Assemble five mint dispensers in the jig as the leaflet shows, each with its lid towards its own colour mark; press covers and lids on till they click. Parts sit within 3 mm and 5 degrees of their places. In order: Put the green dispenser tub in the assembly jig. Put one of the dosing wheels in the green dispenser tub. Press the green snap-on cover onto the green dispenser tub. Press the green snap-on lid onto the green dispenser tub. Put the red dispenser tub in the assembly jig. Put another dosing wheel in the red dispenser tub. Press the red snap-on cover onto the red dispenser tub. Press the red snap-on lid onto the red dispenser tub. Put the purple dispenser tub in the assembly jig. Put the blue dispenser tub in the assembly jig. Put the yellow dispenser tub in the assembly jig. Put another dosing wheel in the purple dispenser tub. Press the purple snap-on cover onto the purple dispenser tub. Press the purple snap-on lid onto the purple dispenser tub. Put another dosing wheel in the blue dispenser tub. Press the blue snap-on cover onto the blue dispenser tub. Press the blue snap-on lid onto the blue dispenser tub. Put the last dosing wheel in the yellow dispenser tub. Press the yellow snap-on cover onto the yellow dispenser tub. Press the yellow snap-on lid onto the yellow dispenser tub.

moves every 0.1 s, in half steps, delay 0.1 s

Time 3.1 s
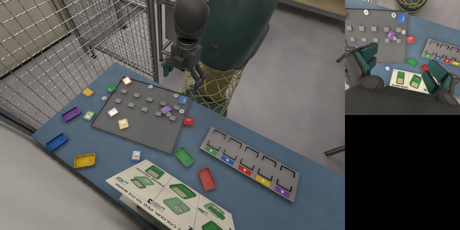C560 R511615354500600500583500444112e526501459

hold
B500500504
B500500516
B500500531
R503500497 B500500545
R506500498 B500500557
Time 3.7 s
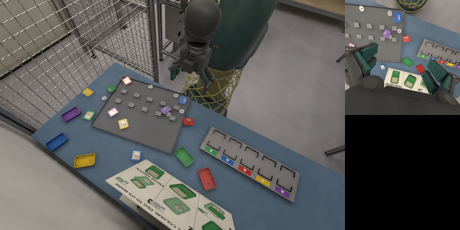C560 R520615349500600500587500450112e527501456

R504500499 B500500564
B500500569
R502500499 B500500568
B500500564
B500500557
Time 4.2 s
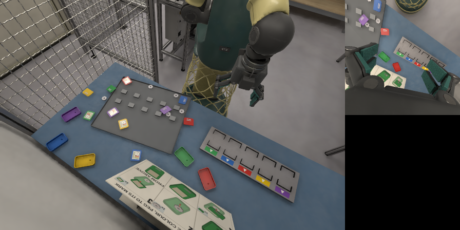C560 R562616336500600500597500475112e541501440

B500500547
R498498501 B500500533
R496498501 B500500518
hold
R496500501
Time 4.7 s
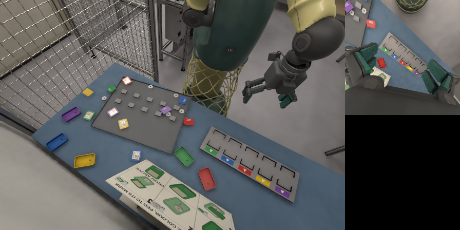C560 R579615334500600500599500486112e547501435

hold
hold
hold
hold
hold
Re500492496
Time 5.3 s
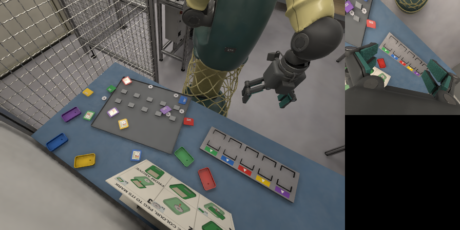C560 R578615334500600500599500486112e546501435

hold
R500502500e504486492
Re505482490
Re504478488
R503502501e503478486
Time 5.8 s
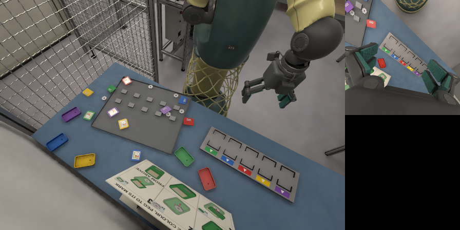C560 R578615334500600500599500486112e547498433

Re505474485
Re504472483
Re504472482
Re506472481
Re507470480
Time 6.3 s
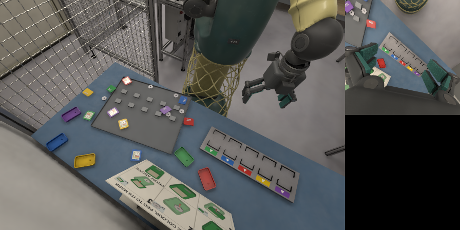C560 R579615334500600500599500486112e548491429

Re507470480
Re507470480
Re507472478
Re507472478
Re505472479
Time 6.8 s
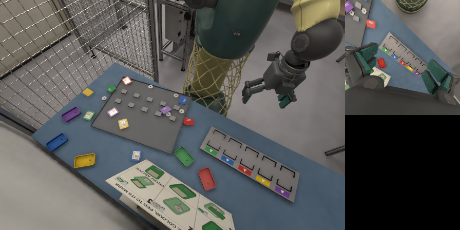C560 R579616334500600500599500486112e550483423

Re507472478
Re507472478
Re507474478
Re507476478
Re507476478
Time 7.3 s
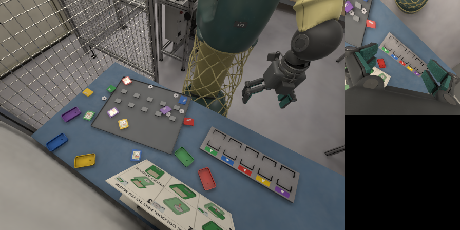C560 R579616334500600500599500486112e552475417

Re507474478
Re507476478
R500498500e506480483
Re503486486
Re503488490
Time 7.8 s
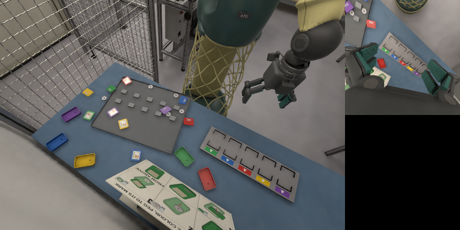C560 R579616334500600500599500486112e554469411

Re504490492
hold
Re501496497
hold
hold
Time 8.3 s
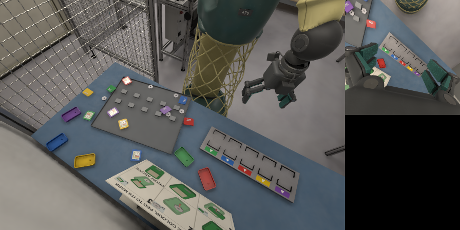C560 R579615334500600500599500486112e554467409

hold
hold
R494504496500496500500
R484512491500492500494
R468526484500486500500
R453538477500480500487
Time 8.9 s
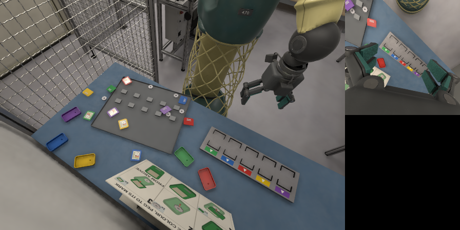C560 R577617333500600500599500489112e553468407

R439548469500474500500
R432556468500470500494
R430556466500470500500
R430554466498470501494
R430554468498470501500
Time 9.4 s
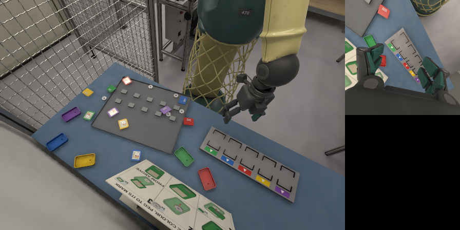C560 R560631324500600501599500514093e538477393

R430556468500470500494
R430556468500470500500
R430558468498472501495
R431558470498472501500
R432558472498472501496
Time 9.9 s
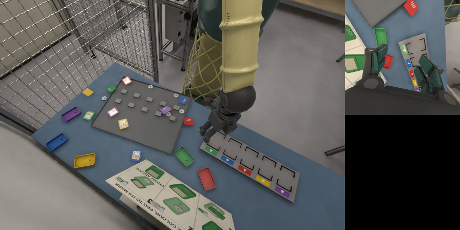C560 R539648315500600501590499544076e516494380

R430562473498476501500
R433568474498478501500
R443576479498480501500
R456578485500484500497
R472576489500490500500
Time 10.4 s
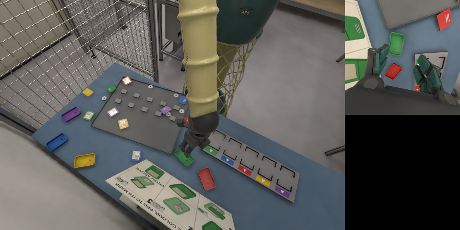C560 R521667308500600501578499563069e502512371

R485568493498496501500
R495550498
R498530501498500501500
R501512502
hold
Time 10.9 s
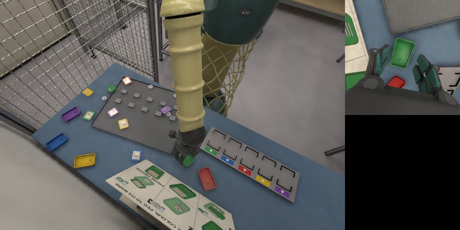C560 R518682306500600501576499565068e501521367

hold
hold
hold
hold
R502504499500500500503
R501510497500500500497
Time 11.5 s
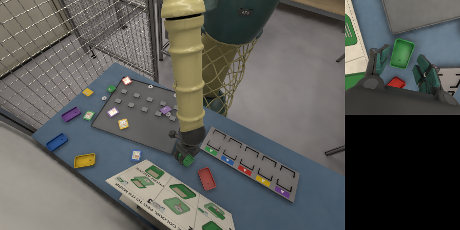C560 R518682306500600500576500565068e502522367

R499516498
R497518497500500500495
R499520498
R499520498
R502516499
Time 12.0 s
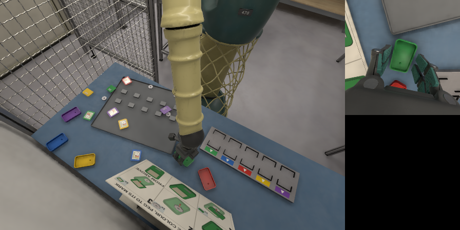C560 R518687306500600501576499565063e502525365

R502508499
hold
R500500500499500503503
R500500500499500503486
R502500499500500500500
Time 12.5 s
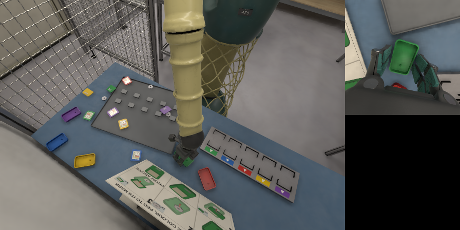C560 R518689306499600500576501565065e503527364

hold
hold
hold
hold
hold
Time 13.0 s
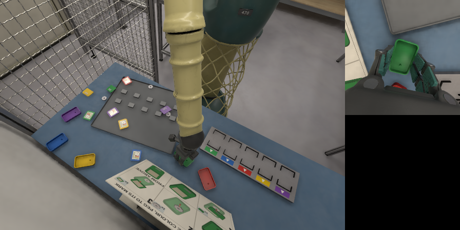C560 R518689305500600500576500565054e503527364

hold
R501490502
R501476504500502500500
R511460507500508500500
R521450511500516500500e512458515
R529460515500526500500
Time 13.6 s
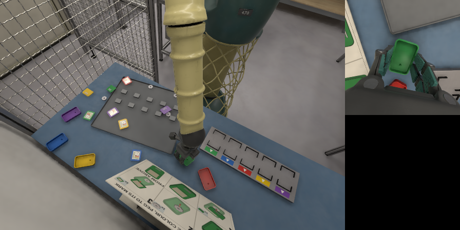C560 R518684306500600500577500563054e504522366

R534480517502532499500
R539494518502534499500
R539500519501534502500
R537500520501534502500
R537498520500534500500
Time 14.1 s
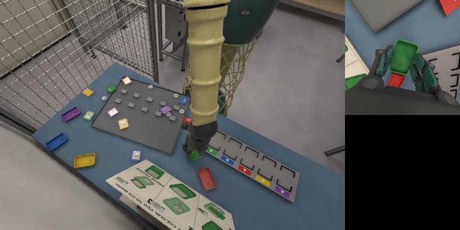C560 R528679311500600500593500538054e515515367

R539498518500534500500
R539498518500534500500
R537500520502532499500
R539500519500532500500
R539500518500534500500
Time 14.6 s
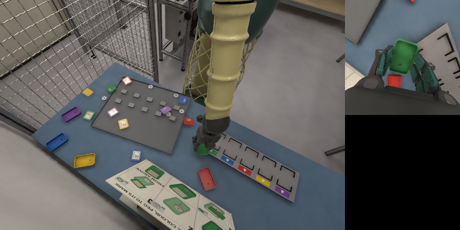C560 R539678317500600501600500503054e532512367

R539500518500534500500
R539500518500534500500
R539500519500534500500
R538500522500534500500
R537502520502532499500
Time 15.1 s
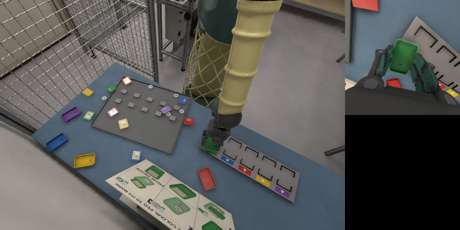C560 R549678321499600501596501473054e543510368

R534506517501530497500
R529510515500524500500
R519514510500516500500
R510516505500510500500
hold
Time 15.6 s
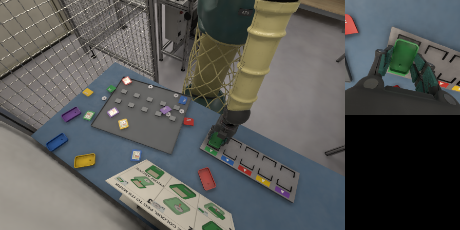C560 R558681326500600501586501450054e553511369

hold
R501500502
hold
hold
hold
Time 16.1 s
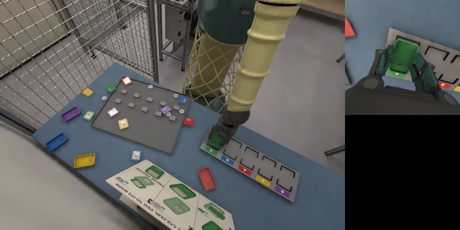C560 R558682326500600501586501448054e554512369

hold
R500502500
R503506501498500501500
R503508501
R503506501
R502502499
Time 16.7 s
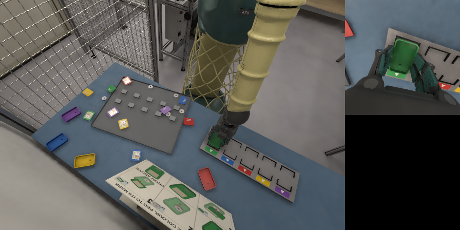C560 R558683326500600500586501448054e554513369

hold
hold
hold
R500500500499502498500
hold
R502500499
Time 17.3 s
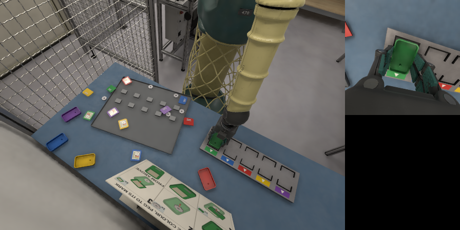C560 R558684326500600500585500447054e554513368

R502502499
R502504499
R502504499
R501504497
R499506498
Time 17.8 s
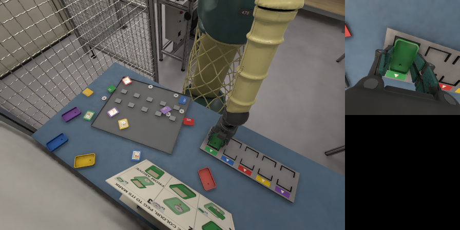C560 R559684326500600500585500448054e554514368

hold
R502500499
hold
hold
hold
hold
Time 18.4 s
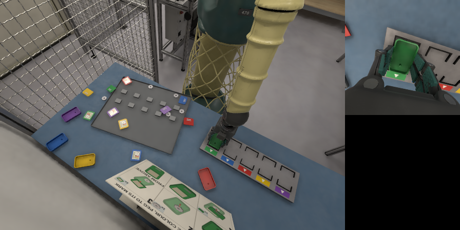C560 R558685326500600500585500448054e554514368

hold
R502500499499500498514
R502500499499500498509
R501498502
hold
R498496501
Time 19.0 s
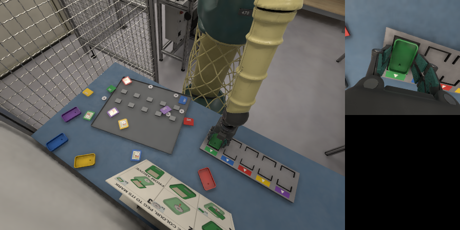C560 R559685326501600500585499448063e553514368

R497490499
R497482499
R496476501500502500500
R478472510500506500503
R449470523500512500503
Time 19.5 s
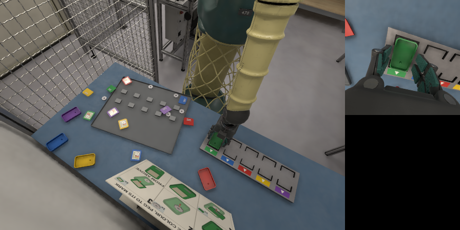C560 R558681326501600500585499447063e552511369

R422476531500518500493
R411490536500520500500
R407500537500522500497
R408500539503522501500
R410500538503522501500
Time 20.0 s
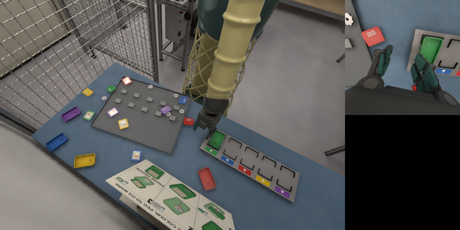C560 R537676334501600499575499434057e538504372

R411500537500522500500
R408500541500522500496
R410498538501522502500
R410498540501522502500
R410500538501522502500
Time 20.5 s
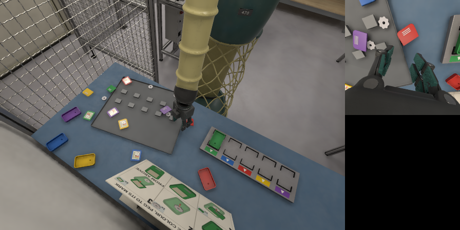C560 R512676345501600500559499419053e518502374

R408500541500522500497
R408500541500522500507
R410500538500522500500
R411500537501522502500
R413500537501520502496
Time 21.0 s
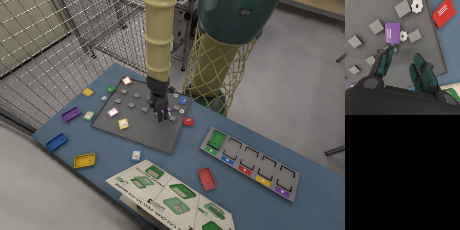C560 R486676356501600499540499408050e496501380

R411498537501522502500
R411496537502522499496
R413498537502522499500
R411500536501522502500
R409502536501522502500
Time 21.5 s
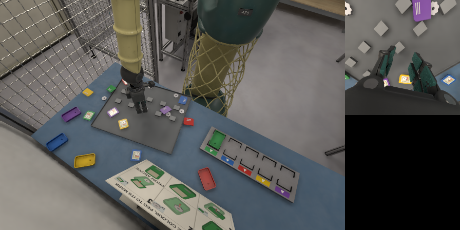C560 R462676366502600500520500402044e477501388

R410502538500522500497
R406500540500522500500
R406500540501522502500
R408502541501522502500
R411502537501522502497
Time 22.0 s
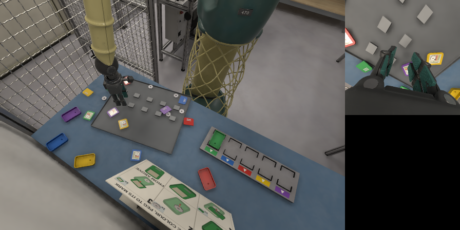C560 R435677377501600500499500400041e460503399

R410500538501522502500
R415500536501520502500e454512536
R421506534500518500500
R438518528500516500500
R461530517501510502500
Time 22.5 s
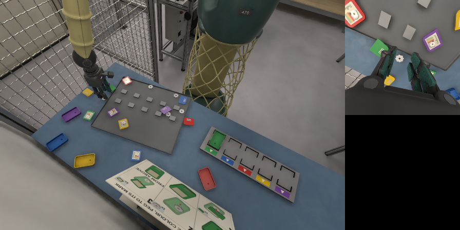C560 R409678388502600500478500403038e445509410

R481532507501506502500
R494526502
R501516502
hold
hold
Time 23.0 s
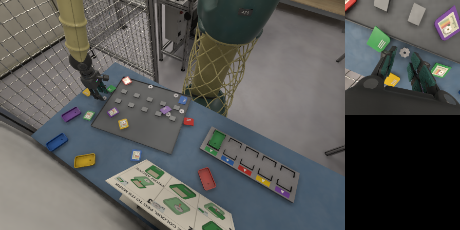C560 R405685389501600500474500404038e441514409

hold
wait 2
R503498501
hold
hold
R501500497
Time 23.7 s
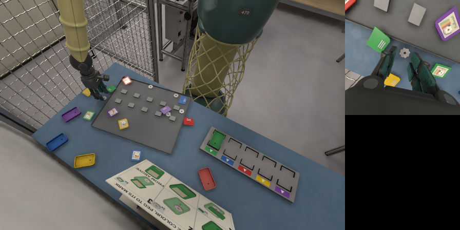C560 R405685389501600500474500403038e442514409

R499504498
R497508499
R497512499501500502500
R497514499
R499512498
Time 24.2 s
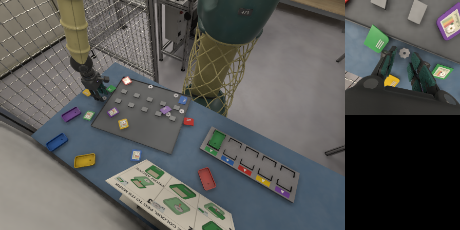C560 R405688389500600500474501403038e441516408

R500508500
R501504502
hold
hold
R503498501498500501485
hold
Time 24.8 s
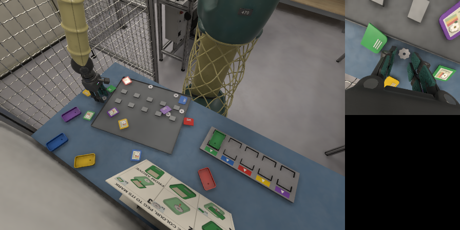C560 R405689389500600500474500403038e441518408

hold
R500500500
hold
R500500500500500500496
hold
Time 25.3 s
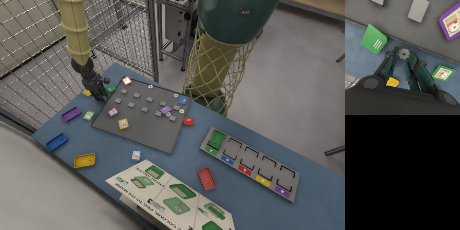C560 R405689389500600500474500403026e440518409

hold
hold
R502490499
R504480499
R511462496500498500500
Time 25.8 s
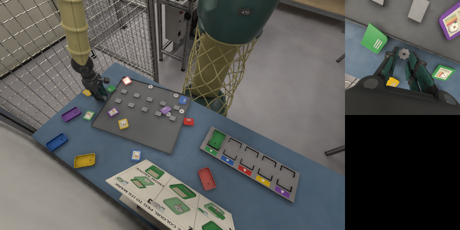C560 R404689389500600500474500403026e440517409

R522448492502494499500
R549452477502488499500
R574468464501482502500
R588486456501478502500
R592498455500478500500
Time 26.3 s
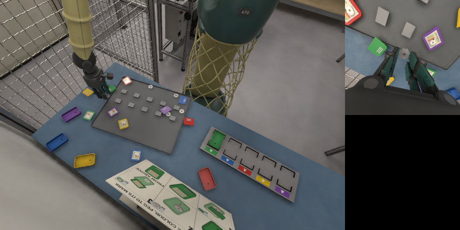C560 R415678384500600500482500402026e450507406

R592500455499478498500
R591498457499478498500
R591496457500478500500
R593498457500476500500
R595500458499476498500
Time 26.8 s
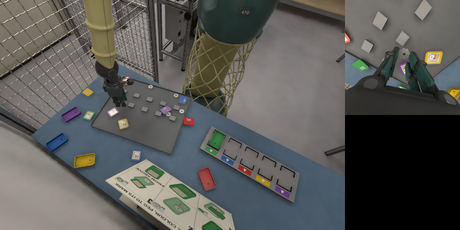C560 R440678372499600500504500400026e465504394

R594500460499478498500
R594500460500478500500
R595502458500478500500
R592500455499478498500
R590498456499478498500
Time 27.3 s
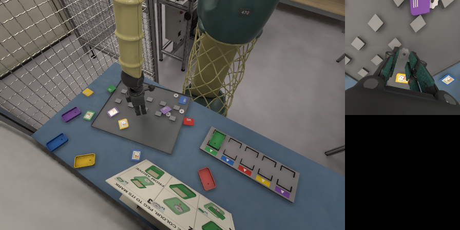C560 R466678360499600500526500403026e483504383

R591498457500478500500
R593498457500476500500
R595498456500476500500
R593500457499478498500
R592500459499478498500
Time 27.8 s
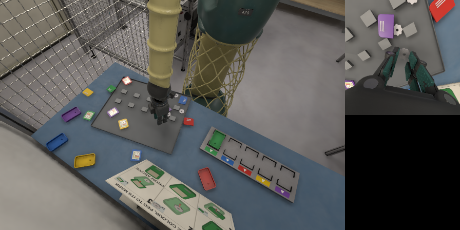C560 R492678348499600500547500412026e505504375

R592500459499478498500
R591500457500478500500
R593500457500478500500
R593498457500478500500
R592498455499478498500
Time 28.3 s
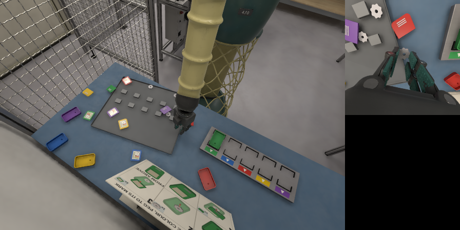C560 R517678336500600500564500423026e525505371

R592498455499476498500
R589498458500476500500
R584498462500480500500
R579500466499482498500
R562504471499486498500
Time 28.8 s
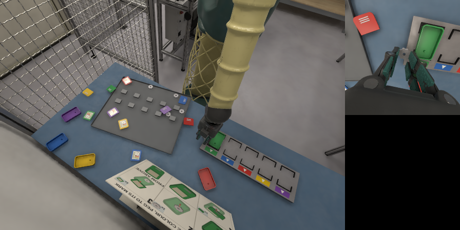C560 R542678324499600501579501439026e544509369

R545506477499488498500
R529510485500492500500
R514512493498496501500
R506508498
hold
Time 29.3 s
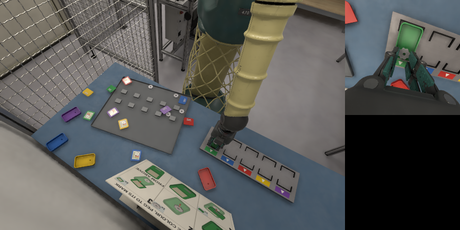C560 R554680318500600500585500447026e551513368

hold
hold
hold
hold
R498500501
hold
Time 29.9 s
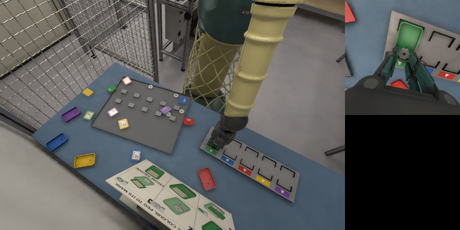C560 R554680318500600500585500447026e551513368

hold
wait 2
R501504502
R501508502
R502508499
R502508499
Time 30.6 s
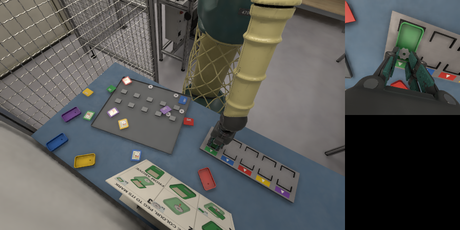C560 R554681319500600500585500447026e551514368

R501510502
R501508502
R500506500
hold
R500500500
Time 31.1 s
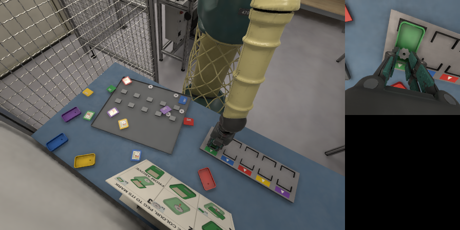C560 R554683319500600500585500447026e551515367

hold
hold
hold
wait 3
R502498499500500500514
R502498499500500500508
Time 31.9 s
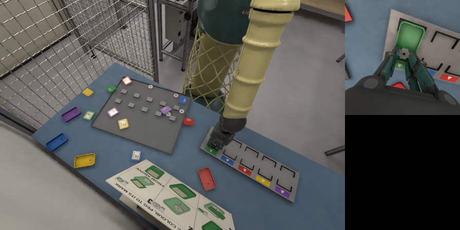C560 R554683319500600500585500447026e551515367

hold
hold
R500498500500500500508
R500492500
R498486501
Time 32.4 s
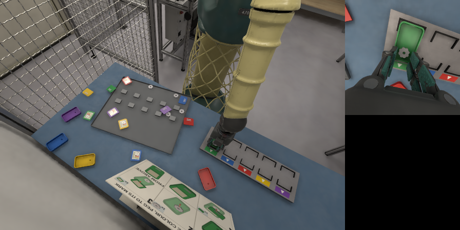C560 R554683318500600500585500447036e551515367

hold
R500496500
hold
hold
hold
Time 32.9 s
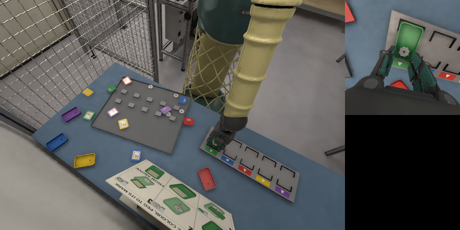C560 R554681318500600500585500447042e551513368

hold
R498490501
R493478503500498500504
R471470509500490500500
R446470516500482500500
R422482521500476500500
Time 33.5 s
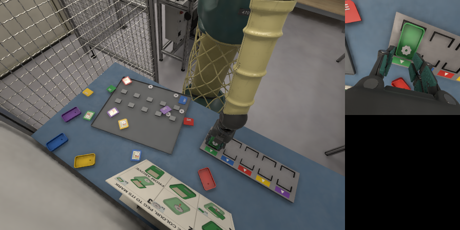C560 R551677319500600500587500450046e548510369

R407496526502470499500
R404502528502468499500
R404500528500468500503
R403498526500468500500
R403498526500468500504
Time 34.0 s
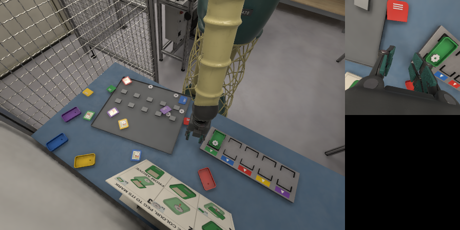C560 R526675326500600500597500476047e525505371

R404500523501468502500
R402500524501468502500
R404498523500468500500
R402498524500468500504
R400498525501468502500
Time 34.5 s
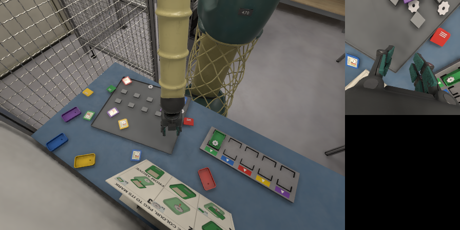C560 R499675333501600500600499508051e499505376

R402500524501468502500
R402500524500468500500
R402500524500468500503
R401500526500470500500
R403500526499470503500
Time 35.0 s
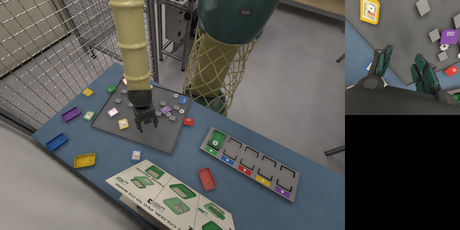C560 R471675339501600500592499538058e473506387

R405498525499468503500
R408496524500468500504e412518563
R405498527500468500500
R404502528501468502500
R405502525501468502500
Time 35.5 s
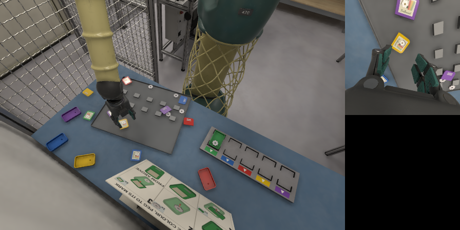C560 R444674346501600500576500565062e448511404

R407500524500468500503
R403498526500468500500e428534576
R401498526499468503500
R401498526499468503500
R407498524500470500500
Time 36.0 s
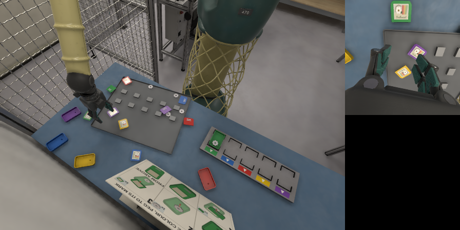C560 R414675354500600500550500587065e426522428

R417508523500472500500e453544558
R429520520501476502504
R452534514501484502500
R475540507499492503500
R493532503
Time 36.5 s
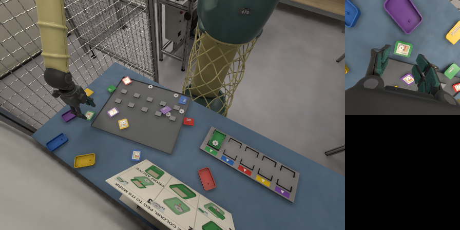C560 R395679359501600501530499595065e418532436

R503518501500500500504
R504506500500500500504
R504498500499500503497
hold
R506498500500500500500
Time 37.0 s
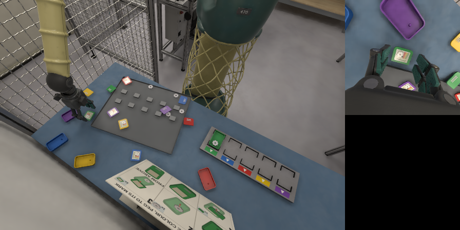C560 R393685360500600500529500596066e417534435

R504498500
hold
R500500500
hold
hold
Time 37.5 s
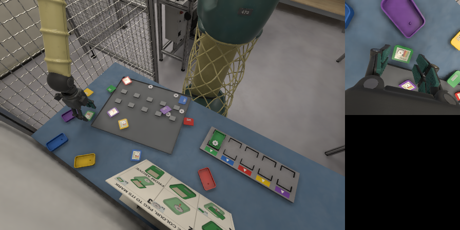C560 R394684360500600500529500596066e417535435

hold
hold
R502502499500500500503
R502504499
R500510500501500502495
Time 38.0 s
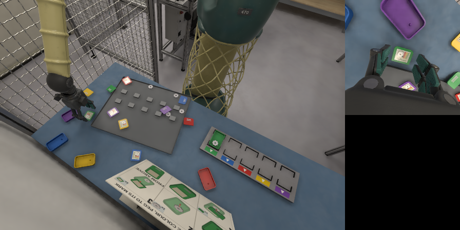C560 R393685360501600500529500596069e417536435

R500516500
R500518500
R500516500
R501510502
R499506503
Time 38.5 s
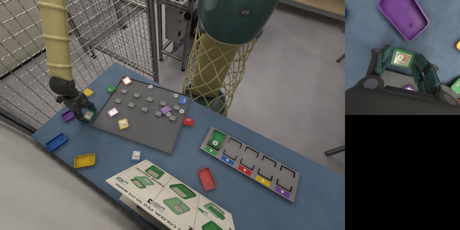C560 R393689360500600501529500596064e417539433

hold
hold
hold
hold
hold
R502498499
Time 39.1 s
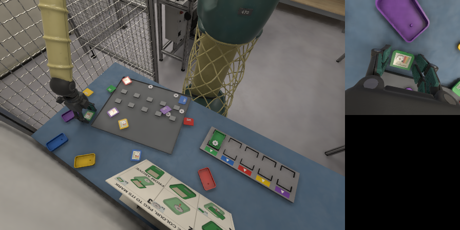C560 R393690360500600500529500596064e417539432

R504498499
hold
R503498501
hold
hold
R502496499500500500496
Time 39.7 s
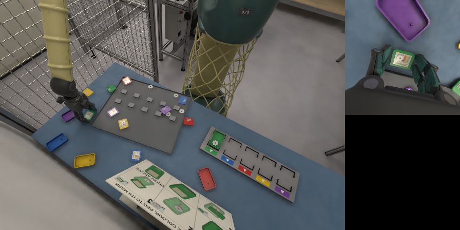C560 R393690360500600500529500596064e417539432

R502496499500500500483
hold
hold
hold
R503498501500500500492
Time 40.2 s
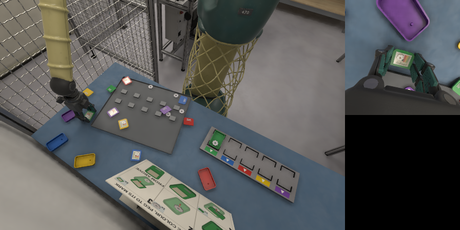C560 R393690360500600500529500596053e417539432

hold
hold
hold
R502490499
R502480499e497492514
R508462499500502500500
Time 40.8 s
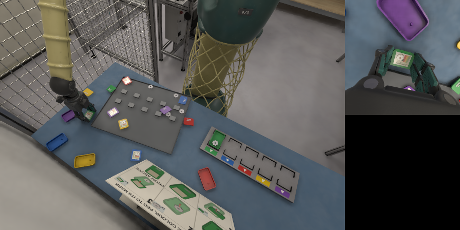C560 R393689360500600500529500596053e417538433

R518448497500504500500
R546446491500512500500
R575456489500522500500
R594472484502528499500
R604486480502530499500
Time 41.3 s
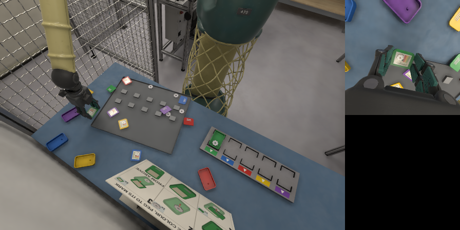C560 R405677358500600499541501591053e421526433

R606494482502530499500
R607496483500530500500e553470437
R604498482500532500500
R600502482500532500500
R594504482499530498500
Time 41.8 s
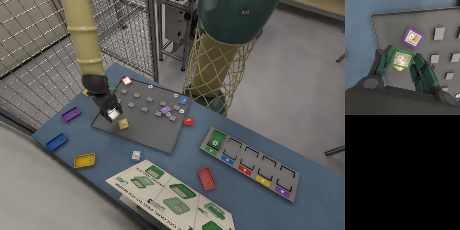C560 R434675353499600500567501575053e439514414

R591506485499530498500
R594502488499530498500
R600496488500530500500
R601494486500530500500
R600498482502530499500
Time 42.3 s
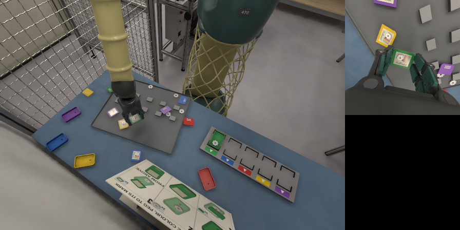C560 R460676349499600500585501552053e461507395

R600500482501530497500
R598502482499530498500
R598502482500530500500
R600502482500530500500
R600500482500532500500
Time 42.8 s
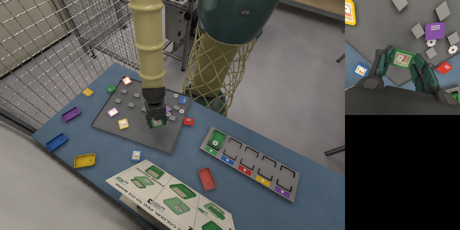C560 R488677344500600500597500525053e487504381

R598500482500530500500
R599500480499530498500
R599498480499530498500
R597496481500530500500
R594498484500530500500
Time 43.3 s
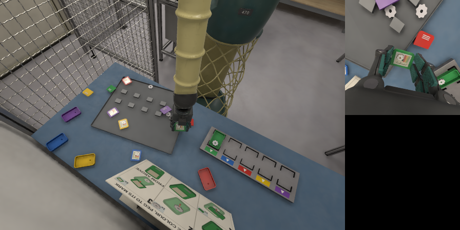C560 R515677338500600500600500495053e513504373

R596500483499530498500
R596500483499530498500
R598498482500530500500
R601498484500530500500e586504502
R597498485500528500500
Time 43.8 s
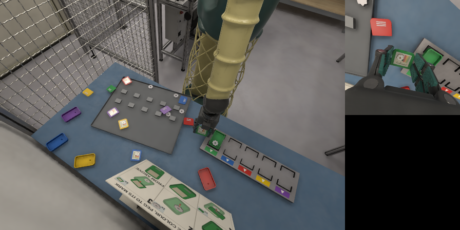C560 R542677334499600500594501466053e539505371

R583500488499526498500
R565508491499520498500
R546516491500514500500
R526518497500510500500
R510516498
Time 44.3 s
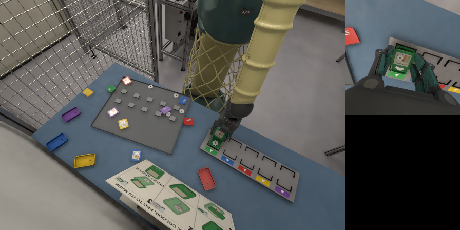C560 R561679331499600501585501448053e557508372

hold
R499502503
R501500502
hold
hold
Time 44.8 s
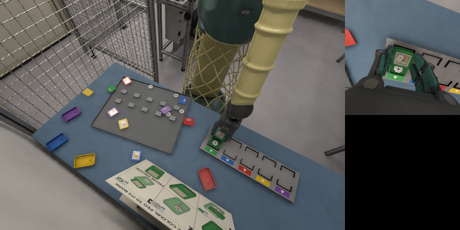C560 R562680331500600500585500447053e558509371

hold
R498500501
R496502501
hold
hold
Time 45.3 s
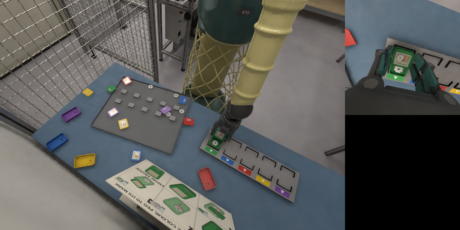C560 R561681331500600500585500447053e558510371

hold
R499500498
R499504498
R499508498
R499508498
R500506500
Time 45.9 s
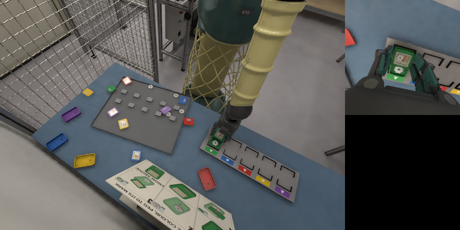C560 R561682330500600500585500447053e558511370

R500504500
hold
hold
hold
hold
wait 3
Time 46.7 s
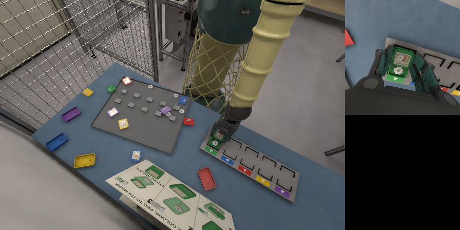C560 R561683330500600500585500447053e558512370

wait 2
R501500502
R503500501
R503500501
hold
R501502502
hold
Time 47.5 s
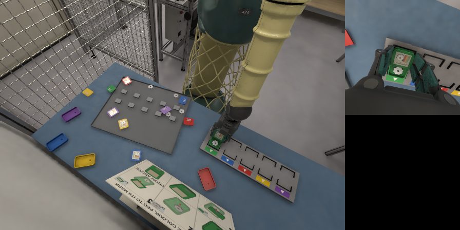C560 R561683331500600500585500447053e558512370

R500502500
R500502500
R500504500
R500506500
hold
R500506500
R501508497
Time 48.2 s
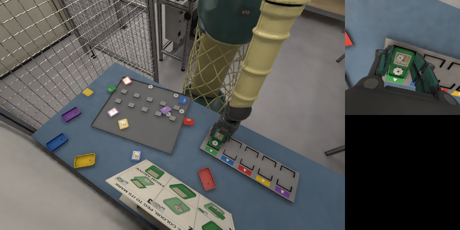C560 R561684331500600500585500447053e558512370

hold
R499510498
R500512500
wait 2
R499508498
R499502498
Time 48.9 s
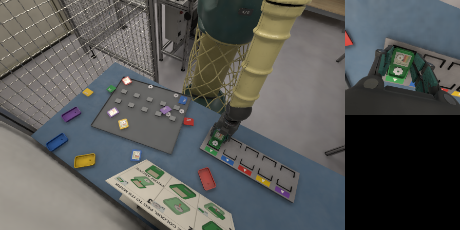C560 R561684330499600500585500447053e559512370

R499500498
R499498498
hold
hold
hold
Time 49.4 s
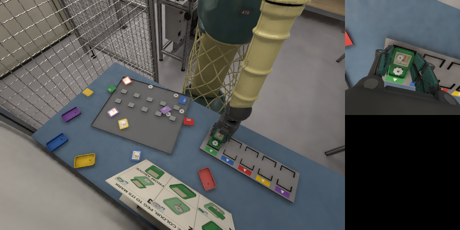C560 R561683330500600500585500447053e558512370

hold
hold
R500502500
R500504500500500500514
R500502500500500500509
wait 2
R501498502
R501490502
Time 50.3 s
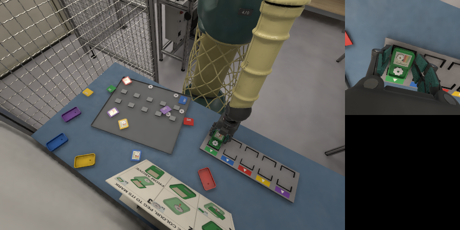C560 R561684330500600500585500447063e558512370

R501482502
R500486500500500500505
hold
hold
R500500500500500500496
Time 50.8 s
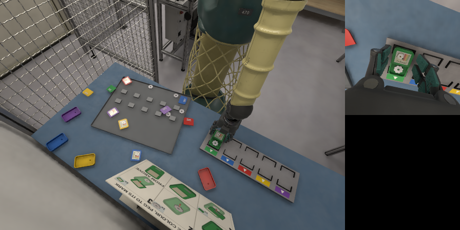C560 R561681331500600500585500447068e558510371

hold
hold
hold
hold
R496488501
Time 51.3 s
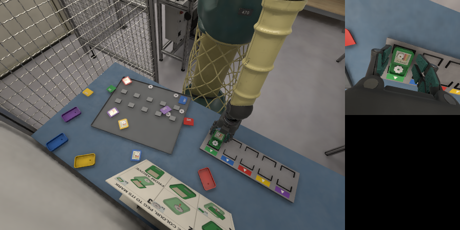C560 R561681331500600500585500447064e558510371

R486474507
R457470522499502498500
R427478538499502496500
R410490544499502496500
R407500548499502496500
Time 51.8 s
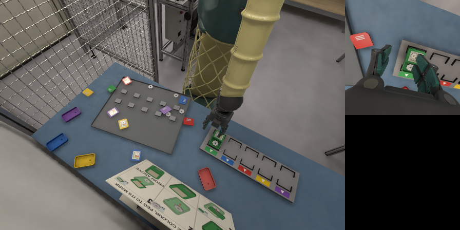C560 R550675337501600499584498446064e549504373

R409502547499502496500
R409498547499504498500
R409496547499504498500
R411498546499502496500
R412500546500502496500
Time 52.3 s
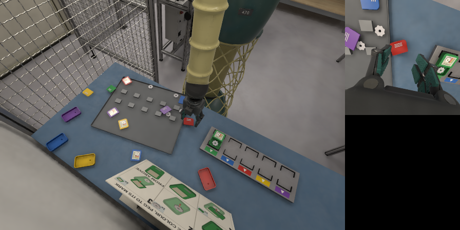C560 R524675350505600498583495444064e521500374

R411500546501502497500
R411498546499502498500
R411498546499502498500
R408500545499504498500
R407502548499504498500
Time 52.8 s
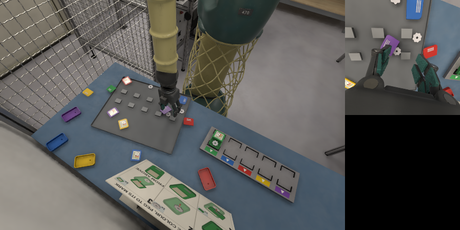C560 R496675364509600496581491442064e486499385

R411504546499502496500
R414506545499502496500
R413504547499502498500
R411500546499502498500
R410498544499504498500
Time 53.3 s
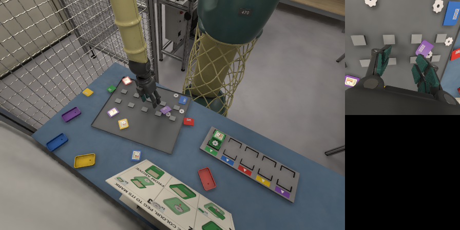C560 R473676375512599495580487441064e464501398

R408498545499504498500
R408498545499502498500
R410498544499502498500
R411496546499502498500
R411496548499502498500
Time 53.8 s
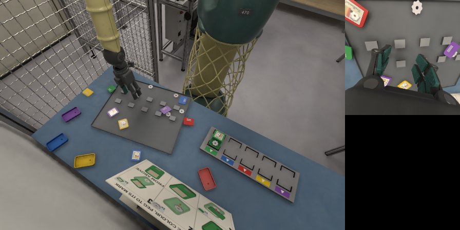C560 R445676389515599493577484439064e439503425

R411496548499504498500e443512592
R409498549499504498500
R412500550499502498500
R416506549499502498500
R436522535499502498500
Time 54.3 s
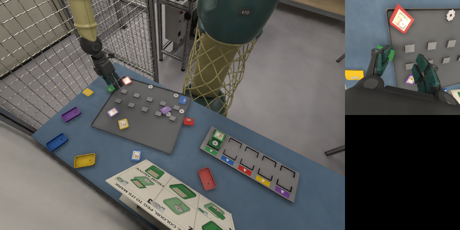C560 R423676402518598491575481437064e426506446

R461536521
R482534509
R496522501
R502510499
hold
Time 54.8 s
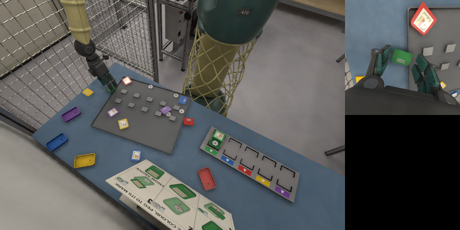C560 R414684406519598491575480437064e419515453

hold
hold
hold
hold
hold
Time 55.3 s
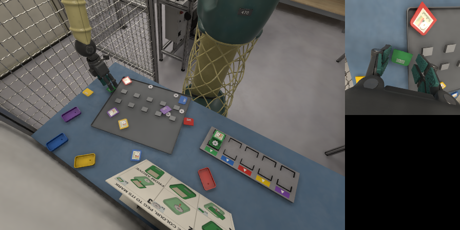C560 R415683406518598491575480437064e420515452

hold
R498504501
R499506498500500500503
R503508497500500500503
R504512499500500500495
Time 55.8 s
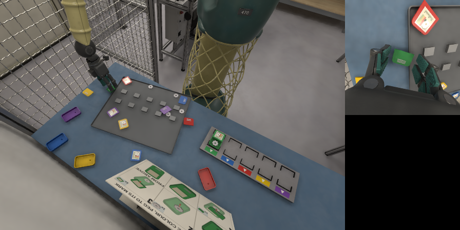C560 R414685406518598491575480437067e419516452

R504514499
R503514497
R504510499
R503506501
R502502499
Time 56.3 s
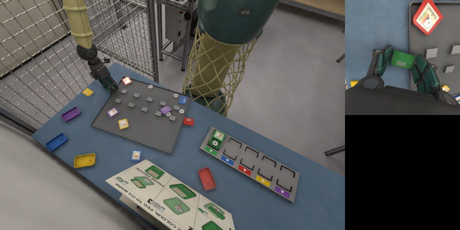C560 R415688405519598491575480437061e418519450

hold
hold
hold
hold
R502500499499500498496
R504500499499500498485
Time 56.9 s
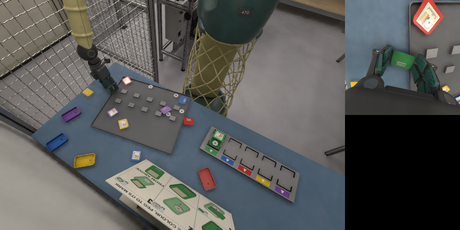C560 R415688405519598491575480437061e418519451

hold
R502500499
hold
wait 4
R502492499
R504480499
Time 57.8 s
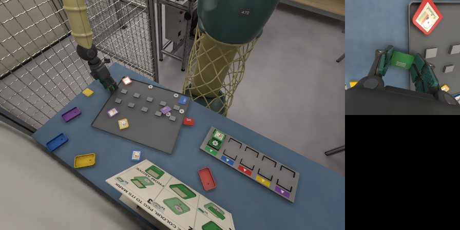C560 R415688405519598491575479437053e418519451

R511464496
R520452490503500501500
R543456473
R570468459501498504500
R584484451
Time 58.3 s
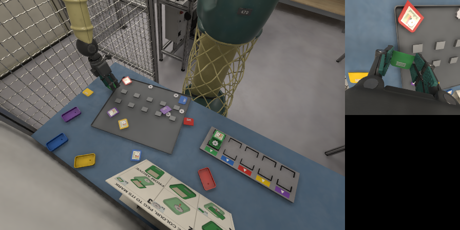C560 R422679401518598492575481437053e423510448

R589492447501496504500
R590496449
R588496450499498503500
R584498449499498503500
R581502448501498502500
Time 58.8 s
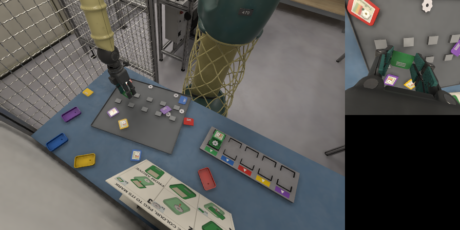C560 R446677387514599493577485439053e438504425

R584500449501498504500
R586498451500498504500
R586496451500498504500
R585498453501496502500
R582502452501496502500
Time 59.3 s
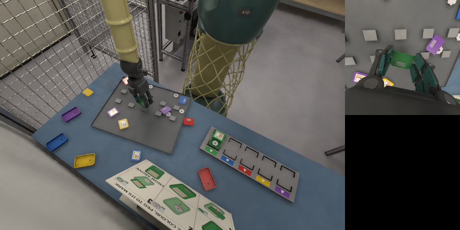C560 R469677373510599494579488440053e458502402

R584504449499498503500
R588500450500498504500
R589498454
R589498452501498504500
R586500451501498504500
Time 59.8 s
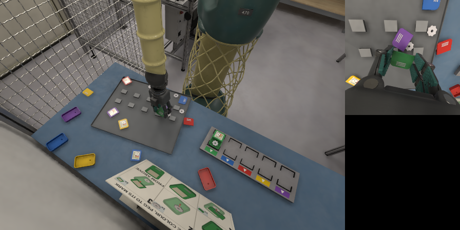C560 R493677359507600495581491442053e483502385

R584500449499498503500
R585498449499496503500
R587498448
R587500448501498504500
R585500449500498504500
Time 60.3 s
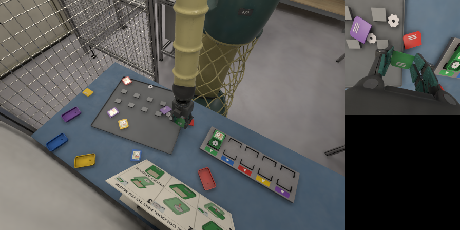C560 R517677345504600496582494444053e511502375

R588500450500498504500
R586500451500498504500
R588498450499496503500
R585496449499498503500
R580498451500498504500
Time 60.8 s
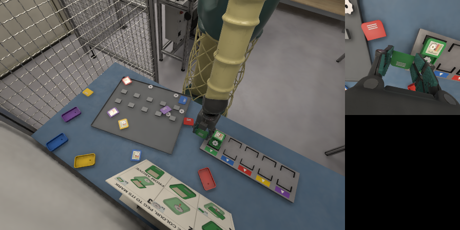C560 R541677331500600496584498446053e540505371

R570506459
R553512470501498502500
R528518483
R510518492
R501510497
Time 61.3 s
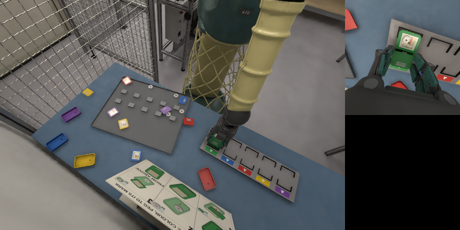C560 R556680322497600497585501447053e557511370

hold
hold
hold
hold
R503502501
R503502503
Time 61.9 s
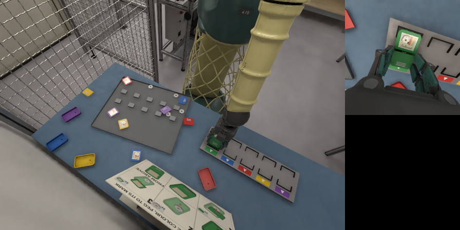C560 R556681322498600497585500447053e557512370

R505502502498500501500
R505504502497498499500
R503504503
R499504503
R498502501
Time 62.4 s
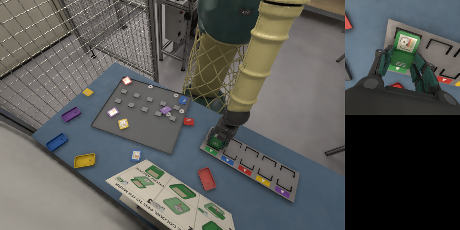C560 R557682322498600496585499447053e557513369

hold
hold
hold
R497502499
hold
hold
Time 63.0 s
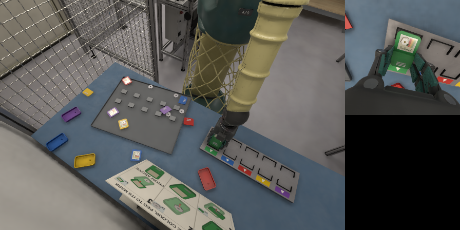C560 R556683322498600496585499447053e556513369

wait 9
R500502500
R500504500
R500506500
R501506502
R501508502
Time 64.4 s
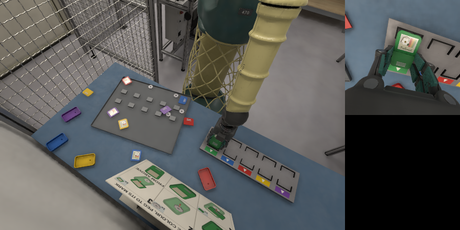C560 R556683322499600496585499447053e556513369

R501508502
R501510502
hold
R500512500
R500514500
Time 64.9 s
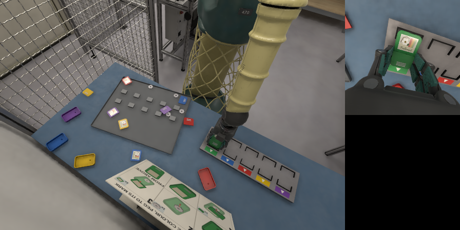C560 R556683322498600496585499447053e556514369

hold
hold
R501508502
R501504502498500501514
R501504502498500501506
hold
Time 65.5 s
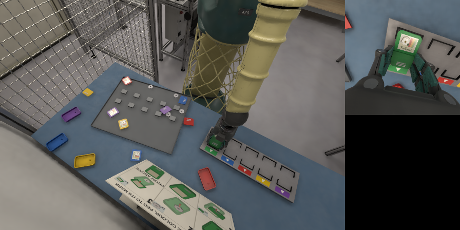C560 R556683322499600496585499447054e556513369

hold
R500496500
R500490500
R497486499500500500485
R496490495504500499500e485494499
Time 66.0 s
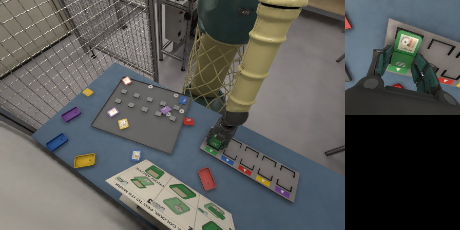C560 R556683322498600495585499447060e557513369

R495494491506500498482
R494500489506500498500
R494502489506500498500
hold
hold
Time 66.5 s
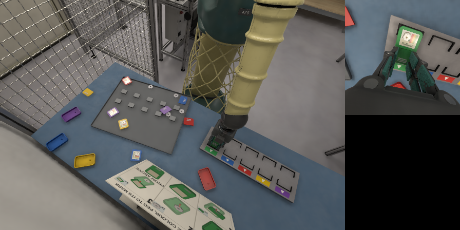C560 R555682320500600500585500447030e552513368

hold
hold
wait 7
R502500499
hold
R502502499
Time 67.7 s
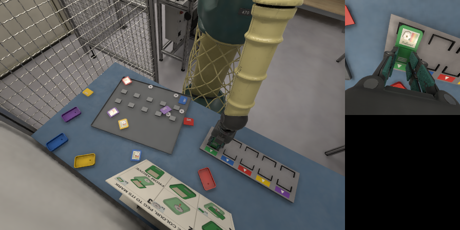C560 R555681320500600500585500447030e552513368

R500504500
R500504500
R500504500
R500506500
hold
R500508500
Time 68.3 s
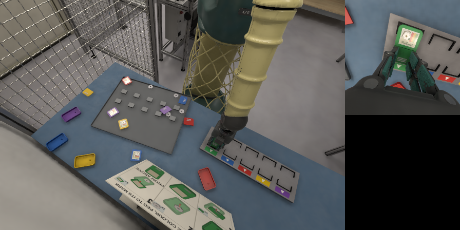C560 R555682320500600500585500447030e552514367

R500510500
R500512500
hold
R500512500
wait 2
R501504502
R501496502500500500515
R500484500
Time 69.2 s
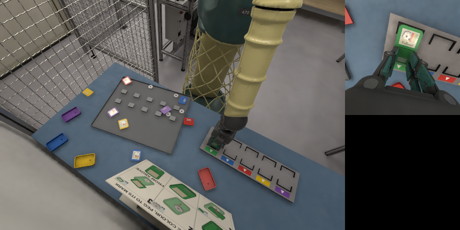C560 R555682320500600500585500447030e552514367

R500472500500500500536
R500470500
R500476500
R502486499
R502494499
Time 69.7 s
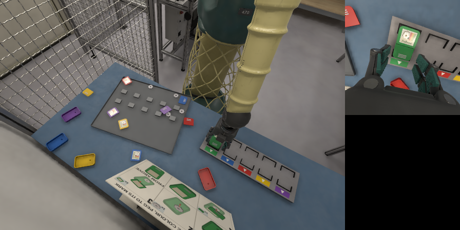C560 R555676320500600500585500447066e552509370

hold
hold
B500500501
B500500511
B500500529
R504500500 B500500544
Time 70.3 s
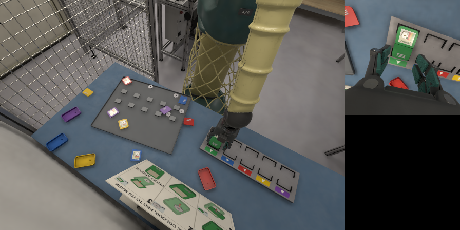C560 R559676319500600500586500450066e557509369

R506500500 B500500549
B500500545
B500500532
B500500514
R494500500
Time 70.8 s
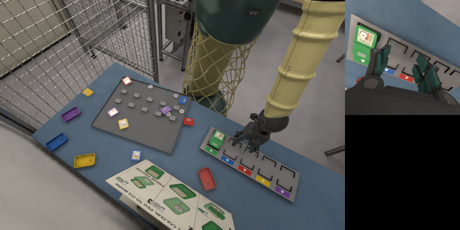C560 R585676316500600500593500463066e574509366

hold
hold
hold
R493498494500496500500
R480498486500492500500
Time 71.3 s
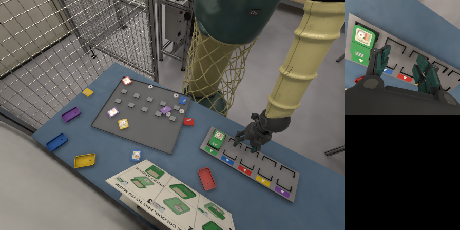C560 R586676316500600500593500463066e574509365

R464500473500486500500
R452502463500478500500
R439500452500472500500
R430500445500468500500
R425500443500468500500
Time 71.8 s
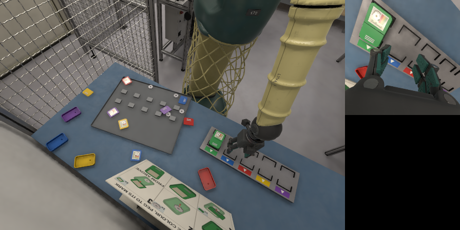C560 R572676306500600500598500483066e558512359

R424498441500468500500
R427498442500468500500
R429500441498468501500
R430504443498468501500
R433510446500470500500
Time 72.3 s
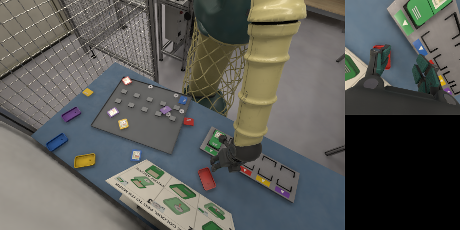C560 R552676290500600501599500514066e537519354

R448522458500476500500
R467534474498486501500
R487530488498494501500
R499520496498498501500
hold
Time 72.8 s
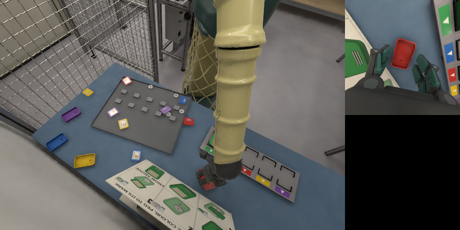C560 R541682281500600501596500529066e529527351

hold
R501500502
hold
R503500501
hold
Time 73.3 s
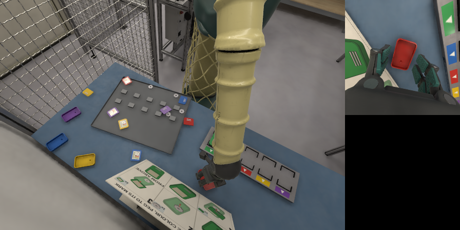C560 R541683281500600500595500530066e529528350

R504498500
hold
hold
hold
hold
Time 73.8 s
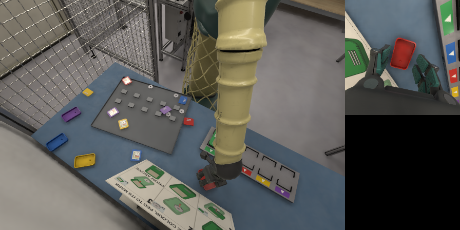C560 R542683281500600500595500530066e530528350

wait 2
R498500501
hold
R501502502
R501504502
R499508503500500500503
R498514501
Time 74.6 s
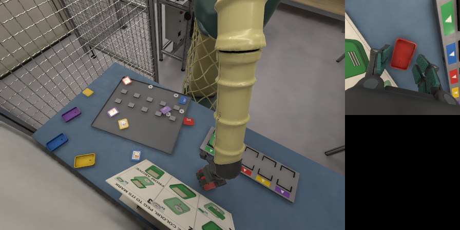C560 R542684282500600500595500530066e529528350

R498518501500500500495
R500518500
R500514500
R501508502
R501504502
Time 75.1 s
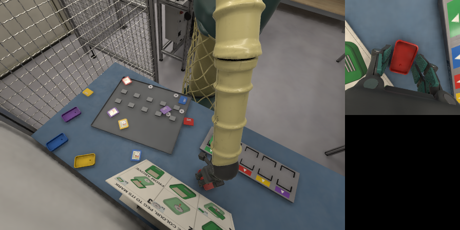C560 R541688282500600500595500530063e529532349

hold
R500500500500500500486
hold
hold
hold
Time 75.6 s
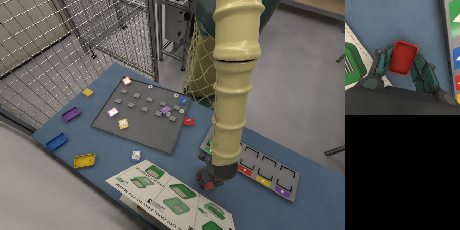C560 R541689282500600500595500530053e529532349

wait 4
R500492500
R503482501
R508466504500504500500
R518456508500508500500
R540458517500518500500
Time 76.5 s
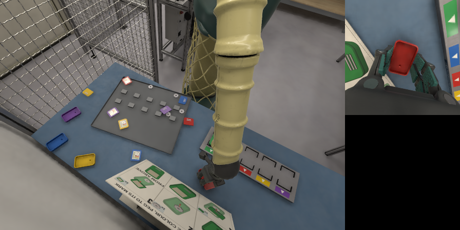C560 R542685282500600500596500529054e530529350

R562472524500528500500
R571486529500532500500
R571496531502532499500
R569498530502530499500
R569498530500532500500
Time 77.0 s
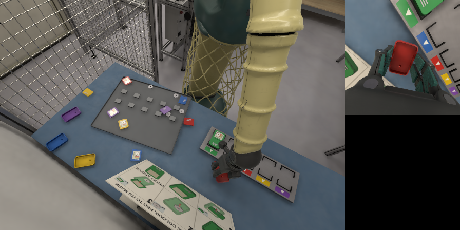C560 R558678289500600500600500504054e545520354

R568498528500532500500
R568500528500532500500
R570500527500532500500
R571500529500532500500
R569500530500530500500
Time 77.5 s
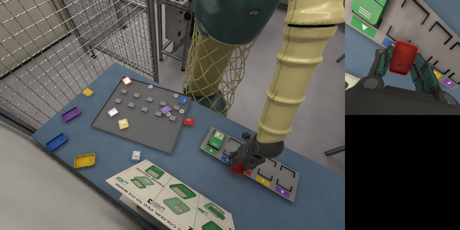C560 R579678297500600500595500470054e569518359

R567502530500530500500
R556510524502526499500e538506511
R542518516502518499500e515512499
R522520509500510500500
R508518505499504498500
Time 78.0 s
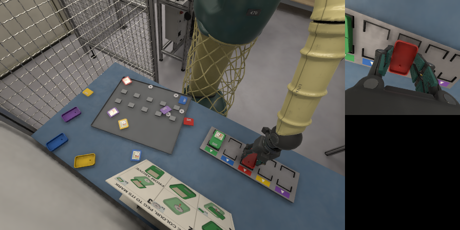C560 R594681303500600500586501449054e579520362

R504512505499502498500
R501502502
hold
hold
R498500501
hold
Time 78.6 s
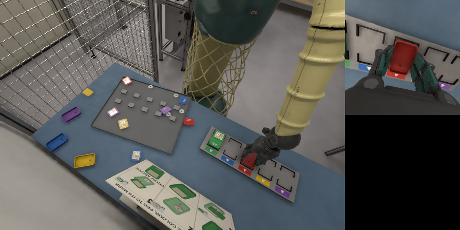C560 R594683304500600500585500447054e579521361

hold
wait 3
R499500498
R501502497
R501502497500502500500
R500502500
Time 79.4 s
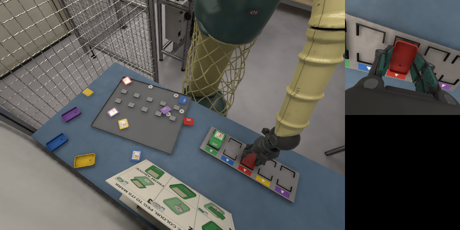C560 R594684304500600500585500447054e579521361

R500502500
R501504502
R501506502
R501508502
R500500500
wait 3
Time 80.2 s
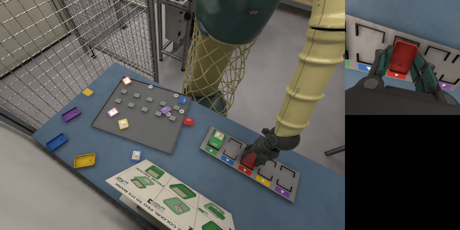C560 R594684304500600500585500447054e579521361

hold
hold
R503500501
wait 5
R501500502500498500500
R501498504e490498497
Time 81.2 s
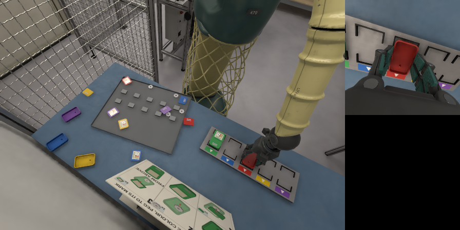C560 R594684304500600500585500447054e579521361

Re485498495
R501500502
R500504500
R500504500
R500506500
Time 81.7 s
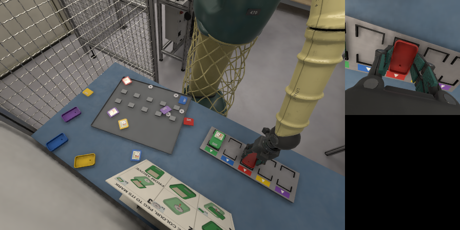C560 R595684304500600500585500447054e577521360

R500510500
R500500500
hold
hold
hold
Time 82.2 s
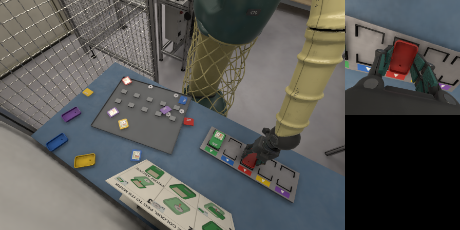C560 R595684304500600500585500447054e577521360

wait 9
R498500501
hold
R498500501
hold
R500502500
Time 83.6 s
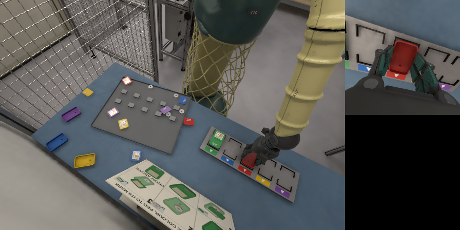C560 R594684304500600500585500447054e577521360

hold
R498502501
R498502501
R500504500
hold
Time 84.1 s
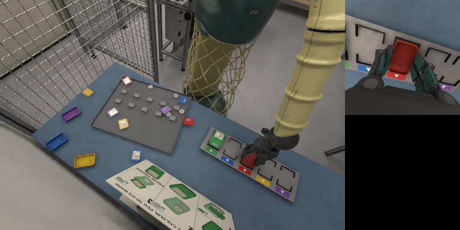C560 R594685304500600500585500448054e577522360

R500502500
R500502500
hold
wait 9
R502500499500500500515
R502500499500500500508
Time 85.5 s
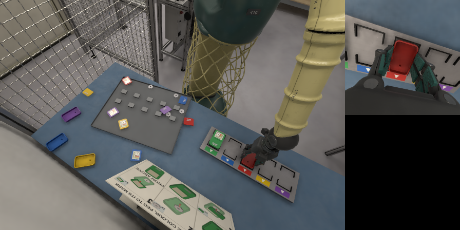C560 R594685304500600500585500447054e577522360

hold
hold
R500498500500500500503
R500490500
R500484500
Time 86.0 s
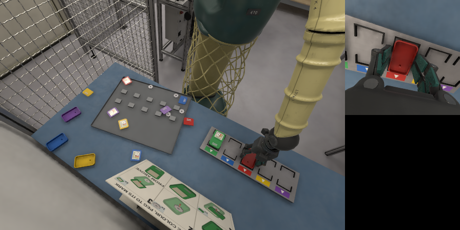C560 R594685304500600500585500447064e577522360

R501488502
hold
R500500500
hold
hold
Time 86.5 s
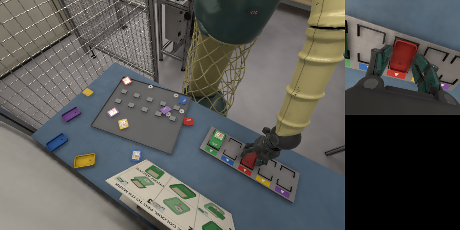C560 R594683304500600500585500447064e577520361

hold
hold
hold
R497500499
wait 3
R499486503
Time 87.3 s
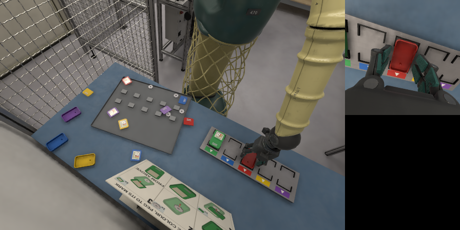C560 R594683304500600500585500447064e577520361

R491472505500500500497
R467466525500498500500
R442470550500496500495
R429482561500496500500
R426494564
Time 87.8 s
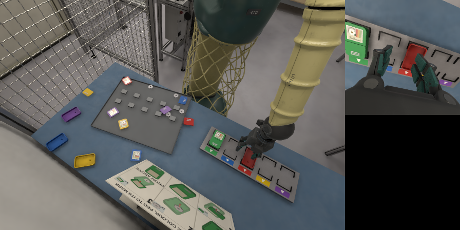C560 R585676311500600500586500449059e572512363

R424502565500496500497
R422502566501496502495
R420500566503496501500
R422498566502496499500
R421498564500496500500
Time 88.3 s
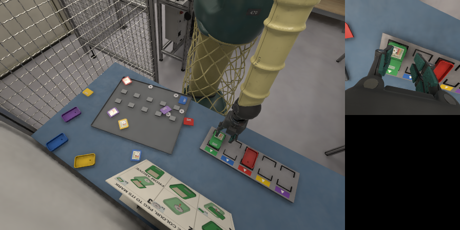C560 R561676331501600500588499453054e554502364

R421498564501496502496
R424498565503496501500
R425500562503496501500
R423500563501496502500
R421502564500496500495
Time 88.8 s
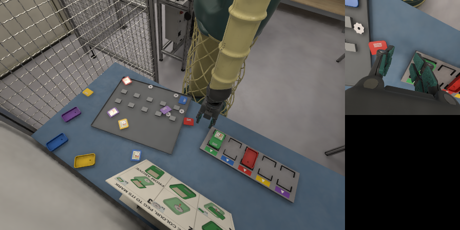C560 R541676347500600500590500456050e541499365

R424500565
R424498565501496502500
R425500562501496502500
R426502564501496502496
R424502565
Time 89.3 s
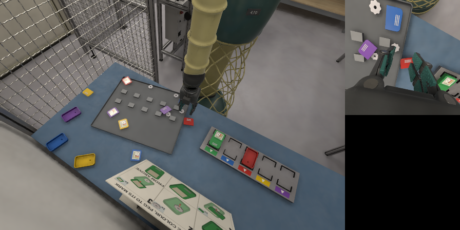C560 R520676365500600500591500459042e523498366

R423500563500496500500
R423500563500496500500
R424498565501496502496
R426498566501496502500
R425498567501496502500e435504520
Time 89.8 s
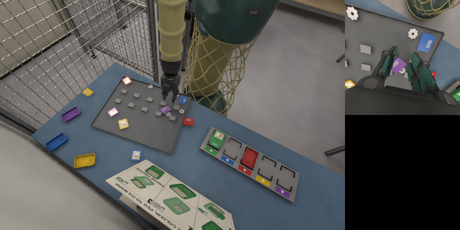C560 R498676383500600500593499463037e502498370

R422500566501496502500
R422500566503496501500
R421502564
R426506560501498502503
R447522546501496502503
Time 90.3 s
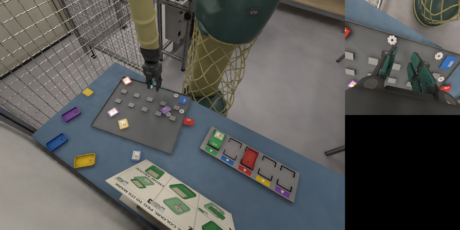C560 R477676401501600500594499466037e479500379

R469538526501498502497
R486536509
R496522501
R500510500
hold
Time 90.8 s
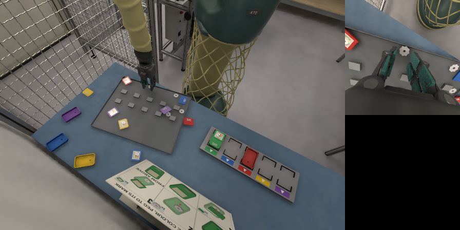C560 R470684406500600500594500467035e470509378

hold
hold
hold
hold
hold
hold
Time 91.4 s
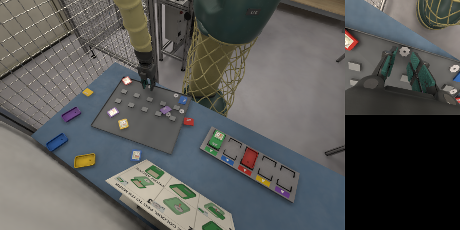C560 R470684406500600500594500467035e471509378

hold
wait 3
R502502499500494500500
R503504497500490500500
R502508495500488500500
R504512494500488500500
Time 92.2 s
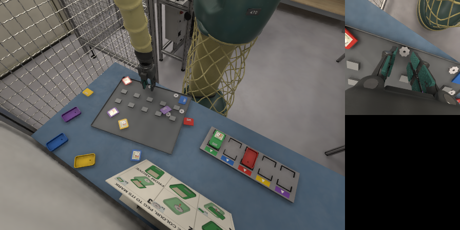C560 R471685406500600500596500471035e471510377

R503516497500490500500
R501514497500492500500
R501510497
hold
R502502499
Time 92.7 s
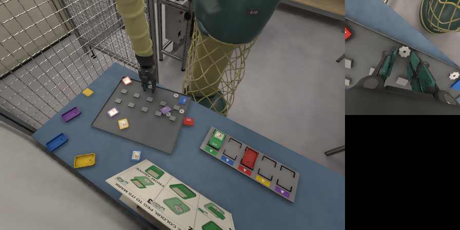C560 R471688405500600501598500479035e473514374

hold
hold
hold
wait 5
R501498502500500500496
R500498504500500500487
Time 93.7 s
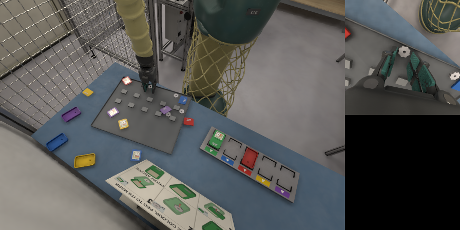C560 R471689405500600500598500479035e473514373

hold
hold
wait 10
R502492499
R504480499
R507464495
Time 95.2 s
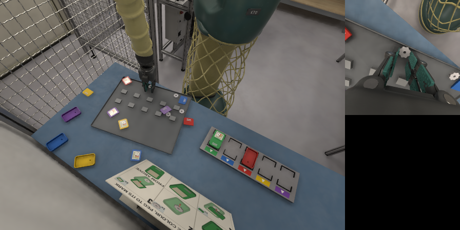C560 R471688405500600500598500479027e473514374

R516452485
R539456466500502500500
R559468446500504500500
R570484435500506500500
R575496433500506500500
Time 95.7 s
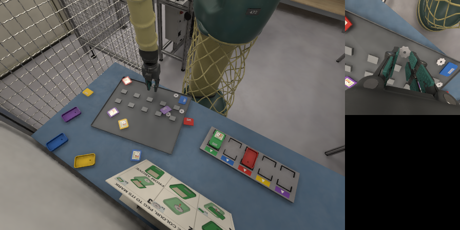C560 R481677396500600500597500477027e487501375

R574500434500506500500
R571498433499506498500
R570498435499506498500
R570498435499506498500
R572500435499506498500
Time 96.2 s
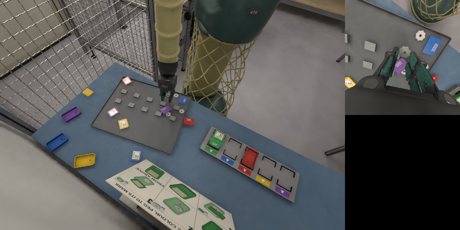C560 R499677379499600501596501471027e503499369

R572500437499506498500
R572500435498506501500
R571500433498506501500
R571500433499506498500
R571498433499506498500
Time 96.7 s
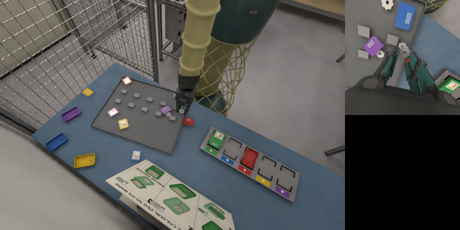C560 R521677359499600500594501465027e525499365

R570496431499506498500
R572496430500506500500
R572500430500506500500
R573502432499506498500
R572502435497506499500
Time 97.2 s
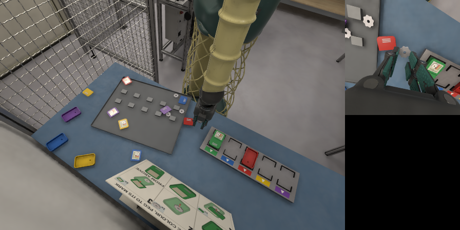C560 R541677340499600501591501459027e540502363

R572500435498506501500e547516495
R572500435500506500500
R573500432499506498500e548522493
R575502431499506498500
R575502433498506501500
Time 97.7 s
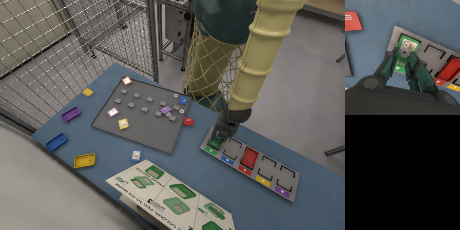C560 R561677321500600501589500454027e555507361

R572500435498506501500
R570498435499506498500
R570500435499506498500
R569502438497506499500
R556512449498504501500
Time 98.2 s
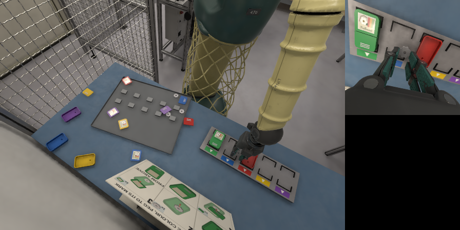C560 R579677304500600501586501449027e566514360

R540520464498504501500
R522522479
R507516491
R500508500
R501502502
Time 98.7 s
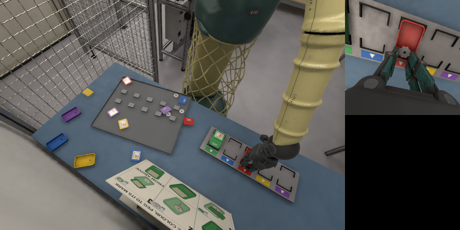C560 R588682296500600500585501447027e573522358

hold
hold
hold
hold
hold
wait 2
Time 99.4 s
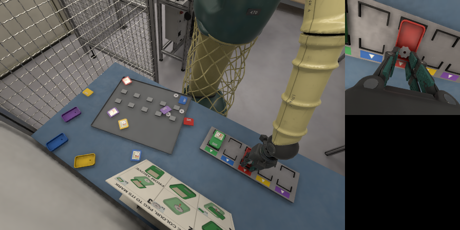C560 R589682296500600500585500447027e573523358

R500502500
R501504497
hold
R502502499
hold
hold
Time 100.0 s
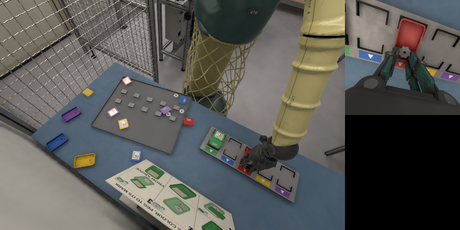C560 R589683295500600500585500447027e574524358

hold
hold
R500500500
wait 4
R500500500500500500515
R500500500500500500507
hold
hold
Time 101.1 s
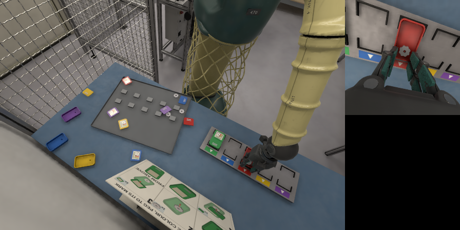C560 R589683295500600500585500447034e573524358

hold
R500492500e489494500
R502484499
hold
R501496502500500500505
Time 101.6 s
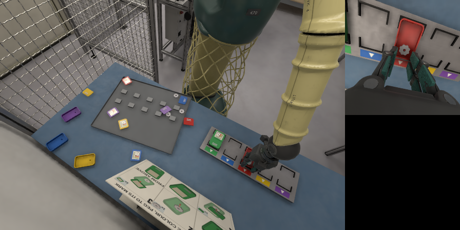C560 R589681295500600500585500447034e572522358

hold
hold
R501500502502500499497
hold
hold
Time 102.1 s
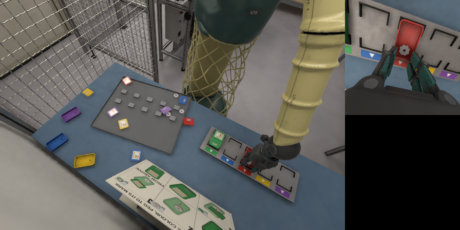C560 R589681295500600501585500447036e572522358

R497488503
R486474509
R460474530500502500500
R436484552500506500504
R423492563502506499500
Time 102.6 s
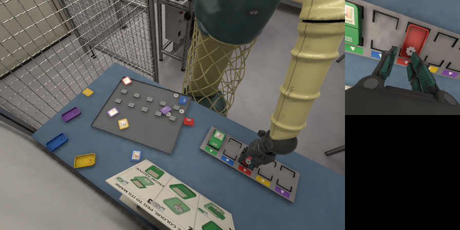C560 R583677300500600500584500446036e569517360

R422496566504506500506
R422500566504506500500
R419500564503506501500
R419500562503506501500
R421500562503506501503
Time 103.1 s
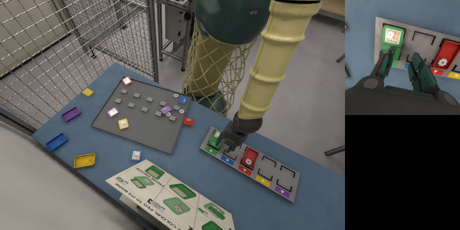C560 R559676320500600502580501440042e553506361

R421500562503508501500
R421500562504508500500
R421498564504506500500
R421496564503506501504
R423496563503506501500
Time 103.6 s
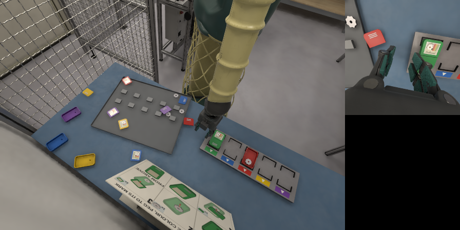C560 R538676335500600505577503436048e539502362

R423496563503506501500
R424496565503506501500
R424498565503506501503
R422500566503506501500
R425498567503506501500
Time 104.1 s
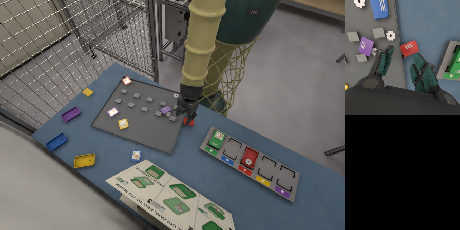C560 R515675355501600506572504431052e517498366

R426498564504506500500
R423500563504506500504
R423502563503506501500
R423502563503506501500
R422500561503506501500
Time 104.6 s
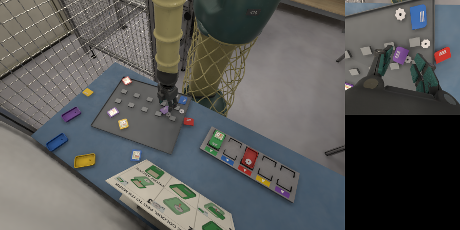C560 R493675373501600509568505427056e496498373

R421500564503506501503
R424500565503506501500
R424500565503506501500
R423500563503506501500
R423502563503508501503
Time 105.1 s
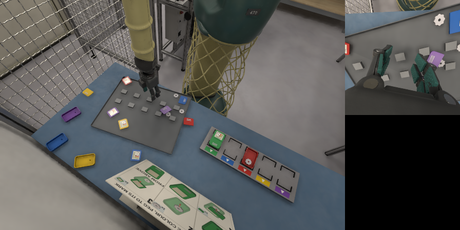C560 R474676389502599510564506424059e479498381

R421500564503506501500
R421498564503506501500
R422498566503506501500
R422498566503506501500
R423500563503506501500
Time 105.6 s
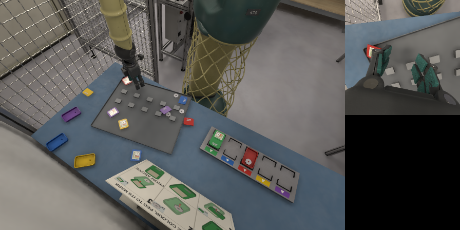C560 R452676407503599512560507420062e459498397

R428508559503506501504
R444522544503504501500
R461534527503504501500
R482530513503502501497
R495520504
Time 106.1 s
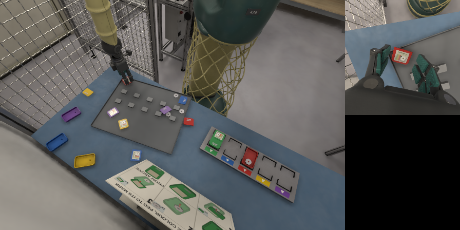C560 R436682419504599513556509418066e443505409

R502508499
R502502499
hold
hold
hold
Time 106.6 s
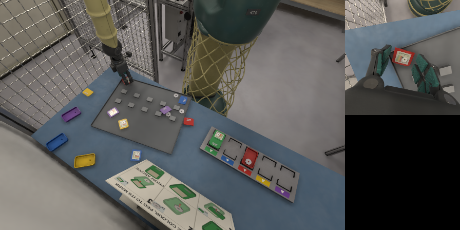C560 R436684419504599514556509418063e443506407

hold
R503498501
hold
hold
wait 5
R499502498
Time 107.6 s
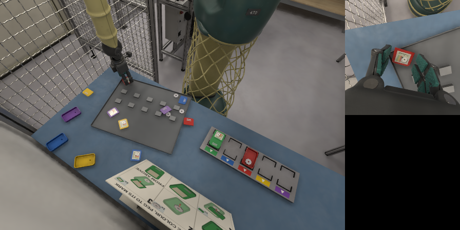C560 R436683419504599514556509418063e443506407

R499504498500500500503
R499508498500500500503
R499510498500500500503
R500512500500500500496
R501514502
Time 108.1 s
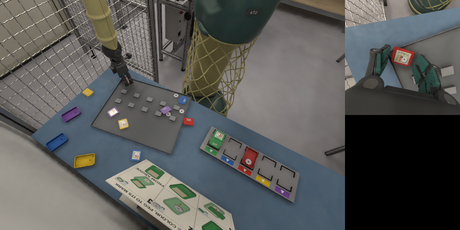C560 R435686418504599514556509418067e442508407

R501510502
R501504502
hold
hold
hold
hold
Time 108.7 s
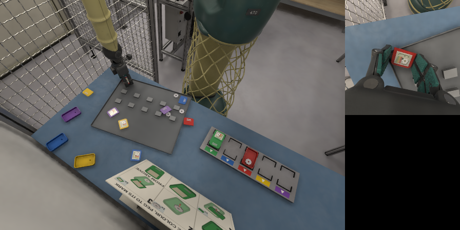C560 R435688419504599514556509418063e441510406

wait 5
R502500499500500500496
R502502499500500500484
hold
hold
hold
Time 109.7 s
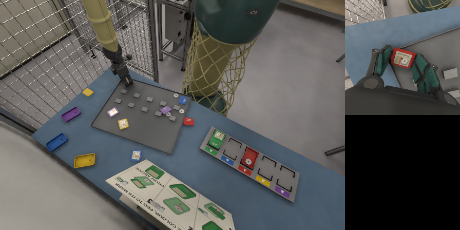C560 R435688419504599514556509418061e441511406

hold
R503502501
hold
R503502501499500498493
hold
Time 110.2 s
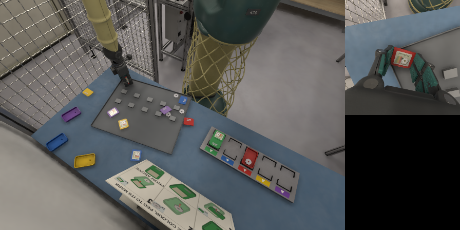C560 R435688419503599514556509418053e442511405

hold
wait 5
R503500501499500498515
R503498501499500498506
hold
hold
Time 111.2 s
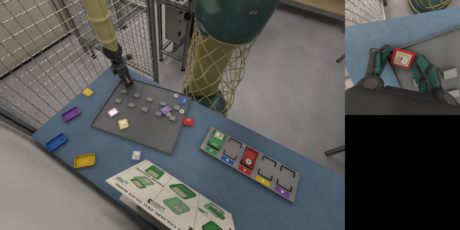C560 R435688419504599513556509418068e441511406

hold
hold
hold
hold
hold
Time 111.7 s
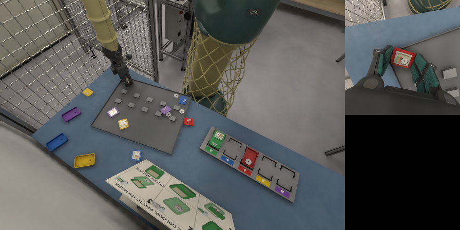C560 R435688419504599513556509418059e441510407

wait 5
R505498502
R508498504
R508498505501502502500
R508500505
hold
hold
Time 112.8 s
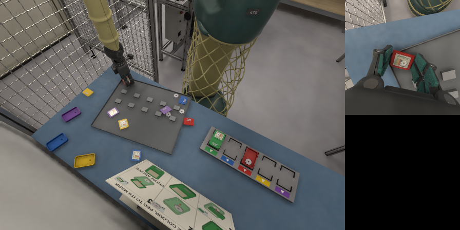C560 R437688420504599514555509417059e442510405

R501498502
hold
hold
hold
hold
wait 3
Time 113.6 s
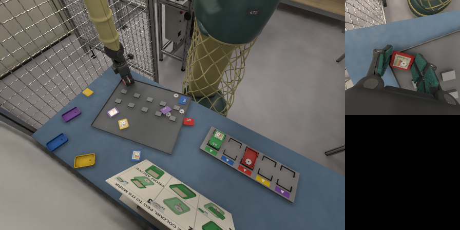C560 R437687420504599514555509417059e442510405

hold
R502500499
R502502499498500501496
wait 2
R502498499500500500491
hold
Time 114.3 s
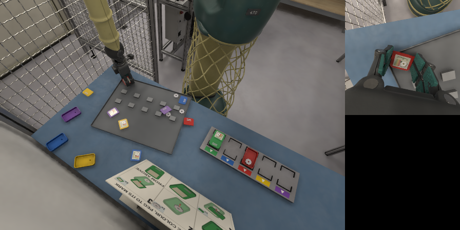C560 R437688420504599513555509417054e442510405

hold
R501500502
hold
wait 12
Re504502492
hold
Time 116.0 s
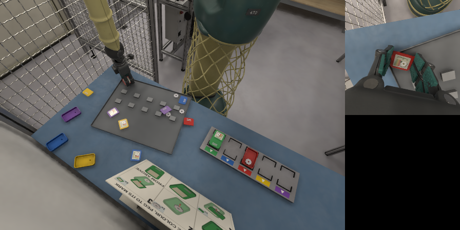C560 R437688420504599513555509417053e442511405

hold
Re504502494
hold
hold
Re504502494
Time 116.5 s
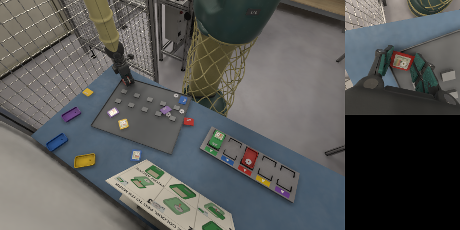C560 R437688420504599513555509417053e443511404

hold
hold
Re505502492
R500498500
R502488499
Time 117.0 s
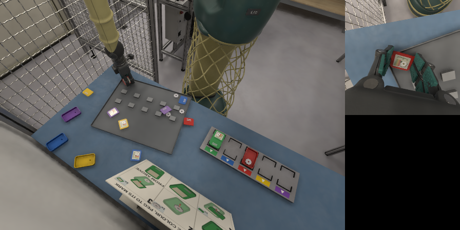C560 R437688420504599513555509417053e444511402

R504474499500502500500
R514456491500506500500
R528448483500512500500
R550460468500524500500
R569480455498534501500
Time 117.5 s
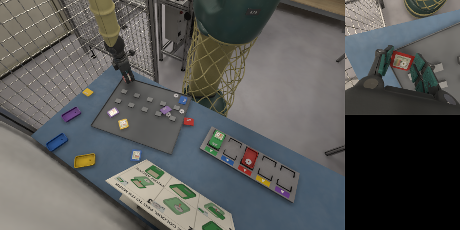C560 R441678417504599512549508413053e451503400

R574494447498536501500
R575498444497536499500
R577498443498536501500
R576496446498536501500
R576498446498536501500
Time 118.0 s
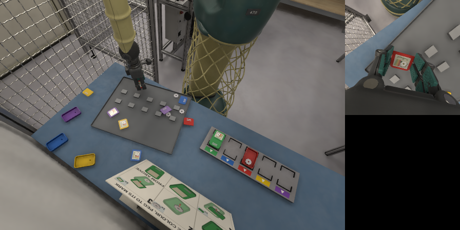C560 R462677402507599509516508402053e462499392

R576500446496536501500
R572502447496536501500
R572500447497536499500
R574498447498538501500e497508497
R576498446498536501500
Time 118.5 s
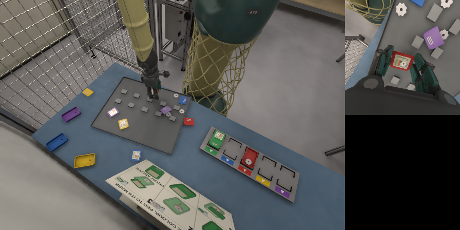C560 R483677387508600505481506402053e468499388

R573498449498536501500
R572498447498536501500e465526509
R573496445498536501500
R575496444498536501500
R578498445498536501500
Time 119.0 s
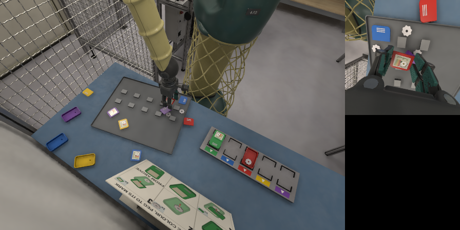C560 R503676372507600502448505415053e464504387

R578498445499538503500
R574500447499536503500
R574500447498536501500
R577500448500536500500
R578500447500536500500
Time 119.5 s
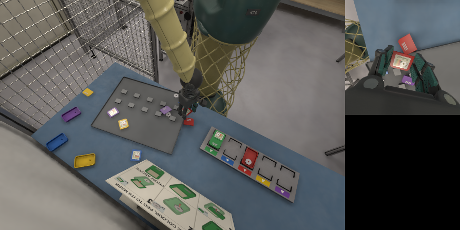C560 R524676357504600500421503439053e470511378

R577500448499536503500
R577500448499536503500
R575498449500536500500
R575498449500536500500
R577502448500536500500
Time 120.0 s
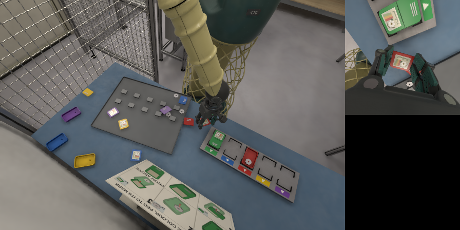C560 R545676342502600499405502470053e486515367

R578504445501536502500
R578504447501536502500
R577502450500536500500
R575502450500536500500e566516475
R574500447500536500500
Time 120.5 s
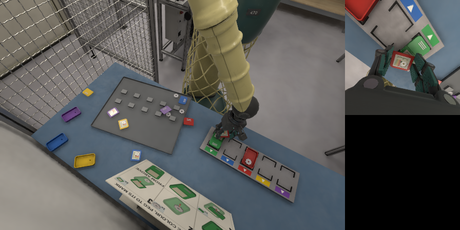C560 R567677328500600500400500505053e503520358

R574498447501536502500
R572498447501536502500
R571500450500536500500
R569502451500534500500
R560510456500530500500
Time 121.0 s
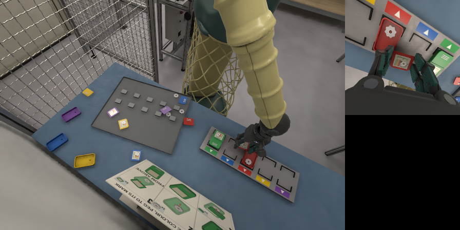C560 R589677312499600502409498542053e523528351

R549522467500524500500
R528524479499514498500
R509520490
R501510497
R500502500500500500500
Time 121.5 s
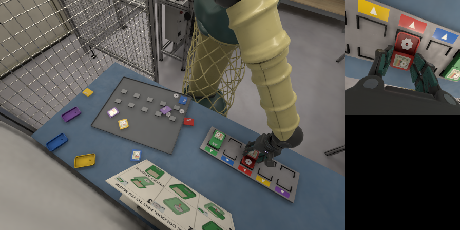C560 R596682307500600502415499552053e529534348

hold
hold
hold
hold
hold
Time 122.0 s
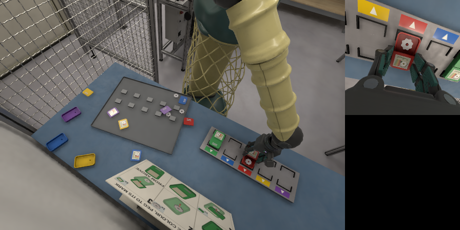C560 R596682306500600502415498553053e529534348

hold
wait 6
R499500503
hold
R500502500
hold
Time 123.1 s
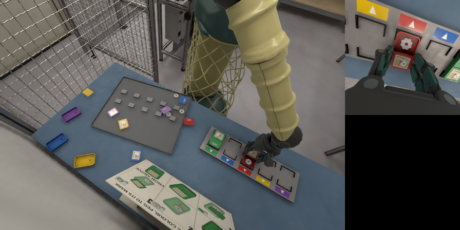C560 R596683307500600502415498553053e529535348

hold
hold
hold
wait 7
R499500498
R497502499
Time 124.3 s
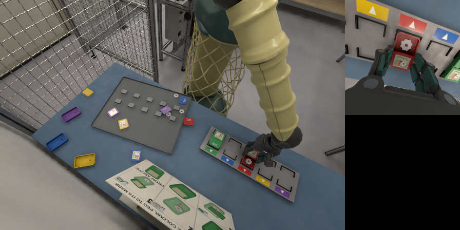C560 R596683307500600502415498552053e529535348

hold
R500502500
R500504500
R500504500
R500506500
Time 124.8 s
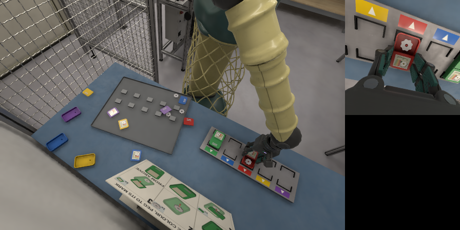C560 R595683306500600502415499553053e529535348

R500508500
R500510500
R500510500
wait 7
R498506501
R498504501502500499515
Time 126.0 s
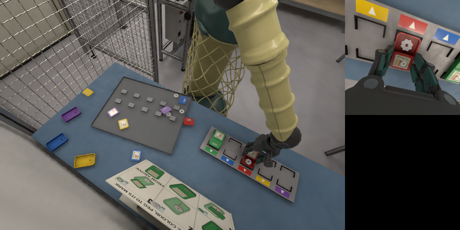C560 R596684306500600502415499553053e529535348

R498504501503500501508
hold
R500500500500500500500
R500496500
R501488502
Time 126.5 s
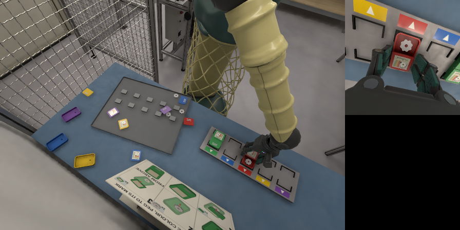C560 R595684306500600502415498553062e529536348

R501484502
R500488500
R500496500500500500504
hold
hold
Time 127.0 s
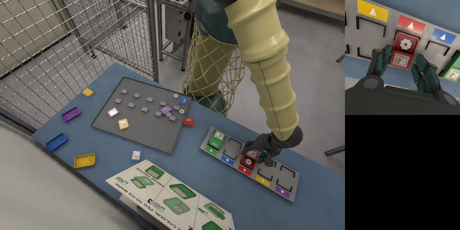C560 R595682306500600502415499553066e528534348

hold
hold
R497486503
R490474508500498500500
R463470527501492502503e475462514
R435476548503486503503
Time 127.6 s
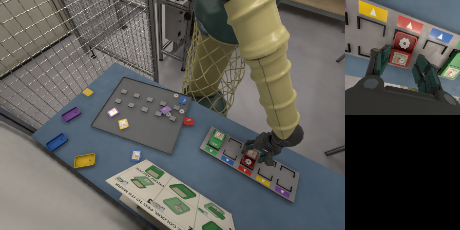C560 R594679307500600502415499552066e527531349

R420486555503484503494
R415498558504484505500
R417500557504482505500
R417500557504482505500
R417498557502484506500e461470521
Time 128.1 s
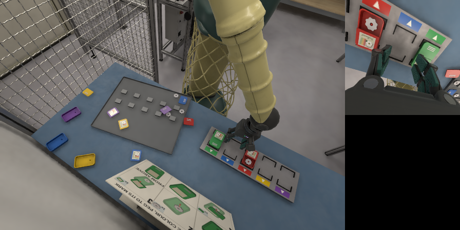C560 R573676322496600504408495538063e513521355

R415498558502484506500
R416500555504484505500
R416502555504484505500
R418500554502482506500
R419498558503482507500e477472524
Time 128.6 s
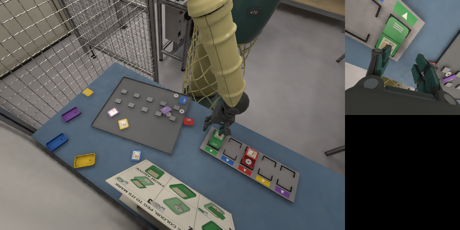C560 R549676337491600505403490523063e501514361

R421500557503484507500
R426508553502484506500
R443524541501488504500
R465538526501494504500
R485534510
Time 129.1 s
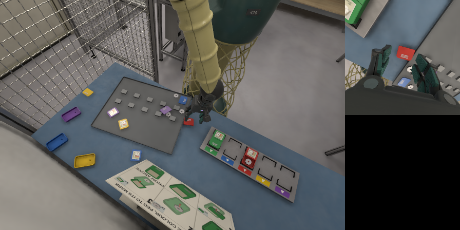C560 R529678352487599504401486508063e495510366

R496522501
R501510502500498500500
hold
hold
hold
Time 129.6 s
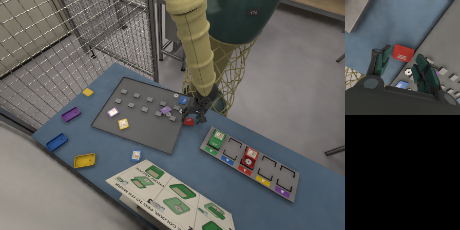C560 R527684353485599505401485506063e496514363

hold
hold
hold
hold
hold
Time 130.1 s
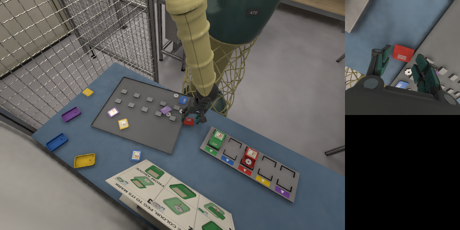C560 R527684353485599505401485506063e496514363

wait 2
R500502500
R500506500
R500512500
R500516500503500501500
R498516501
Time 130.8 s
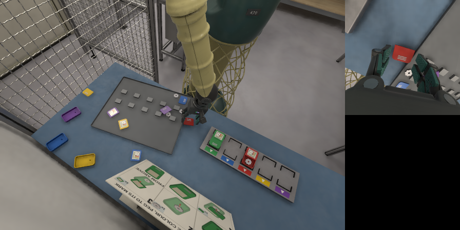C560 R527685353485599505401485506063e496515362

R498514501
R498510501
R501506502
hold
R500500500
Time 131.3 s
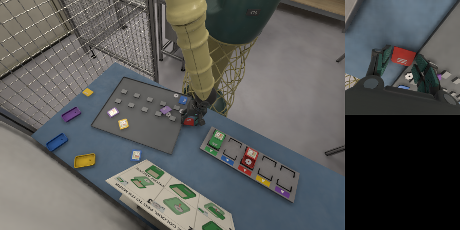C560 R526689353485599506401485506063e497518360

hold
R500500500
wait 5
R500500500500500500496
R500502500500500500484
hold
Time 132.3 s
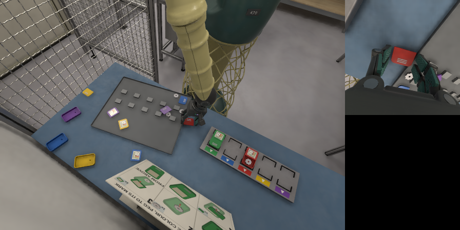C560 R526689353485599506401485506061e497518360

hold
hold
R501502502500500500492
hold
hold
hold
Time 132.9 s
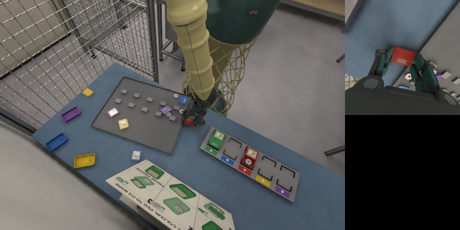C560 R526689353485599506401484506053e497518360

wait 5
R501492502
R502480499500498500500
R508462493500490500500
R517450489500482500500
R525456482499474498500
R531470474501466497500
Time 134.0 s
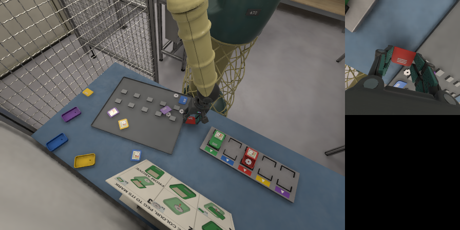C560 R528681352485599504401485499053e496512364

R530486472501464497500
R530496472499464498500
R531500474499464498500
R533498473501462497500
R530498472500462496500
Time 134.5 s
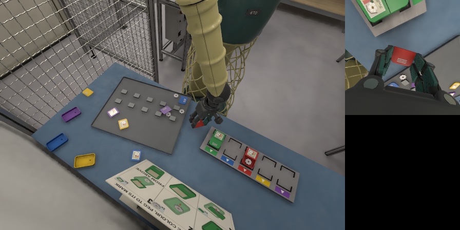C560 R537677344486599499408487462053e500511363

R528500472499464496500e514504493
R531502475499464498500
R533500475501462497500
R534500472501462497500
R533500473501464497500
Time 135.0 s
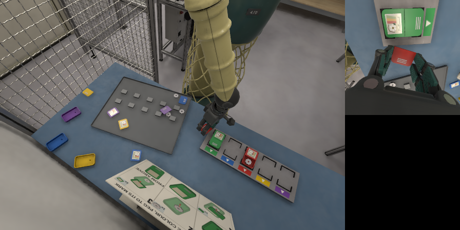C560 R545677337489599496425489435053e502512361

R533500473501464497500
R533500473501464497500
R531500474499464498500
R531500474501462497500
R531500474501462497500
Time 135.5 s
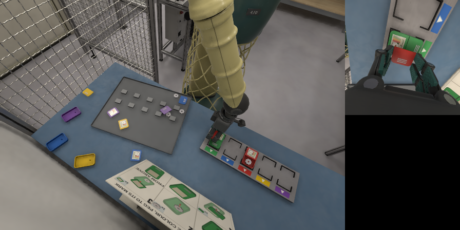C560 R554677329493600494452491412053e503516359

R531500474502464499500
R533500473502464499500
R534500472501464497500
R533500473501462497500
R531500474502462499500
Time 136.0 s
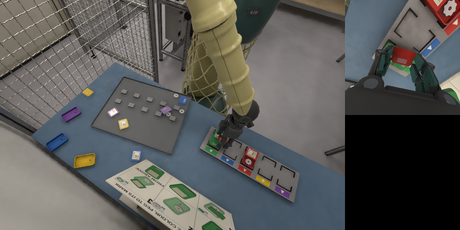C560 R563677321496600494486494401053e502522357

R530500472500464500500
R533502473502464499500
R531500474502462499500
R529500474502462499500
R530500476502464499500
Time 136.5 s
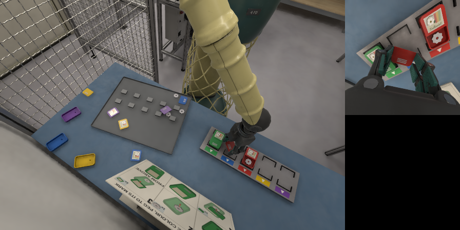C560 R571678314499600495523496403053e502529354

R531498475500464500500e512520491
R531500475500464500500
R533498473502464499500
R533498473502462499500
R533500473500462500500
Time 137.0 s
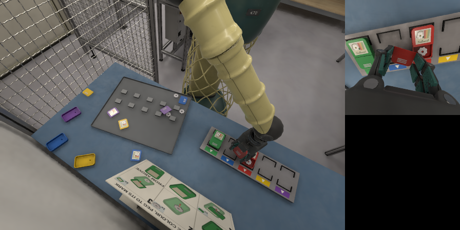C560 R581677306500600497558498419053e505538351

R533500475501464502500
R533502475501464502500
R528506477501468502500
R521510482500474500500
R514512486500484500500
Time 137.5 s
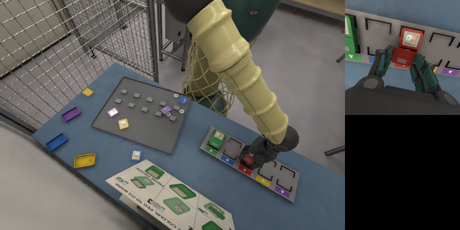C560 R588678299500600499580500441053e509544348

R508514493500490500500
hold
R500502500
hold
hold
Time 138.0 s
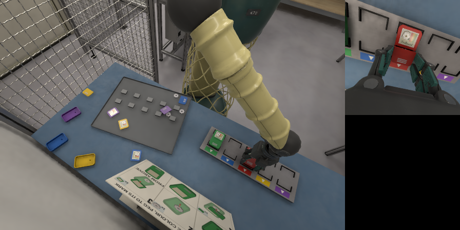C560 R590681298500600499585499448053e510548347

hold
hold
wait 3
R501502502e506496500
R501504502
R501504502
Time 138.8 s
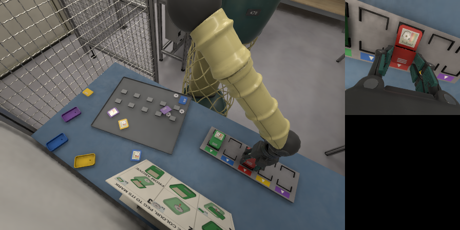C560 R590681298500600499585499448053e511547347

R501504502
R500504500
hold
hold
hold
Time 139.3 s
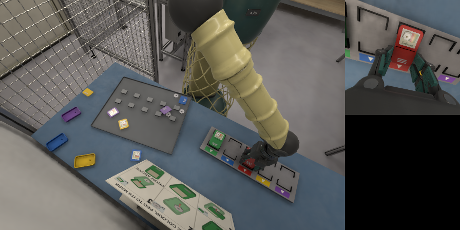C560 R590682298500600499585499448053e511548347

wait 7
R501502502
hold
R500504500
R500504500
R501506502
R501504502
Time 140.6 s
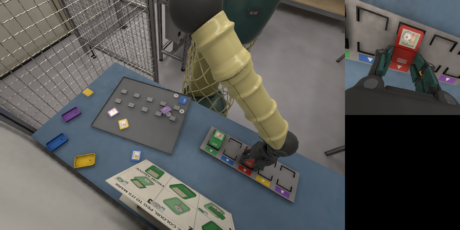C560 R590683298500600499585499448053e511548347

R501506502
R500508500
R500508500
R500510500
R500512500
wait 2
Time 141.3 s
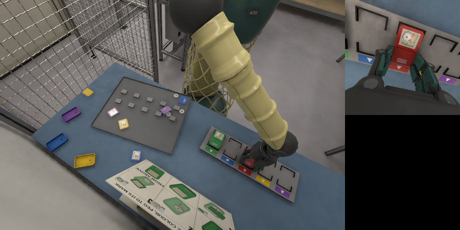C560 R590683298500600499585499448053e512549347

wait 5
R500506500
R500504500500500500515
R500502500500500500508
hold
hold
R501498502
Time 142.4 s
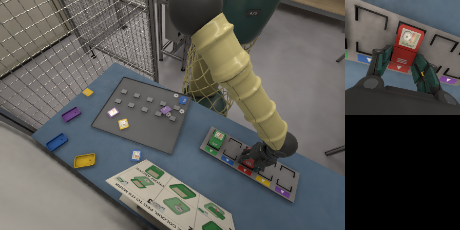C560 R590684298500600499585499448062e511549347

R501486502
R500476500
R500480500
R501494502500500500504
hold
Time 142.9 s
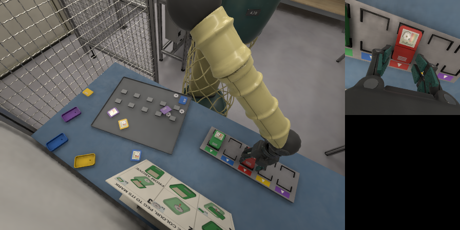C560 R590680298500600499585499448062e510547347

hold
hold
hold
Re517484500
Re543460501
R503498501501500502503e558448502
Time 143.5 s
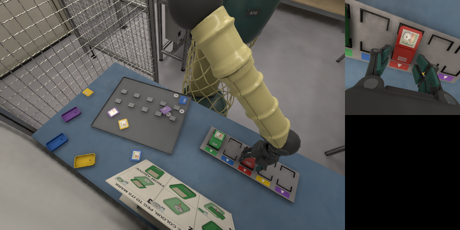C560 R590680298500600499585499448066e515543348

R503498501501500502503e563448504
R500498500500500500494e567452507
Re565456508
Re563460508
Re564466510
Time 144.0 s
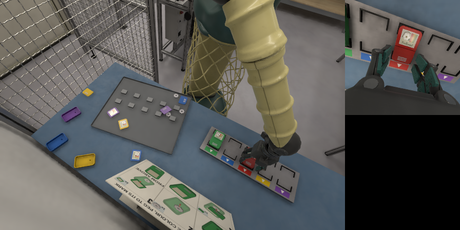C560 R590680298500600499585499448063e529532349

Re562472511
Re562474511
Re558478512
hold
hold
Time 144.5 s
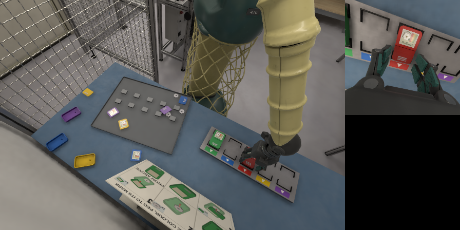C560 R590680298500600499585499448063e546524352

hold
hold
hold
R501490502
R493478503
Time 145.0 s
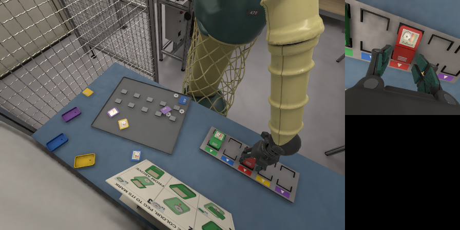C560 R590680298500600499585500448063e546524352

R467472510e457476505
R441474518500502500500
R419484522500504500500
R405496527500504500500e440476512
R404500528500504500500
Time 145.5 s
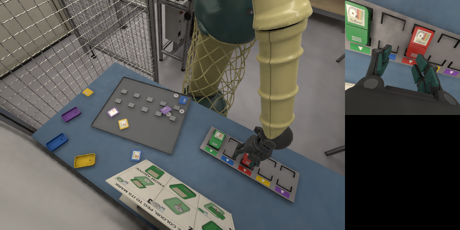C560 R578674301500600499585499447063e535517354

R404500528e439482514
R402500530503504501500
R401498533e440482516
R400500529500504500500
R403500526500504500500e436488518
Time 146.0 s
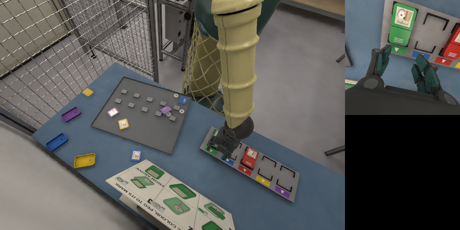C560 R551674310500600499583500444063e518512358

R401500526501504502500
R401500526501504502500e434492523
R401498526e431492526
R401496526500504500500e431492528
R402498528
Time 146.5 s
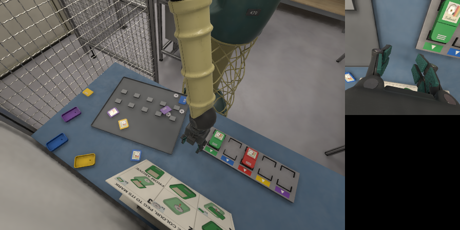C560 R520674318500600499581499441063e495508366

R402500530503504501500e430498530
R404502529
R406502529501504502500e435500533
R406500529
R406494529500504500500e435498544
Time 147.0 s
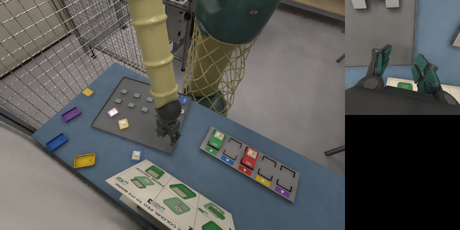C560 R496675325500600500579500438063e478508374

R404494529500504500500
R401496526501504502500
R399500527501504502500e433510551
R402502528
R404502529501504502500e436512552
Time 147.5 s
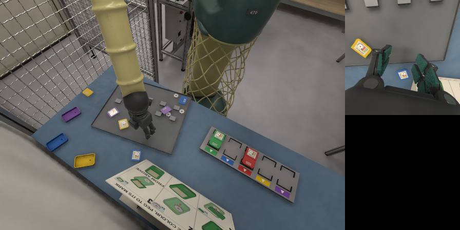C560 R468674333500600500577500436063e458510388

R402500530e441514552
R404500529500504500500e443516553
R404500529500504500500
R404500528501504502500e448520556
R404500528501504502500e454522554
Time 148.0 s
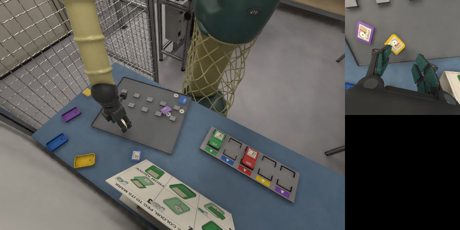C560 R438674341501600500574499433063e437516408

R405498527501504502500
R408496528501504502500e460522553
R407498531500504500500e463522550
R405498531500504500500
R402500530501504502500
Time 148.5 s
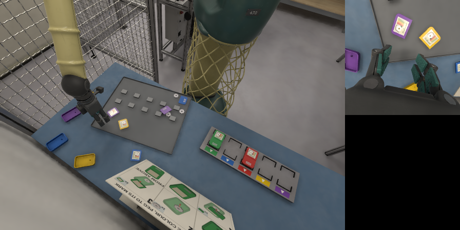C560 R414674349501600500572499430063e427521421

R404502528e470532541
R405504525501504502500
R404504528e475536535
R404504528499504503500
R411508525e476546528
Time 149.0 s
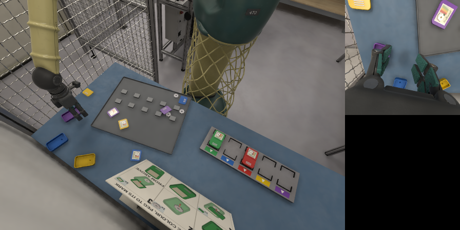C560 R383676357501600500569500428063e416533436

R437524519501502502500
R468534512
R494526507
R507510502
R515498501
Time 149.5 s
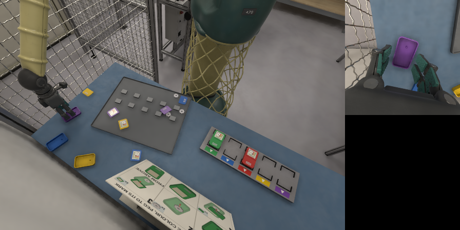C560 R369684361501600501568500427063e414540438

hold
hold
hold
hold
hold
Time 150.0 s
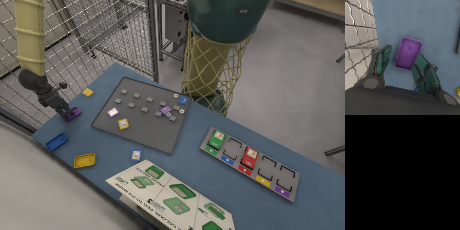C560 R367685362501600500567500426063e416533438

R494500513500502500500
hold
hold
hold
hold
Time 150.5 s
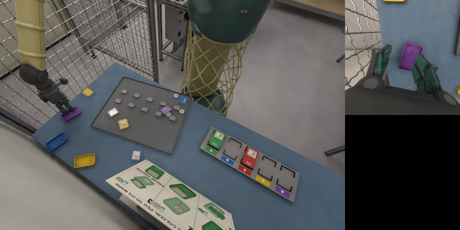C560 R367682366500600500565500424063e416530440

hold
hold
hold
hold
hold
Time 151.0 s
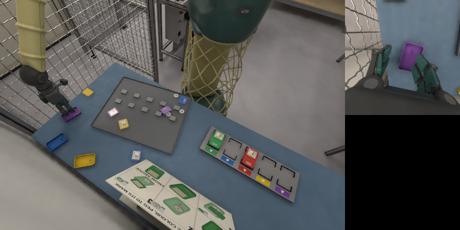C560 R367683366500600500566500425063e415532440

R514496491
R512492493
R514490491
R513488489
R511484489
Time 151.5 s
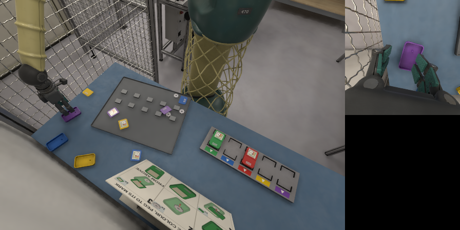C560 R367682365500600500566500425063e416531440

R512482491
R511482494
R510482492
R509484490
R509486490
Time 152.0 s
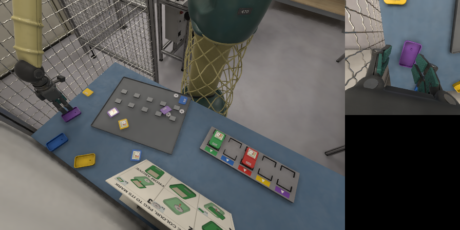C560 R367677366500600500566500425063e416528441

R510488492
R510492492
R510496492
hold
hold
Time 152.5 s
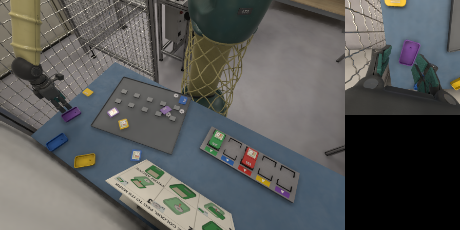C560 R367674365500600500566500425063e417526442

hold
R514500491
R528502489501498497500
R546504487502500495500
R566506484502504495500e470582511
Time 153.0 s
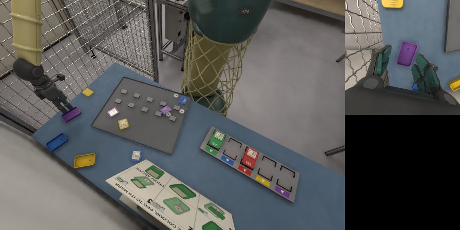C560 R370675365501600501566500425063e417527442

R587506480504504494500e469582514
R604504480506504493500e471582513
R616500480505506492500e471578515
R628496482505508492500e472576517
R639490484508508493500e472574517
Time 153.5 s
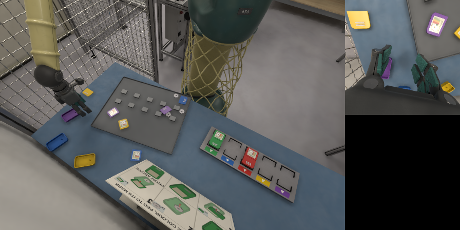C560 R396676361508600505561499421063e417527442

R648484490509506495500e471572519
R649476493507506495500e472566521
R649472500506508498500e474564522
R647466505506508500500e475560524
R640462509504506500500e478552526
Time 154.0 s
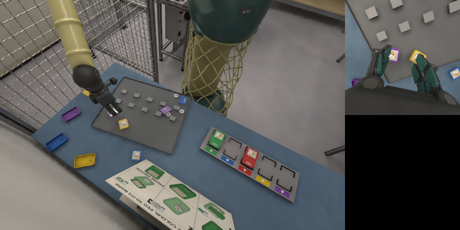C560 R436670360511599511555503417063e416529442

R632458515501506502500e480544527
R620458519500506504500e483540528
R609456523498506505500e484532525
R597460526497506503500e486526526
R582462525495506504500e488518524
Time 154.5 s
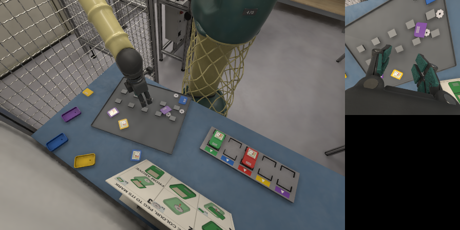C560 R472656366505599510550506414063e414533444

R566468527493506505500e491514522
R550468524493506503500e494506517
R539476524492506501500e496504512
R535478519494504502500e498500505
R536480516494502502500
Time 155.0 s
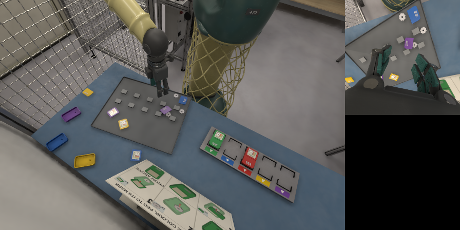C560 R489646373501600502544501410063e413534447

R532484511496502501500
R522490507
Re495510508
hold
R500502500500500500500
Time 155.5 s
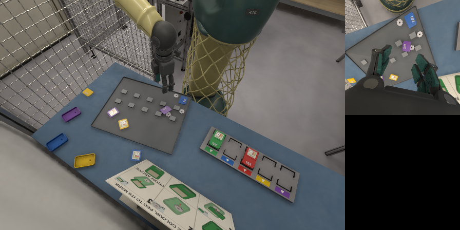C560 R494644375500600500544500410063e414533446

hold
hold
R497502499
R502500499
R504500499499500503500
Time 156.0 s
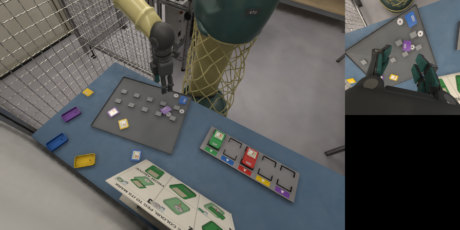C560 R492645375500600500544500410063e413534447

R500502496499502503500e505490496
R496506495e506484493
R491508493498502501500e507482491
R488510492497502503500e510476488
R488512492497504503500e513474484
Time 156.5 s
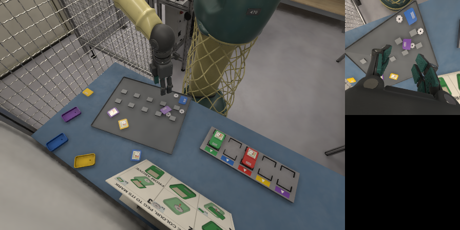C560 R491646373499600499542499409063e414531445

R489510489497504503500e516468481
R489510487497502503500e519464478
R486514486497502503500e522462474
R484514485497504503500e526460471
R483514483495504504500e529458470
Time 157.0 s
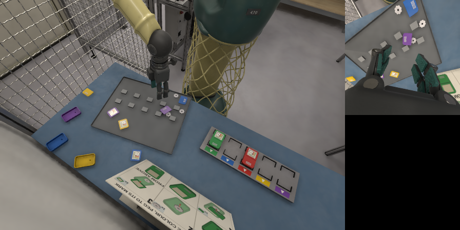C560 R487650370496600496540498408063e419522439

R483514483495502504500e532456467
R481514484495502504500e535456463
R480514482495502504500e538456460
R480516482495500504500e543456456
R480514480495500504500e547456455
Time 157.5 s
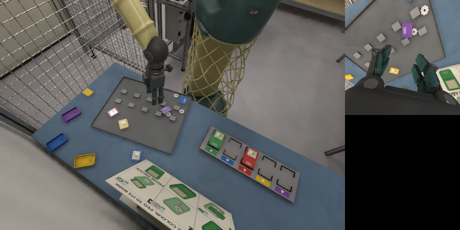C560 R482655365492599492538496407063e429510429

R482514479495500504500e551458453
R482514481495498504500e556460449
R482512479e559462448
R483510478496498501500e561464447
R485512478494496502500e564468444
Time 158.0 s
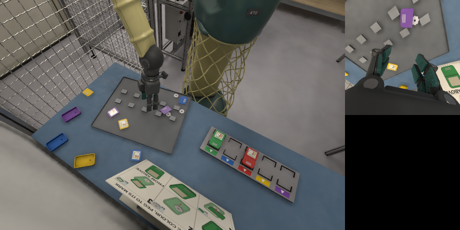C560 R476659359489599488539493408063e444499415

R488510479496494501500e568472442
R488508479498494501500e571476444
R492508478498494501500e571482445
R494508479498494501500e573486445
R497508480498492501500e576488446
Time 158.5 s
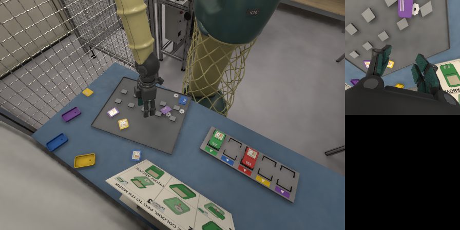C560 R473662353489598485544491410063e463492399

R499508481500492500500e576494446
R502506482502492499500e577498448
R504504482502492499500e578500452
R507506485501490497500
R509506484503490497500
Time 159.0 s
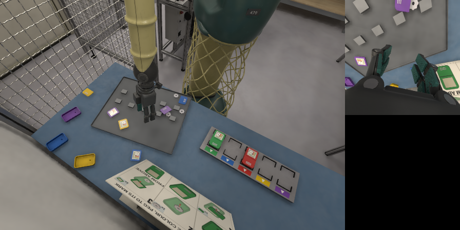C560 R473664347491598485551491414063e485490384

R510506486506492498500e589510452
R516506485506492498500e578512458
R517504487506492498500
R515504490506492498500
R514504493506492498500
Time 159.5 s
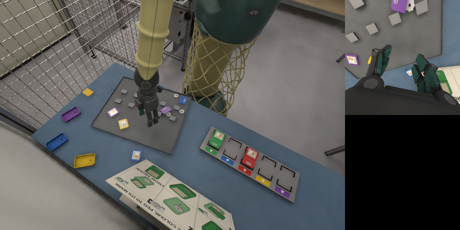C560 R476666343495599489557494418063e506493373

R516504492505492496500e552516478
R517504494505492496500
R518504496506494498500
R518502496506494498500e554518480
R516502496506494498500
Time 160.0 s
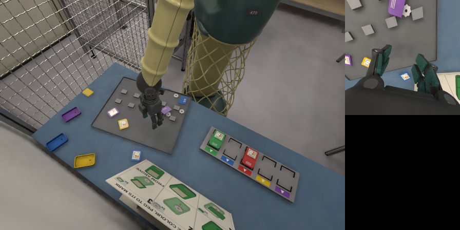C560 R481667342498600494563497422063e521498367

R516504496506496500500
R512504498504496500500
R511502500504496499500e525510493
R509500501
R508500499502498499500
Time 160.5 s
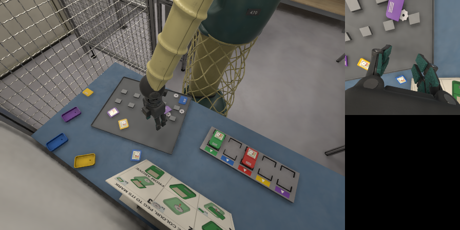C560 R484668341499600499566499425063e533502363

R506500500502498499500
hold
R502500499
hold
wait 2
B507500495
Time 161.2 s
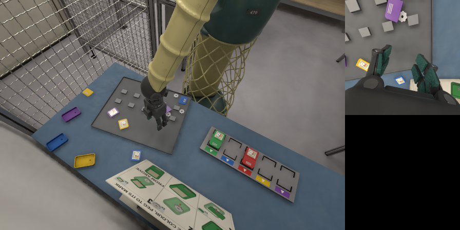C560 R485668341500600500567500426063e534502362

B519500484
R499502496502500499500 B532499474
B542499466
R497504497 B548498462
B549498460
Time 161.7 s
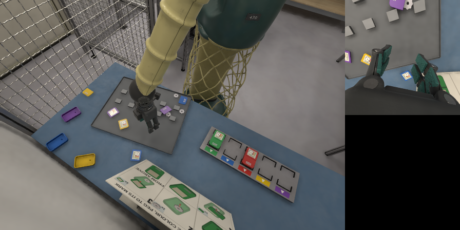C560 R474668336500600500561500421063e525503354

B545498464
B539499469
R503498501 B528499479
B514500489
R506496504e507502497
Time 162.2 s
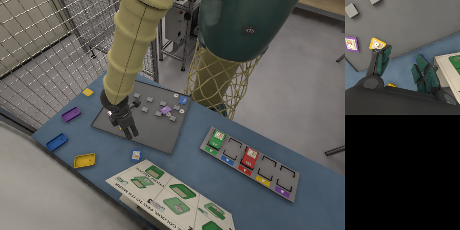C560 R454669329500600501550500413063e507503340

R506494504
hold
hold
hold
hold
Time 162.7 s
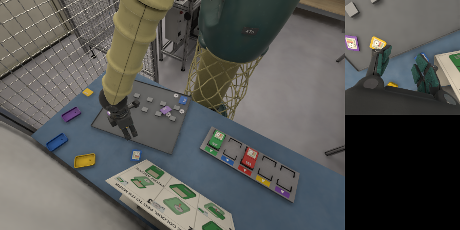C560 R454668329500600500550500413063e507503340

hold
hold
hold
R490502502
R478500508500498500500
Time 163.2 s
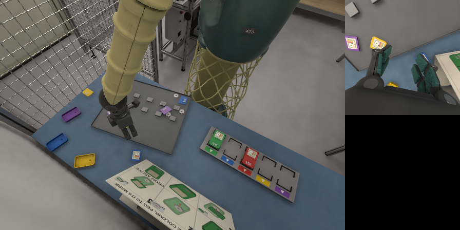C560 R454668329500600500550500413063e507503340

R458500518500496500500
R436502524500496500500
R419504530500494500500e435510514
R413504535500494500500
R411506536500494500500e427516517
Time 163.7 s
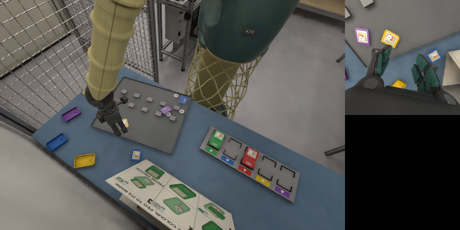C560 R440669334500600500553500415063e495504342

R410508534500494500500
R412508533501492502500
R412506533499492503500e437518519
R411504536498494501500
R411502537500494500500
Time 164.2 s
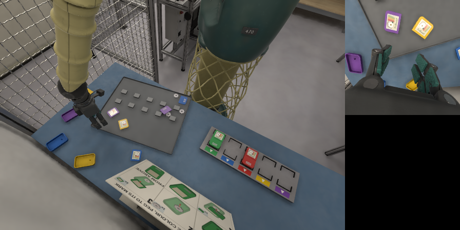C560 R415671344500600500559500419063e476509347

R410502538501492502500
R409502536501494502500e443524525
R407502537501494502500e445528525
R409504536499492503500e445530525
R418508533498494501500
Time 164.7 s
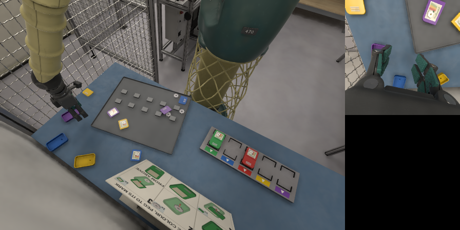C560 R389672354500600501564500423063e459516355

R432512530500496500500
R452524520501496502500
R470534511
R484534504
R494530500
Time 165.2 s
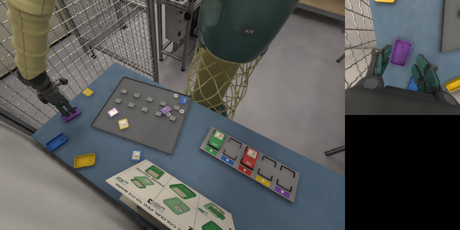C560 R371679361500600501567500426063e445527360

R500522500
R502512499
hold
hold
hold
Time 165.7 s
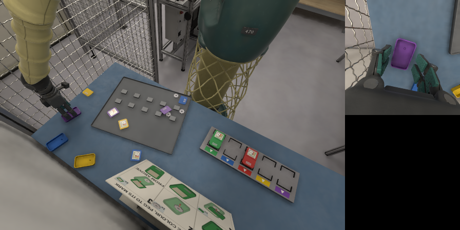C560 R371683361500600500567500426063e444530360

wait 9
R502502499
R503506501
R503512501
R500516500
R500518500e497518497
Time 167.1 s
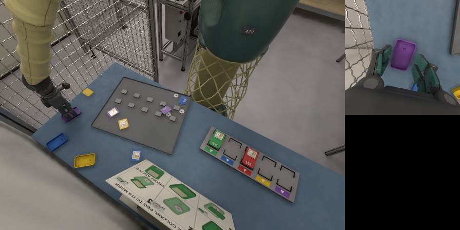C560 R371685361500600500567500426063e443532360

R502516499
R501510497
R501504497
hold
hold
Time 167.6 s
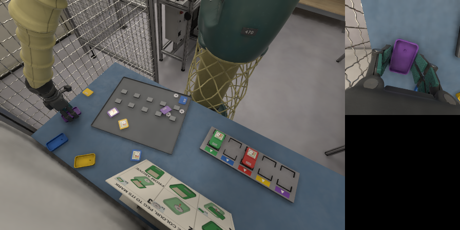C560 R371689361500600500567500426063e442534360

R503498501500500500487
hold
hold
hold
hold
R500500500500500500495
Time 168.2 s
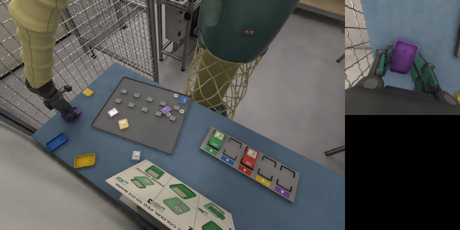C560 R371689361500600500567500426054e442534360

hold
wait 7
Re484488519
Re467478542
Re462476553
Re466480551
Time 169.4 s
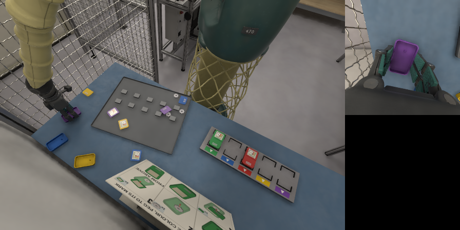C560 R371689361500600501567501426054e439532364

Re466484551
Re467486549
Re469488548
Re471492547
Re472494545
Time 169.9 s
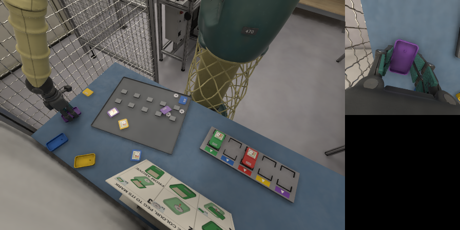C560 R371689361500600501567501426054e430527377

Re472494545
Re474496544
Re476500545
Re476500545
Re474502546
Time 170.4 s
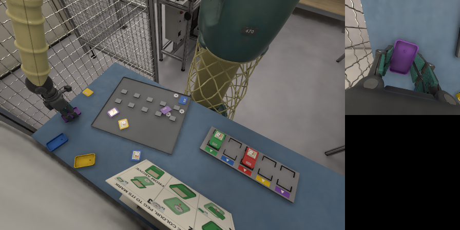C560 R371689361500600501567501426054e423526389

Re474504546
Re477506547
Re478508549
Re476508550
R502492499e482502539
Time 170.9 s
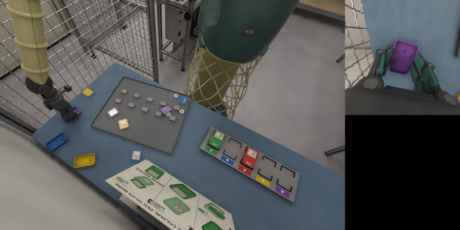C560 R371689361500600501567501426054e417528401

R503482501
R510464498500496500500
R521444494500494500500
R546442487500486500500
R577458478501474502500
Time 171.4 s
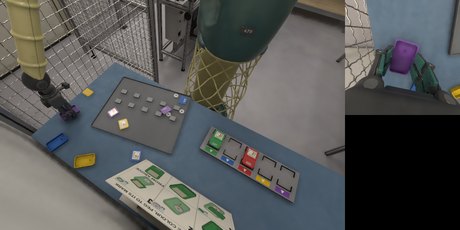C560 R372682360500600500569500428053e417521407

R598476470501466502500
R605488467502462499500
R608494468502462499500
R608498468500462500500e511502477
R604500470500462500500
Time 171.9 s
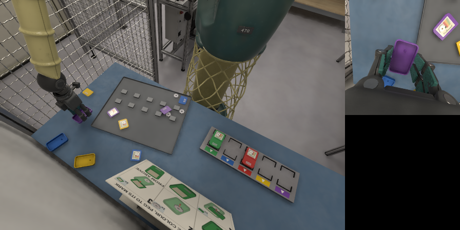C560 R398676352499600500590501456053e430507394

R598502472499464498500
R595502469499464498500
R593502469499464498500
R590506473501464497500
R586508474501464497500
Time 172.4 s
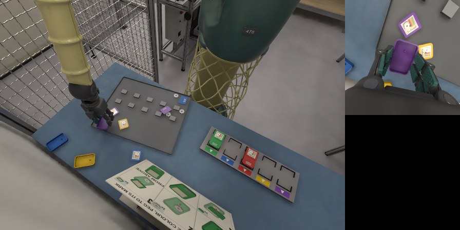C560 R425675344499600500599501486053e438505384

R592506472499464498500
R601498468499462498500
R604494470500462500500e553492453
R598494472500464500500
R595496473499464498500
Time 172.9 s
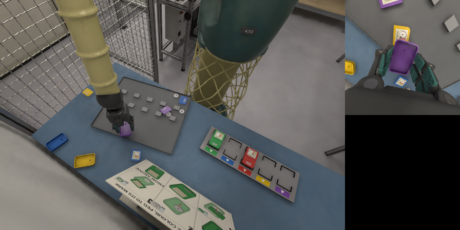C560 R453676335499600500597500526053e457502365

R593500474499464498500
R594500471499464498500
R599496467500464500500
R603494466500462500500
R601494468500462500500
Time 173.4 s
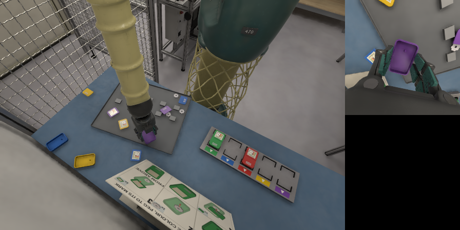C560 R480676327500600500582500558053e477501352

R598498470499464498500
R598502470499464498500
R598502470500464500500
R598502470500464500500
R600502471499462498500e539514479
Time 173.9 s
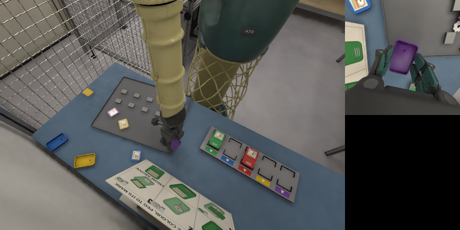C560 R504676319499600500559500580053e493501345

R600502471499462498500
R598500470499464498500
R599498469500464500500
R597498468500464500500
R596498471499464498500
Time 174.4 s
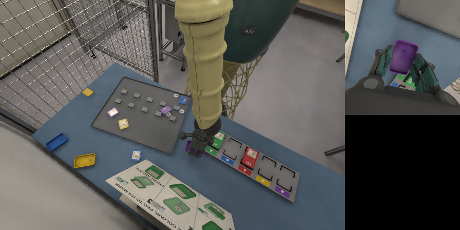C560 R532676311499600500527500596053e506505339

R596498471499464498500
R600500471499462498500
R601502468499464498500e522534479
R598500470500464500500
R594500471500464500500
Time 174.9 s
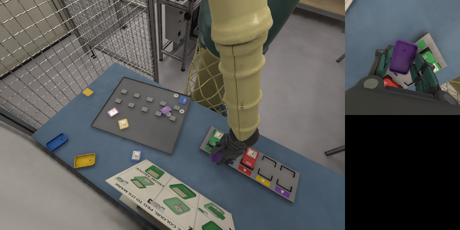C560 R560676302500600500491500600053e514512334

R596500471499464498500
R598500470499464498500
R597498468499464498500e529540481
R596498471499462498500
R596500472499462498500e532548482
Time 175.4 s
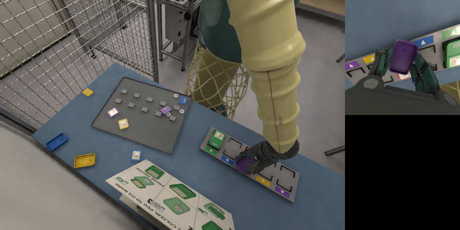C560 R586676294499600501458499591053e523522328

R598500470499464498500e529556481
R599502467497464499500e540556481
R598500470498464501500
R599500474500464500500
R588506478499468498500e550548492
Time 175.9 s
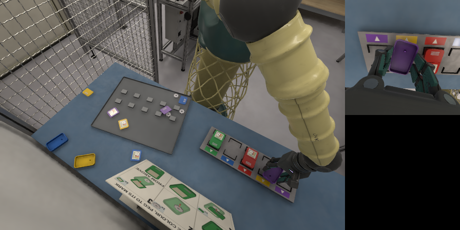C560 R616676285499600501426499567053e538539323

R570522482497474499500
R542530486497484499500
R517526494499492498500
R502518499
hold
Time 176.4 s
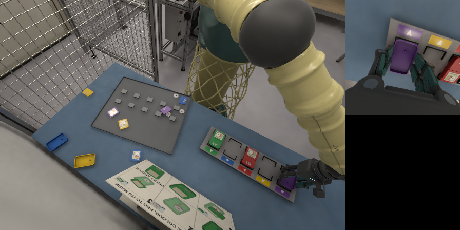C560 R630682281500600501415499553053e545549321

R500500500
hold
hold
hold
R498500501
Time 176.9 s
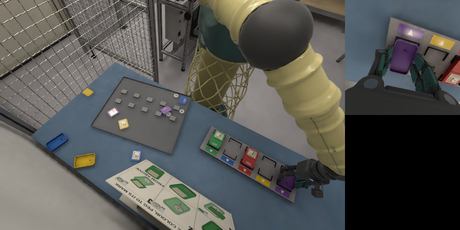C560 R630682281500600501415500553053e545549321

R498500501
R497500499
hold
hold
hold
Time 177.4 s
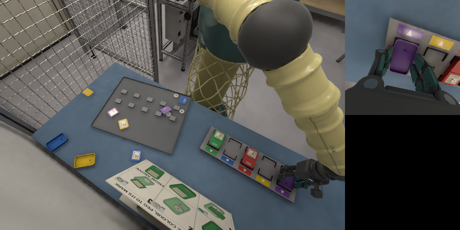C560 R629682281500600501415500553053e545549321

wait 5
R503502503498500501500
hold
R503504503
R501504504
R501504504
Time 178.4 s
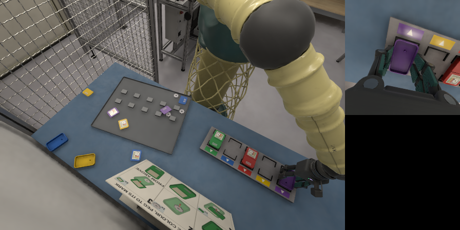C560 R630683281500600500415500553053e546549321

R501502502
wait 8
R500500500
R499500498
hold
R500502500
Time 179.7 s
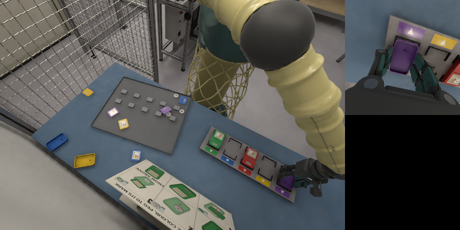C560 R630684281500600500415500553053e546549321

R500504500
R500504500
R500504500
R501504502
R501504502
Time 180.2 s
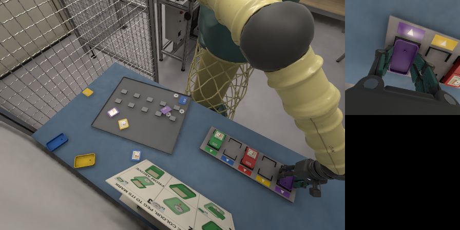C560 R630685281500600500415500553053e547550321

R500504500e497508497
hold
hold
R500500500
hold
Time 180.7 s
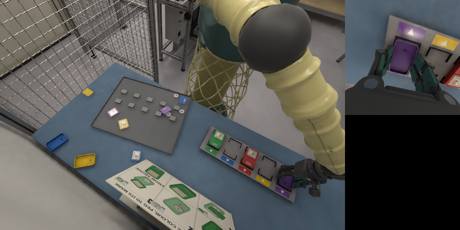C560 R630685281500600500415500553054e546550321

hold
hold
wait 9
R500500500500500500514
R500500500500500500508
hold
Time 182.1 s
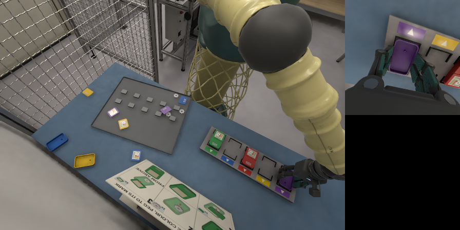C560 R630685281500600500415500553062e546550321

hold
R500498500
R501490502
R501482502
R501486502500500500505
hold
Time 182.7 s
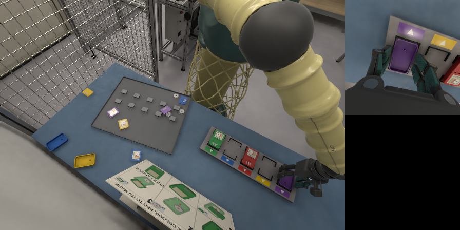C560 R630683281500600500415500553062e546549321

hold
hold
R500500500500500500505
hold
R500500500500500500497
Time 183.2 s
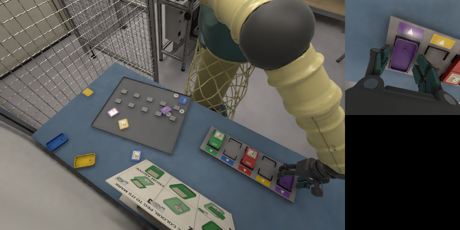C560 R630682282500600500415500553067e546548321

hold
hold
hold
R500484500
R494466502500502500500
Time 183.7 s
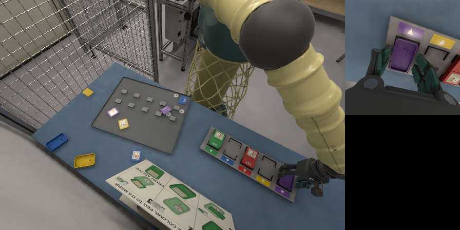C560 R630682282500600500415500553064e546548321

R476448511500512500500
R454440519500522500500
R431458526500530500500e449436513
R414484532500536500500
R413502535503536501500
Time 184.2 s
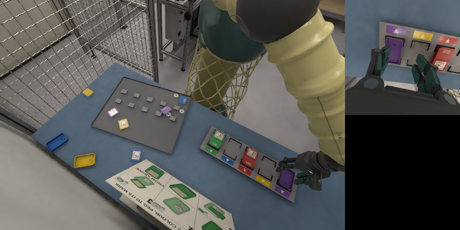C560 R618670286500600499427501568064e535531325

R418504537503536501500e457460512
R420502536502536499500
R415498536500536500500
R413498537501536502500
R415498536503536501500e465460520
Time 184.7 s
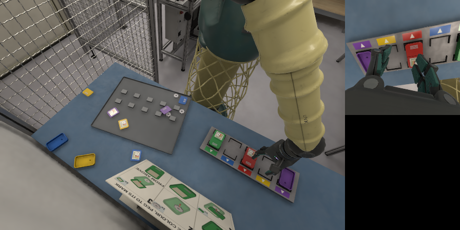C560 R597671295500600499451501587064e527521328

R419498535503538501500
R418498533501538502500e472464521
R417498535500536500500
R415498536500536500500
R415498536503536501500
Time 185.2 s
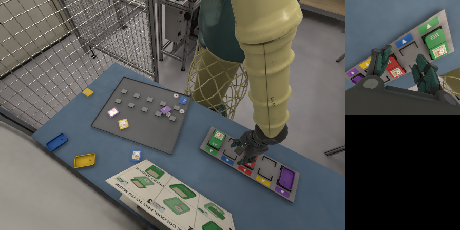C560 R573670305500600500485501599064e518510334

R417500535503536501500
R416500533501536502500
R415500534501536502500
R416498533500536500500
R417500535500536500500e484480515
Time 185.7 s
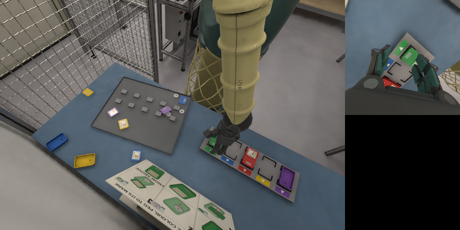C560 R547670316500600500524500597064e514499341

R419502535501536502500
R419502535501536502500
R418498533501536502500
R416494532501536502500
R416494533500536500500
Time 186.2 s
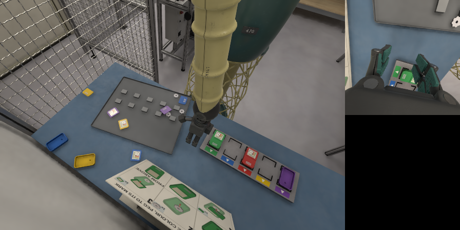C560 R527670324500600500553500585064e511495344

R420494532500536500500
R428492531501534502500
R440492527501528502500
R458494520501518502500
R473498512500512500500
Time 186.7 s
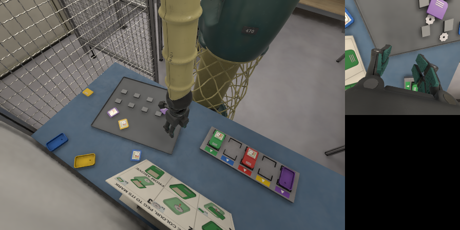C560 R506668333500600500578500563064e501492349

hold
R498500501
hold
hold
hold
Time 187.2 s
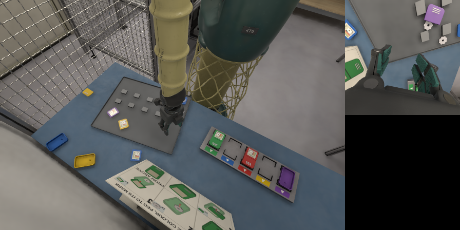C560 R502668334500600500581500559064e498491350

hold
R498500501501500502500
R492500501501504502500
R485500499501506502500
R474502499503508503500
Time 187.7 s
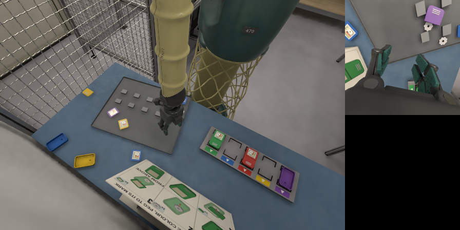C560 R501668334499600500582500558064e499491350

R463502499503512503500e484504504
R456502502502516506500
R449502502503520507500
R446504503505522507500
R436504505504524505500e479508501
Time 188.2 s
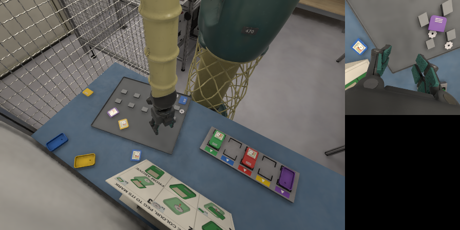C560 R489669334495600503589503545064e493493351

R430504507504526505500
R429502510505528507500e483508500
R428502512505530507500e485510499
R428502514504530505500e483510500
R426502515503532503500e481510501
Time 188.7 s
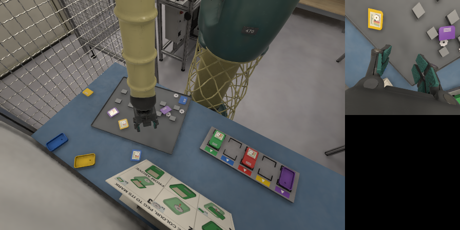C560 R471670337492599509597505522064e488495352

R425500515503532503500e479510501
R427500517503532501500e477512502
R429500516500532500500e479512501
R433498514500532500500e479512501
R434498512498530501500e480510503
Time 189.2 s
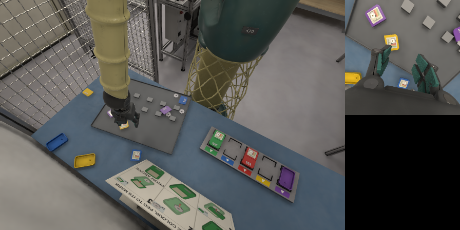C560 R451671341495599513599506492064e480498353

R436498511496528500500e480510503
R437496509496528500500e480510503
R441496507494526500500e480510503
R445496506492524501500e482510504
R446496505492522501500e482508504
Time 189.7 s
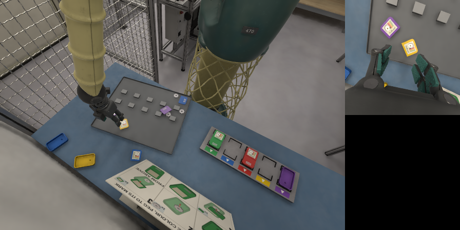C560 R431670344500600509593504462064e473501354

R452494503492518501500e484508504
R458494503494516500500e486506503
R462494501494514502500e489506504
R468496499494510502500e491504504
R475496503494508502500e493504503
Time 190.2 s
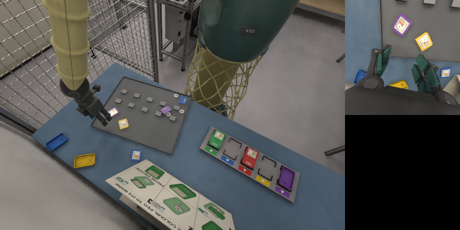C560 R419669344501600503586501448064e470502355

R484496502496506501500
R491496499498504501500
R497498499
hold
hold
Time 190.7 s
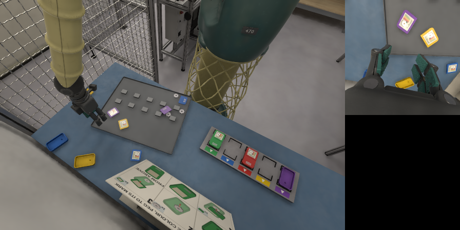C560 R415668344500600500583500444064e468503356

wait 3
R503498501
hold
hold
R497500497
R486502492500502500500
R474502488500504500500
R465504485500504500500
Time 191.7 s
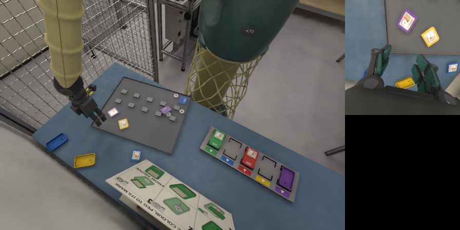C560 R413668343500600500582500443064e468505355

R457506482500506500500e493528486
R449506478500506500500
R447506477500506500500
R447506477500508500500
R447506477498508501500e489536487
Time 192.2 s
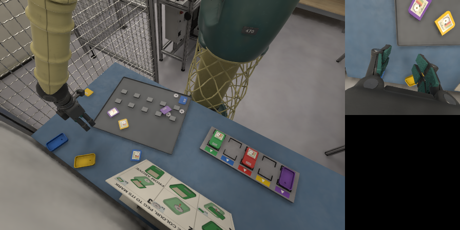C560 R401670338500600500580500439064e466512352

R446506475498506501500
R445506478501506502500
R445506478501506502500
R447506477498508501500
R447506477498508501500
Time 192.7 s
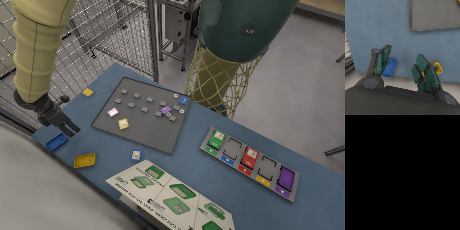C560 R386672332500600501575500434064e462523349

R450506480498506501500
R454510481499506503500
R462516484
R471524490500504500500
R481528494
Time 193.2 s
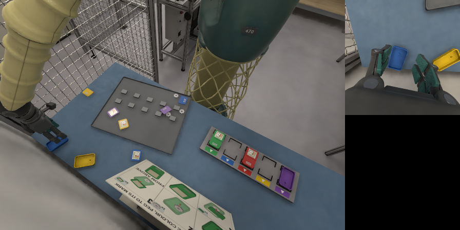C560 R371676326500600500571500430064e455536348

R490528495e493530494
R497522497
R499516498
R501512502
R501508502
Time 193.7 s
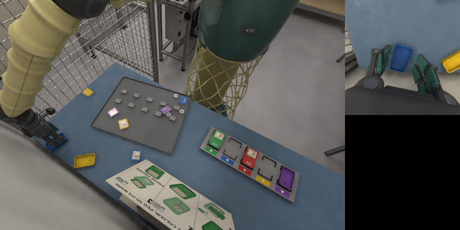C560 R369682325501600500570500429064e453542347

hold
hold
hold
hold
hold
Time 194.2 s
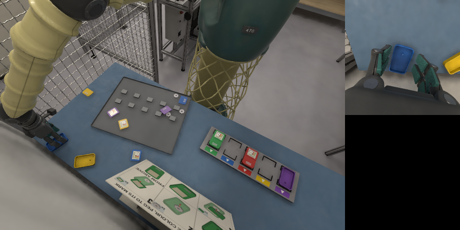C560 R369683325500600500570500429064e453542347

hold
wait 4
R502502499
R500506500
R500510500
R500514500
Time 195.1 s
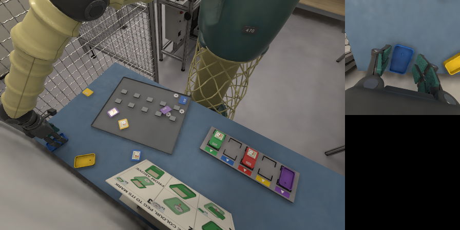C560 R369685325500600500570500429064e452544347

R500516500
R500516500
R502510499
R504504499
R504500499
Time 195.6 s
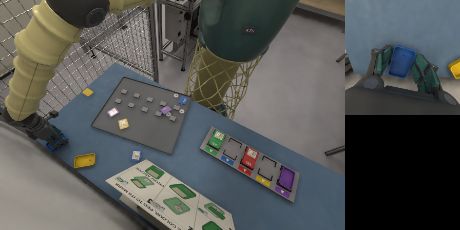C560 R368689325500600500570500429064e451546347

R502500499
R502500499500500500485
hold
hold
hold
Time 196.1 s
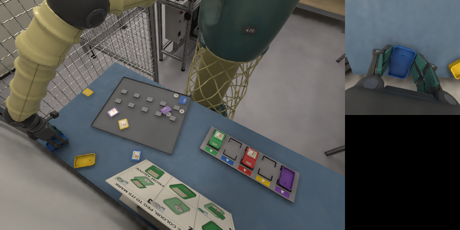C560 R368689325500600500570500429053e451547347

hold
R501498502
hold
hold
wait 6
Re496494506
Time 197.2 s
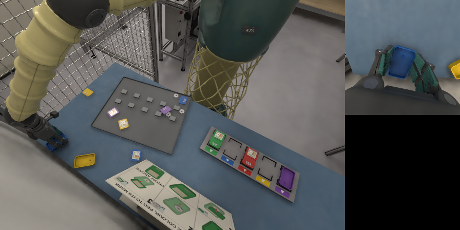C560 R368689325501600500570500429054e451547347

Re481484522
Re467476536
Re462476540
Re462478542
Re462482542
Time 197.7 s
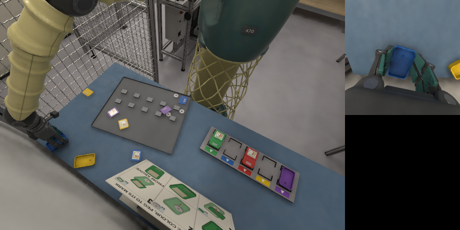C560 R368689325500600500570500429054e445543354

Re464484541
Re464488541
Re465490543
Re467492542
Re469496542
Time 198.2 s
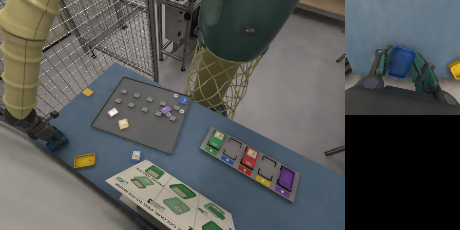C560 R368689325500600500570500429054e435539365

Re469498544
Re467498544
Re469500542
R502492499
R503486501
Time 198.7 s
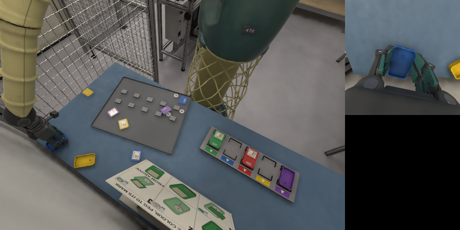C560 R368689325500600500570500429054e426539377

R508474499500498500500
R516466503501494502500e504468511
R530458506501488502500
R546458508500482500500
R565466508500474500500
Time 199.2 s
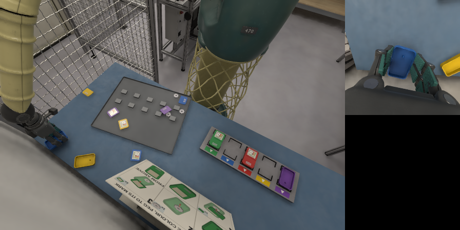C560 R371682325500600500574500432054e427531379

R578478509502470499500
R585486511502466499500
R586490513502464499500
R588494512499462498500
R591494509499462498500
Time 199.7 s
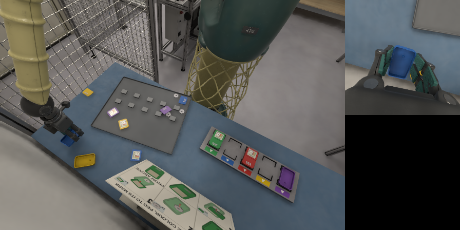C560 R392676328499600500590501457054e433517380

R590496507502464499500
R586496506502464499500
R585498504500462500500
R584498503499462498500
R583498505501464497500
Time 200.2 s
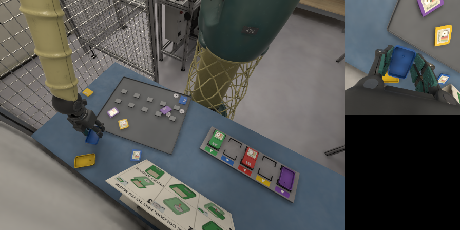C560 R419676330499600500600501496054e442508375

R581498504500464500500
R582498503500464500500
R584498501502464499500
R579500500500462500500
R577502499500462500500
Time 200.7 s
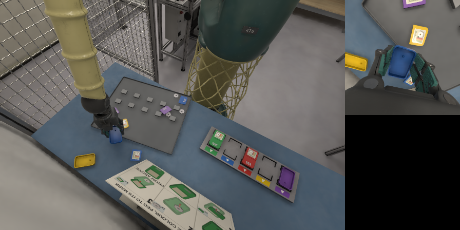C560 R441675331499600500595500531054e453503367

R578502498499464498500
R578502498501464497500
R578500498502462499500
R578498498500464500500
R578498497500464500500
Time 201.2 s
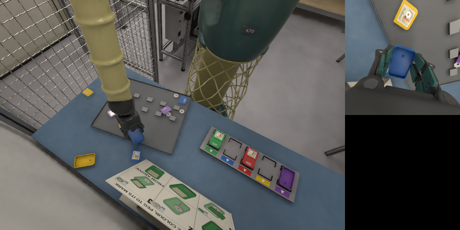C560 R461676331500600500580500560054e464502360

R573498494500462500500
R570498493499462498500
R571500495499464498500
R571500495500464500500
R574498493500462500500
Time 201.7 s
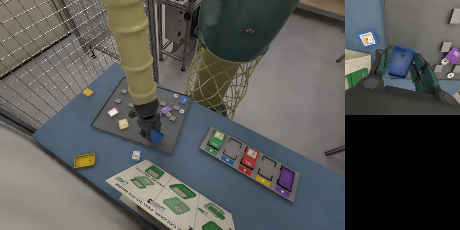C560 R481676329500600500554500584054e480500351

R576500493500464500500
R574502492500464500500
R569500489500462500500
R570498487499462498500
R572498488501464497500
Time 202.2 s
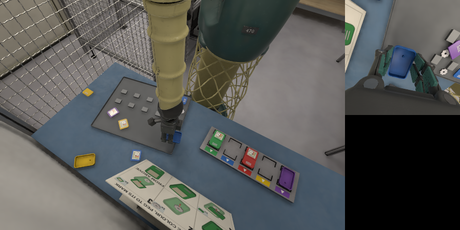C560 R501676327499600500520500598054e499499344

R574498487502464499500
R572498486500464500500
R574498485499462498500e540502492
R574500487499462498500e534504494
R574500487500464500500
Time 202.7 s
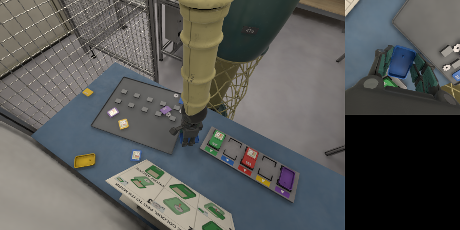C560 R524676323500600500480500598054e514500341

R574500485500464500500
R575500485499464498500e522508490
R576500486499464498500
R575500485500462500500
R577502484500462500500
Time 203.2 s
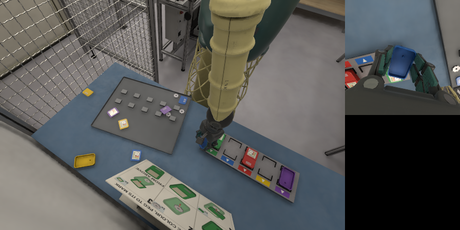C560 R545676319500600500447500585054e521502338

R581504482499464498500
R582506480499464498500e509528484
R584510479499464498500
R574516481499468498500
R562522488500474500500
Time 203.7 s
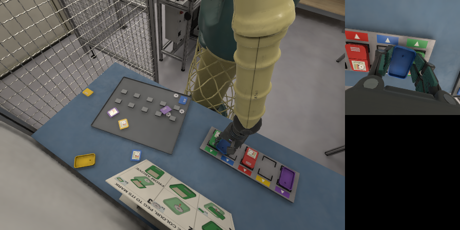C560 R565677314500600500423500564054e524508334

R542522493500482500500
R522520496
R506512498499498498500
hold
hold
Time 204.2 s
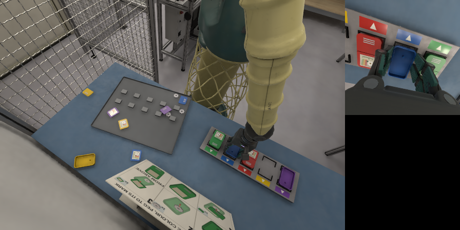C560 R574683312500600500415500552054e529515331

R501500502
hold
hold
hold
hold
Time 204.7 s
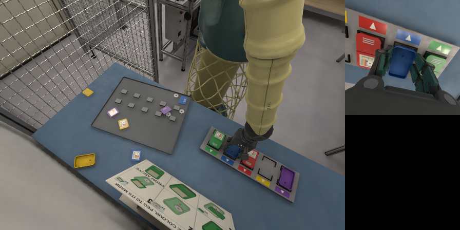C560 R574683312500600500415500552054e529515331

hold
R500502500
R499502498
R499502498
R499502498
R500502500
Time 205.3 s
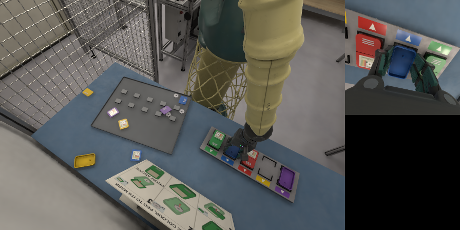C560 R574683311500600500415500552054e529515331

hold
hold
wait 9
R501500502
R501502502
R500504500
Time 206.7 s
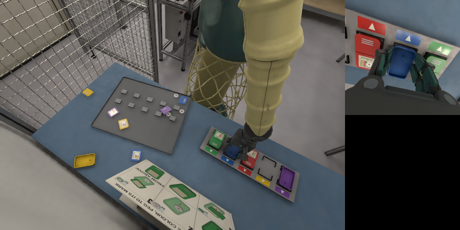C560 R574683312500600500415500552054e529516330

R500506500
R500506500
R502504499
R502504499
R500504500
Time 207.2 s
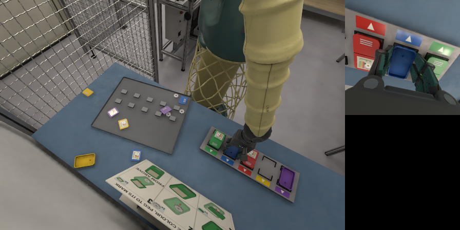C560 R574685311500600500415500552054e530517330

R500500500
hold
hold
hold
hold
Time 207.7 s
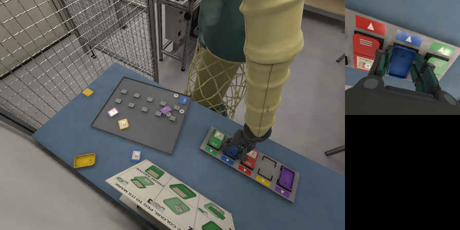C560 R574685311500600500415500552054e531517330

hold
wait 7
R500500500500500500515
R500500500500500500507
hold
hold
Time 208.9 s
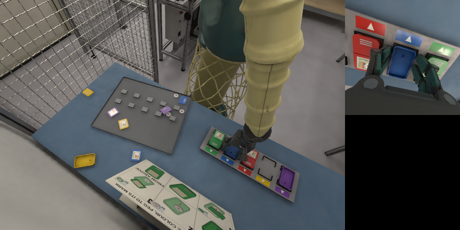C560 R574685311500600500415500552061e530517330

R500496500
R500484500
R500474500
R501480502
R501494502500500500505
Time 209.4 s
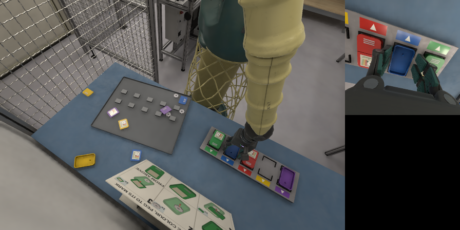C560 R574681311500600500415500552061e529514331

hold
hold
R500498500500500500497
R500498500
hold
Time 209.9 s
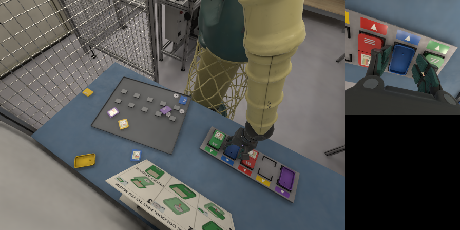C560 R574681312500600500415500552063e529514331

hold
hold
R493492503500502500500
R482484504500508500500
R466478506500520500500
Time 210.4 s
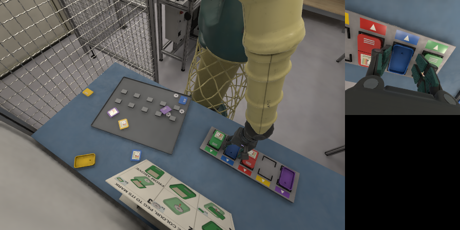C560 R573680312500600500416500554063e528513332

R454478509500532500500
R446480510500538500500
R444484510500538500500
R442488511500538500500
R442490511501538502500
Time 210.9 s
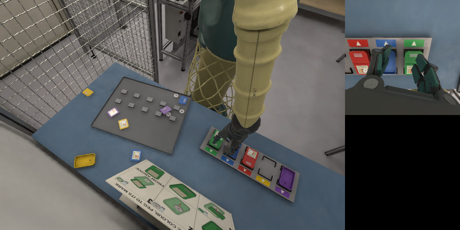C560 R559675314501600500437501577063e524505336

R444492510501538502500
R443494508500538500500
R444496510500538500500
R447496511500538500500
R447496511501538502500
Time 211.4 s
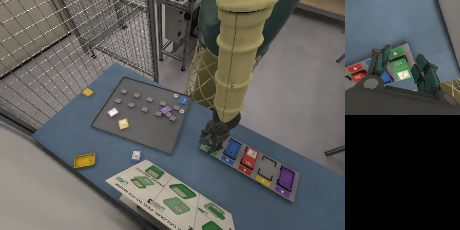C560 R543673317501600500469501595063e521500340

R447496511501538502500
R446496510500538500500
R442496511500538500500
R443500513500536500500
R445502512500536500500
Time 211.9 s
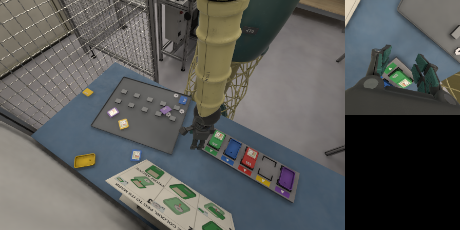C560 R528672320500600500506500600063e515497342

R444498510501538502500
R443496508501538502500
R443496508500538500500
R443496508500538500500
R443498508500538500500
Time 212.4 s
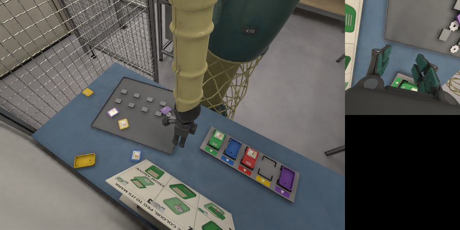C560 R512672323500600500542500591063e506496344

R443500508501538502500
R441500509501538502500
R441500509500536500500
R441500509500536500500
R441500509500538500500
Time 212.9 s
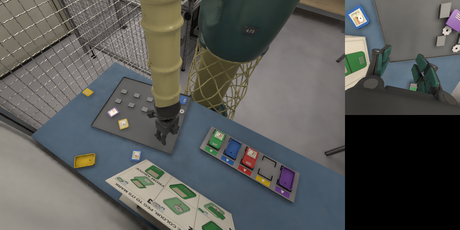C560 R496672325500600500571500570063e494496348

R445500508500538500500
R445500508501538502500
R445500506501538502500
R441500503500538500500
R441500503500538500500
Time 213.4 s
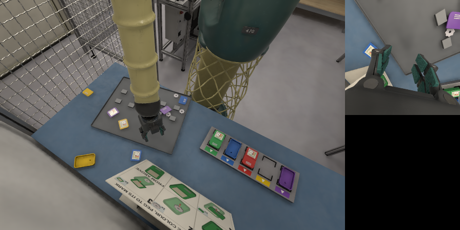C560 R480672327500600500592500539063e483496352

R441500503501538502500
R444500500501538502500
R444500498500538500500
R443502496500538500500
R441502492500538500500
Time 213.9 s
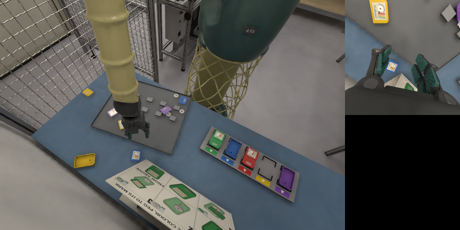C560 R463672327500600500600500503063e472498357

R443502491500536500500
R446502486501536502500
R447502484501538502500
R449502483500538500500
R445504480498538501500e476516505
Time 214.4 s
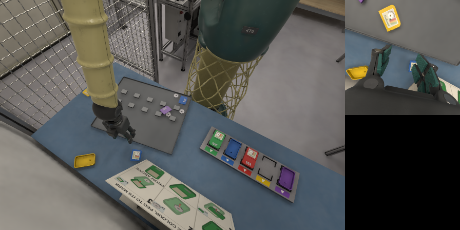C560 R448673323500600500594500467063e465501359

R445506480499538503500
R447506479501538502500
R453504477500538500500
R452504475498538501500
R452508473500536500500
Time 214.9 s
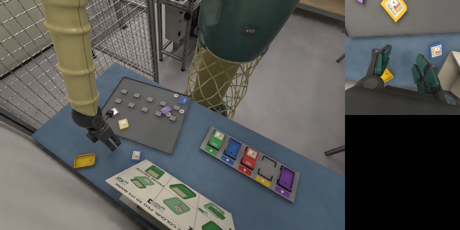C560 R433675317500600500576500435063e460507359

R452510473500536500500
R452512473499538503500
R453514473501538502500
R455514470500538500500
R456518469498538501500
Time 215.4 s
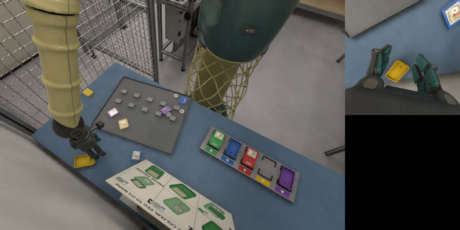C560 R419678309500600501547500412063e458515355

R456520469498536501500
R464518473501530502500
R475514479501524502500
R484508485498514501500
R488506490498506501500
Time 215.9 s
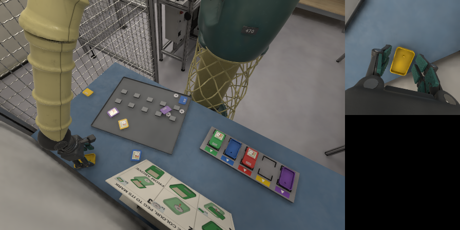C560 R409683302500600501520500402063e458526349

hold
hold
hold
hold
hold
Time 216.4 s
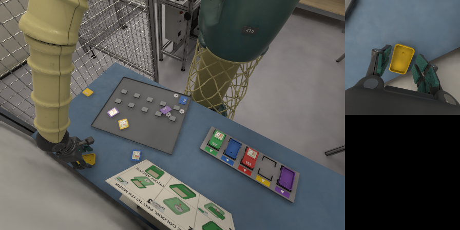C560 R408684301500600500519500402063e458527349

R500500500
hold
hold
hold
R501500502
R500504500
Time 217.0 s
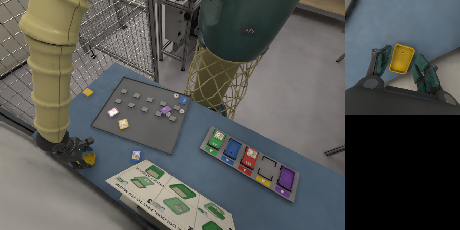C560 R408684301500600500519500402063e458528349

R502510499
R502512499
R500512500
R500512500
R502510499
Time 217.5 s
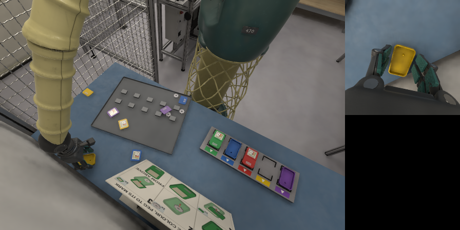C560 R408687301500600500519500402063e457530348

hold
R502502499
R502500499500500500486
hold
hold
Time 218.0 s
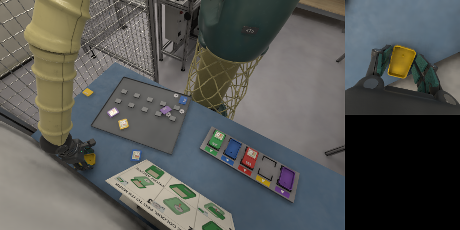C560 R408688301500600500519500402059e457531348

hold
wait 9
R503488503
R507476508
R519468516500490500500
R530466523500476500500
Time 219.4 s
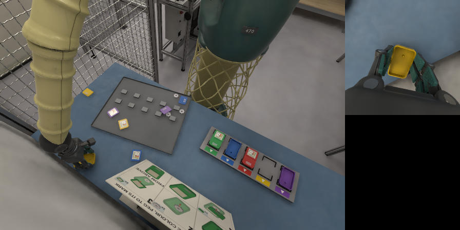C560 R408686301500600500519500402054e457529349

R541466530500468500500
R549468533502466499500
R556472535502464499500
R559478533500462500500
R559484531500462500500
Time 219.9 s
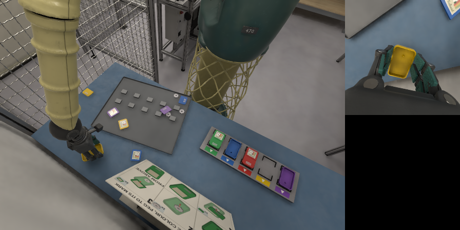C560 R420678310500600500546500411054e459515354

R560488529502462499500
R559490527502464499500
R560490529502464499500
R562492528500464500500
R566496529500464500500
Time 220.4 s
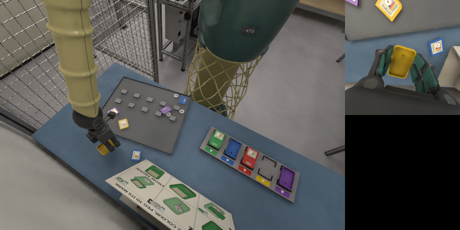C560 R436674318500600500575500434054e463506358

R569498523500462500500
R567498520502462499500
R568498517502464499500
R569498513499464498500
R570498510499464498500
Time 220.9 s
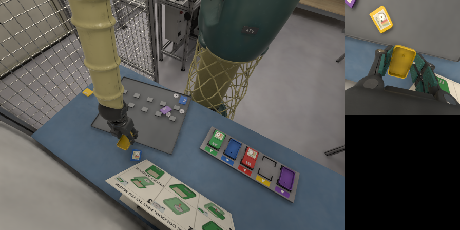C560 R455674324500600500593501464054e470501356

R569498508500464500500
R570498504500462500500
R570496499502462499500
R569496496500464500500
R567498496500464500500
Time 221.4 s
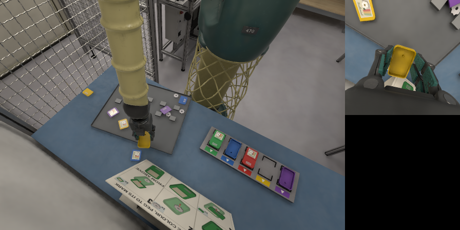C560 R474673325500600500600500500054e481498352

R569498496499464498500
R569498496499464498500
R569498496500462500500
R569498496502462499500
R569498491502464499500
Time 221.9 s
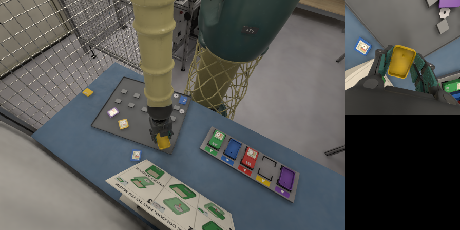C560 R493673324500600500594500535054e495497347

R568500487500464500500
R567500486500462500500
R569500485499462498500
R569500485499464498500
R567500486500464500500
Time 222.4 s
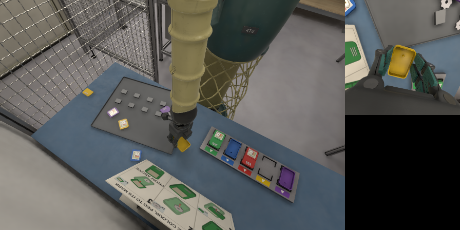C560 R514673320500600500572500569054e511497343

R565500486500464500500
R565500484499464498500
R564500482499464498500
R564500482500462500500
R566502482500462500500
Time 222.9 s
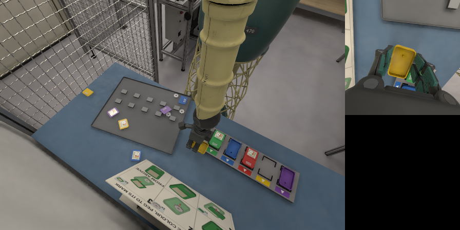C560 R530673316500600500547500588054e520498341

R565502480500464500500e516512492
R564502476499464498500
R562502477499464498500
R564502478499462498500
R567502479500462500500
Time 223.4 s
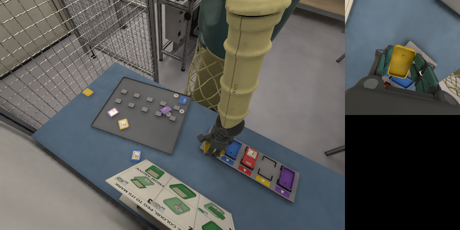C560 R550674310500600500509500600054e526502338

R568502477500464500500
R566502475499464498500
R564500476499464498500
R564498478499464498500
R566500477500462500500
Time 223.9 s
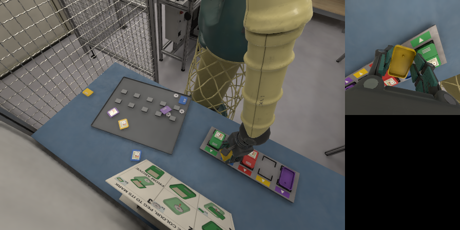C560 R567674304500600500477500597054e529507335

R567502475500462500500
R567502475497464499500
R566502475497464499500
R564504478500462500500
R564504478500464500500
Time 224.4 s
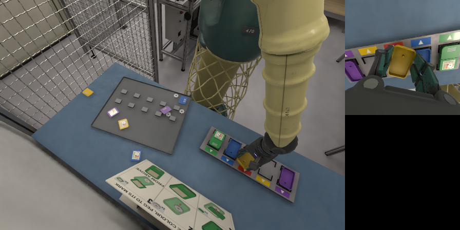C560 R585675297500600500444500583054e532514331

R564504478499464498500
R565504480499464498500
R568508481500466500500
R566514484500472500500
R548520486497484499500
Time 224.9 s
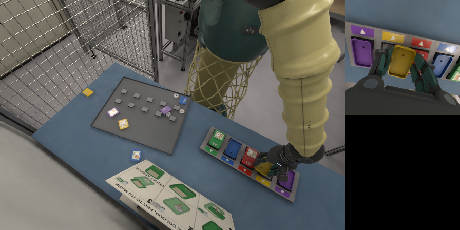C560 R605676291500600501417499556054e538527326

R527522492
R510512498
hold
R500500500500500500500
hold
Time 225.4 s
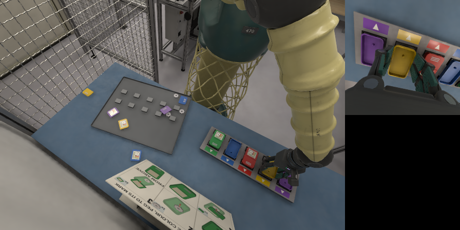C560 R610680289500600500415501553054e542530325

hold
hold
hold
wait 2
R498502501
R499506503
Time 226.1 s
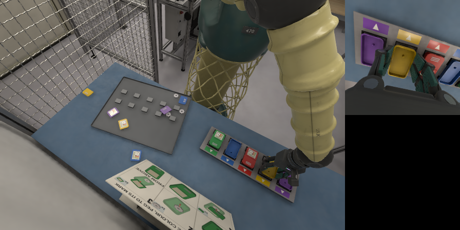C560 R610680289500600500415500553054e541530325

R499510503e494512496
R498510501
R497508499
R500506500
hold
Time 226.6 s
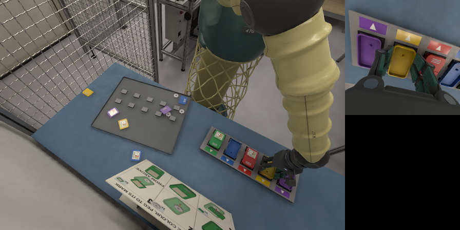C560 R610683289500600500415500553054e541533325

hold
hold
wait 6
R498500501
hold
R499500498
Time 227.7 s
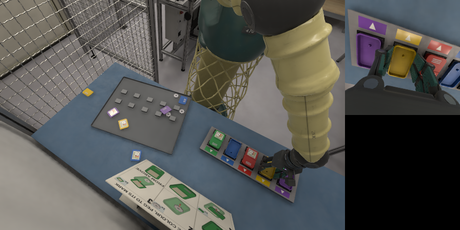C560 R610683290500600500415500553054e541533324

R500502500
R500504500
R500506500
R500506500
R500506500
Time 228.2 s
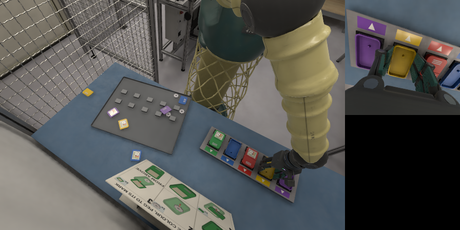C560 R610684289500600500415500553054e541533324

R500504500
R500504500
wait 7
R500502500
R500502500500500500515
R500500500500500500507
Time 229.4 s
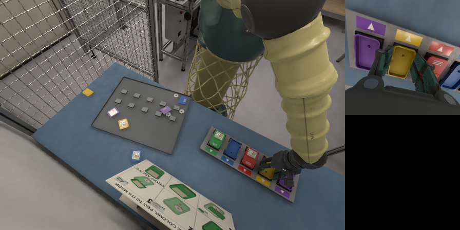C560 R610684289500600500415500553054e541534324

R500500500
hold
R500498500
R500486500
R500474500
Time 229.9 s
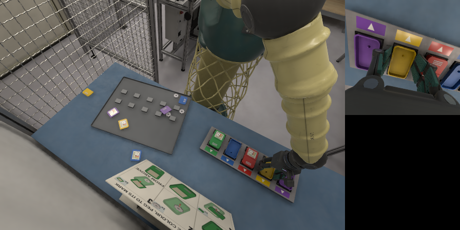C560 R610684289500600500415500553061e541534324

R500466500
R500466500500500500505
R500474500
R500482500
R500490500500500500497
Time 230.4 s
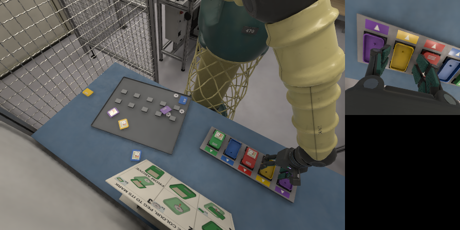C560 R610676289500600500415500553066e540528326

R500496500
hold
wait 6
R498500501
hold
R500500500
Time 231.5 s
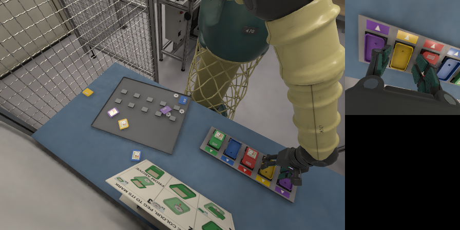C560 R609675289500600500415500553063e539527326

hold
B499500500
B491500500
B476500500
B462500502
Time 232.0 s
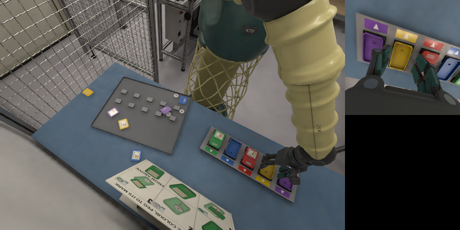C560 R609676293500600500415500553063e539527331

B455500503
B455500503
B461500503
B474500502
hold
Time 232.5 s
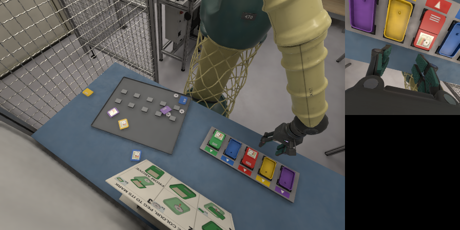C560 R614675315500600499415500553063e543527350

hold
hold
hold
hold
hold
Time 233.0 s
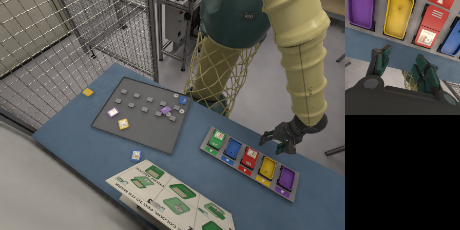C560 R615675316500600500415500552063e544527352

hold
hold
hold
R491498505500504500500
R481500511502510499496
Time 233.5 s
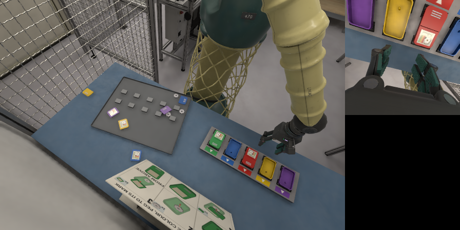C560 R614675315500600500415500553063e544527352

R463500522502516499500
R445500531501524497496
R432500540503532497500
R424500543503534497496
R422500542503536497500
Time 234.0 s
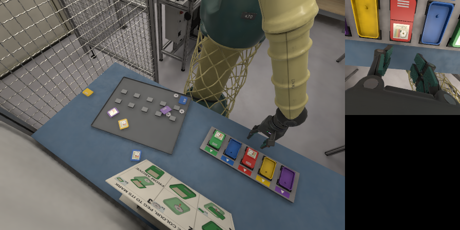C560 R600676324502600501429501570053e539520354

R421500540505536496496
R422500542506536498500
R421500545504536499497e470470516
R421500545501536497500
R423502546502536495496
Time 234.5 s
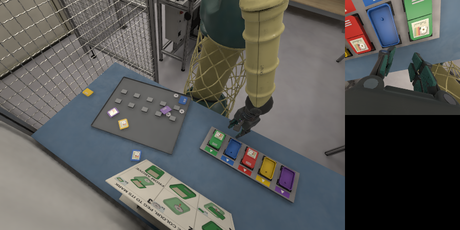C560 R578676335507600502458501591045e530510359

R422500544503536497500
R420500543503536497497
R417500542501536497500
R420502543501534497500
R420502543500536496497
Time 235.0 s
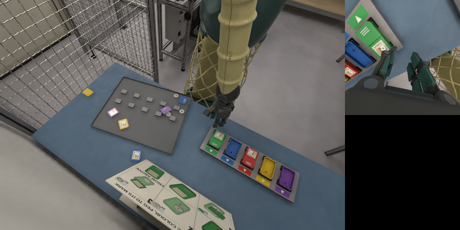C560 R556676347511599500491501600037e525503364

R419502541500536496500
R421504540501536497500
R424506541501536497500
R424510541499536496500
R427516540499534496500
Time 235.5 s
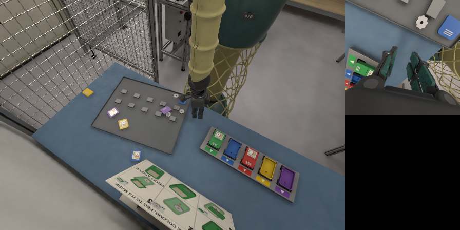C560 R532678360516599495530500595034e515501366

R438520534499524498500
R450522525500514500500
R468520516500508500500
R485516510
R493508505
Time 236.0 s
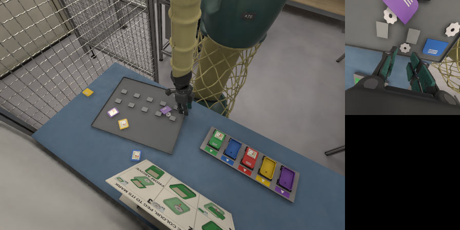C560 R520683366516598492543500590034e507506365

hold
hold
hold
hold
hold
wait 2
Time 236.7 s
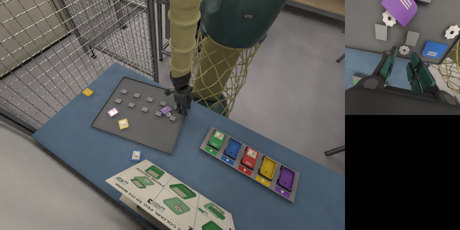C560 R519683366516598492543500590034e508506364

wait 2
R502504499
R502508499
R504510499
R504512500
R504514500
R504514499
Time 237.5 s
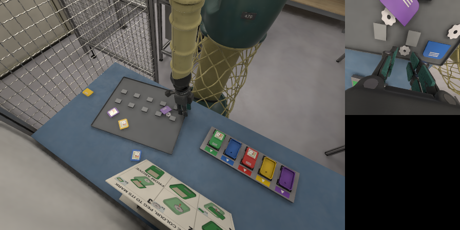C560 R520686366516598492543500591034e509509363

R502510499
R503506501
hold
hold
hold
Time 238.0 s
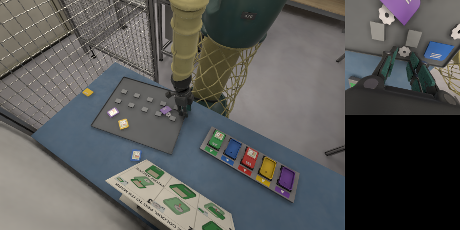C560 R521688366516598492543500591034e510511361

hold
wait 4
R500502500501500502497
R497504499501500502488
hold
hold
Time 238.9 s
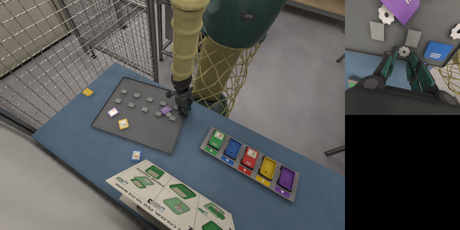C560 R521688366516598493542500591026e510511361

hold
hold
hold
hold
hold
hold
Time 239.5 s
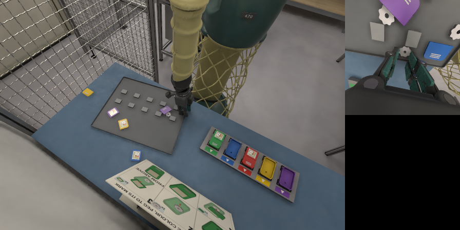C560 R520688366516599493543500591026e510511361

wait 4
R499498498
R501488497
R507472497
R517460489
R536464471
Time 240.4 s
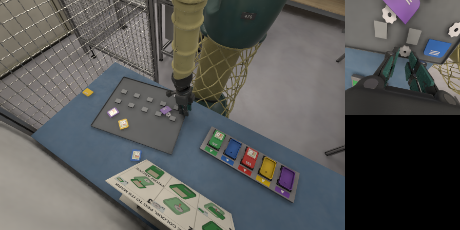C560 R521684365515599492543500590026e510508363

R555474454
R568482442
R575484438
R577486437499500498500
R577490437
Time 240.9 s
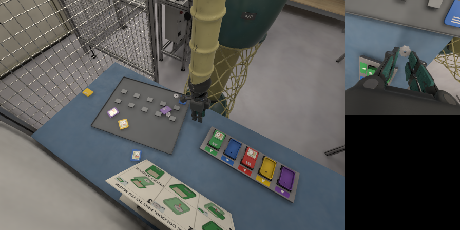C560 R538677351515599493543500591026e517501366

R577492437
R579494436
R581496436
R579500438
R577502437
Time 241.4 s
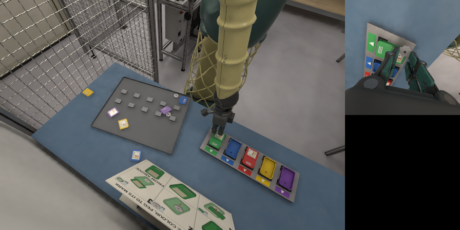C560 R562676332515599493542500591026e527504363

R576504435
R575502433
R578502434
R578500434
R580498434
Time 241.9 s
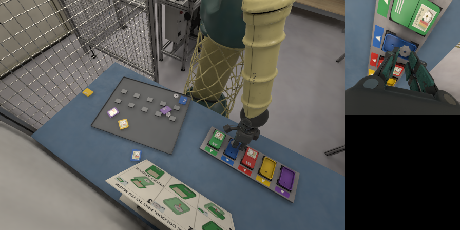C560 R584676313516599493542500591026e536513358

R578500434
R577500433
R578500434
R578500434
R581500438
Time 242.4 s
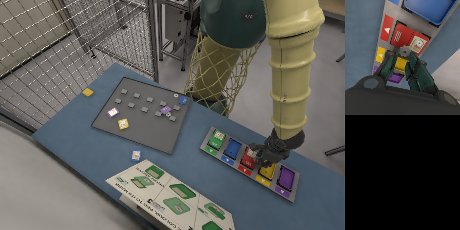C560 R606676295516599493542500591026e547524353

R581500438
R579502438
R576508442e543562488
R563512451e523566487
R546514464e513558489
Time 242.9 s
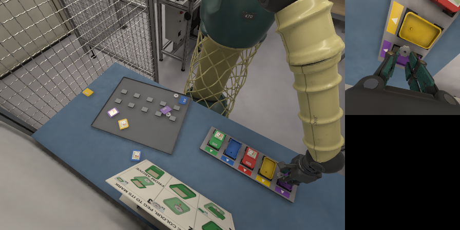C560 R625677280515599494542499591026e557537351

R528514477
R515510490e500526496
R507506497
hold
hold
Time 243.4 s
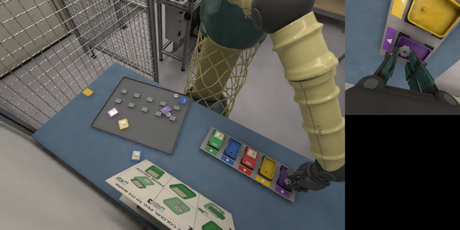C560 R631680275516598493542500591026e558548349

hold
R500500500
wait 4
R500502500
R498506501
R498508501
R498506501
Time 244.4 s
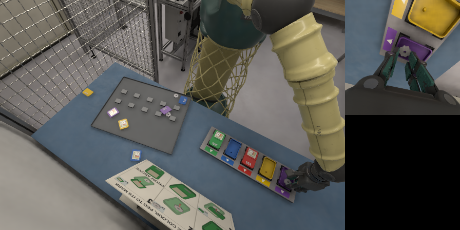C560 R631681275516598493542500591026e558548349

hold
R500500500
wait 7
R501500502
R501502502
hold
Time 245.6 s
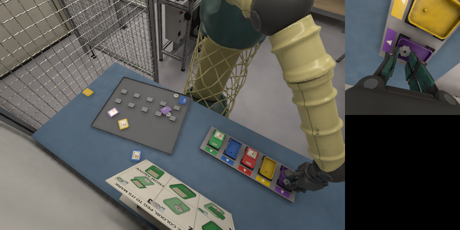C560 R631682275516598493542500591026e558549348

hold
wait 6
R500502500
R500502500500500500515
R500502500500500500508
hold
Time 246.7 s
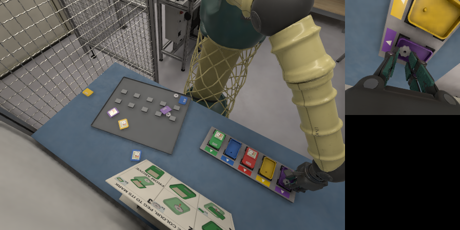C560 R631682275516598492542500591026e559549348

R500502500
hold
hold
R500500500
R500492500
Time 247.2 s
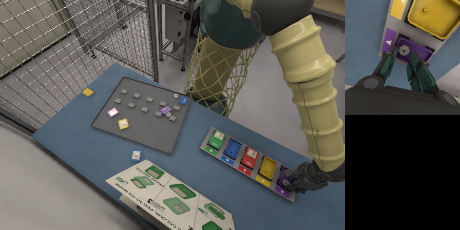C560 R631682275516598492543500591034e559549348

R500486500500500500505
hold
R500496500
R500500500500500500497
hold
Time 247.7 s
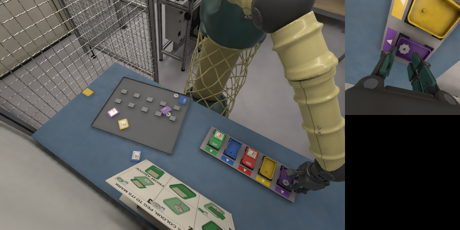C560 R631680275516598492543500591039e558548349

hold
hold
hold
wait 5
R493492503
R482486509500500500505
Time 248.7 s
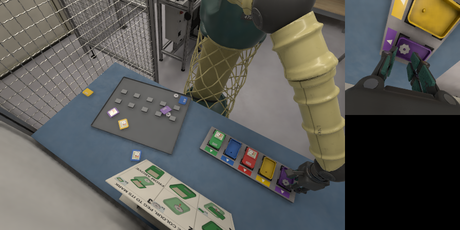C560 R630680276516598492542500591036e558548349

R458482518
R436482528500502500500
R417484535501504502500
R410488540503506503500
R407490541503506503500e441450507
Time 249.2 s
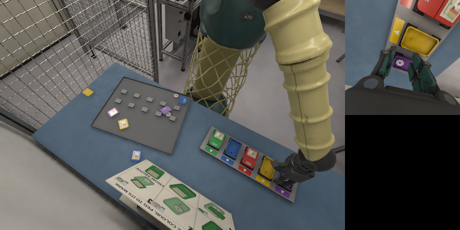C560 R614676282515599492544501590041e550536350

R405492544503506501505
R405494544503506501500
R405496542501506504500
R405498542501506504500
R403500543503508503500
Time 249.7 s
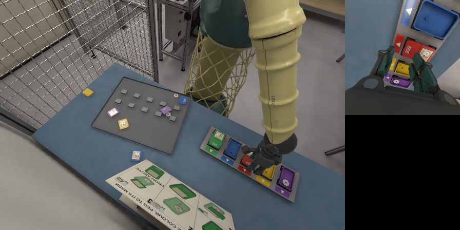C560 R588674294512599492550501587046e535522353

R401500543503508503500
R398500542503506503503
R398500542503506503500
R402498541503506503505e441478520
R406498540501506504500
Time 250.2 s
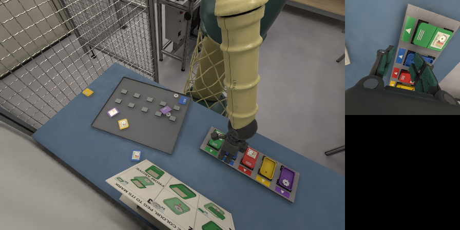C560 R560674306510599493556500583051e521513358

R406498540501506504500
R410500540503506503500
R411500542503506503504
R407500541503506503500
R404500540501506502500
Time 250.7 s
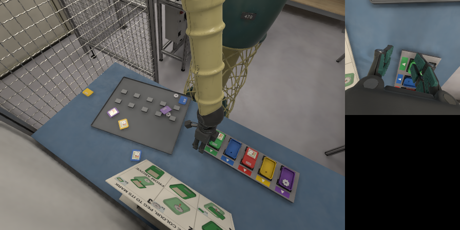C560 R534674317507600494560500580055e507508364

R404500540501506502500
R405500542503506503504
R405502544503508503500
R406504546503508503500
R405502542501506504500e435498533
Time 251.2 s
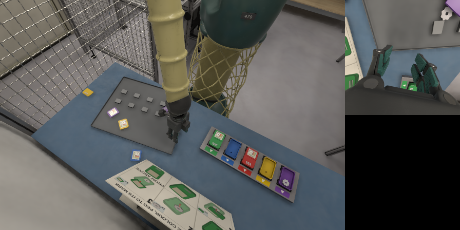C560 R505675330505600495566500575059e487505373

R404502540501506504503
R405502542503506503500
R405502542503506501500
R403502543503506501500
R404500545501508504500
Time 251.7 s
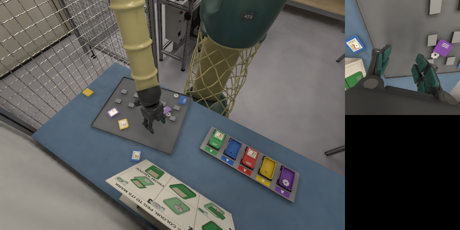C560 R480675341504600497570500572062e470505382

R405500542501508504500
R407502541503506503500
R406504540503506503500
R402508541501506504500
R402514541501506504500
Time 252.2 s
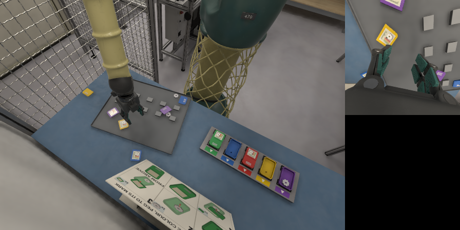C560 R453676353502600498574500567062e452506396

R405516538503506503500
R416518533503504501500
R431518528501504502500
R446518522
R463516514
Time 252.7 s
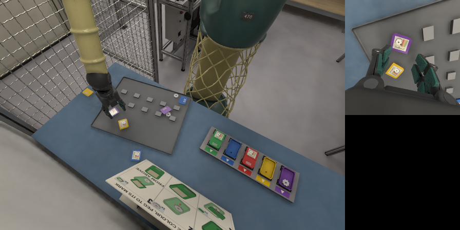C560 R430681362501600500577500564062e437513410

R478512508
R488508507
R495504504
hold
hold
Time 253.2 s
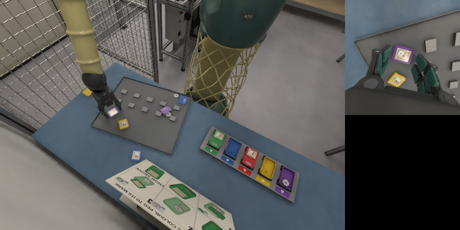C560 R425684364500600500577500564062e434516413

hold
hold
hold
R503498501
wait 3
R502500499
hold
hold
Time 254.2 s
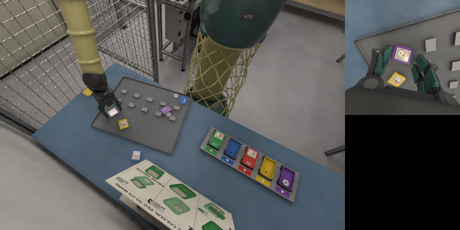C560 R425684364500600500577500564062e434516412

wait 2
R502502499
R503506501
R501508502
R500510500
R500512500
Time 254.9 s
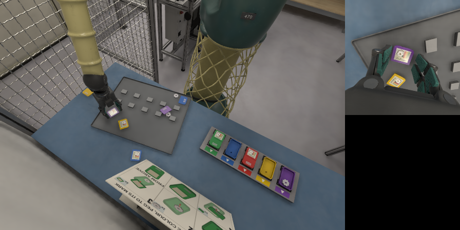C560 R425686364500600500577500564062e434517411

R500512500
R502508499
R502504499
R503502501
R503500501
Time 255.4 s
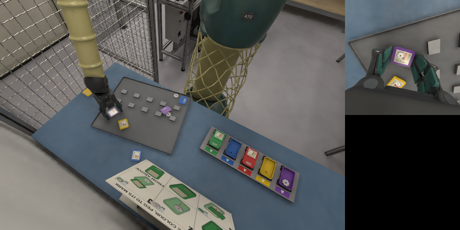C560 R425688364500600500577500564062e434520410

hold
hold
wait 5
R499498498500500500496
R499498498500498500484
R499500498
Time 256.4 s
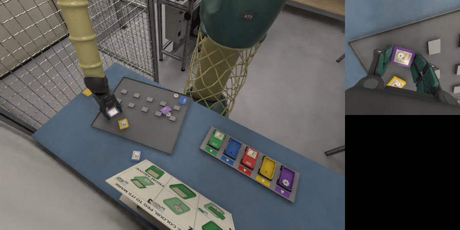C560 R425688364500600500577500564055e434520410

R500500500500500500500
hold
R502500499500500500492
hold
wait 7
R503492501
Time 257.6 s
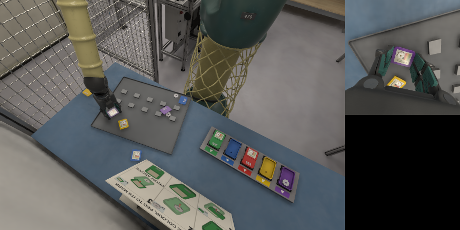C560 R425688364500600500577500564053e433520410

R508482499
R523470493500502500500
R543462488500504500500e526464488
R571466478500510500500
R591476470500516500500
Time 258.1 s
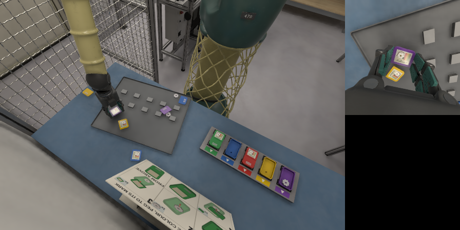C560 R434681361500600499579500561053e440512407

R598484465502518499504
R597488464502518499500
R595492462500518500500
R474502512500494500500
hold
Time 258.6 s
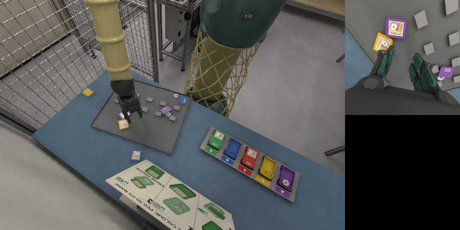C560 R456678352499600500586501550047e459506390

R464504518499496496500
R497500499
R509498496
R515494499
hold
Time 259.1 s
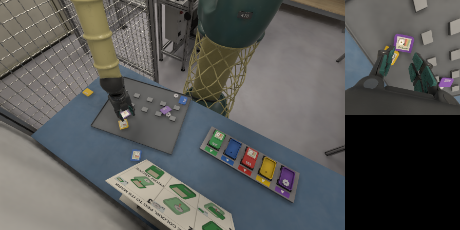C560 R446680356501600500584499554047e453507395

hold
hold
hold
R484508504
R482510513497496499500
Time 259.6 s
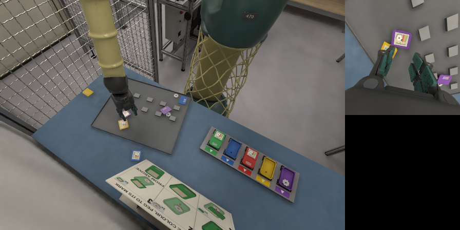C560 R447679356500600500584500554047e451508396

R483510523492488501500
R484510532488482502500
R489506528491486504500
R497502514496494501500
R499502503
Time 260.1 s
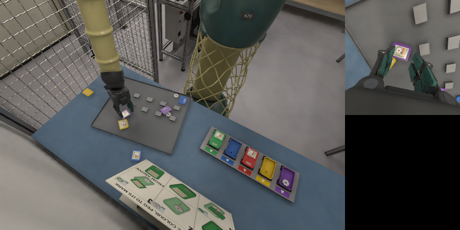C560 R443681362499600493578505562047e449508398

hold
R496502501500500500500
hold
hold
hold
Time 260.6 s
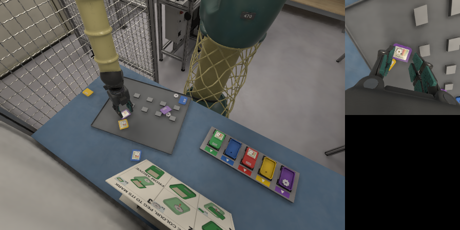C560 R442682362500600493578505563047e448508399

hold
R498502501
R498502501500500500514
R500502500
R499502498502500499500
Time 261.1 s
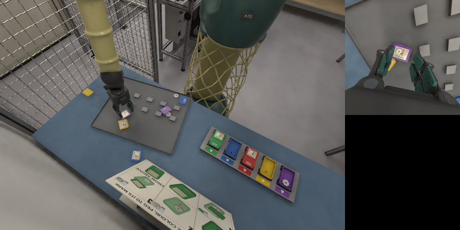C560 R442682362499600493578505563061e448509399

R499508496501500497500
R494512496501500497500
R494514496501500497500
R499514496501500497500
R500514500
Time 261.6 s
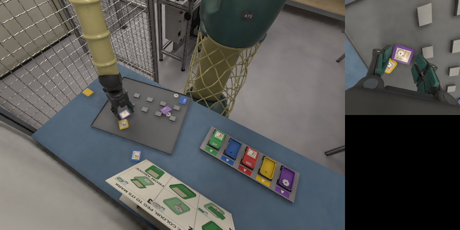C560 R441685361502600494578502563061e444512401

R500514500
R501512497
R501506497
hold
hold
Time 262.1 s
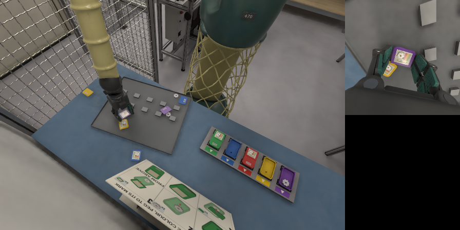C560 R441688361502600494578502563061e442516400

hold
R502500499
hold
hold
hold
R500500500500500500496
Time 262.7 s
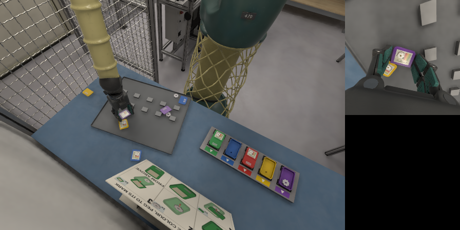C560 R441688361502600494578502563061e443516400

R500502500500500500486
hold
hold
hold
R501502502502500499492
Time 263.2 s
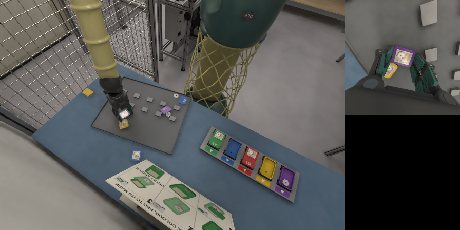C560 R441688361502600494578502563053e443516400

hold
hold
hold
hold
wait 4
R503498501
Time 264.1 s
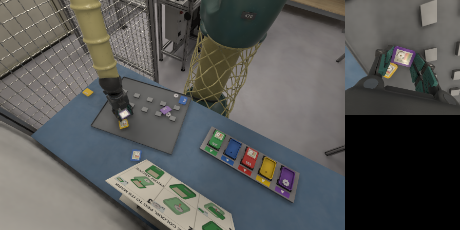C560 R441688361502600494578502563053e442516400

R503490501
R508480499
R517472494
R527468488500502500500
R541472485500506500500
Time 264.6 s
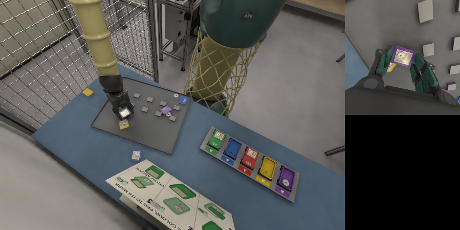C560 R443684360502600494578502562053e444513401

R555478477500510500500
R568482470502512499500
R580486468502516499500
R588488467500518500500
R591490468500516500500
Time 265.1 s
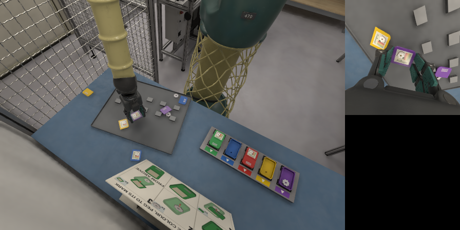C560 R463678352501600495586502551053e464505387

R592490466502518499500
R590492466502518499500
R592494468500518500500
R594494465499518498500
R594496460499518498500
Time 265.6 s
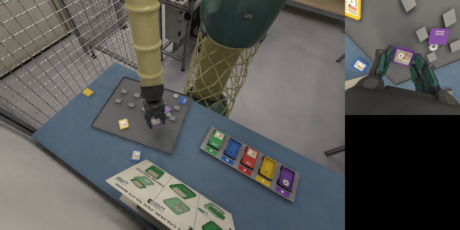C560 R489676342500600495594501535053e489502374

R592496461500516500500
R591496464502516499500
R594496465501518497500
R596496464499518498500
R596496464500518500500
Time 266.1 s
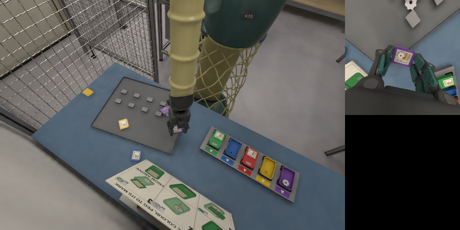C560 R512676333500600496598500520053e508502367

R594498465500518500500
R591498464499518498500
R587498465499516498500
R589498464500516500500
R591498464500518500500
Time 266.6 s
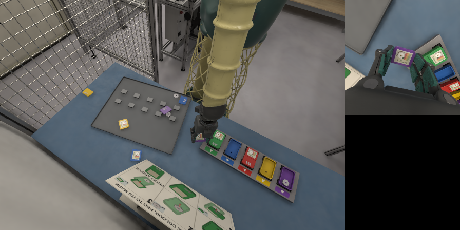C560 R538675323500600496600500504053e531503363

R591498464499518498500
R589498463499518498500
R589498463499518498500
R589500464502518499500e564518500
R592502466502516499500
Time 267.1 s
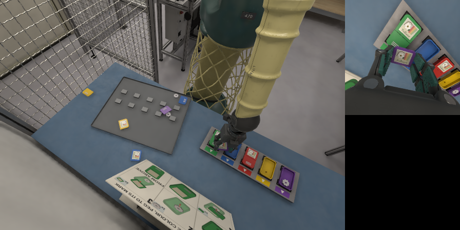C560 R563675313500600497599500486053e552506362

R594502465499518498500e549522499
R591502464497518499500e529524493
R591502464499518498500e517528489
R590500462499518498500e513532489
R590502462499518498500e510536486
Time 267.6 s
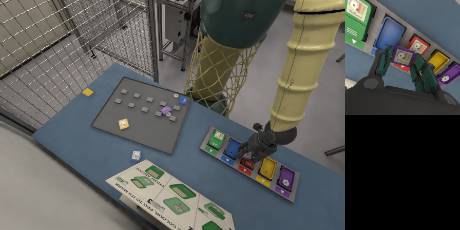C560 R588675303499600497595500469053e564513361

R591502464499516498500e507540485
R592504466499516498500e506546481
R590506466499518498500e503552480
R587506465499518498500e502556478
R582510467499514498500e503562480
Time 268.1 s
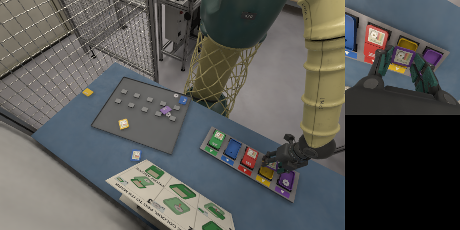C560 R614676293500600498588499453053e567525357

R572510471499510498500e502560482
R560514478e500558483
R544514481e499550485
R527516488e498538490
R514512493498500501500e497526493
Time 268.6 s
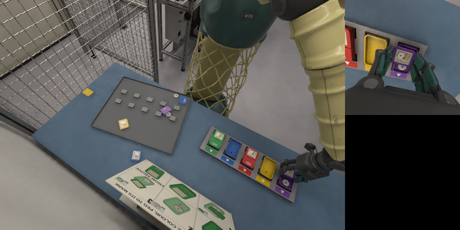C560 R630680286500600498585499447053e567542352

R506506498
hold
hold
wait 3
R498500501
hold
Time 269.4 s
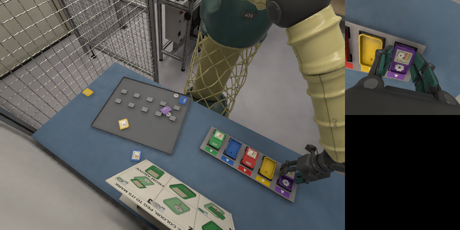C560 R631681285500600497585499447053e567545351

hold
hold
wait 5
R504500499e495508498
R506502498
R504504499e490514495
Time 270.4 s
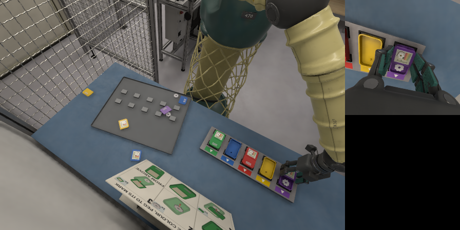C560 R632681285500600497585499448053e566546351

R503504501
R501504502e485512495
hold
hold
R500500500
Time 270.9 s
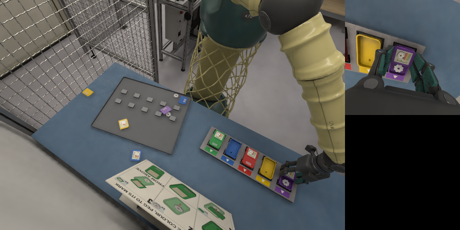C560 R632682285500600498585499447053e563549349

hold
hold
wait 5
Re492506496
hold
R500502500e488510496
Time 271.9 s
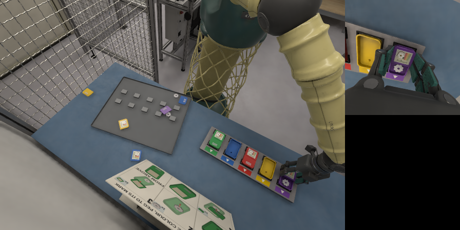C560 R632682285500600497585499447053e562549349

hold
R500502500e487512494
R503502501
R500506500e485516495
hold
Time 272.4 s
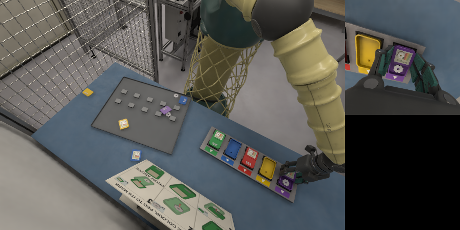C560 R632683285499600497585499447053e559553348

R500504500e486514497
R502506499
R502506499
R502508499
hold
R502510499
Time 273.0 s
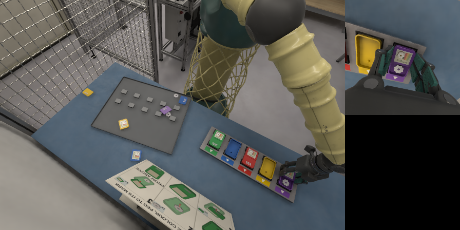C560 R632683285499600498585500447053e558555347

R502512499
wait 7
R502506499
R502502499500500500515
R502502499500500500508
hold
R501498502
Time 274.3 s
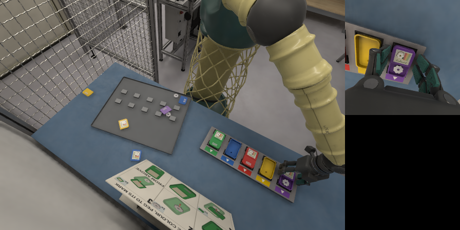C560 R632684285499600498585500447061e558555347

R501496502
R500488500
R500480500
R500484500
R498494501500500500505
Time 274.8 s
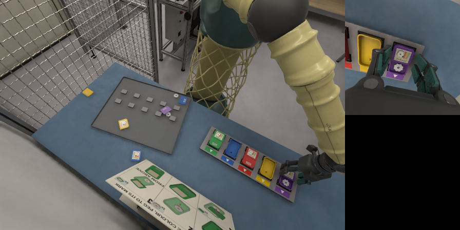C560 R632681285499600498585500447061e558552348

hold
R500500500
R501498502500500500496
R501498502
hold
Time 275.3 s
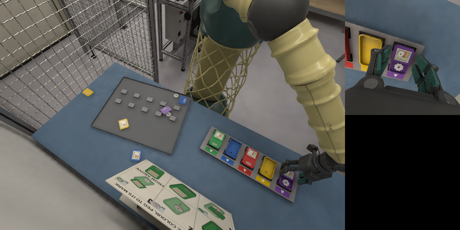C560 R632680285499600498585500447063e558552348

hold
R493496503
R480488510e476484498
R458482520
R439482531499502498503
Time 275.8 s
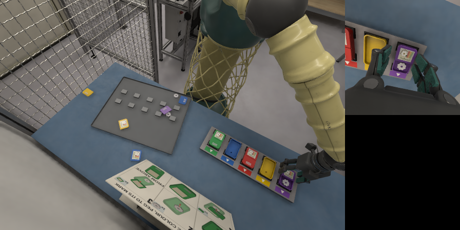C560 R627678287499600498585500447063e553547348

R423484540497504499503
R415486547496506501495e441434509
R408488551496508501500
R408490551497506499495
R408492551497506499500e454442519
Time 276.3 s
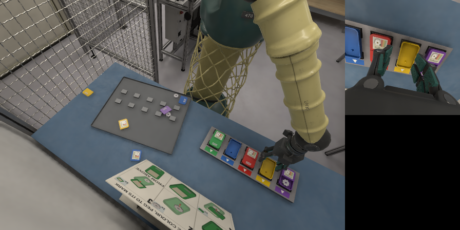C560 R604675300500600493582496443057e538528351

R411494548496506501500
R412496546496506501500e470448522
R415496547498506501497
R413498547498506501500e478454521
R409498547496506501500e488452524
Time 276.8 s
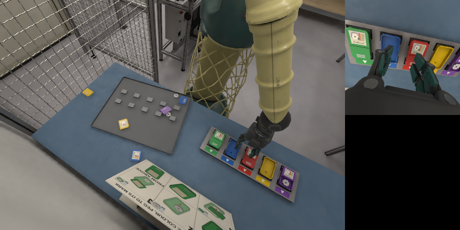C560 R582674312499599490579494439054e531516356

R408500551496506501500
R411500554496506501500e522454526
R413500554496508501500
R419502547496506501496e579464524
R444502534497504503500e584480518
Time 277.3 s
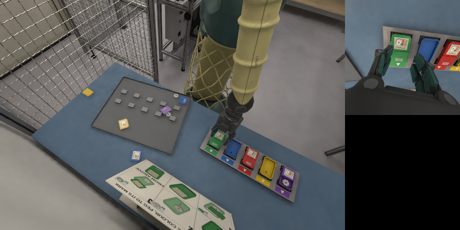C560 R555674327499599485575491434054e542501365

R467500521
R478500515501502502500e508496504
R478502515e454498496
R477502513498502501500e429500492
R477502513
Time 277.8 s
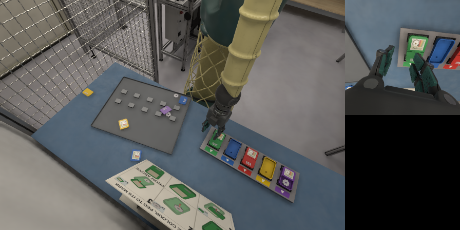C560 R548674331497599484574491433050e545499366

R483500511e428502497
R483498511500502500500e429504499
R465500520497504499503e418504503
R441502535496504500503
R425502545496504501503
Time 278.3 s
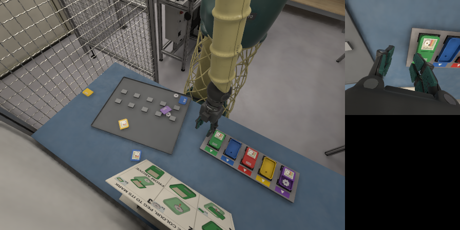C560 R540674336497598482572490432053e524500365

R415504551496506501496e352518526
R413506554496506500500e357522534
R413506554496506500500
R411506554496506501500e374522551
R414508556496506501500e388522555
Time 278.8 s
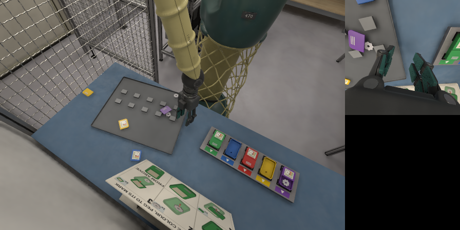C560 R516675350496598479569487428050e483505374

R420512554496506501500
R427514551496506501500e406528557
R435516548497504503500
R446518539e423534552
R462518529e427538551
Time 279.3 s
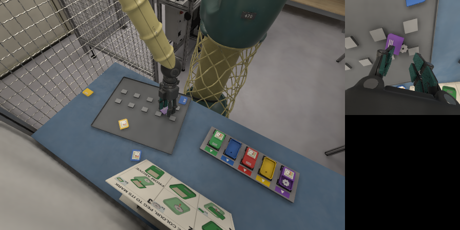C560 R495679364494597475566485426050e454512390

R477516517
R488510509e471522519
hold
R500500500
R500500500
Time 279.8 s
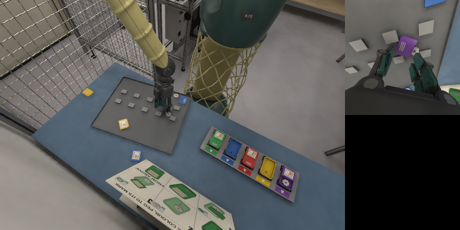C560 R491682367493597475566486426050e442519398

hold
hold
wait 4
R502504499502502499500
R504508499e496512500
R503512497504504500500e491518499
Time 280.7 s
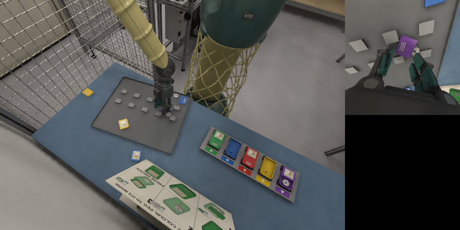C560 R491682367493597476565486425049e442520398

R501514497506504500500
R503514497504502499500e492520496
R504514499502502499500e483526506
R503512501e482524509
R503510501e479524512
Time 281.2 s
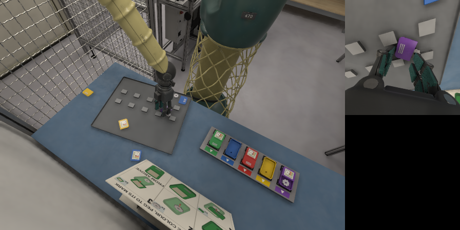C560 R491686366493598480563489423049e439526398

hold
hold
hold
hold
hold
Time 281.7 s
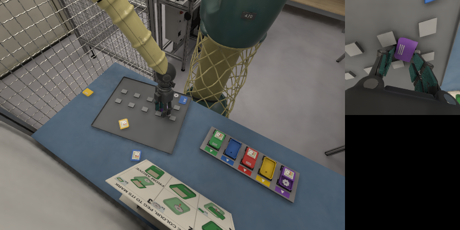C560 R491687366493598480563489423049e438527399

hold
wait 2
R501500502500502500496
R499500503500502500485
hold
hold
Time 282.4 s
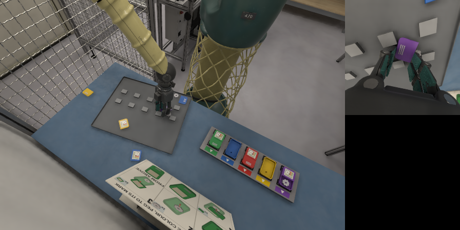C560 R491687367493598480562489423041e437527399

hold
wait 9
R502496499
R501490497
R497480493
R493474486503498501500
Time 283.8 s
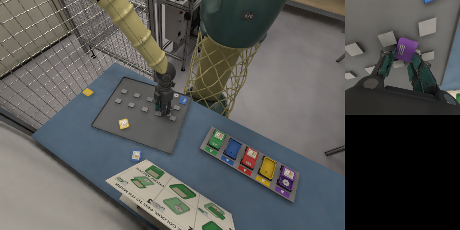C560 R491686366493598480562488423041e438526399

R488476473505496502500
R485482459509496501500
R482488451511494502500
R481496449512494504500e604450431
R478498448510494505500
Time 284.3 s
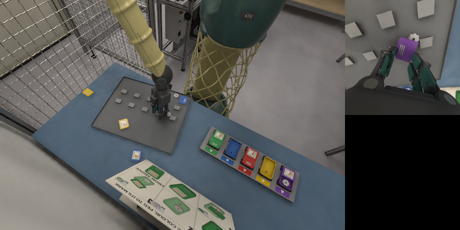C560 R487681358493599485565493425041e451514392

R478498448510494505500e611470433
R479502450510494505500e590486445
R480506452510492505500
R479514456508494504500e517520477
R484520463505496502500
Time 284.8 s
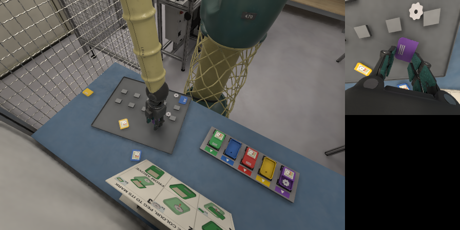C560 R481682344489599495570504429041e476508377

R489524476
R494522485
R499516492
R502508499
R501504502
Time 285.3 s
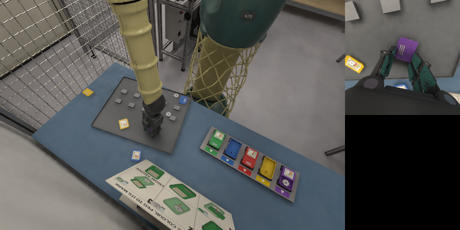C560 R478688337489599497571506430041e474515373

hold
hold
hold
hold
hold
hold
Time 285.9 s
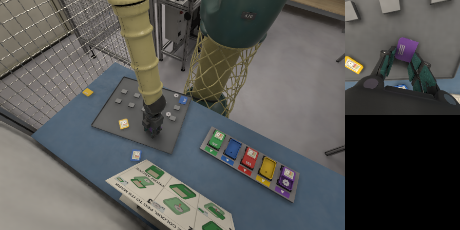C560 R478688337488599497571506430041e474516373

hold
R500502500
R500502500500500500515
R498504501500500500508
hold
hold
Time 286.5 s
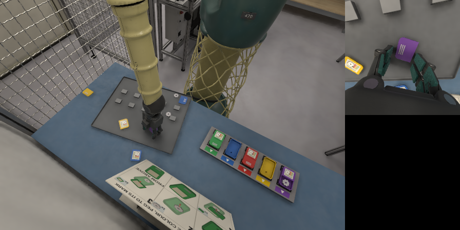C560 R478688338489599497572506430053e474516373

R500500500
R500492500
R500482500
R500484500
R501494502500500500505
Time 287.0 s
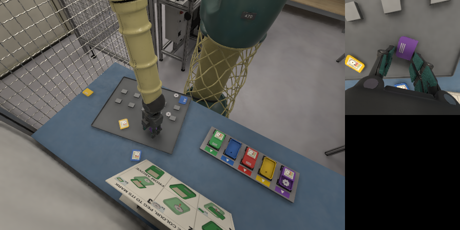C560 R478686337489599497571506430049e473514374

hold
hold
R502500499500500500497
hold
hold
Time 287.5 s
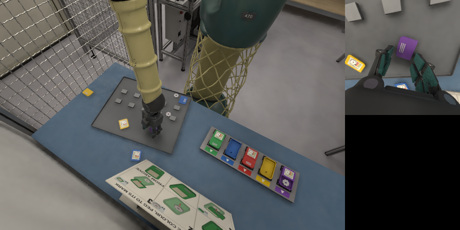C560 R478686338489599497571506430051e473514374

R500498500
hold
hold
R501500502500494500500
R503500501502488499505
R503498501502478499500
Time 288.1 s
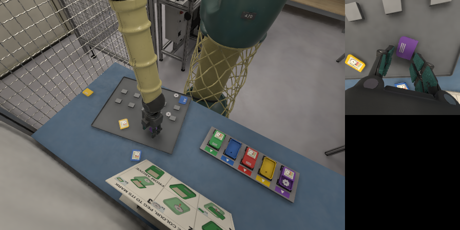C560 R478686338489599497573506431051e473514375

R501498504499468498503e479502512
R501498504501464497500
R503498503501464497500
R503498503501464497500
R503498503501466497503
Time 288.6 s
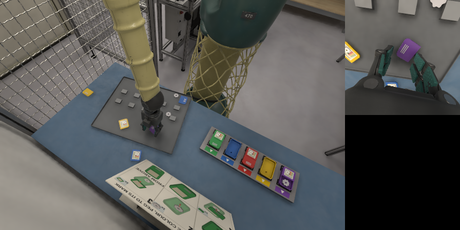C560 R479686339492600495591505458054e465515379

R503498503501466497500e470508518
R504500505502464499503
R504500505502464499500e472510517
R503498503501464497500
R501498504501464497500
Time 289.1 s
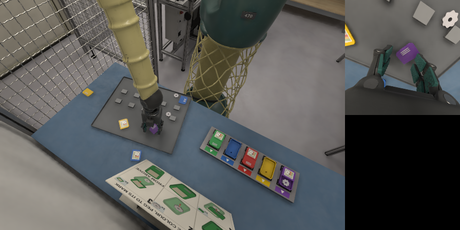C560 R479685339495600495599504488058e459517382

R501500504504466499503
R503500503504466499500
R503500503502464499500e475512518
R504500505502464499500
R504498505502464499500
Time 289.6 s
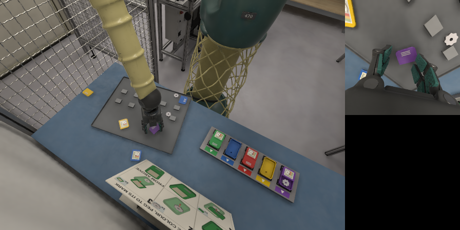C560 R480685340498600496597502523061e452520387

R504498505502464499500
R504500505504466499500
R503502503504466500500e481514511
R501502504503466501500
R501500504502468499500
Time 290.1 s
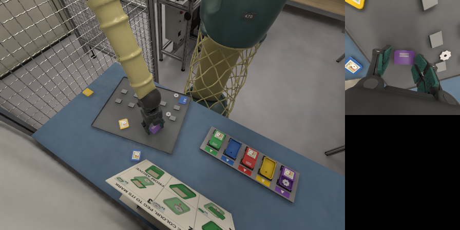C560 R481685341500600499584501554061e447523391

R503500503502472499500
R503500503500482500500
R503500501500490500500
hold
hold
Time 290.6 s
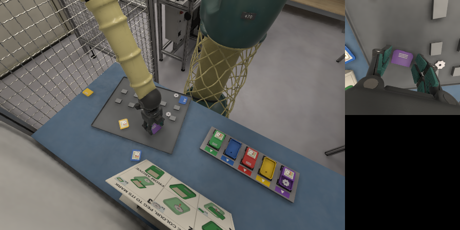C560 R481686342500600500570500572061e445524392

hold
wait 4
R500502500
R501506502
R501510502
R501512502e500510494
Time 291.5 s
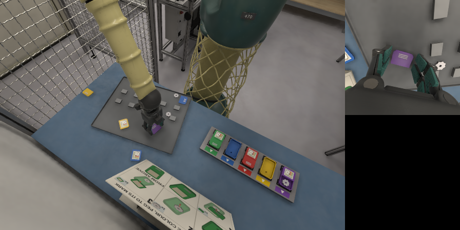C560 R481687342500600500570500572061e446525391

R501510502
R501508502
hold
hold
hold
hold
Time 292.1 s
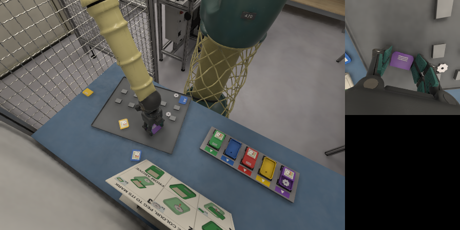C560 R481689343500600500570500572061e446526390

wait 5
R502498499500500500497
R503498497500500500485
hold
hold
hold
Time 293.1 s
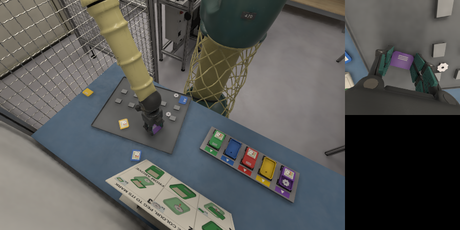C560 R481689342500600500570500572053e446526390

R501500502501500502492
hold
R500500500500500500500
hold
hold
hold
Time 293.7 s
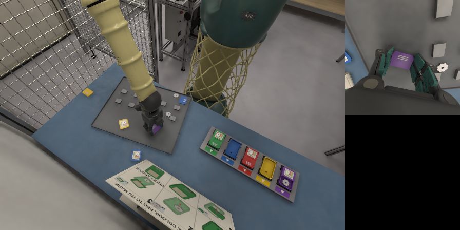C560 R481689342500600500570500572053e446526390

hold
hold
hold
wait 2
R502494499
R504486499
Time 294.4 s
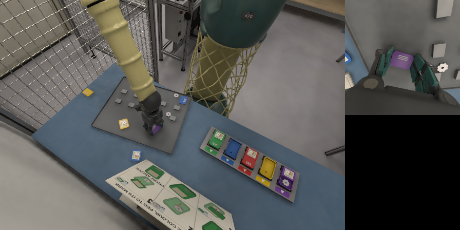C560 R481689342500600500570500572053e446526390

R511476496500498500500
R521470492500496500500e502486506
R534470483500488500500
R548474475500480500500
R568478470500474500500e533494473
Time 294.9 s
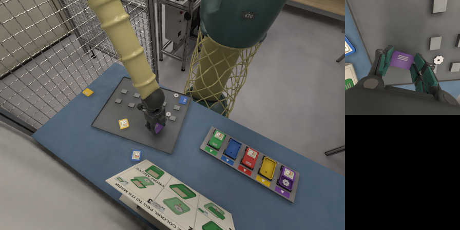C560 R487682339500600500565500576053e449522389

R582482467500470500500
R587486463500470500500e542502459
R586488461500470500500
R584492462499468498500e543510460
R586494461499468498500
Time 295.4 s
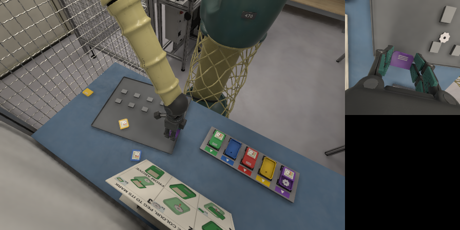C560 R509678330500600500540500592053e461522378

R585492460499468498500e545514462
R587492459500468500500e544518462
R589492463500470500500
R587494465499468498500
R585496466497468499500e546518468
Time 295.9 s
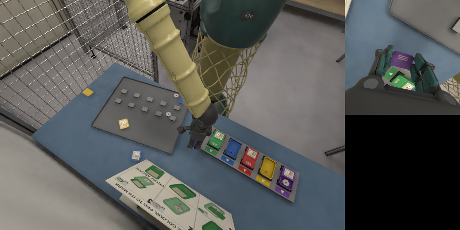C560 R533676319500600501511499599053e475527367

R585496464497470499500
R586496461500470500500
R589496458500468500500e552528468
R589500458499468498500
R583502460499468498500
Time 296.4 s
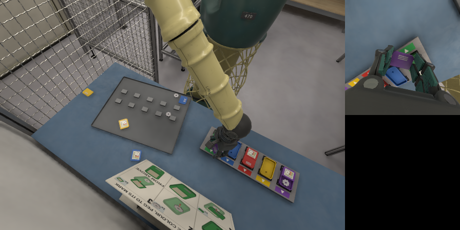C560 R555675309500600501483499599053e487532360

R581502461499468498500e553532471
R583502460497470499500e554534473
R588500461498470501500
R589498463498468501500e561534475
R589498463499468498500
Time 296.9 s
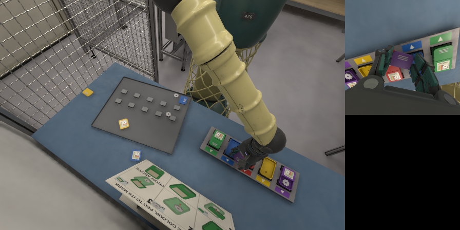C560 R578675298500600501454499589053e503541352

R585500460499468498500
R583502460498468501500e566540484
R586502461497470499500
R586502461497470499500
R583502460500470500500
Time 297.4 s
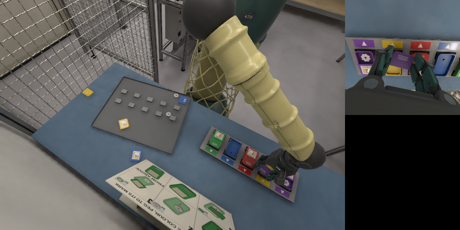C560 R602676287500600501429499571053e521553346

R575508461500472500500e570548493
R570512465497476499500
R556518473
R542518480
R524518489
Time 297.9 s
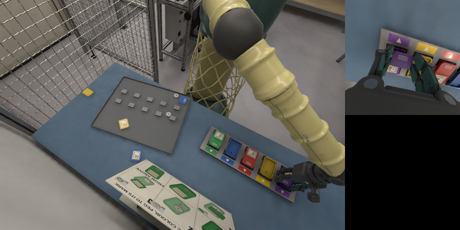C560 R623678277500600502415499553053e541565345

R511512494
R503506497
hold
R498500501500498500500
hold
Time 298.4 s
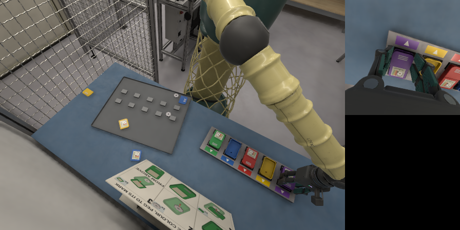C560 R626681275500600501415500553053e545568345

hold
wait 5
R501502502
R501506502e497510499
R501506502
R500506500
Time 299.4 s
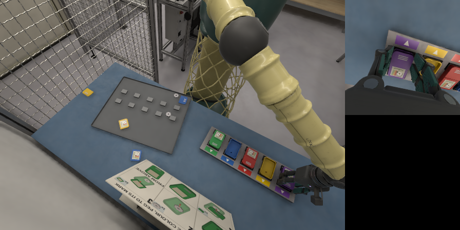C560 R626682276500600501415500552053e545569345

R503504501
hold
hold
hold
hold
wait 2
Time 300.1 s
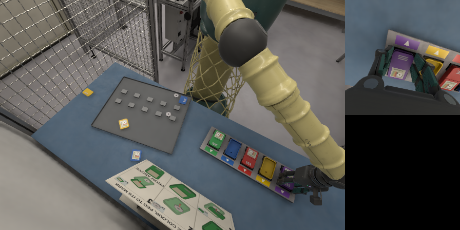C560 R626683276500600501415500553053e545570345

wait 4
R498500501
R498502501
R498504501
R501504502
R501504502
R501506502
R500506500
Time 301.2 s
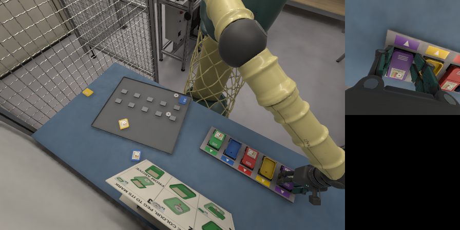C560 R626683276500600501415500553053e545570345

R500508500
R500510500
R500512500
hold
hold
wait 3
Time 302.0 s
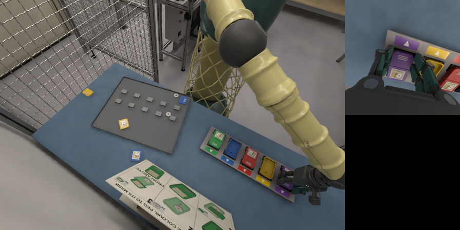C560 R626684276500600501415500552053e545571345

hold
hold
R500508500
R500504500500500500514
R500504500500500500508
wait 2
R501496502
R500486500
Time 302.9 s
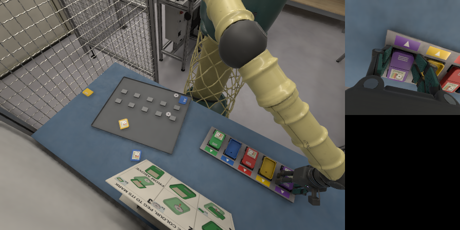C560 R626684276500600501415500552061e545571345

R500478500
R500484500
R501494502500500500504
hold
hold
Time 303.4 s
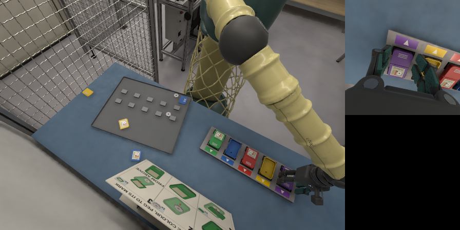C560 R626681276500600501415500552065e545568345

hold
hold
R493494505500500500497
R482488513500500500494
R459482526500498500500e448470498
R438482540500494500500
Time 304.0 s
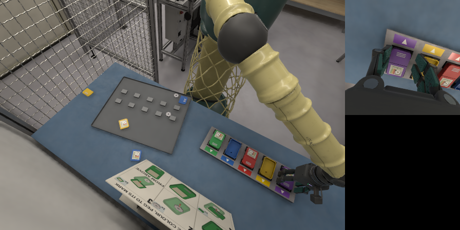C560 R624680277500600501415500553059e542566345

R425482550500490500497
R417486559502484499494e409452508
R416492561502482499500
R414492560503482501497e410462517
R412494561503482501500
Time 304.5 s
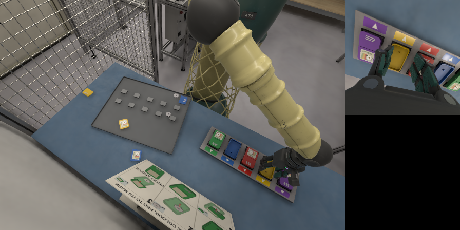C560 R604676291501600500410501543053e519553346

R412498561500482500497e415470523
R414498562500482500500
R413498565503480501497e419474528
R411496563503480501500
R411500563503482501497e419478535
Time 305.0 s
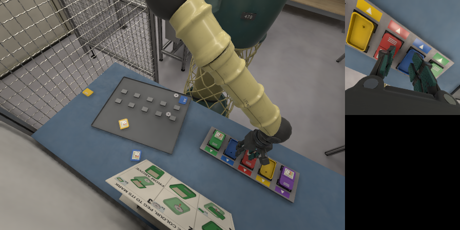C560 R580675308500600500403500526044e496543353

R408500562501482502500
R410500562501482502497e419480541
R414500562503482501500
R414502562503482501497
R415504564502482499500e426488549
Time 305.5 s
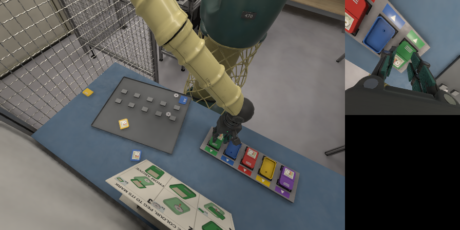C560 R553675327500600500400500507035e471536366

R414504562500482500500e422492555
R412506563501482502500
R412506563501482502500e430492558
R416506561501482502500
R418508561501482502503e434496563
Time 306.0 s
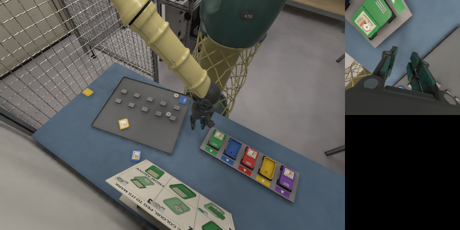C560 R531676343500600500400500491035e454534379

R418510561500482500500
R419512562502482499500e438500568
R424514558503484501496
R430520552501486502500e453508556
R445522540501492502500
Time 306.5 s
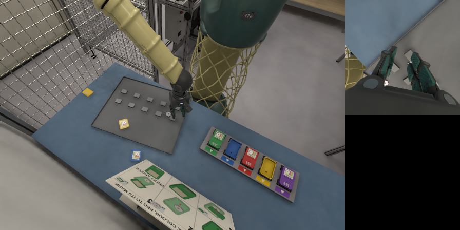C560 R508679360501600500403501474038e436533398

R457522529
R474518516e485512518
R486512507
R493506505
hold
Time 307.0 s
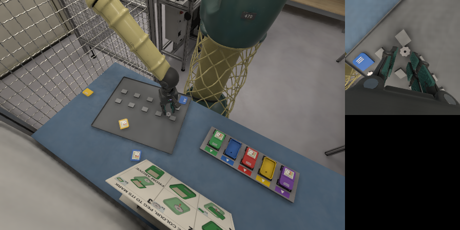C560 R498684367500600500404500471034e429536406

hold
hold
hold
hold
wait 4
R500502500
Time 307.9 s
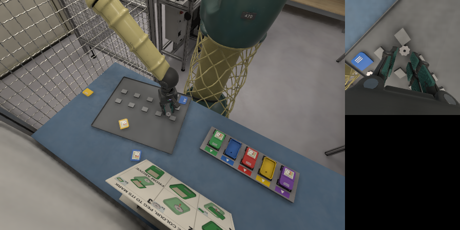C560 R498684367500600500404500471034e429536406

R500506500
R500510500
R500512500
R501512502
R501512502
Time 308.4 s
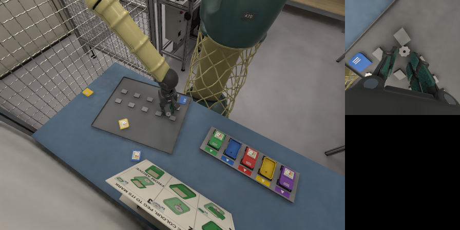C560 R497687367500600500404500471034e429538405

R502510499
hold
hold
R501500502
hold
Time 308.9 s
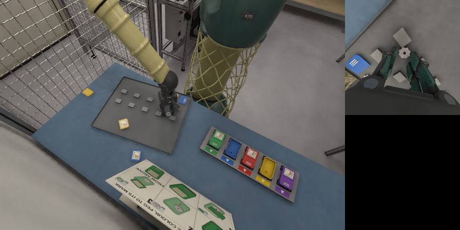C560 R497689367500600500404500471034e430539404

hold
hold
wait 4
R502498499500500500496
hold
R501498497
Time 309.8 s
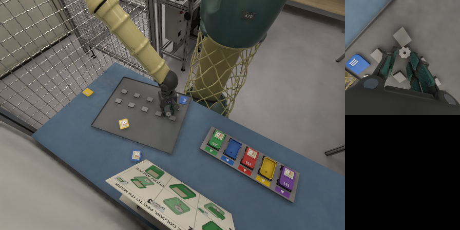C560 R497689367500600500404500471030e430539404

R499500498500500500493
R500500500
hold
hold
R500500500500500500495
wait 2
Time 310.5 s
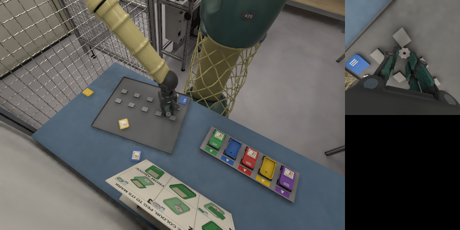C560 R497689367500600500404500471027e430539404

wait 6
R502494499e497500503
R504488499
R509478495
R514470486
R531466474500504500500e515482488
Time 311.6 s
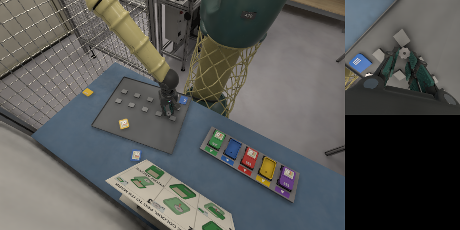C560 R499684365500600500404500471027e430536404

R544470464500512500500
R557476453500520500500
R569482444500524500500e546496440
R573488445500526500500
R573490445500526500500e550506441
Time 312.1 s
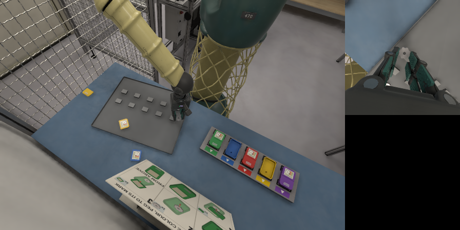C560 R513678354500600500401500487027e438534395

R574492447499526498500
R575494449497526499500
R574494447498528501500e557508447
R577496448500528500500
R575500450499526498500
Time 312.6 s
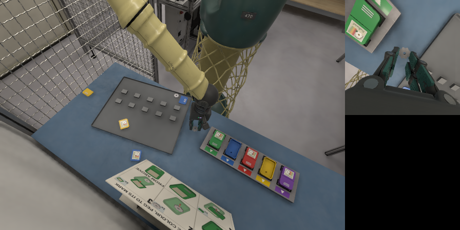C560 R533677339499600501401499513027e454535378

R578500452497526499500e561514452
R579500453498526501500
R578500452500526500500e565514456
R579502453499526498500
R578504456499526498500e563518464
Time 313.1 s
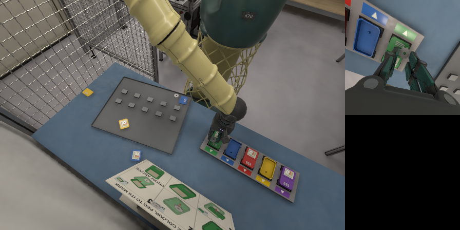C560 R555677325500600501407499538027e472539365

R574504457498524501500
R565508463498520501500e555520471
R555512469
R538516477
R524514485499500498500
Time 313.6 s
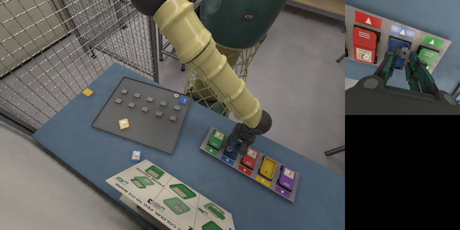C560 R573679315499600500415499553027e489544355

R514510493
R506504498
hold
R500500500
hold
hold
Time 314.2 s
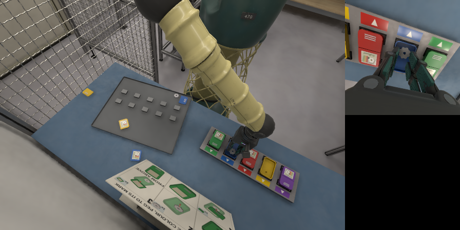C560 R576681313500600500415500553027e493546354

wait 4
R500502500
R498504501
R498504501
R498504501
R500504500
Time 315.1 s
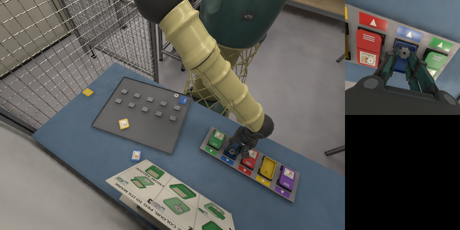C560 R575682313500600500415500553027e493547354

hold
hold
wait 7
R503500501
R502502499
hold
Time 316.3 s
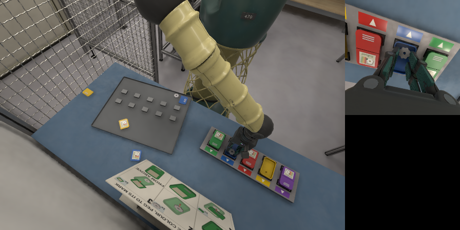C560 R575683313500600500415500553027e493547353

R500502500
hold
hold
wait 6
R500500500500500500515
R500500500500500500507
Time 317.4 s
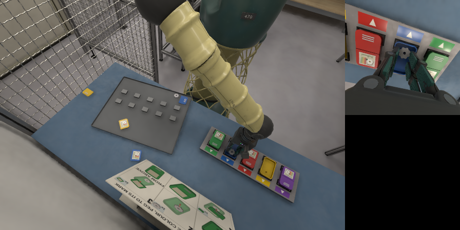C560 R575683313500600500415500553027e493547353

hold
hold
hold
hold
R501496502
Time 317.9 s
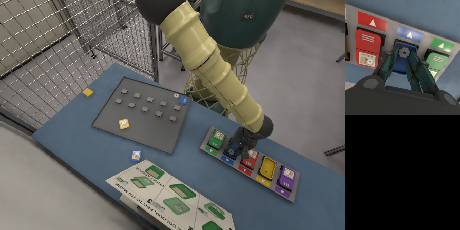C560 R575683313500600500415500553033e493547353

R501488502
R501484502500500500505
hold
hold
R500500500500500500497
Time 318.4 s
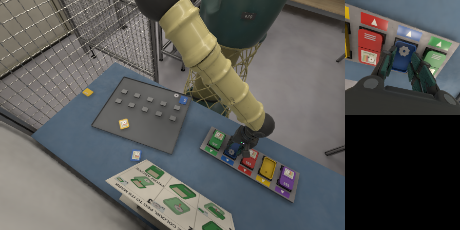C560 R575681314500600500415500553039e493546354

Re497504499
hold
hold
hold
hold
hold
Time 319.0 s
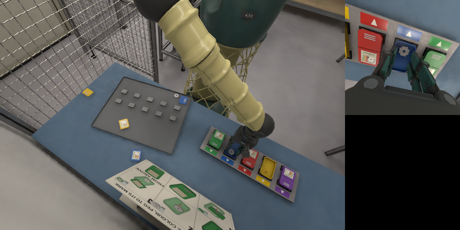C560 R575681314500600500415500553036e492546354

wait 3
R493494498500500500504
R479488501500502500500
R455482504500506500500e462484518
R432480506500512500503
R412484510500522500500e432480534
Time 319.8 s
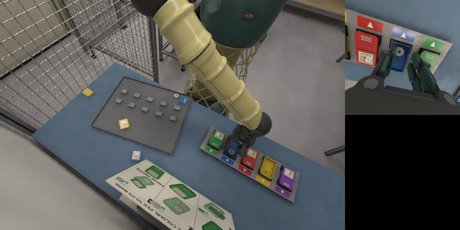C560 R568678314500600500417500556042e484542358

R402488511500530500503
R399492510500532500500e428486542
R399494510501530502503
R399494510501532502500e432490547
R398496508503532501503
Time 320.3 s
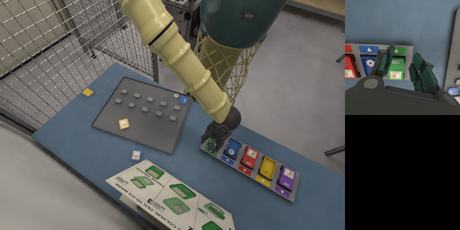C560 R544676316500600499433501574049e468538367

R398496508502532499500
R396494507500532500503e436492552
R397498511501532502500
R395500511501532502503e441500554
R397502511500530500500
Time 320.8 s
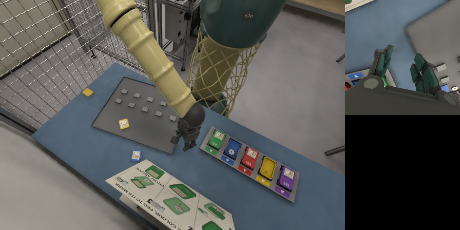C560 R515675319500600500460500591055e450536381

R396504513500530500500e446504555
R397504511501532502503
R398506506501532502500e456508548
R397506500501532502500
R400506495500530500500e466514540
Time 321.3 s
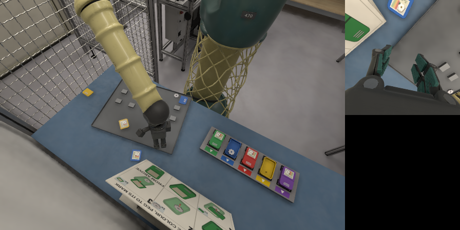C560 R483676322501600500492500600061e433539399

R408510481500524500500
R420516470501514502500e488526509
R438520461
R457522460
R474520465
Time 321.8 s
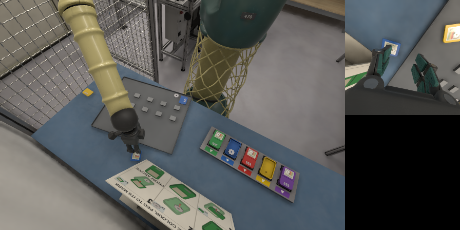C560 R460680315501600501507499600061e430546400

R484518470
R492516479
R500512487498500501500
hold
hold
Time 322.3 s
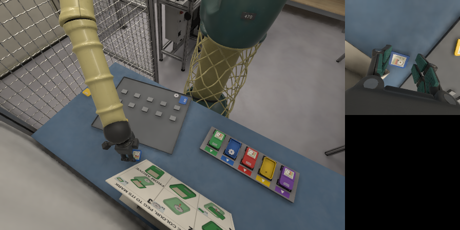C560 R457685309500600500507499600062e432549397

R503498501
hold
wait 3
R503498501
hold
R502498499
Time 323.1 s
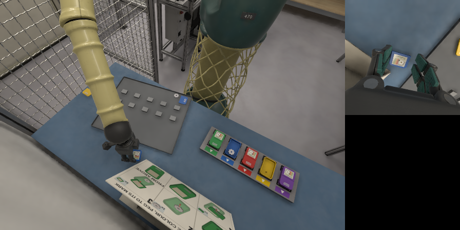C560 R457685308500600500507500600061e432549397

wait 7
R504502499
R506506498e499508498
R507510497
R507514497
R506518498
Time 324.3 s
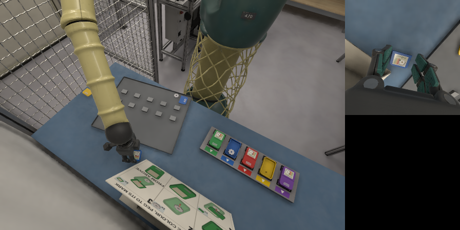C560 R458686308500600500507500600061e433550396

R504516499
R502510499
R502506499
hold
hold
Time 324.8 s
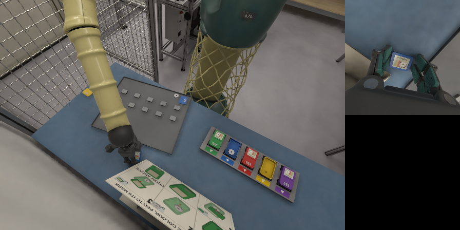C560 R459690307500600500507500600062e434552394

hold
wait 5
R502498499500500500496
R501498497500500500485
hold
hold
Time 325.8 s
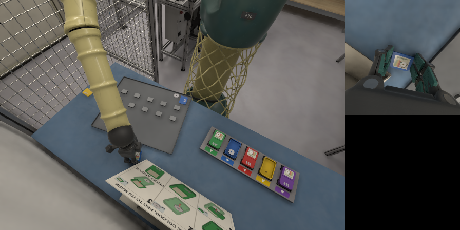C560 R459690307500600500507500600053e434552394

hold
R501500502500500500492
hold
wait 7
R503496501
R503490501
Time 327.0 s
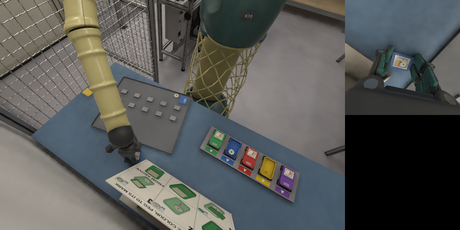C560 R459690307500600500507500600053e434552394

R502480506
R505472513
R509466524500494500500e486478525
R513468536500488500500
R525470544500486500500
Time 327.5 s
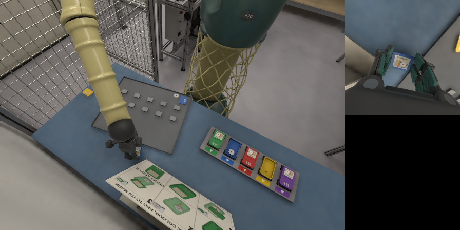C560 R460683311500600500504500600053e432548397

R540476549503482501500e489474523
R556482552503480501500
R569484549502478499500
R581488538502478499500e510482492
R586492523502478499500
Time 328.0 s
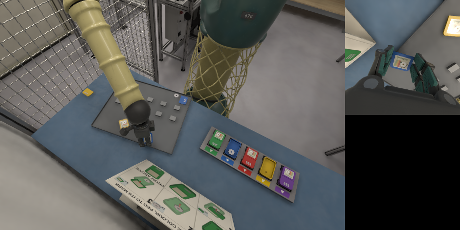C560 R474678324500600500485500599053e430540403

R590496513502476499500
R594494505500476500500e533492462
R595494503499478498500
R594494501501478497500
R591494498502476499500e546494451
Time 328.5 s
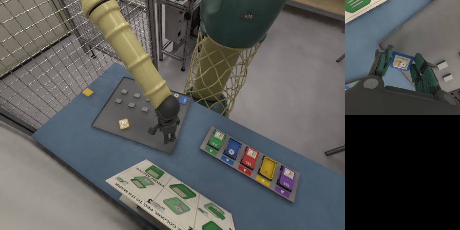C560 R500676327500600500464500593053e438537393

R592496495500476500500
R592498495499478498500e547500455
R590498496499478498500
R590500496500478500500e553504453
R592502493500478500500
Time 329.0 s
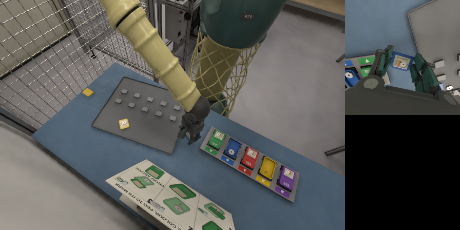C560 R525676326500600500444500583053e452536380

R592502489499476498500e559508452
R591500487499476498500
R591500487500478500500e561512458
R591502485500478500500
R590504483500476500500
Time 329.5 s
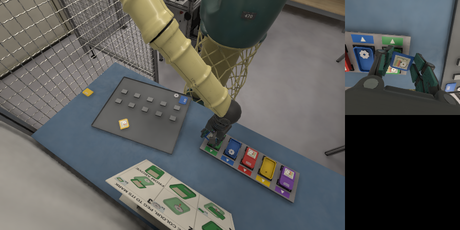C560 R553676322500600501426499567053e473539364

R585504483499476498500e561516464
R582508484499480498500
R572510486499482498500e553522471
R557512487
R545514489500496500500
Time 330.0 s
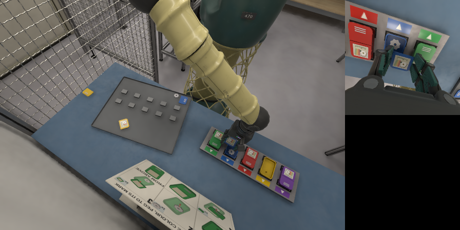C560 R572678319500600501415499553053e487543356

R529512491e523518487
R516512496
R506506498
hold
hold
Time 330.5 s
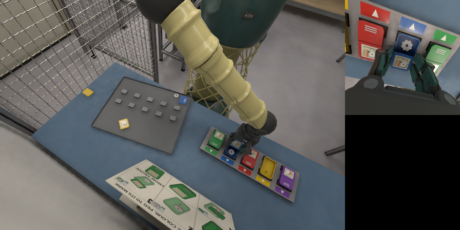C560 R578681317500600501415499552053e493547353

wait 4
R500500500
hold
hold
R499502503
hold
R499504503
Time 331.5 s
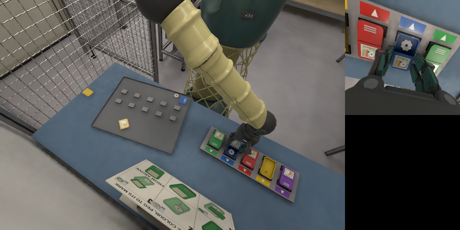C560 R578682317500600501415499552053e493547353

R501504502
R501504502
hold
R502502499
hold
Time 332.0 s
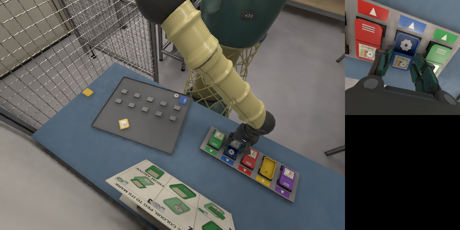C560 R578683317500600501415499552053e493547353

hold
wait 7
R498500501
hold
R501502502
R501504502
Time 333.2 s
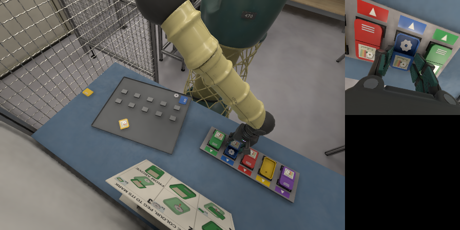C560 R578683317500600501415499552053e493547353

R500504500
R500504500
R500504500
R500506500
hold
R500508500
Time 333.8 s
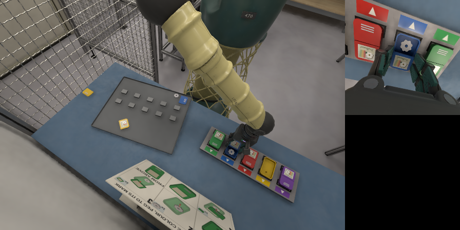C560 R578684317500600501415500552053e494548353

hold
R500510500
R500512500
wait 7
R499508503
R499502503500500500514
R499502503500500500508
hold
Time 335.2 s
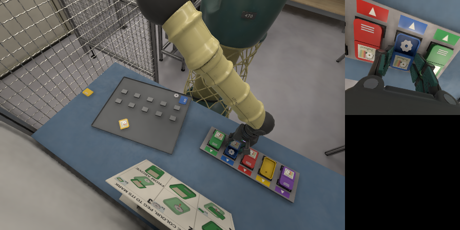C560 R578684317500600501415500552054e494547353

hold
R502496499
R502488499
R500480500e491492505
R500484500500500500505
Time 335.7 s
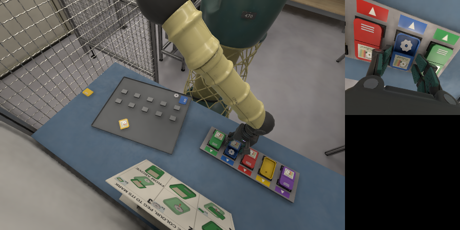C560 R578683317500600501415500552062e494546353

hold
R499498498
R500500500500500500496
R500500500
hold
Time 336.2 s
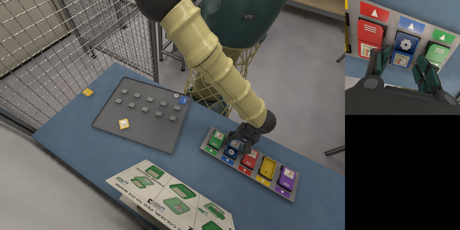C560 R578681317500600501415500552063e493546354

hold
R494490507
R485480516500502500495
R471476532500514500500
R460482547500528500500e461470521
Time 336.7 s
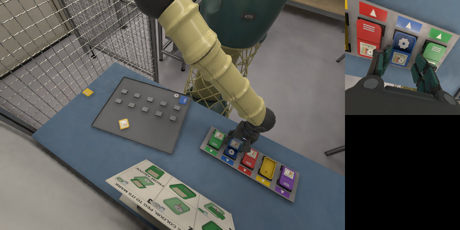C560 R576679319500600501415500553057e491543355

R456488553500532500497
R453496556502534499494
R455498555502536499500e462480525
R458500554501536502497
R456500555501534502500e463486522
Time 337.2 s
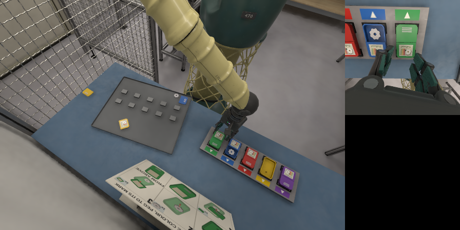C560 R564676333501600500435500576052e480535361

R456500553500534500496
R454500554500536500500
R452500554503534501497e457492529
R455500555503534501500
R455504555501536502497e454502530
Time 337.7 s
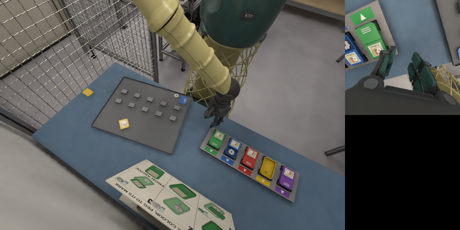C560 R549676350501600500467500595041e467532370

R455504555500534500500
R455506555500534500500
R458504554501536502500
R461504555501536502500e449516536
R462506557500534500500
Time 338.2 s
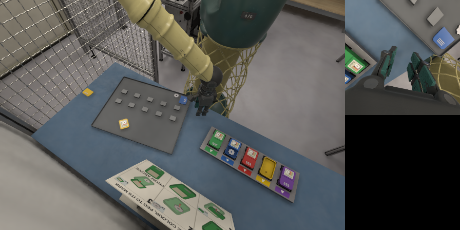C560 R538677364500600500498500600038e456533378

R460510558500534500503
R455514557501534502500
R456518553503532501495e444534549
R460522547502520499500
R464524541
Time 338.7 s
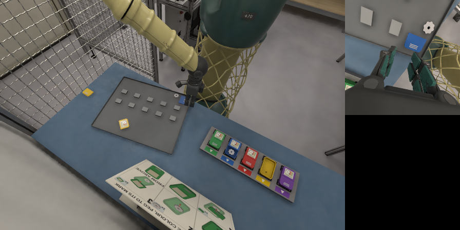C560 R526680379500600500530500595037e439540391

R476520528
R490516512
R498510505
hold
hold
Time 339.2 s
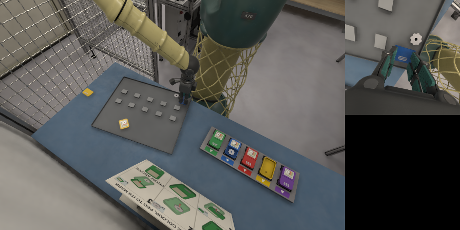C560 R521685386501600500533500594036e434545396

hold
hold
hold
hold
hold
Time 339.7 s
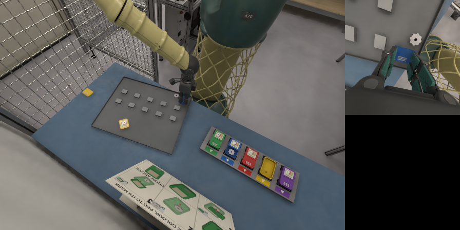C560 R521685386501600500533500594036e434545396

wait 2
R502504499
R502508499
R502508499
R501508497
R500506500
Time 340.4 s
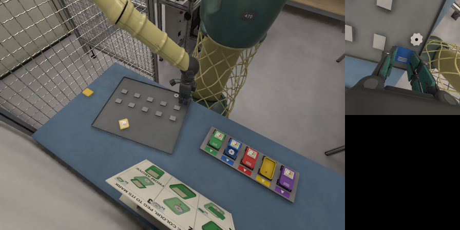C560 R521687386501600500533500594036e434546395

R501504502
R501504502
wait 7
R500504500
R499504498
hold
R499504496
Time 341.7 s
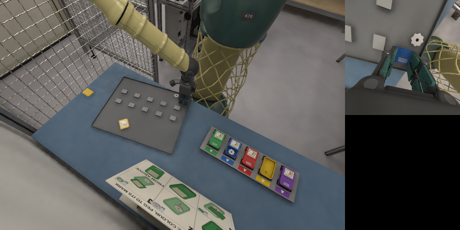C560 R521688385500600500533500594036e434547395

R498504494
R498504494
hold
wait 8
R499504498
R499504496
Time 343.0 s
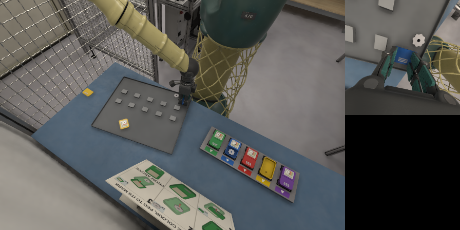C560 R520688385500600500533500594036e434546395

hold
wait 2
R501500497
R502498499500500500504
R501496502
R501496502500500500520
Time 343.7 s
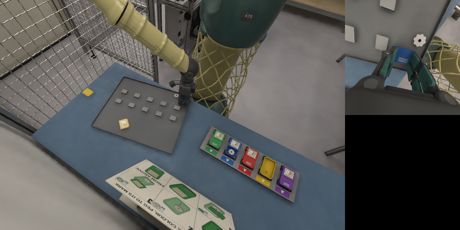C560 R520688384500600500533500594040e435546395

hold
hold
hold
hold
hold
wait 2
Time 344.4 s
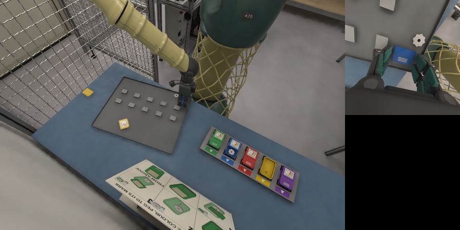C560 R520687384500600500533500594060e435546395

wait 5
R503502501
R503504501
R501506502
R501508502
R501506502
R501504502
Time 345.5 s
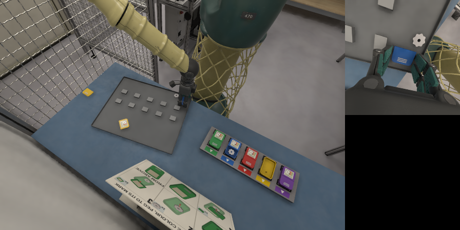C560 R521688385500600500533500594060e435547394

hold
hold
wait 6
R500500500498500501496
R499498498498500501487
hold
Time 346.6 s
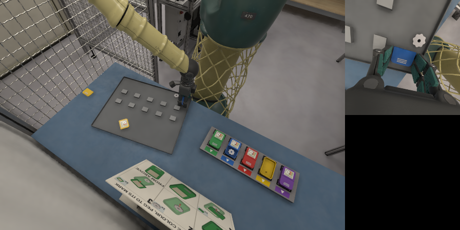C560 R520689385500600500533500594060e435547394

hold
hold
R503500501500500500492
hold
R500500500
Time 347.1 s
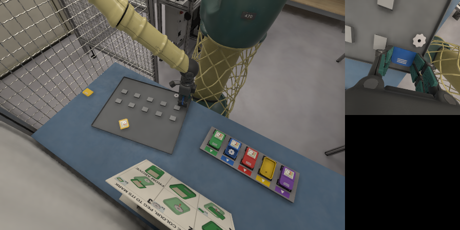C560 R520689385500600499533500594053e435547394

hold
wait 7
R502496499
R505490496
R508486493501502502500e503492497
R512484487503506501500
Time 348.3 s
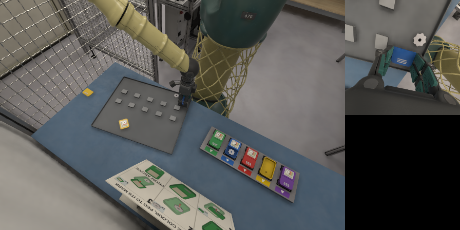C560 R521687384500600499533500594053e435546394

R516484481500512500500
R521482475500518500500
R523482470500524500500
R527482464499528498500
R531482458499532498500
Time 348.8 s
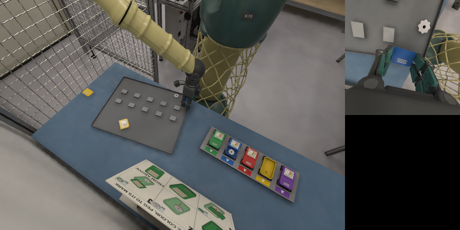C560 R526683378500600500548500588053e438545391

R534482455500534500500e518504478
R537482452500536500500
R539484449500536500500
R538486447498536501500
R539488449497538499500e524508474
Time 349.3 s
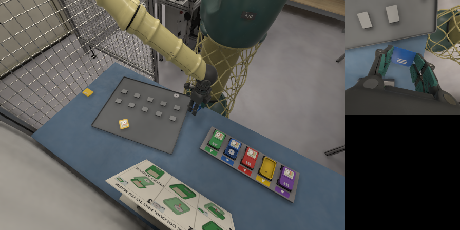C560 R537678363500600500577500564053e446545383

R537492450499538498500
R537494450500536500500
R539494449498536501500e530510472
R539494449498536501500
R536496448499536498500
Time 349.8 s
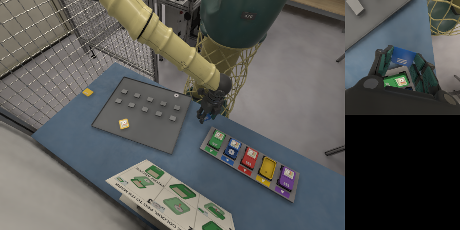C560 R546676350499600500593501536053e452547376

R535496446499538498500
R534498449500536500500e531512474
R536498448498536501500
R534500449498536501500
R534502449497536499500e534514477
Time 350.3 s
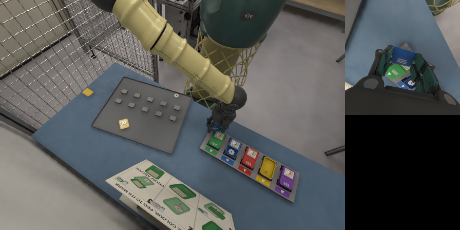C560 R556675335499600500600501501053e462549369

R534502449499536498500
R533502447500538500500e536516476
R533502445498536501500
R531506446498536501500
R529508451500534500500e533518479
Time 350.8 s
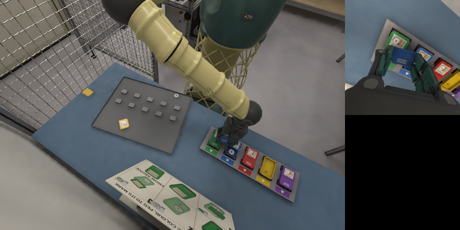C560 R566677319499600500592501462053e474553360

R526512456500530500500
R522516462497520499500
R520518469497510499500
R516512479498504501500
R511510489
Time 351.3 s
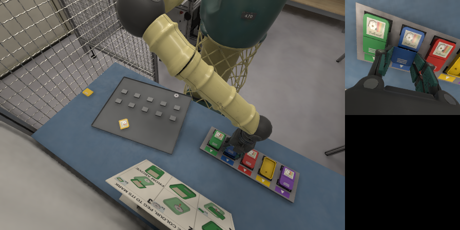C560 R572680309499600500585501447053e482558356

Re501512497
hold
hold
hold
hold
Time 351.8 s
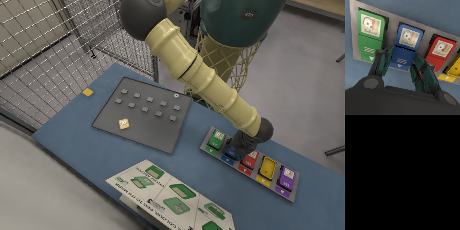C560 R572681309499600499585501447053e482560356

hold
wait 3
R503502501
R501504502
R501506502
R501506502
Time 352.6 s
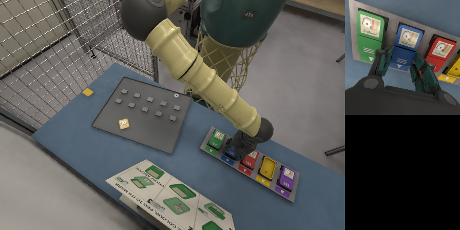C560 R573682309499600499585501447053e483560355

hold
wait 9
R500502500
R501504502
R501504502
R501504502
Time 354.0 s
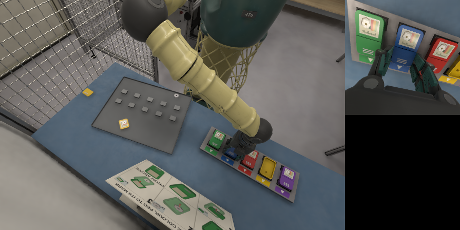C560 R573683309499600499585501447053e483560355

R500504500
R500504500
R500506500
R500508500
R500510500
hold
R500512500
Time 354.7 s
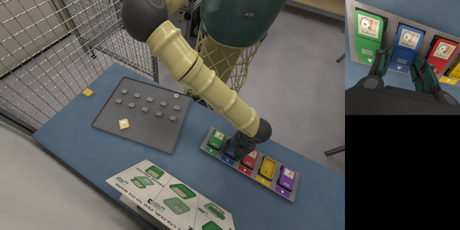C560 R573684309499600499585500447053e483561355

hold
hold
R501506502
R501502502500502500515
R501500502500502500508
hold
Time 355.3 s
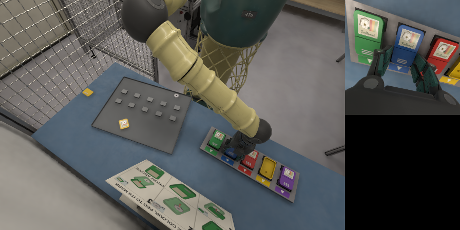C560 R573684309499600500584500446066e483561355

hold
R500498500
R498488501
R498478501500500500496e491488505
R495474504
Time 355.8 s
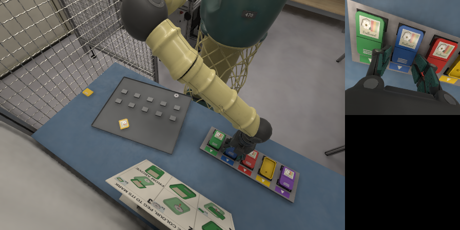C560 R572681309499600499584500446057e482559356

R491474510500500500483
R478460521e468474516
R468450533
R466454530
R475470524
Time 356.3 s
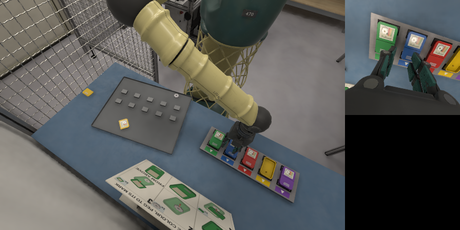C560 R567672315499600499585500447040e476553359

R487484511
hold
hold
hold
R500500500
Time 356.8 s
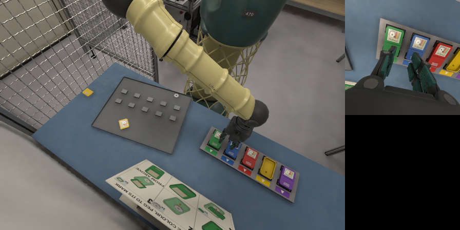C560 R564669317499600499584500446040e472549362

hold
hold
R499502498
hold
R500500500
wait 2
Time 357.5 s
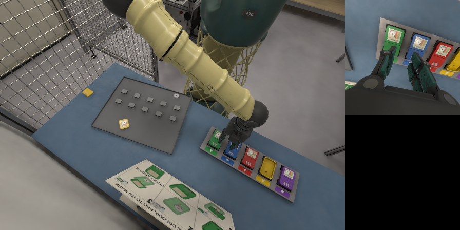C560 R564669317499600499584500446040e472549362

R501500502
R498502505
R492506512498500501500
R486510520494500502500e503476503
R479512529494500502500e510458505
R473514536495500504500e511450507
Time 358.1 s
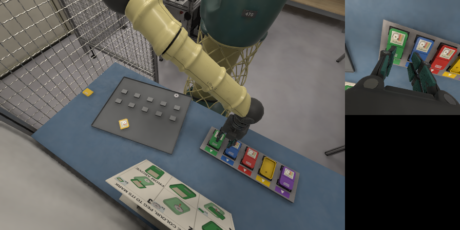C560 R561671320498600497584500446040e472547363

R464516546495502504500e510446509
R453514552496502501500e509438512
R446514561498502501500e510434515
R439510570498504501500e513430517
R434506574500506500500e512428521
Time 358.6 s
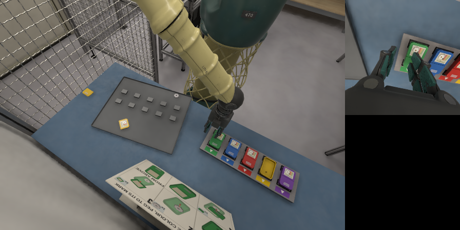C560 R549675334497600493584499445040e474531366

R431500577502508499500e514428525
R430496582504510499500e514432527
R433490578506510498500e514434527
R439486576508510499500e514440525
R449484570508510499500e515446522
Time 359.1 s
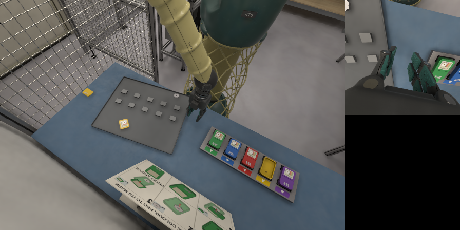C560 R530674356498600495579498438040e476512373

R459484560506510498500e516454520
R467488549506508498500e515464516
R477490536504506500500e512474510
R487494522503504501500
hold
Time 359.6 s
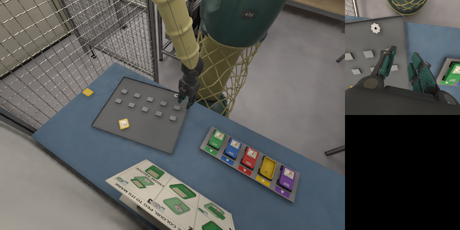C560 R520671370500600499574499432040e478501379

hold
hold
R496504508502500499503
R488512519500500500496
R476522539500500500500
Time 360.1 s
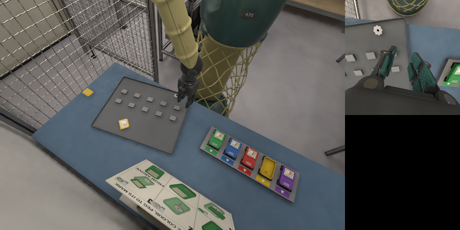C560 R519671372500600500573500432040e477501379

R465532556500500500493
R461536562e415558525
R463538561
R472534551
R480528537
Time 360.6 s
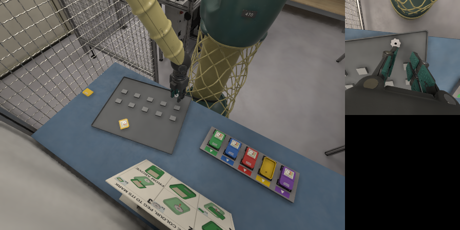C560 R510681387500600500573500432033e457514385

R487520522
R494512513
R498504505
hold
hold
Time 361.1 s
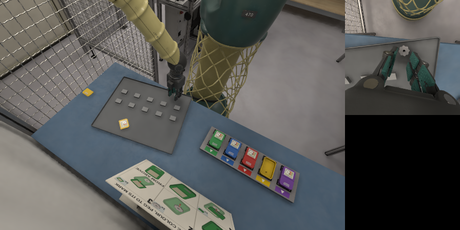C560 R507685391500600500573500432033e448522389

hold
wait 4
R500504500
R502510499
R502514499
R500516500e502516493
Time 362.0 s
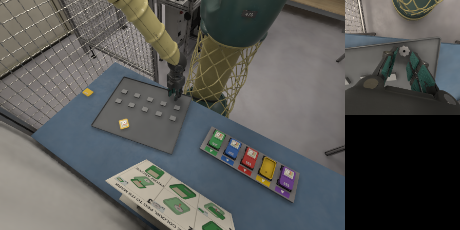C560 R507686391500600500573500432033e448523388

R500514500
R502508499
hold
hold
hold
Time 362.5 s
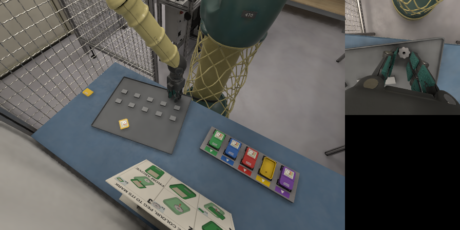C560 R507689391500600500573500432033e448526387

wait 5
R501500502500500500497
R499500503500500500489
hold
hold
hold
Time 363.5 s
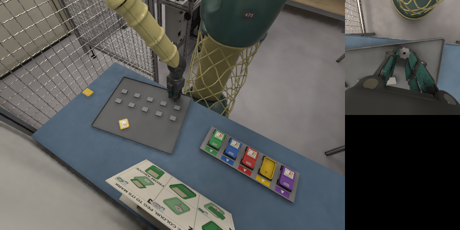C560 R507689391500600500573500432026e447527388

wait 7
R503494497
R505488496
R513484489
R522482479
R532480465
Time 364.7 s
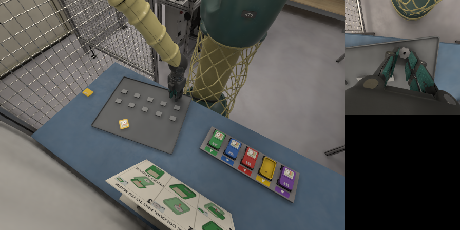C560 R509686389500600500573500432026e449524387

R540480453e563468462
R549478443
R555478437
R560478433e595462458
R561480434
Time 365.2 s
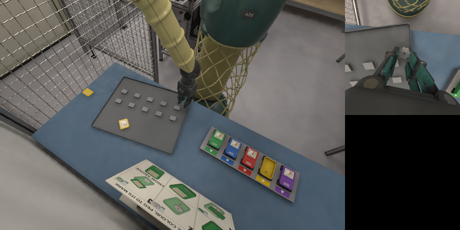C560 R521680375500600500573500432026e467515377

R561484434
R560486433
R558488433
R559490435
R558492433
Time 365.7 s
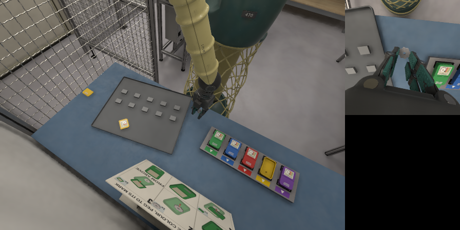C560 R540676354500600500573500432026e495508367

R556494432e520516484
R556494432
R555496430
R557496430e512530481
R557496430
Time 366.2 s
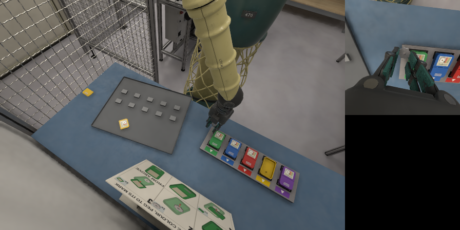C560 R554675337500600500573500432026e500512363

R555498430
R556500432e522534479
R559500435
R561500434e530534478
R563500434
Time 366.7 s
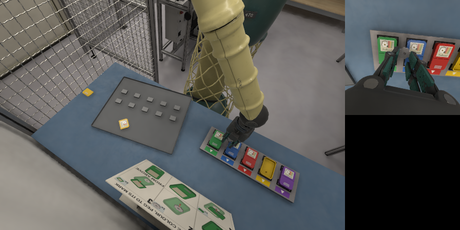C560 R572675316500600500573500432026e507524356

R565502435
R568504436e544542479
R569506438
R567506439
R567508441e549546482
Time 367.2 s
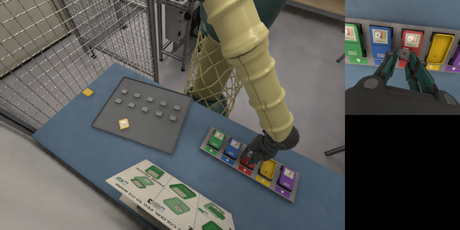C560 R588676300500600501573501432026e517533351

R563512446
R556516451
R545518460
R532518471
R521512482e515526494
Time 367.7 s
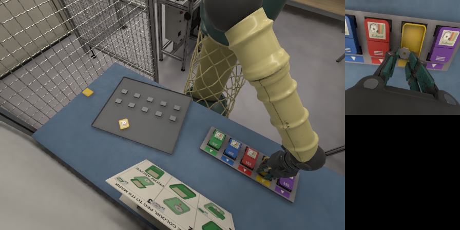C560 R604680287500600501573501432026e530546346

R512510491
hold
R500502500
hold
hold
hold
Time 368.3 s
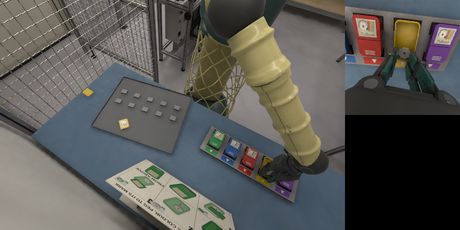C560 R606681285500600500573500432026e533550346

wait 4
R503502503
R504506505
R503506503
R503506501
hold
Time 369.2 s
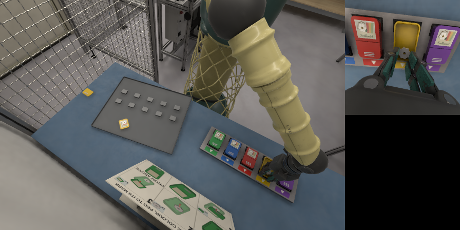C560 R607683285500600500573500432026e534551346

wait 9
R500500500
hold
R498502501
hold
R500500500
hold
hold
hold
hold
hold
hold
R500500500500500500514
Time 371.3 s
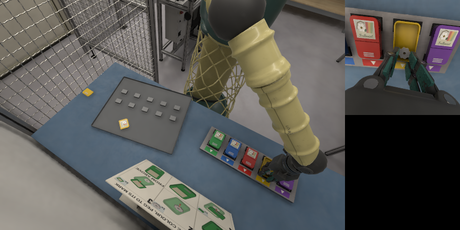C560 R606683285500600500573500432026e534551346

R500500500500500500508
hold
hold
hold
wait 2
R500492500
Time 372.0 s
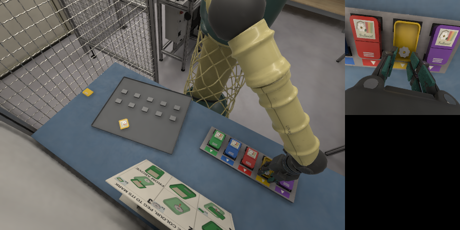C560 R606683285500600500573500432034e534551346

R500484500500500500505
R502486499
hold
R500500500500500500496
hold
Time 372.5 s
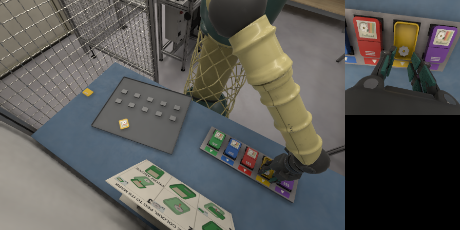C560 R607681285500600500573500432039e534549346

hold
hold
hold
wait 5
R491492504500500500504
R478484508500500500503
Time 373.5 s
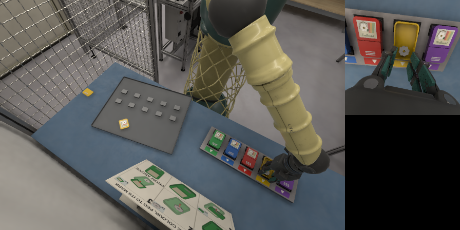C560 R606681285500600500573500432036e533549346

R455480517e460472507
R436482528
R419486535500502500500e435460514
R410486538500504500505
R407490541502506499500e429460520
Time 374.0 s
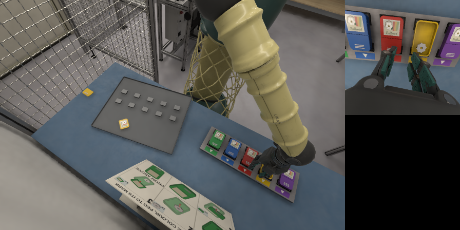C560 R592677291500600499573500431039e521540348

R406492540503510501507e429464522
R404492540503510501500
R406492540500510500500e431466528
R405494542500510500500
R402496541503510501505e432472530
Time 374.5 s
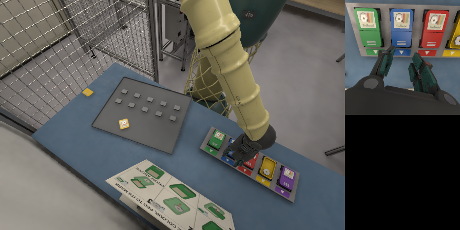C560 R563674303500600499566499425046e498527357

R401500539503510501500
R403502538501510502500e435480533
R404502540501510502500
R401500539502510499505
R401500537502510499500e432486540
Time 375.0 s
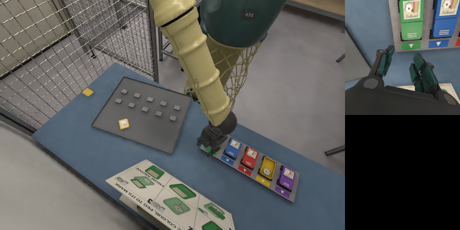C560 R539674313500600499560500420051e484522364

R403502536501510502500e434490542
R404502536501510502500
R403502536500510500505e436492545
R400500535500510500500
R400502535501510502500e437498549
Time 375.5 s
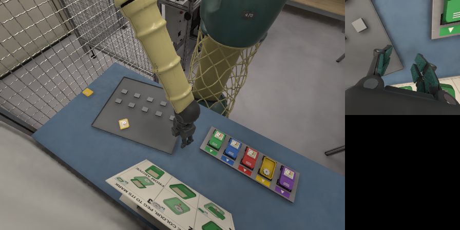C560 R511675323501600499551499414061e465519376

R402504535501510502500
R406506533501510502500e442502551
R404506534501510502500
R401508533500510500504
R402508530500510500500e442512556
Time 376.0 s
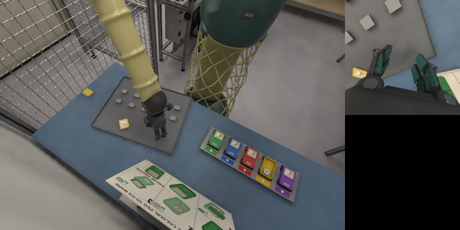C560 R483676333500600500543500410061e448519391

R403510532503510501500
R404512534501508502500e449516558
R406512533501506502500
R414514532500504500500
R427516523e464522541
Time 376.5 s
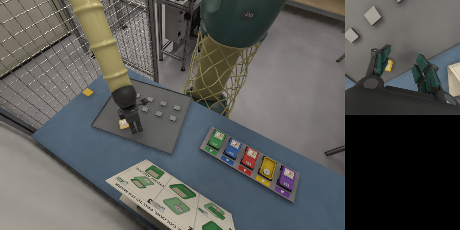C560 R456679342500600500535500406065e433523408

R445520518501500502503
R458518514e483518517
R475512507501500502497
R489508506
R497502503
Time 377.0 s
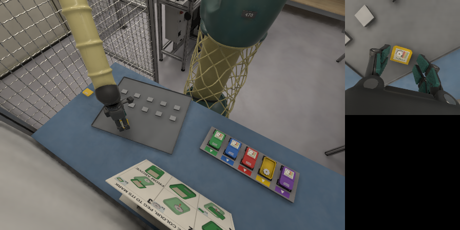C560 R442684347500600500535500406066e426529415

hold
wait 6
R502498499
hold
hold
hold
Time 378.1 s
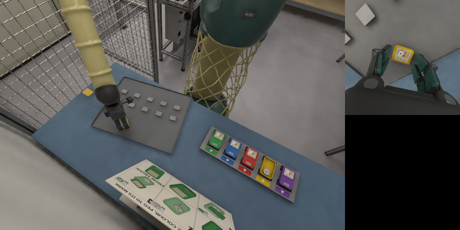C560 R441684347500600500535500406062e426529415

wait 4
R503502501
R505504502500502500500
R505508502
R503512503
R503514503
R503512501
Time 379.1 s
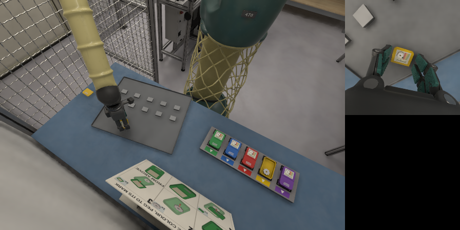C560 R442687348500600500534500406062e426530413

R502508499
R500504500
hold
hold
hold
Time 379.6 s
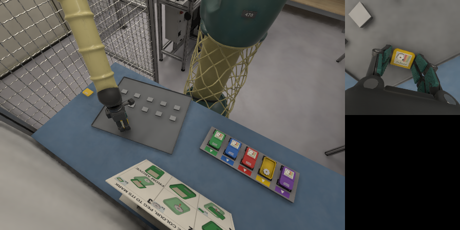C560 R442688348500600500534500406062e427531412

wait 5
R503500501500500500496
R503500501500500500484
R502500499
hold
hold
hold
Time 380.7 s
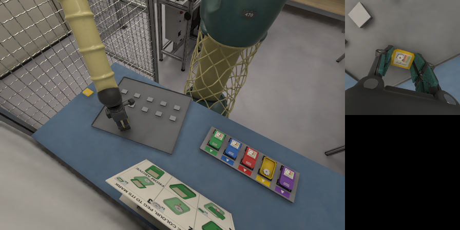C560 R442689348500600500534500406053e427531412

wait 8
R504496500
R506492500
R514486497e501492502
R524484491
R534484487500498500500
R543484484500496500500
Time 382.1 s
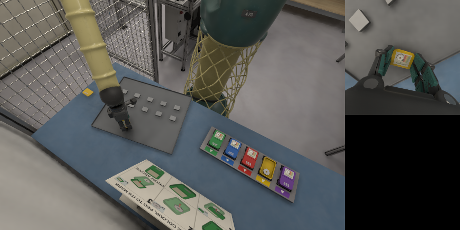C560 R446686346500600500534500406053e428529412

R554482480500494500500e523484476
R563482479500492500500
R572484475500492500500e533484462
R581484470500492500500
R587486470499490498500e542488452
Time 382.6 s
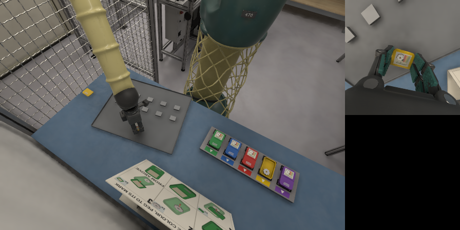C560 R462682340500600500540500408053e435524403

R589486469499488498500e543490454
R591488470500488500500e546492453
R590488473500490500500
R593492474499490498500e551492453
R591494475499488498500e549496454
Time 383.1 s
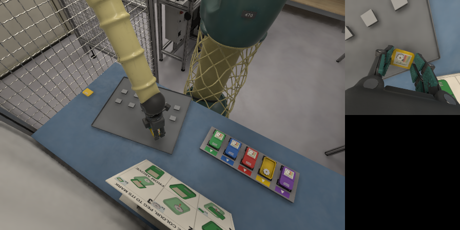C560 R487678332500600500550500413053e449521389

R589494475500488500500e552498455
R589492475500488500500
R592494476499488498500e555500458
R593492476499490498500e554502461
R595492475500490500500e556504462
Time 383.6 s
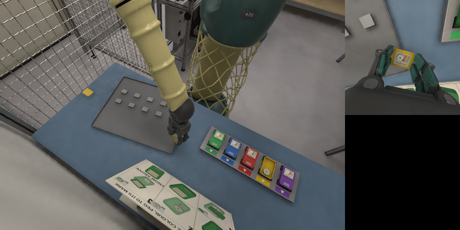C560 R512677325500600500559500419053e464520376

R595494473500488500500
R594494471499488498500e559508463
R596494471499490498500e558510466
R594496471498490501500e558512467
R593496474498488501500
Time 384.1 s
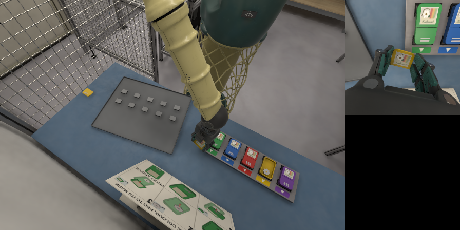C560 R539675317500600500567500426053e481521366

R593496476499488498500e559514469
R595498475499490498500e557518470
R593502474499490498500
R593502476499488498500e562522472
R595500475498488501500e562522477
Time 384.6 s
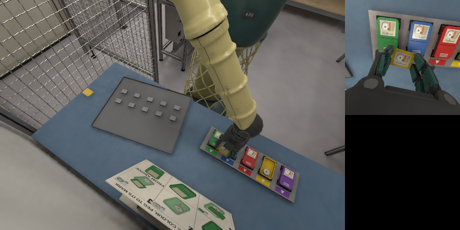C560 R565675310501600500575500434053e498526357

R595500475498490501500
R594502478499490498500e563526479
R596502477499488498500e563528479
R597508479500488500500e568534481
R595510479498490501500
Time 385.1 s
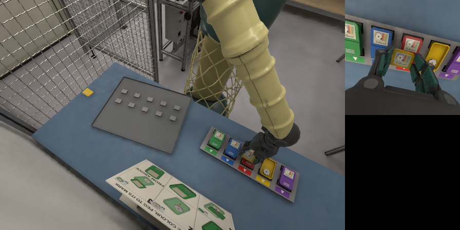C560 R594676303500600500582500443053e520535350

R589512482497492499500e563536485
R580510479497492499500
R560514484
R544516488
R529514491
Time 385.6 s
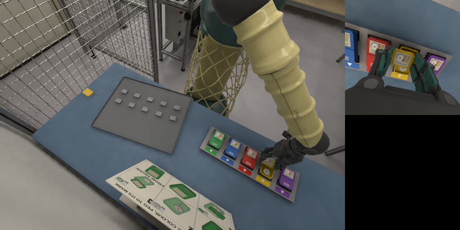C560 R612679298500600500585500448053e534543347

R515510494
R503504497e497512499
R500502500
hold
hold
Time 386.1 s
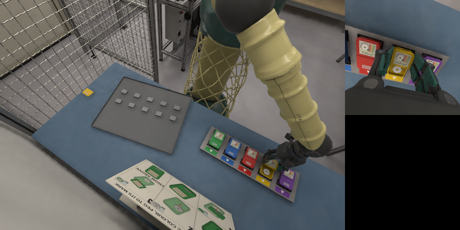C560 R615681297501600499585499447053e537546346

hold
hold
R498500501
R498500501
R498500501
hold
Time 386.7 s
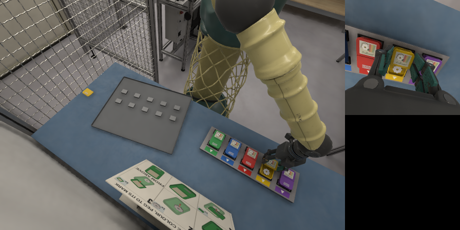C560 R615681297501600499585499447053e537546346

hold
R500500500
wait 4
R498502501
R496504501
R496504501
R498504501
hold
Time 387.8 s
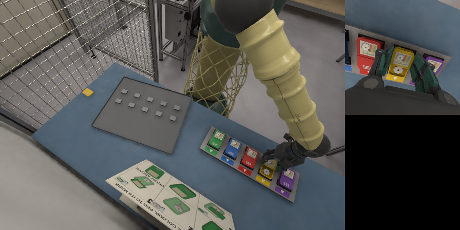C560 R615682297501600499585499447053e536547346

hold
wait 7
R502500499
hold
hold
hold
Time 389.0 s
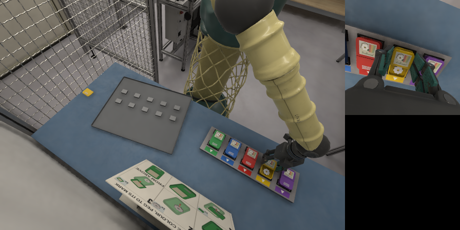C560 R615683297501600499585499447053e537547346

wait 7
R501500502
R501502502
R500504500
R500504500
hold
R500504500
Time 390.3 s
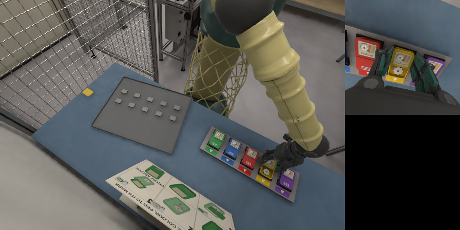C560 R615683297501600499585499447053e537547346

hold
R500506500
hold
R500508500
R500510500
hold
R500512500
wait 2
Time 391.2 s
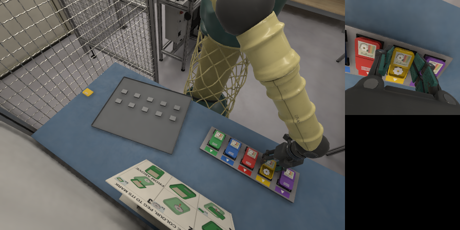C560 R615683297500600499585500448053e537548346

R499506498
R499500498499500498514
R499500498499500498508
hold
hold
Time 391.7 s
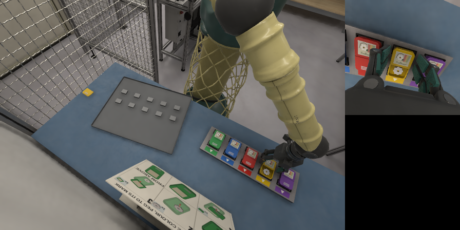C560 R615684297501600499585499448061e537548346

R501496502
R501486502
R500478500
R500484500
R501494502500502500504
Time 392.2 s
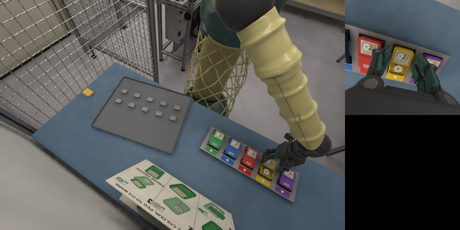C560 R615680297501600499585499448062e536545347

hold
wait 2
R500500500
hold
R500500500500498500503
R500500500500500500503
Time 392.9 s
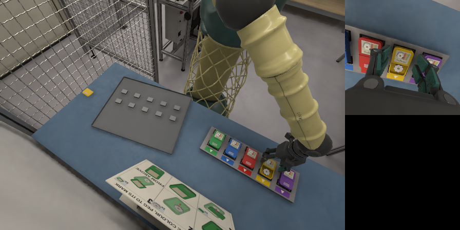C560 R615680297501600499585499447066e536545347

R498498501500500500496
R489492506e485496499
R473486512
R445482523
R418480533e437456513
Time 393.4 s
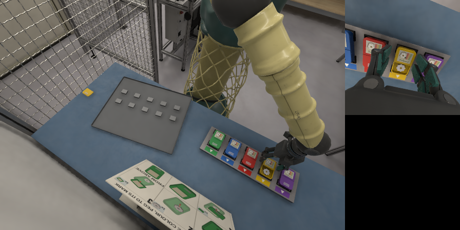C560 R612679298501600499585499447063e533543347

R408478534
R408480534503502501500e428458518
R410480534
R411480536e428462525
R407482537
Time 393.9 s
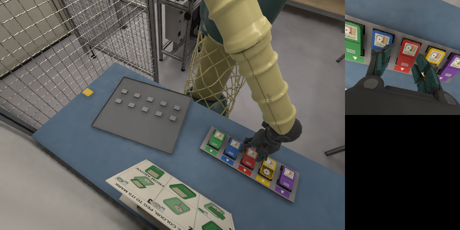C560 R588673308501600499585499447063e515530352

R407484537e428468529
R405484538
R407484537e429470533
R407484537e426474536
R410488538
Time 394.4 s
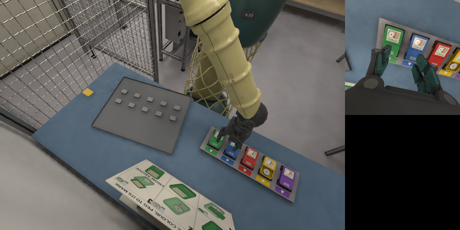C560 R562669318501600499585499447063e495520361

R408490539e432478540
R407490537501502502500
R408486534e430482547
R410484534
R408484534e429484556
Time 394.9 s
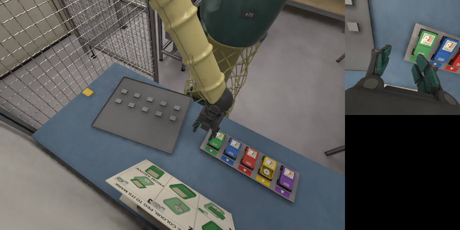C560 R536665328501600499584499446063e475513373

R408484534
R408486532e431490560
R409488532
R423490529e446496555
R440490522
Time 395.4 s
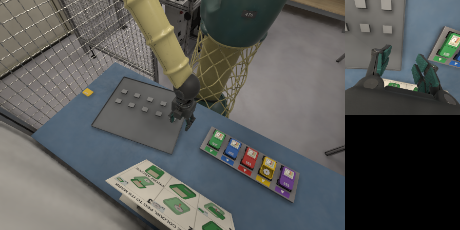C560 R510661337501600499584499446063e455510390

R461492517
R479494508
R493498503
hold
hold
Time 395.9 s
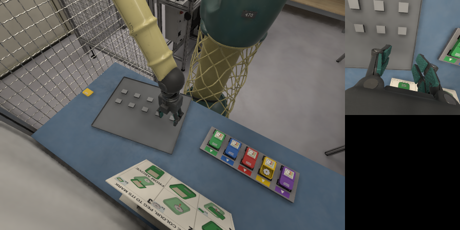C560 R500660341500600499584499446063e449509398

hold
hold
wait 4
R501502504502500499500
R501504508504500500500
R499506513506500500500e505500496
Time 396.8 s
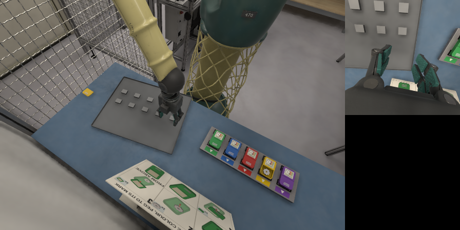C560 R500660342500600500584500446063e449509397

R498508518506498500500e508496493
R500510522508496499500e510496492
R500512528512496498500e513496489
R499514532514498497500e515496488
R498514535514498497500e518494485
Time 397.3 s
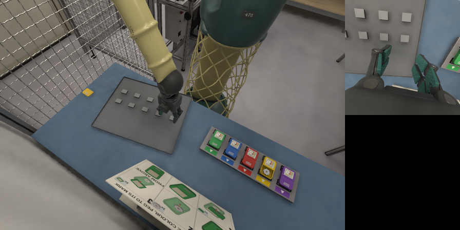C560 R500663347501600508585503448063e451508395

R496514540516496496500e522494483
R497514544518496496500e523494483
R498514546519498493500e525494482
R497512544519498493500e526492479
R495510544517498494500e528492479
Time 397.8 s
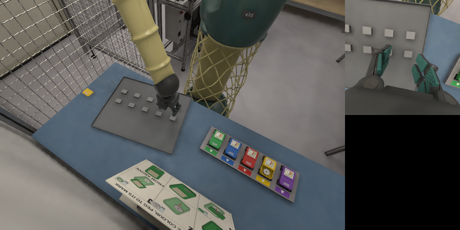C560 R499667358505597523587507451063e457506391

R495510544516498492500e532492477
R495508544516500492500e535494478
R494506541514502493500e537494478
R492506537514502491500e538492477
R493504533511504489500e540494475
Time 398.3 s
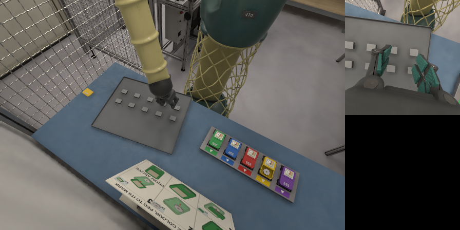C560 R497669371512592537588507452063e466504385

R491504527507504491500e540492476
R488502524506504493500e543492478
R486502520504506494500e545494477
R483500513500506494500e545494477
R481500507498506494500e545494479
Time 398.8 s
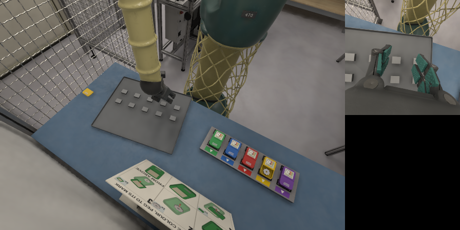C560 R494671378522588543586504449063e477502379

R477500502495506498500e545496479
R473498497494506500500e548494480
R472496493492506501500e546496481
R469498490488506502500e547496482
R465496487487504505500e545496483
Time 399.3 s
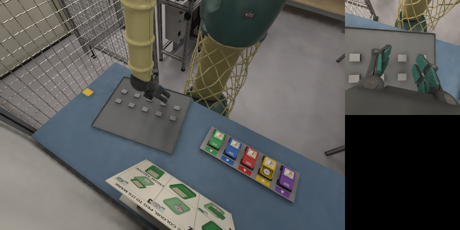C560 R487670378526589536583499444063e489501373

R462494484487504505500e544498486
R459492481486502507500e544498486
R458492479485502510500e543498488
R457488478485502510500e541498489
R458486479485500512500e539498490
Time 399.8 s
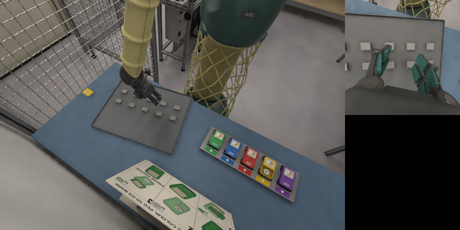C560 R476669373522595523581495441063e501500369

R458486479485498512500e537498490
R458486479487498511500e533500492
R461484481488500513500e531500493
R463482482488500513500e529498493
R466482483489498511500e524498495
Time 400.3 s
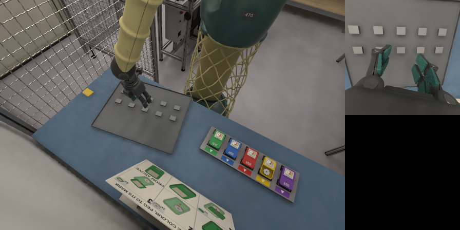C560 R464665367512599510582496442063e511500367

R471484485491498510500e520500497
R474486486493498509500e520500497
R477488489493498509500e516500498
R484490491494500507500
R489492493496500506500e508498499
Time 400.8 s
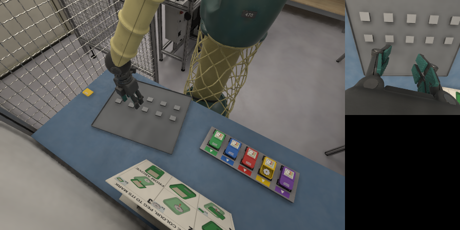C560 R456661363503600502583499444063e517500366

R492494496
hold
hold
hold
R491500505
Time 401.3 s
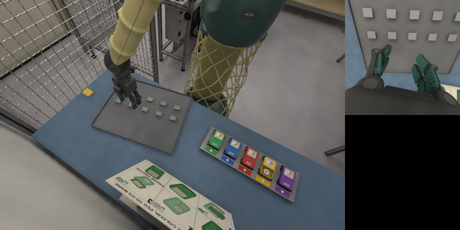C560 R454659362500600500583500444063e518500366

R482504509
R464510518e464510501
R448514528
R435518533
R428520536e426520508
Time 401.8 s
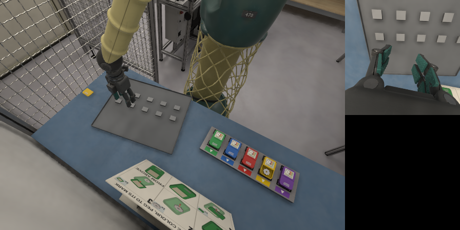C560 R445662367500600500583500444063e509501366

R424520537
R424520537e428524512
R422518538
R422520536e432528513
R422520538
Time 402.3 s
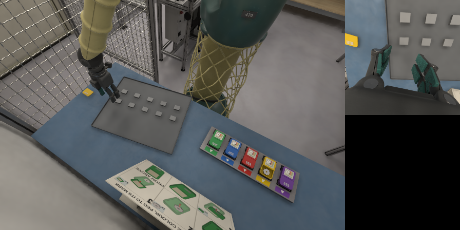C560 R421668378501600500583499444063e485509370

R424522537e435530516
R424522537
R426522536e439534519
R430522535
R435522533
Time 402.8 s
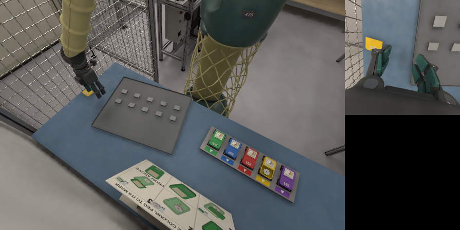C560 R402674387501600500583500444063e470517374

R443520530e455532517
R448520528
R455518523
R465516520
R473514514
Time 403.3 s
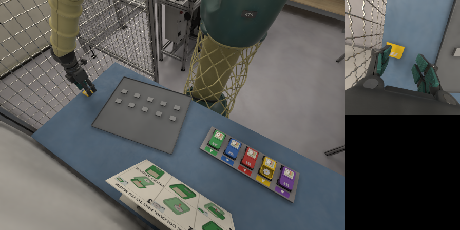C560 R387680395501600500583500444063e458525379

R480512510e485518506
R488510507
R495506504
R498502501
hold
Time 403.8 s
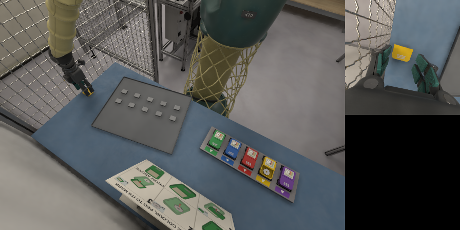C560 R382683397500600500583500444063e453530381

hold
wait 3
R504496500
hold
hold
hold
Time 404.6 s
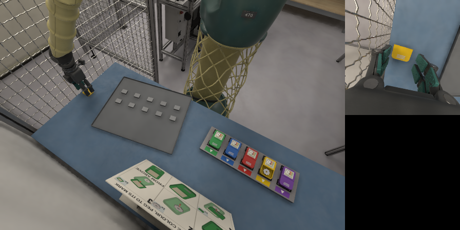C560 R383683397500600500583500444063e454529381

hold
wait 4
R500502500500500500503
R498506501
R499510503
R499514503500500500496
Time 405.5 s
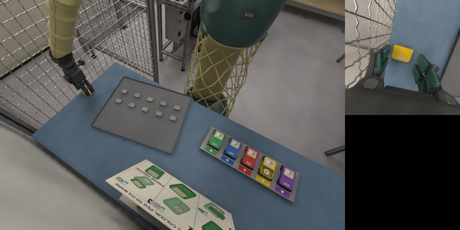C560 R382684397500600500583500444066e453530381

R498514501
R500514500
R500512500
R501512502e497512497
R503508501
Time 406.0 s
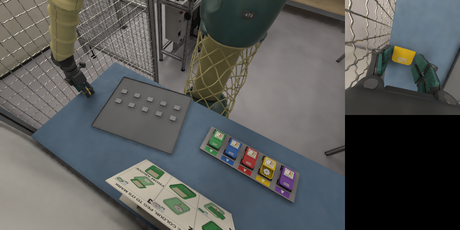C560 R382689397500600500583500444062e451534381

R502506499
hold
hold
hold
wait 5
R502498499500498500496
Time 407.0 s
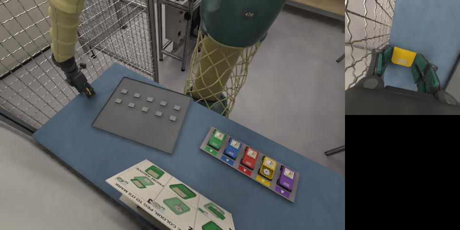C560 R382690397500600500583500444062e451535381

R502498499500498500484
hold
hold
hold
R500500500500500500492
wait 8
Re492492512
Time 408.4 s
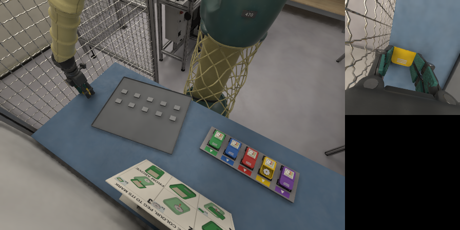C560 R382690397500600500583500445053e451535381

Re473476536
Re460466553
Re459468556
Re461474555
Re465476554
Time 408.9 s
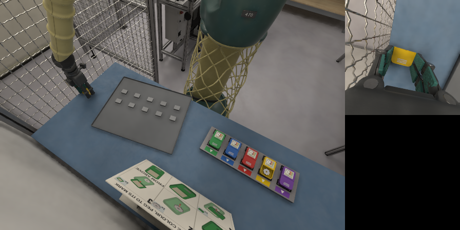C560 R382690397500600500583500445053e441528394

Re468482551
Re471484547
Re473488547
Re474490544
Re475492541
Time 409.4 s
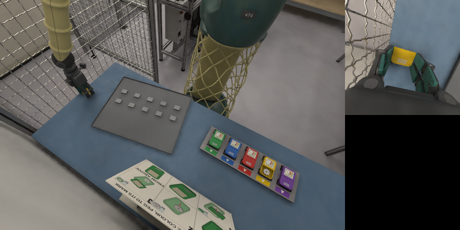C560 R382690397500600500583500445053e435524404

Re475492541
Re477494541
Re479496540
Re481498539
Re481500539
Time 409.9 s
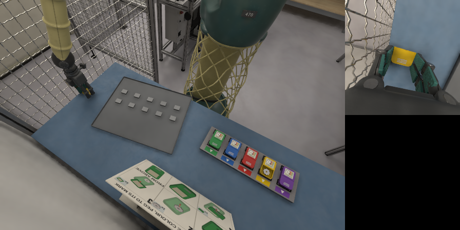C560 R382690397500600500583500445053e428523415

Re481500539
Re481502539
Re481502541
Re481504541
Re481504541
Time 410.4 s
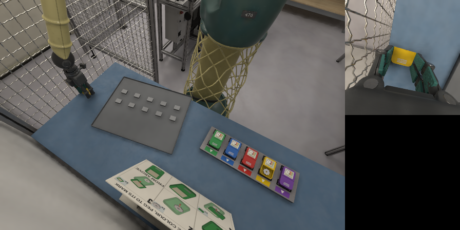C560 R382690397500600500583500445053e422523428

Re480506544
Re480508548
Re480510550
Re480512550
Re478516555
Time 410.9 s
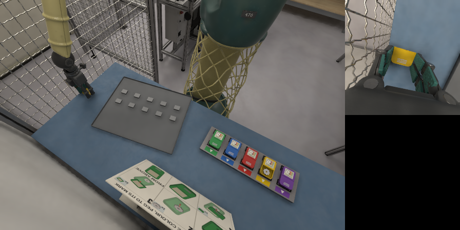C560 R382690397500600500583500445053e417525438

Re478520560
Re479524563
Re480528565
R504496499e485520546
R506494498
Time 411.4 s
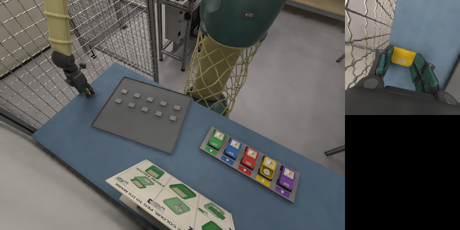C560 R382690396500600500584500445053e412531455

R499500503
R499498503
hold
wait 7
R502496499
R504494499
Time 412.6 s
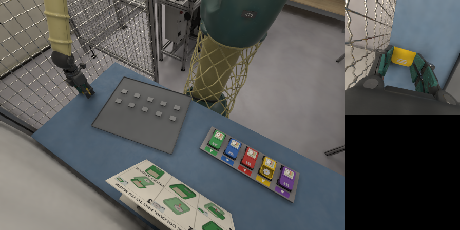C560 R381690397501600500583500445053e411531455

R507492497
R511490494
R516488492
R524486489
R529486487e507488489
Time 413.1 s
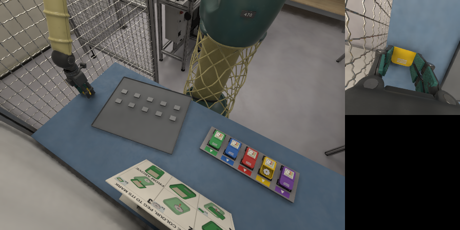C560 R384688396501600500583499445053e413528453

R534486483
R540484481
R544484479
R549486477e504496483
R552486474
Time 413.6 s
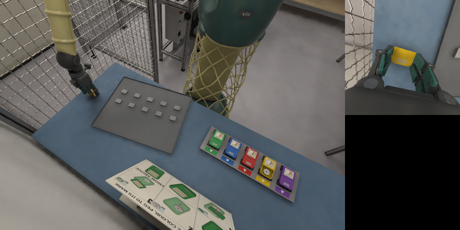C560 R392685391500600500583500445053e417521446

R554484473
R558486472e509498478
R563488470
R569490468e512498470
R568492466
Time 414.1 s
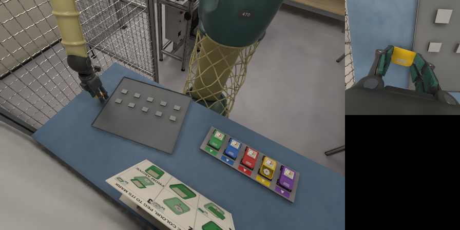C560 R409681383500600500583500445053e424513433

R567492462
R571494463e526494454
R574496464499498498500
R573496466e542484441
R575494466e548482441
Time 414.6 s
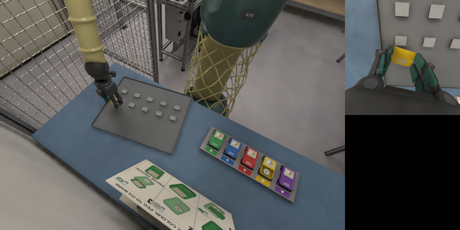C560 R431678372500600500584500446053e437508413

R581492465500500500500e552484440
R584492462
R584492462
R581492461
R578494462
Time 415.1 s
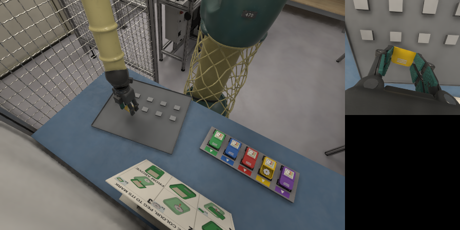C560 R452677362500600500584500446053e450504399

R578494464
R583494465e562492453
R585494464
R583494465
R579494466
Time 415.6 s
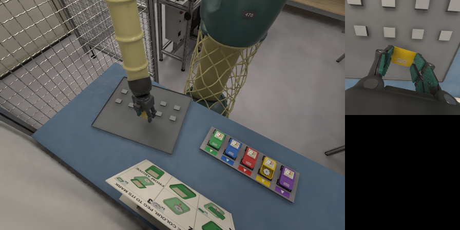C560 R474675352500600500584500446053e469502384

R578494462e556496468
R577494460
R573492466
R570492470e548496480
R557494475
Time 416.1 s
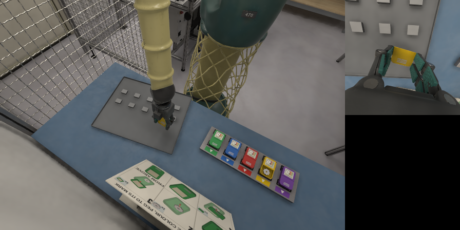C560 R497674341500600500584500446053e490500373

R542496482
R529498487
R516498492
R507498497
R502500499498498501500
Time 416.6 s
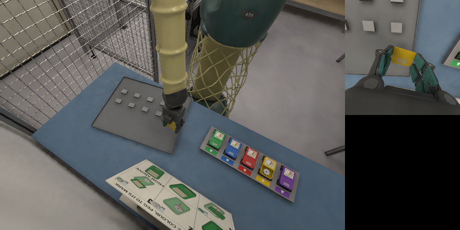C560 R504673338500600500584500446053e495500371

hold
R502500499500500500500
hold
hold
R506500498
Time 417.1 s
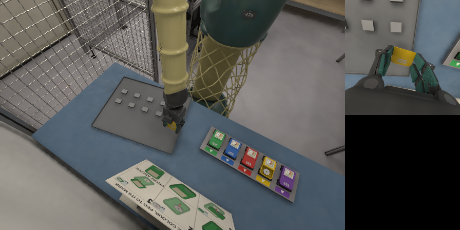C560 R504673338500600500584500446053e495500371

R514500493e504502499
R529500487
R542500480
R556500473
R571500467
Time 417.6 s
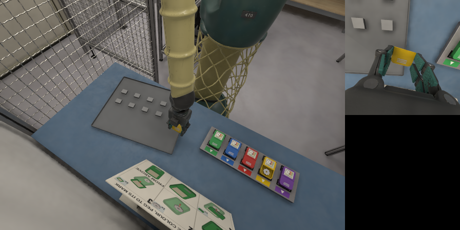C560 R511673334500600500584500446053e499501369

R581502461
R587502459e558512478
R590502460
R588502461e557514481
R589504458498498501500e555518482
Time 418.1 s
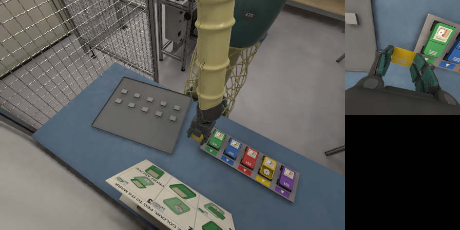C560 R535674323500600500584500446053e515504364

R589504458
R587506459
R587506459
R585504458
R586500457e546524487
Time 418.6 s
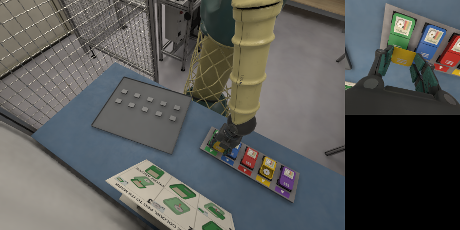C560 R561675310499600500585501447053e534511358

R586502457
R586504455
R589506458
R587508459e552536489
R588510461498500501500
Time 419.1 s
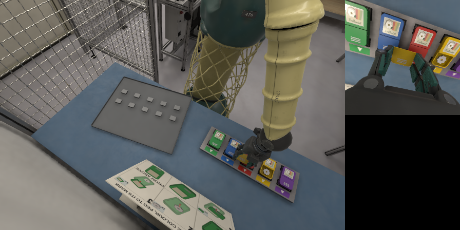C560 R583677299499600500585501447053e545518355

R587512463e538548488
R578512464e511554483
R565512469e497554482
R550512475e501544487
R538512482e503536490
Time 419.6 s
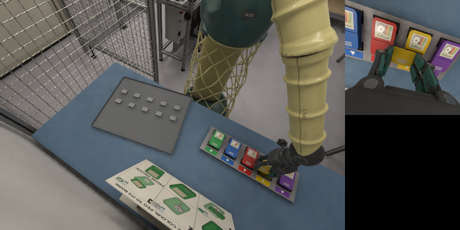C560 R604680290498600500585501447053e553531351

R523508487e496526491
R512506493e492518495
hold
R500502500
hold
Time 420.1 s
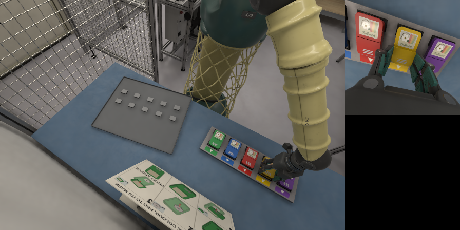C560 R609682287499600499585501447053e553538349

hold
hold
hold
R499500503
hold
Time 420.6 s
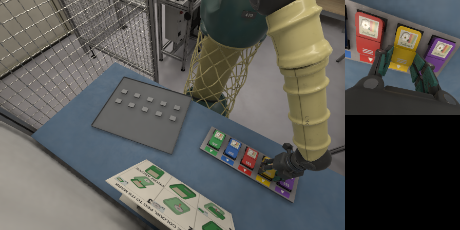C560 R609682287499600499585501447053e553538349

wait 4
R500500500
hold
hold
R497498499
R495498498500498500500
R495500498
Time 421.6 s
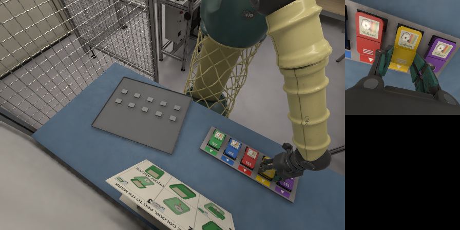C560 R609682287499600499585501447053e552538349

R497504499
hold
hold
hold
hold
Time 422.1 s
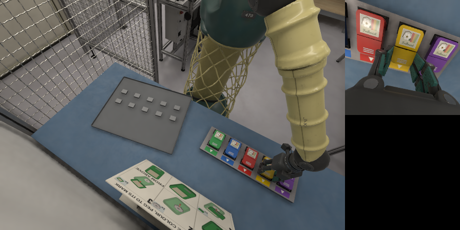C560 R608682287499600499585501448053e552539349

hold
hold
hold
hold
hold
R502500499
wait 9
R501500502
hold
R501502502
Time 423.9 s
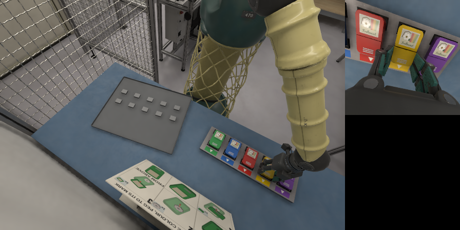C560 R608682287499600499585501448053e552539349

R501504502
hold
R500502500
R500502500
R500504500
R501506502
hold
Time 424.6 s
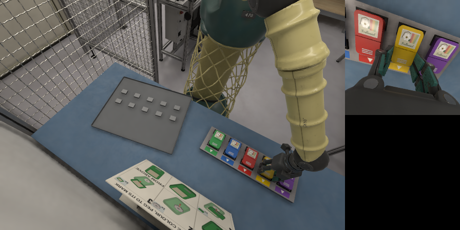C560 R608683287499600499585501447053e552539349

R500508500
R500510500
R500510500
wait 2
R500506500
R500502500498500501514
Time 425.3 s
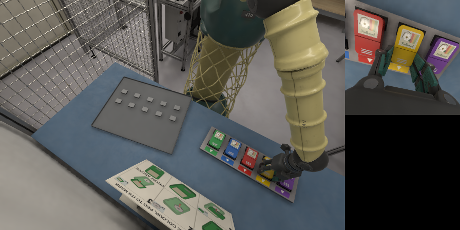C560 R608684287499600499585501448053e552540349

R500502500498500501508
hold
hold
R501496502
R500486500
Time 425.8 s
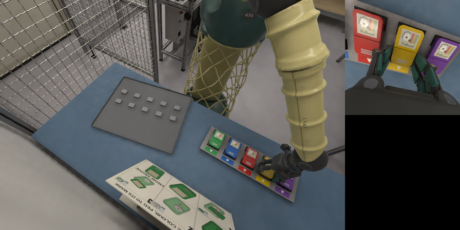C560 R608684287499600499585500448061e553539349

R500476500500500500511
R493466505e482474504
R483456511502500499531
R464436518
R451422529502500499540
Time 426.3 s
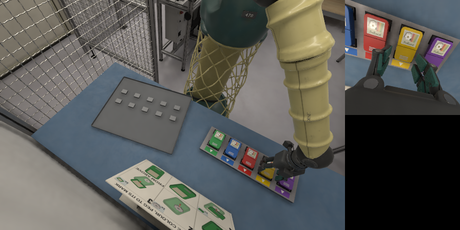C560 R607676288499600499585500447063e549533350

R444416534502500499529
R444420534e440422529
R452432526
R462448518
R477466513
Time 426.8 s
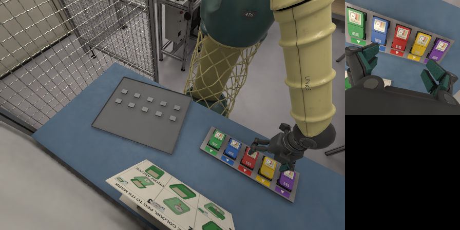C560 R592655296500600499585500448108e536511358

R488480509502500499500
R495490504
hold
R500500500
R500500500
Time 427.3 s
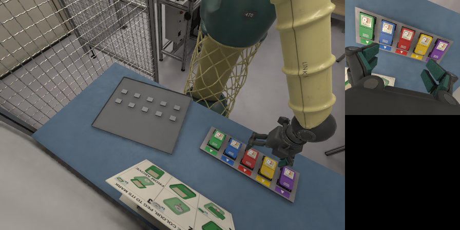C560 R589650298500600500585500448108e532506360

hold
hold
hold
hold
hold
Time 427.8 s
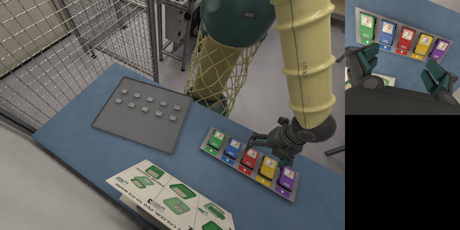C560 R589650298500600500585500448108e532506360

hold
hold
hold
hold
hold
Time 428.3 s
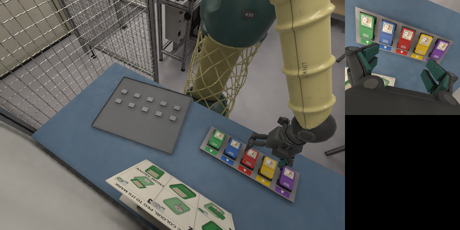C560 R589650298500600500585500448108e532506360

done
